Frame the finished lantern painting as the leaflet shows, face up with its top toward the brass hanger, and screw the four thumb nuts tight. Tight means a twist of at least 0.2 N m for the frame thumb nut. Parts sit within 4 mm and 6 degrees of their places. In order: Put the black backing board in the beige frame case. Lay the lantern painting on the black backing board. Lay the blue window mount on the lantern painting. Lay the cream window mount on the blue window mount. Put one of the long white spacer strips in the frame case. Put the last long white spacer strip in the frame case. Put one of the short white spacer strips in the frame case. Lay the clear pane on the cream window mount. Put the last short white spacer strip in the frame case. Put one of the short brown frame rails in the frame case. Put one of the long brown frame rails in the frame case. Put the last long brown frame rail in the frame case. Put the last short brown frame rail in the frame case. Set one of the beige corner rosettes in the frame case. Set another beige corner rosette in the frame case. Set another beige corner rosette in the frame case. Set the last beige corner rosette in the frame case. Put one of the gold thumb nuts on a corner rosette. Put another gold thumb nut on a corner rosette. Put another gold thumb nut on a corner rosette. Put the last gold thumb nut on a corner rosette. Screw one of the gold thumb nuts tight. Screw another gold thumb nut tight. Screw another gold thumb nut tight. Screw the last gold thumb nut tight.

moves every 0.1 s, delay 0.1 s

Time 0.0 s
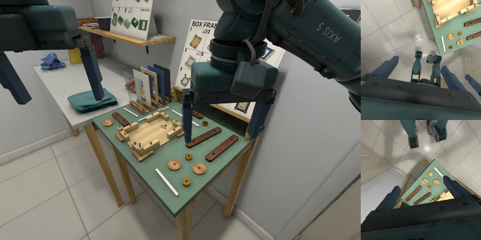C536 R520553303500600500401500490110e587531306 L452536309500600500600500510110e393515276

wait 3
R500501500e501498500 L500501500e498498500
Re502497500 Le497496500
Re502496500 Le497495500
Re502496500 Le497495500
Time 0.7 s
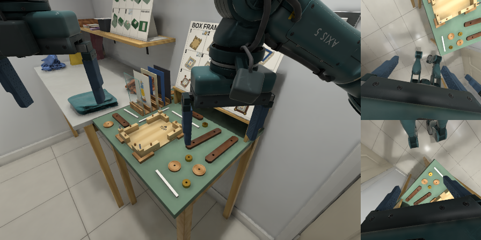C536 R520555303500600500401500490110e588533306 L452539309500600500599500510110e393516276

Re503495500 Le496493499
Re503494500 Le496492499
Re503493500 Le496491500
Re504492500 Le495491500
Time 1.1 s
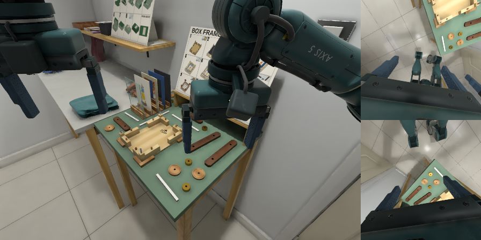C536 R520561303500600500401500490110e589536306 L452545309500600500599500510110e391518276

Re504491499 Le495490499
Re504492499 L500501500e496490499
Re503492499 Le496490499
Re503492499 Le496490500
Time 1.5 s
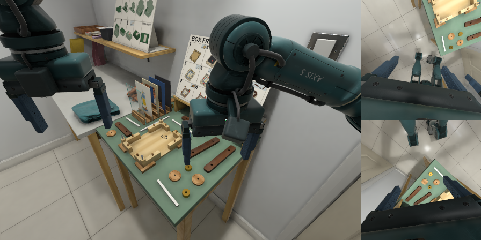C536 R520570303500600500401500490110e591540305 L452553309500600500600500510110e389522276

Re503491499 Le496489500
Re504490498 Le496488499
Re503491498 Le497489499
Re503492498 Le497491500
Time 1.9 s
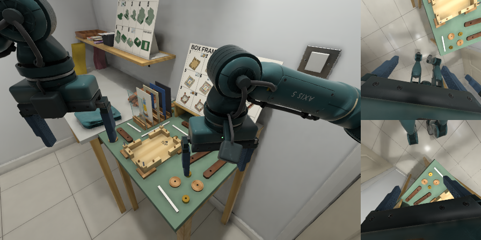C536 R520579303500600500401500490110e592546305 L452562309500600500600500510110e387527275

Re503491498 Le497489500
Re503490498 Le497487499
Re503491498 Le497488499
Re502490498 Le498489500
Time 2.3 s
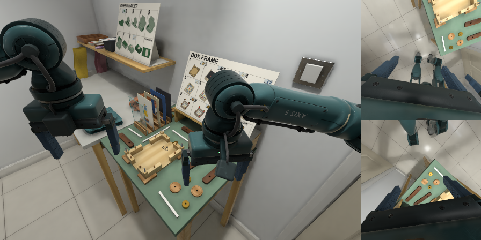C536 R520588303500600500401500490110e593550304 L452571309500600500599500510110e386530275

Re502490498 L500499500e498489500
Re502492498 Le498491500
R500499500e501494498 Le499493500
Re500494499
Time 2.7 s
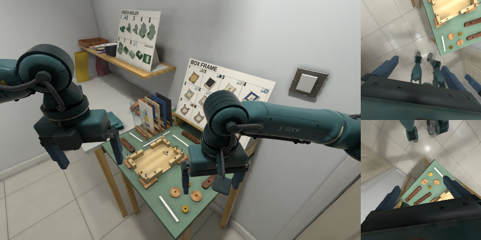C536 R520596303500600500401500490110e594555303 L452579309500600500599500510110e386535275

hold
Re501497499 Le500496500
hold
L500499500
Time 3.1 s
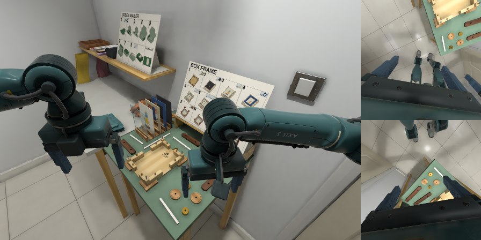C536 R520599303500600500401500490110e594556302 L452582309500600500599500510110e385536275

hold
hold
hold
B501501500
B503505500
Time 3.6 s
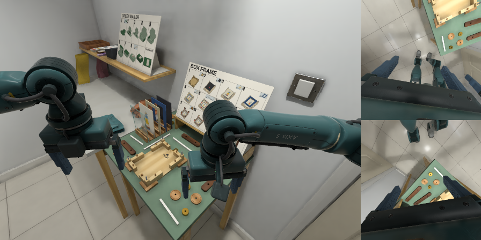C536 R520599303500600500401500490110e594557303 L452582309500600500599500510110e385536275

B506511500
B509517500
B512523500
B515528500
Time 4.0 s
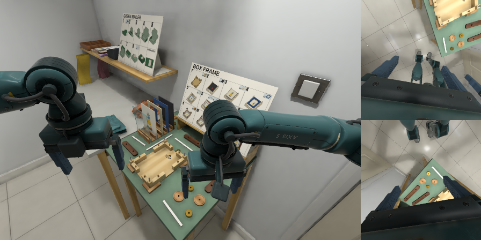C536 R520599303499600500401499490110e592557303 L452582309500600500599500510110e384536276

B517531500
B518533500
B519534500
B519534500
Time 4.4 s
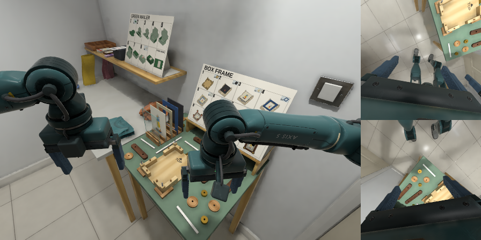C536 R520599303500600500401500490110e592557303 L452582309500600500599500510110e383536276

B517532500
B516529500
B514525500
B511520500
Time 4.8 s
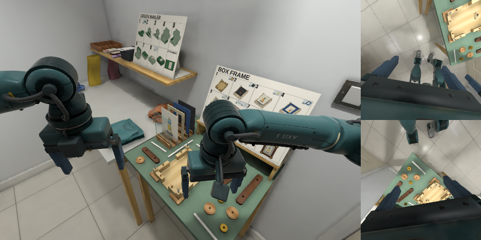C536 R520599303500600500401500490110e593557303 L452582309500600500599500510110e384536276

B508514500
B504508500
B502503499
B502503495
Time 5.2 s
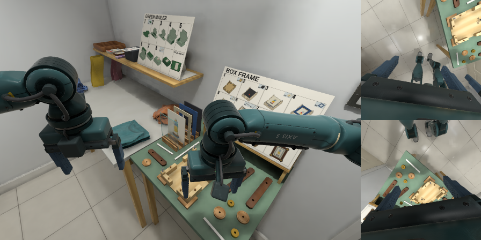C536 R520599303500600500401500490110e594557302 L452582309500600500599500510110e386536275

B505506489
B509511482
B513515475
B516518469
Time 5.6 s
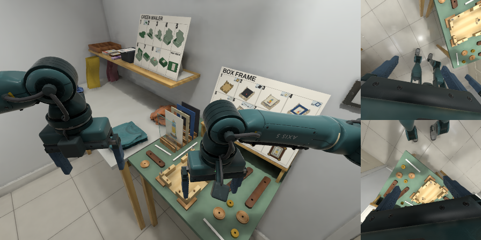C536 R520599303500600500401500490110e594557302 L452582309500600500599500510110e385536277

B519521464
B522525459
B524527454
B526529450
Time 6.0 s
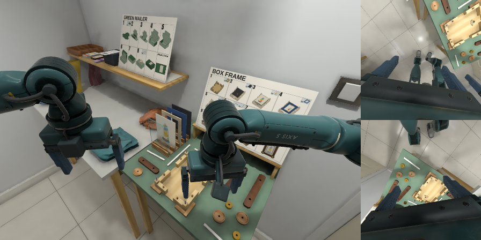C536 R520599303499600500401499490110e594557302 L452582309500600500600500510110e385536279

B528531447
B530533443
B532534440
B532535439
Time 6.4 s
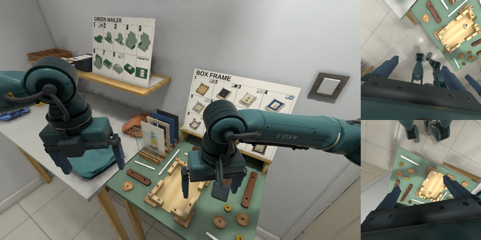C536 R520599303500600500401500490110e594557302 L452582309500600500599500510110e385536279

B533535438
B533536437
B533535438
B532535440
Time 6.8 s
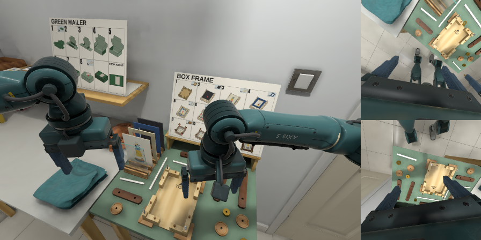C536 R520599303500600500401500490110e594557302 L452582309500600500599500510110e385536280

B531533442
B530532444
B528531447
B525529451
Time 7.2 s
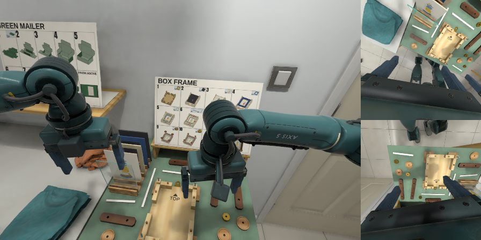C536 R520599303500600500401500490110e594557302 L452582309500600500599500510110e385536279

B523526455
B521523459
B518520465
B515517471
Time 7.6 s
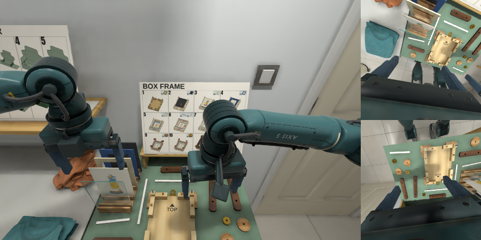C536 R520599303500600500401500490110e594557302 L452582309500600500599500510110e385536277

B511513478
B508509484
B505506490
hold
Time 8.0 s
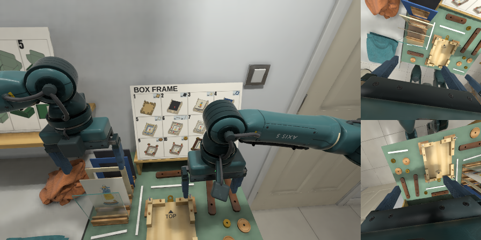C536 R520599303500600500401500490110e594557302 L452582309500600500599500510110e385536275

hold
hold
hold
hold
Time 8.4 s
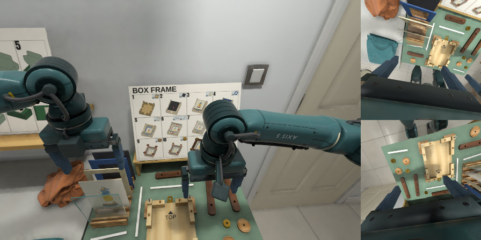C536 R520599303500600500401500490110e594557303 L452582309500600500600500510110e385536275

hold
hold
L499502503500497500460
L496510517500483500460
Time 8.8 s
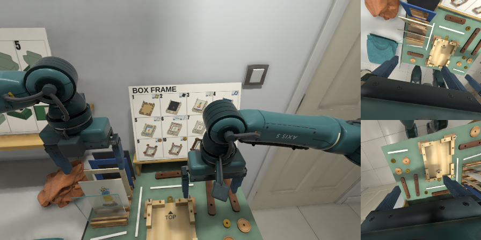C536 R520599303500600500401500490110e594557303 L451582309500600500599500512108e385536275

L493519531500468500460
L490523538500461500460
L489523539500460500460
L488523541500459500460
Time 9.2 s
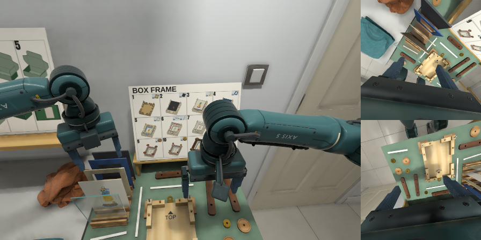C536 R520599303500600500401500490110e594557302 L448592324500600500579500562072e389540279

L488523542500459500460
L488523541501459501463e514507513
L489523540501460501500e516506514
L489523541501460500500
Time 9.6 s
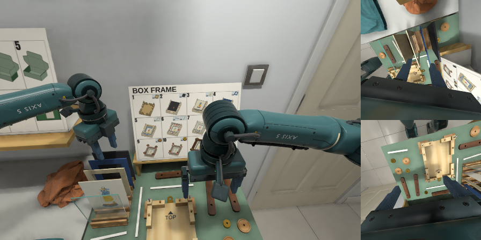C536 R520599303500600500401500490110e594557303 L443602343500600499528501596036e395544285

L490521538501462500500
L494512524501476500500
L498504508
L500500501501499500500
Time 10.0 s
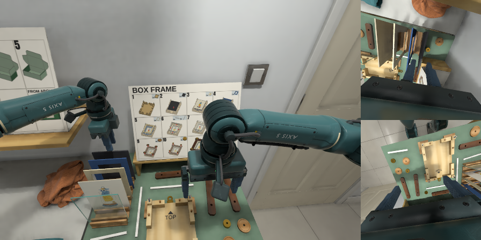C536 R520599303500600500401500490110e594556302 L440608353500600500492500600026e401547289

L500499500
L500501500
L499509500
L498517498500500501500
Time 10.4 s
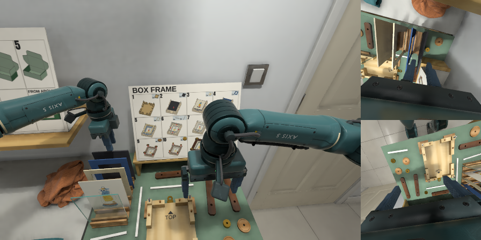C536 R520599303500600500401500490110e594557303 L440609353500600500492500600026e401548289

L498520499
L499520499
L500518499
L500515499
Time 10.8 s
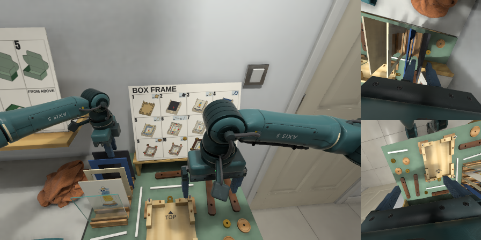C536 R520599303500600500401500490110e594557302 L440618352499600500492500600026e401552289

L500508500
hold
hold
L500500499500500500474
hold
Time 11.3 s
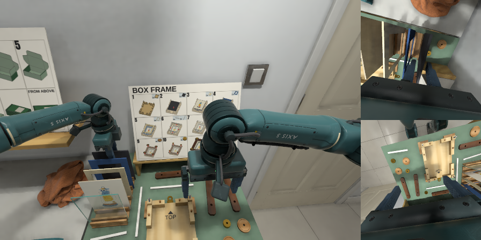C536 R520599303500600500401500490110e594557303 L440620352499600500492500600026e402552289

L500500500
hold
hold
hold
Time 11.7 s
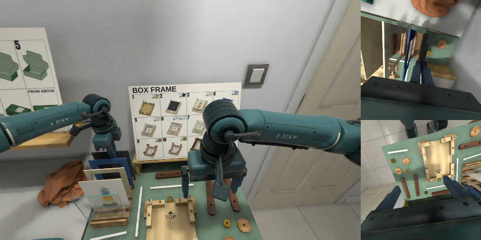C536 R520599303500600500401500490110e594557302 L440620352499600500492500600004e402552289

R499501501500502501460 L500497500
R496505507499513507460 L500482499
R492508512497525513460 L500465499
R491510514495530516460 L502460499
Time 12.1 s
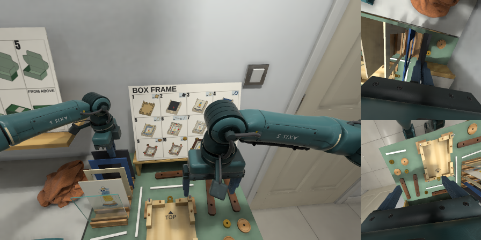C536 R519600304495600500400495498098e596558301 L440617352499600500492500600004e401551289

R490510514493529517460 L506465501
R489510514492527517460 L520475503
R489509514490526517460 L536486503
R489509513489524518461 L546494505
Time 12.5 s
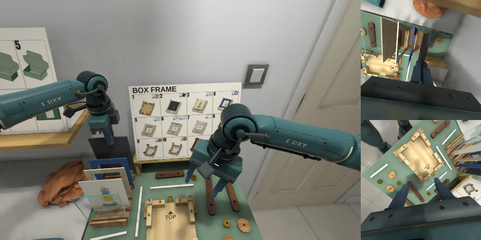C536 R514604312467594497417472547058e605566293 L446601353499600500492500600004e406544292

R489509512488521518500 L549498507
R489509512487519518500 L550499506
R490509512487518518500 L548499502
R491508511486516519500 L541500491
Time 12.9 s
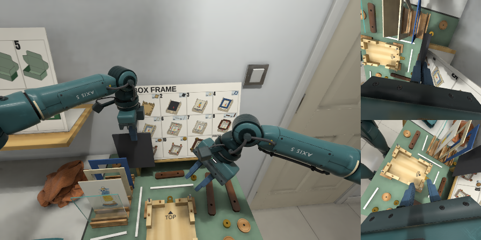C536 R509608317441581495446465576023e609573286 L468600355499600500492500600004e421544299

R492508510486513520500 L530501479
R492508510485512521500 L518503465
R492508511485510521500 L509503455
R492507510486507521500 L506502450e477497492
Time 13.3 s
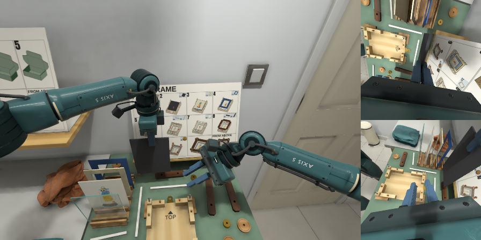C536 R505612322418557493473472592023e609582279 L479601343499600501492499600004e418544298

R493507510486506521500 L506500452
R494507509486505522500 L504500470
R495506509486504522500
R495506509486503522500
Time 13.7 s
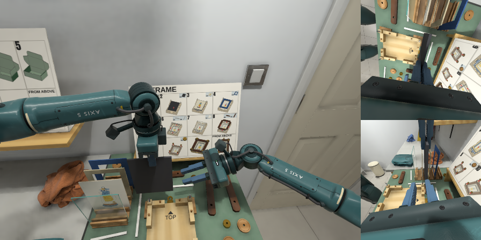C536 R503615327404525492488487598023e603594274 L481601327499600501492499600004e413544296

R495505508487502521500 L499500500
R497503504492501513500
hold
hold
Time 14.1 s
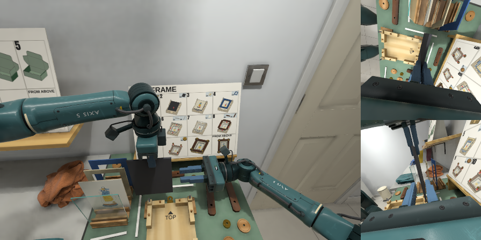C536 R502617329400500493493499600023e595601271 L481601327499600500492500600004e413544296

R487501498
R476501497
R476499497
R482499498
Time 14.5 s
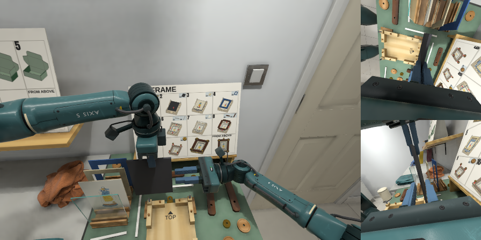C536 R495617329400500493493499600023e592603273 L481601327499600500492500600004e413544296

R487500499
R492500500499500500476
R496500500
hold
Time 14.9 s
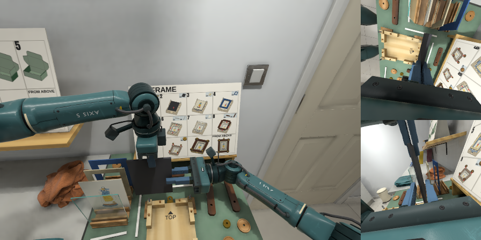C536 R490617328400500492492500600016e589604274 L481601327499600500492500600004e413544296

hold
hold
hold
L500500500500500500522
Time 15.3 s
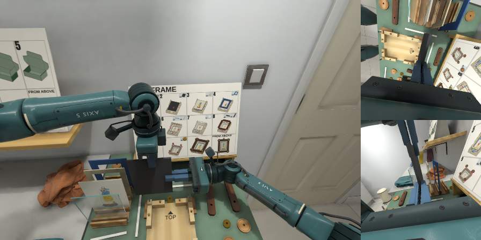C536 R490617328400500492492500600004e589604274 L481601327499600500492500600004e413544296

hold
hold
hold
L500497500
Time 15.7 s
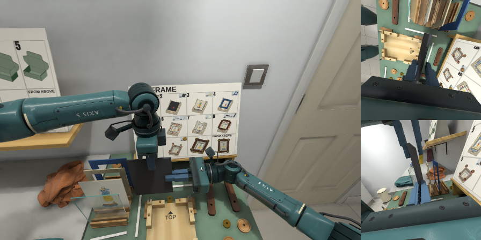C536 R490617328400500493493500600004e589604274 L481601327499600500492500600026e413544296

L501485500
R500500498498500499500 L499474499
R503503491487501492500 L489479498
R506507484476502486500 L475494496
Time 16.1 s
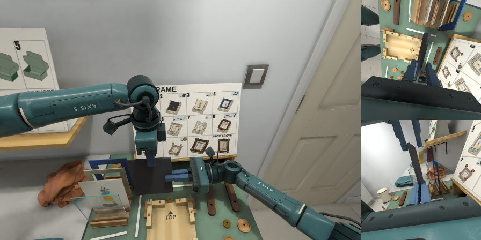C536 R490617327400502493493505600004e592602273 L480594327499600500492500600026e411540295

R506508482471504483500 L462508495
R506507481469505483500e527472510 L453518494499500500500
R506507481469508483500 L450522494
R507508481470510483500 L450522494499500500500
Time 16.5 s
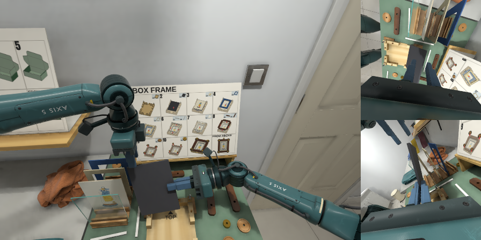C536 R492620320403521493503542590004e601594276 L465597325499600500492500600026e400542289

R507508480471511483500 L450521494
R507508479472512483500 L454520495499501500500
R507507480473514484500 L471512497
R507507481475515485500
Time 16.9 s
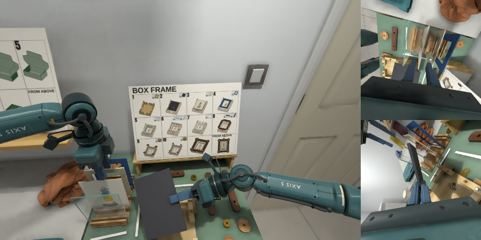C536 R496624310411546496535574557004e610575283 L442607323500600498492502600026e385547275

R507507483478515487500e499466519 L500500500
R507508486480514488500e496469518 L500500500500499500500
R506508487482513489500e496482511
R504510490488510492500
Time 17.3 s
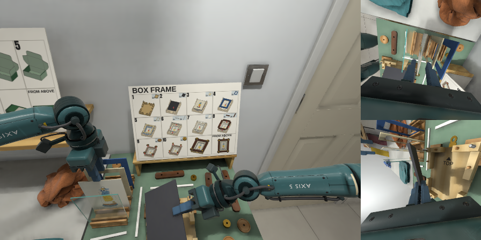C536 R499627303420561497559578522004e609563290 L441607322500600498492502600026e384547275

R503511494494506496500
R502507497497502499500
hold
hold
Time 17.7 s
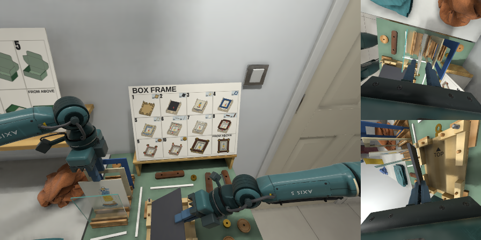C536 R500631301424564497564576510004e609564290 L441607322500600498492502600026e384547275

hold
R500506501 L502510501
R499512502500501499500 L502520501
R499509500 L502522501499500500500
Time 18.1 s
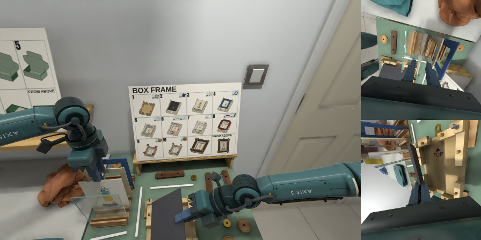C536 R500633301424565497564576510004e608566290 L442610323500600498492502600026e385549275

R500504497 L503519500e503505503
R500503498498500500500 L502517499e501503501
R500506502495500500500 L500514499
R500513503 L499509499
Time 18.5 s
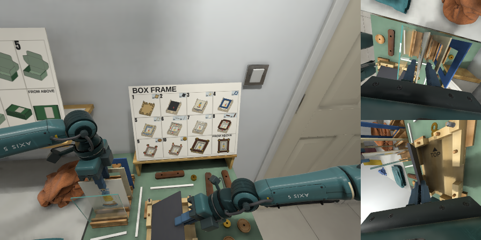C536 R499635301424565497565576508004e607566291 L442618323500600498492502600026e386551276

R500517503498500500500
R501512502
hold
R500500500
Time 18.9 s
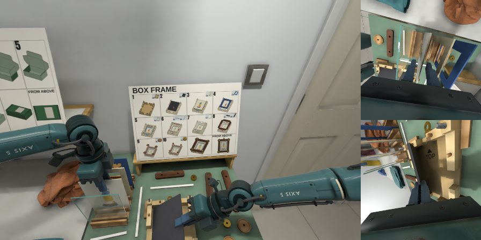C536 R499641302424565494564576505004e606569291 L442620322500600498492502600026e386551276

hold
R500500500500500500524 L500500500500500500474
hold
hold
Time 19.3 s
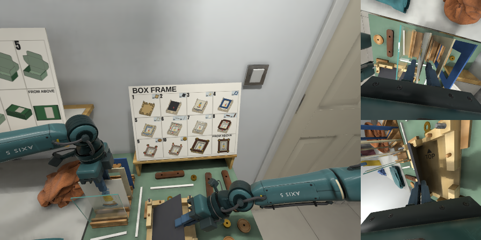C536 R500640302424565494565576505013e606569291 L442620322500600498492502600017e386551276

hold
hold
hold
R500501500500500499500
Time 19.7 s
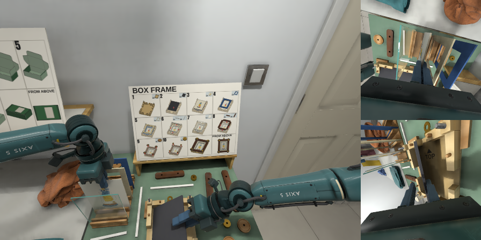C536 R500641302424565494565576505028e606569291 L442620322500600498492502600002e386551276

R501506500500500498500e496497505
R503512499500500496500
R505519500500500494500
R507523500500500494500
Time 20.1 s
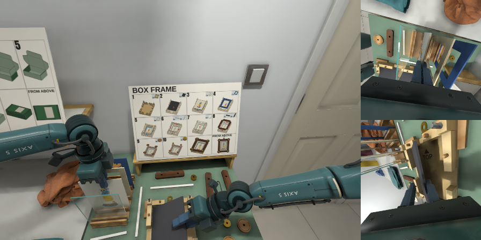C536 R500644302427568494568573505028e604569293 L442620322500600498492502600002e386551276

R506523501501500494500
R505521501501500492500
R506513501501500489500
R509506501501500486500
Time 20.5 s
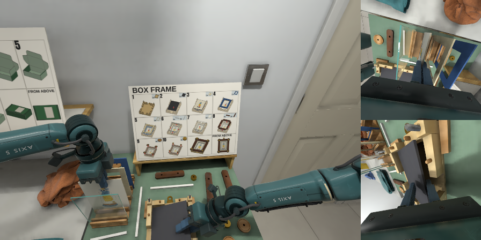C536 R503654302435576495576565506028e600571294 L442620322500600498492502600002e386551276

R508503501501500486500
R506502501501500488500e493495507
R507501501501500493500e498494504
R510498501501499499500
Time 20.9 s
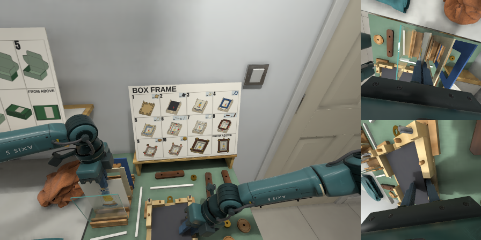C536 R506655302450587496586550507028e598569296 L442620322500600498492502600002e386551276

R512487503502496504500
R511476506505492507496 L500498500
R503475509508487511500e513480497 L501487499
R497479511510484514500e507482500 L501475499
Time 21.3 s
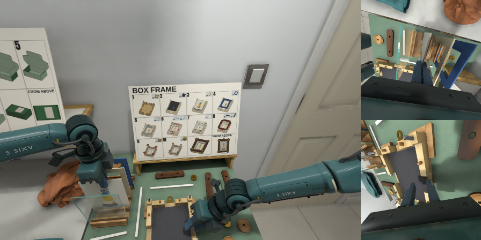C536 R511648304445583496582555517024e605563294 L442619322500600498492502600002e386550276

R494480514512483515500e510499492 L502470499
R493479515514482517500e516519480 L502469500
R493477514516482518500e517530473 L507471501
R493476514519483519500e512531473 L519479502
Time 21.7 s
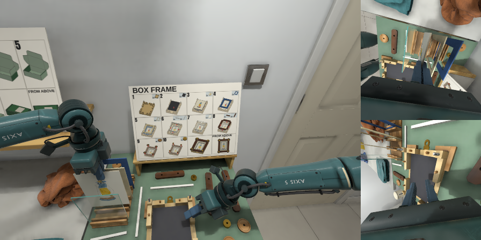C536 R508638310427569494558566548024e610568287 L443605322500600498492502600002e386545276

R493478515521484520500 L531487503501500500500
R493480516522485521500 L541494503
R492482515523486521500 L546499503501500500500
R492482514524488521500 L548499503
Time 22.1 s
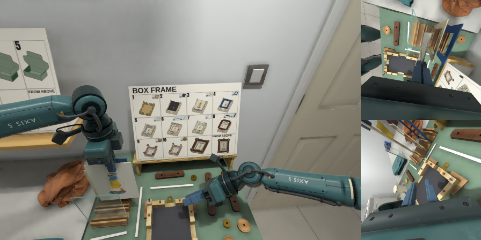C536 R505629317412546493524558578024e611580279 L458601323500600499492501600002e396544286

R493483514525490521500 L547499502501500500500
R493484513526492521500 L547499502
R494486512526495521500 L541500502501500499500
R495487513526497521500 L523500500
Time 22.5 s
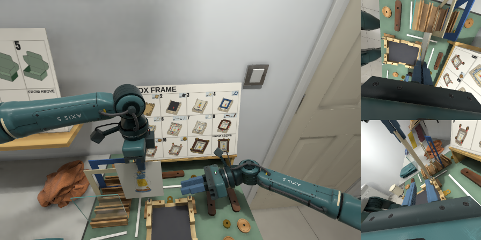C536 R502622323402519493498527596024e604593274 L479601324499600500492500600002e412544295

R496489511523498518500 L506500500
R497494506513499510500
hold
hold
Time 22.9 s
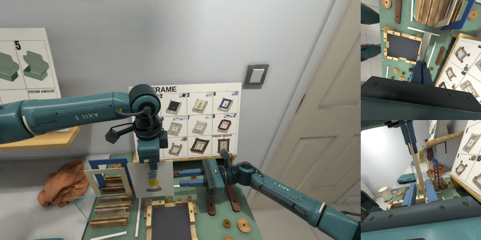C536 R501618327400500492492500600024e598599272 L483601324500600500492500600002e413544296

hold
R491498497
R483496495500500499500
R481496495
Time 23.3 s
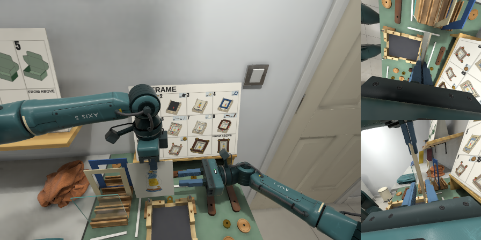C536 R498617326400500492492500600024e597599273 L483601324500600500492500600002e413544296

R484499498
R488501499
R492501500500500500476
hold
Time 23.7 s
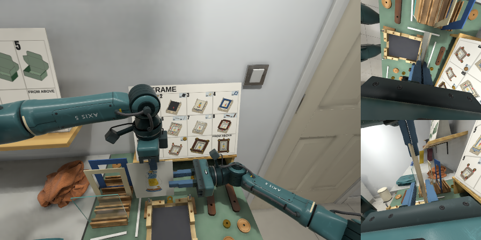C536 R492617325400501492492500600024e594600274 L483601324500600500492500600002e413544296

hold
hold
hold
hold
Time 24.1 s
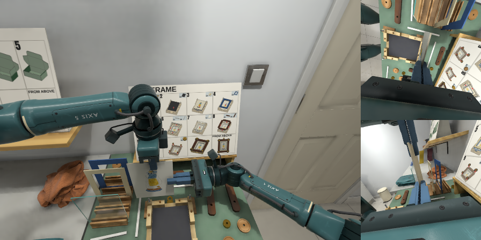C536 R491617325400501492492500600002e594600274 L483601324500600500492500600002e413544296

L500500500500500501524
hold
hold
hold
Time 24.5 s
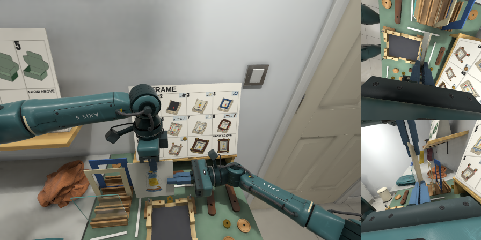C536 R491617325400501493493500600002e594600274 L483601324500600500492500600016e413544296

hold
hold
L500497500
L499484501
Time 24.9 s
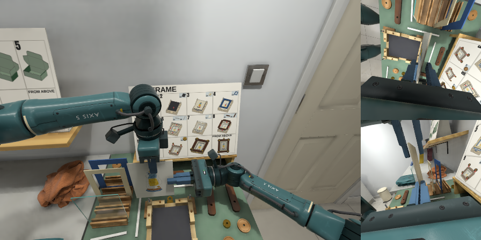C536 R491617325400501493492500600002e594600274 L483600324499600500492500600026e413544296

R500499498499500499500 L496472502
R502496492493500491500 L488478506
R504492486487502482500 L479491510
R506491484484504479500 L468504514
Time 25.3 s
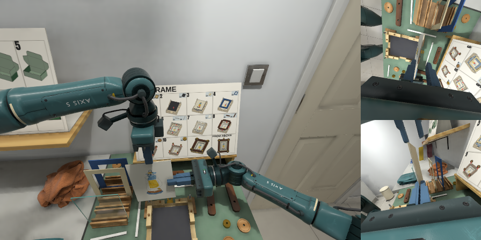C536 R492615322401514493495511599002e601594276 L477592327499600500492500600026e410540294

R508492483483505479500e527454518 L461513518499500500500
R507494483482507480500e521452519 L460517520
R507496484481509482500 L461518519
R507500484479511484500 L462518517
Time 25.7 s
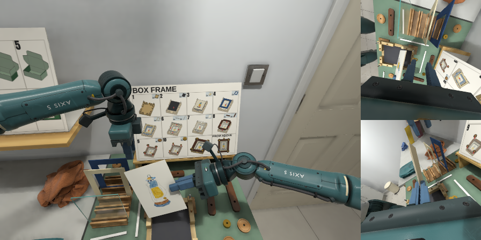C536 R495613315408539495510534594002e609578282 L462597334500600499492501600026e403543291

R506505484477513485500 L461518516499500500500
R505510485475516487500 L460516516
R506514486473518490500 L462514515e490501493
R505518487471520492500 L476509510e493500494
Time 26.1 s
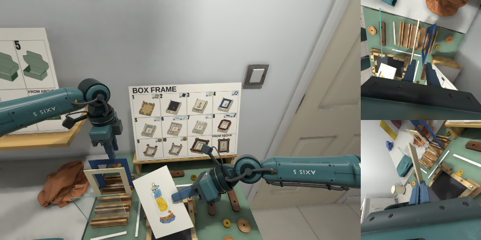C536 R498616308418557497541562567002e611562288 L443605342500600498492502600026e396546285

R505522488470522492500
R506523488471523493500 L500500500
R506523490474522494500
R504519494483514496500
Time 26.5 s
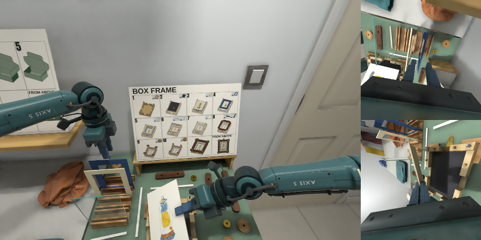C536 R500627303423564498562576519002e610562290 L441607343500600498492502600026e395547285

R502516497492506498500
R500509498
hold
hold
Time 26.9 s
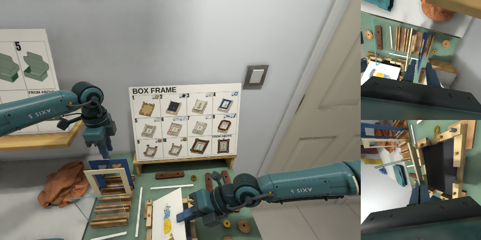C536 R501632302424565497565576510002e609564290 L441607343500600498492502600026e395547285

R500506499500501501500 L500510500
R500512498 L500521500499501499500
R499510497499501501500 L499524500
R499504497 L499521501500500500500
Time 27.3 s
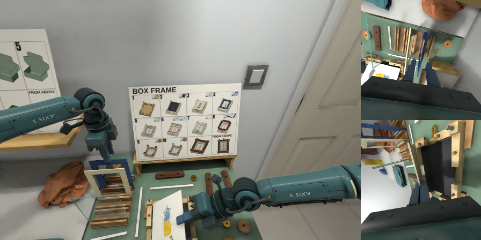C536 R500635301423564498564577509002e608566289 L441614343500600497493503600026e396550285

R499503499498500500500 L499519500
R498506502496500499500e494497508 L500515500
R498510503496500499500e492500508 L500509500
R498511502497500500500e494506503
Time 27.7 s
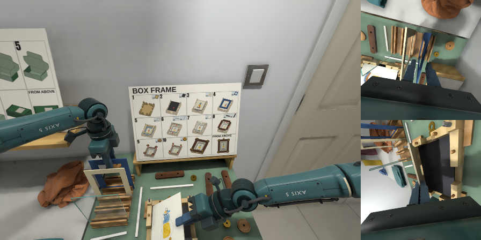C536 R500637301424565495564576506002e607565291 L441620343500600497492503600026e396552285

R499507501e497506500
Re499502500
hold
hold
R500500500500500500526 L500500500500500500474
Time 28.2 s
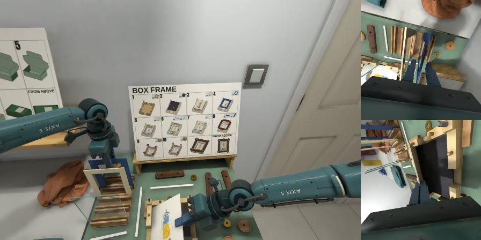C536 R499639302424564494564577505002e606567292 L441620343500600498492502600026e396553285

hold
hold
hold
hold
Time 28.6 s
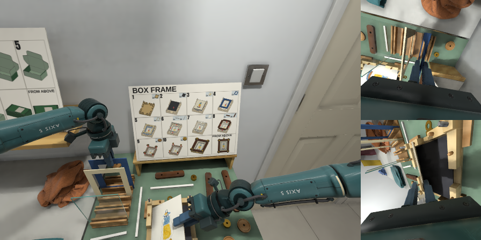C536 R499639302424564494564576505021e605567292 L441620343500600498492502600003e396553285

hold
R501503500500500499500
R502508500500500497500
R503514501501500496500
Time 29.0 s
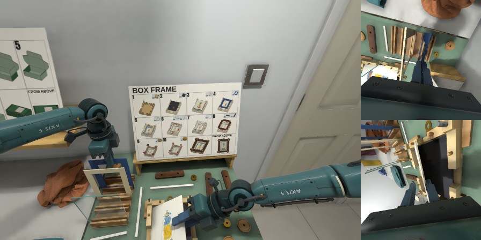C536 R500640302425565494565576505028e605567292 L441620343500600498492502600002e396553285

R505521502501500494500
R506524501500500493500
R505523501500500493500e490503506
R506518501501500491500
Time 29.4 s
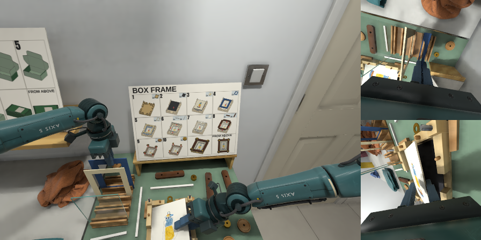C536 R502649302431572494572569505028e601569294 L441620343500600498492502600002e396553285

R507509500501499488500
R509505500501500486500
R507504501502500487500
R507503502501500491500
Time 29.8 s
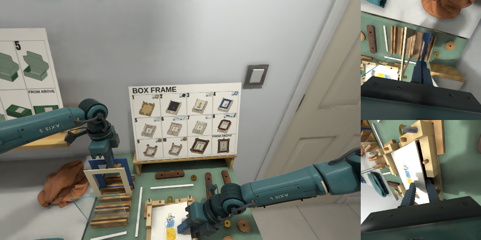C536 R505654302445583495583555506028e598568297 L441620343500600498492502600002e396553285

R509502502500500496500
R511494503502497500500 L500490500
R512480506505491504500e513480498 L500473501
R508474510509485507496e513475499 L501463501
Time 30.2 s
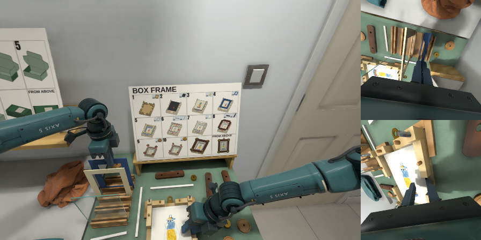C536 R509652303449586496585551511028e602564296 L440617343500600498492502600002e396551285

R500477513514479510500 L504465501
R494479514517476512500 L510472501
R493479515519475513500e512506489 L523482503500500500500
R494478516520475515500e517521480 L536490504501500500500
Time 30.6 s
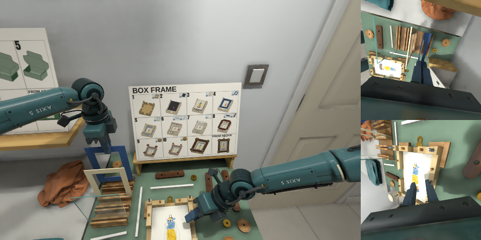C536 R509641309437578496567557548024e606560294 L444602344500600498492502600002e398545287

R496478516521477516500e515525478 L544496504
R495477517522478518500 L548498504501500500500
R493479517522481519500 L549499503
R492482517521484521500 L548499502501499500500
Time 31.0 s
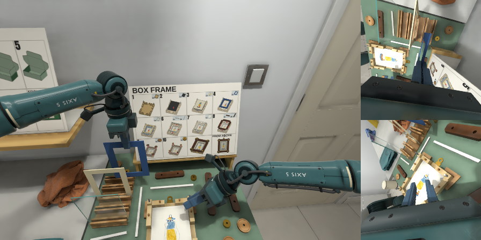C536 R506631317421562494531548582024e611570285 L463601346500600499492501600002e411545295

R492484516520487522500 L540500490
R492485514519490523500 L530501474501500500500e505497503
R492484514518493524500 L520501460
R493484515517495525500 L512499455
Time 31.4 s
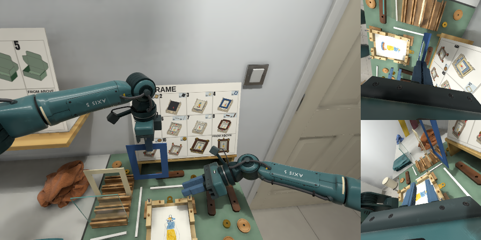C536 R503624323406534493502526596024e607585279 L480601338500600500492500600002e416544297

R494485515517497525500 L506499470
R495487513516498523500 L502500489
R497492508511499515500
R499497503504500506500
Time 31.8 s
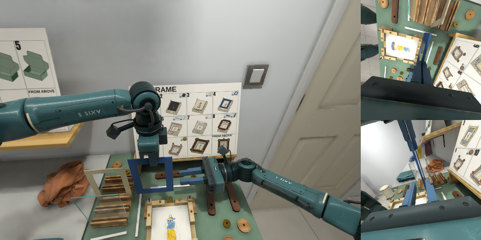C536 R501618329400502493493502600024e598596276 L482601327500600500492500600002e414544296

hold
hold
R490500499
R480499497500500499500
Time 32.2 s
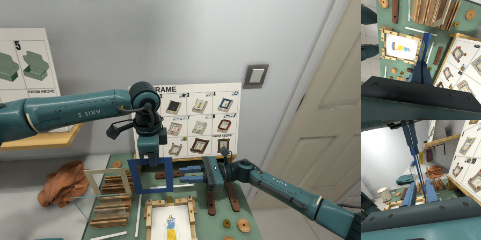C536 R501618330400500493493500600024e597597276 L482601328500600500492500600002e414544296

R479498496
R483499497
R488500498
R492501500500500500476
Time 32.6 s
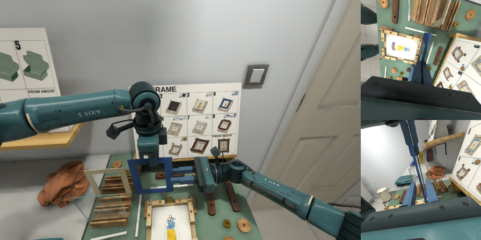C536 R492617328400500493493500600024e594598277 L482601328500600500492500600002e414544296

R496501500
hold
R500500500
hold
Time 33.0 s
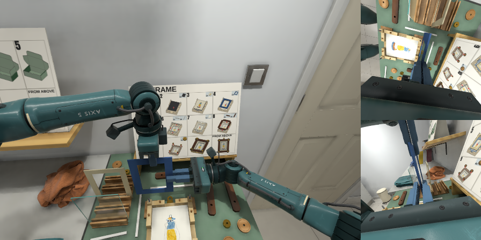C536 R491617328400500493493500600003e593598278 L482601327500600500492500600002e414544296

hold
L500500501500500500524
hold
hold
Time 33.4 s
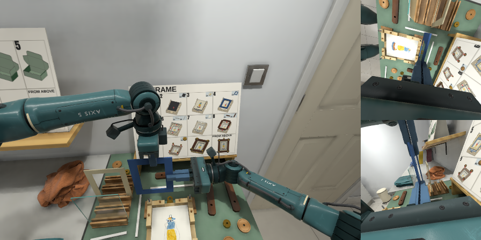C536 R491617328400500493493500600002e593598278 L482601328500600500492500600009e414544296

hold
hold
hold
L500497500
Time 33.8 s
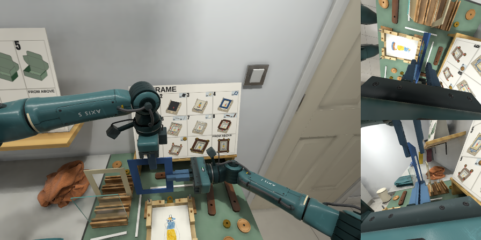C536 R491617328400500493493500600002e593598278 L482601328500600500492500600026e414544296

L500485500
R500500499500500498500 L498474501
R502500494496501489500 L486480502
R504501488492502479500 L472494503
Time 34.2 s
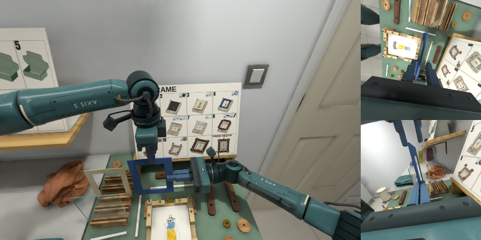C536 R491617327400507493494503600002e596596278 L479593328500600500492500600026e412540295

R505501485491502475500 L458508504
R506501484491504474500 L450518505499500500500
R506501485491505475500e515444526 L449522505
R507500485491507475500e506440528 L450522505
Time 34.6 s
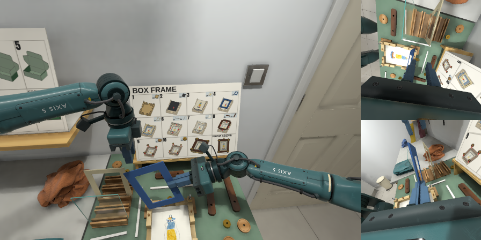C536 R493618321410543496503517598002e606575287 L459599331500600499492501600026e398544287

R509500485491508476500e499440526 L450523506499500500500
R509501486489511479500e493446522 L453521506
R508504487486514483500e491463515 L471512503
R507506486484517487500e492478509 L491503501
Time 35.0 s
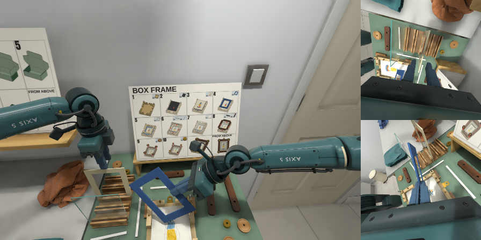C536 R497618314427568499526529592002e605553297 L441607333501600498492502600026e389547279

R506508485481520492500e496491504
R504509485477524497500e501502499
R504511485474526501500
R505513485471528505500
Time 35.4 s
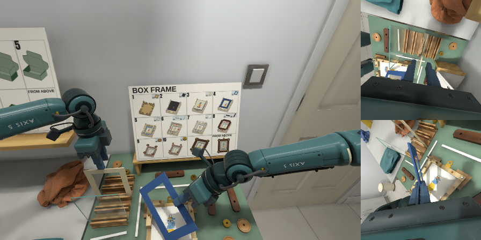C536 R499623307431573499556554563002e605553296 L441607333500600498492502600026e389547279

R505514486470528507500
R504514487471525506500
R502514491480517504500
R500514496490509502500
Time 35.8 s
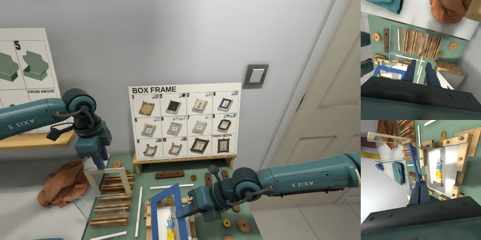C536 R500629302424565498564575515002e609561291 L441607333500600498492502600026e389547280

R500509498
R500503499499501500500
hold
hold
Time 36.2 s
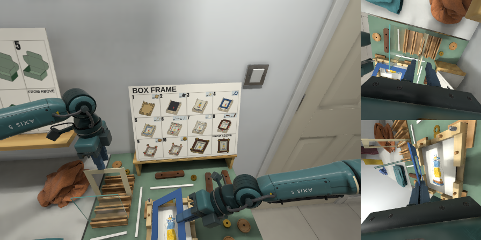C536 R500631301424565498564576510002e609563290 L441607333500600498492502600026e389547280

R499505500e497500503 L501510500
R498511500 L502520500
R498508499500500501500 L501523500
R499503496 L501520501
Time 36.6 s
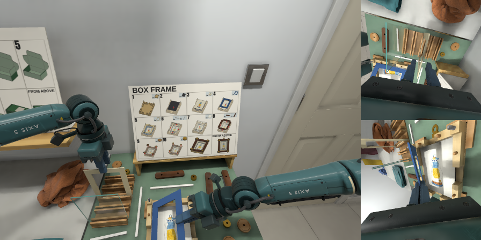C536 R500634301424564498564576510002e607564291 L441614333500600498492502600026e390550280

R499503498498500500500 L501518500
R499506501495500499500 L501515501
R498509503496500499500e492500506 L500509501
R498511502498500500500e494503504 L500503500
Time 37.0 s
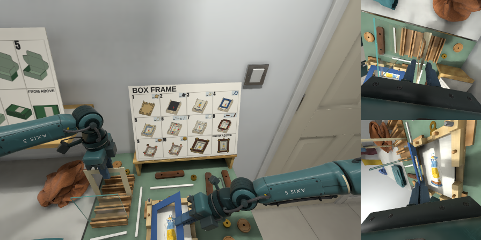C536 R499637301424565495565576506002e605564293 L442620333500600498492502600026e391553280

R499507501
hold
hold
hold
R500500500500500500526 L500500500500500500474
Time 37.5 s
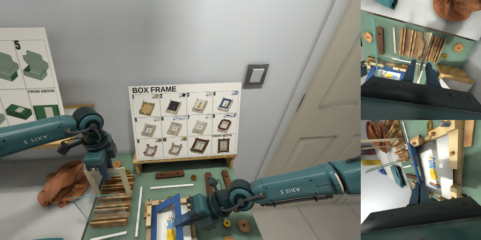C536 R499638301424564494564576506002e605565293 L442620333500600498492502600026e390553280

hold
hold
hold
hold
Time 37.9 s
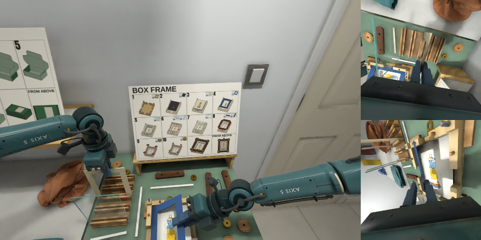C536 R499638301424564494564576506028e605565293 L442620333500600498492502600003e390553280

hold
R501503500500500499500
R503508500500500497500
R505514501500500495500
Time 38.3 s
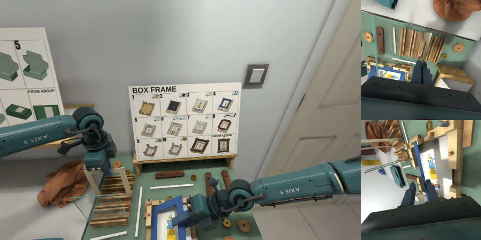C536 R499640301425566494566575506028e604565294 L442620333500600498492502600002e390553280

R507519501501500494500
R507522500501500494500
R507523500500500493500
R507518500500500491500
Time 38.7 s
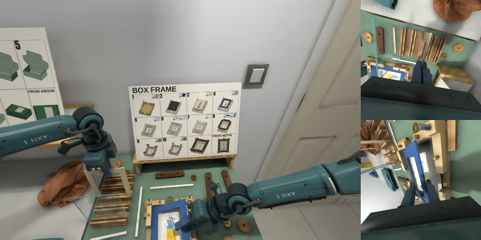C536 R502649301432573495573568506028e602567295 L442620333500600498492502600002e391553280

R508509501501500487500
R508504502502500486500
R507504502502500487500e491496507
R506503501501500491500
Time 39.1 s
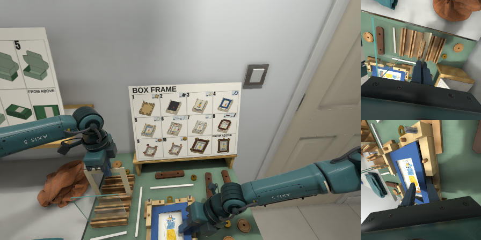C536 R506653302447585496585553507028e599567297 L442620333500600498492502600002e390553280

R507502501
R510494503502497500500
R512480506505492503500
R508473509509485507496 L500492500
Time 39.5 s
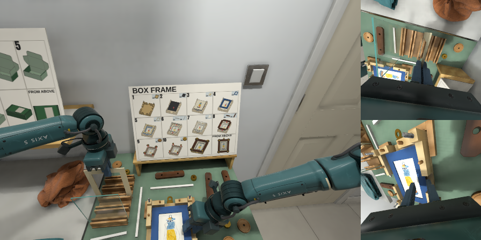C536 R510649303449586497585551514028e602563296 L442620333500600498492502600002e391553280

R499477513513479510500 L500480500
R494481515515477512500 L501471501
R492480517518476513500e508502493 L502469501
R491478518520475514500e514518484 L504469500
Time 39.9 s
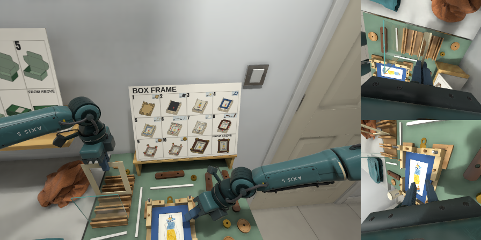C536 R508639310436577496564556552024e606559294 L442609333500600498492502600002e390549280

R493480517521476515500e513526481 L514476499
R494481517522478517500 L528484499
R493481517522481519500 L538493497e519493517
R493481516521484521500 L544499494501500500500
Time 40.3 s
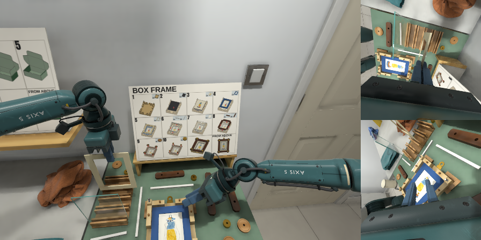C536 R506631317422563494532547582024e609566288 L451601333500600498492502600002e393545283

R493482514520487522500 L547501493
R493484514519489523500 L549501494
R493486514517492524500 L548501495501500500500
R494485514517494525500 L547500495
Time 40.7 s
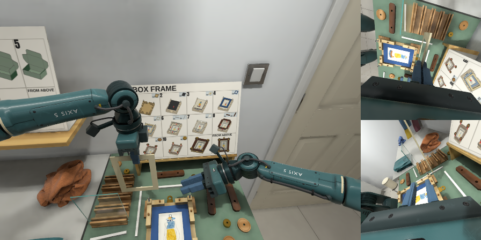C536 R502622324405531493500524597024e608583280 L474601329500600500492500600002e408544293

R494485513517496525500 L531500496
R494486513516498524500 L511500498
R496491509511499516500
L499500500
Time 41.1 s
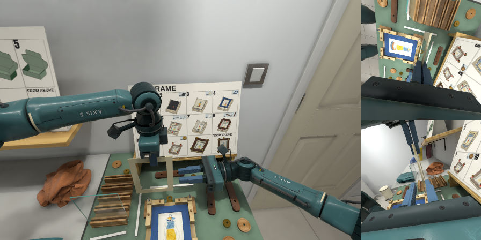C536 R500616329400501492492500600024e599595276 L482601328500600500492500600002e414544296

hold
hold
R492502500
R484503501
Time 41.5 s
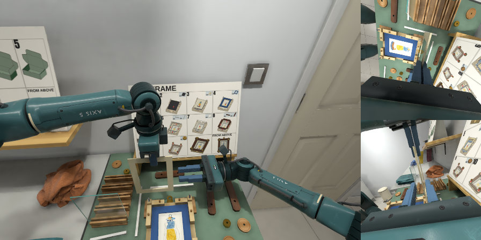C536 R499617330400500492492500600024e598596276 L482601328500600500492500600002e414544296

R481502501
R483501500
R488500499
R492500499500501500476
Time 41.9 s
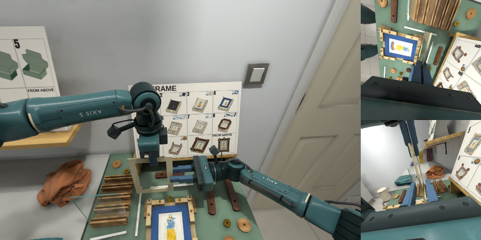C536 R492617330400500492492500600024e594598278 L482601328500600500492500600002e414544296

hold
R498500499500500500500
R500500500
hold
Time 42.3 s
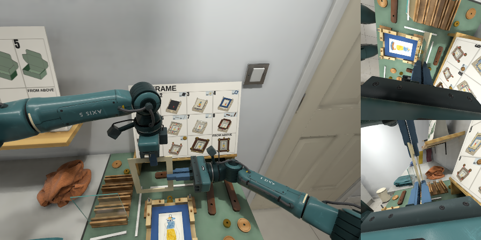C536 R491617329400500493493500600002e593598278 L482601328500600500492500600002e414544296

hold
L500500500500500500524
hold
hold
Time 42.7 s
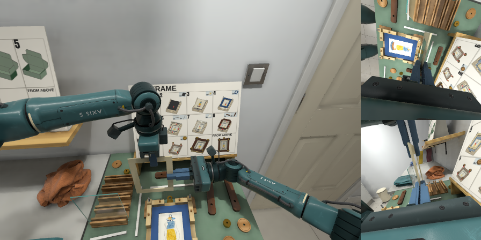C536 R491617329400500493493500600002e593598278 L482601328500600500492500600015e414544296

hold
hold
hold
L500498500
L499485500
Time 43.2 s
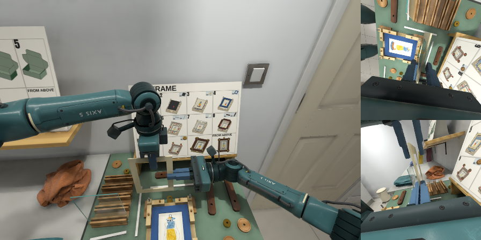C536 R491617329400500493493500600002e593598278 L482601328500600500492500600026e414544296

R500500499499500498500 L498474499500502500500
R502501493496501489500 L494483498500512500500
R505501488493502479500e527466510 L490500497500523500491
R506501485491503475500e528455517 L485518496500533500500
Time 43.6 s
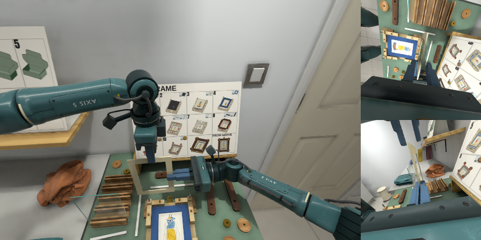C536 R491617328400507493493503600002e596595279 L481594328500600500500500600026e413541296

R506503484491504474500 L482530495500540500500
R506501484491505475500 L481535496500543500500
R506500484491506475500 L482535496500543500500
R506499483491507479500 L482537496500542500500
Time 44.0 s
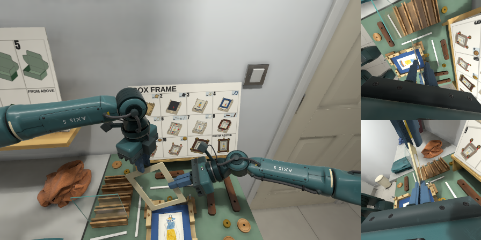C536 R494619321413549497507519598002e606567291 L473607326501600500561500579017e405548291

R507499483490509482500 L483537495501541500500
R507501483487512484500 L484538495501539500500
R507503484484516487500 L485539496500535501500
R507506486481520492500 L488541497500526501500
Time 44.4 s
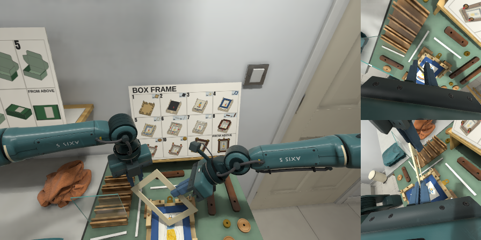C536 R497619313428570499529531591002e603550298 L465624324501600500595500530017e401556288

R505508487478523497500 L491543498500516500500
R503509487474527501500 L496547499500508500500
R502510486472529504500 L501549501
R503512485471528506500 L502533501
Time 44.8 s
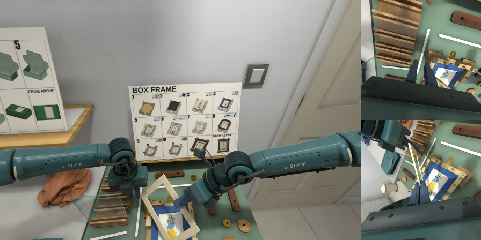C536 R499623307430572499558557558002e606554295 L462644323500600500600500509017e403565287

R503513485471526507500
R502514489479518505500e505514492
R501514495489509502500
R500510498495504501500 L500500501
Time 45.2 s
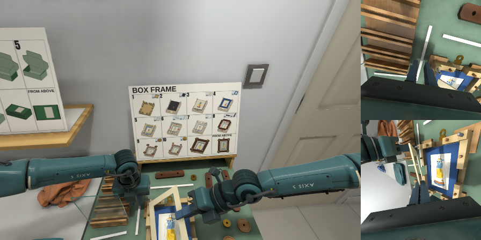C536 R500629302424565498564576513002e608561292 L462650323500600500600500509017e403567287

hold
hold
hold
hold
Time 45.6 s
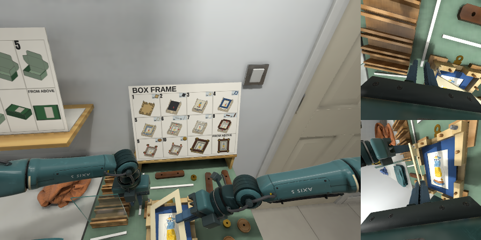C536 R500631301423564498564576510002e608562291 L462650324500600500600500509017e404567287

R500506500503503500500e503513492 L501504516495500499503
R499511500506506500500e508528482 L501508533491499499500
R500508500504505501500 L502509537490499499500
R502504499 L502508534490500499500
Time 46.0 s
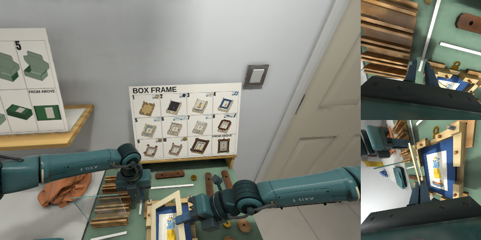C536 R499633301423564505564577510002e610569287 L463652333501600491600500510020e414569292

R501504500500501499500 L500509521493500499500
R500507502497501498500 L499511506
R499510504497500498500 L498511500
R499511504499500498500 L498509499
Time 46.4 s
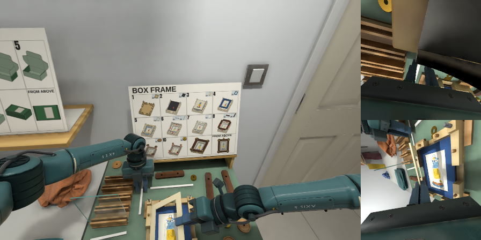C536 R500635301423563503563577506002e609568288 L463657340502598482600499510020e423573293

R499509503500500498500 L499508499
L499506499
R499505500 L499504499
hold
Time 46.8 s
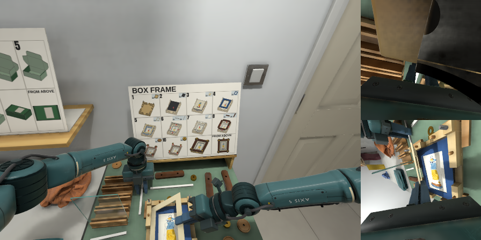C536 R499636302423563502563577504002e608567289 L463660339502598483600499510020e423574293

hold
L499500500500500500480
hold
hold
hold
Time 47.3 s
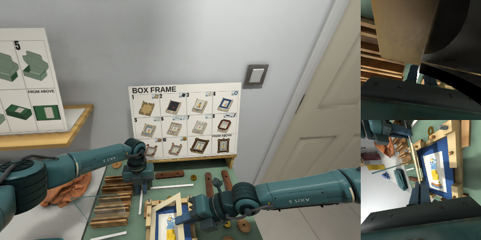C536 R500636302423563502563577504002e608567289 L463660339502598483600500510008e423574293

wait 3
L500500500
hold
hold
R500499500
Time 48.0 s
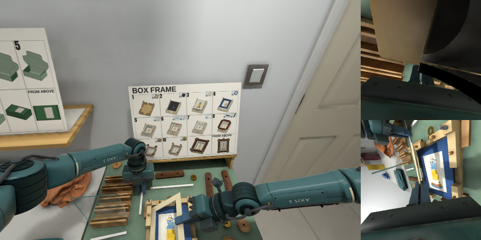C536 R499636302423563502563577504002e608568289 L463660339502598483600500510007e423574293

R500493500
R501489499
R501487499
R500488499503500501500
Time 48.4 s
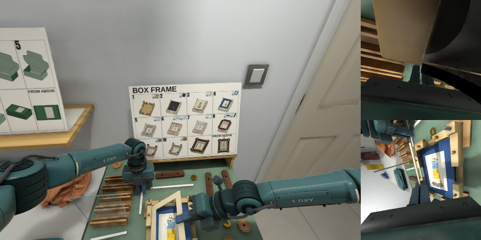C536 R500632302424565503565576506002e610567288 L463660339502598483600500510007e423574293

R499490500506500501500e504500496
R499495500e502500498
hold
hold
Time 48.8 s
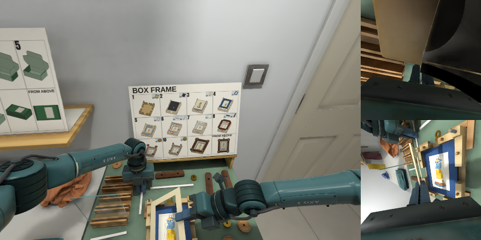C536 R500630302423564506564576510002e611567287 L463660339502598483600500510007e423574293

hold
R500503500502501500500
R501506500503502500500
R501510500502502500500
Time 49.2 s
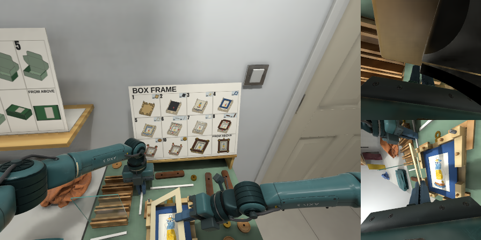C536 R500631302424564509564576510002e611570285 L463660339502598483600500510007e423574293

R500512501
R499508499
R499504497
R499504498498500499500
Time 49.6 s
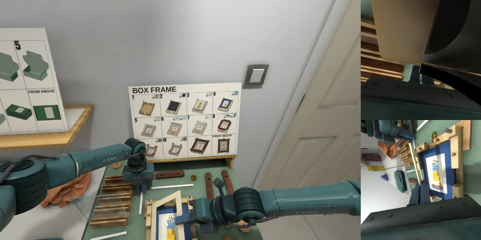C536 R500635301424564510565576510002e611573284 L463660339502598483600500510007e423574293

R499506501495500499500
R499507503496500500500
R499507503498500500500
R500504502
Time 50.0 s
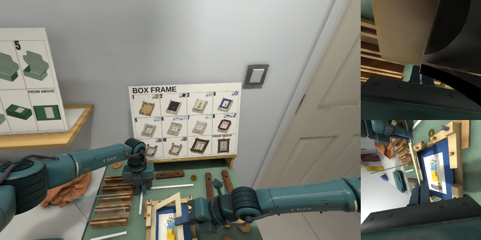C536 R499637302424565507565576506002e609572286 L463660339502598483600500510007e423574293

hold
hold
R500500500500500500526
hold
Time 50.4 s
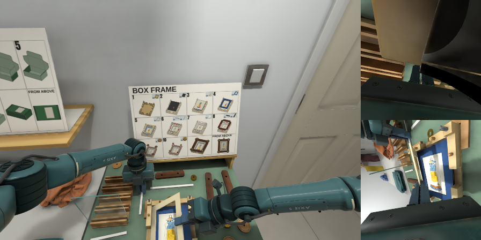C536 R499638302424565506565576506003e609572287 L463660339502598483600500510007e423574293

hold
hold
hold
hold
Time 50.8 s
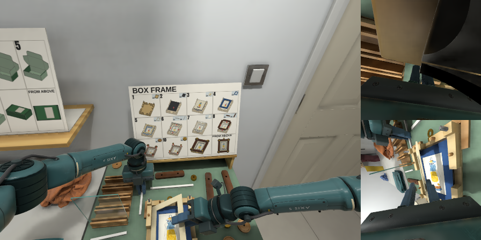C536 R499638302424565506565576506028e608572287 L463660339502598483600500510007e423574293

R501503500500500499500e498498503
R503509500500500497500
R505515500500500495500
R508521499500500494500
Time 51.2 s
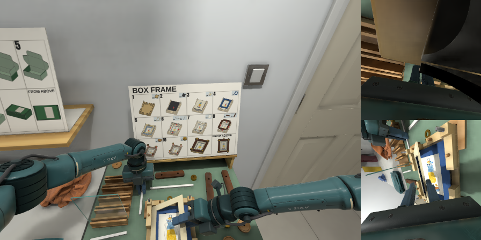C536 R500641302427568506568573506028e608572287 L463660339502598483600500510007e423574293

R508523499501500493500
R504522499501500493500
R504517500501500491500
R507510500501500487500
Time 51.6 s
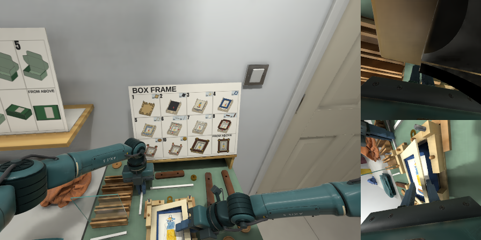C536 R503650302435576507576564507028e606576287 L463660339502598483600500510007e423574293

R508504500501500486500e493497508 L501491499
R507503501502500487500e492496509 L502475497
R507503501501500491500 L505465490
R508502500500500496500 L510466477500500500500
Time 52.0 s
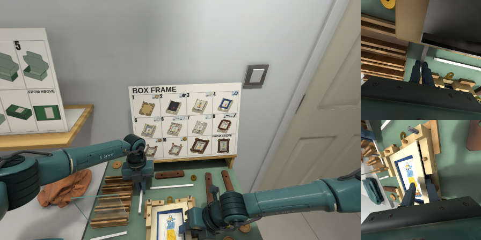C536 R506652302450586508587549508028e603576290 L464651337502599483600499510007e418569293

R510495504502497497500 L514467469501500500500
R510485510505491496500 L516466467
R503481519509482492492 L516466466500501500500
R492485528514472487500 L515466465
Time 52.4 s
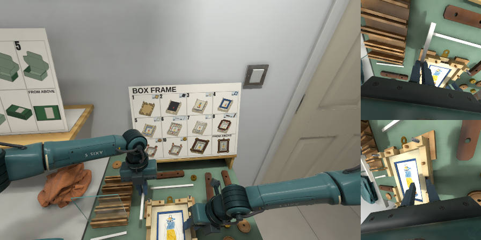C536 R510647307456589508588541524026e603569293 L471636323502599485600499509007e409562292

R485489533515466485500e462473534 L513465465500500500500
R485491534514465484500e458472531 L511464465500500500500e490481499
R486491535513464484500e458476525 L511468467
R485491535511463484500e457479520 L513476470500501500500
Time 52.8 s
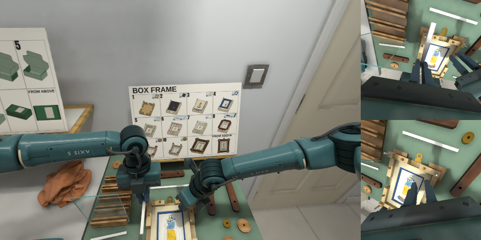C536 R503643322473596509567512573020e585558306 L476621308502599486600499509007e405554291

R484491535509463485500e456481516 L512491477
R485490535507463484500e456484512 L509510485
R487492533506464485500 L506528492
R488496530504467486500 L503541497
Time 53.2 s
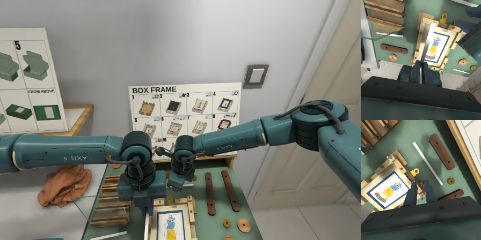C536 R497639337491599510518492598020e567551312 L480624300501599486600500508007e407556292

R491510524502475489500 L501547500
R494530515501486494500 L500549503
R498532507501494498500 L501543502
R500517503 L501532500
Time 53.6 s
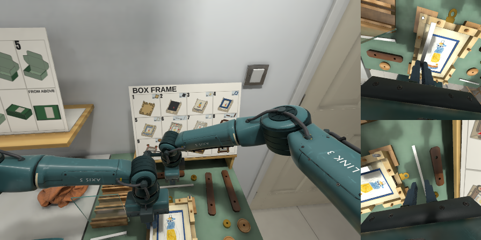C536 R494648344500599510492490599020e555558311 L480644301502599486600500508007e410567290

L500518499501500500500
hold
L500501500
hold
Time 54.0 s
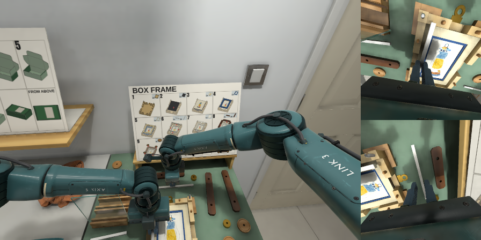C536 R494649344499599511492489599020e555558311 L480649301502599487600500508007e411569290

hold
R500510500500499500500 L498504500
R500520501 L497507499
R499520501 L498507499
R498515501 L500505499
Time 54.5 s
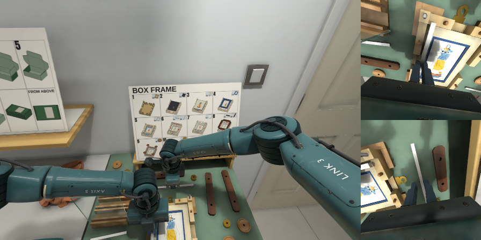C536 R494655345499599511491489599020e553563310 L479651300502599487600499508007e411570289

R499512500 L500503498
R500509500 L499501497500499501500
R500504501 L500501498498499500500
L501503499496500500500
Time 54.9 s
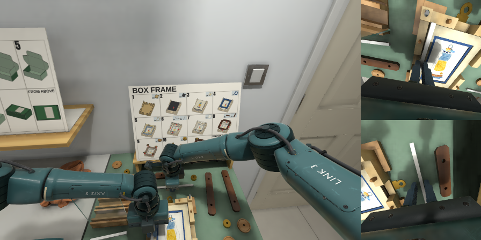C536 R494659345499599511491489599020e551565310 L479652299501599486600500509007e411571289

L500506500
L499509500
L498506500
R500501500500500500480 L497506500
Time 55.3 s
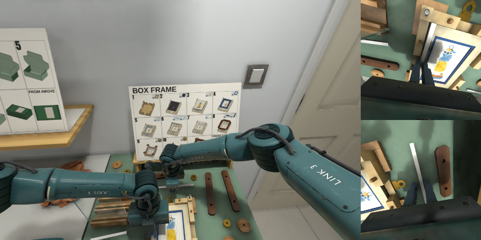C536 R494659345499599511491489599020e551565310 L479653300501599484600500509007e412572290

hold
hold
hold
hold
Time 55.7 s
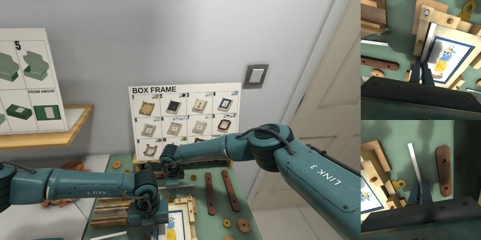C536 R494659345499599511491489599007e551565310 L479653300502599484600500509007e411572290

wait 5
R500501502
hold
hold
R499501500
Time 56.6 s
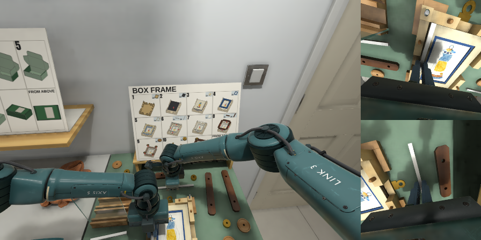C536 R493659345499599511491489599007e551565310 L479653300502599484600500509007e411572290

hold
L497505500
L497500500
L497494500
L499488500
L500487501
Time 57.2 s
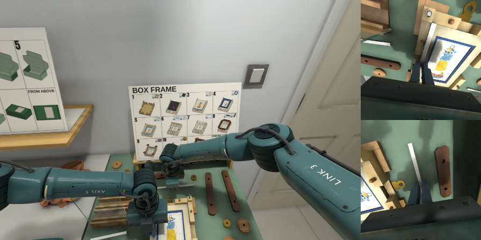C536 R493659345499599511491489599007e551565310 L479650299501599483600500509007e410570289

L503493503502500500500
L505500504504500500500
L504502503
hold
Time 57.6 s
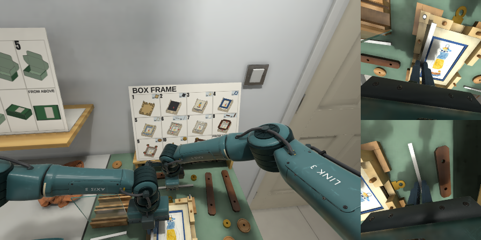C536 R493659345499599511491489599007e551565310 L480649301501599487600500509007e411569290

hold
hold
L500501500498500500500
L499501500497501500500
L499503500497501500500
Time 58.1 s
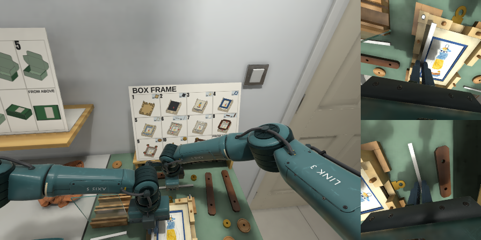C536 R493659345499599511491489599007e551565310 L480649301501599485600500509007e411570290

L498506500
L498506499
L499505499
L500503499
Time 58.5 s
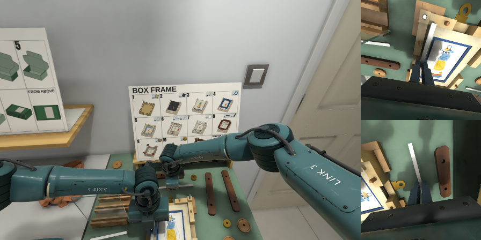C536 R493659345499599511491489599007e551565310 L479652300501599483600500508007e412571290

L500501498
L500502499498500500500
L500503500496500500500
L500506500
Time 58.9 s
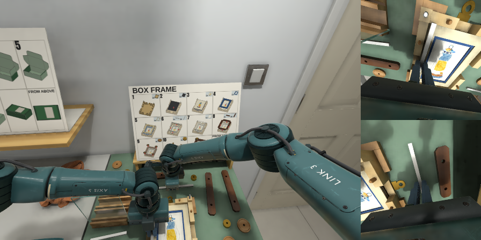C536 R493659345499599511491489599007e551565310 L479652300501598481600501508007e412571290

L499508500
L497506500
L496506500
hold
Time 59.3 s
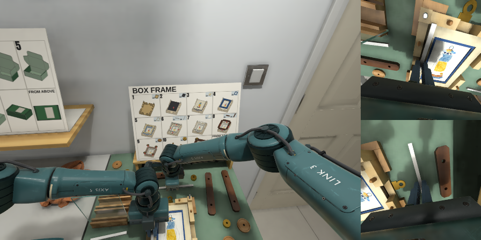C536 R493659345499599511491489599007e551566310 L479653300502598480600500508007e412572290

hold
L496502500
L496498500
L498494500
L499491500
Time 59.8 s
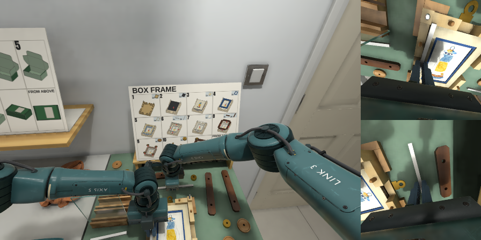C536 R493659345499599511491489599007e551565310 L478652300501598480600500508007e411571290

L499491500
L500492500500500500500
L502496502502500500500
L506501503503500500500
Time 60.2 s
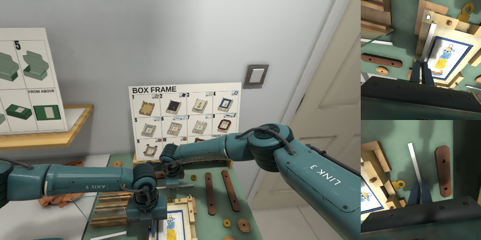C536 R493659345499599511491489599007e551565310 L478649300501598480600501508007e411570290

L505502502
L502501501501500500500
hold
hold
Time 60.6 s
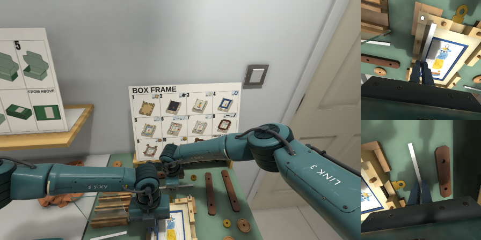C536 R493659345499599511491489599007e551565310 L480649301501599483600500508007e412570290

L499499500498500500500
L498500500495500500500
L497503500
L497507499
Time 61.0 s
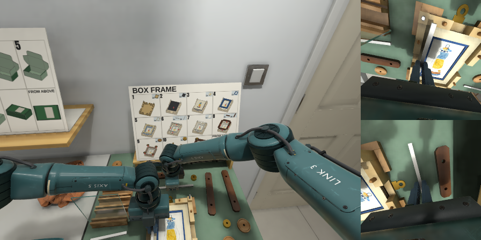C536 R493659345499599511491489599007e551565310 L479649301501598479600501508007e412570290

L498507499500500501500
L499504500
L500502499
L500501498
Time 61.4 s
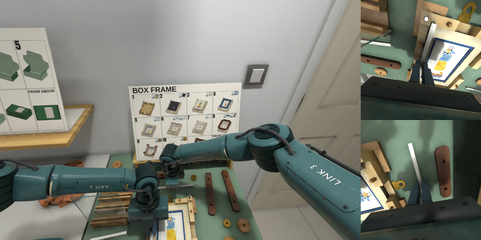C536 R493659345499599511491489599007e551565310 L479651301500598479600502508007e412571290

L500502498498500499500
L500503499496500499500
L500506500497500500500
L500508501
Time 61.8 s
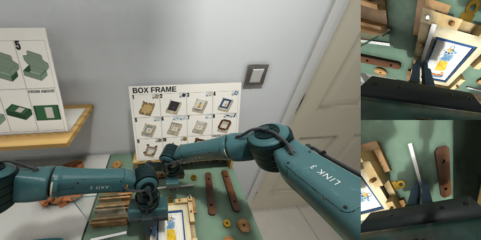C536 R493659345499599511491489599007e551565310 L479652300501597476600501508007e413572290

L498506500
hold
L497506500
hold
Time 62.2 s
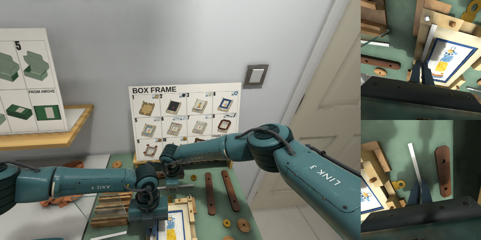C536 R493659345499599511491489599007e551566310 L479653300501597476600501508007e412572290

hold
L497506500500500501514
L497506500500500501510
hold
L501500500
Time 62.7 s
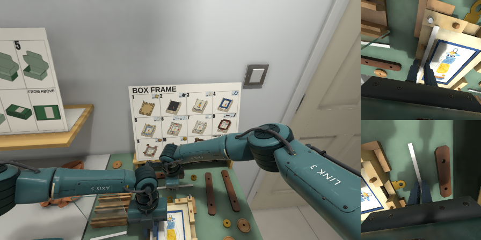C536 R494659345499599511491489599007e551565310 L478654300501597475600502508017e413573290

L501496501
L501489503
L500480506
L498472507
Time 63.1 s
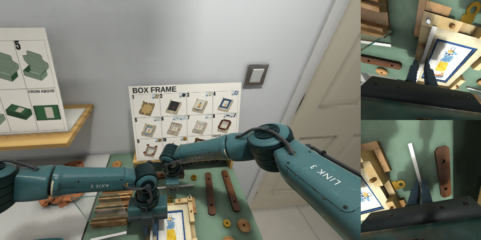C536 R493659345499599511491489599007e551565310 L478649301501597476600501508017e412570290

R500490499 L492472501501500500500
R500470496 L484480487503500500500e478485493
R501459492500496500500 L477487475505500500500e470487486
R503463486499489499500 L474492469506500500500e467490481
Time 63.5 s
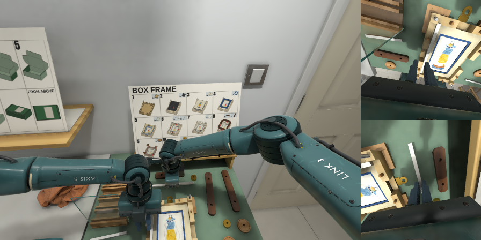C536 R494648343499599511489488599007e556558311 L472640297501598480600501508017e403564287

R506475480499480497500 L472495472506500500500
R510487474499471496500 L470495480506500500500
R513495470498465496500 L466495493507500501500
R514498467498462497500 L463496507507500501500
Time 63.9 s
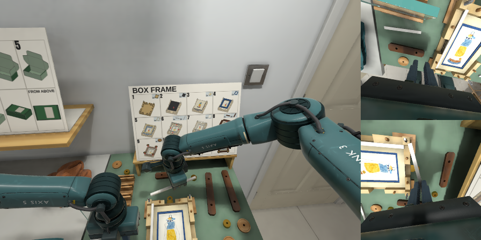C536 R498641332499600510449491586007e563551312 L458637288501600491600500509017e388560277

R514501466498461497500e511489500 L461498518506500500500
R513501467498461496500e507489500 L460501524506500500500
R513501466498460496500 L468502520505500501500
R513502464498460497500 L484501509
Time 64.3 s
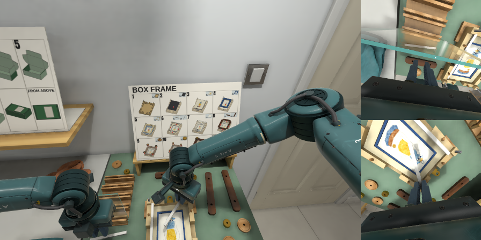C536 R504640317499600507409497541007e568546312 L442637297500600500600500509017e379555266

R513505465498463498500
R512509469498467498500
R509513479498476499500
R503516491499489499500
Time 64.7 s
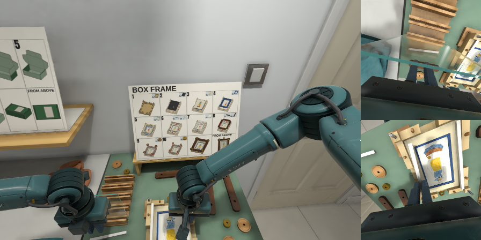C536 R508644304499600504400499493007e569546312 L441637297500600500600500508017e379555265

R499513499
R499507500
hold
hold
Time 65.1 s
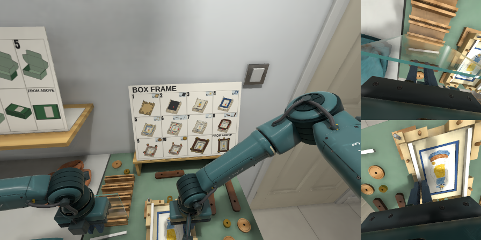C536 R508648303500600504400500492007e568548312 L441637297500600500600500509017e379555265

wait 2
R501503501501500501500
R501506501501500502500
R501506499
R501505499e503506499
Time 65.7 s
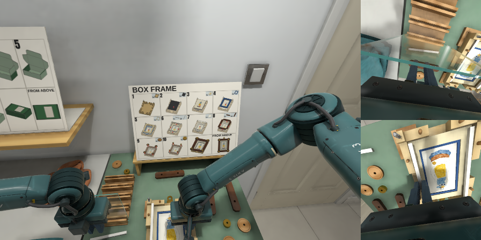C536 R508649303498600505400499492007e569550312 L441637297500600500600500509017e379555265

R500502498e505510498
R500501498e506509498
R500502498498500500500
R500503500496500500500
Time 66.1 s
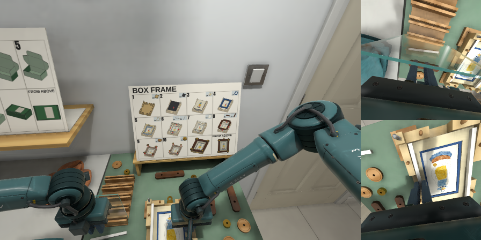C536 R509651303498600505400499492007e570553311 L441637297500600500600500509017e379556265

R500506501
R501507501
R502505500
R502502500
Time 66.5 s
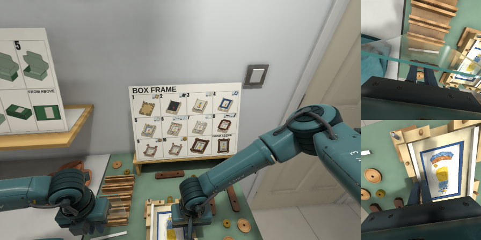C536 R509653303498600501400498492007e571555311 L441637297500600500600500509017e379556265

R502500500
hold
hold
R501500501500500499514
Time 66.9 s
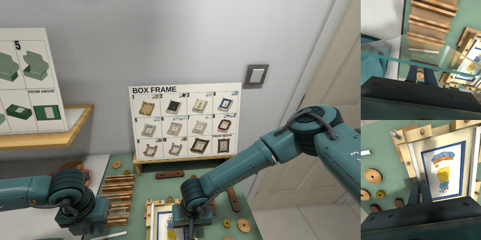C536 R509653303498600501400498492007e571555311 L441637297500600500600500509017e379556265

R501500501500500499510
R500500500500500500500
hold
R500499500
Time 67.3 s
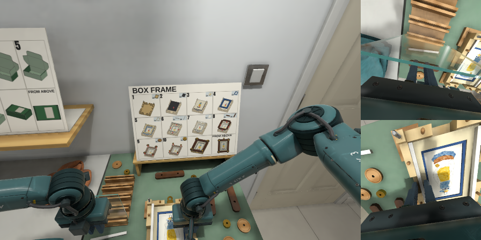C536 R509653303498600501400498492017e571555311 L441637297500600500600500509017e379556265

R500494500
R502488499500503500503
R513488493500516500500
R526491486499530500500
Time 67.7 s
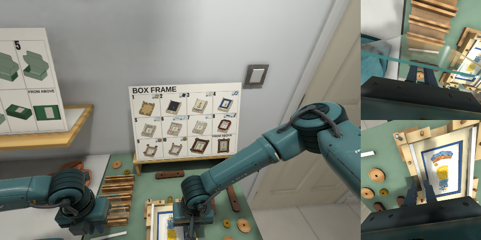C536 R512650301499600501400498502020e575553310 L441638297500600500600500509017e379556265

R533496482499538500500
R536500480499543500500
R537502480499544500500
R537502481500545500500
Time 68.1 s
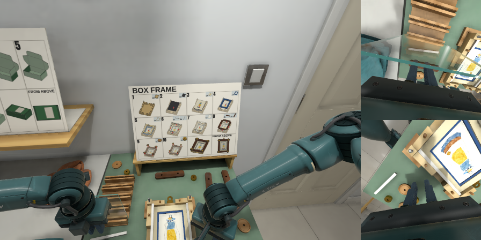C536 R527649293499600501420499560020e593556303 L441637297500600500600500509017e379556265

R537501481500545500500e540507474
R537501480499544500500
R537501480499544499500
R533500481499541499500
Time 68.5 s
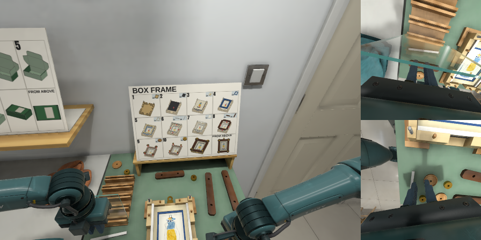C536 R542649285499600501469499595020e607559294 L441637297500600500600500509017e379556265

R520500488500526500500
R506500497500509500500
hold
hold
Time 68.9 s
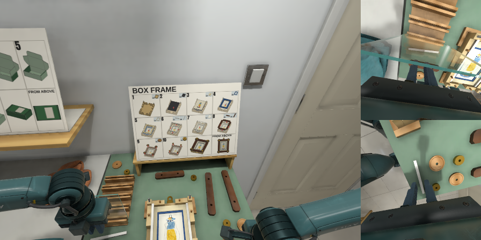C536 R549649281500600500500500600020e616560283 L441638297500600500600500509017e379556265

R500511498
R500521496500499499500
R499521497
R499517500e492507506
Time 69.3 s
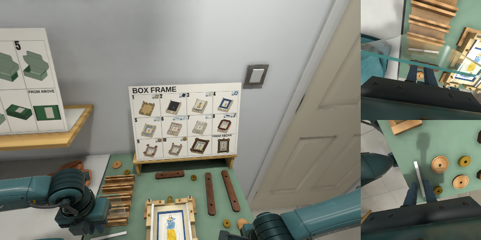C536 R549656280501600500499500600020e614564285 L441637297500600500600500509017e379556265

R501513500
R502509499
R501505499
hold
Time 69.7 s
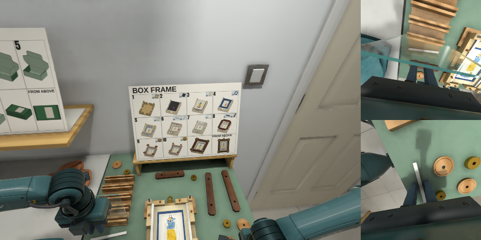C536 R549660280500600500499500600020e613565286 L441637297500600500600500508017e379556265

hold
R500500500500500500480
hold
hold
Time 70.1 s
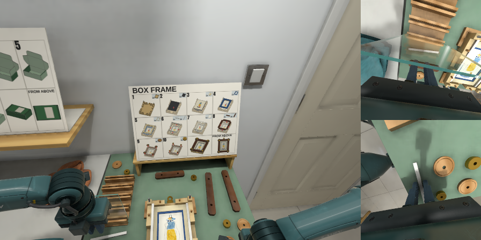C536 R549660280500600500499500600009e613565286 L441637297500600500600500509017e379556265

hold
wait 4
R500499500
hold
hold
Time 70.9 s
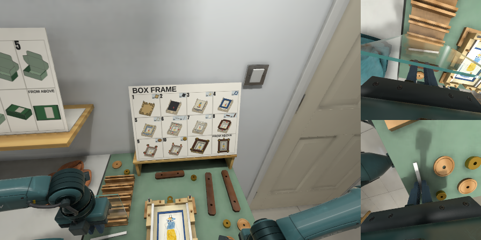C536 R549660280500600500499500600007e613565285 L441637297500600500600500509017e379556265

hold
R500480500
R498461500
R491460500
R482468500500499499500
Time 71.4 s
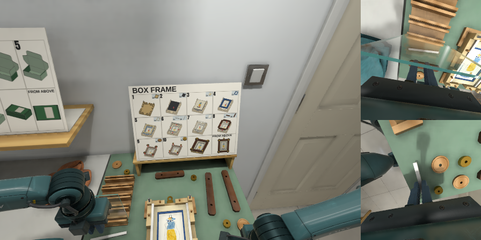C536 R549651280500600501499499600007e615561284 L441637297500600500600500509017e379556265

R470479500e473499527
R461489499500498499500
R455495500500498498500
R452498500500498498500
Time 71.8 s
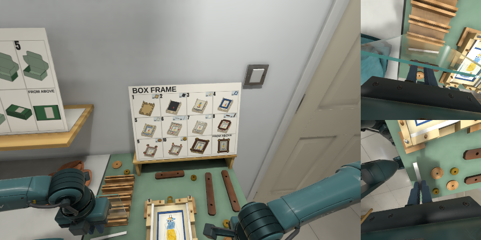C536 R534641280502600501497499600007e599562298 L441637297500600500600500509017e379556265

R451500500500498499500
R451502500500498499500
R451502500500498499500e445509514
R453502500500498499500
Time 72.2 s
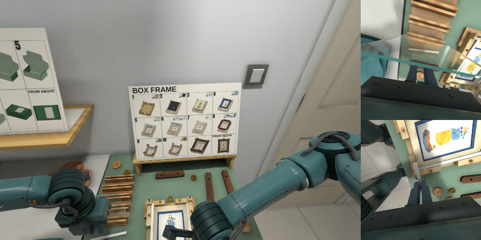C536 R512641281505600501494500600007e575568307 L441637297500600500600500509017e379556265

R461509501
R471518501500499500500
R485521500
R495518499
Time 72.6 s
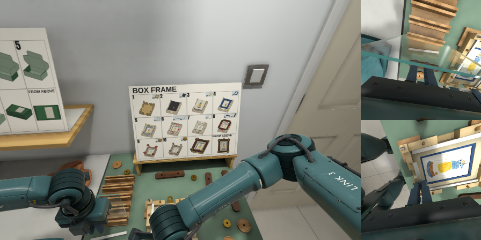C536 R497647281506600501492500600007e561573307 L441637297500600500600500509017e379556265

R499510500
hold
hold
R501500500
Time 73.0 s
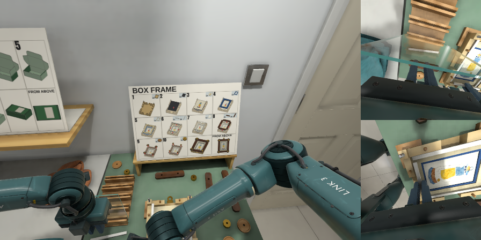C536 R496650281506600501492500600007e561575306 L441637297500600500600500509017e379556265

R501501500
R500504498500500499500
R500506497
R500506498
R499505499
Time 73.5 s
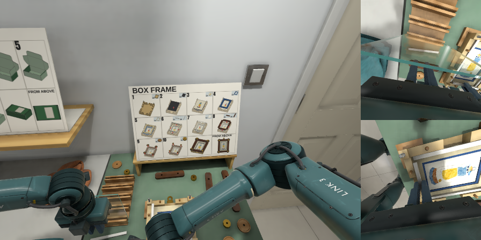C536 R496652280507600501492500600007e560576306 L441637297500600500600500509017e379556265

R497503499
R497501500500500501500
R499501500500500504500
R500502500500500506500
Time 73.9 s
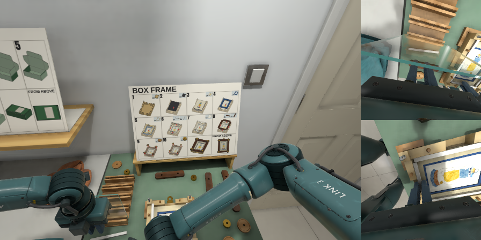C536 R495653280505600501492500600007e560577306 L441637297500600500600500509017e379556265

R501504499500500504500
R501504499
R501502499
hold
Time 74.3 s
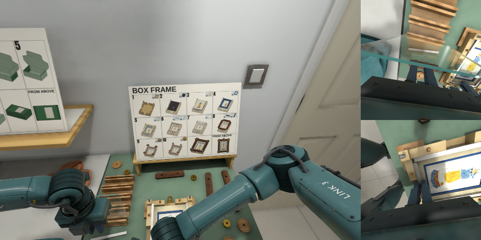C536 R496655280500600501492499600007e563577305 L441637297500600500600500509017e379556265

hold
R500501499499500500514
R500501499499500500510
hold
hold
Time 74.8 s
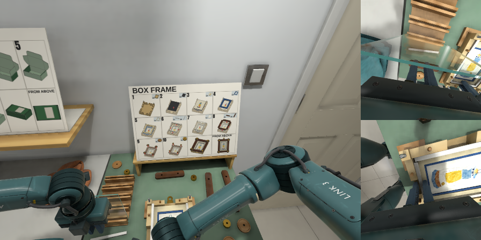C536 R496655279500600500491500600017e563578305 L441637297500600500600500509017e379556266

R500496501
R501489501
R501480501
R502471502
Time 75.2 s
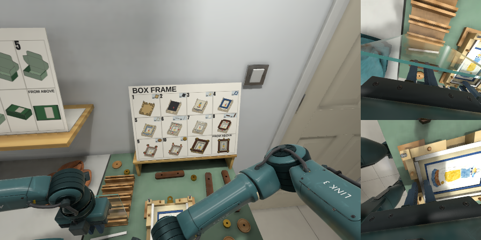C536 R496651279500600500492500600017e563575306 L441637297500600500600500509017e379556265

R512471502 L509502499501500500504
R528478504 L525505497502500500500
R541487505 L538508498502501500500
R547494504 L543510502502500500497
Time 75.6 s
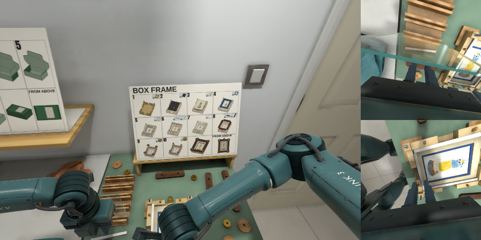C536 R505640281500600500492500600017e576568307 L448639296500600502600500508021e384559272

R549496503e549482489 L544510504502500500500
R548495503 L544508505503500500500e536512530
R548495502 L543507506503500500500
R549495502 L543508506503500500500
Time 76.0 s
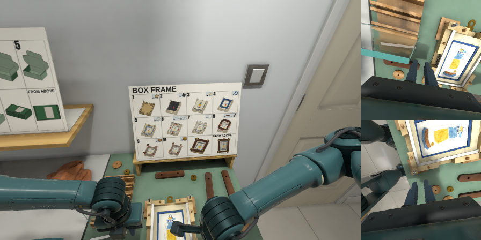C536 R526638282500600500492500600017e598560299 L468643298500600505600500508018e400565285

R538496502 L533507504
R517498501 L515503501
R503499500
hold
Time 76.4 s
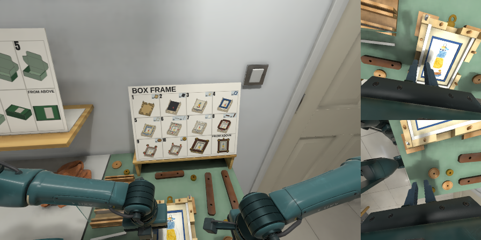C536 R538637282500600500491500600017e609557292 L478645299499600507600500508018e407568289

hold
L500508501
L500515502
L500516502
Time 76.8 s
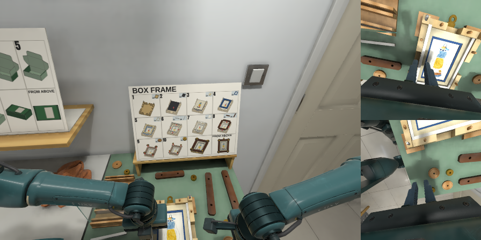C536 R538637282500600500492500600017e609557292 L478648300500600507600500508018e408570288

L500513501
L500509500
L500506500
L499503500
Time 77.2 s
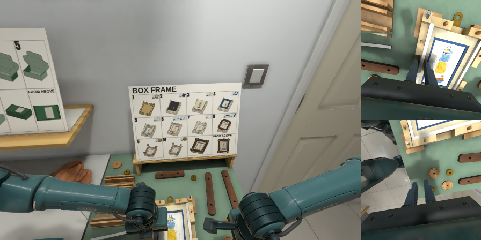C536 R538637282500600500492500600017e609557292 L478653300500600507600500508018e409572288

hold
L500500500
L500500500500500500482
hold
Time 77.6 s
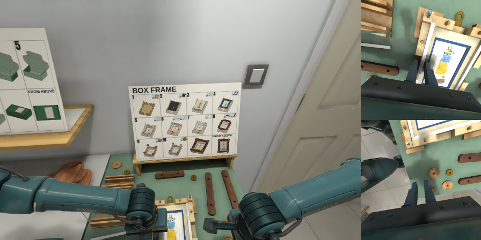C536 R538637282500600500492500600017e609557292 L478653300500600507600500508018e409572288

L500500500
hold
hold
L501500499
L501500498
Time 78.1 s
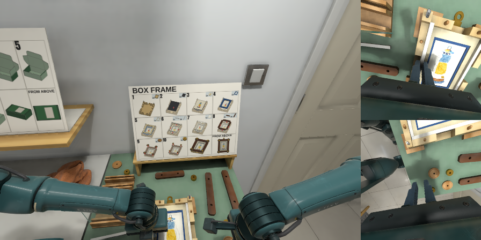C536 R538637282500600500492500600017e609557292 L478653300500600507600500508007e409572288

L501501498498500500500
L501503499496500500500
L501504500495500499500
L501504500495500499500
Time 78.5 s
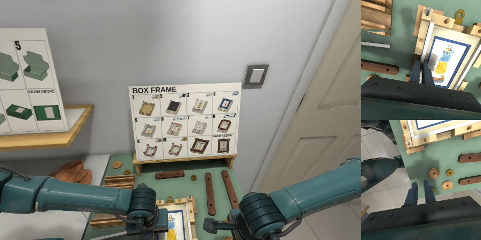C536 R538637282500600500492500600017e609557292 L479654300500600505600500508007e409572288

L500504501496500499500
L499503501
hold
hold
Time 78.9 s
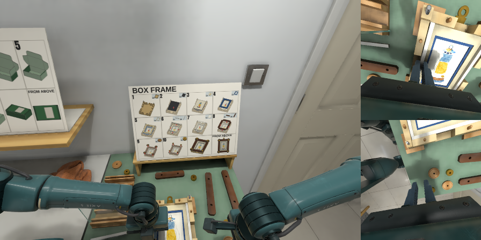C536 R538637282500600500492500600017e609557292 L479654299501600499600499508007e409573288

hold
L499501501501500501514
L499501501501500501510
hold
hold
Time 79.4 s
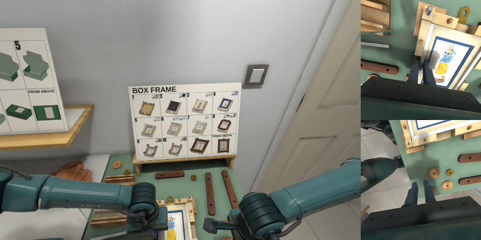C536 R538637282500600500492500600017e609557292 L478655300500600500600500509017e410573288

L500496500
L500489500
L500477501500500500509
L499462500
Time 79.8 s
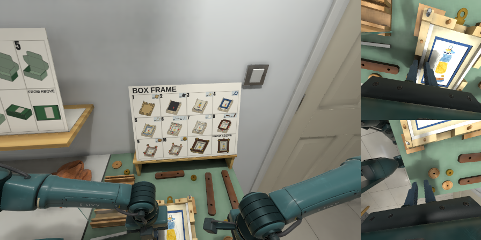C536 R538637282500600500492500600017e609557292 L478651300500600500600500509017e408570289

L498453501500499500500
L497453500500496500500
L492457501500489500500
L484463505500481500500
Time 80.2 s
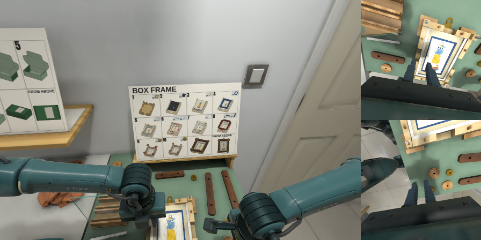C536 R538637282500600500492500600017e609557292 L477631300500600501599500513026e403560289

L477470508500473500500
L471475509500465500500
L468477508500461500500
L469476508501461500500
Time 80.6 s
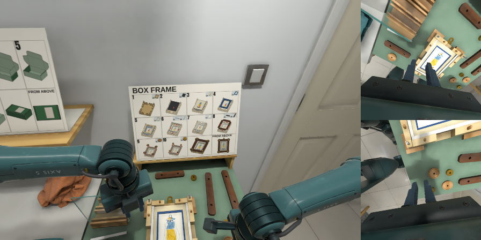C536 R538637282500600500492500600017e609557292 L466618303500600501583499556026e393554282

L470475508501461500500
L471475509500460499500e480486481
L471476510500460499500e483487482
L472477509501461500500e485487483
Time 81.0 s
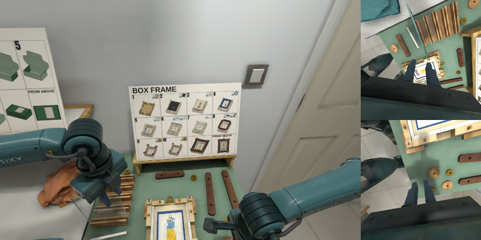C536 R538637282500600500492500600017e609557292 L453607307500600502535498594026e384549274

L476489507501467500500e488494485
L484510505500478500500
L491519503500489500500
L497511502500496500500
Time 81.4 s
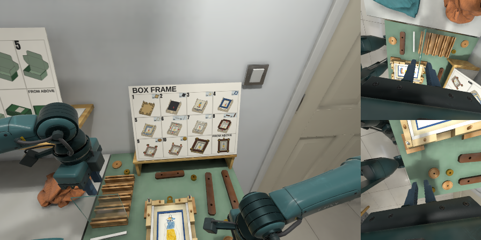C536 R538636282500600500492500600017e609557292 L444606310500600503494497600026e380549269

hold
hold
hold
L499510499
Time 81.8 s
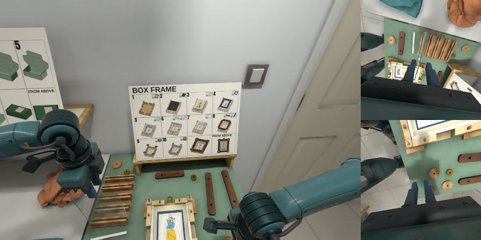C536 R538636282500600500492500600017e609557292 L444607310500600503492497600026e380549269

L499520499
L499523499
L500520500
L501518500
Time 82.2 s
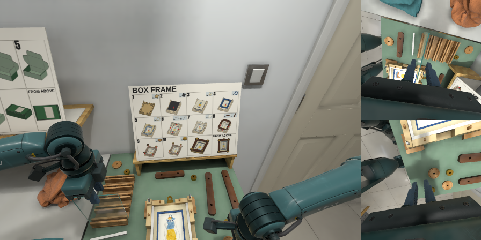C536 R538636282500600500492500600017e609557292 L443616310500600503492497600026e381553269

L501515500
L500509500
hold
hold
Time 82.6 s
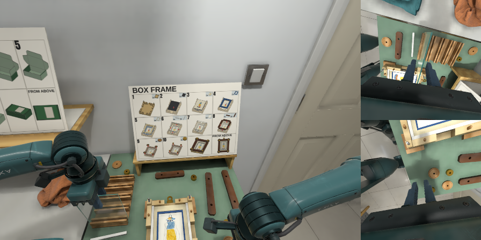C536 R538636282500600500492500600017e609557292 L444620310500600503492497600026e381555269

hold
L500500501500500500474
hold
L500500500
hold
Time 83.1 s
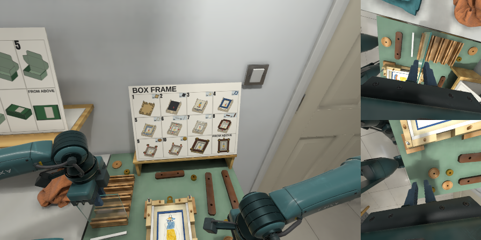C536 R538636282500600500492500600017e609557292 L444620310500600503492497600005e381555269

hold
hold
R493498506500500506507 L500491499
R480492518499500516500 L500476497
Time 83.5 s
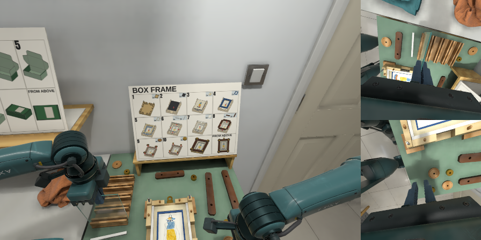C536 R537636283497600500492500600017e610556291 L444619310500600503492497600002e381554269

R472488525498500523500 L501465497
R469486526498500526500 L503463498
R469487525498500526500 L510469501
R472488524497500526500e508498491 L523480502e514490519
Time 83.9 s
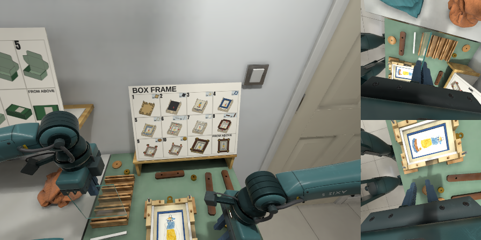C536 R524630294461592497492499600024e616555285 L446604309500600503492497600002e381549270

R475488522497500526500 L535490504e524494529
R478489520498500526500 L543496507499500500500e531498534
R481490517498500526500 L547498507
R483491515498500526500 L548498507
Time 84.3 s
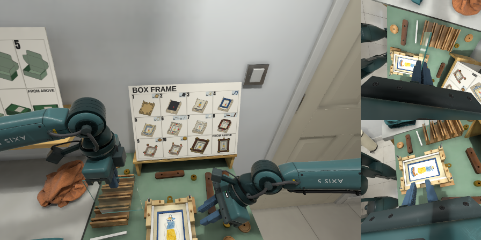C536 R514625303429570494491500600024e618557282 L463601311499600501492499600002e394547284

R485491514498500526500 L548497506
R485491514498500526500 L548498505499500500500
R485491513499500526500 L537500503
R485490511499500526500 L518500501
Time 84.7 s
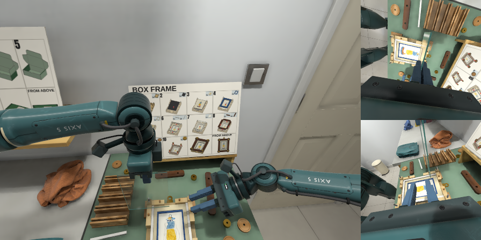C536 R509622309410542492492500600024e618568277 L482600313499600500492500600002e407547293

R486489511498500526500
R487489513498500526500
R491492511498501520500
R496496505499501510500
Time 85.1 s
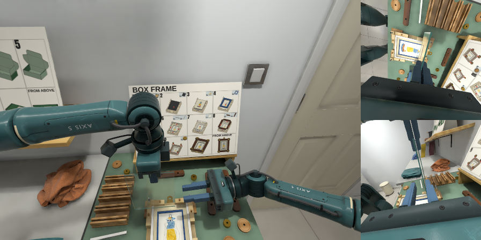C536 R503617315400503492492500600024e610588272 L484600313499600500492499600002e412547295

hold
hold
hold
R491500499
R482499497501500500500
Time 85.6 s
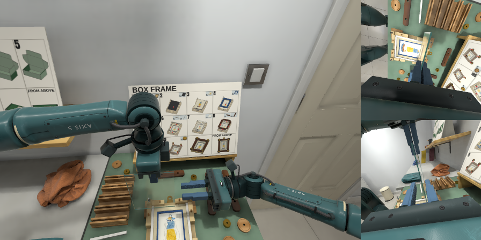C536 R502617315400500493493499600024e608590272 L484600313499600500492499600002e411547295

R479499497
R481500498
R487500499 L500500500
R492500500500501500476
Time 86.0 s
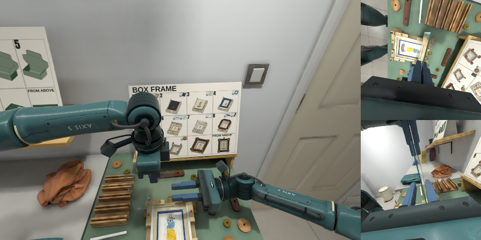C536 R494616314400500492492499600024e604592274 L484600313499600500492499600002e411547295

R496500500
R499500500500500500500
R500500500
hold
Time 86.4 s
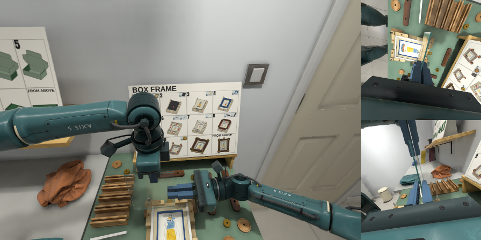C536 R492616314400500493493499600003e603593274 L484600313499600500492500600002e411547295

hold
L500500500500500500524
hold
L500500500
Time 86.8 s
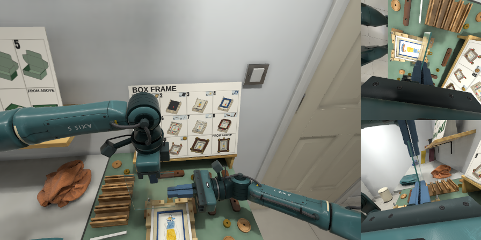C536 R492617314400500493493499600002e603593274 L484600313499600500492500600011e411547295

hold
hold
hold
L500497500
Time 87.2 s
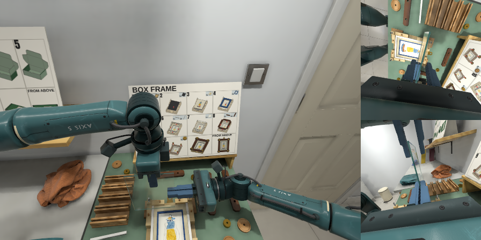C536 R492617314400500493493499600002e604593274 L484600313499600500492500600026e411547295

L499483499
R502499499497500500500 L495471498500499500491
R515497493482500497500e514485498 L475476495501498500500
R529495488467500495500e527473495 L456490492500497500500
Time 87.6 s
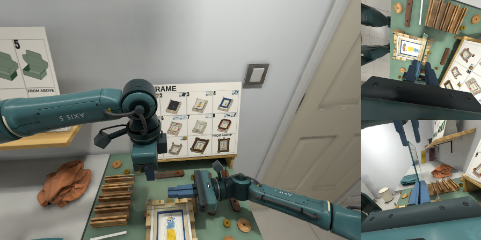C536 R495616313400501493493511599002e606590274 L479592312499600501491499600017e407543293

R534494486461501494500 L451503490500497499500
R534493486460502494500 L456514489500497500500
R534494486461502493500 L466526491
R533496487463502492500 L475538492499498500500
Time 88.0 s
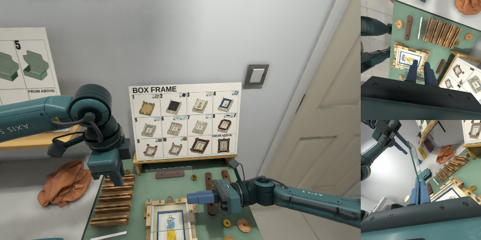C536 R510614307400507494500566575002e619577269 L460597308500600501487499599017e390546281

R531500488468503489500 L481547492
R529505489472505486500 L483551492500499500500
R527509490478506482500 L484551491500498500500
R526512491483506479500 L484550490e492517485
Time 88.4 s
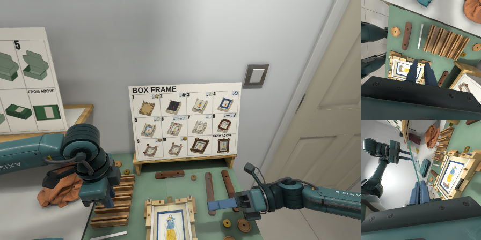C536 R523616301403526495521589541002e627564264 L452619305500600500484500599017e384556273

R524514492486506478500 L484551490501499500500e493514486
R523515492487507478500 L483552490501498500500e494518485
R523515492488509478500 L484553491e497520487
R521513492489510479500 L487549492500499500500
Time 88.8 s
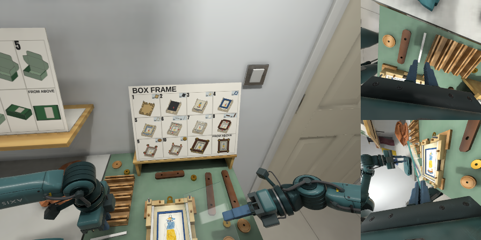C536 R534623297417556497554582519002e631554259 L445643300500600500482500598017e382564267

R513507496493507487500 L492529495
R505502499 L498509499
hold
L500499500
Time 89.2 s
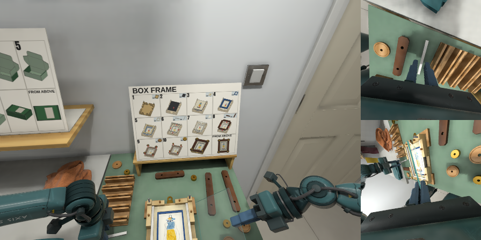C536 R538625296424565498564576510002e631552258 L443650299500600500481500598017e382567266

hold
L500500500
hold
R499500499
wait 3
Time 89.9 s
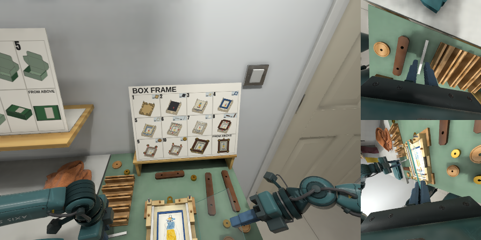C536 R537625296424565498564576510002e631552258 L443650299500600501481500598017e382567266

L499510501
L499519502
L500519502
L500516501
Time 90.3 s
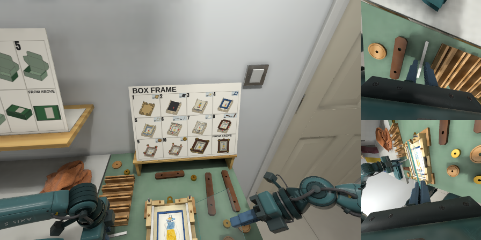C536 R537625296424565498564576510002e631552258 L443657300500600500481500598017e383570266

L499512501
L499508501
L500504501
R500500500
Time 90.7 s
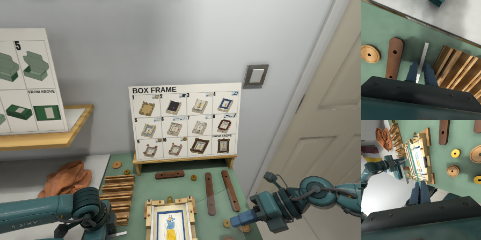C536 R537625296424565498564576510002e631552258 L443661300500600500481500598017e384572266

L500500500500499501500
L500500500500499501483
L500500500500500500500
hold
hold
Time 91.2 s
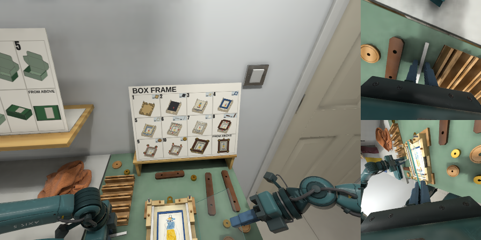C536 R537625296424565498564576510002e631552258 L443661300499600500481500598017e385572267

hold
hold
hold
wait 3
L500476500
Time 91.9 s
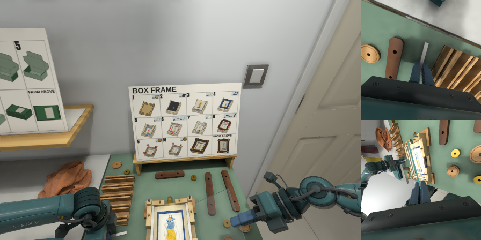C536 R537625296424565498564576510002e631552258 L443661300500600500481500598007e385572267

L501455501
L509456504500501500500
L519469509499501501500
L531484514499502502500e521498529
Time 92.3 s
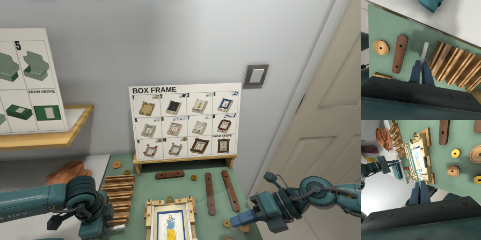C536 R537625296424565498564576510002e631552258 L445645302500600501481499598007e384566269

L540496517500503502500
L546503520500503502500
L550507521500503501500
L550508520500503501500
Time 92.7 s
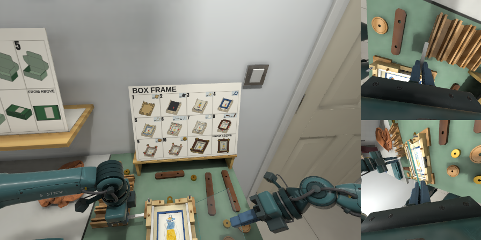C536 R537625296424565498564576510002e631552258 L464643310496600500486500599007e401569284

L549508520500503501500
L547507520500503501500
L543507520501503501500
L530510514501502501500
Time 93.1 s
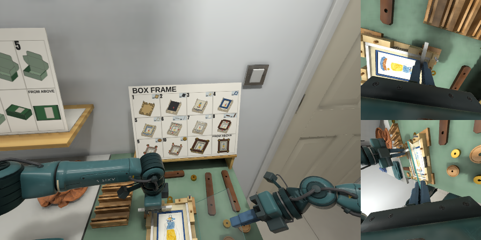C536 R537625296424565498564576510002e631552258 L485647318494600499490500600007e423573293

L515512506
L505508502
hold
hold
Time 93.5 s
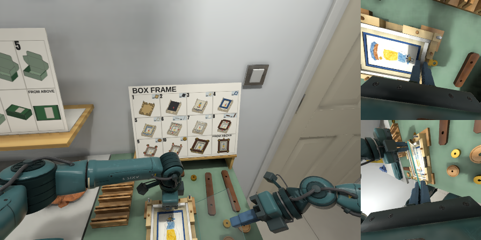C536 R537625296424565498564576510002e631552258 L492651321494600500491499600007e428575294

L500504502500501500500
L500507505
L500506504
L502504501
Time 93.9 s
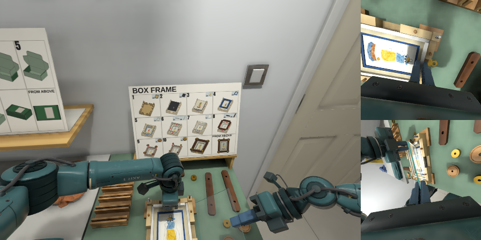C536 R537625296424565498564576510002e631552258 L491652322493600500492500600007e429576294

L503502500
L503500500
L502501500500500497500
L501503500501500494500
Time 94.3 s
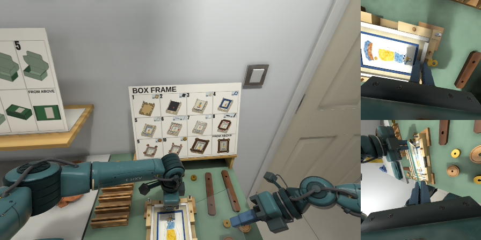C536 R537625296424565498564576510002e631552258 L492653322493600500492499600007e430576294

L499504501501500495500
L499504501
hold
hold
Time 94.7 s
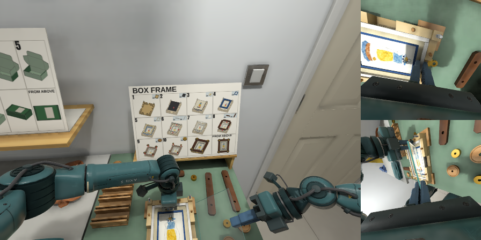C536 R537625296424565498564576510002e631552258 L492655323500600501492499600007e427578292

hold
L499500500500500500514
L499500500500500500510
hold
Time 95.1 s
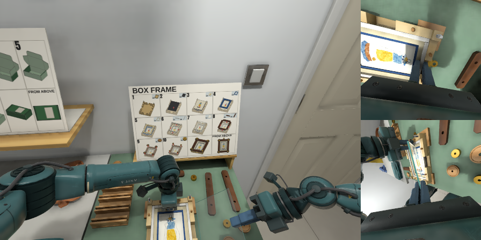C536 R537625296424565498564576510002e631552258 L492655323500600501492499600017e427578292

hold
L500496500
L500489501
L497476499500500500509
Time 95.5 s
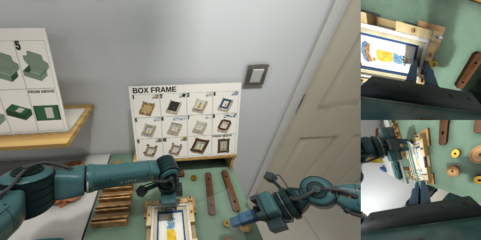C536 R537625296424565498564576510002e631552258 L492654323500600501492499600017e426576293

L492462496
R489499504 L488453494
R471499511 L487450492
R458500512 L485449492499500500500
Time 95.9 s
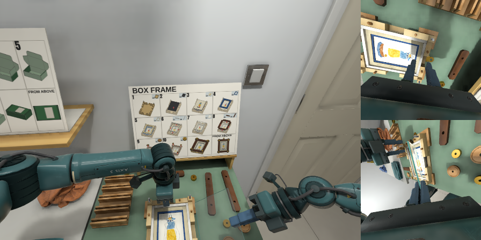C536 R533625298424565498564576510002e629554264 L488636321500600501492499600026e418567294

R454500507500500500500e478506543 L483451492
R454499502e474503543 L483452492
R454499501 L482453491
R458503501 L486464493
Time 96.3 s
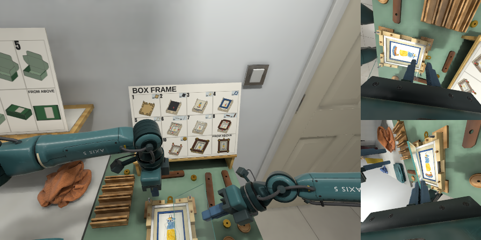C536 R513625300424565498564576510002e618557283 L481614317500600501492499600026e409557292

R465509502 L493484497
R476514502
R490515502
R499511501
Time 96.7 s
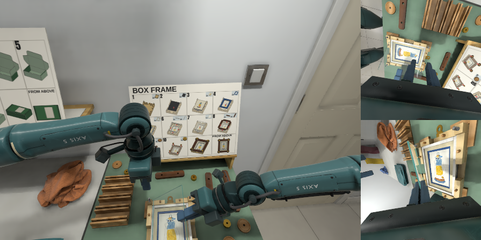C536 R500629301424565497564576510002e608561291 L478607316500600501492499600026e407555292

R502505500
hold
hold
hold
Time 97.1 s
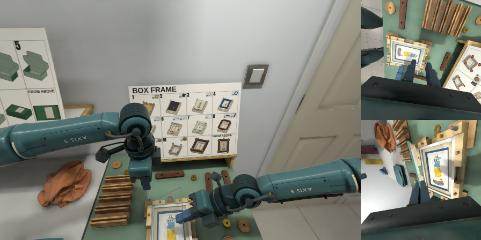C536 R500631301424565498564576510002e608562291 L478607316500600500492500600026e407555292

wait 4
R500503499
R500506498
R500506498499500501500
R500505499
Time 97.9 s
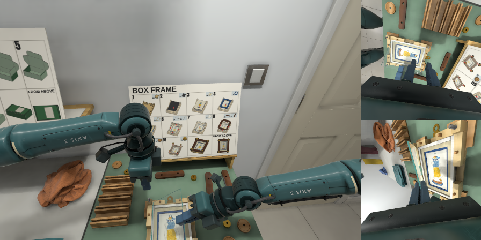C536 R500633301423564497564576510002e608563291 L478607316500600500492500600026e407555292

R500502497500500500500
R499500496
R499501499498500500500e496497504
R499504502495500500500e493494508
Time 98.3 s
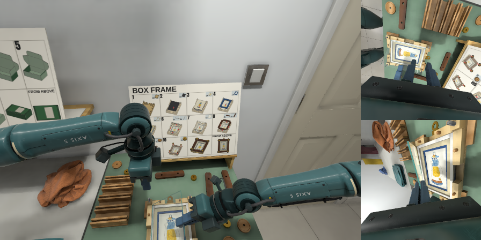C536 R500634300423564497564577508002e607563292 L478607316500600500492500600026e407555292

R498503503496500499500 L500500500
R498502502498500499500
R499501501499500500500
hold
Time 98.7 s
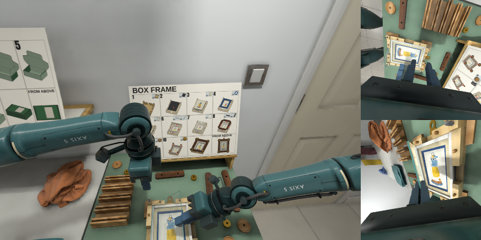C536 R499635301424564494564576505002e606563293 L478607316500600500492500600026e407555292

hold
hold
hold
R500500500500500500526
hold
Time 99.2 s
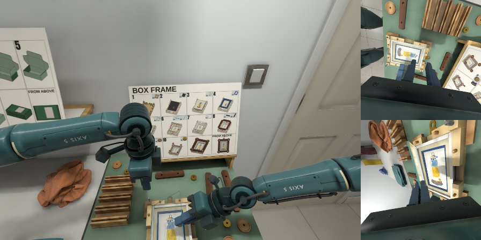C536 R499635301424564494564577505003e606563293 L478607316500600500492500600026e407555292

hold
hold
hold
hold
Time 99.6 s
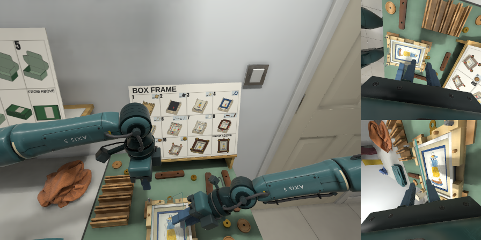C536 R499635301424564494564577505028e606563293 L478607316500600500492500600026e407555292

R501501500500500499500 L497505496500499500512
R502506500500500498500 L488520484
R503513500500500496500 L478533474
R504520500500500494500 L471536472
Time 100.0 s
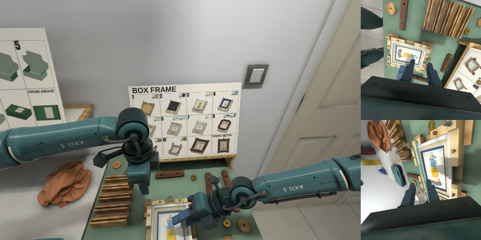C536 R500637301425566494566575505028e604563294 L475613311500600500491500600038e401559288

R506524501501500493500e491503506 L469535473
R507523500501500493500e492503505 L472535473
R506518500501500492500 L474536473
R508511500501500489500 L473538471
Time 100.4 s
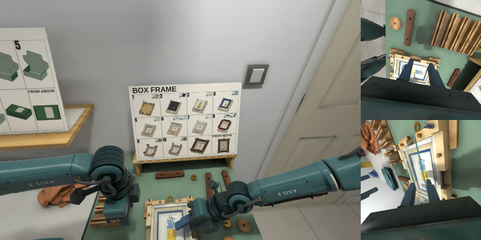C536 R503647301433574494573568506028e601565296 L462629299500600501491499600038e389565276

R510505502501500486500 L472539470
R509503502501500486500 L472539470e481508470
R506503501501500489500 L475534474e485504475
R507502501 L486519486500499500500
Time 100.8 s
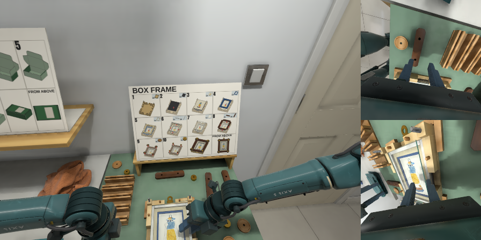C536 R506649301446584495584554507028e600564297 L451645288500600500491500600038e382568266

R512498501500500498500
R521488501500500497500
R530479501501500494500e519476492
R539479502501500488500e519471492
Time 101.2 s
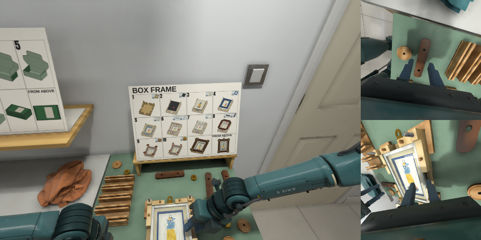C536 R513646302453588496588547507028e605558295 L448649284500600500491500600038e380569262

R543482503501500484500e516475491
R544483504501500482500e515476491
R539484504501500484500e510479493
R521491502500500491500
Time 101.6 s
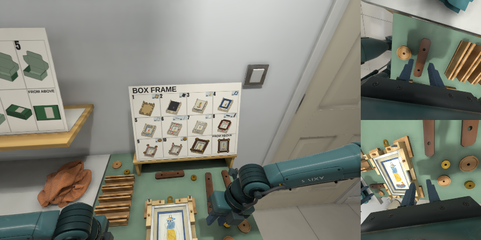C536 R532638303475597498596526508028e611548291 L448649284500600500491500600038e380569262

R506498500
hold
hold
hold
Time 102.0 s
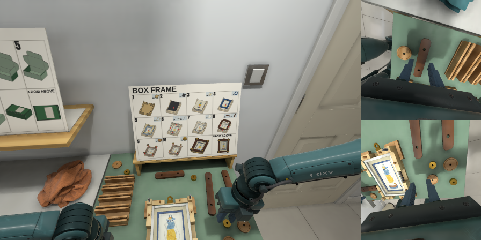C536 R535636303479598498598521507028e611547291 L448649284500600500491500600038e380569262

L501510500
L502520501500501500500
L502521501
L502517501
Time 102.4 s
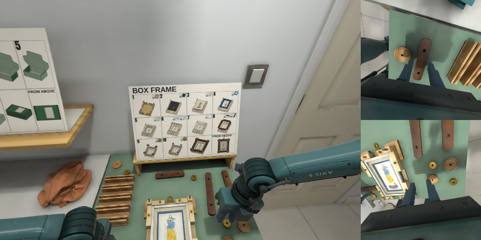C536 R535636303479598498598521507028e611547291 L448656285500600500491500600038e382572263

L501512500
L501508501
L501504501
hold
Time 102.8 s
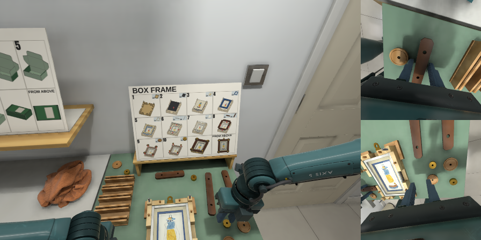C536 R535636303479598498598521507028e611547291 L449660285500600500492500600038e384574263

L500500500
L500500500500500500479
hold
hold
hold
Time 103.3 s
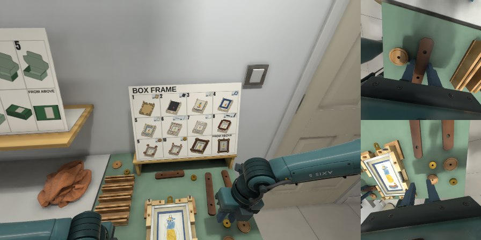C536 R535636303479598498598521507028e611547291 L449660285500600500492500600027e384574264

hold
hold
R498507517500502497512 L500478501
R497513533500503494500 L502457501
R496515538500504493500 L509457499
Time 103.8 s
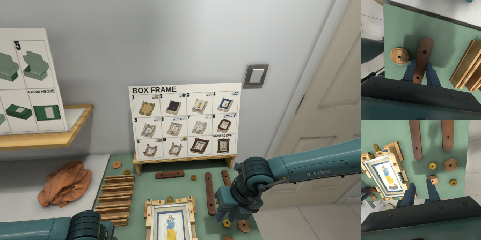C536 R535638309482598498598518506039e607548295 L449653285500600501491499600027e382570263

R497514539500504493500 L518468496499500502500
R496514540501504493500 L532480493499500503500
R496515541501504493500e469506518 L542490492499500503500e535512536
R496515541501504493500e468507516 L547497493500500503500
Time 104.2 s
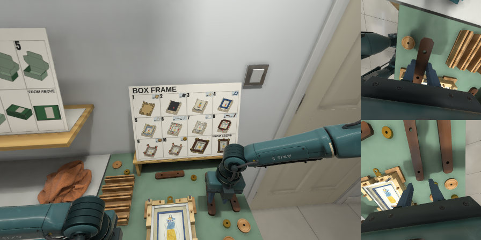C536 R533645326493600499600507500040e594551303 L459641283497600500492500600027e390572274

R496513538501504494500e470509513 L548499493500500504500
R497508522501503496500 L549499490499501503500
L550499489500501503500
L549501490500500503500
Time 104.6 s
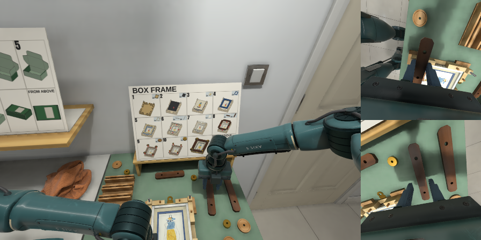C536 R532650338501600500600499495040e586553307 L481640279492600499492500600027e414580287

L546505492500500503500
L529511495
L510515499
L500511500
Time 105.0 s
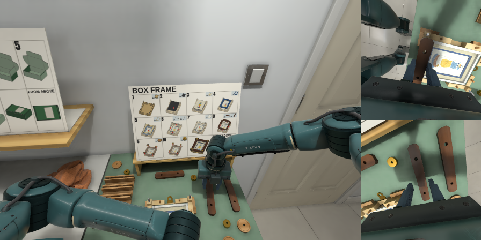C536 R532649338501600500600499495040e586553307 L497644276488599499492500600027e429584289

L499503500
hold
hold
R500510501 L499502501
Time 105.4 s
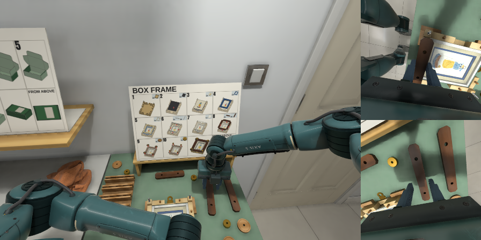C536 R532649338501600500600499495040e586553307 L497645276488599499492500600027e429585289

R500520501 L499504501
R501521501499500501500 L499505501
R501517501 L500504501
R500512501 L501503501501499500500
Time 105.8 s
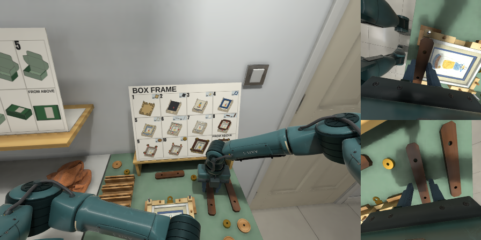C536 R532657339500600499600500495040e584559307 L496647276489599499493500600027e428585288

R500508501 L502503501
R501504500 L501504500500500496500
L500506500500500492500
R500500500 L499506500501500493500
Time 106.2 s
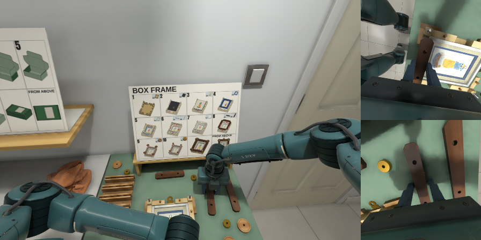C536 R532660339500600499600500495040e583560307 L497648277494600500492499600027e425586287

L498506499501500496500
L498505499500500498500
R500500501500500500476
L499504499
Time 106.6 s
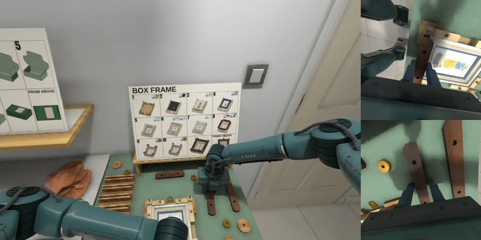C536 R532660339500600499600500495040e583560307 L497649277500600501492499600027e422586286

R500500500
hold
hold
hold
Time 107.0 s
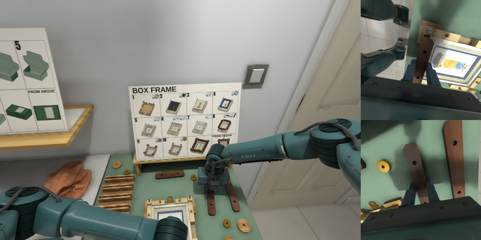C536 R532660339500600499600500495027e583560307 L497648277501600501492499600027e422586286

L499500499
L499496499
L500491500
L500490501500500501500
L499495500499500507500
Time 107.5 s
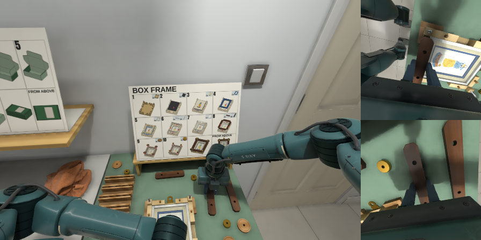C536 R532660339500600499600500495027e583560307 L497646277500600501492499600027e422585287

L498499500499500512500
L498500501500500509500
hold
hold
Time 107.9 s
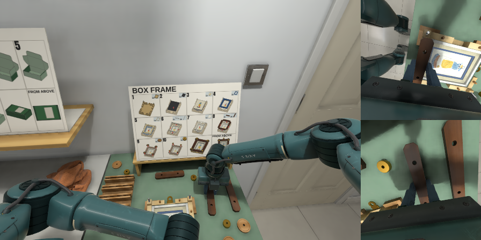C536 R532660339500600499600500495027e583560307 L496645277488599500492499600027e428584289

hold
L499502499500500501500
L499505498
L499506498
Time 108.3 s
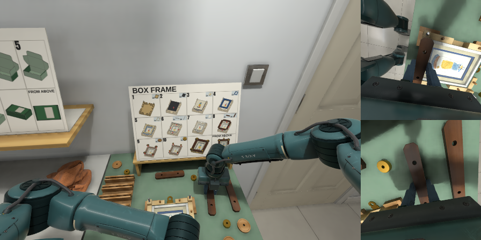C536 R532660339500600499600500495027e583560307 L496646276488599500492499600027e428585289

L500505499
L501503500
L502502500500500499500
L502502501501500495500
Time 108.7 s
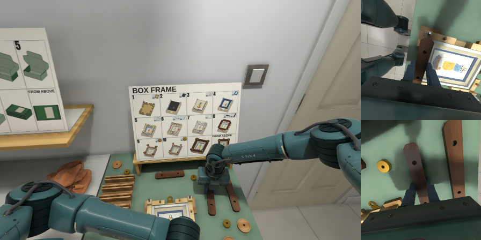C536 R532660339500600499600500495027e583560307 L496648276488599500492499600027e429585288

L501503501501500491500
L500504500501500492500
L499505500501500495500
L499503500500500497500
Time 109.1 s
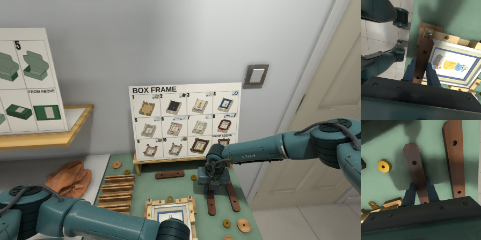C536 R532660339500600499600500495027e583560307 L496650276499600502492498600027e423586286

hold
hold
L501503500
L501505500500499500515
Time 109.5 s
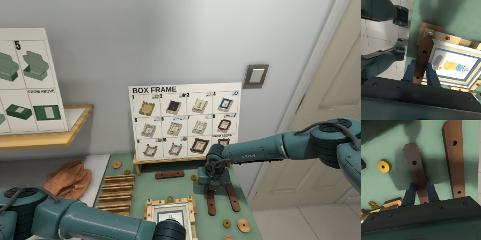C536 R532660339500600499600500495027e583560307 L496650276500600502492498600027e422586286

L500504500500499500509
hold
hold
R499498499 L500499500
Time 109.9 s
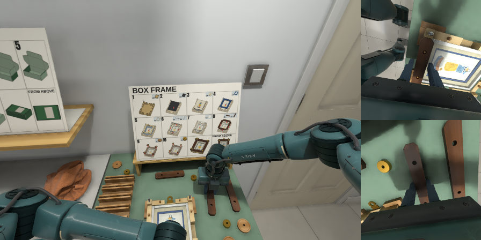C536 R532660339500600499600500495027e583560307 L496651276500600502491498600036e422587285

R498486495500499500500 L500492500
R496473489499498499500 L498485499
R489471475497497499500 L483483498
R482476463496496500500 L465485498
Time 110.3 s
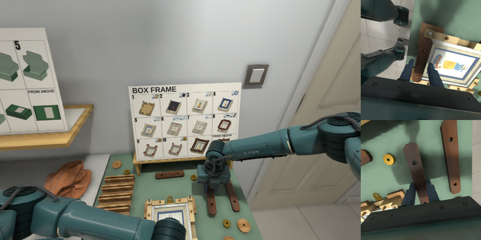C536 R529651333500600498600499498027e585554307 L493646276500600502491498600036e418584286

R478479458496496500500 L453488496
R476480457495496499500e493488504 L448490495
R477480457495495499500e489489505 L448490495
R479482458495495500500e487490505 L450489496499500501500
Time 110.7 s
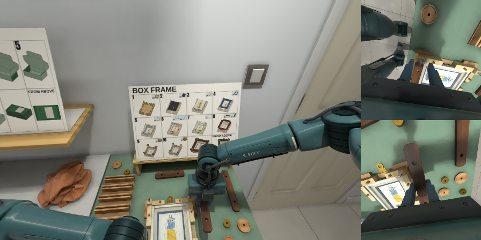C536 R520642315502600492600499504027e583549308 L471641274500600502491498600036e397576277

R482493464496496500500e488500504 L451489496
R486506472497498500500e488509503 L455491497
R491515485498499500500e489512502 L473495498
R497518495e492510501
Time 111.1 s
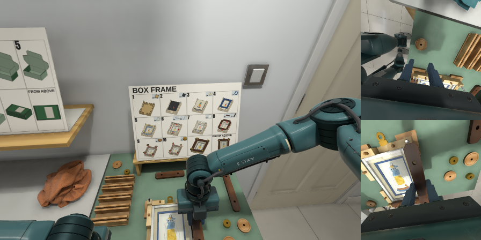C536 R513642303502599487600499509027e578551310 L454637273500600501491499600036e381566264

R500513500 L500500501
hold
L500500500
hold
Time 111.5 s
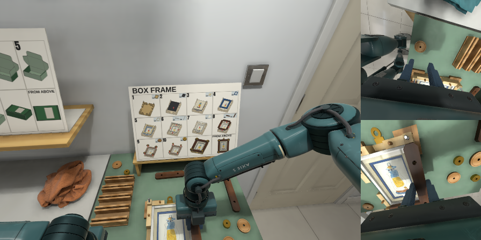C536 R513646302502599487600499509027e577553310 L453637273499600501491499600036e381566264

hold
R500501500499500500500
R499503499498499500500
R499505499
R500505500
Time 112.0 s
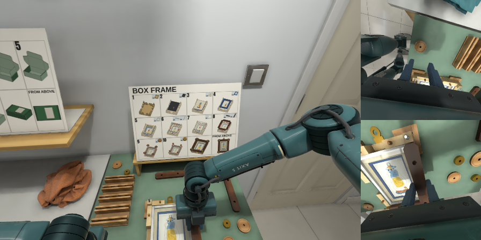C536 R513647302502599486600499509027e576554310 L453637273499600501491499600036e381566264

R500504502
R499503503500500500500
R499505502504500500500
R500506501509500501500
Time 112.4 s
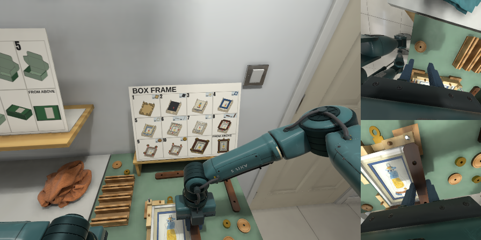C536 R513648303502599487600499509027e576555310 L453637273499600501491499600036e381566264

R499505500508500501500
R499504499505500501500
hold
hold
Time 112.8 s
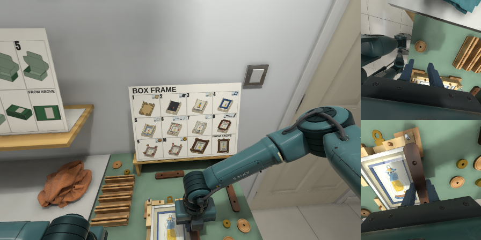C536 R513650303501600497600499509027e575555310 L453637273499600501491499600036e381566264

hold
R500503500499500500500
R501506500498500499514
R501504500499500499509
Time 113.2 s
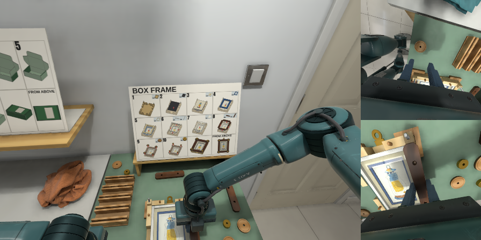C536 R513651303501600496600499509028e575556310 L453637273499600501491499600036e381566264

hold
R500500500
R500499500
R500493501
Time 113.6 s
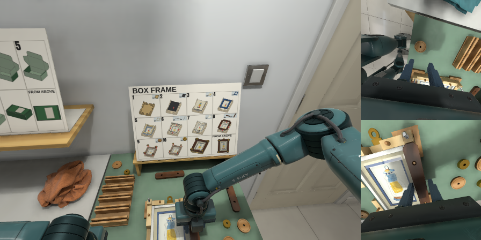C536 R513652303502600496600498509036e575556310 L453637273499600501491499600036e381566264

R500485502500500500504
R502477504
R506475509501500500500
R518488519503500500500e519486496
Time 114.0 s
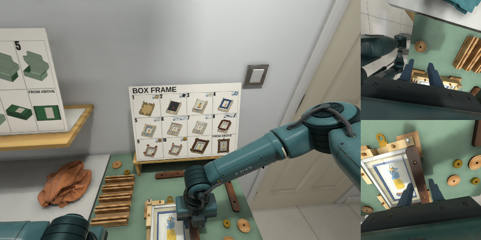C536 R513644304502600496600499509040e577553310 L453637273499600501491499600036e381566264

R530502528504501501500e524491493
R535507534505501501500
R535507534505501501500
R534505532506501500500
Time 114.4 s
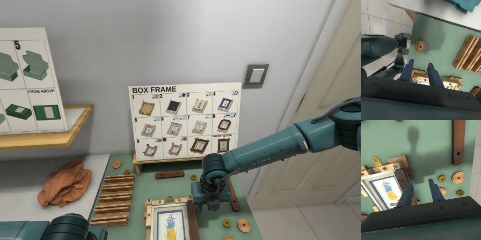C536 R528644318500600504600499508040e590548306 L453637273499600501491499600036e381566264

R535506531506501500500
R535506532506501501500e526507485
R536507533506501501500e524509485
R536508533506501501500
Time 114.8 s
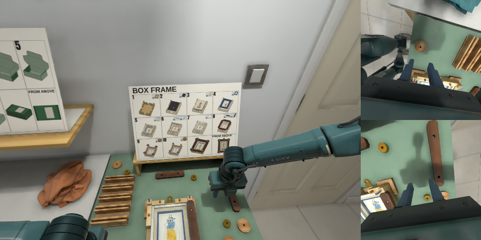C536 R544647333500599513600500506040e600550300 L453637273499600501491499600036e380566264

R533507531505500500500
R520504518503500500500
R507501505
hold
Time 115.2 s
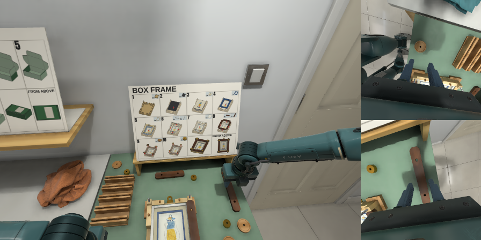C536 R553649341499599517600500506040e604551297 L453637273499600501491499600036e380566264

R499499500
hold
hold
R499500500
hold
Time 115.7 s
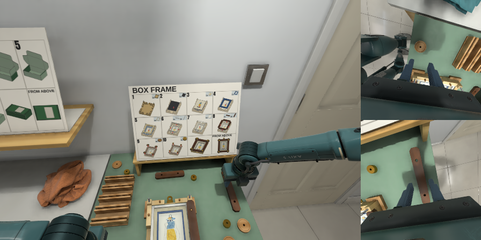C536 R553649341499598517600500506040e604550297 L453637273499600501491499600036e381566264

hold
hold
R500510501
R500519502
R499520502
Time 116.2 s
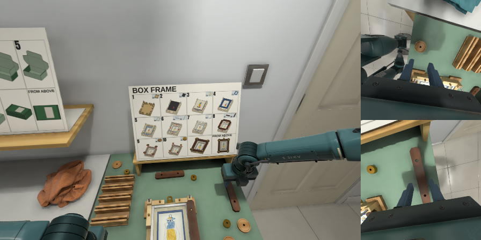C536 R553652341499598517600500506040e602553298 L453637273499600501491499600036e381566264

R500517503
R500513503
R499509503
hold
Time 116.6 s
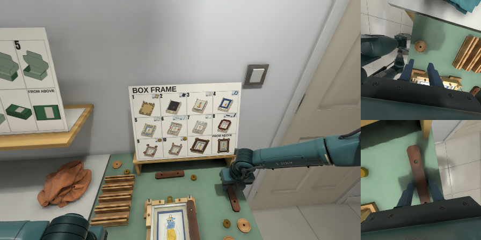C536 R553658342499599517600500506040e600557299 L453637273499600501491499600036e381566264

R500501500
R500500500500500500477
hold
hold
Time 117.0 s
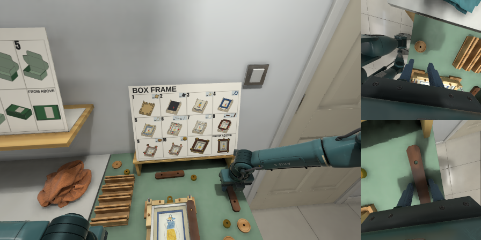C536 R553659343499599517600500506035e600557299 L453637273499600501491499600036e381566264

hold
hold
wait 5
R501500500
hold
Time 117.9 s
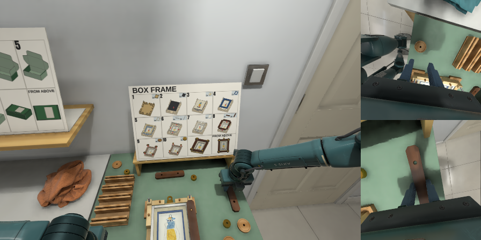C536 R553659343499599517600500506027e600557299 L453637273499600501491499600036e381566264

hold
hold
R502476496e510483496 L483500498
R503454492e519471491 L466500495
R497450489e515472492 L460500494
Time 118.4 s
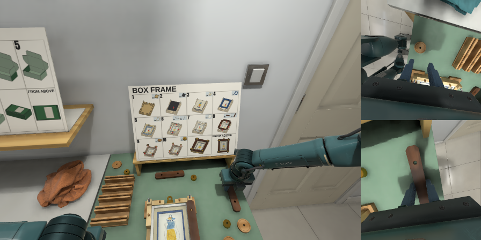C536 R553652341499598518600500506027e604551296 L448637272499600501491499600036e375562256

R490460487 L463500495
R478474484 L477500498499501500500
R467487479498500500500
R458496477497499499500 L500499500500500500500
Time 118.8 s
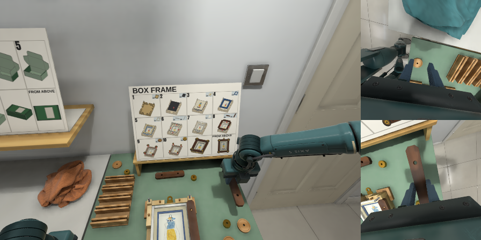C536 R549638336499598517600500506027e606545296 L436637271500600500492499600036e370557245

R453502476497499500500e469504520 L500500500
R452504475498499500500e464506520
R453504475498499500500e463507518 L500500500
R453504476497500500500
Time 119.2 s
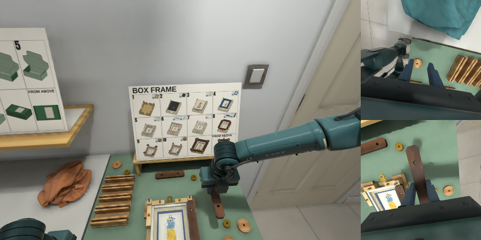C536 R526638324500599513600499507027e589547306 L436637271500600500492500600036e370557245

R452504476497500500500
R452504475498499500500
R451504474498499501500
R452505473e453511505
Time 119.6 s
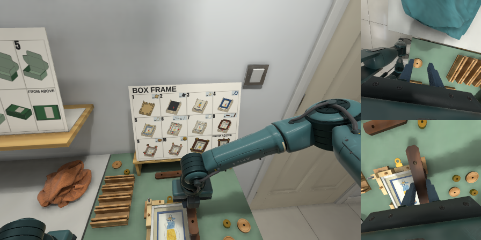C536 R505640314500600510600499508027e570553311 L436637271500600500492499600036e370557245

R452505473498500500500e451511502
R453504475498499500500e453510499
R456504477498499500500
R470507484
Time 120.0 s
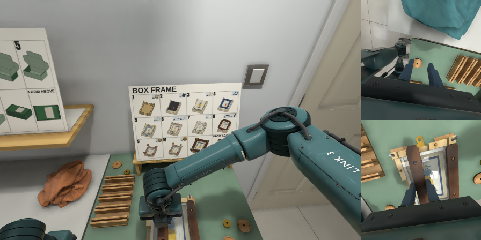C536 R483642302500600507600499509027e549558311 L436637271500600500492500600036e370557245

R485510492499500501500
R494507497499500501500
hold
hold
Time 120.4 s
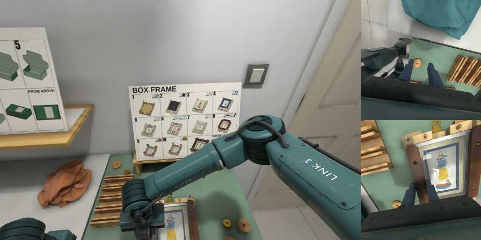C536 R477645299500600505600500509027e544560310 L436637271500600500492499600036e370557245

R501500501
hold
R500500502
R498500503500500499500
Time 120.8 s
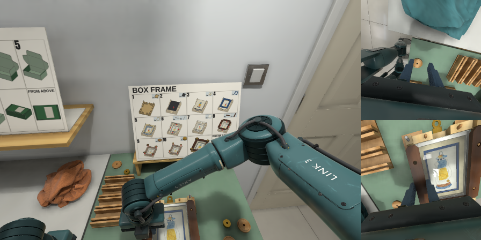C536 R477645299500600505600500509027e545560310 L436637271500600501492499600036e370557245

R498502502
R500504500
R500505500
R500505501
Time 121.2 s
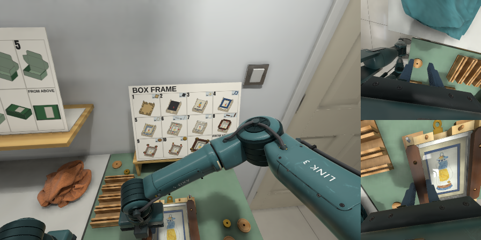C536 R477646300501600505600499509027e544561310 L436637271500600500492499600036e370557245

R499503502
R499504503500500500500
R499505503504500500500
R500505502509501501500
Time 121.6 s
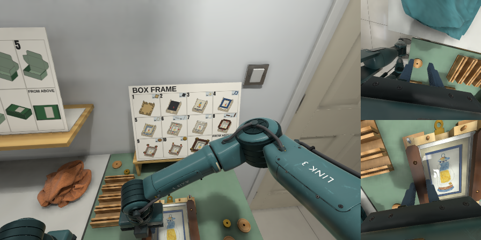C536 R476648301500600508600499509027e543562309 L436637271500600500492500600036e370557245

R500505501508501501500
R500504500506500500500
hold
R500501500
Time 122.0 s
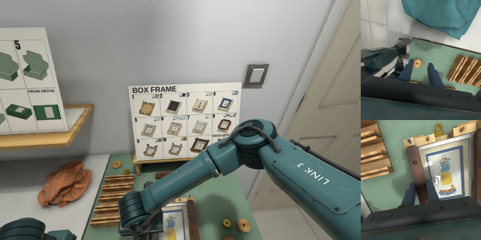C536 R476649301500598518600499508027e541562309 L436637271500600501492499600036e370557245

hold
hold
R500503500499500500500
R501506499498500499515
R501504499499500499509
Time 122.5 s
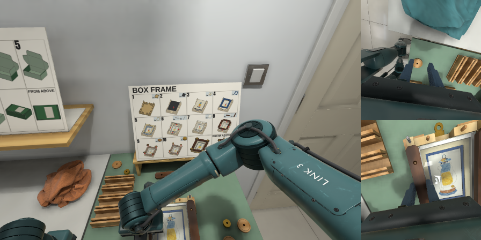C536 R476650301500599516600499508027e541562309 L436637271500600501492499600036e370557245

hold
hold
R500501500
hold
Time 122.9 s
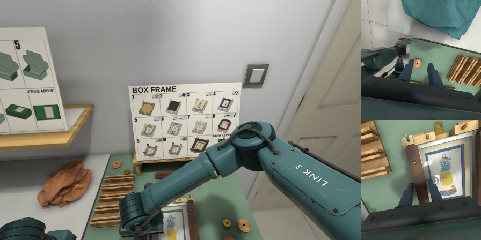C536 R476651301501599516600498508036e541563309 L436637271500600500492499600036e370557245

R499499499
R499492499
R503486499499498500510
R519485500498486498500
R536485501497472496500
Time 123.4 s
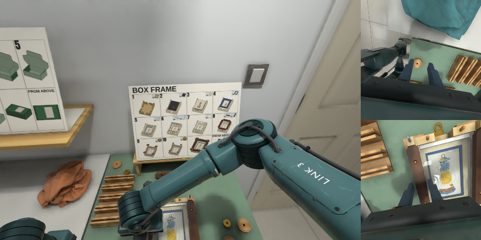C536 R478647300501599515599498513042e545559310 L436637271500600501492499600036e370557245

R547487502496464495500e540471509
R551489504496460495500e543470506
R550491505496459496500e543472502
R549492506496459496500
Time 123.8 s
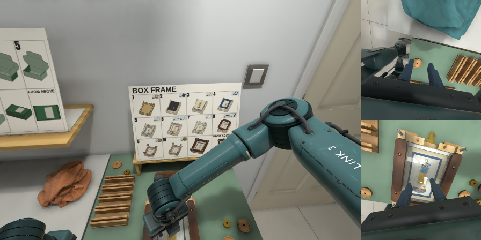C536 R498641301500599510577493564046e563547313 L436637271500600500492500600036e370557245

R550492505496459497500
R552492504495458497500e555490488
R553491505495458498500e562499481
R544491503495461501500e556499478
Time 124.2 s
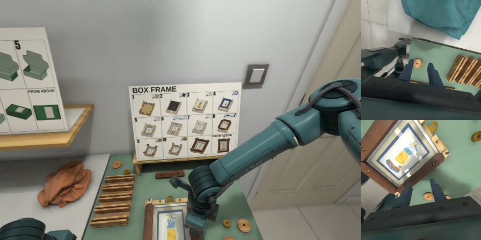C536 R521638303500600503524497597046e587541307 L436637271500600500492499600036e370557245

R495493488489478515500e531512485
R443493474481496528500e508528495
R421487478480506533500
R419479489484510535500
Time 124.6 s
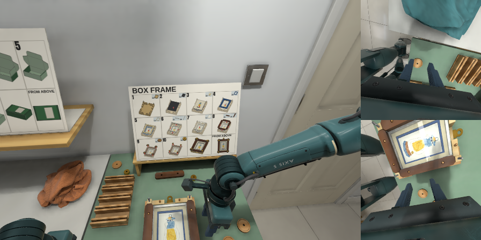C536 R512634297472594483497517598046e595551303 L436637271500600501492499600036e370557245

R426475503491512534500
R433472514496514532500
R440470523501514531500e492523499
R448470526504514528500e489520500
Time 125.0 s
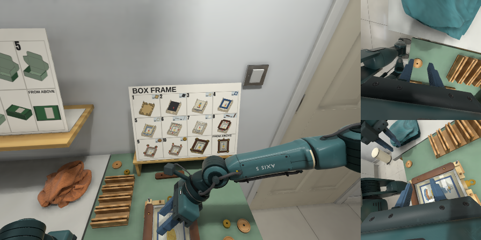C536 R481623300428567483503528596046e591563303 L436637271500600500492500600036e370557245

R469480517502509518500e492513500
hold
R498499500
hold
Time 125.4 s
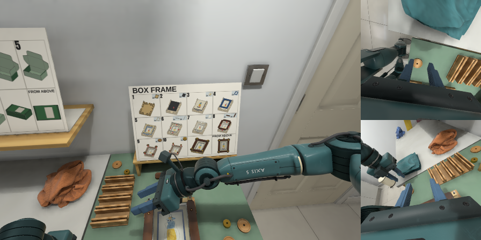C536 R471616306414550493507526596046e589566303 L436637271500600500492499600036e370557245

hold
R499500500e495487506
R499500500e490475511
Re489472511
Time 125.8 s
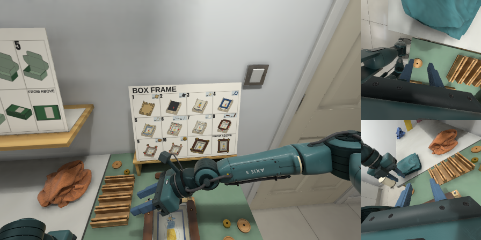C536 R470616306414550493507526596046e587560305 L436637271500600501492499600036e370557245

Re490478508
Re494485505
hold
Re497493502
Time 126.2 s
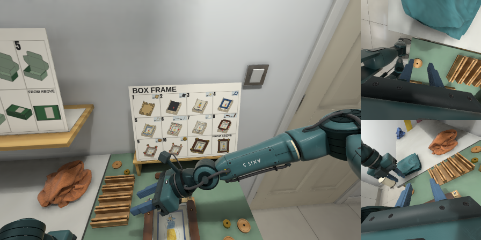C536 R470616306414550493507526596046e584554307 L436637271500600500492500600036e370557245

hold
R500500500501500500500e497493502
Re496494502
hold
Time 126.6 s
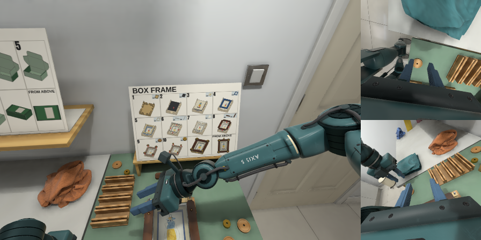C536 R470616306414550493507525596046e583551308 L436637271500600500492500600036e370557245

hold
hold
hold
R483482513503505513500
R468462526506510525500
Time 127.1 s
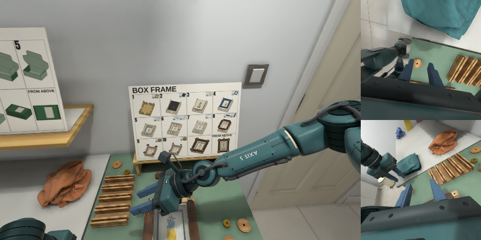C536 R469615307412548494507525597046e584556307 L436637271500600501492499600036e370557245

R471456531507513528500
R478457531506514527500
R487473531500515519500e494558472
R493490531492517511500e489536482
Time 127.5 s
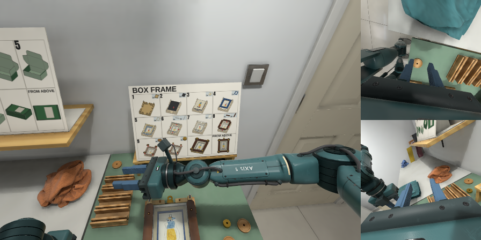C536 R458597319402511515517521596046e584582297 L436637271500600501492499600036e370557245

R496501534489519506500e488522490
R500509534489520502500e489512496
R505514534490522499500e490504501
R509520535491523496500
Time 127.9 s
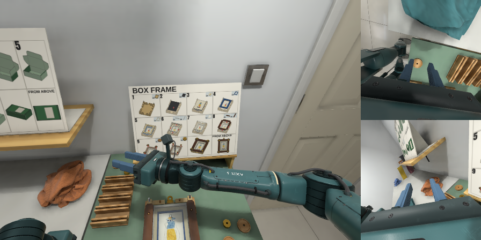C536 R457599334409509541541537583046e579588295 L436637271500600500492500600036e370557245

R514525534491523493500
R519530532491523489500
R525532528492523486500
R531533525492523483500
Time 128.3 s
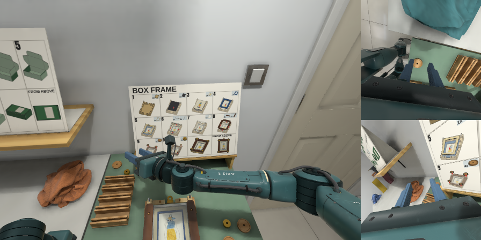C536 R464611349431526567571539558046e575586298 L436637271500600500492499600036e370557245

R535534518491522480500
R538535510490521479500
R535530503490517480500
R529524498491512483500
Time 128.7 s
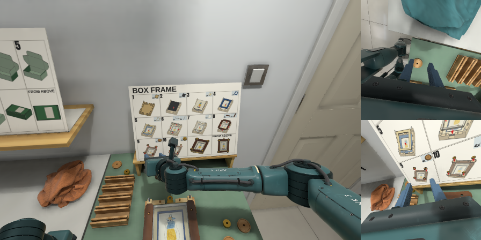C536 R480626355467552578594520527046e571584300 L436637271500600501492499600036e370557245

R526521496492510484500
R523521496492509486500
R513521502495506491500
R504523509
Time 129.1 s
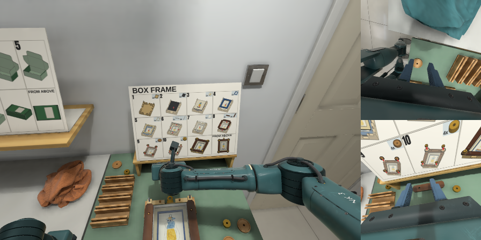C536 R491635354491566574599501511046e568584301 L436637271500600501492499600036e370557245

R499524511
R499524511
R498524511
R499522511
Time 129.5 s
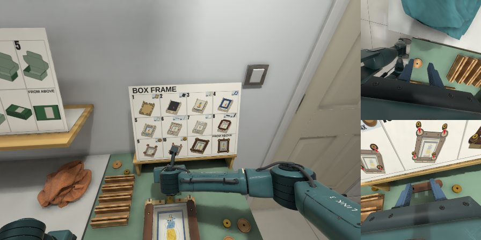C536 R491646359493567574599499510046e563588299 L436637271500600501492499600036e370557245

R499514506
R500504502
hold
hold
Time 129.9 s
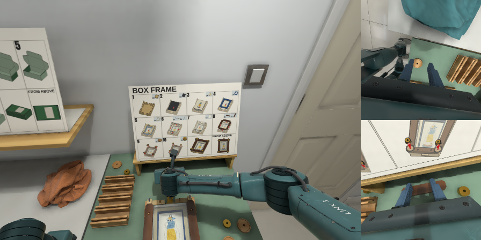C536 R491651361493567574599499510046e562589298 L436637271500600501492499600036e370557245

R498506506
R497512512
R498512512
R500509510
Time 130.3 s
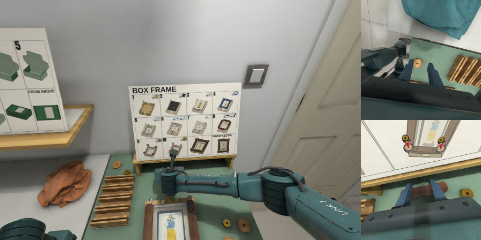C536 R490654364493567574599499510046e558590298 L436637271500600500492499600036e370557245

R499506508
R499505506
R500505505
R500504503
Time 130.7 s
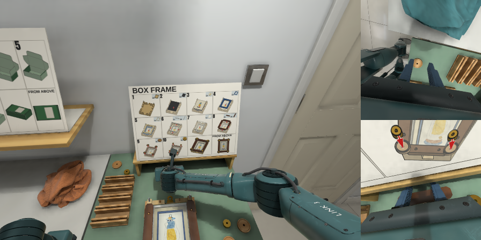C536 R490657368493567574599499510046e556590298 L436637271500600501492499600036e370557245

R501502498
R501500491
R502500486499500500500
R502501482497500500500
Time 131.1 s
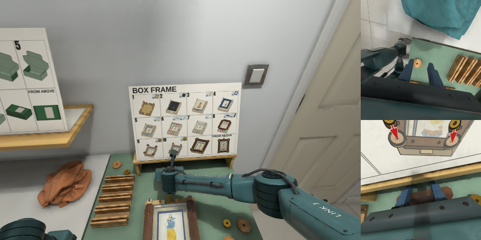C536 R490658366493567574599500510046e557591297 L436637271500600500492499600036e370557245

R503501480492500499500
R503502479489500499500
R503501480490501499500
R503501480492501499500
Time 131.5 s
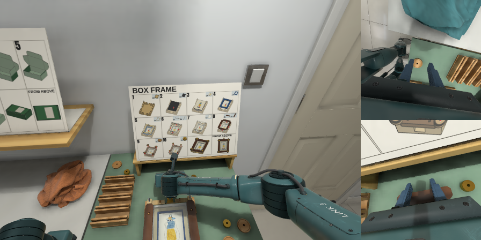C536 R491658357493575566599500510046e561590297 L436637271500600500492499600036e370557245

R502501487
R501499496
R501493498
R500486496
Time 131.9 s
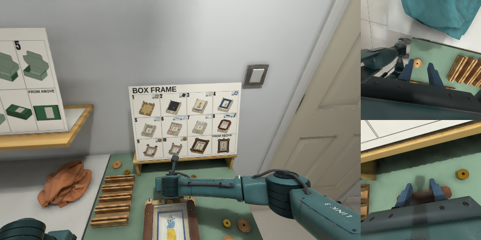C536 R492658352494578562600500510046e563590297 L436637271500600500492499600036e370557245

R500479494
R501477493
R502486496
hold
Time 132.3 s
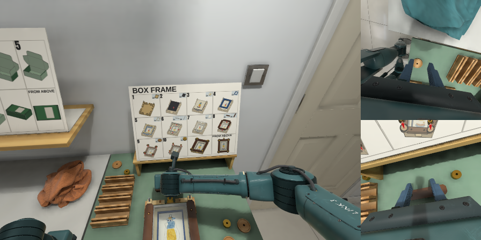C536 R492649350494578562600500510046e567587299 L436637271500600501492499600036e370557245

hold
hold
hold
R500482489
R497464483501498502500
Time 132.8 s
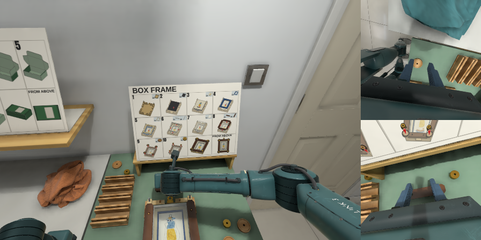C536 R492648349494578562600500510046e568587299 L436637271500600500492500600036e370557245

R478455504512493513500
R456452527523488524500
R446450526525482528500
R444448511524476526500
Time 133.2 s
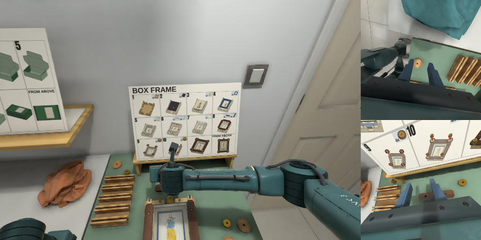C536 R479628353468558575595520525046e570585300 L436637271500600500492499600036e370557245

R448448494522472522500
R453452478519468518500
R460465464514466513500
R466478453509464507500
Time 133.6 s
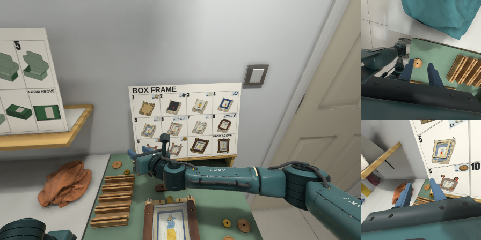C536 R458607349425520562565531569046e572586299 L436637271500600500492499600036e370557245

R473489447505463503500
R480495442502463501500
R492499439500463500500
R502503437500464498500
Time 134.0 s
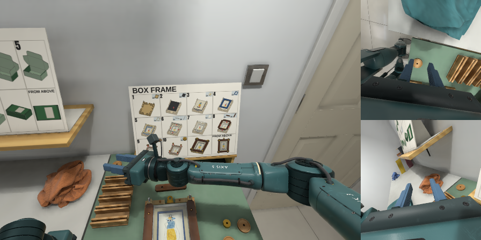C536 R447602325402514515519528594046e573582301 L436637271500600500492499600036e370557245

R513513446503467492500
R521524461506473485500
R529527485507484480500
R535526504507494478500
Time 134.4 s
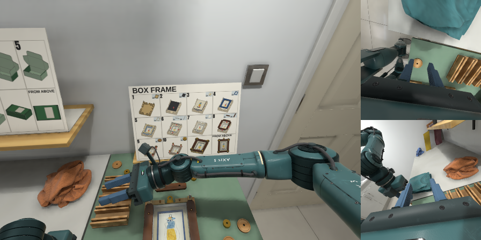C536 R453609305408530474481524595046e575568307 L436637271500600500492499600036e370557245

R537525513507498477500
R537525515508499477500
R536526515508499477500
R536526515508499477500
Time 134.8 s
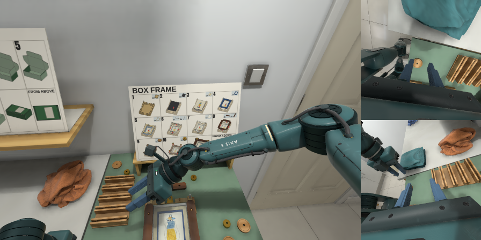C536 R469620310424561477486519597046e573546311 L436637271500600500492499600036e370557245

R537525516508499477500
R538524517508500476500
R538523518508500476500
R539523518508499477500
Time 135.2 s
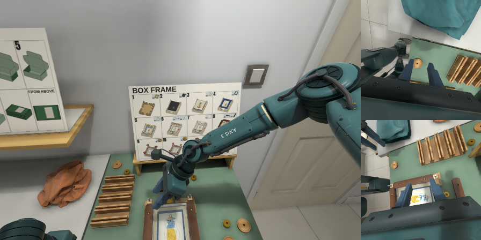C536 R486631317451586485491512599046e562529311 L436637271500600500492499600036e370557245

R539522517507499477500e474489498
R538521516507499477500e485501500
R538521516508499477500e491510502
R536519517508499479500e493512502
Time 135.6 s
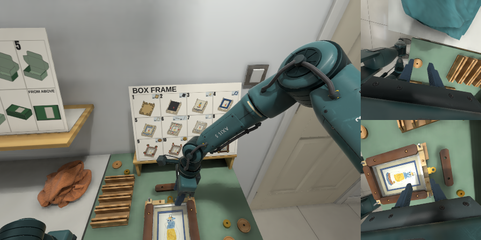C536 R503641325483598495492504600046e555528311 L436637271500600501492499600036e370557245

R522511511505500486500e495508501
R507504503
hold
hold
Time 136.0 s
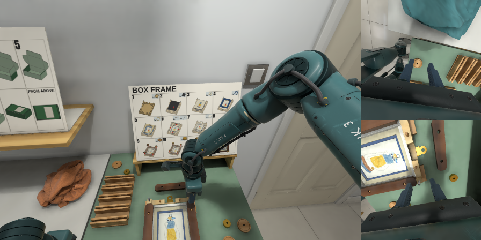C536 R511644329500600501492499600046e554530311 L436637271500600501492499600036e370557245

Re506504501
R499500499e517514503
Re526521503
Re526525502
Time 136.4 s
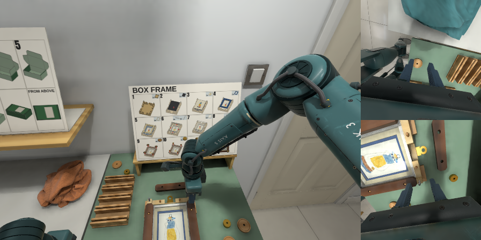C536 R511645328500600501492499600046e561536312 L436637271500600501492499600036e370557245

Re526526500
Re524528498 Le500500500
Re521530497
Re520529495
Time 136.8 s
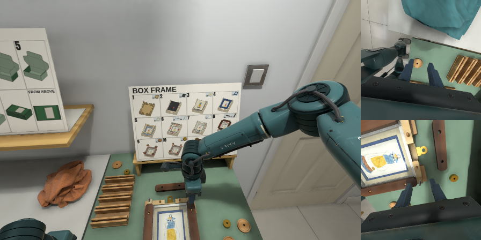C536 R511645328500600501492499600046e571548312 L436637271500600501492499600036e370558245

Re519531493
Re514532492
R500501500e511529492
Re506516495
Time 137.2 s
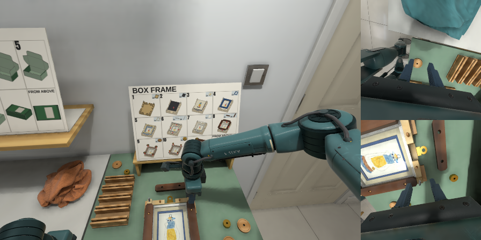C536 R511645328500600500492500600046e577561308 L436637271500600501492499600036e370557245

hold
hold
hold
R492495506500500500492
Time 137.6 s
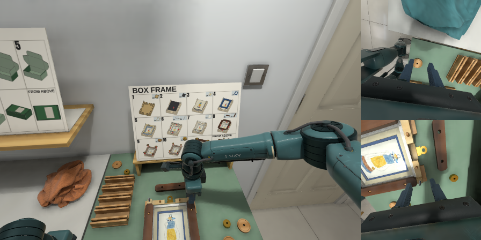C536 R511645328500600501492499600046e578562308 L436637271500600501492499600036e370557245

R483493513500499500500
R474501520
R469512525500499500500
R466517527500498500500
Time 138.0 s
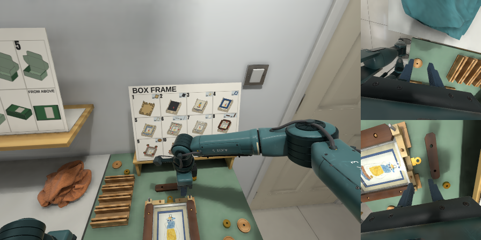C536 R501646337500600500491500600038e566564310 L436637271500600501492499600036e370557245

R466515525
R479508515
R493503505
hold
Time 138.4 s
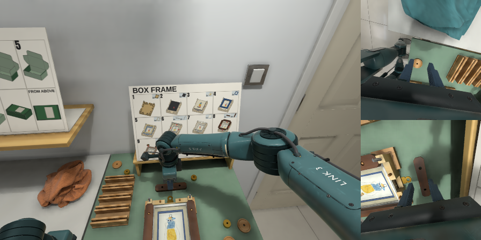C536 R491650344500600500489500599038e553568309 L436637271500600501492499600036e370557245

hold
R500509501506500501505
R501518501511500501500
R502519500508500501497
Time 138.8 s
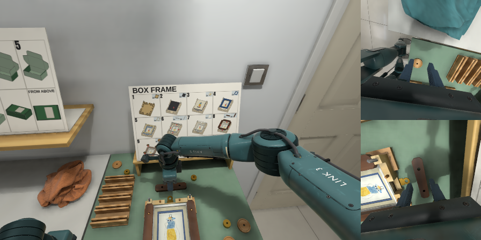C536 R492654344499600509489491599043e554569309 L436637271500600500492499600036e370557245

R502516501
R501512502
R500508501
R500504500
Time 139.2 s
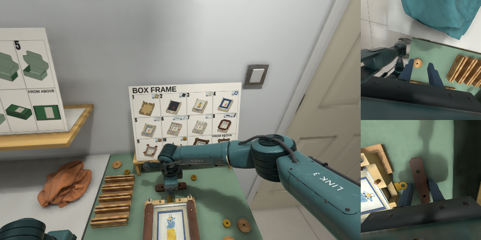C536 R492659345499599511489489599040e553572308 L436637271500600500492499600036e370557245

hold
hold
R500500500500500500477
hold
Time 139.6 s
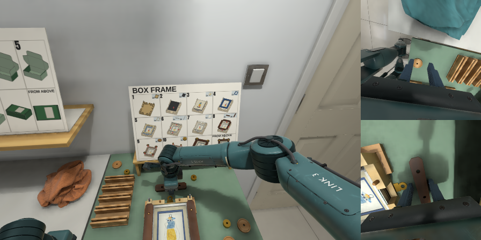C536 R492659345499599511489489599035e553572307 L436637271500600501492499600036e370557245

hold
hold
hold
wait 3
R500486496500500499500
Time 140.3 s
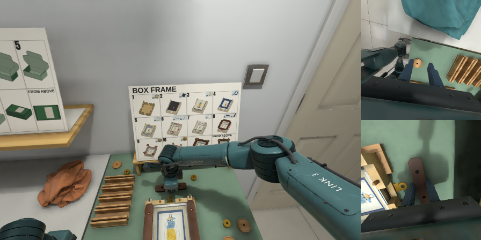C536 R492659345499599511489489599027e553572307 L436637271500600501492499600036e370557245

R500474491499501498500
R501472480497501496500
R501476469494502493500
R501478464494502492500
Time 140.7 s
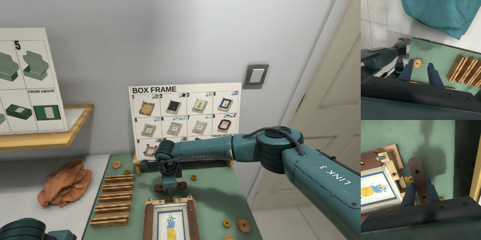C536 R492648336505600507491494599027e556565310 L436637271500600500492499600036e370557245

R502482464495501493500
R502494477496501495500
R500505492
R499506499
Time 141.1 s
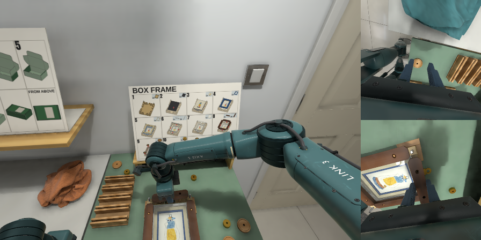C536 R493645326512599501492500600027e555564310 L436637271500600501492499600036e370557245

R500502500
hold
hold
R501502501
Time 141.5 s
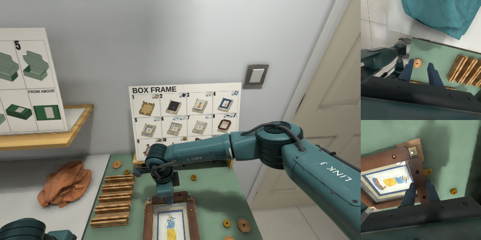C536 R493645326512599501492500600027e555564310 L436637271500600501492499600036e370557245

R501504501501500500500
R501505500
R499504500
R497503500
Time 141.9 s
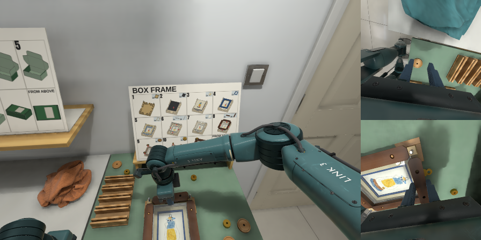C536 R493647326512599502492499600027e555565310 L436637271500600501492499600036e370557245

R497503500
R498503499499500504500
R499503499499500509500
R500504500499500509500
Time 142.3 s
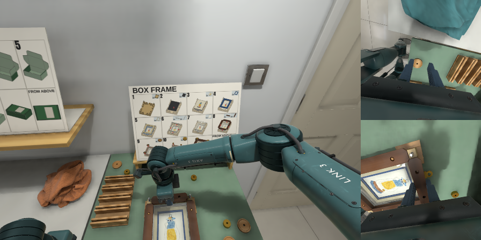C536 R492648326505600501492499600027e557566310 L436637271500600500492500600036e370557245

R500504500499499506500
R500503499
hold
R500500499500500500500
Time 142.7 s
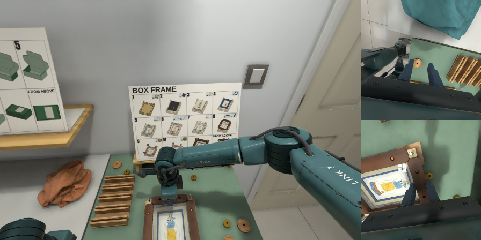C536 R492649326500600501492499600027e560567309 L436637271500600500492499600036e370557245

hold
R500501499
R500503499500500499500
R500505499500501499514
R500504499500501499509
hold
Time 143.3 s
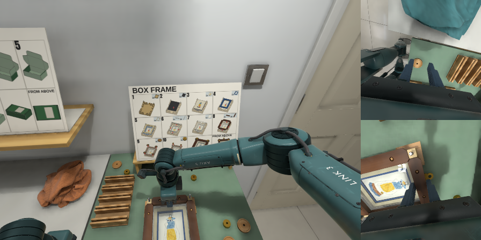C536 R492651326501600501492499600033e560568309 L436637271500600500492499600036e370557245

R501500501
R501499501 L502502500500500500520
R500493501 L511512499
R503486501 L520523499
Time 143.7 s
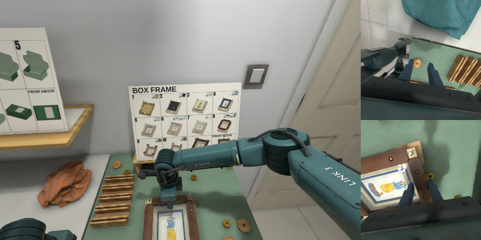C536 R492651326501600501493499600036e560567309 L437638271500600501492499600043e371559247

R518484502 L524528500
R533484502 L524527500
R543486504 L515516499
R547489504 L505505500
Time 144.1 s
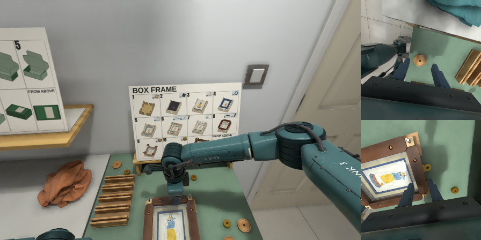C536 R502643327501600502493499600036e573562309 L447649271500600500492500600056e378569257

R548491503499500500500 L500500500
R548492503
R548491503
R544490503500500500500e535487485
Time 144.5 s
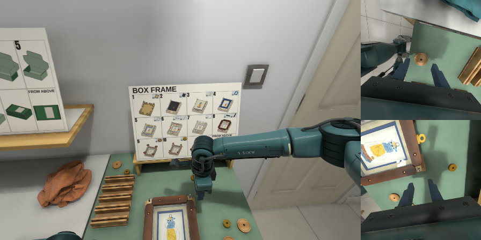C536 R524639328501600501493499600036e592557303 L447650271500600500492500600056e378569257

R526494501
R509498500
hold
hold
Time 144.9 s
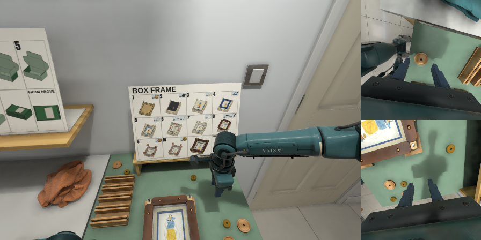C536 R533637329501600501493499600036e598555301 L447650271500600501492499600056e378569257

L501510501
L501520503
L501520503e506507506
L501515501
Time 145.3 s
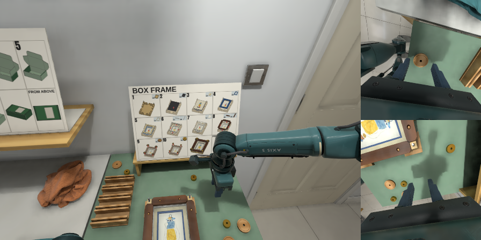C536 R533637329501600501493499600036e598555301 L447655271500600500492500600056e379572258

L500511500
L500509499
hold
hold
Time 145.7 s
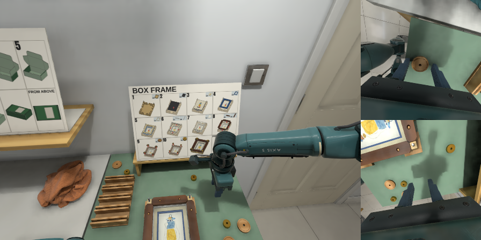C536 R533637329501600501493499600036e598555301 L447660271500600500492500600056e380573259

L500500500500500500476
hold
hold
hold
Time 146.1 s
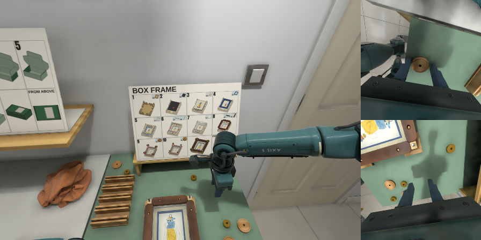C536 R533637329501600501493499600036e597555301 L447660271500600500492499600042e380573259

hold
hold
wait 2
R504506483500500501520 L504486501
R507511467 L511472501
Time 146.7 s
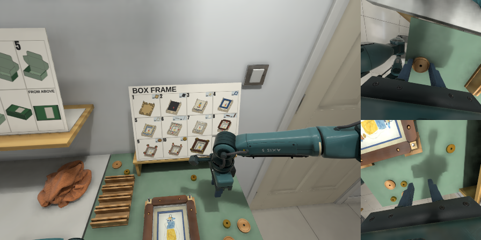C536 R534638325500600501493499600036e599556300 L448658271500600500492500600041e380573259

R509513461500499500500 L524471502
R509514462 L536477502
R508515463 L542480505e531510536
R507515462 L542480507
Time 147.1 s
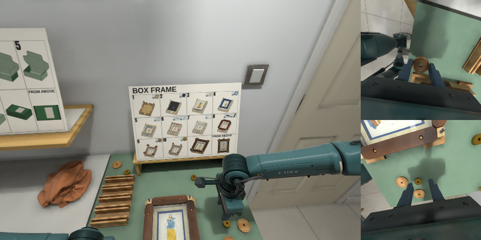C536 R537644309500600501492499600049e605559295 L462646273500600501492499600041e389575270

R507514462 L541481506
R507513464499499500500e508507492 L538483505
R505508479 L524494503
R501503493 L510505501
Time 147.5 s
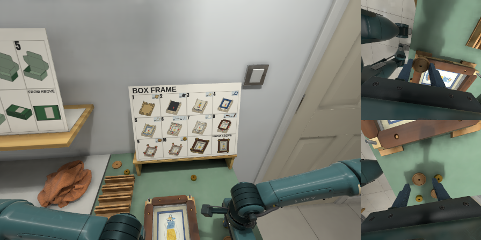C536 R540650295500600501491499600056e608562291 L477640275499600501492499600041e402578281

L502506500
hold
hold
hold
R502510501 L500502501500500499500
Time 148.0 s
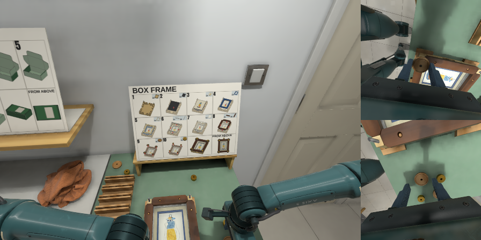C536 R540650294500600500491500600056e608562291 L478641275500600500492500600041e403579281

R503520501 L499504502
R502521500 L499504502500500499500
R501517500 L499504501
R501512500 L500505500
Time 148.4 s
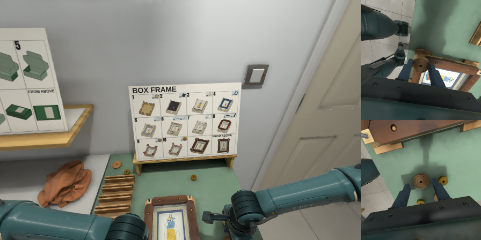C536 R541657295500600500491500600056e606566291 L478643275501600500492500600041e402579280

R500508501 L500505500
hold
R500501500
R500500500500500500475
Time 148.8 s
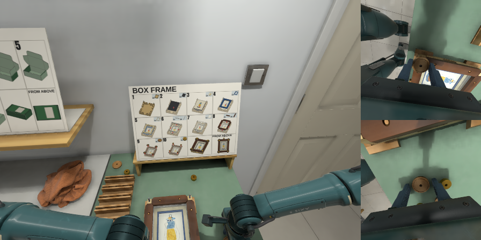C536 R541660295500600500491500600056e606568291 L478644275501600500492500600041e402580279

hold
hold
hold
hold
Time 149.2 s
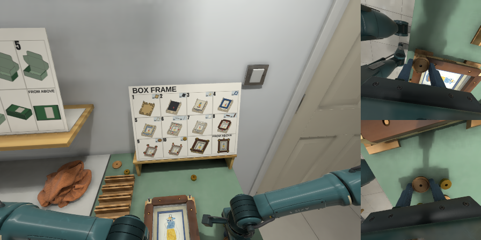C536 R541660295500600500491500600043e606568291 L478644275501600500492500600041e402580279

hold
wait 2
L501505501
L501510501500500499500
L501510501
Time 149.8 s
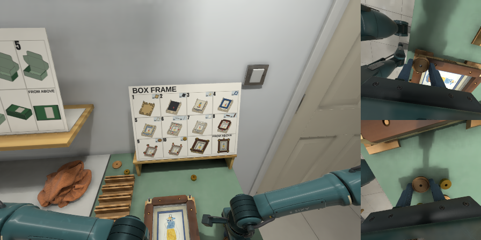C536 R541660295500600500491500600042e606568291 L478647275502600500492500600041e402581279

L501507501500500499515
L501504501500500500511
hold
hold
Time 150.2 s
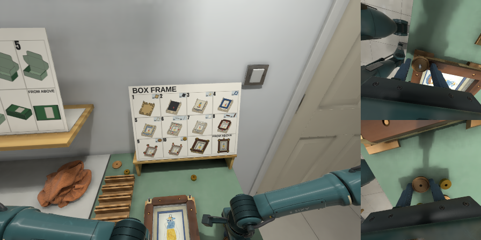C536 R541660295500600500491500600042e606568291 L478648276502600500492500600052e402581278

L500499499
L500493500
L499486503500501500504
L491486516501505501500
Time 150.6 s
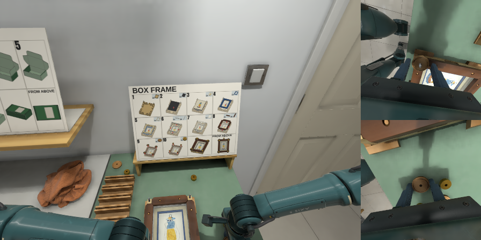C536 R541660295500600500491500600042e606568291 L478646276502600500492500600052e402581279

R500498499 L482489531503510502500
R497485497 L477494541504513503500
R491473494 L476497544503514503500
R480474488 L475497547503515503500
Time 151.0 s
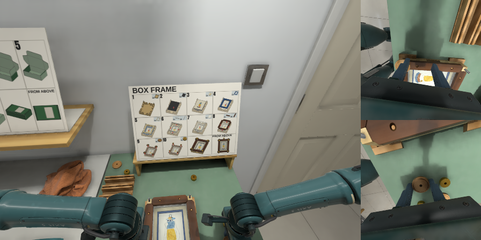C536 R539654293500600500491500600042e606566291 L469642293499600505511496599056e397571280

R469481482e478502517 L474497549504515504500
R465482479e470506519 L474499548504515504500
R466481478e468506518 L475501547503515504500
R466482477 L477501545503515505500
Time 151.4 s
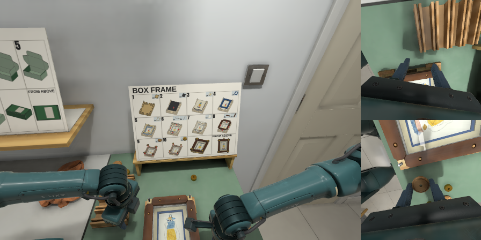C536 R525645285501600500491500600042e595567299 L458642314495599510533492594056e394565281

R466484478 L477500545503515505500
R478494485 L476500546503515505500
R491503495 L476500546502515505500e508492509
R498505500 L477500546502515506500e510492510
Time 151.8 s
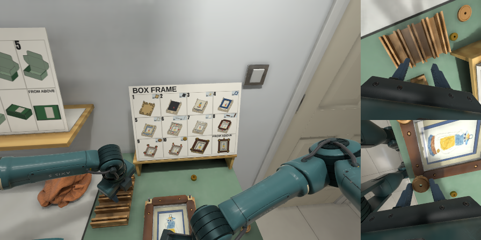C536 R515641279501600500491500600042e585570303 L449642332491598515552492585056e396562283

L476499548503515506500
L475499549503515506500
L475499549502515506500
R500500500 L476499548502514506500
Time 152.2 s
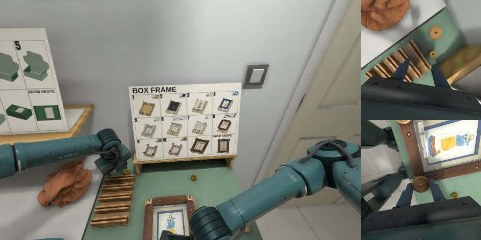C536 R515643279500600500491500600042e584571303 L436642356485597521572496569056e403560289

L478502545502513506500
L481516535501510504500
L485528523501505502500
L491522511501502501500
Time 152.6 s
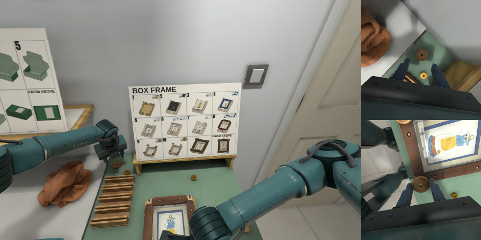C536 R515643279500600500491500600042e584571303 L427648372483595525582499558056e415566293

L498508503
hold
hold
R500500500
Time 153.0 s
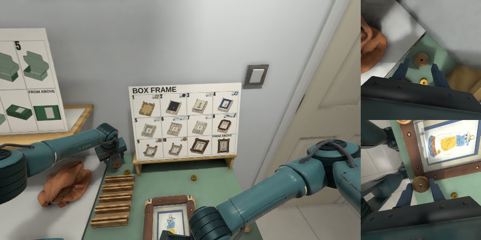C536 R515643279500600500491500600042e584571303 L427650373483595526582499557056e416567293

hold
L500505501
R499502500 L501513504
R499503500500500499500 L501517506
R499503501 L499517505
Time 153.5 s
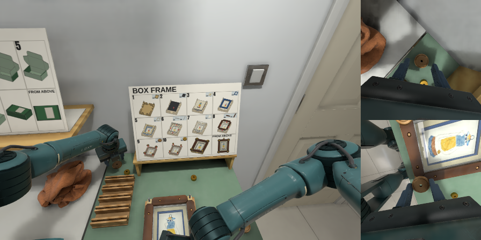C536 R514643279501600500491500600042e583572303 L427654374483595526582499557056e421571294

R500504501 L498514503500500501500
R500505501 L498510502
R500505501 L499507502
hold
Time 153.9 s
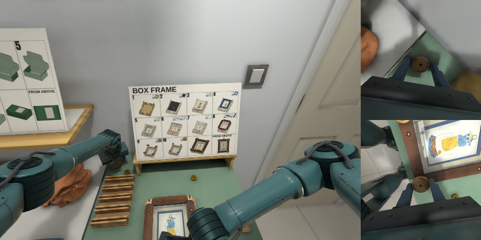C536 R514645279501600500491500600042e583573303 L426659375482595525582500557056e429575294

hold
hold
L500500500500500500475
hold
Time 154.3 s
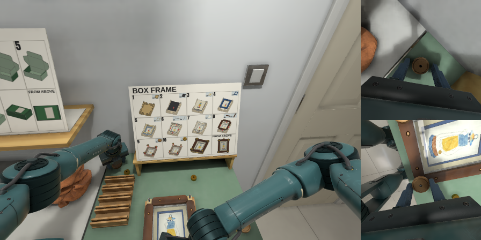C536 R514645279501600500491500600042e583573303 L426659375482595526582500557053e429575294

hold
hold
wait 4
R500504501
R500507501
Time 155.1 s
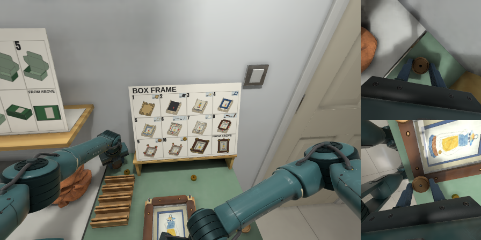C536 R514645279501600500491500600042e583573303 L426659375482595526582500557043e429575294

R500508501
R500506501501500500515
R500504501501500500509
hold
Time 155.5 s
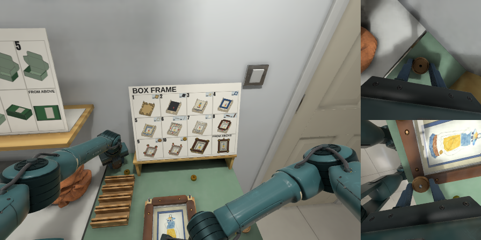C536 R514648279501600501491500600042e583574302 L426659375482595526582500557043e429575294

hold
hold
hold
hold
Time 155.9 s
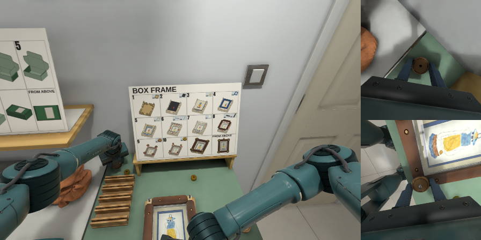C536 R514648279501600501491499600052e583574302 L426659375482595526582500557043e429575294

hold
R500499499 L501498499
R500496500 L504486496
R499492500 L505473493
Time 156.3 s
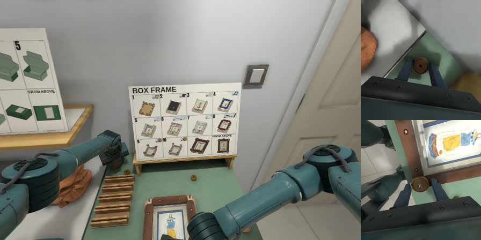C536 R514648279501600501491499600051e583574302 L427659375482595525582500557043e428574294

R500490500500500500504 L506468490
R511492507 L510468483
R526495518 L513468476
R535500524 L514476466
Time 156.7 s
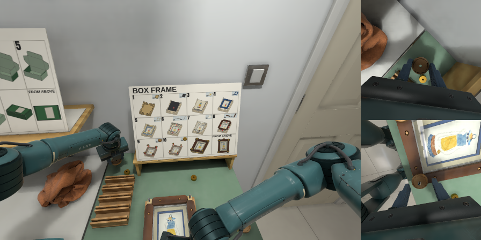C536 R518644281501600501491499600055e589570301 L431645369482595526582500557043e410561292

R539504526499500501500 L515486457
R539506527 L519494454
R537506528e532484482 L526497456
R537505529e527484483 L534499462
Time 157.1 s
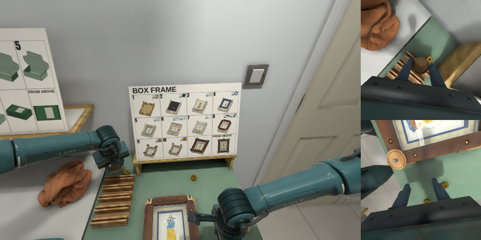C536 R535646293500600500491500600055e606562293 L438639351482595526582499557043e399557287

R538505528e525485482 L540499468
R538506527 L545500470
R535507527 L546502471
R523505518501500500500 L547503471
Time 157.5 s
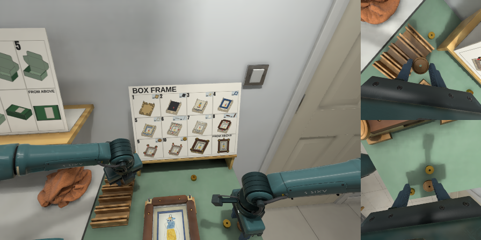C536 R551649305500600500491500600055e615557285 L456638336482595526582500557043e405559290

R509502507 L546502473
R501500501 L534505480
L518509489
L506508496
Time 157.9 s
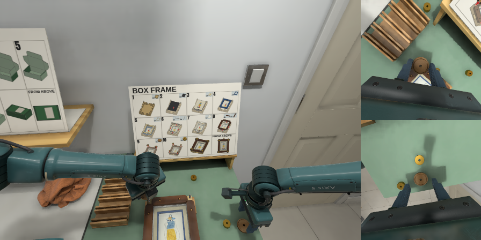C536 R555649308500600501491499600055e616557284 L473640326482595526582500557043e415563294

hold
hold
R501510499 L499501500
R502520499 L499502500501501500500
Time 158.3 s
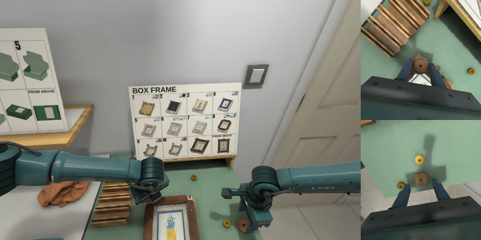C536 R555649308500600501491499600055e616557284 L474642325482595526582500557043e415563294

R502521500 L499504501
R502517500 L500504501
R502512500 L501504500
R501508500 L501504500
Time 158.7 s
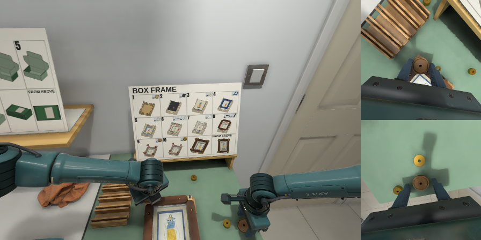C536 R556658308500600501491499600055e614561285 L473643325482595527582499557043e415564294

R500504500
R500502500 L501503501500500499500
hold
R500500501500501500476
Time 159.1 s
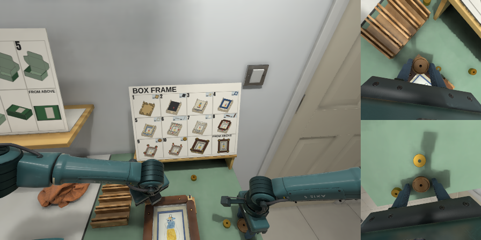C536 R556660308500600501491499600055e614562286 L473643326482595527582500557043e415564294

hold
L501503501
hold
hold
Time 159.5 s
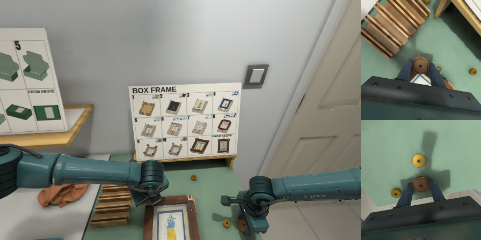C536 R556660308500600501492499600041e614562285 L473644325483595526582499557043e415564294

hold
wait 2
L501504500
L501509501501500501500
L500510500
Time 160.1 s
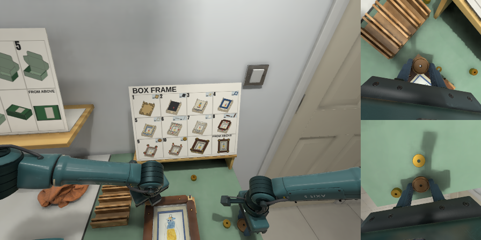C536 R556660308500600501492499600041e614562285 L474646326482595527582500557043e416565294

L500507500500500500514
L500504500500500500509
L500501500500500500500
hold
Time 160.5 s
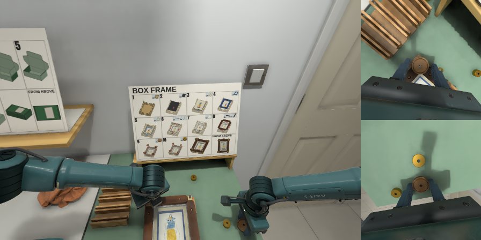C536 R556660308500600501492499600041e614562285 L474648325482595527582500557052e417567294

R499498500 L500499500
R494486502 L501493498
R486474506 L499487496
R471476512e484492519 L488485496498500498500
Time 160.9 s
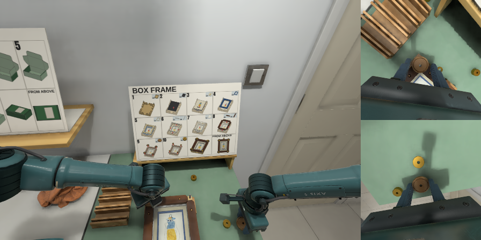C536 R553654309500600501492499600041e614560286 L473645325482595527582500557052e416565294

R458483518 L475486497495500496500
R454486521 L465489498493500495500
R455485521 L461491498492500495500
R455485522 L460490497492500495500
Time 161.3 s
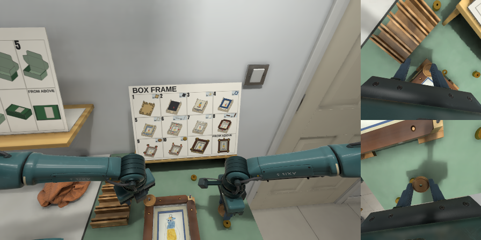C536 R535647318500600500492500600041e600560298 L460639323488598518582499557052e401559287

R455486521500500501500 L462491496493500495500
R455486519 L476494498496500497500
R459488516
R472496511 L500500500
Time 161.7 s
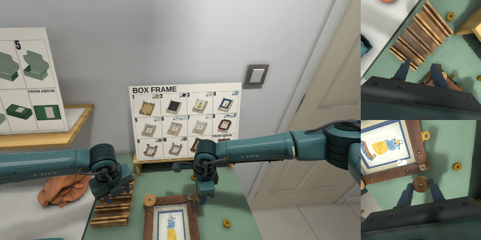C536 R515641327500600500492500600041e583560307 L449637323493599512582499557052e392557281

R486503506
R495505502
hold
hold
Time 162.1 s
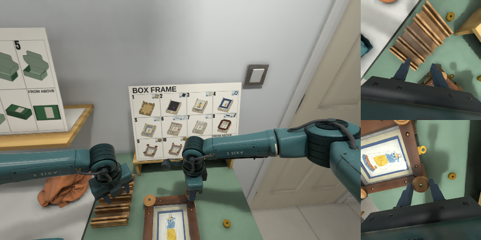C536 R511642328500600500492500600041e579561308 L449637323493599512582499557052e392557281

hold
R499500499500500498500e495497502
R499500498500500497500e493496503
R498501499
R499502500
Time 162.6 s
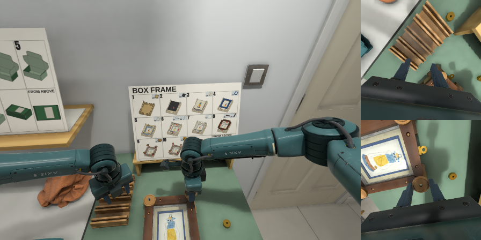C536 R511642328502600500492500600041e577560309 L449637323493599512582499557052e392557281

R499503500
R499505499
R499505499
R499504499
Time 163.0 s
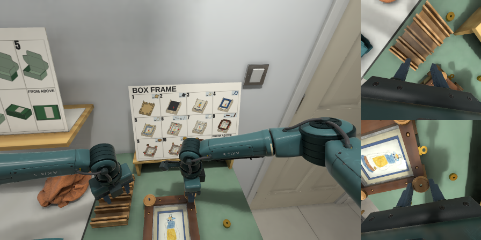C536 R510644328502600500492500600041e577561308 L449637323493599512582499557052e392557281

R500503499
hold
hold
hold
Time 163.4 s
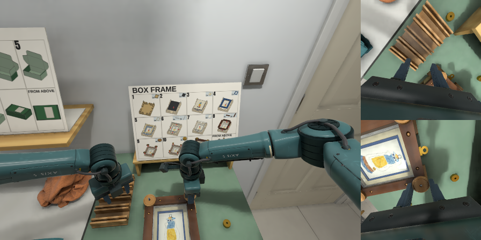C536 R510645327502600500492500600041e576561308 L449637323493599512582499557052e392557281

R500504500
R500509500
R500509500
R500507500500500500514
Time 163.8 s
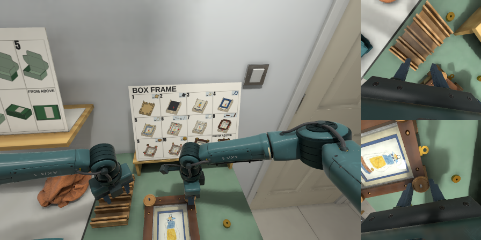C536 R510647327502600500492500600041e576563308 L449637323493599512582499557052e392557281

R500504500500500500511
hold
hold
R500498500
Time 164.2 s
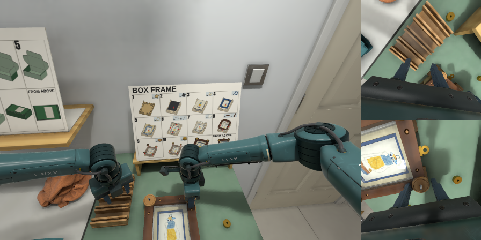C536 R510648327502600500492500600052e576564308 L449637323493599512582499557052e392557281

R499492499
R500487497500500500486
R511489491
R524496485
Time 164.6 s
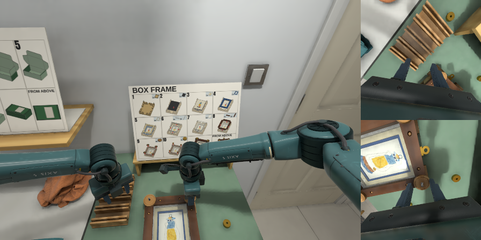C536 R512644326502600501492500600038e579561308 L449637323493599512582499557052e392557281

R534503481500500501500
R538507480
R538509479
R537509479499499501500
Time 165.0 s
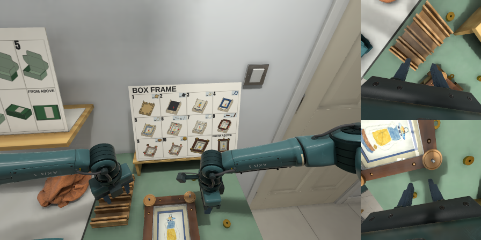C536 R528646317501600501492499600038e594561302 L449637323493599512582499557052e392557281

R536509479
R533509481
R520506488
hold
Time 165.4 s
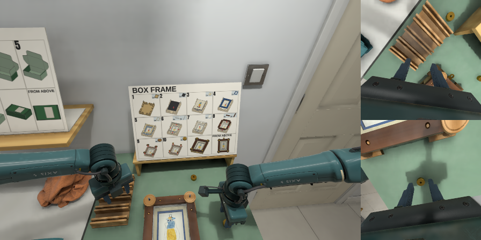C536 R541650309500600500491500600038e606560294 L449637323493599512582499557052e392557281

hold
hold
R501508501500501500500e497501502
R502517502e496505502
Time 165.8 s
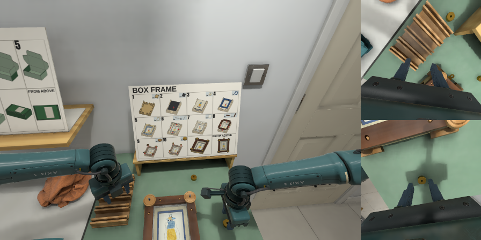C536 R541651309500600500492500600038e605561294 L449637323493599512582499557052e392557281

R501519502e495509501
R501516501e495508501
R501512500
R501508500
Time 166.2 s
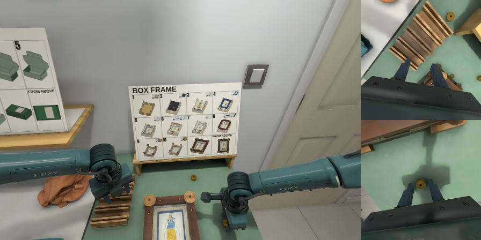C536 R542659310500600500492500600038e604564294 L449637323493599512582499557052e392557281

hold
hold
R499500500500500500476
hold
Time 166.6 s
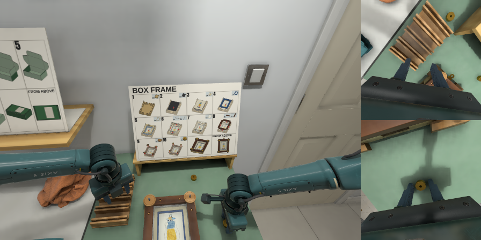C536 R542660310500600500492500600033e603564294 L449637323493599512582499557052e392557281

R500500500
hold
hold
hold
R495485503
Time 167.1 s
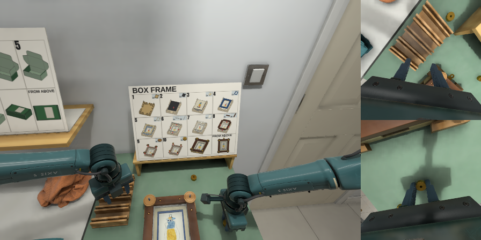C536 R542660310500600500492500600025e603564294 L449637323493599512582499557052e392557281

R488472507
R476472515
R465478521500500500500
R460480524
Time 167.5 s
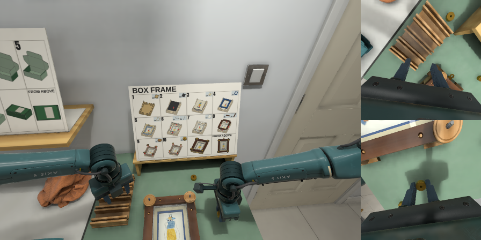C536 R532648316500600500492500600025e597561300 L449637323493599512582499557052e392557281

R459480524
R459479524
R462482522
R474493515
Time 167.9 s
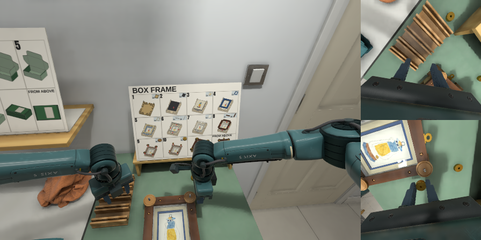C536 R514640326500600500492500600025e582559307 L449637323493599512582499557052e392557281

R487503507
R496505501
hold
hold
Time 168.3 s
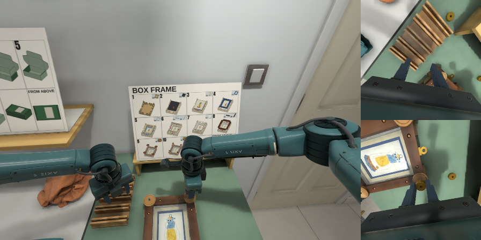C536 R511641328500600500492500600025e578560308 L449637323493599512582499557052e392557281

hold
R500502501
R499504501
R498505500
R499505499
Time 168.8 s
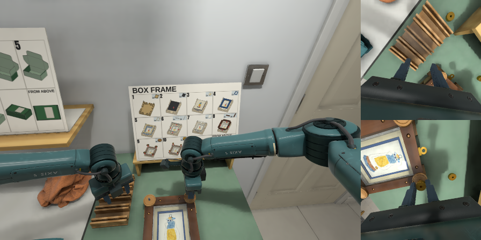C536 R510642328500600500492500600025e578561308 L449637323493599512582499557052e392557281

R500505499e497499501
R500505499
hold
hold
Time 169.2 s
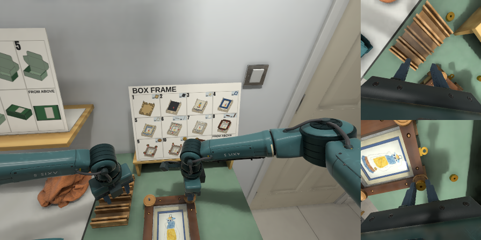C536 R510644328500600500492500600025e577561308 L449637323493599512582499557052e392557281

R500500500
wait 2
R501502501500500498500
R502504501500500496515
R501503501501500497509
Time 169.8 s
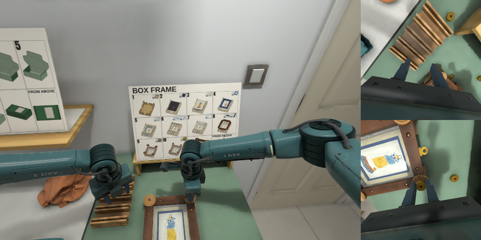C536 R510645328502600500492500600025e576561309 L449637323493599512582499557052e392557281

hold
hold
R500499500
R500493500
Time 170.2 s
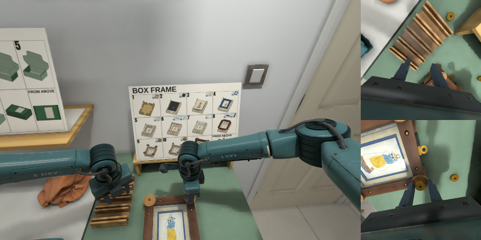C536 R511645328504600501492499600034e575561309 L449637323493599512582499557052e392557281

R501488499499500500504
R512490491
R525496482
R533501475500500501500
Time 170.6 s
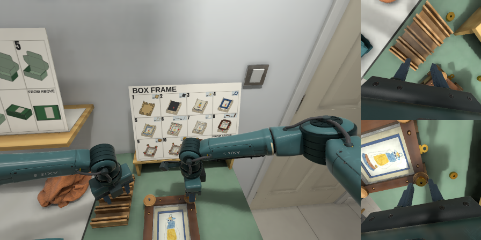C536 R514642325504600500492500600038e582559307 L449637323493599512582499557052e392557281

R536505471
R538508470
R538509473500500501500
R539508474
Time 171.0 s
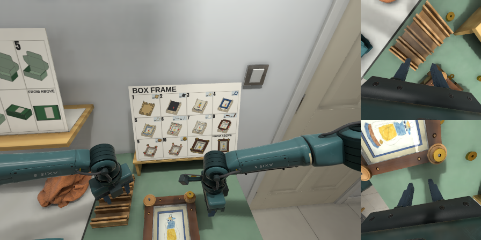C536 R530644313503600501492500600038e599559299 L449637323493599512582499557052e392557281

R539508473
R538508472
R537508472500500501500
R538508472e532493467
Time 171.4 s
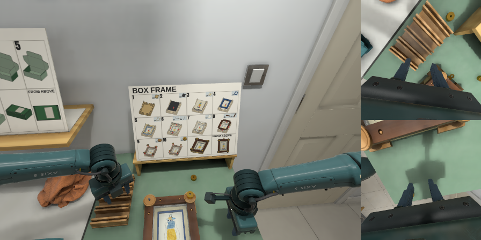C536 R547647301501600501492499600038e614558286 L449637323493599512582499557052e392557281

R535508474499500501500
R521504484
R507501495
hold
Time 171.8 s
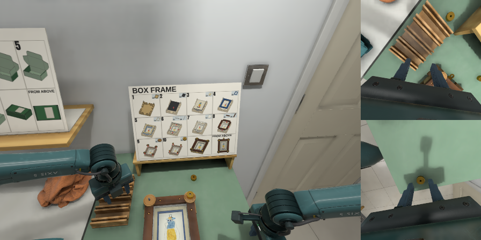C536 R559650292500600500492500600038e622556277 L449637323493599512582499557052e392557281

hold
R501510500
R503520500
R502520501
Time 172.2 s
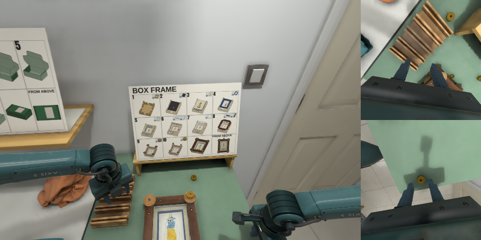C536 R559653292500600500492500600038e621558278 L449637323493599512582499557052e392557281

R501515501
R500511500
R500508501
hold
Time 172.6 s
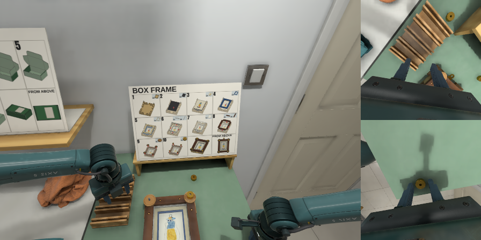C536 R560659292500600500492500600038e619561279 L449637323493599512582499557052e392557281

R500501500
R500500500501500500476
hold
hold
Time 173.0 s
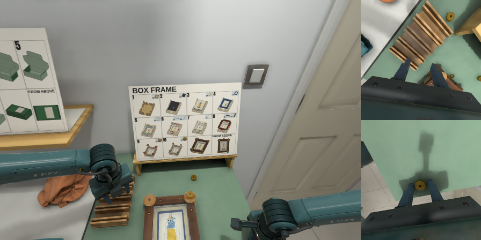C536 R560660292500600501492499600027e619561279 L449637323493599512582499557052e392557281

hold
hold
hold
R495485498 L523505508502505500486
R487472496 L547510516505510501500e536508527
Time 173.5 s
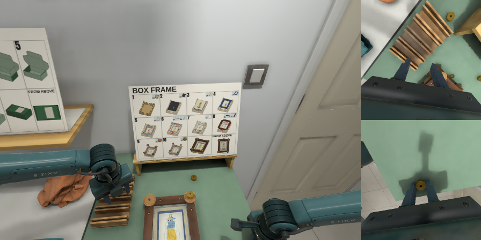C536 R560659292500600501492499600024e620560279 L450637323493599512583499556051e395558283

R474476492 L554511521506511501500e544508529
R462485489 L552509523507511501500
R454487487e468510533 L551509523507511502500
R453485486 L551510524507512502500
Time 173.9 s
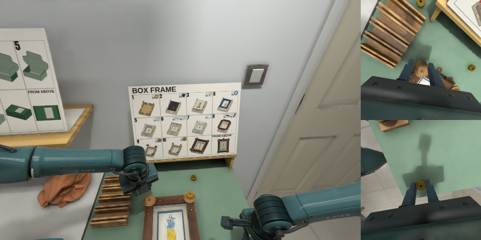C536 R546649288500600501492499600024e612562288 L473642332494597522591496541038e415562294

R454485486 L550510524507512502500
R454486485499500500500 L550509523507511502500
R454485486 L549509522507511502500
R457486488 L549509522508511503500
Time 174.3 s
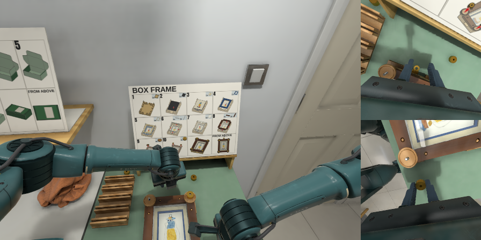C536 R525643282501600500492500600024e593567300 L496646342495594533597496524038e437566298

R471495491 L551509522508511504500
R486504495 L549509521507510503500
R496505498500500501500 L530505513504506502500
L509502504
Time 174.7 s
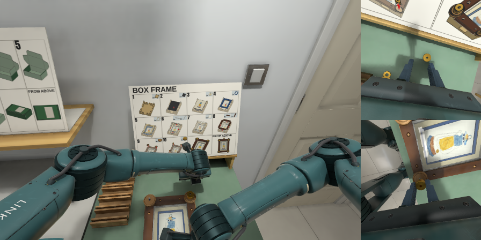C536 R514641279501600500492500600024e584571303 L517650351496590542600500509038e459570296

hold
hold
hold
hold
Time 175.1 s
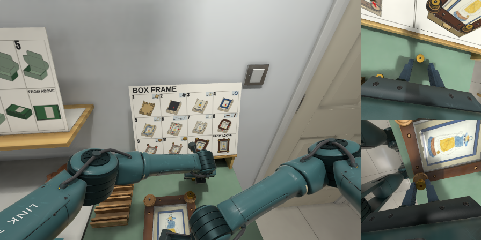C536 R515641279500600500492500600024e584571303 L518650352496590543600500509038e459570296

R500502500500500498500 L499508505501500499500
R501503500500500496500 L499516509
R501504500 L499518508
R501504500 L499514507501501500500
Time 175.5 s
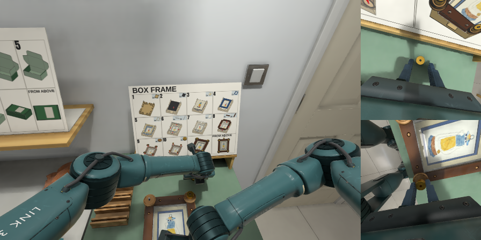C536 R515642279504600500492500600024e582571304 L517654354497590544600499509038e462573294

R500505500e497499501 L499510505
R500505500e497499501 L499507503500500500500
R500504501e498501500 L499504502
hold
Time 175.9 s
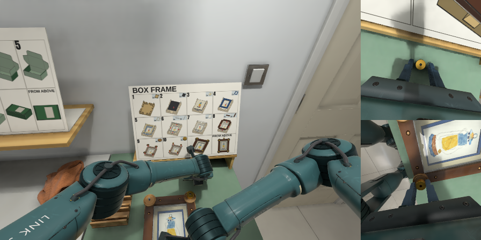C536 R515644279504600500491500600024e581571304 L517659356497590544600499508038e465576292

hold
L500500500500500500476
hold
hold
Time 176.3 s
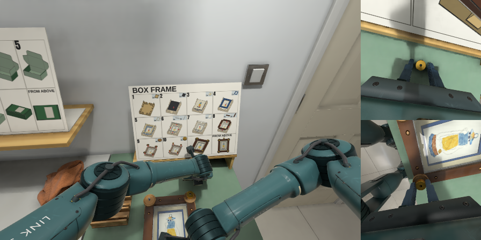C536 R515645279503600500492500600024e582571304 L517659356497590544600499508027e464576292

hold
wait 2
R501501501500500499500
R500503501500500499514
R500503501501500499509
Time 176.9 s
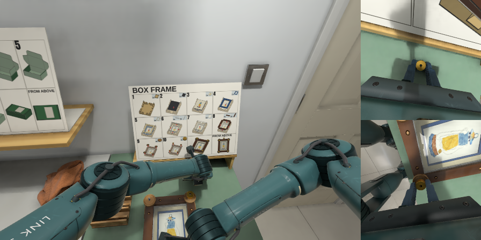C536 R515645279504600500492501600024e581572304 L517659356497590544600499508024e465576292

hold
hold
R500499499 L499498499
R500493499 L495488491
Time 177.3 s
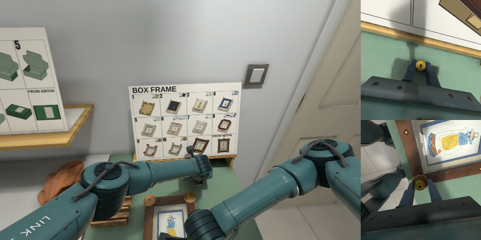C536 R515645279505600501492500600033e581572304 L517659356497590544600499508024e464575292

R501486499 L487477482
R512484500 L474477476
R525487502500500501500 L463484473
R533492504 L458485473
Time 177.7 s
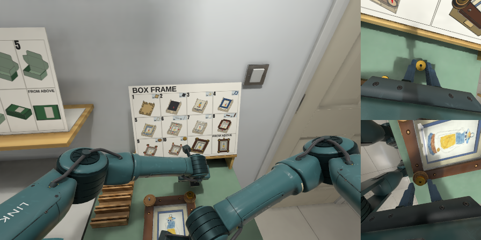C536 R519640279504600501491500600033e588567303 L509650348497589545600499508024e445567298

R536495506499500501500 L457484473
R537495504499500501500 L456485472
R535494502500500501500 L455486471
R521496500 L455486470
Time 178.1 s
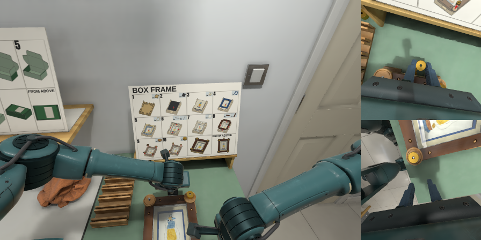C536 R534637281502600500492500600033e606561293 L489644336497590544600499508024e422560297

L458488472
R500500500 L471496482
L486504491
L495506496
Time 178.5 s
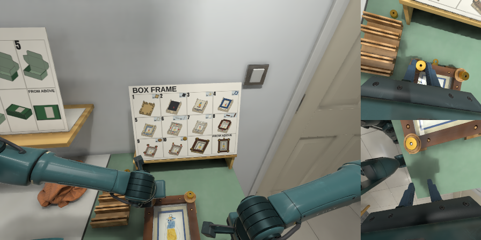C536 R538636280502600500491500600033e608560292 L475640326497590544600499508024e410557293

hold
hold
hold
L500499501503500501500
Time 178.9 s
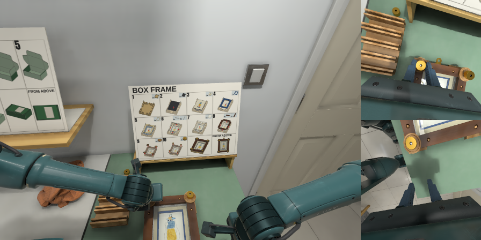C536 R538636280502600500492500600033e608560292 L474642325497590544600499508024e409557293

L500499501506500501500
L500500500505500500500
L500501500
L500502500
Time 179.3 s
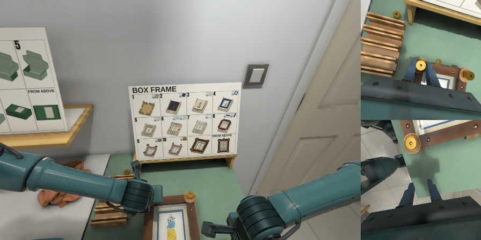C536 R538636280502600500492500600033e608560292 L474641326497587549600499508024e409559293

L500503499
L500504499
L500506499
hold
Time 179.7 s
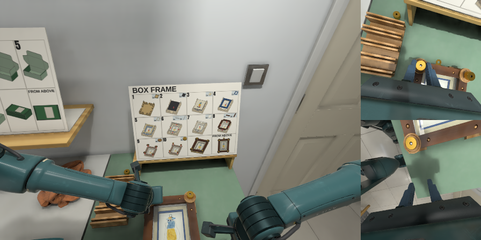C536 R538636281502600500492500600033e608560292 L474642326496587550600499508024e410559293

hold
L501503498
L501499498
L501496498
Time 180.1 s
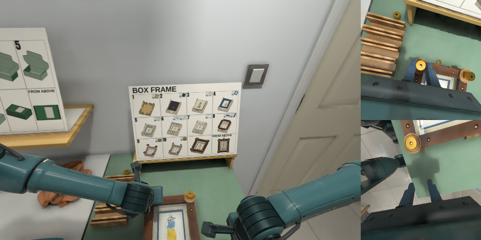C536 R538636281502600500492500600033e608560292 L474642326496586550600499508024e410559293

L500493501
hold
L501500502
L501502501
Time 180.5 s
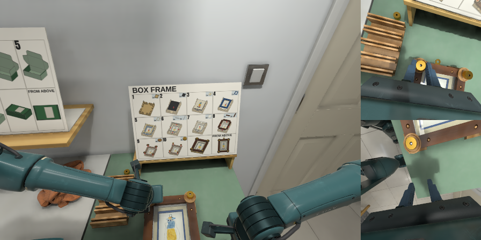C536 R538636280502600500492500600033e608560292 L474640325497587549600499508024e409558293

hold
L500500500
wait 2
L500499499501500500500
L500498498
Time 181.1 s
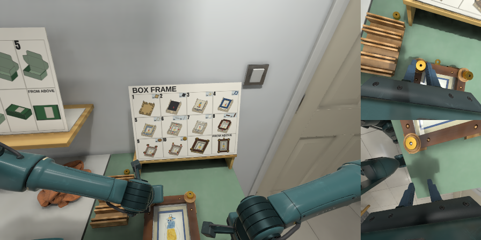C536 R538636280502600500492500600033e608560292 L474641326497587550600499508024e410558293

L500500498501500501500
L500503499
L500504499
L499504500
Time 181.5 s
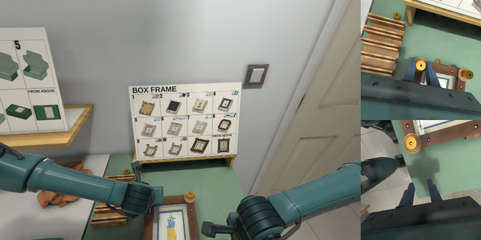C536 R538636280502600500492500600033e608560292 L474641325496586551600500508024e410559293

L499504500
L499504499
L500503499
hold
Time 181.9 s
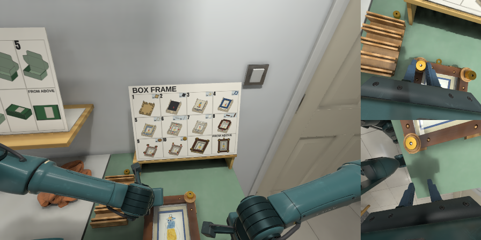C536 R538636280502600500492500600033e608560292 L474643325496586551600500508024e410560293

hold
hold
L500501499
L501503499500500500515
L501503499500500500510
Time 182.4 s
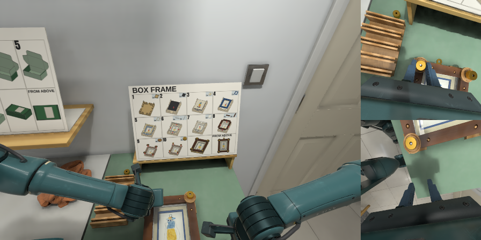C536 R538636280502600500492500600033e608560292 L474644325496586551600500508028e411561293

hold
hold
L500499500
L499494497
L497489496
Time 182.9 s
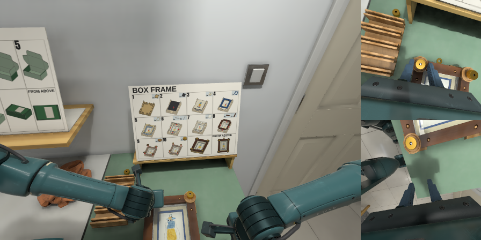C536 R538636280502600500492500600033e608560292 L474643324496586551600500508034e410560292

L487489504500503499503
L476493514500506498500
L468497523500508497500
L466499529500508497496
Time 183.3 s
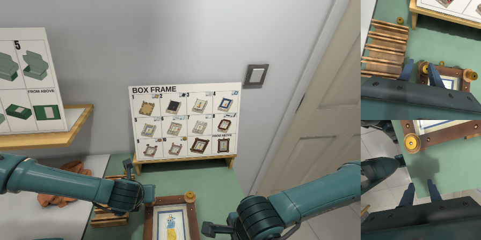C536 R538636280502600500492500600033e608560292 L465639330502586551600497500037e400555288

L466500530501508497500
L467500530501509498500
L465500530501509498500
L465500531501509497500e487497488
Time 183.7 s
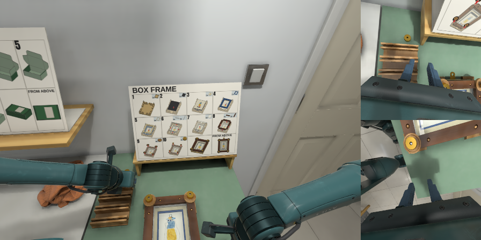C536 R538636280502600500492500600033e608560292 L450640343512585551599494487033e392549282

L468504530502508497500e491503491
L473509529502506498500e498506497
L488519527501504499500e511513509
L500526526
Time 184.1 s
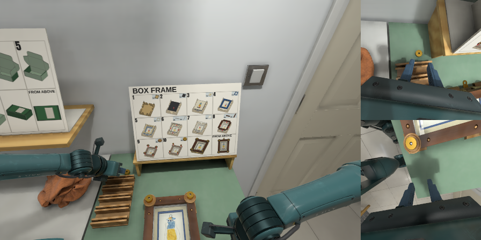C536 R538637281502600500492500600033e608560292 L439644356520583551597490478033e392553281

L503520516
hold
hold
L500500499
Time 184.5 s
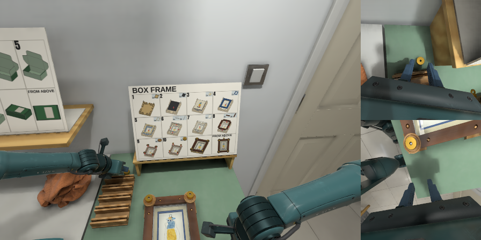C536 R538636281502600500492500600033e608560292 L440649360520583551597491477033e396555285

L500501500500501500500
hold
L499492495500499500500
L496479487500498499500
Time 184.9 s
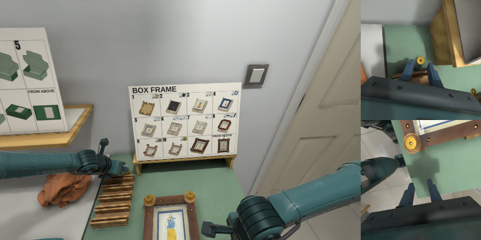C536 R538636280502600500492500600033e608560292 L440649360521583551597491476033e396555284

R500500500 L495476485498491494500
L497485490495481487500
L499496498493473482500
L501503503491467479500
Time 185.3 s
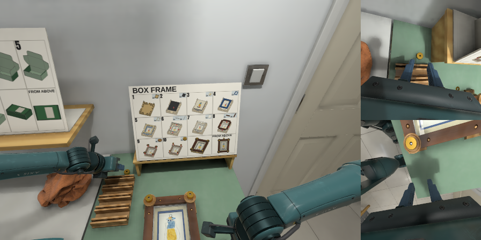C536 R538636281502600500492500600033e608560292 L438641355521583551596473504033e388554278

L502505505490464477500
L502506505490464476500
L502506505490464477500e502513498
L502506505490463477500e503512499
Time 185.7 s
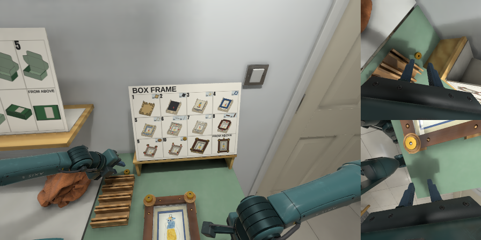C536 R538636281502600500492500600033e608560292 L439644357522584550565449557033e389561277

L503506506490463477500e504513499
L502506506490464477500e504514499
L502506506490463477500e504514499
L503506506490463477500e504513498
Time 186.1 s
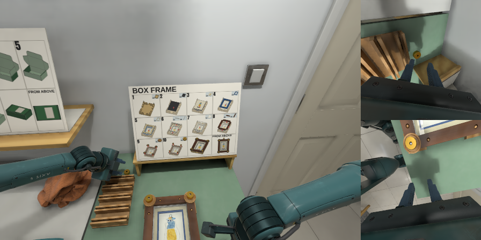C536 R538637281502600500492500600033e608560292 L440646360524583550503448585033e391567276

L503506506489464477500
L502507506489464477500
L501507506489463478500
L502506505489464478500
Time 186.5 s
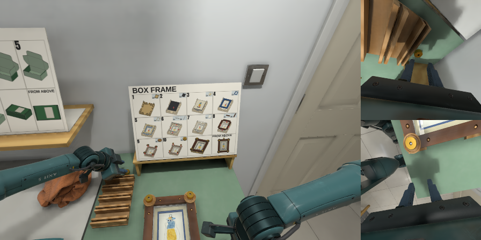C536 R538637281502600500492500600033e608560292 L441649363525584549442473576033e393573276

L502506505489464477500
L502506505488464477500
L502508504491472483500
L500511502496487493500
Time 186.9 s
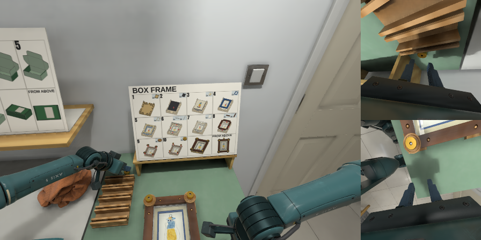C536 R538637281502600500492500600033e608560292 L442652365527583548408507539033e396578276

L499512500
L500510500500500500500
L500508500
L500507500
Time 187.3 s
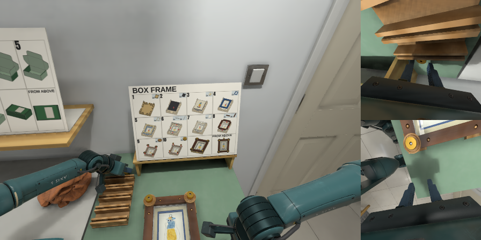C536 R538637281502600500492500600033e608560292 L442657365527584548407509536033e398580276

L500505500500500500480
hold
hold
hold
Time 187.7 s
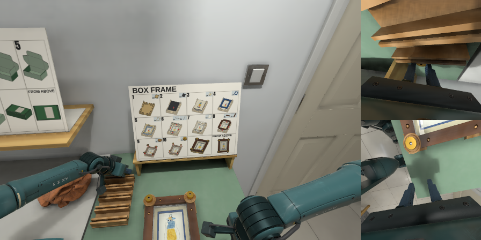C536 R538637281502600500492500600033e608560292 L442658365527584548407509536023e399581276

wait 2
L500482501
L502467498500501500500e486483499
L509472480500506501500e480482492
L517488459499511502500
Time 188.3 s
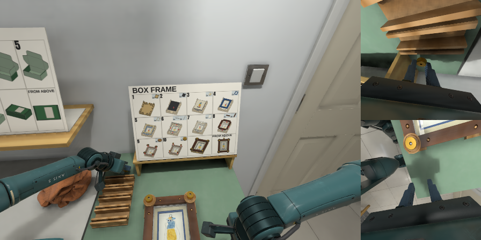C536 R538637281502600500492500600033e608560292 L443649364527584548408508538023e393575275

L520494452499513502500
L521495450499514502500
L520494450499514502500
L520493450500515502500
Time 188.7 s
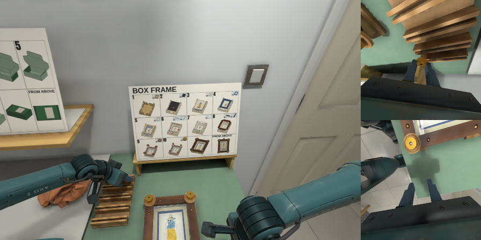C536 R538637281502600500492500600033e608560292 L451646342533585541417505555023e385573266

L520493451500515501500
L521494451500514501500e489494487
L521493452500514501500
L522492451500514500500
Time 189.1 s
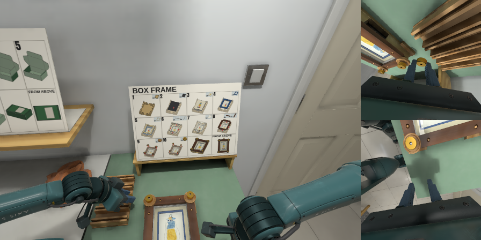C536 R538637281502600500492500600033e608560292 L460643321539586534431503572023e380571260

L523494450500514500500
L523496450501514500500
L523496450501515499500e498503493
L522495452502514499500e499503495
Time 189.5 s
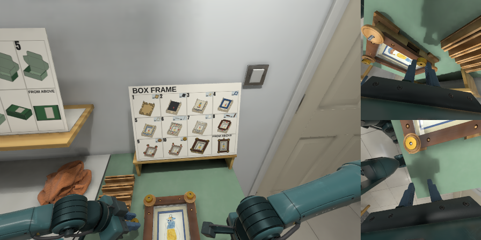C536 R538637281502600500492500600033e608560292 L470640298545585526448502585023e378572256

L521493452502514499500
L518493454501513499500
L512500468501509499500
L506508484
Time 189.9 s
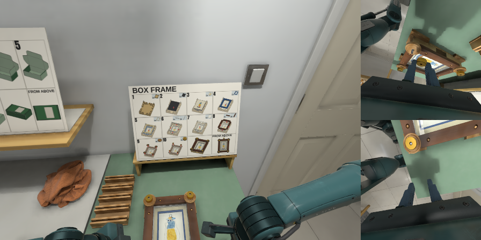C536 R538636281502600500492500600033e608560292 L478637278551584519466500594023e378575253

L503506494500502500500
L501502499500501500500
hold
hold
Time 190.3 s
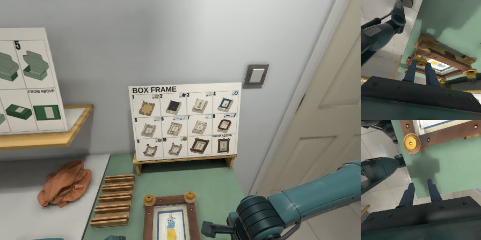C536 R538636281502600500492500600033e608560292 L479640276552584518468500595023e379576252

L499502500
L499505500
L500506500
L501505500500500499500
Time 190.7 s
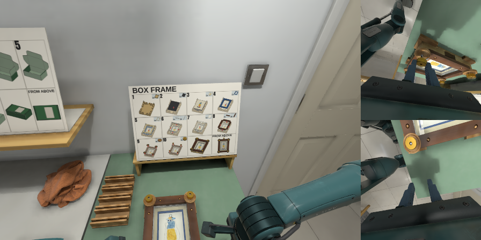C536 R538636281502600500492500600033e608560292 L479641276552584518468500595023e379577252

L500505500
L500505501
L500503501
hold
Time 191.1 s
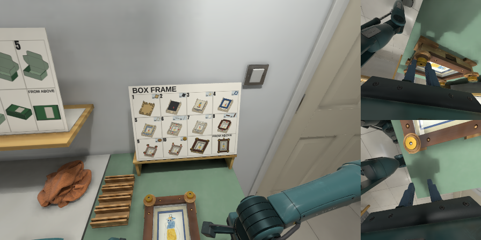C536 R538636281502600500492500600033e608560292 L479643276552583518468500595023e379577252

hold
L500502501
L500504501501500500514
L500503501501500500510
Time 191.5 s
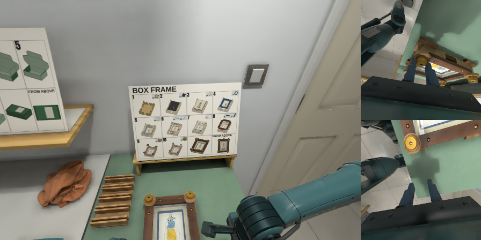C536 R538636281502600500492500600033e608560292 L479643276553583518468500595023e379578252

hold
hold
R499500502500496500500 L500498499499499500500
R491502515500477500500e489491512 L495492498495493500500
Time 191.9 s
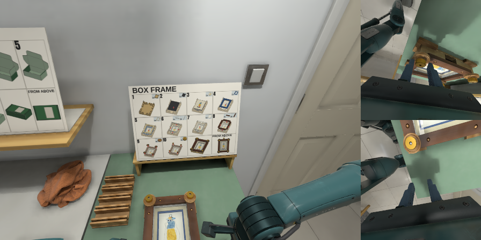C536 R538637281502600500489500599033e608560292 L479644276552583518467500595034e379578252

R483503529499457500500 L491487498490485501500
R480504535499448500500 L493491499483474502500e501501502
R480504535499447501500 L499498499479466503500e509511508
R481504535499447501500 L502500500478462504500
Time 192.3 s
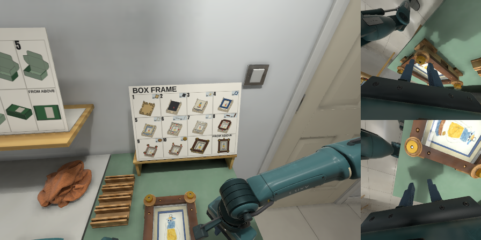C536 R531638293502600500433501574033e601556299 L477640275545588516441516579034e379577251

R481504535499446501500 L502501500479460504500
R481504534500446501500 L501502501481460504500
R480504535500446501500 L502501500482458505500e518520509
R480504535500446500500 L502501500484457506500
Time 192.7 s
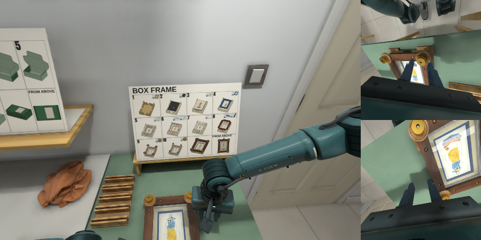C536 R521640310500600500400500492033e587550307 L478641275529595510405528515034e387588255

R480503535500446500500 L501501501486458507500
R479504534500446501500 L501501500487457507500
R480506531500450501500 L501501500489456507500
R487510520500466500500 L501501500491456508500e524519504
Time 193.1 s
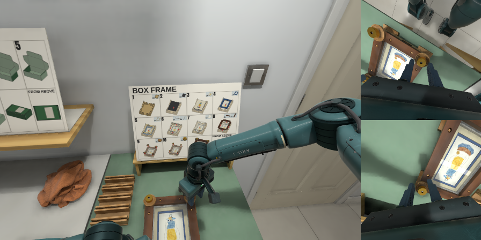C536 R513642325500600499436499423033e576551310 L478641276514599505415514449034e397597257

R494511509501484500500 L501502500492457509500e522513508
R499507503 L500508500495464508500e516507508
R500502501500499500479 L500514501497473506479e511507502
R500501500500500500500 L500511500498485503500
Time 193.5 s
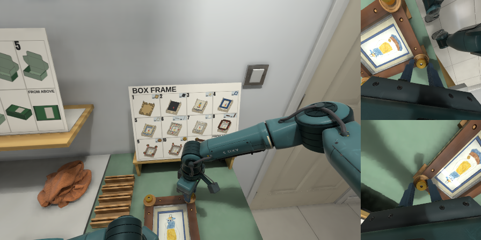C536 R511645327500600499448500415031e573553311 L478645276501600500454500411028e405602259

L500504500
hold
L500501501
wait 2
R501500501500523500500e501497500 L500501501501523500500
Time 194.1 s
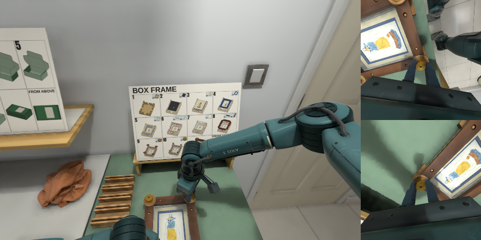C536 R511645327500600499448500415025e574553311 L478645276500600499458499409023e406603259

R501500500500547500500 L500501501501547500500
R501500500500554500500 L500501501500555500500
R501500500500555500500 L500501501500555500500
R501500500500555500500 L500501501501555500500
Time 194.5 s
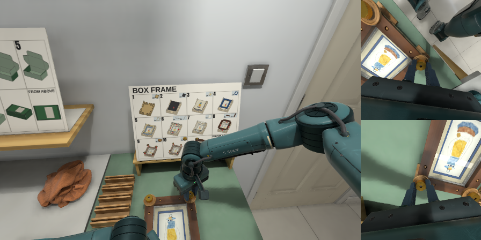C536 R511645327500600500406499465025e574554310 L478645276500600499411499454023e404596267

R501500500500555500500 L501500501500555500500
R501500501500554500500 L501500501500555500500
R501500501500555500500e501501500 L501500501500556499500e500479519
R501499501500555499500 L501501501500556499500
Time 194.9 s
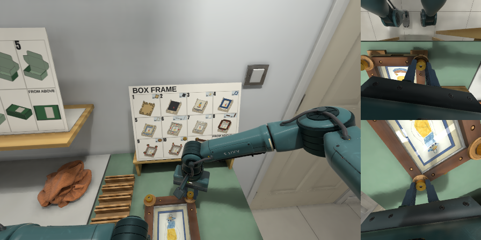C536 R511645328499600500411499546025e575555310 L478645275499600500406499535023e403587275

R501499501500555499500 L501501500500555500500
R501499501500555500500 L501501501500555500500
R501499501500555500500 L501501501500556499500
R501499501500554499500 L501501501500555499500
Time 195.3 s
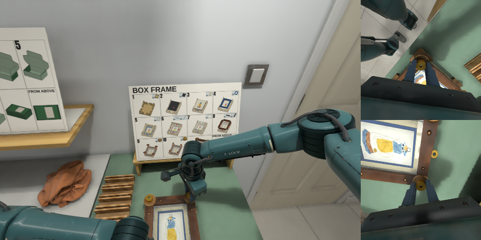C536 R511645328500600500475500597025e576557310 L478645275499600500463499593023e404579281

R501499501500555499500 L501501501500555500500e506478516
R501499501500555500500 L501501501500555500500
R502499501500555500500 L501501501500555500500
R502499501500555500500e502503499 L501501501500556500500
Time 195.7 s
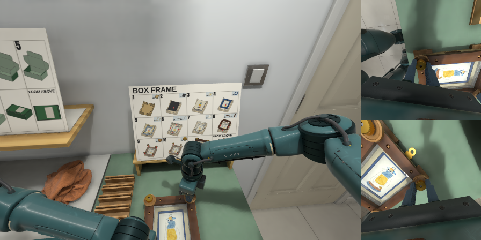C536 R511646328500600500555500583025e577560309 L478646275500600501545500590023e407571287

R502499501500555500500 L501501500500556500500
R501500501500554500500 L501501500500555500500
R501500500500554500500 L501501500500555500500
R501500501500554500500 L501501500500555500500
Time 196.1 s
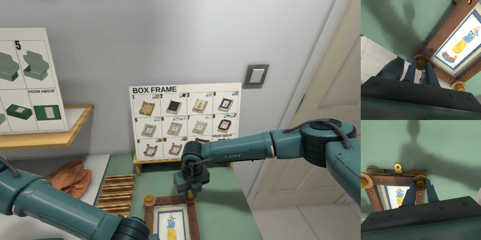C536 R511646328500600500599500515025e578562308 L478646275500600501596500527023e411562292

R501499501500555500500e501504499 L501501501500555500500e516476512
R501499501500555500500 L501501501500555500500
R501499501500555500500 L501500501500555500500
R501499501500555500500 L501500501500555500500e513485506
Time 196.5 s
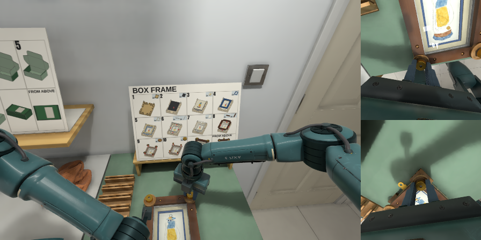C536 R511646328500600500583500445025e578564307 L478646276501600500589499455023e416554296

R500499501500551500515 L501500500500552500514e509493503
R500499501500531500507 L501500500500533500509
R500499500500511500500
hold
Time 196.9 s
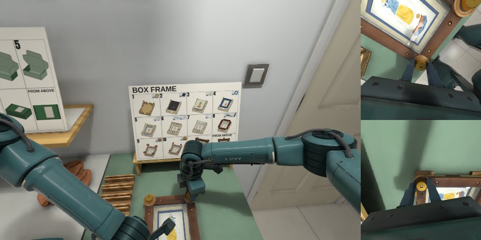C536 R511645328500600500528500404032e579567306 L478645276501600500539500408032e419548298

hold
hold
hold
R500500500500476500500 L500500500500477500500
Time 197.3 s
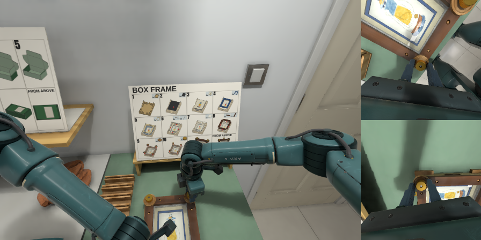C536 R511645328500600500528500404032e579567306 L478645275501600500539499408032e420549298

R500500501500453500500e498491503 L500500500500454500500
R499500500500446500500 L500501501500446500500
R500500500500446500500 L500501501500445500500
R500500500500445500500 L500500500500445500500
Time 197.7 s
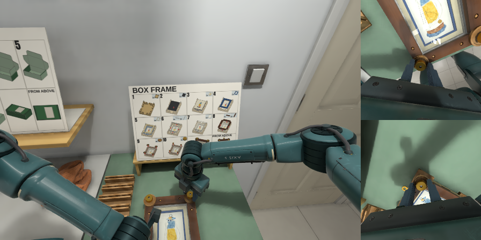C536 R511645328500600500587500450032e578564307 L478646276500600500592499461032e413558294

R501499500500445500500 L500499499500446500500
R501500499500445500500 L500500499500446500500
R500500500500446500500e497490503 L500501500500446500500
R499500501500446500500 L500501500500445500500
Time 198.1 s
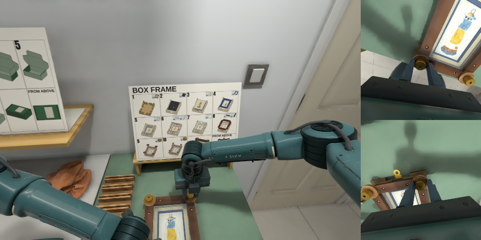C536 R511645328500600500595500531032e577561308 L478646275500600500591500542032e408568289

R499499501500445500500 L500500500500445500500
R500500500500445500500 L500500500500446500500
R500500500500445500500 L500500500501446500500
R500500500500446500500 L500500500501445500500e496517488
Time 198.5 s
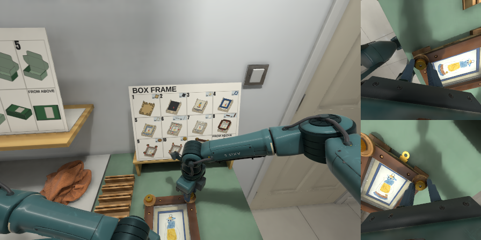C536 R511645328500600501540499592032e576558309 L478646275500600500529500596032e405577283

R500500500500446500500 L501500500500446500500
R500500500500445500500 L501500500500446500500
R500500500500445500500 L500500500500446500500
R500500500500446500500 L500500499500445500500
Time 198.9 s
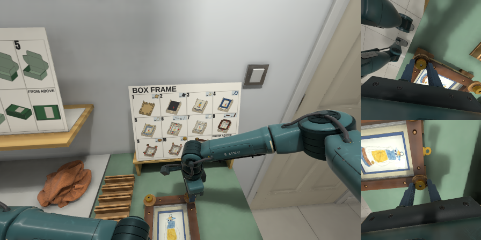C536 R511645328500600501459499591032e576557310 L479645275500600500449500586032e403585277

R501500500500446500500e496493502 L500500500500445500500
R501500500500445500500 L500500500500445500500
R500500500500445500500 L500500500501446500500
R500500500500445499500 L500501499500446500500
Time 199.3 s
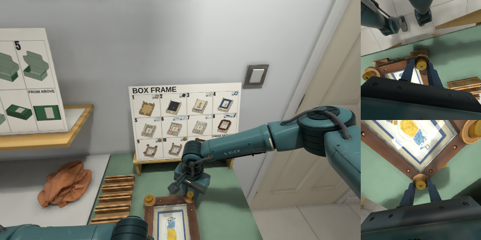C536 R511645328499600500405499530032e575555310 L478646275500600500402500519032e403593269

R500499501500445500500 L500500500500446500500
R500499501500446500500 L500500501500445500500e505516484
R500500500500446500500 L500500500500446500500e503508492
R499501499500445500500 L500500500500446500500
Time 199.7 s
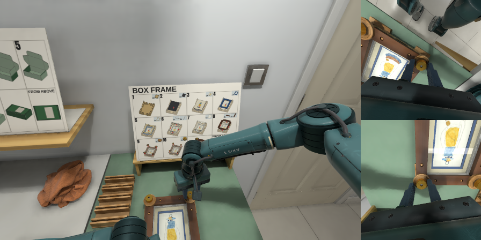C536 R511645328499600500414499450032e574553310 L478646276500600500420500440032e405599262

R500501500500448500500 L500501500500449500500e505512486
R500500500500466500500 L500501499500465501500
R500500500500484500481 L501501500500484501481
L501501501500495500500
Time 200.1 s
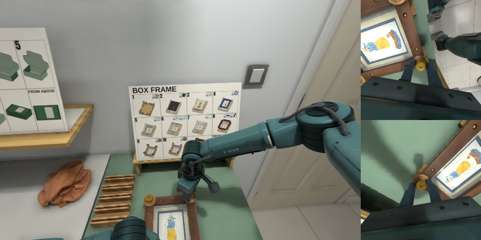C536 R511645327499600499451499413027e574552311 L478646276500600500462500408027e407604258

L500501500
hold
hold
hold
R501500501500523500500 L500501501501523500500
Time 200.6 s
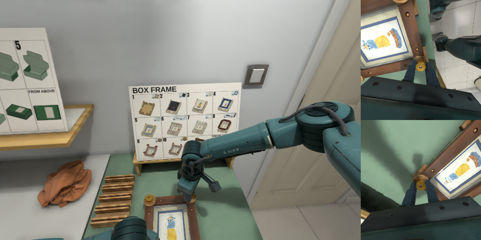C536 R511645327499600499452499412025e574553311 L478646276500600499463499407024e407604258

R501500501500547500500e500500500 L500500501501547500500
R501501500500555499500 L500500501500555500500
R501501500500555500500 L501500501500555500500
R501501500500555500500 L501500502500555500500
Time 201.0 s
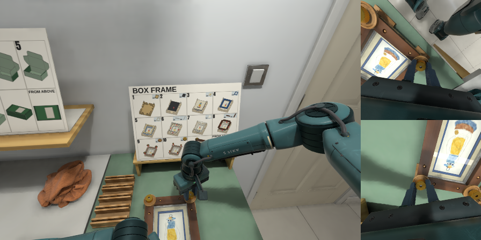C536 R511645328499600500405499470025e574554311 L478646275499600500409499458024e404597266

R501501501500555500500 L501500502500555500500
R501501500499554500500 L502499502500555500500
R501500500499555500500e500501500 L502499502500556499500
R500500500500555500500 L502499502501556499500
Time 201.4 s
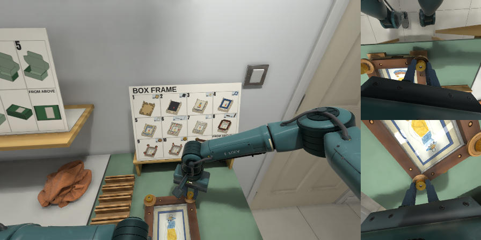C536 R511645328499600500414499550025e575555310 L478646275499600499408499540024e403589273

R500500501500555500500 L502499502501556499500e501478519
R500500500500554500500 L502499502500555499500
R500500500500555500500 L502499502500555499500
R500500500500555500500 L502499502500556500500
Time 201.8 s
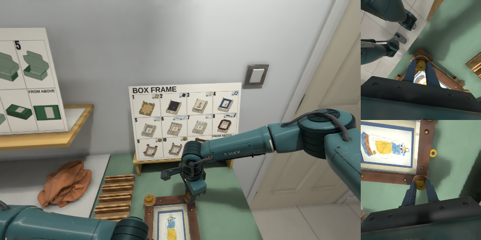C536 R511645328500600501480499598025e576557310 L478646275499600500468500595024e404580281

R500501500500554500500 L502499502501556500500
R500501501499555500500 L501499501500555499500
R500501501499555500500 L501500501500555500500e507478515
R500500501500555500500 L501500501500556500500
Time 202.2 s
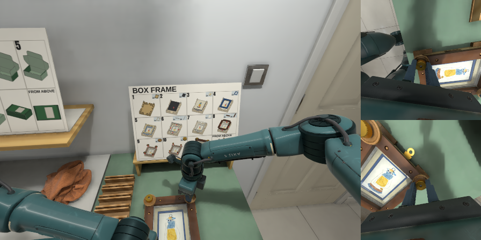C536 R511646328500600500559500581025e577560309 L478646275500600501549500587023e407572287

R500500501500555500500e501504499 L501500501500556500500
R500500501500555500500 L501500501500555500500
R500500501500554500500 L501500501500555500500
R500500501500555500500 L501500500500556500500
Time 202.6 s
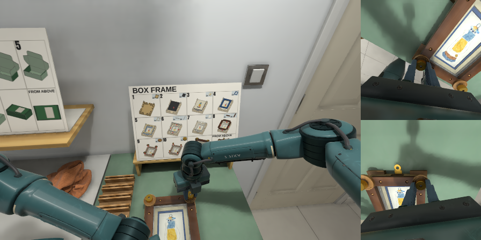C536 R511645328500600500599500510025e578562308 L478646275500600501598500522023e411563292

R500500501500555500500e502504499 L501499500500556500500e515475512
R500500501500555500500 L501499501500556500500
R500500501500555500500 L501500501500555500500
R500499502500555500500 L501500501500555500500e511485506
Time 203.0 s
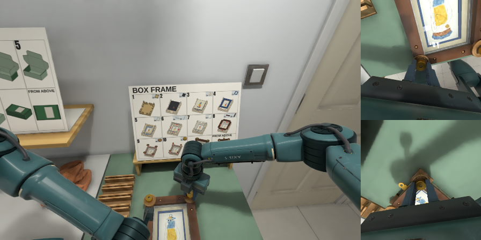C536 R511645327500600500574500433025e578565307 L478646276500600500581500441023e417552297

R500499502500551500514 L501500501500551500515e508490504
R500499502500532500507 L501500501500531500509
R500500500 L500499500500511501500
R500500499500501500500
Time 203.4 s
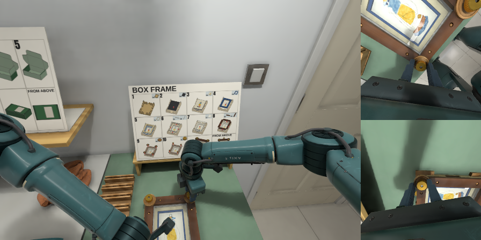C536 R511645328500600500533500406032e579566306 L478645276500600500544500410032e420549298

hold
hold
hold
R499501500500477500500 L500501500500477500500
R499501500500454500500e497492503 L500500500500453500500
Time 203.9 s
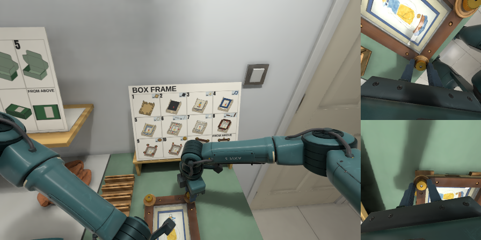C536 R511645328500600500533500406032e579566306 L478645276500600500544500410032e420549298

R500500500500446500500 L499500501500446499500
R501500500500445500500 L500500501500446499500
R500500500500445500500 L500500500500445500500
R500500500500445500500 L500500500500445500500
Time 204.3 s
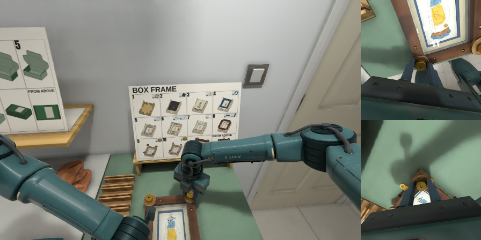C536 R511645328500600500594500465032e578563308 L478646276500600500597500476032e411561293

R500500500500446500500 L500500499500446500500
R500500500500445500500e496491503 L500500499500445500500
R500500500500445500500 L501501500501446500500
R500500500500445500500 L501501501501445500500
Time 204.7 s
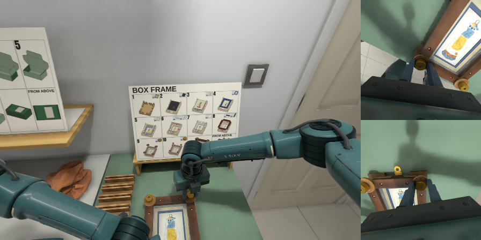C536 R511645328501600500589500546032e577560309 L478646275500600500583500556032e407571287

R500500500500446500500 L500500501500446500500
R500500500500445500500 L500500500500446500500
R500500500500445501500 L500500499500445500500
R500499500500446501500 L500500500501445500500
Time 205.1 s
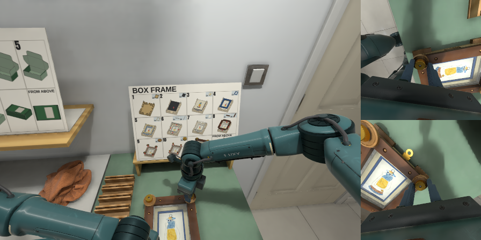C536 R511646328500600500525500597032e576558309 L478646276500600500514500599032e404580281

R501499500500446500500e498492502 L500500500501446500500
R501500499500446500500 L501500500500446499500e498516486
R501500499500446500500 L501500500500446499500
R501500500500445500500 L500500500500445500500
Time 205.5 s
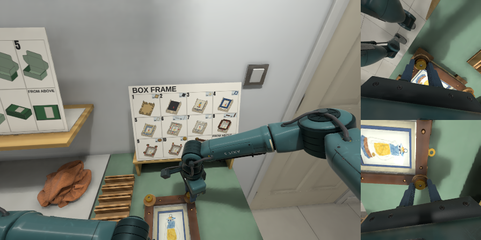C536 R511645328499600500455500589032e576556310 L479646276500600500444500583032e403586276

R500500500500445500500 L500500500500446500500
R500500500500445500500 L501500500501445500500
R500500500500446500500 L500500500500446500500
R499500500500445500500 L500500500500446500500
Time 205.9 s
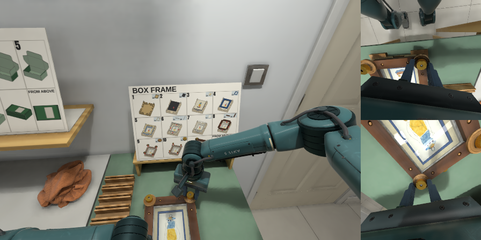C536 R511645328499600500401499515032e575554310 L479646276500600500400500503032e404596266

R499500500500445500500e496494501 L500500500500445500500e505514486
R500500500500446500500 L501500500500446500500e504508493
R500501500500445500500 L500500500500446500500e502502498
R500501500500449500500 L500500500500449500500e502504495
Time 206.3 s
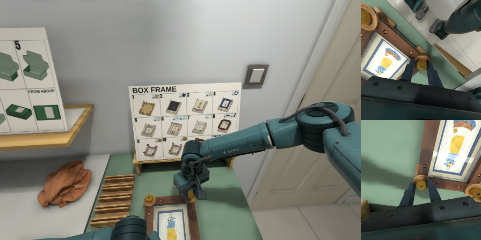C536 R511645327500600499423499437032e573552311 L479646276500600500430500428032e405600262

R500500500500466500500 L499500500500466500500
R500500500500484500481 L499500499500484500481
hold
R500501500500499500500
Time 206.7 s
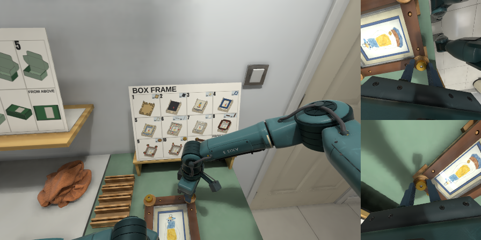C536 R511646327500600499457499410025e573552311 L478646276500600500468500405025e405602260

hold
hold
L500500501500500500500
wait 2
R500501500500523500500 L500501501500523500500
R500501500500547500500 L500501501500547500500
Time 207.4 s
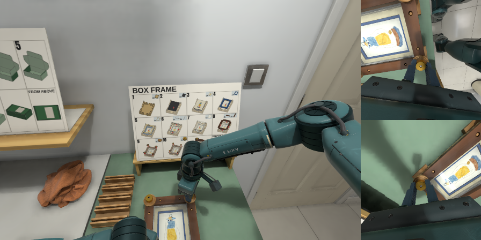C536 R511646327500600499453499412024e573552311 L478646276500600500463500407024e405601261

R500501500500554500500 L501501501500555500500
R500501500500554500500 L501501502500555500500
R500501500500555500500 L501501502500555500500e497480521
R500501500500555500500 L501501502500555499500
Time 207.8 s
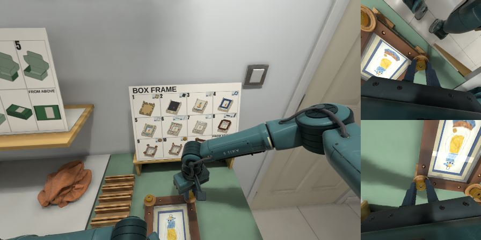C536 R511646327500600500407500464024e574554311 L478646276500600499411499454024e404595267

R500501500500554500500e500501500 L501501502500555499500
R500501501500555500500 L501502502501555499500
R500501501500555500500 L501502501501556499500
R500501501500555500500 L501502501500556499500
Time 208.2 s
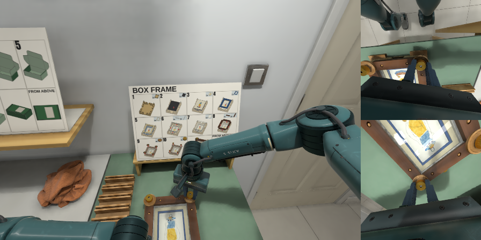C536 R511646328500600500417500555023e575555310 L478646275499600500410500544024e403585277

R500501501500555500500 L501501501500556499500e503479516
R500501501500555500500 L502501501500556499500
R500501501500555500500 L502501501500555499500
R500501501500554500500 L503501501500555499500
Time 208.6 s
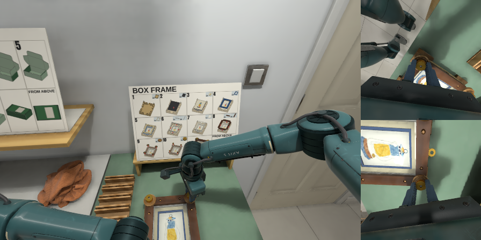C536 R511646328500600500485500599023e576558310 L478646275500600500473500596024e405576283

R499501501500555500500e501503499 L503502501500556499500
R499501501500555500500 L503502500500555499500
R499500500500555500500 L502502500500556499500e510477515
R500500500500555501500 L502501500500556499500
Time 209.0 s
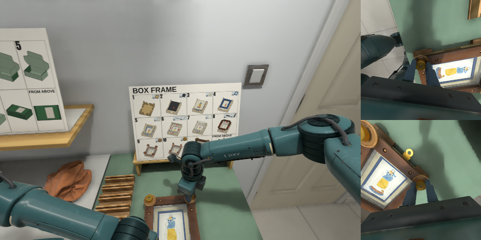C536 R511646328501600500563499577023e577560309 L478646275500600500553500585024e408567290

R500500500500555501500 L502501499500556499500
R500500501500555500500 L502501499500556499500
R500500500500555500500e500504499 L501501499500556500500
R500500500500555500500 L501501499500556500500
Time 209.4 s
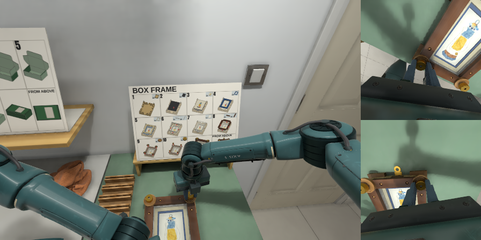C536 R511646328500600500600500505023e578562308 L478646275500600500599500517024e413558294

R500500500500555500500 L501501500500556500500
R500500500500555500500 L501501500499555500500
R500500500500555500500 L500501500500555500500e509490504
R500500500500551500514 L500501500500551499515e498501499
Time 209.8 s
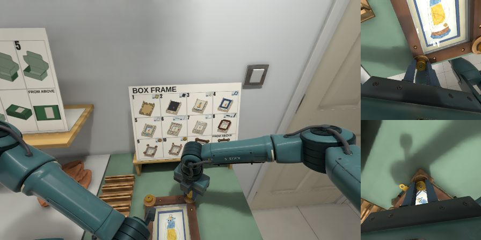C536 R511646327500600500570500429023e578566307 L478646276500600500578500438024e419550298

R501500500500531500509 L500501500500532500508e497504499
L500501500500511500500
hold
R499500500500500500500
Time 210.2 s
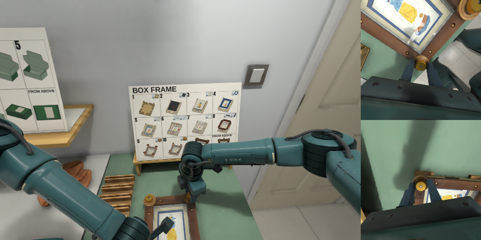C536 R511646327500600500538500408032e579567306 L478646276501600499548499413032e418551297

hold
hold
hold
R500501500500477500500e499494502 L500500500500477500500
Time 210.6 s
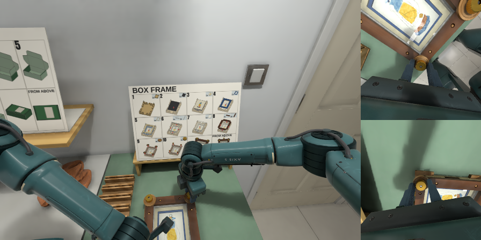C536 R511646327500600500538500408032e579567306 L478646276501600500549499413032e418551297

R500501500500453500500 L500500500500454500500
R500500501500446500500 L500500500500446500500
R500500500499446500500 L500500500500446500500
R500499500500446500500 L500500500500446500500
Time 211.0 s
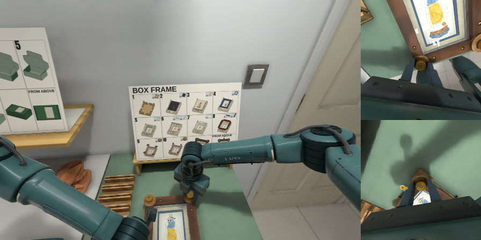C536 R511646328500600499592499460032e578564307 L478646276501600500596499470032e412560293

R500499500500445500500 L500500500500445500500
R500500499500445500500e497491503 L500500500500445500500
R501500500500446501500 L500500500500446500500
R500499500500445501500 L500500500500445500500
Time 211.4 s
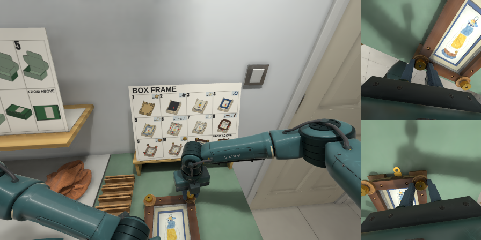C536 R511646328500600500591500541032e577561308 L478646275501600500586499551032e407570288

R500500500500445500500 L500500500500445500500e494518488
R500500500500445500500 L500500500500446500500
R500500500500445500500 L500501500500445500500
R500500500500445500500 L500501500500445500500
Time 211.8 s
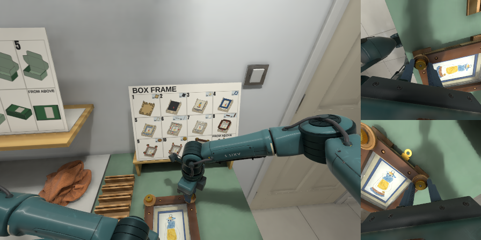C536 R511646328500600500530500595032e576559309 L478646275500600500519500598032e404578282

R500500500500446500500 L501500500500446500500
R500500500500446500500e497492502 L501500500500446500500
R500499500500445500500 L500500500500446500500
R500499500500445500500 L500501500500446500500
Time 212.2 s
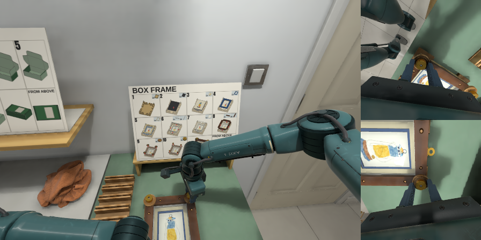C536 R511646328500600500449500586032e575556310 L478646276500600500440500580032e403587275

R499500500500446500500 L501501500500446500500e501516486
R500501500500445500500 L500500500500445500500
R500501500500445500500 L500500500500445500500
R500500500500445500500 L500500500500445501500
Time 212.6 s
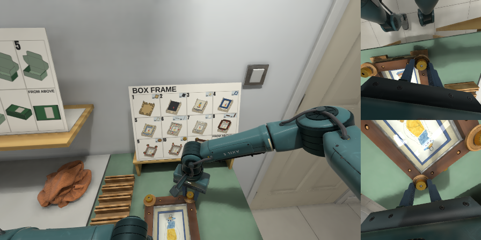C536 R511646327500600500402500520032e574555310 L478646276500600500400500509032e403594267

R500499500500445500500 L500500500500446501500
R500500500500445500500 L500500500500446500500e503512487
R499501500500446500500 L500500499500446500500e502508491
R499500500500446500500 L500500499500445500500
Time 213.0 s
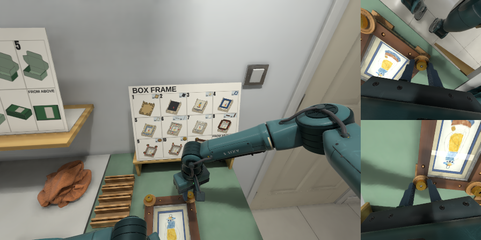C536 R511646327499600500414500449032e574554310 L478646276500600499420500440032e405599262

R500500500500449500500e498494501 L501499500500449500500
R501501500500465500500 L500500500500466501500
R501501500500484500481 L500501500500484501481
R500500500500495500500
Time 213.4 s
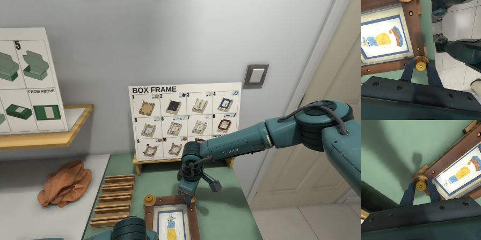C536 R511646327499600500461499408032e573552311 L478646276500600499472499404029e407605256

hold
R500500500 L500500501501500500500
hold
hold
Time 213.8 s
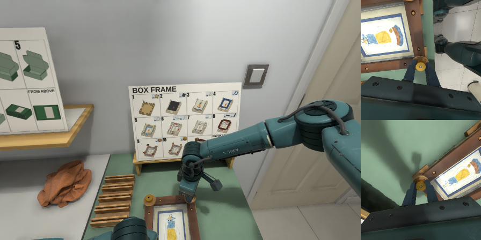C536 R511646327499600500462500407023e573552311 L478646275500600500473499404025e407605256

R500500500500524500500 L500500501500523500500
R500500500500547500500 L500500501500547500500
R501500501500554500500 L500500501500555500500
R501500500499554500500 L500500501500555500500e493479523
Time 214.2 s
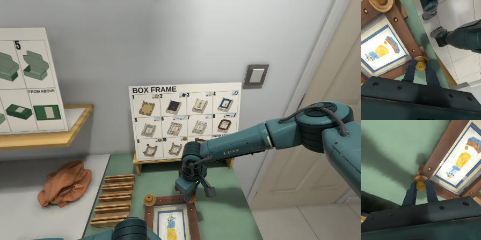C536 R511646327499600500419500441023e574553311 L478646275499600500426499432025e405600262

R501500500499555500500 L500500501500555500500
R501501500499555500500 L500500502500555500500
R501500500500555500500e500501500 L500500502500556500500
R501500501500555500500 L501500502500556500500
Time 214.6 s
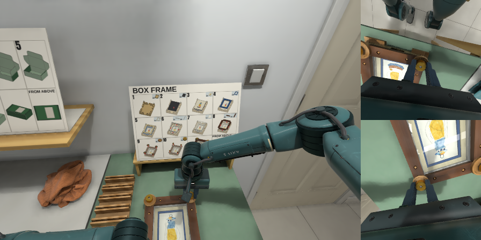C536 R511646327500600500402499521023e574555310 L478646275499600500400499509025e403592270

R501500500499555500500 L501500502500556500500
R501500500499555500500 L502500502500555500500
R501499500500555500500 L502500502500555500500
R501499501500554500500 L503500502500555499500e503479518
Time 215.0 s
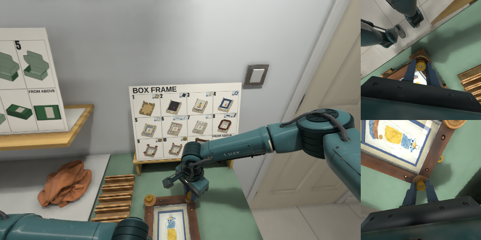C536 R511646328500600501450499587023e576557310 L478646275499600500440499580025e404584278

R501499501500555500500 L503500501500556499500
R501499501500555500500e502502499 L503500501500556499500
R501499501500555500500 L503499501500556499500
R501499500500555500500 L503499500499556499500
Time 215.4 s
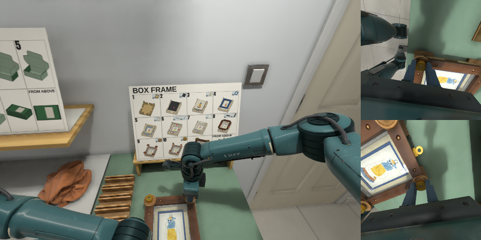C536 R511646328500600500531500595023e576559309 L478646275499600501520499598025e406575284

R501499500500555500500 L503499500499555499500
R501499500500555500500 L503499500499556499500
R501499500500555500500e502503499 L503500500499556500500e511478515
R501499499500555500500 L502500499500556500500
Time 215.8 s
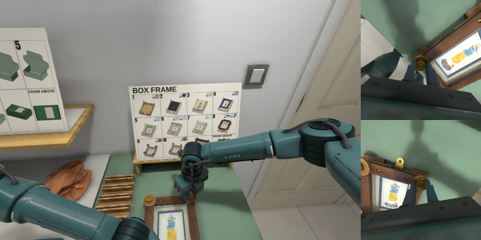C536 R511646328500600500591500540023e577561308 L478646275500600501586500551025e409566290

R501499499500555500500 L502500499500556500500
R501499499500555500500 L502500499499556500500
R501499499500554500500e503504498 L502500499499555500500
R501499499500554500500 L501500499500555500500
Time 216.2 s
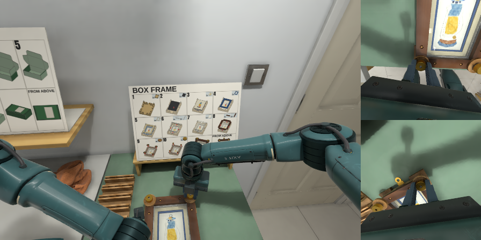C536 R511646328500600500591500459023e578564307 L478646276500600500595500470025e414557295

R501499499500555500500 L501499499500555500500
R501499499500551500515 L501499500500551500514e511485506
R501499500500531500509 L500499500500531500507e501496501
R500499499500511501500 L500500500500511500500
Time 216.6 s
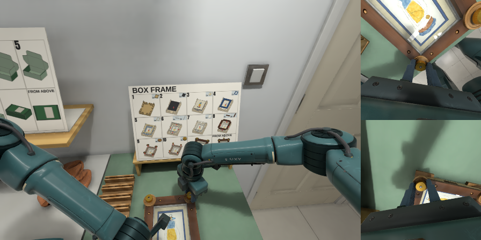C536 R511646327500600500545500411032e579566306 L478646276500600500554500416032e418551297

hold
L500500500
hold
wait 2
R500500500500477500500 L500500500500477500500
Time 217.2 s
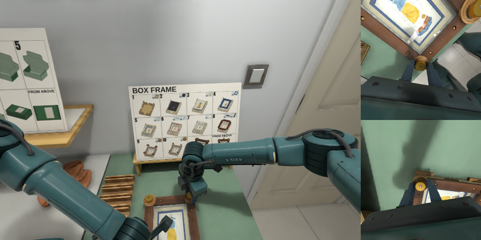C536 R511646327499600500543500410032e579566306 L478646276500600500553500415032e418552297

R500500500500454500500 L500500500500454500500
R499500500500446500500e496490504 L499501500500445500500
R500500500500445500500 L500501500500445500500
R501500501500445500500 L500500500500445500500
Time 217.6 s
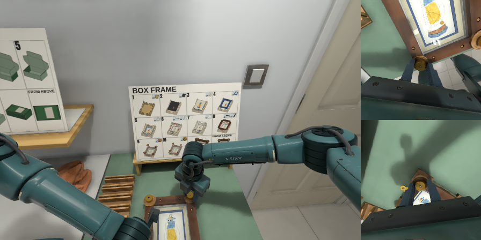C536 R511646327500600499589500455032e578563308 L478646276500600500594500466032e412561293

R500500500500445500500 L500500500500446500500
R500500500501445500500 L500500500500446500500
R500500500501445500500 L500500500500445500500
R500500500500446500500 L500500500501445500500
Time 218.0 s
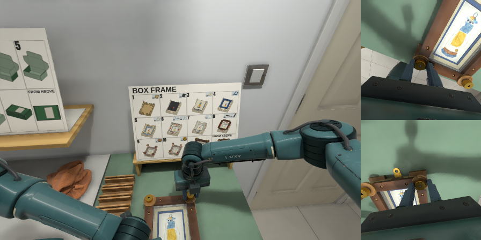C536 R511646328500600500596500527032e578561308 L478646275500600500593500538032e408568289

R500500500500446500500e497492503 L500500500501446500500e494518488
R500500500500446500500 L500500500500446500500
R499500500500445500500 L500500500500446500500
R500500500500445500500 L500501500500446500500
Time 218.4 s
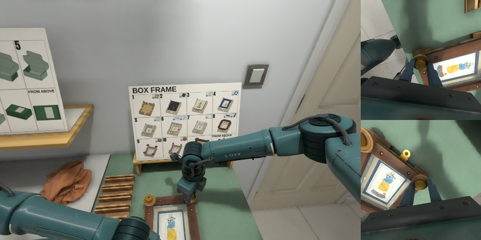C536 R511646328500600500535500594032e576558309 L478646275499600500524500597032e405579282

R500500501500445500500 L500501499501445500500
R500500500500445500500 L500500500501445500500
R501500500500446500500 L499500500500446500500
R501500500500446500500e498493502 L499500500500446500500e499516485
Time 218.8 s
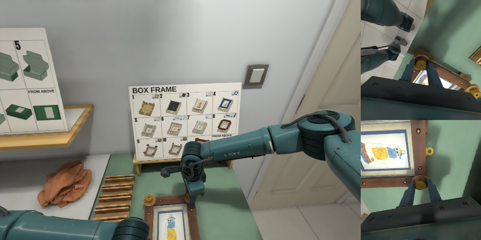C536 R511646328500600501453499588032e576556310 L478646275500600500444500583032e403588274

R500500500500446500500 L500500500501446500500
R500500500500445500500 L501499500501445500500
R500501500500445500500 L501500500500445500500
R500500500500445500500 L501500500500445500500
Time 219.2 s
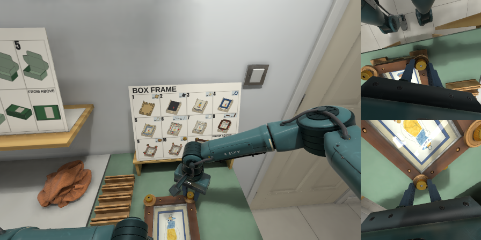C536 R511646327499600500403499525032e575554310 L478646276500600500401500513032e404595267

R500500500500448500500 L500500500500449500500
R499501499500463500500 L500501500500463500500
R498501499500479499481 L500501500500479500481
R498501500500491499500 L500501501500492500500
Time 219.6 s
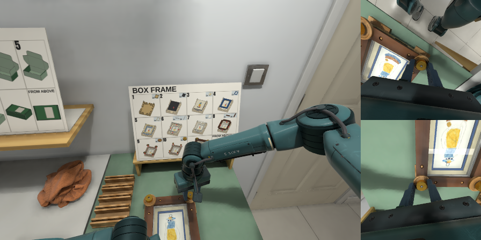C536 R511646327499600500408499461032e574554311 L478646276500600499413500450030e405601261

L500500500500498500500
hold
hold
hold
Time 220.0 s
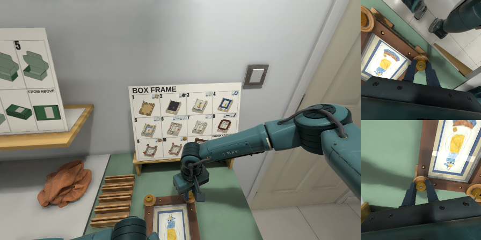C536 R511646327500600500410500457024e573554311 L478646276499600499416499446025e405601260

R499500500500523500500 L501501501500524500500e497490512
R499500500500547500500 L501501501500547500500
R499500500500555500500e500500500 L501501501500554500500
R499501501500555500500 L500501501500555500500
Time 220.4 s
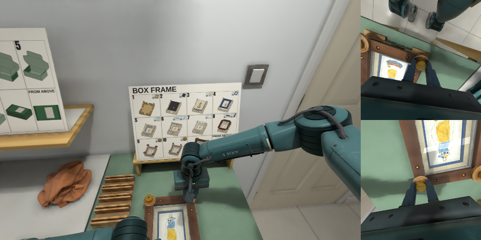C536 R511646327500600500401500510024e573554311 L478646276499600500400499498025e404595267

R499500501500555500500 L500501501500556500500
R499500501500556500500 L500501501500556500500
R500500501500555500500 L500501501500556500500
R500500501501554500500 L500501501500555500500
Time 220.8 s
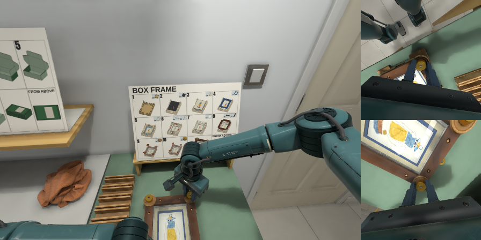C536 R510646328500600500441500581024e574556310 L478646275499600500432499573025e403588274

R500500501501555500500 L500501501499556500500
R500499501500556500500 L500501501499556500500
R500499501500555500500e501502499 L500501501500555500500e503478517
R500499500500555500500 L500501501500556500500
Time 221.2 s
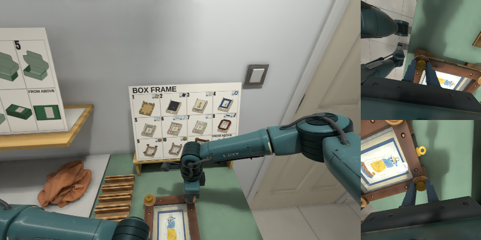C536 R510647328500600500521500598024e575558309 L478646275499600500509500600025e404579281

R500499500500555499500 L501501501500556500500
R500499500500555499500 L501501501500556500500
R500499500500555500500 L501501501499556500500
R500499500501554500500 L500501501499555500500
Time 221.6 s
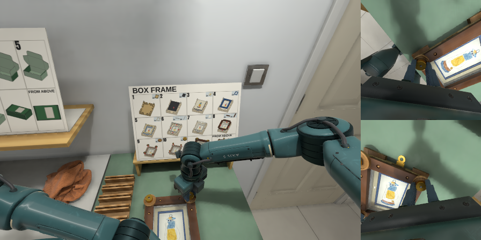C536 R511647328501600499581500558024e576560309 L478646275500600501573500568025e406573286

R500499500501555499500e501502499 L500501501500556500500
R500499500500555500500 L500500501500556500500
R500499499500554500500 L500500501500555500500
R500500499500551500500 L501500501500552500500
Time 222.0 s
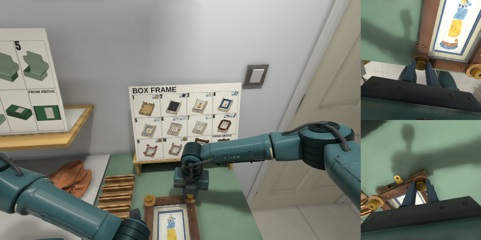C536 R511647328501600500595499469024e578563308 L478647275500600500598500481025e411562293

R499500500500532500500 L501500501500533500500
R499500500500511500500
hold
hold
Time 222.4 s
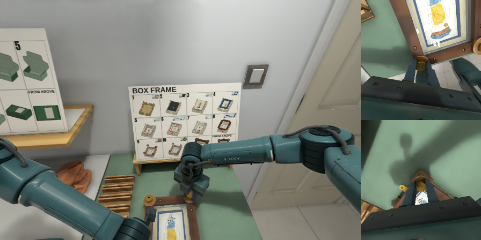C536 R511647328501600500583499444024e578565307 L478647276500600500589500455023e413559294

R499500499500516500500 L500500499500517500500
R499500499500528500500e500501500 L500500499499529500500e509485507
R499500500500521500500 L500500499499521500500
L500500500500508500500
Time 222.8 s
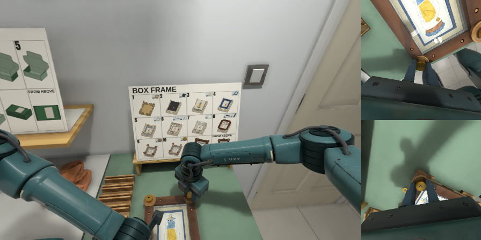C536 R511647327501600500566499425025e578565307 L478646276500600500574500433023e416555296

hold
hold
R499500500500516500500
R499499500500528500500
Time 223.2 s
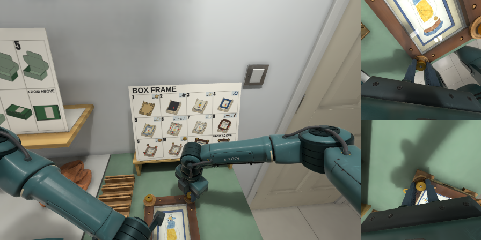C536 R511647327501600499557499418025e578565307 L478647276500600500574500432023e416555296

R500499500500520501500
hold
R500500500500501500500
hold
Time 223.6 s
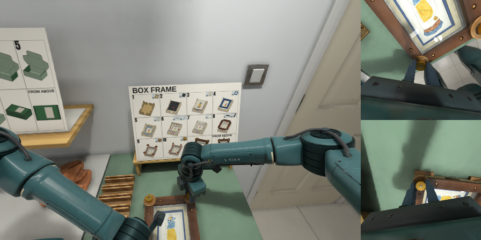C536 R511646327500600499542499409024e578566307 L478647276500600500574500432023e416555296

R500500500500502500500
R500500500500515500500
R501500501500526500500
R501500501500520500500
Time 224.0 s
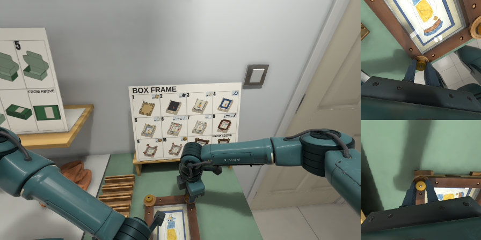C536 R511646327500600499523499403023e579567306 L478646276500600500573500432023e416555296

hold
hold
R500500500500502500514 L500500500500501500514
R500500500500502500512 L500500500500501500512
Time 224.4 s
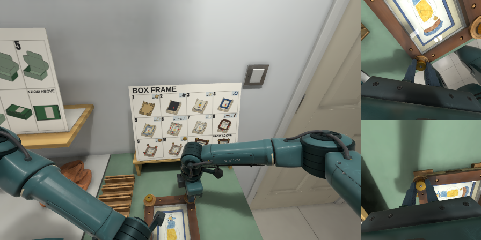C536 R511646327500600499518499402025e579568306 L478647276500600500573500432026e416555296

hold
R500500500
R500499500
R500492500
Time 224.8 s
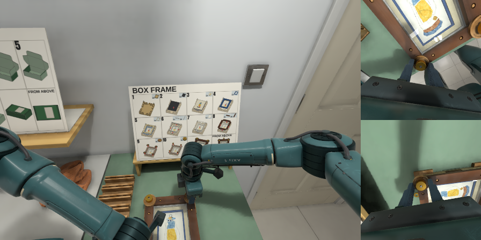C536 R511646327500600499516499401035e579568306 L478647276500600500573500431035e416555296

R500486499500497500500
R501488494500479500500
R501492488500460500503e502488503
R502495486500450500500
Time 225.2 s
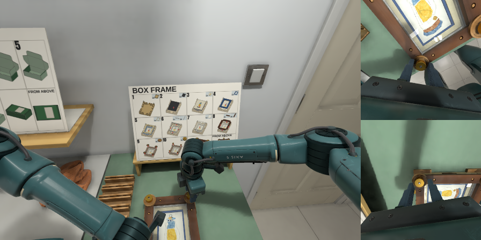C536 R511641325500600500546500411038e580563307 L478646276500600500573500431035e416555296

R502497485500446500496
R501499485500444500500
R500499485500444500500
R500498485499445500500e500490502
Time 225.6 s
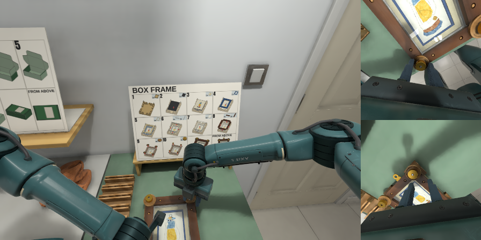C536 R512640319500600500594500465034e581561307 L478646276500600500573500431035e416555296

R501498484500444500500e497488503
R501498484500444500500
R501499484500444500500
R501499485500444500500
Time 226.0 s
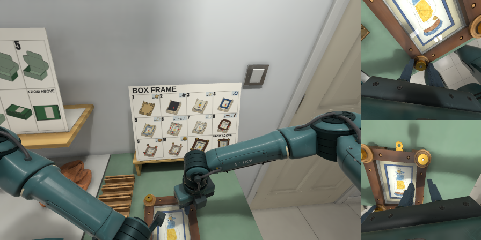C536 R512640311501600500582500557034e581556308 L478647276500600500573500431035e416555296

R501498485500444500500
R502498485499444500500e498490502
R503499485499444500500e498489502
R502498486500445500500e497489502
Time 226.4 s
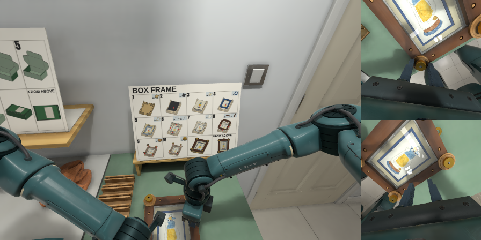C536 R513639305500600500511500599034e580552309 L478646276500600500573500431035e416555296

R501498485500444500500e494487503
R501498485499444500500
R502499485499445500500
R502498485500445500500
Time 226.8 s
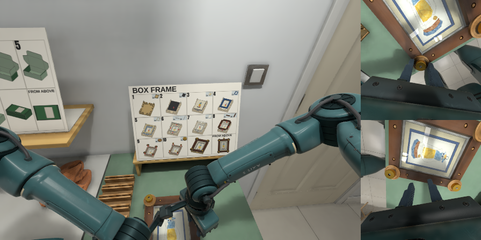C536 R513638298500600500432500573034e578547310 L478646276500600500573500431035e416555296

R501498485500444500500e491488503
R501498484500444500500e490485503
R501499485499444500500e487487502
R501499486499445500500e487487502
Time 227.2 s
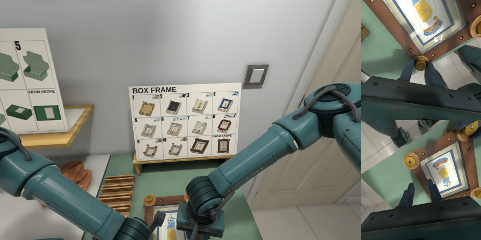C536 R514637291500600500400500496034e573541311 L478646276500600500573500431035e416555296

R502498485500445500500
R502498484500444500500e493497501
R502499485500444500500e495498501
R501498485499444500500e493497501
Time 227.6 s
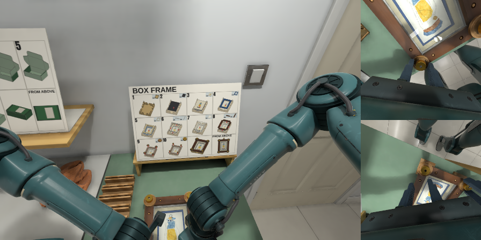C536 R514637284500600500437500422034e569539312 L478647275500600500573500431035e416555296

R501499485500446500500e493500501
R501507487500454500500e490502502
R501516490500464500500
R500520495500480500500
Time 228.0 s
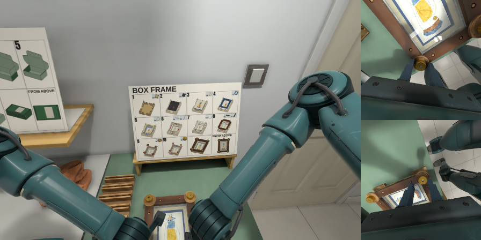C536 R515640279500600500503500400034e564539312 L478646276500600500573500431035e416555296

R500520498
R500512499
R500504500
hold
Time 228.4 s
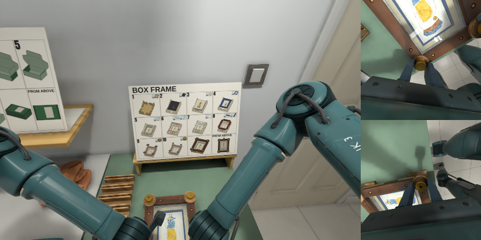C536 R515645278500600499508499400034e562544313 L478646276500600500573500431035e416554296

hold
R500499500500500500500 L501493499
L501486500500497500500
L500487506500480500500
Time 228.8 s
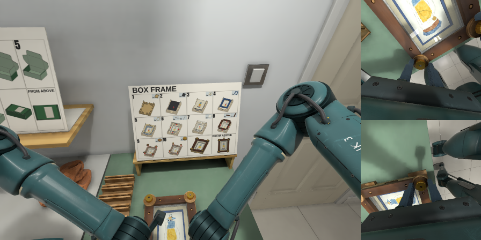C536 R515645278500600499508499400034e562544313 L478644275500600500573500432035e416554296

L500492512500461500503
L499496515500451500500
L499498516500447500496
L499499516500446500500
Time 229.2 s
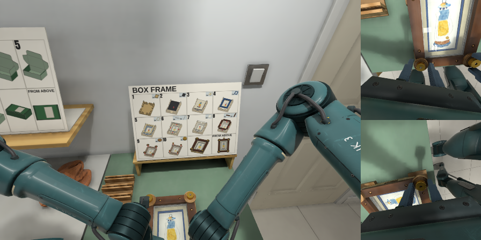C536 R515645278500600499508499400034e563543313 L478641281500600500600500496034e410557293

L498499517501446500500
L497499517501446500500e492509493
L498499516500446500500e494508494
L499498517500446500500
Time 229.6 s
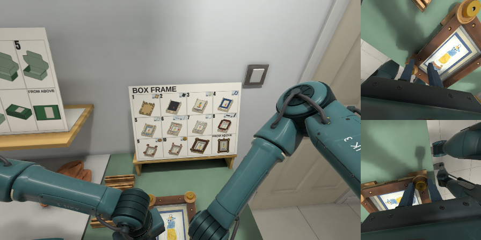C536 R515646278500600499508499400034e562544313 L477641289500600500570500571034e406562290

L499498517501446500500
L499498517501445500500
L499498517500446500500
L498499516500446500500
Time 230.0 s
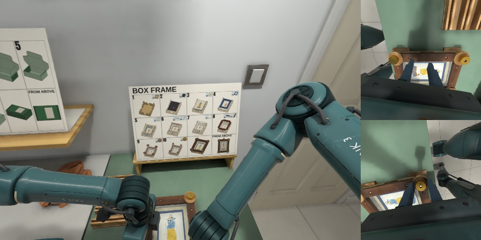C536 R515646278500600499508499400034e562544313 L477640296500600500495500600034e404567287

L498499516501446500500e499507497
L498498516501446500500
L499498516500447500500
L499499516500446500500
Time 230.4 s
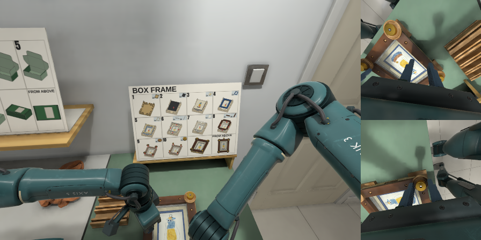C536 R515645278500600499508499400034e562544313 L476639304499600500423500564034e404571286

L499499516501446500500
L499498516501446501500
L499498516500446500500
L499498517500446500500
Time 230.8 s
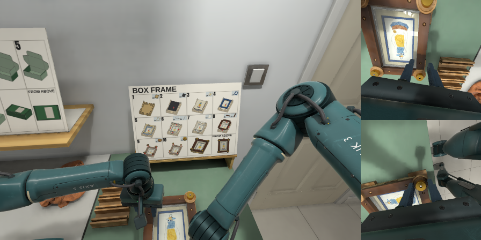C536 R515645278500600499508499400034e562544313 L476638311499600500401499486034e406575284

L498498517500446500500e505505500
L498498516500446500500
L498498516501446500500
L498499516501446501500
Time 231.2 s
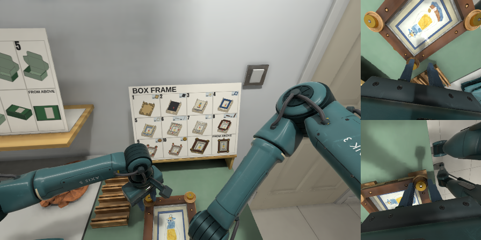C536 R515646278500600499508499400034e562544313 L475637317500600499436499423034e407577284

L498501516500448500500
L499510513500456500500
L498518509500467500500
L499520504500481500500
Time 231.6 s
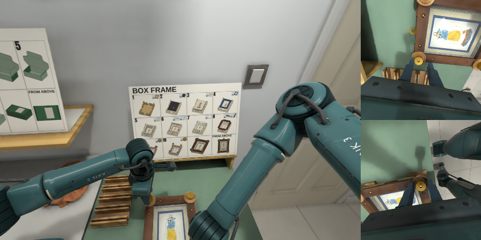C536 R515646278500600499508499400034e562544313 L474640324500600499502499400034e411582283

R500500500500500500479 L500518501501494500479
L500511500
L500504500
hold
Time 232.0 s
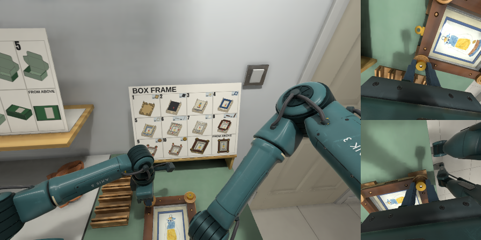C536 R515646278500600499508499400025e562544313 L474646325500600500513500401024e412586282

hold
hold
R499500500500523500500e517519498 L500501499499524500500
R499500500500546500500e530531496 L500500499499547500500
R500499500500554500500 L500500499500555500500
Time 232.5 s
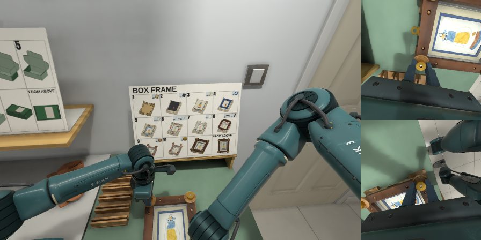C536 R515645278500600499474499403024e569551312 L474646325500600500479500402024e411583283

R500499500500555500500 L500500499500555500500
R499499500500555500500 L500500499500555500500
R499499501500554500500 L501500499500555501500
R499499501501555500500 L501499499500555501500
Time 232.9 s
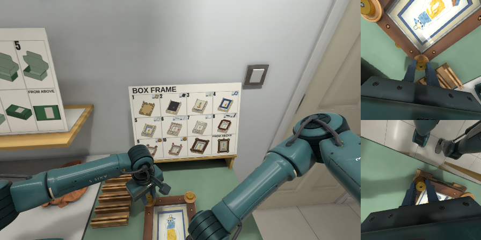C536 R515646278500600499411500454024e577561308 L474646325499600500413500451024e411579286

R499499501501555500500 L500499499499555500500
R500499501500554500500 L500499499499555500500
R500499501500555500500 L500499499499555500500
R500499501501555500500 L501499499500554500500
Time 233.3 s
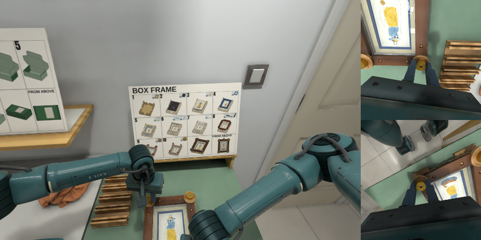C536 R514646278500600499407500536024e583571304 L474646324499600500405499532024e411574288

R500499501501555499500 L501499500500555500500
R501499501500555499500 L501499500500556500500
R501499501500554500500e507515489 L500499500500555500500
R501499500500554500500e504511492 L500498500500554500500
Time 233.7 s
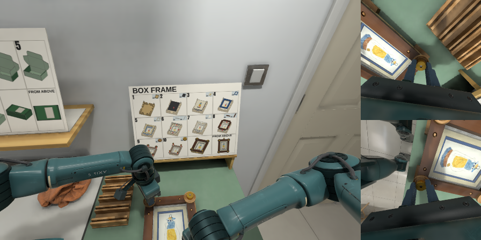C536 R514646278500600500464500593024e586579298 L474646324499600500461499592024e411570290

R501499500500555499500 L500498500500554500500
R501500500500554499500 L501498500500555500500e502488505
R501500500500554499500 L501498500500555500500
R501500500500555500500 L501499500499554500500
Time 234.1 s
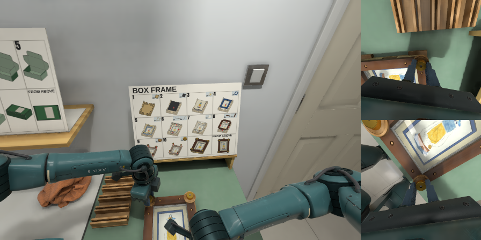C536 R515646279500600500545500589024e588586293 L474646324500600501542500591024e411566291

R501500500501555500500 L500499500499555500500
R500499500500554499500e501516487 L500499500500554500500
R500499500500554499500 L500499499500554500500
R500499500500555500500 L500499499500555500500
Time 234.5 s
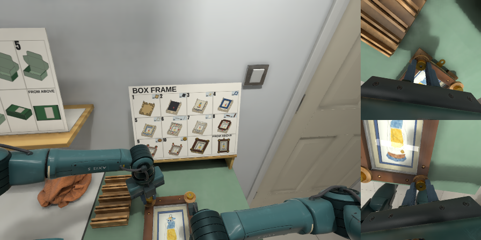C536 R515646278501600499597500525024e589594286 L474646324500600500595500530024e412563292

R500498500501554500500 L500499500500555500500
R500499500501554499500e498515484 L501499500500555500500
R500499500500550500514e499507492 L501499500500551500514
R500499500500532500508 L501499499500532501508
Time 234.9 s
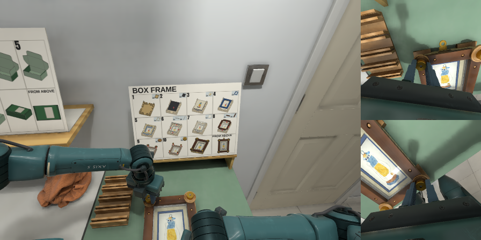C536 R515646278500600500585500447027e590600279 L474646324501600500587499451025e412561293

hold
L499500500500501500500
hold
hold
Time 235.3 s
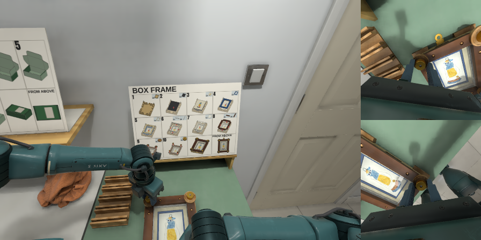C536 R515645278500600500580499439032e589600279 L474646324500600500582500443032e413560294

hold
R500500500500477500500 L500500500500477500500
R499500500500454500500 L500500500500453500500
R499500500500446500500e499480522 L500501500500445500500
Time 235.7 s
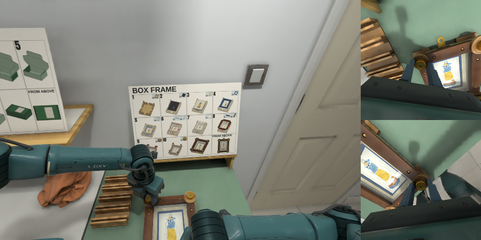C536 R515645278501600500595499470032e589597282 L474646324500600500597500474032e412561293

R500500500500445500500 L500501500500445500500
R500500500499445500500 L500500501500445500500
R500500499499446500500 L499500501500446500500
R500500500500446500500 L499499500500446500500
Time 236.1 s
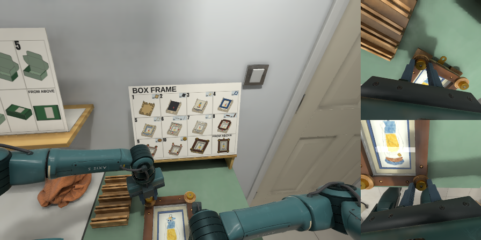C536 R515645279501600500586499551032e588589291 L474646324500600500584500554032e412565292

R500500500500445500500 L500499500500445500500e500504499
R500499500499445500500 L501500500500445500500
R500499500499446500500 L500500500500445500500
R500500500500445501500e494478515 L499500500500445500500
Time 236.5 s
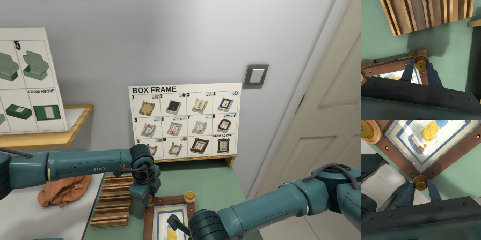C536 R514645279501600500520500598032e586581297 L474646324500600500516500599032e411567291

R500500500500445501500 L500500500500445501500
R500500500499446500500 L501500500500446501500
R500500499499446500500 L501500499501446500500
R500500500500445500500 L499500500501445500500
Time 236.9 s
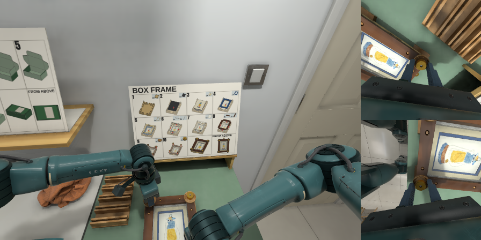C536 R514645278500600500441500580032e583572303 L474646324499600500437499578032e411571289

R500500500500445500500 L500500500500445500500
R500500500500445500500 L500500500500445500500
R500500500500446500500e486477511 L500500500500445500500
R499499500500445500500 L500500500500445500500
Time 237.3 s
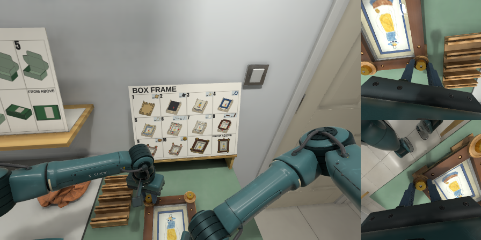C536 R514645278500600500400500509032e578563308 L474645324500600500400500505032e410575287

R499499500499445500500 L500500499500446500500
R500499499499446500500 L500500500500446501500
R500499500500446500500 L500501500500445501500
R501500500500446500500 L500501500501446500500e502508496
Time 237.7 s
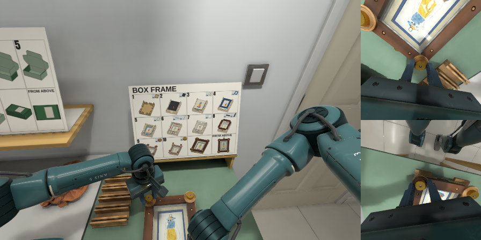C536 R514645278499600500427499432032e571553311 L474645324499600499430499429032e411580285

R501500501500445500500e490488502 L500500500501446500500
R500500501500446500500 L500499501500446500500
R500500500500449500500 L501500501500448500500
R499500501500466500500 L500500501500465500500
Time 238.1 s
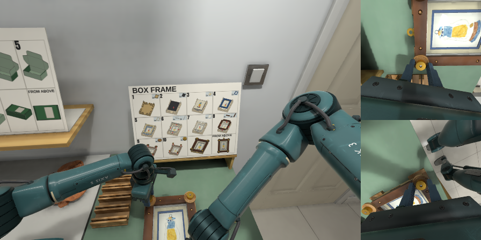C536 R515645278500600499499499400032e565546312 L474645325500600500503500400032e412584283

R499500501500484500481 L499500501500484500481
L499500502500495500500
R500500501500499500500 L500501501500499500500
hold
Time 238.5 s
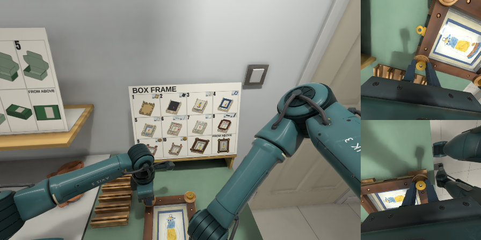C536 R514645278500600499514499401024e563544313 L474646325500600499518499402025e412585283

hold
hold
R500500502500524500500 L500501501500524500500
R500500502500547500500 L500501501500547500500
R499500502500555500500 L500501501500554500500
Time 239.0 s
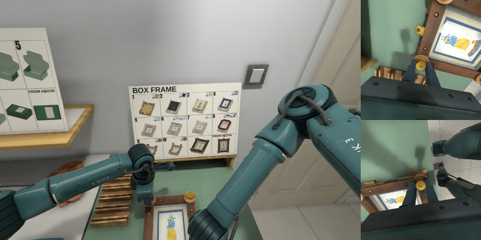C536 R515645278500600499500499400023e565546313 L474646325500600499504499400024e412584283

R499500502500555499500 L500501501500555500500
R499501502500555500500 L500501501500555500500
R499501502500555500500 L500501501500555500500
R500501501500555500500 L500501501500556500500
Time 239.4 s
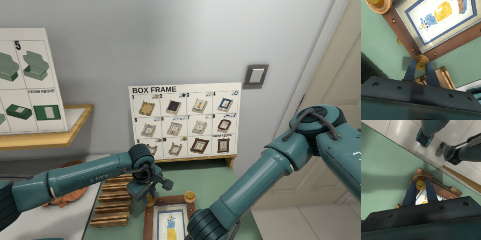C536 R514645278500600499419500441023e575559310 L474646325499600500422499437024e411578286

R500501501501556500500 L499501501500556500500
R499501501501555500500 L499501501500555500500
R499501501500555500500 L499501501500555500500
R498500501500555500500 L499501501500556500500
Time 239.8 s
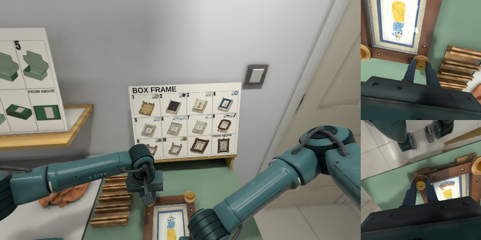C536 R514645279500600500402500520023e581568305 L474646325499600500401499516024e410574288

R498500501501555500500 L500501501500556500500
R499500501501555500500e507518490 L500501501500555500500e501487505
R499500502500555500500 L499501501500554500500
R499500502500555500500 L499501501500555500500
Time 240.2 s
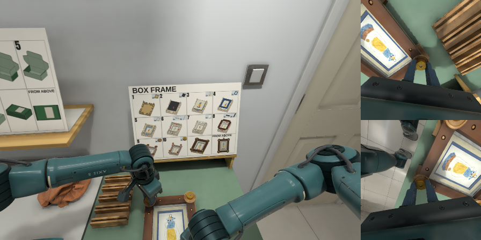C536 R514645279500600500450500586023e585577300 L474646325500600501446499584024e411569290

R498500502501555500500 L499500501500555500500
R498500502501556500500 L499500501500556500500
R498500502500556500500 L499500501500556500500
R498500502501555500500 L499500501500555501500
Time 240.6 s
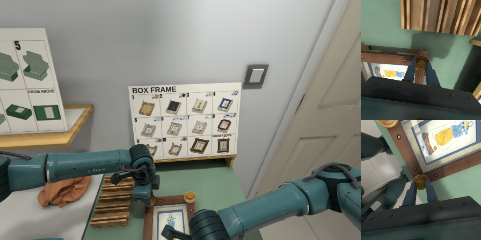C536 R515645278501600500531500595023e588586293 L474646325500600501527499596024e411566291

R498500503501554500500e503516486 L499500501500554501500
R498500503501555500500 L499500501500554500500
R498500503501555500500 L499500501500555500500
R498500503501555500500 L499500502500555500500
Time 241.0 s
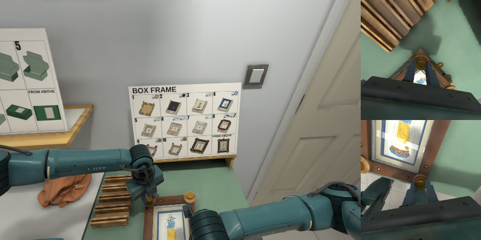C536 R515646278501600499591500541023e589593286 L474646325501600501589499545024e411563293

R498500503501555500500 L499500502500555500500
R499500503501555500500 L499500502500554501500
R499500503501552500515e498508492 L499500502500551501514
R499500503501532499509 L499500501500531500508
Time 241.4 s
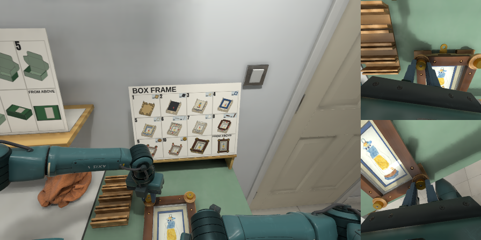C536 R515646278500600499592500460023e589600279 L474646325500600500593500464026e412561294

L500501500500511500500
R500500500500501500500 L500500500
hold
hold
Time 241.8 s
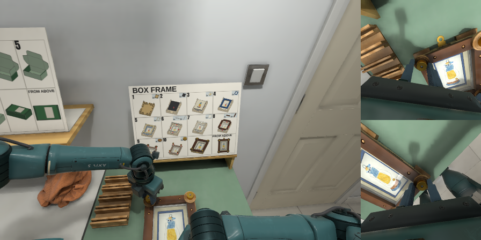C536 R515645279500600499583499444032e589600279 L473646325500600500585500447032e413561294

R499500500500500500500
hold
hold
R500500500500477500500e501490511 L501500500500477500500
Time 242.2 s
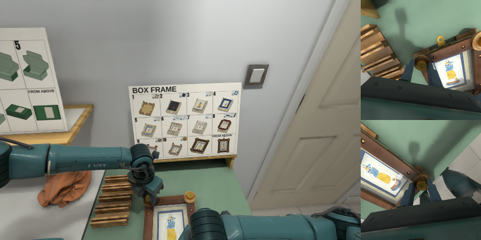C536 R515645279500600499583499444032e589600279 L474646325500600500585500447032e413560294

R500500500500453500500 L501500500500454500500
R500500500500446500500 L500500500500446500500
R500500499500446500500 L499500500500445500500
R500500499500445500500 L500500500500445500500
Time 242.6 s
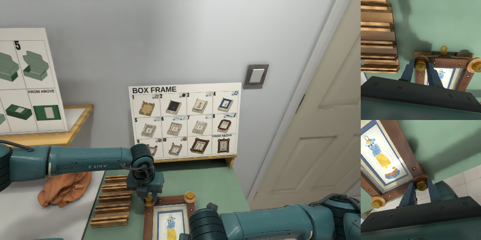C536 R514646279501600500600499507032e589592287 L474646325500600500599500511032e412563293

R500500500499446500500 L500500499500445500500
R500499500499446500500 L499500500500445500500
R500499500500445500500e496479517 L500500500500446500500
R500500500500445500500 L500500500500445500500
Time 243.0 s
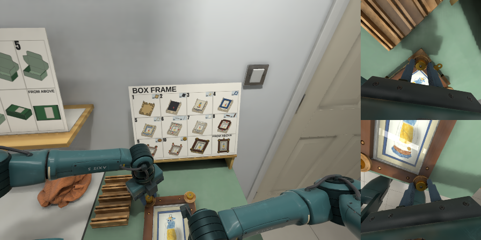C536 R514645279501600500562499578032e587584295 L474646325500600500559500581032e411566291

R500500500500446500500 L499500500501445500500e498504498
R500500500499446500500 L499501500500446500500
R500499501499445500500 L500500500500445500500
R500500500500445500500 L500500500500445500500
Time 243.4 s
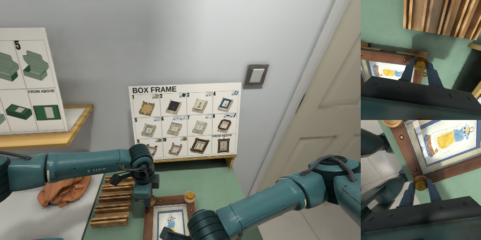C536 R514645279500600500483500599032e584576301 L474646325500600500479500598032e411569290

R499500500500445501500e491479512 L501500499500445500500
R500500500499446500500 L501500500500446500500
R500500500500446500500 L500500500500446500500
R500500499500445500500 L500500500500445501500
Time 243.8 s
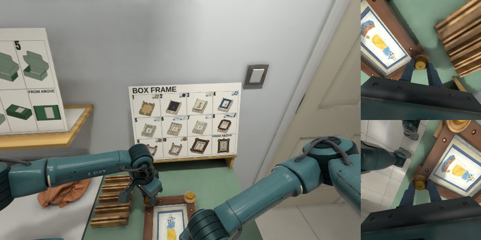C536 R514646279500600500422500562032e581569305 L474646325500600500419500559032e411572289

R500500499500445500500 L500500500500445501500
R500500500499445500500e486476510 L501500501500445500500
R500500500499446500500 L500501500500446500500
R500499500500446500500 L500500500500446500500
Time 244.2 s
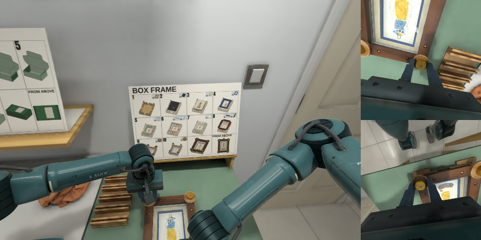C536 R514645278499600500404499472032e574557310 L474646325500600499405500469032e411577286

R500499500500446500500 L500500499500445500500
R500500500500446500500 L500500500500446500500
R500500501500445500500e488488502 L501501501500445500500
R500500501500445500500 L501501500500445501500
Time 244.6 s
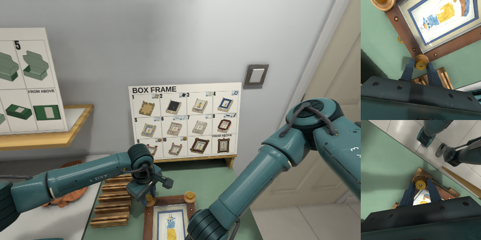C536 R514645278500600500456499410032e568549312 L474646325500600499459500409032e412582284

R500501501500449500500 L500500499500449501500e502508496
R500500500500466500500 L500500499500466500500
R501500499500484500481 L500501499500483500480
R502501499500495500500 L501500500
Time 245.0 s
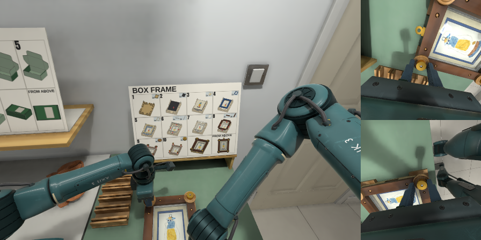C536 R515645279500600499517499401032e563544313 L474646325500600499521499402032e412585282

hold
R500500502
hold
hold
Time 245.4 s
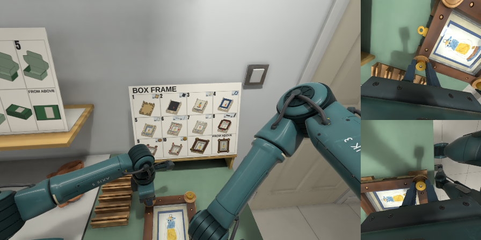C536 R515646278500600499519499402024e563544313 L474646325500600499523499403025e413585283

R500500501501523500500 L500500500500523500500
R500500501501547500500 L501500500500546500500
R500500501500555500500 L501499500500554500500
R500500501500555500500 L501499500500555499500
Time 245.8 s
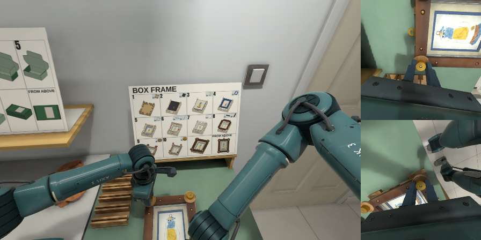C536 R515646278500600500464500407023e569551312 L474646325500600499469499405025e412582284

R499500501500555500500 L500499500500555499500
R499500500500554500500 L500499500500554500500
R499500500500554500500 L500499501500555500500
R499500500500555500500 L500499501500555500500
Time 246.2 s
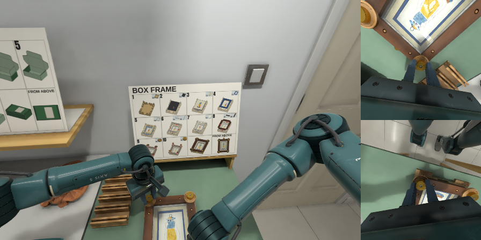C536 R514646278500600500411500454023e575559309 L474646325500600499413499450025e411578286

R499500501500555500500 L500499501500555500500
R499500501500554500500 L500499501500554500500
R499500501500555500500 L500499501500555500500
R499500501500555500500e509518490 L500499501500555500500e500487505
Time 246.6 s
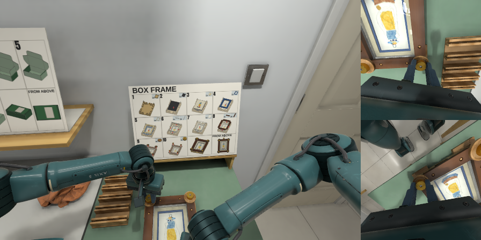C536 R514646278500600500411500545023e582571304 L474646325499600500409499541025e411573288

R499500501500555500500 L500499501500555499500
R499500501500555500500 L500499501500555499500
R498500501500555500500 L501499501500555500500
R498500501500555500500 L501499501500555500500
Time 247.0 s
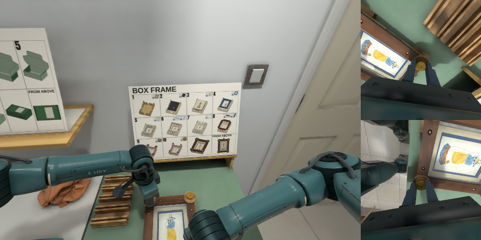C536 R514646278501600500474500597023e586580298 L474646325499600500470500595025e411569290

R498500501501554501500 L501499501500555500500
R498500501501554501500 L500499501500554499500
R498500501501555500500e503516487 L500499501500555499500
R499500502501555500500 L500499500500555500500
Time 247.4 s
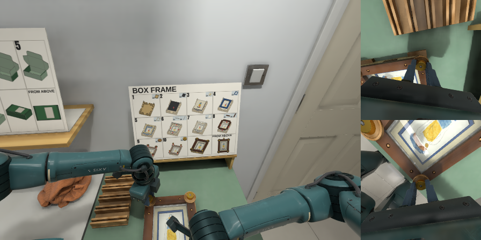C536 R515646278501600500555500584023e588588292 L474646325500600500551500586025e411566292

R499500502501554500500 L500499500500554500500
R499500501501555500500 L500499500500555500500
R498500501501555500500 L500499500500555500500
R498500501501554500500 L500499500500554500500
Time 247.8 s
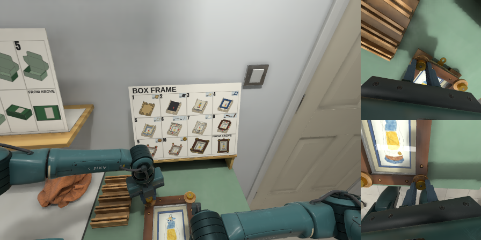C536 R515646278500600499599500516023e589596284 L474646325500600500598500520025e412563293

R499500501501555500500 L500499500500555500500
R499500502501551500514e498508492 L500499500500552500515
R499499502500532500509 L500499500500532500507
R499500500
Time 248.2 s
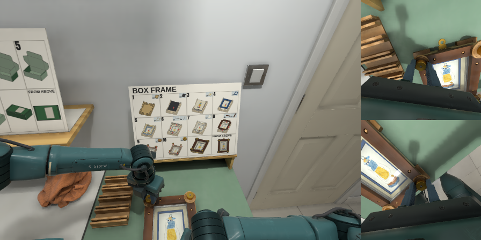C536 R515646279500600500586500449036e589600279 L474646325500600500588500453035e413561293

R499500499500501500500 L499500500500501500500
R500500499
L500500500
hold
hold
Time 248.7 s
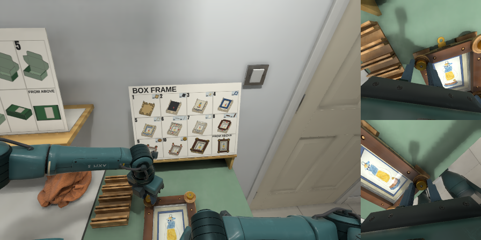C536 R515646279500600500586500448032e589600279 L474646325500600500588500452032e413561293

R499500500500477500500e500490512 L500500500500477500500
R499500500500453500500 L500500499500454500500
R500500500500446500500 L500501499500446500500
R501500500500446500500 L500500499500445500500
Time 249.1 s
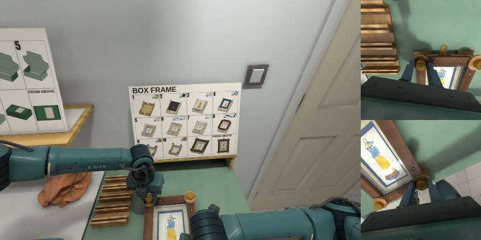C536 R514646279500600500600500502032e589594285 L474646324500600500600500506032e412563293

R501499500500446500500 L500499500500446500500e499503499
R500499500500445500500 L500500500500446500500
R500499500500445500500 L500500501500445500500
R500500500500446500500 L500500500500445500500
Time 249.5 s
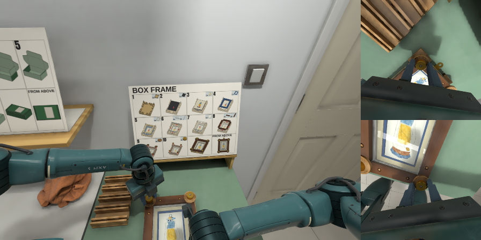C536 R514645279500600501566499575032e588586293 L474646324500600500563500578032e412565292

R500500500499446500500e494479516 L500500500500445500500
R500500500499445500500 L500500500500445500500
R500500500500445500500 L500500501500446500500
R500500500500445500500 L500501500500445500500
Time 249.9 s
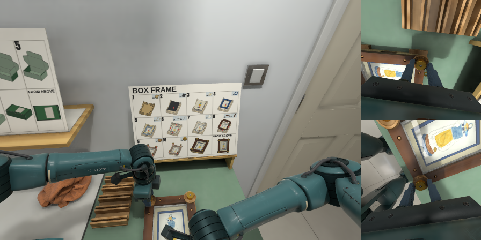C536 R514646279500600501488499599032e585578299 L474646325500600500484500599032e411568290

R500500500500446500500 L500500500500445500500
R500500500500446500500 L500500500500446500500
R500499499500446500500e489478513 L500500500500446500500
R500499499499445500500 L500500499500445500500
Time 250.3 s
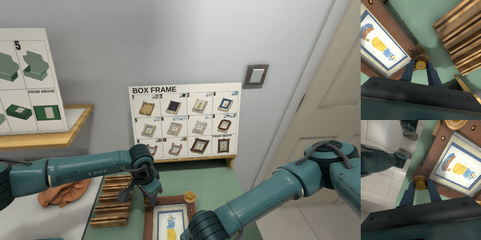C536 R514646278500600501418499558032e581569305 L474646325500600500416500554032e411572289

R499500500499446500500 L500500500500445500500
R499500500500446500500 L500500499500446500500
R500500500500445500500 L500500500500446501500e501506497
R500500500500446500500 L501500500500445501500
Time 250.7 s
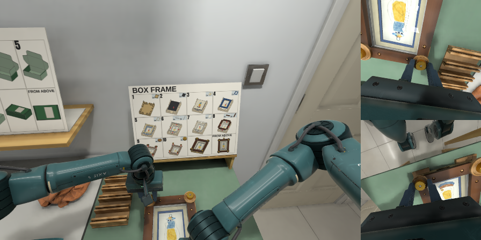C536 R514646278499600500403499477032e576560309 L474646325500600500403500474032e411576287

R500500501500446500500 L501500501500445500500
R500500501500445500500 L500501500500445500500
R500500501500445500500e485483504 L499500500500445500500
R500500500500446500500e488486503 L500500500500446500500
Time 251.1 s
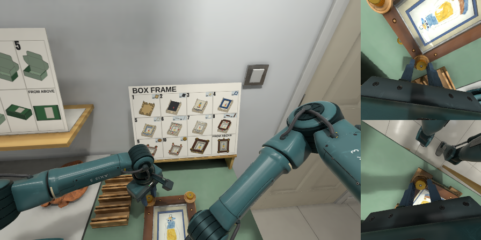C536 R514646278499600500451500413032e569551312 L474646325500600500455500411032e411581285

R500500500500445500500 L500499500500446500500
R500500500500448500500 L500499500500449500500
R501500500500466499500 L500500499500465500500
R502501500500484499481 L500501499500484500481
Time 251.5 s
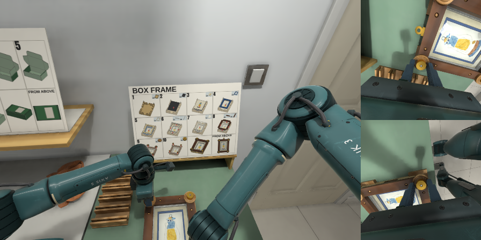C536 R515646278500600500520500402032e563544313 L474646325500600500524500403032e412585282

R502501500500495500500 L500501500500495500500
hold
R500500501
hold
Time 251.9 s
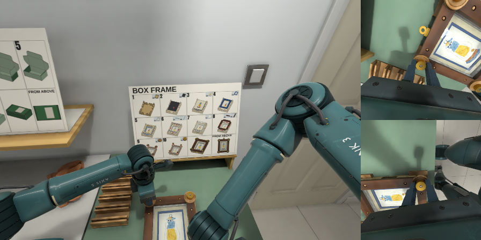C536 R515646278500600499524499403024e562544313 L474646325500600500528500404024e412585282

hold
R500500501500524500500 L501500500500523500500
R500500501500547500500 L501501500500547500500
R500500501500554500500 L501501500500554500500
R500500501500555500500 L501501500500555500500
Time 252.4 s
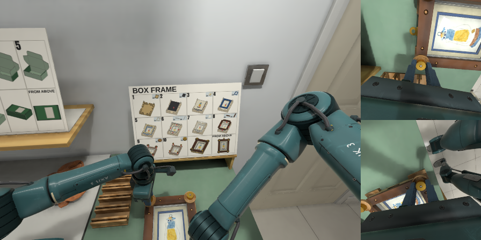C536 R515646278500600499469499405024e569551312 L474646325500600500474500403024e411582284

R500500501500555500500 L501501500500555500500
R500500501500555500500 L501501500500555500500e499487507
R500499501500555500500 L501501500500555500500
R500499501500555500500 L501500500500555500500
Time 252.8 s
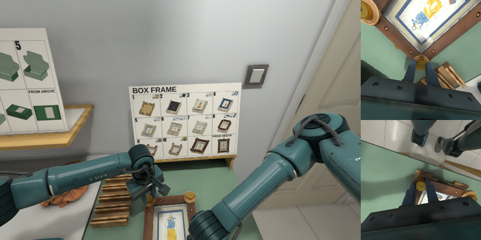C536 R515646278499600500409499459024e577561309 L474646325500600500411500455024e411577287

R500500501500555500500 L501500500500555500500
R499500501501554500500 L501501500500555500500
R499500501500555499500 L501501500500555500500
R500500501500555500500 L501500500500555500500
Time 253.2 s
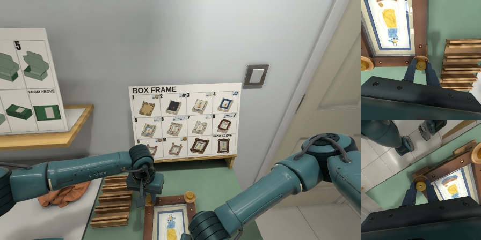C536 R514646278500600500409500541024e582571304 L474646325500600500407500536024e411573289

R500500501500554500500 L502500500500555500500
R500500501501555500500 L502500500500555500500
R500499501501555500500 L502500500500555500500
R500499501500554500500e506517488 L501500500500555500500
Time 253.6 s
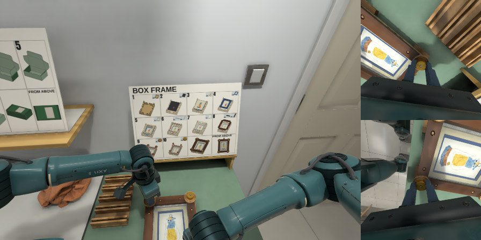C536 R515646278500600500469500595024e586580298 L474646325500600500465500594024e411569290

R500499501500554500500 L501500500500555500500
R499499500501555500500 L501500500500555500500
R499499500501555500500 L501500499500555500500
R500499500500554500500 L501500499500555500500
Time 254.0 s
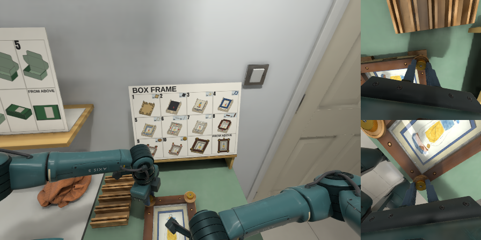C536 R515646278501600500550500586024e588588291 L474646324500600501546500589024e411566291

R500499500500554500500 L501500500500554500500e502490504
R500498500501555500500 L501500500500554500500
R500498500501554500500 L501500500500555500500
R500499500500554500500e500514484 L501500500500555500500
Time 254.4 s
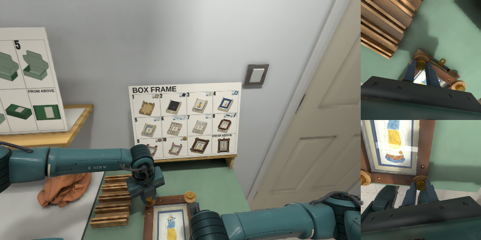C536 R515646278501600500598499521024e590596283 L474646324500600501597500525024e412562293

R500499500500555500500 L501500500500555500500
R500499500500551500514e500508490 L501500499500551500515
R500499500500531500508 L501500499500532500508
R500499500500511500500 L500500501
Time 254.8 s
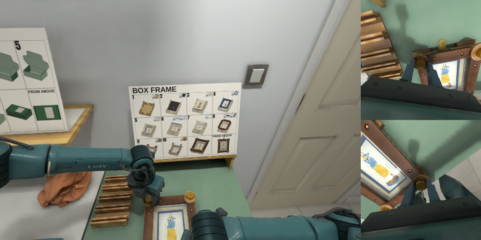C536 R515646278500600500589499454032e589600279 L474646324501600500591499458032e413560294

R500500499
hold
L500500500
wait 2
R500500500500476500500e501490512 L500500500500477500500
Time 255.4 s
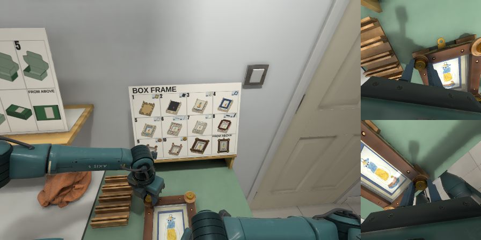C536 R515646278500600500588499453032e589600279 L474646324501600500590500457032e413560294

R500500500500453500500 L500500500500454500500
R500500501500446500500 L500500500499446500500
R500500500500446500500 L500500500500446500500
R500500500500445500500 L500500500500445500500
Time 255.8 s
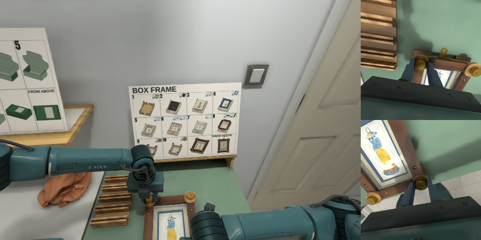C536 R515646278501600500599499517032e589592287 L474646324500600500598500521032e412563293

R499500500499445500500 L500500500500445500500
R499500500499446500500 L500501500500446500500
R500500500500446500500e496479517 L500500501500445500500
R501500500500445500500 L500500501500445500500
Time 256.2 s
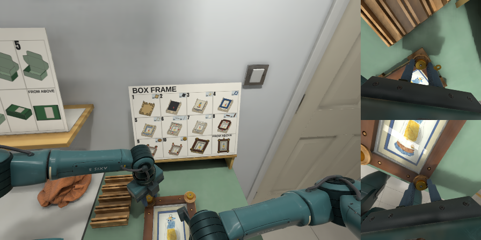C536 R515646279501600500553499585032e588584294 L475646324500600500550500587032e412566292

R500500500500445500500 L499501500500445500500
R500500500500445500500 L500501500500445500500
R500500500499446500500 L500500500500446500500
R500500501499446500500 L500500500500446500500
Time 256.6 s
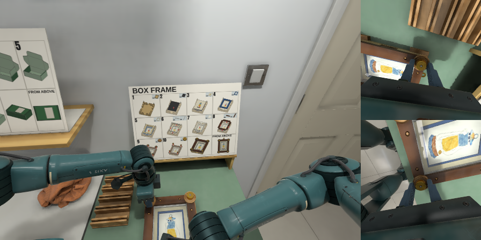C536 R515646278500600501472499596032e585576300 L475647325500600500469500595032e411570290

R500500500500445500500 L500500500501445500500e499505498
R500500500500446500500e488478513 L500500500500445500500
R500500499500446500500 L500499500500445500500
R499499500500445500500 L500500500500445500500
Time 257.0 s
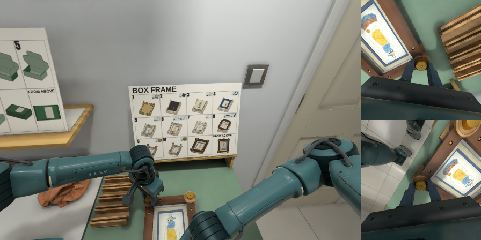C536 R514646278500600501410500545032e580567306 L475646325500600500409500541032e411573289

R500499500500445500500 L500500500500445500500
R500500500500445500500 L500500500500445500500
R500501500500445499500 L500500500500445500500
R500500501500446499500 L500500500500445500500
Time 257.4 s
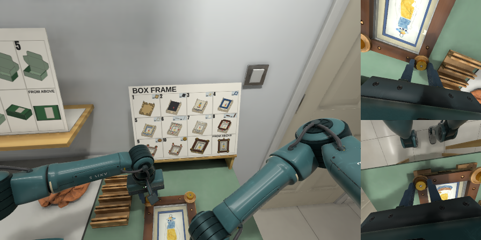C536 R514646278499600500407499462032e574558310 L474646325500600500409500459032e411577286

R500499500499449500500 L500500499500448500500
R499500500499462500500 L500500500499463501500
R499501500500479500481 L500500501499480501481
R500500500500491500500 L500500501500491500500
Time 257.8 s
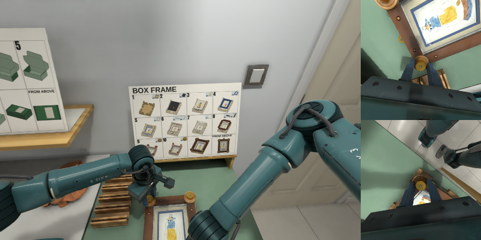C536 R514646278500600500449500414032e569552312 L474646325500600499453499412032e412581285

hold
L500500501
hold
L500500501500500500500
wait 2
R500500499500523500500e506506499 L500500501500523500500
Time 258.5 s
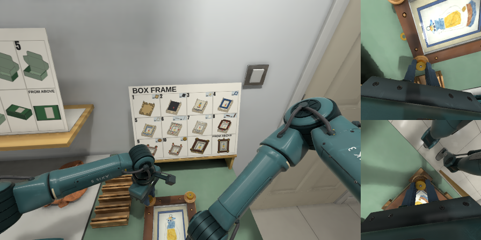C536 R514646278500600500453500412025e569551312 L474646325500600499457499410023e412581285

R501500500500546500500 L500500501500547500500
R501500500500554500500 L500500501500554499500
R501500500500555500500 L500500501500555499500
R501500500500556500500 L501500501500556500500
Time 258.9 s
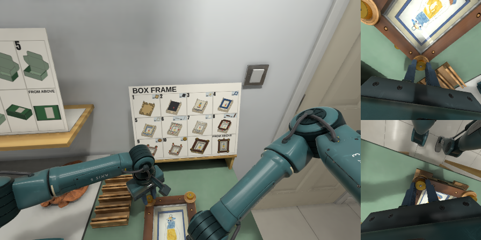C536 R514646278500600500409500458025e575560309 L474646325499600499411499454023e411577287

R500500500500555500500 L501500501500556500500
R500500499500555500500 L501500502500556499500
R500500499500555500500 L501500502500555499500
R500500499500555500500e510519490 L501500502500555499500
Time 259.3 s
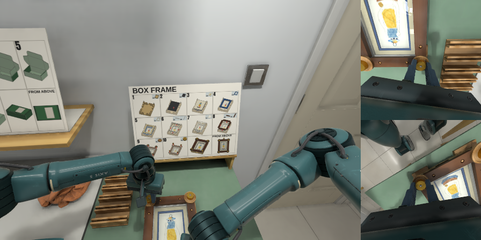C536 R514646278500600501409500541025e582570304 L474646325499600499407499536023e411573289

R500499500500554500500 L501500502500555499500
R500500500500554500500 L501500502500556499500e501489505
R499500500500554501500 L501501502500556499500
R499499501500555501500 L501500502500556499500
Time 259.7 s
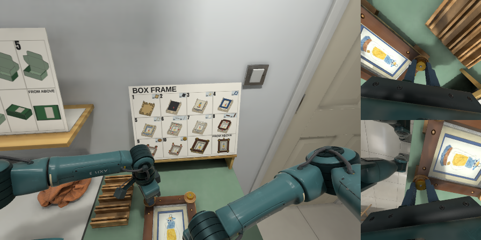C536 R515646278500600501469500595025e586578299 L474646325499600500464500593023e411569291

R499499501500555500500 L501500502499555499500
R499500501500555500500 L501500502499555499500
R499500501501554500500e505516487 L501500501500555499500
R499500502501554500500 L501500501500556499500
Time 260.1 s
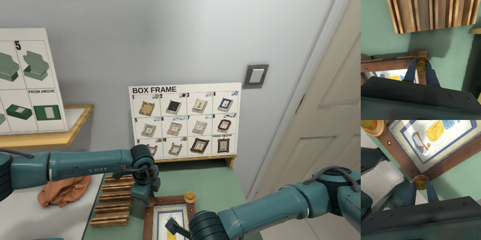C536 R515646278501600500550500587025e588587293 L474646325499600500545500589023e412566292

R499499502500555500500 L501500501499556499500
R500499502501555500500 L502500501499556499500
R500500502501551500500 L502500501500552500500
R500500502501532500500 L501500501500533500500
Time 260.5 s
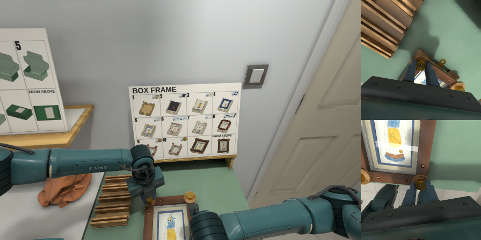C536 R515646278501600499597500523025e589594285 L474647325500600500596500527023e413563293

R500499502501512500500
L501500501
L501500501500502500500
hold
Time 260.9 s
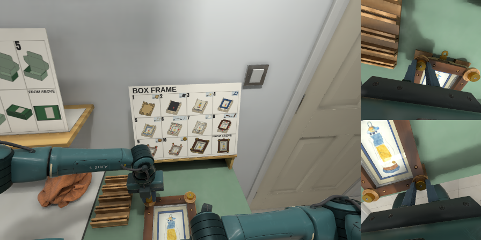C536 R515647278500600500600500504025e590595284 L474647325500600499600500509023e413563293

hold
R500499501500515500500 L501500501500516500500
R500499501500528500500 L501500501500529499500
R500500501500520500500 L501500501500522499500
R500500500500506500500 L501500501500509500500
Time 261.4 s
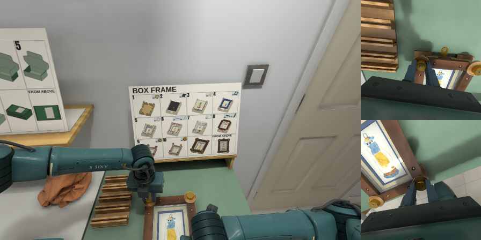C536 R515646278500600500598500479024e589598281 L474647325500600499599500486023e413562293

R500500500500501500500
hold
R500500500500502500500
R500499500500514500500e499503498
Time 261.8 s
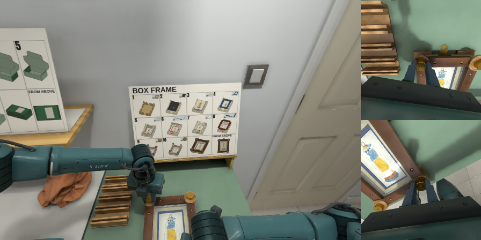C536 R515647279500600500597500476023e589598281 L474647325500600499599500483023e413562293

R500499500500525500500
R500499500500520500500
R500499500500509500500
hold
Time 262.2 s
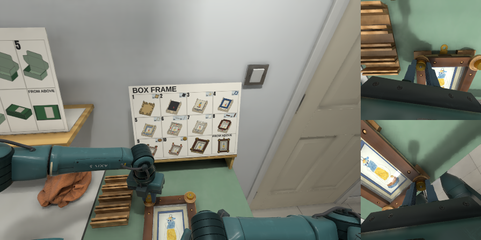C536 R515646278500600500588500453023e589600279 L474646325500600499598500483023e413562293

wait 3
R500499501
hold
hold
R500498501500516500500e500499501
R500498501500529500500e500499501
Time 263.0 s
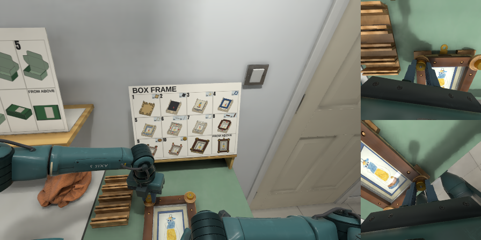C536 R515646278500600500587500450023e589600279 L474646325500600499598500482023e413562293

R500498501500521500500
R500498500500509500500
hold
hold
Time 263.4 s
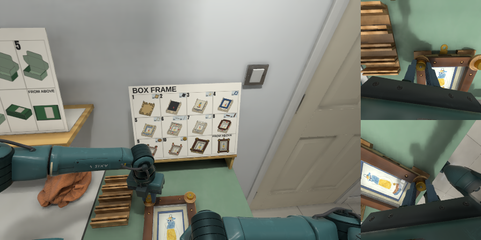C536 R515646278500600500572499431024e589600279 L474646325500600499598500482023e413562293

R499499500500501500515 L501500500501502500515
R499499500500501500511 L501500500501502500511
L500500500500501500500
hold
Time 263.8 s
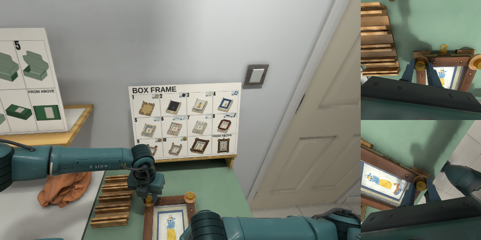C536 R515646278500600500572500430035e589600279 L474646325500600500598500481034e413562293

R501499500 L500499500
R501493500 L500493499
R503487501500499500509 L498487498500500500509
R514485507500497500500 L485485493
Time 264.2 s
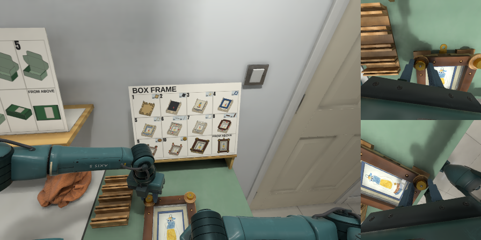C536 R515645278500600500571499430035e589600279 L474645325500600499598500481034e413561293

R527486515500495500500 L472486489
R534487518500494500500 L463487487
R537488520500494500500 L460488486e465486479
R538489521500493500500 L459489484e465484476
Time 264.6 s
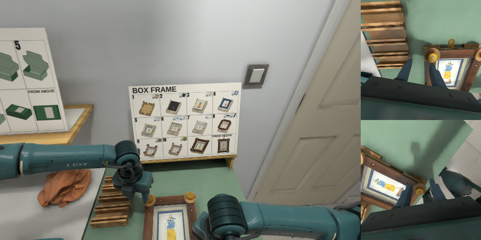C536 R527638285500600500577500436044e604589278 L461638320500600500598500481043e398555286

R539490522500493500500 L459490483
R540491521500493500500 L457490484
R538491520500493500500 L459491486
R523494512 L475495492
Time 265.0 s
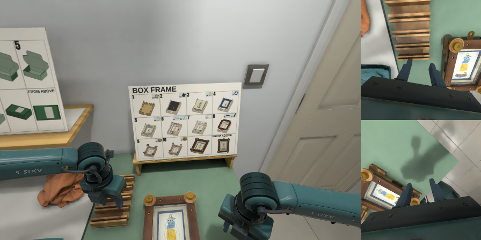C536 R545633294500600500583500444044e618576272 L442633313500600500598500481043e383550273

R507498503 L492498498
hold
hold
L501500500
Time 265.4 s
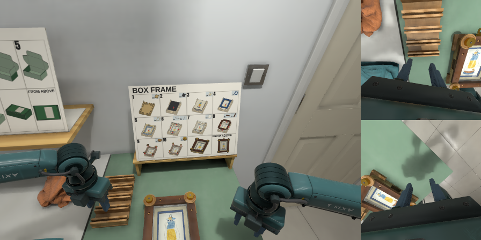C536 R548632296500600500584500446044e619575271 L438632312500600499598500481043e382549271

hold
R500501500
R500502500
hold
hold
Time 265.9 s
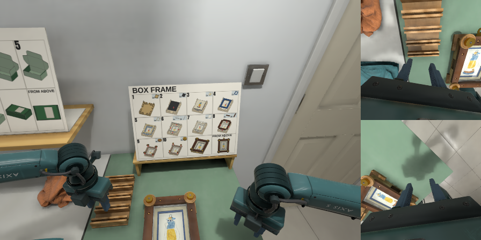C536 R548632296500600500584500446044e619575271 L438632312500600499598500481043e382549271

hold
hold
hold
hold
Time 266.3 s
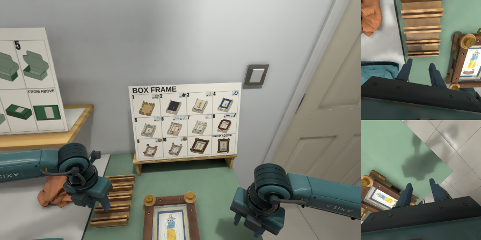C536 R548632296500600500584500446044e619575271 L438633312500600499598500481043e382549271

hold
hold
hold
hold
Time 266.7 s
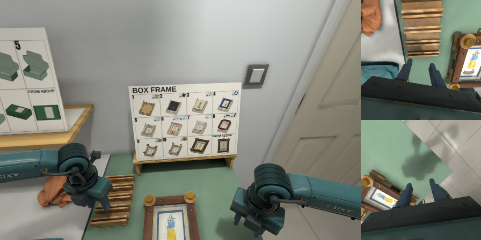C536 R548632296500600500584500446044e619575271 L438633312500600499598500481043e382549271

done
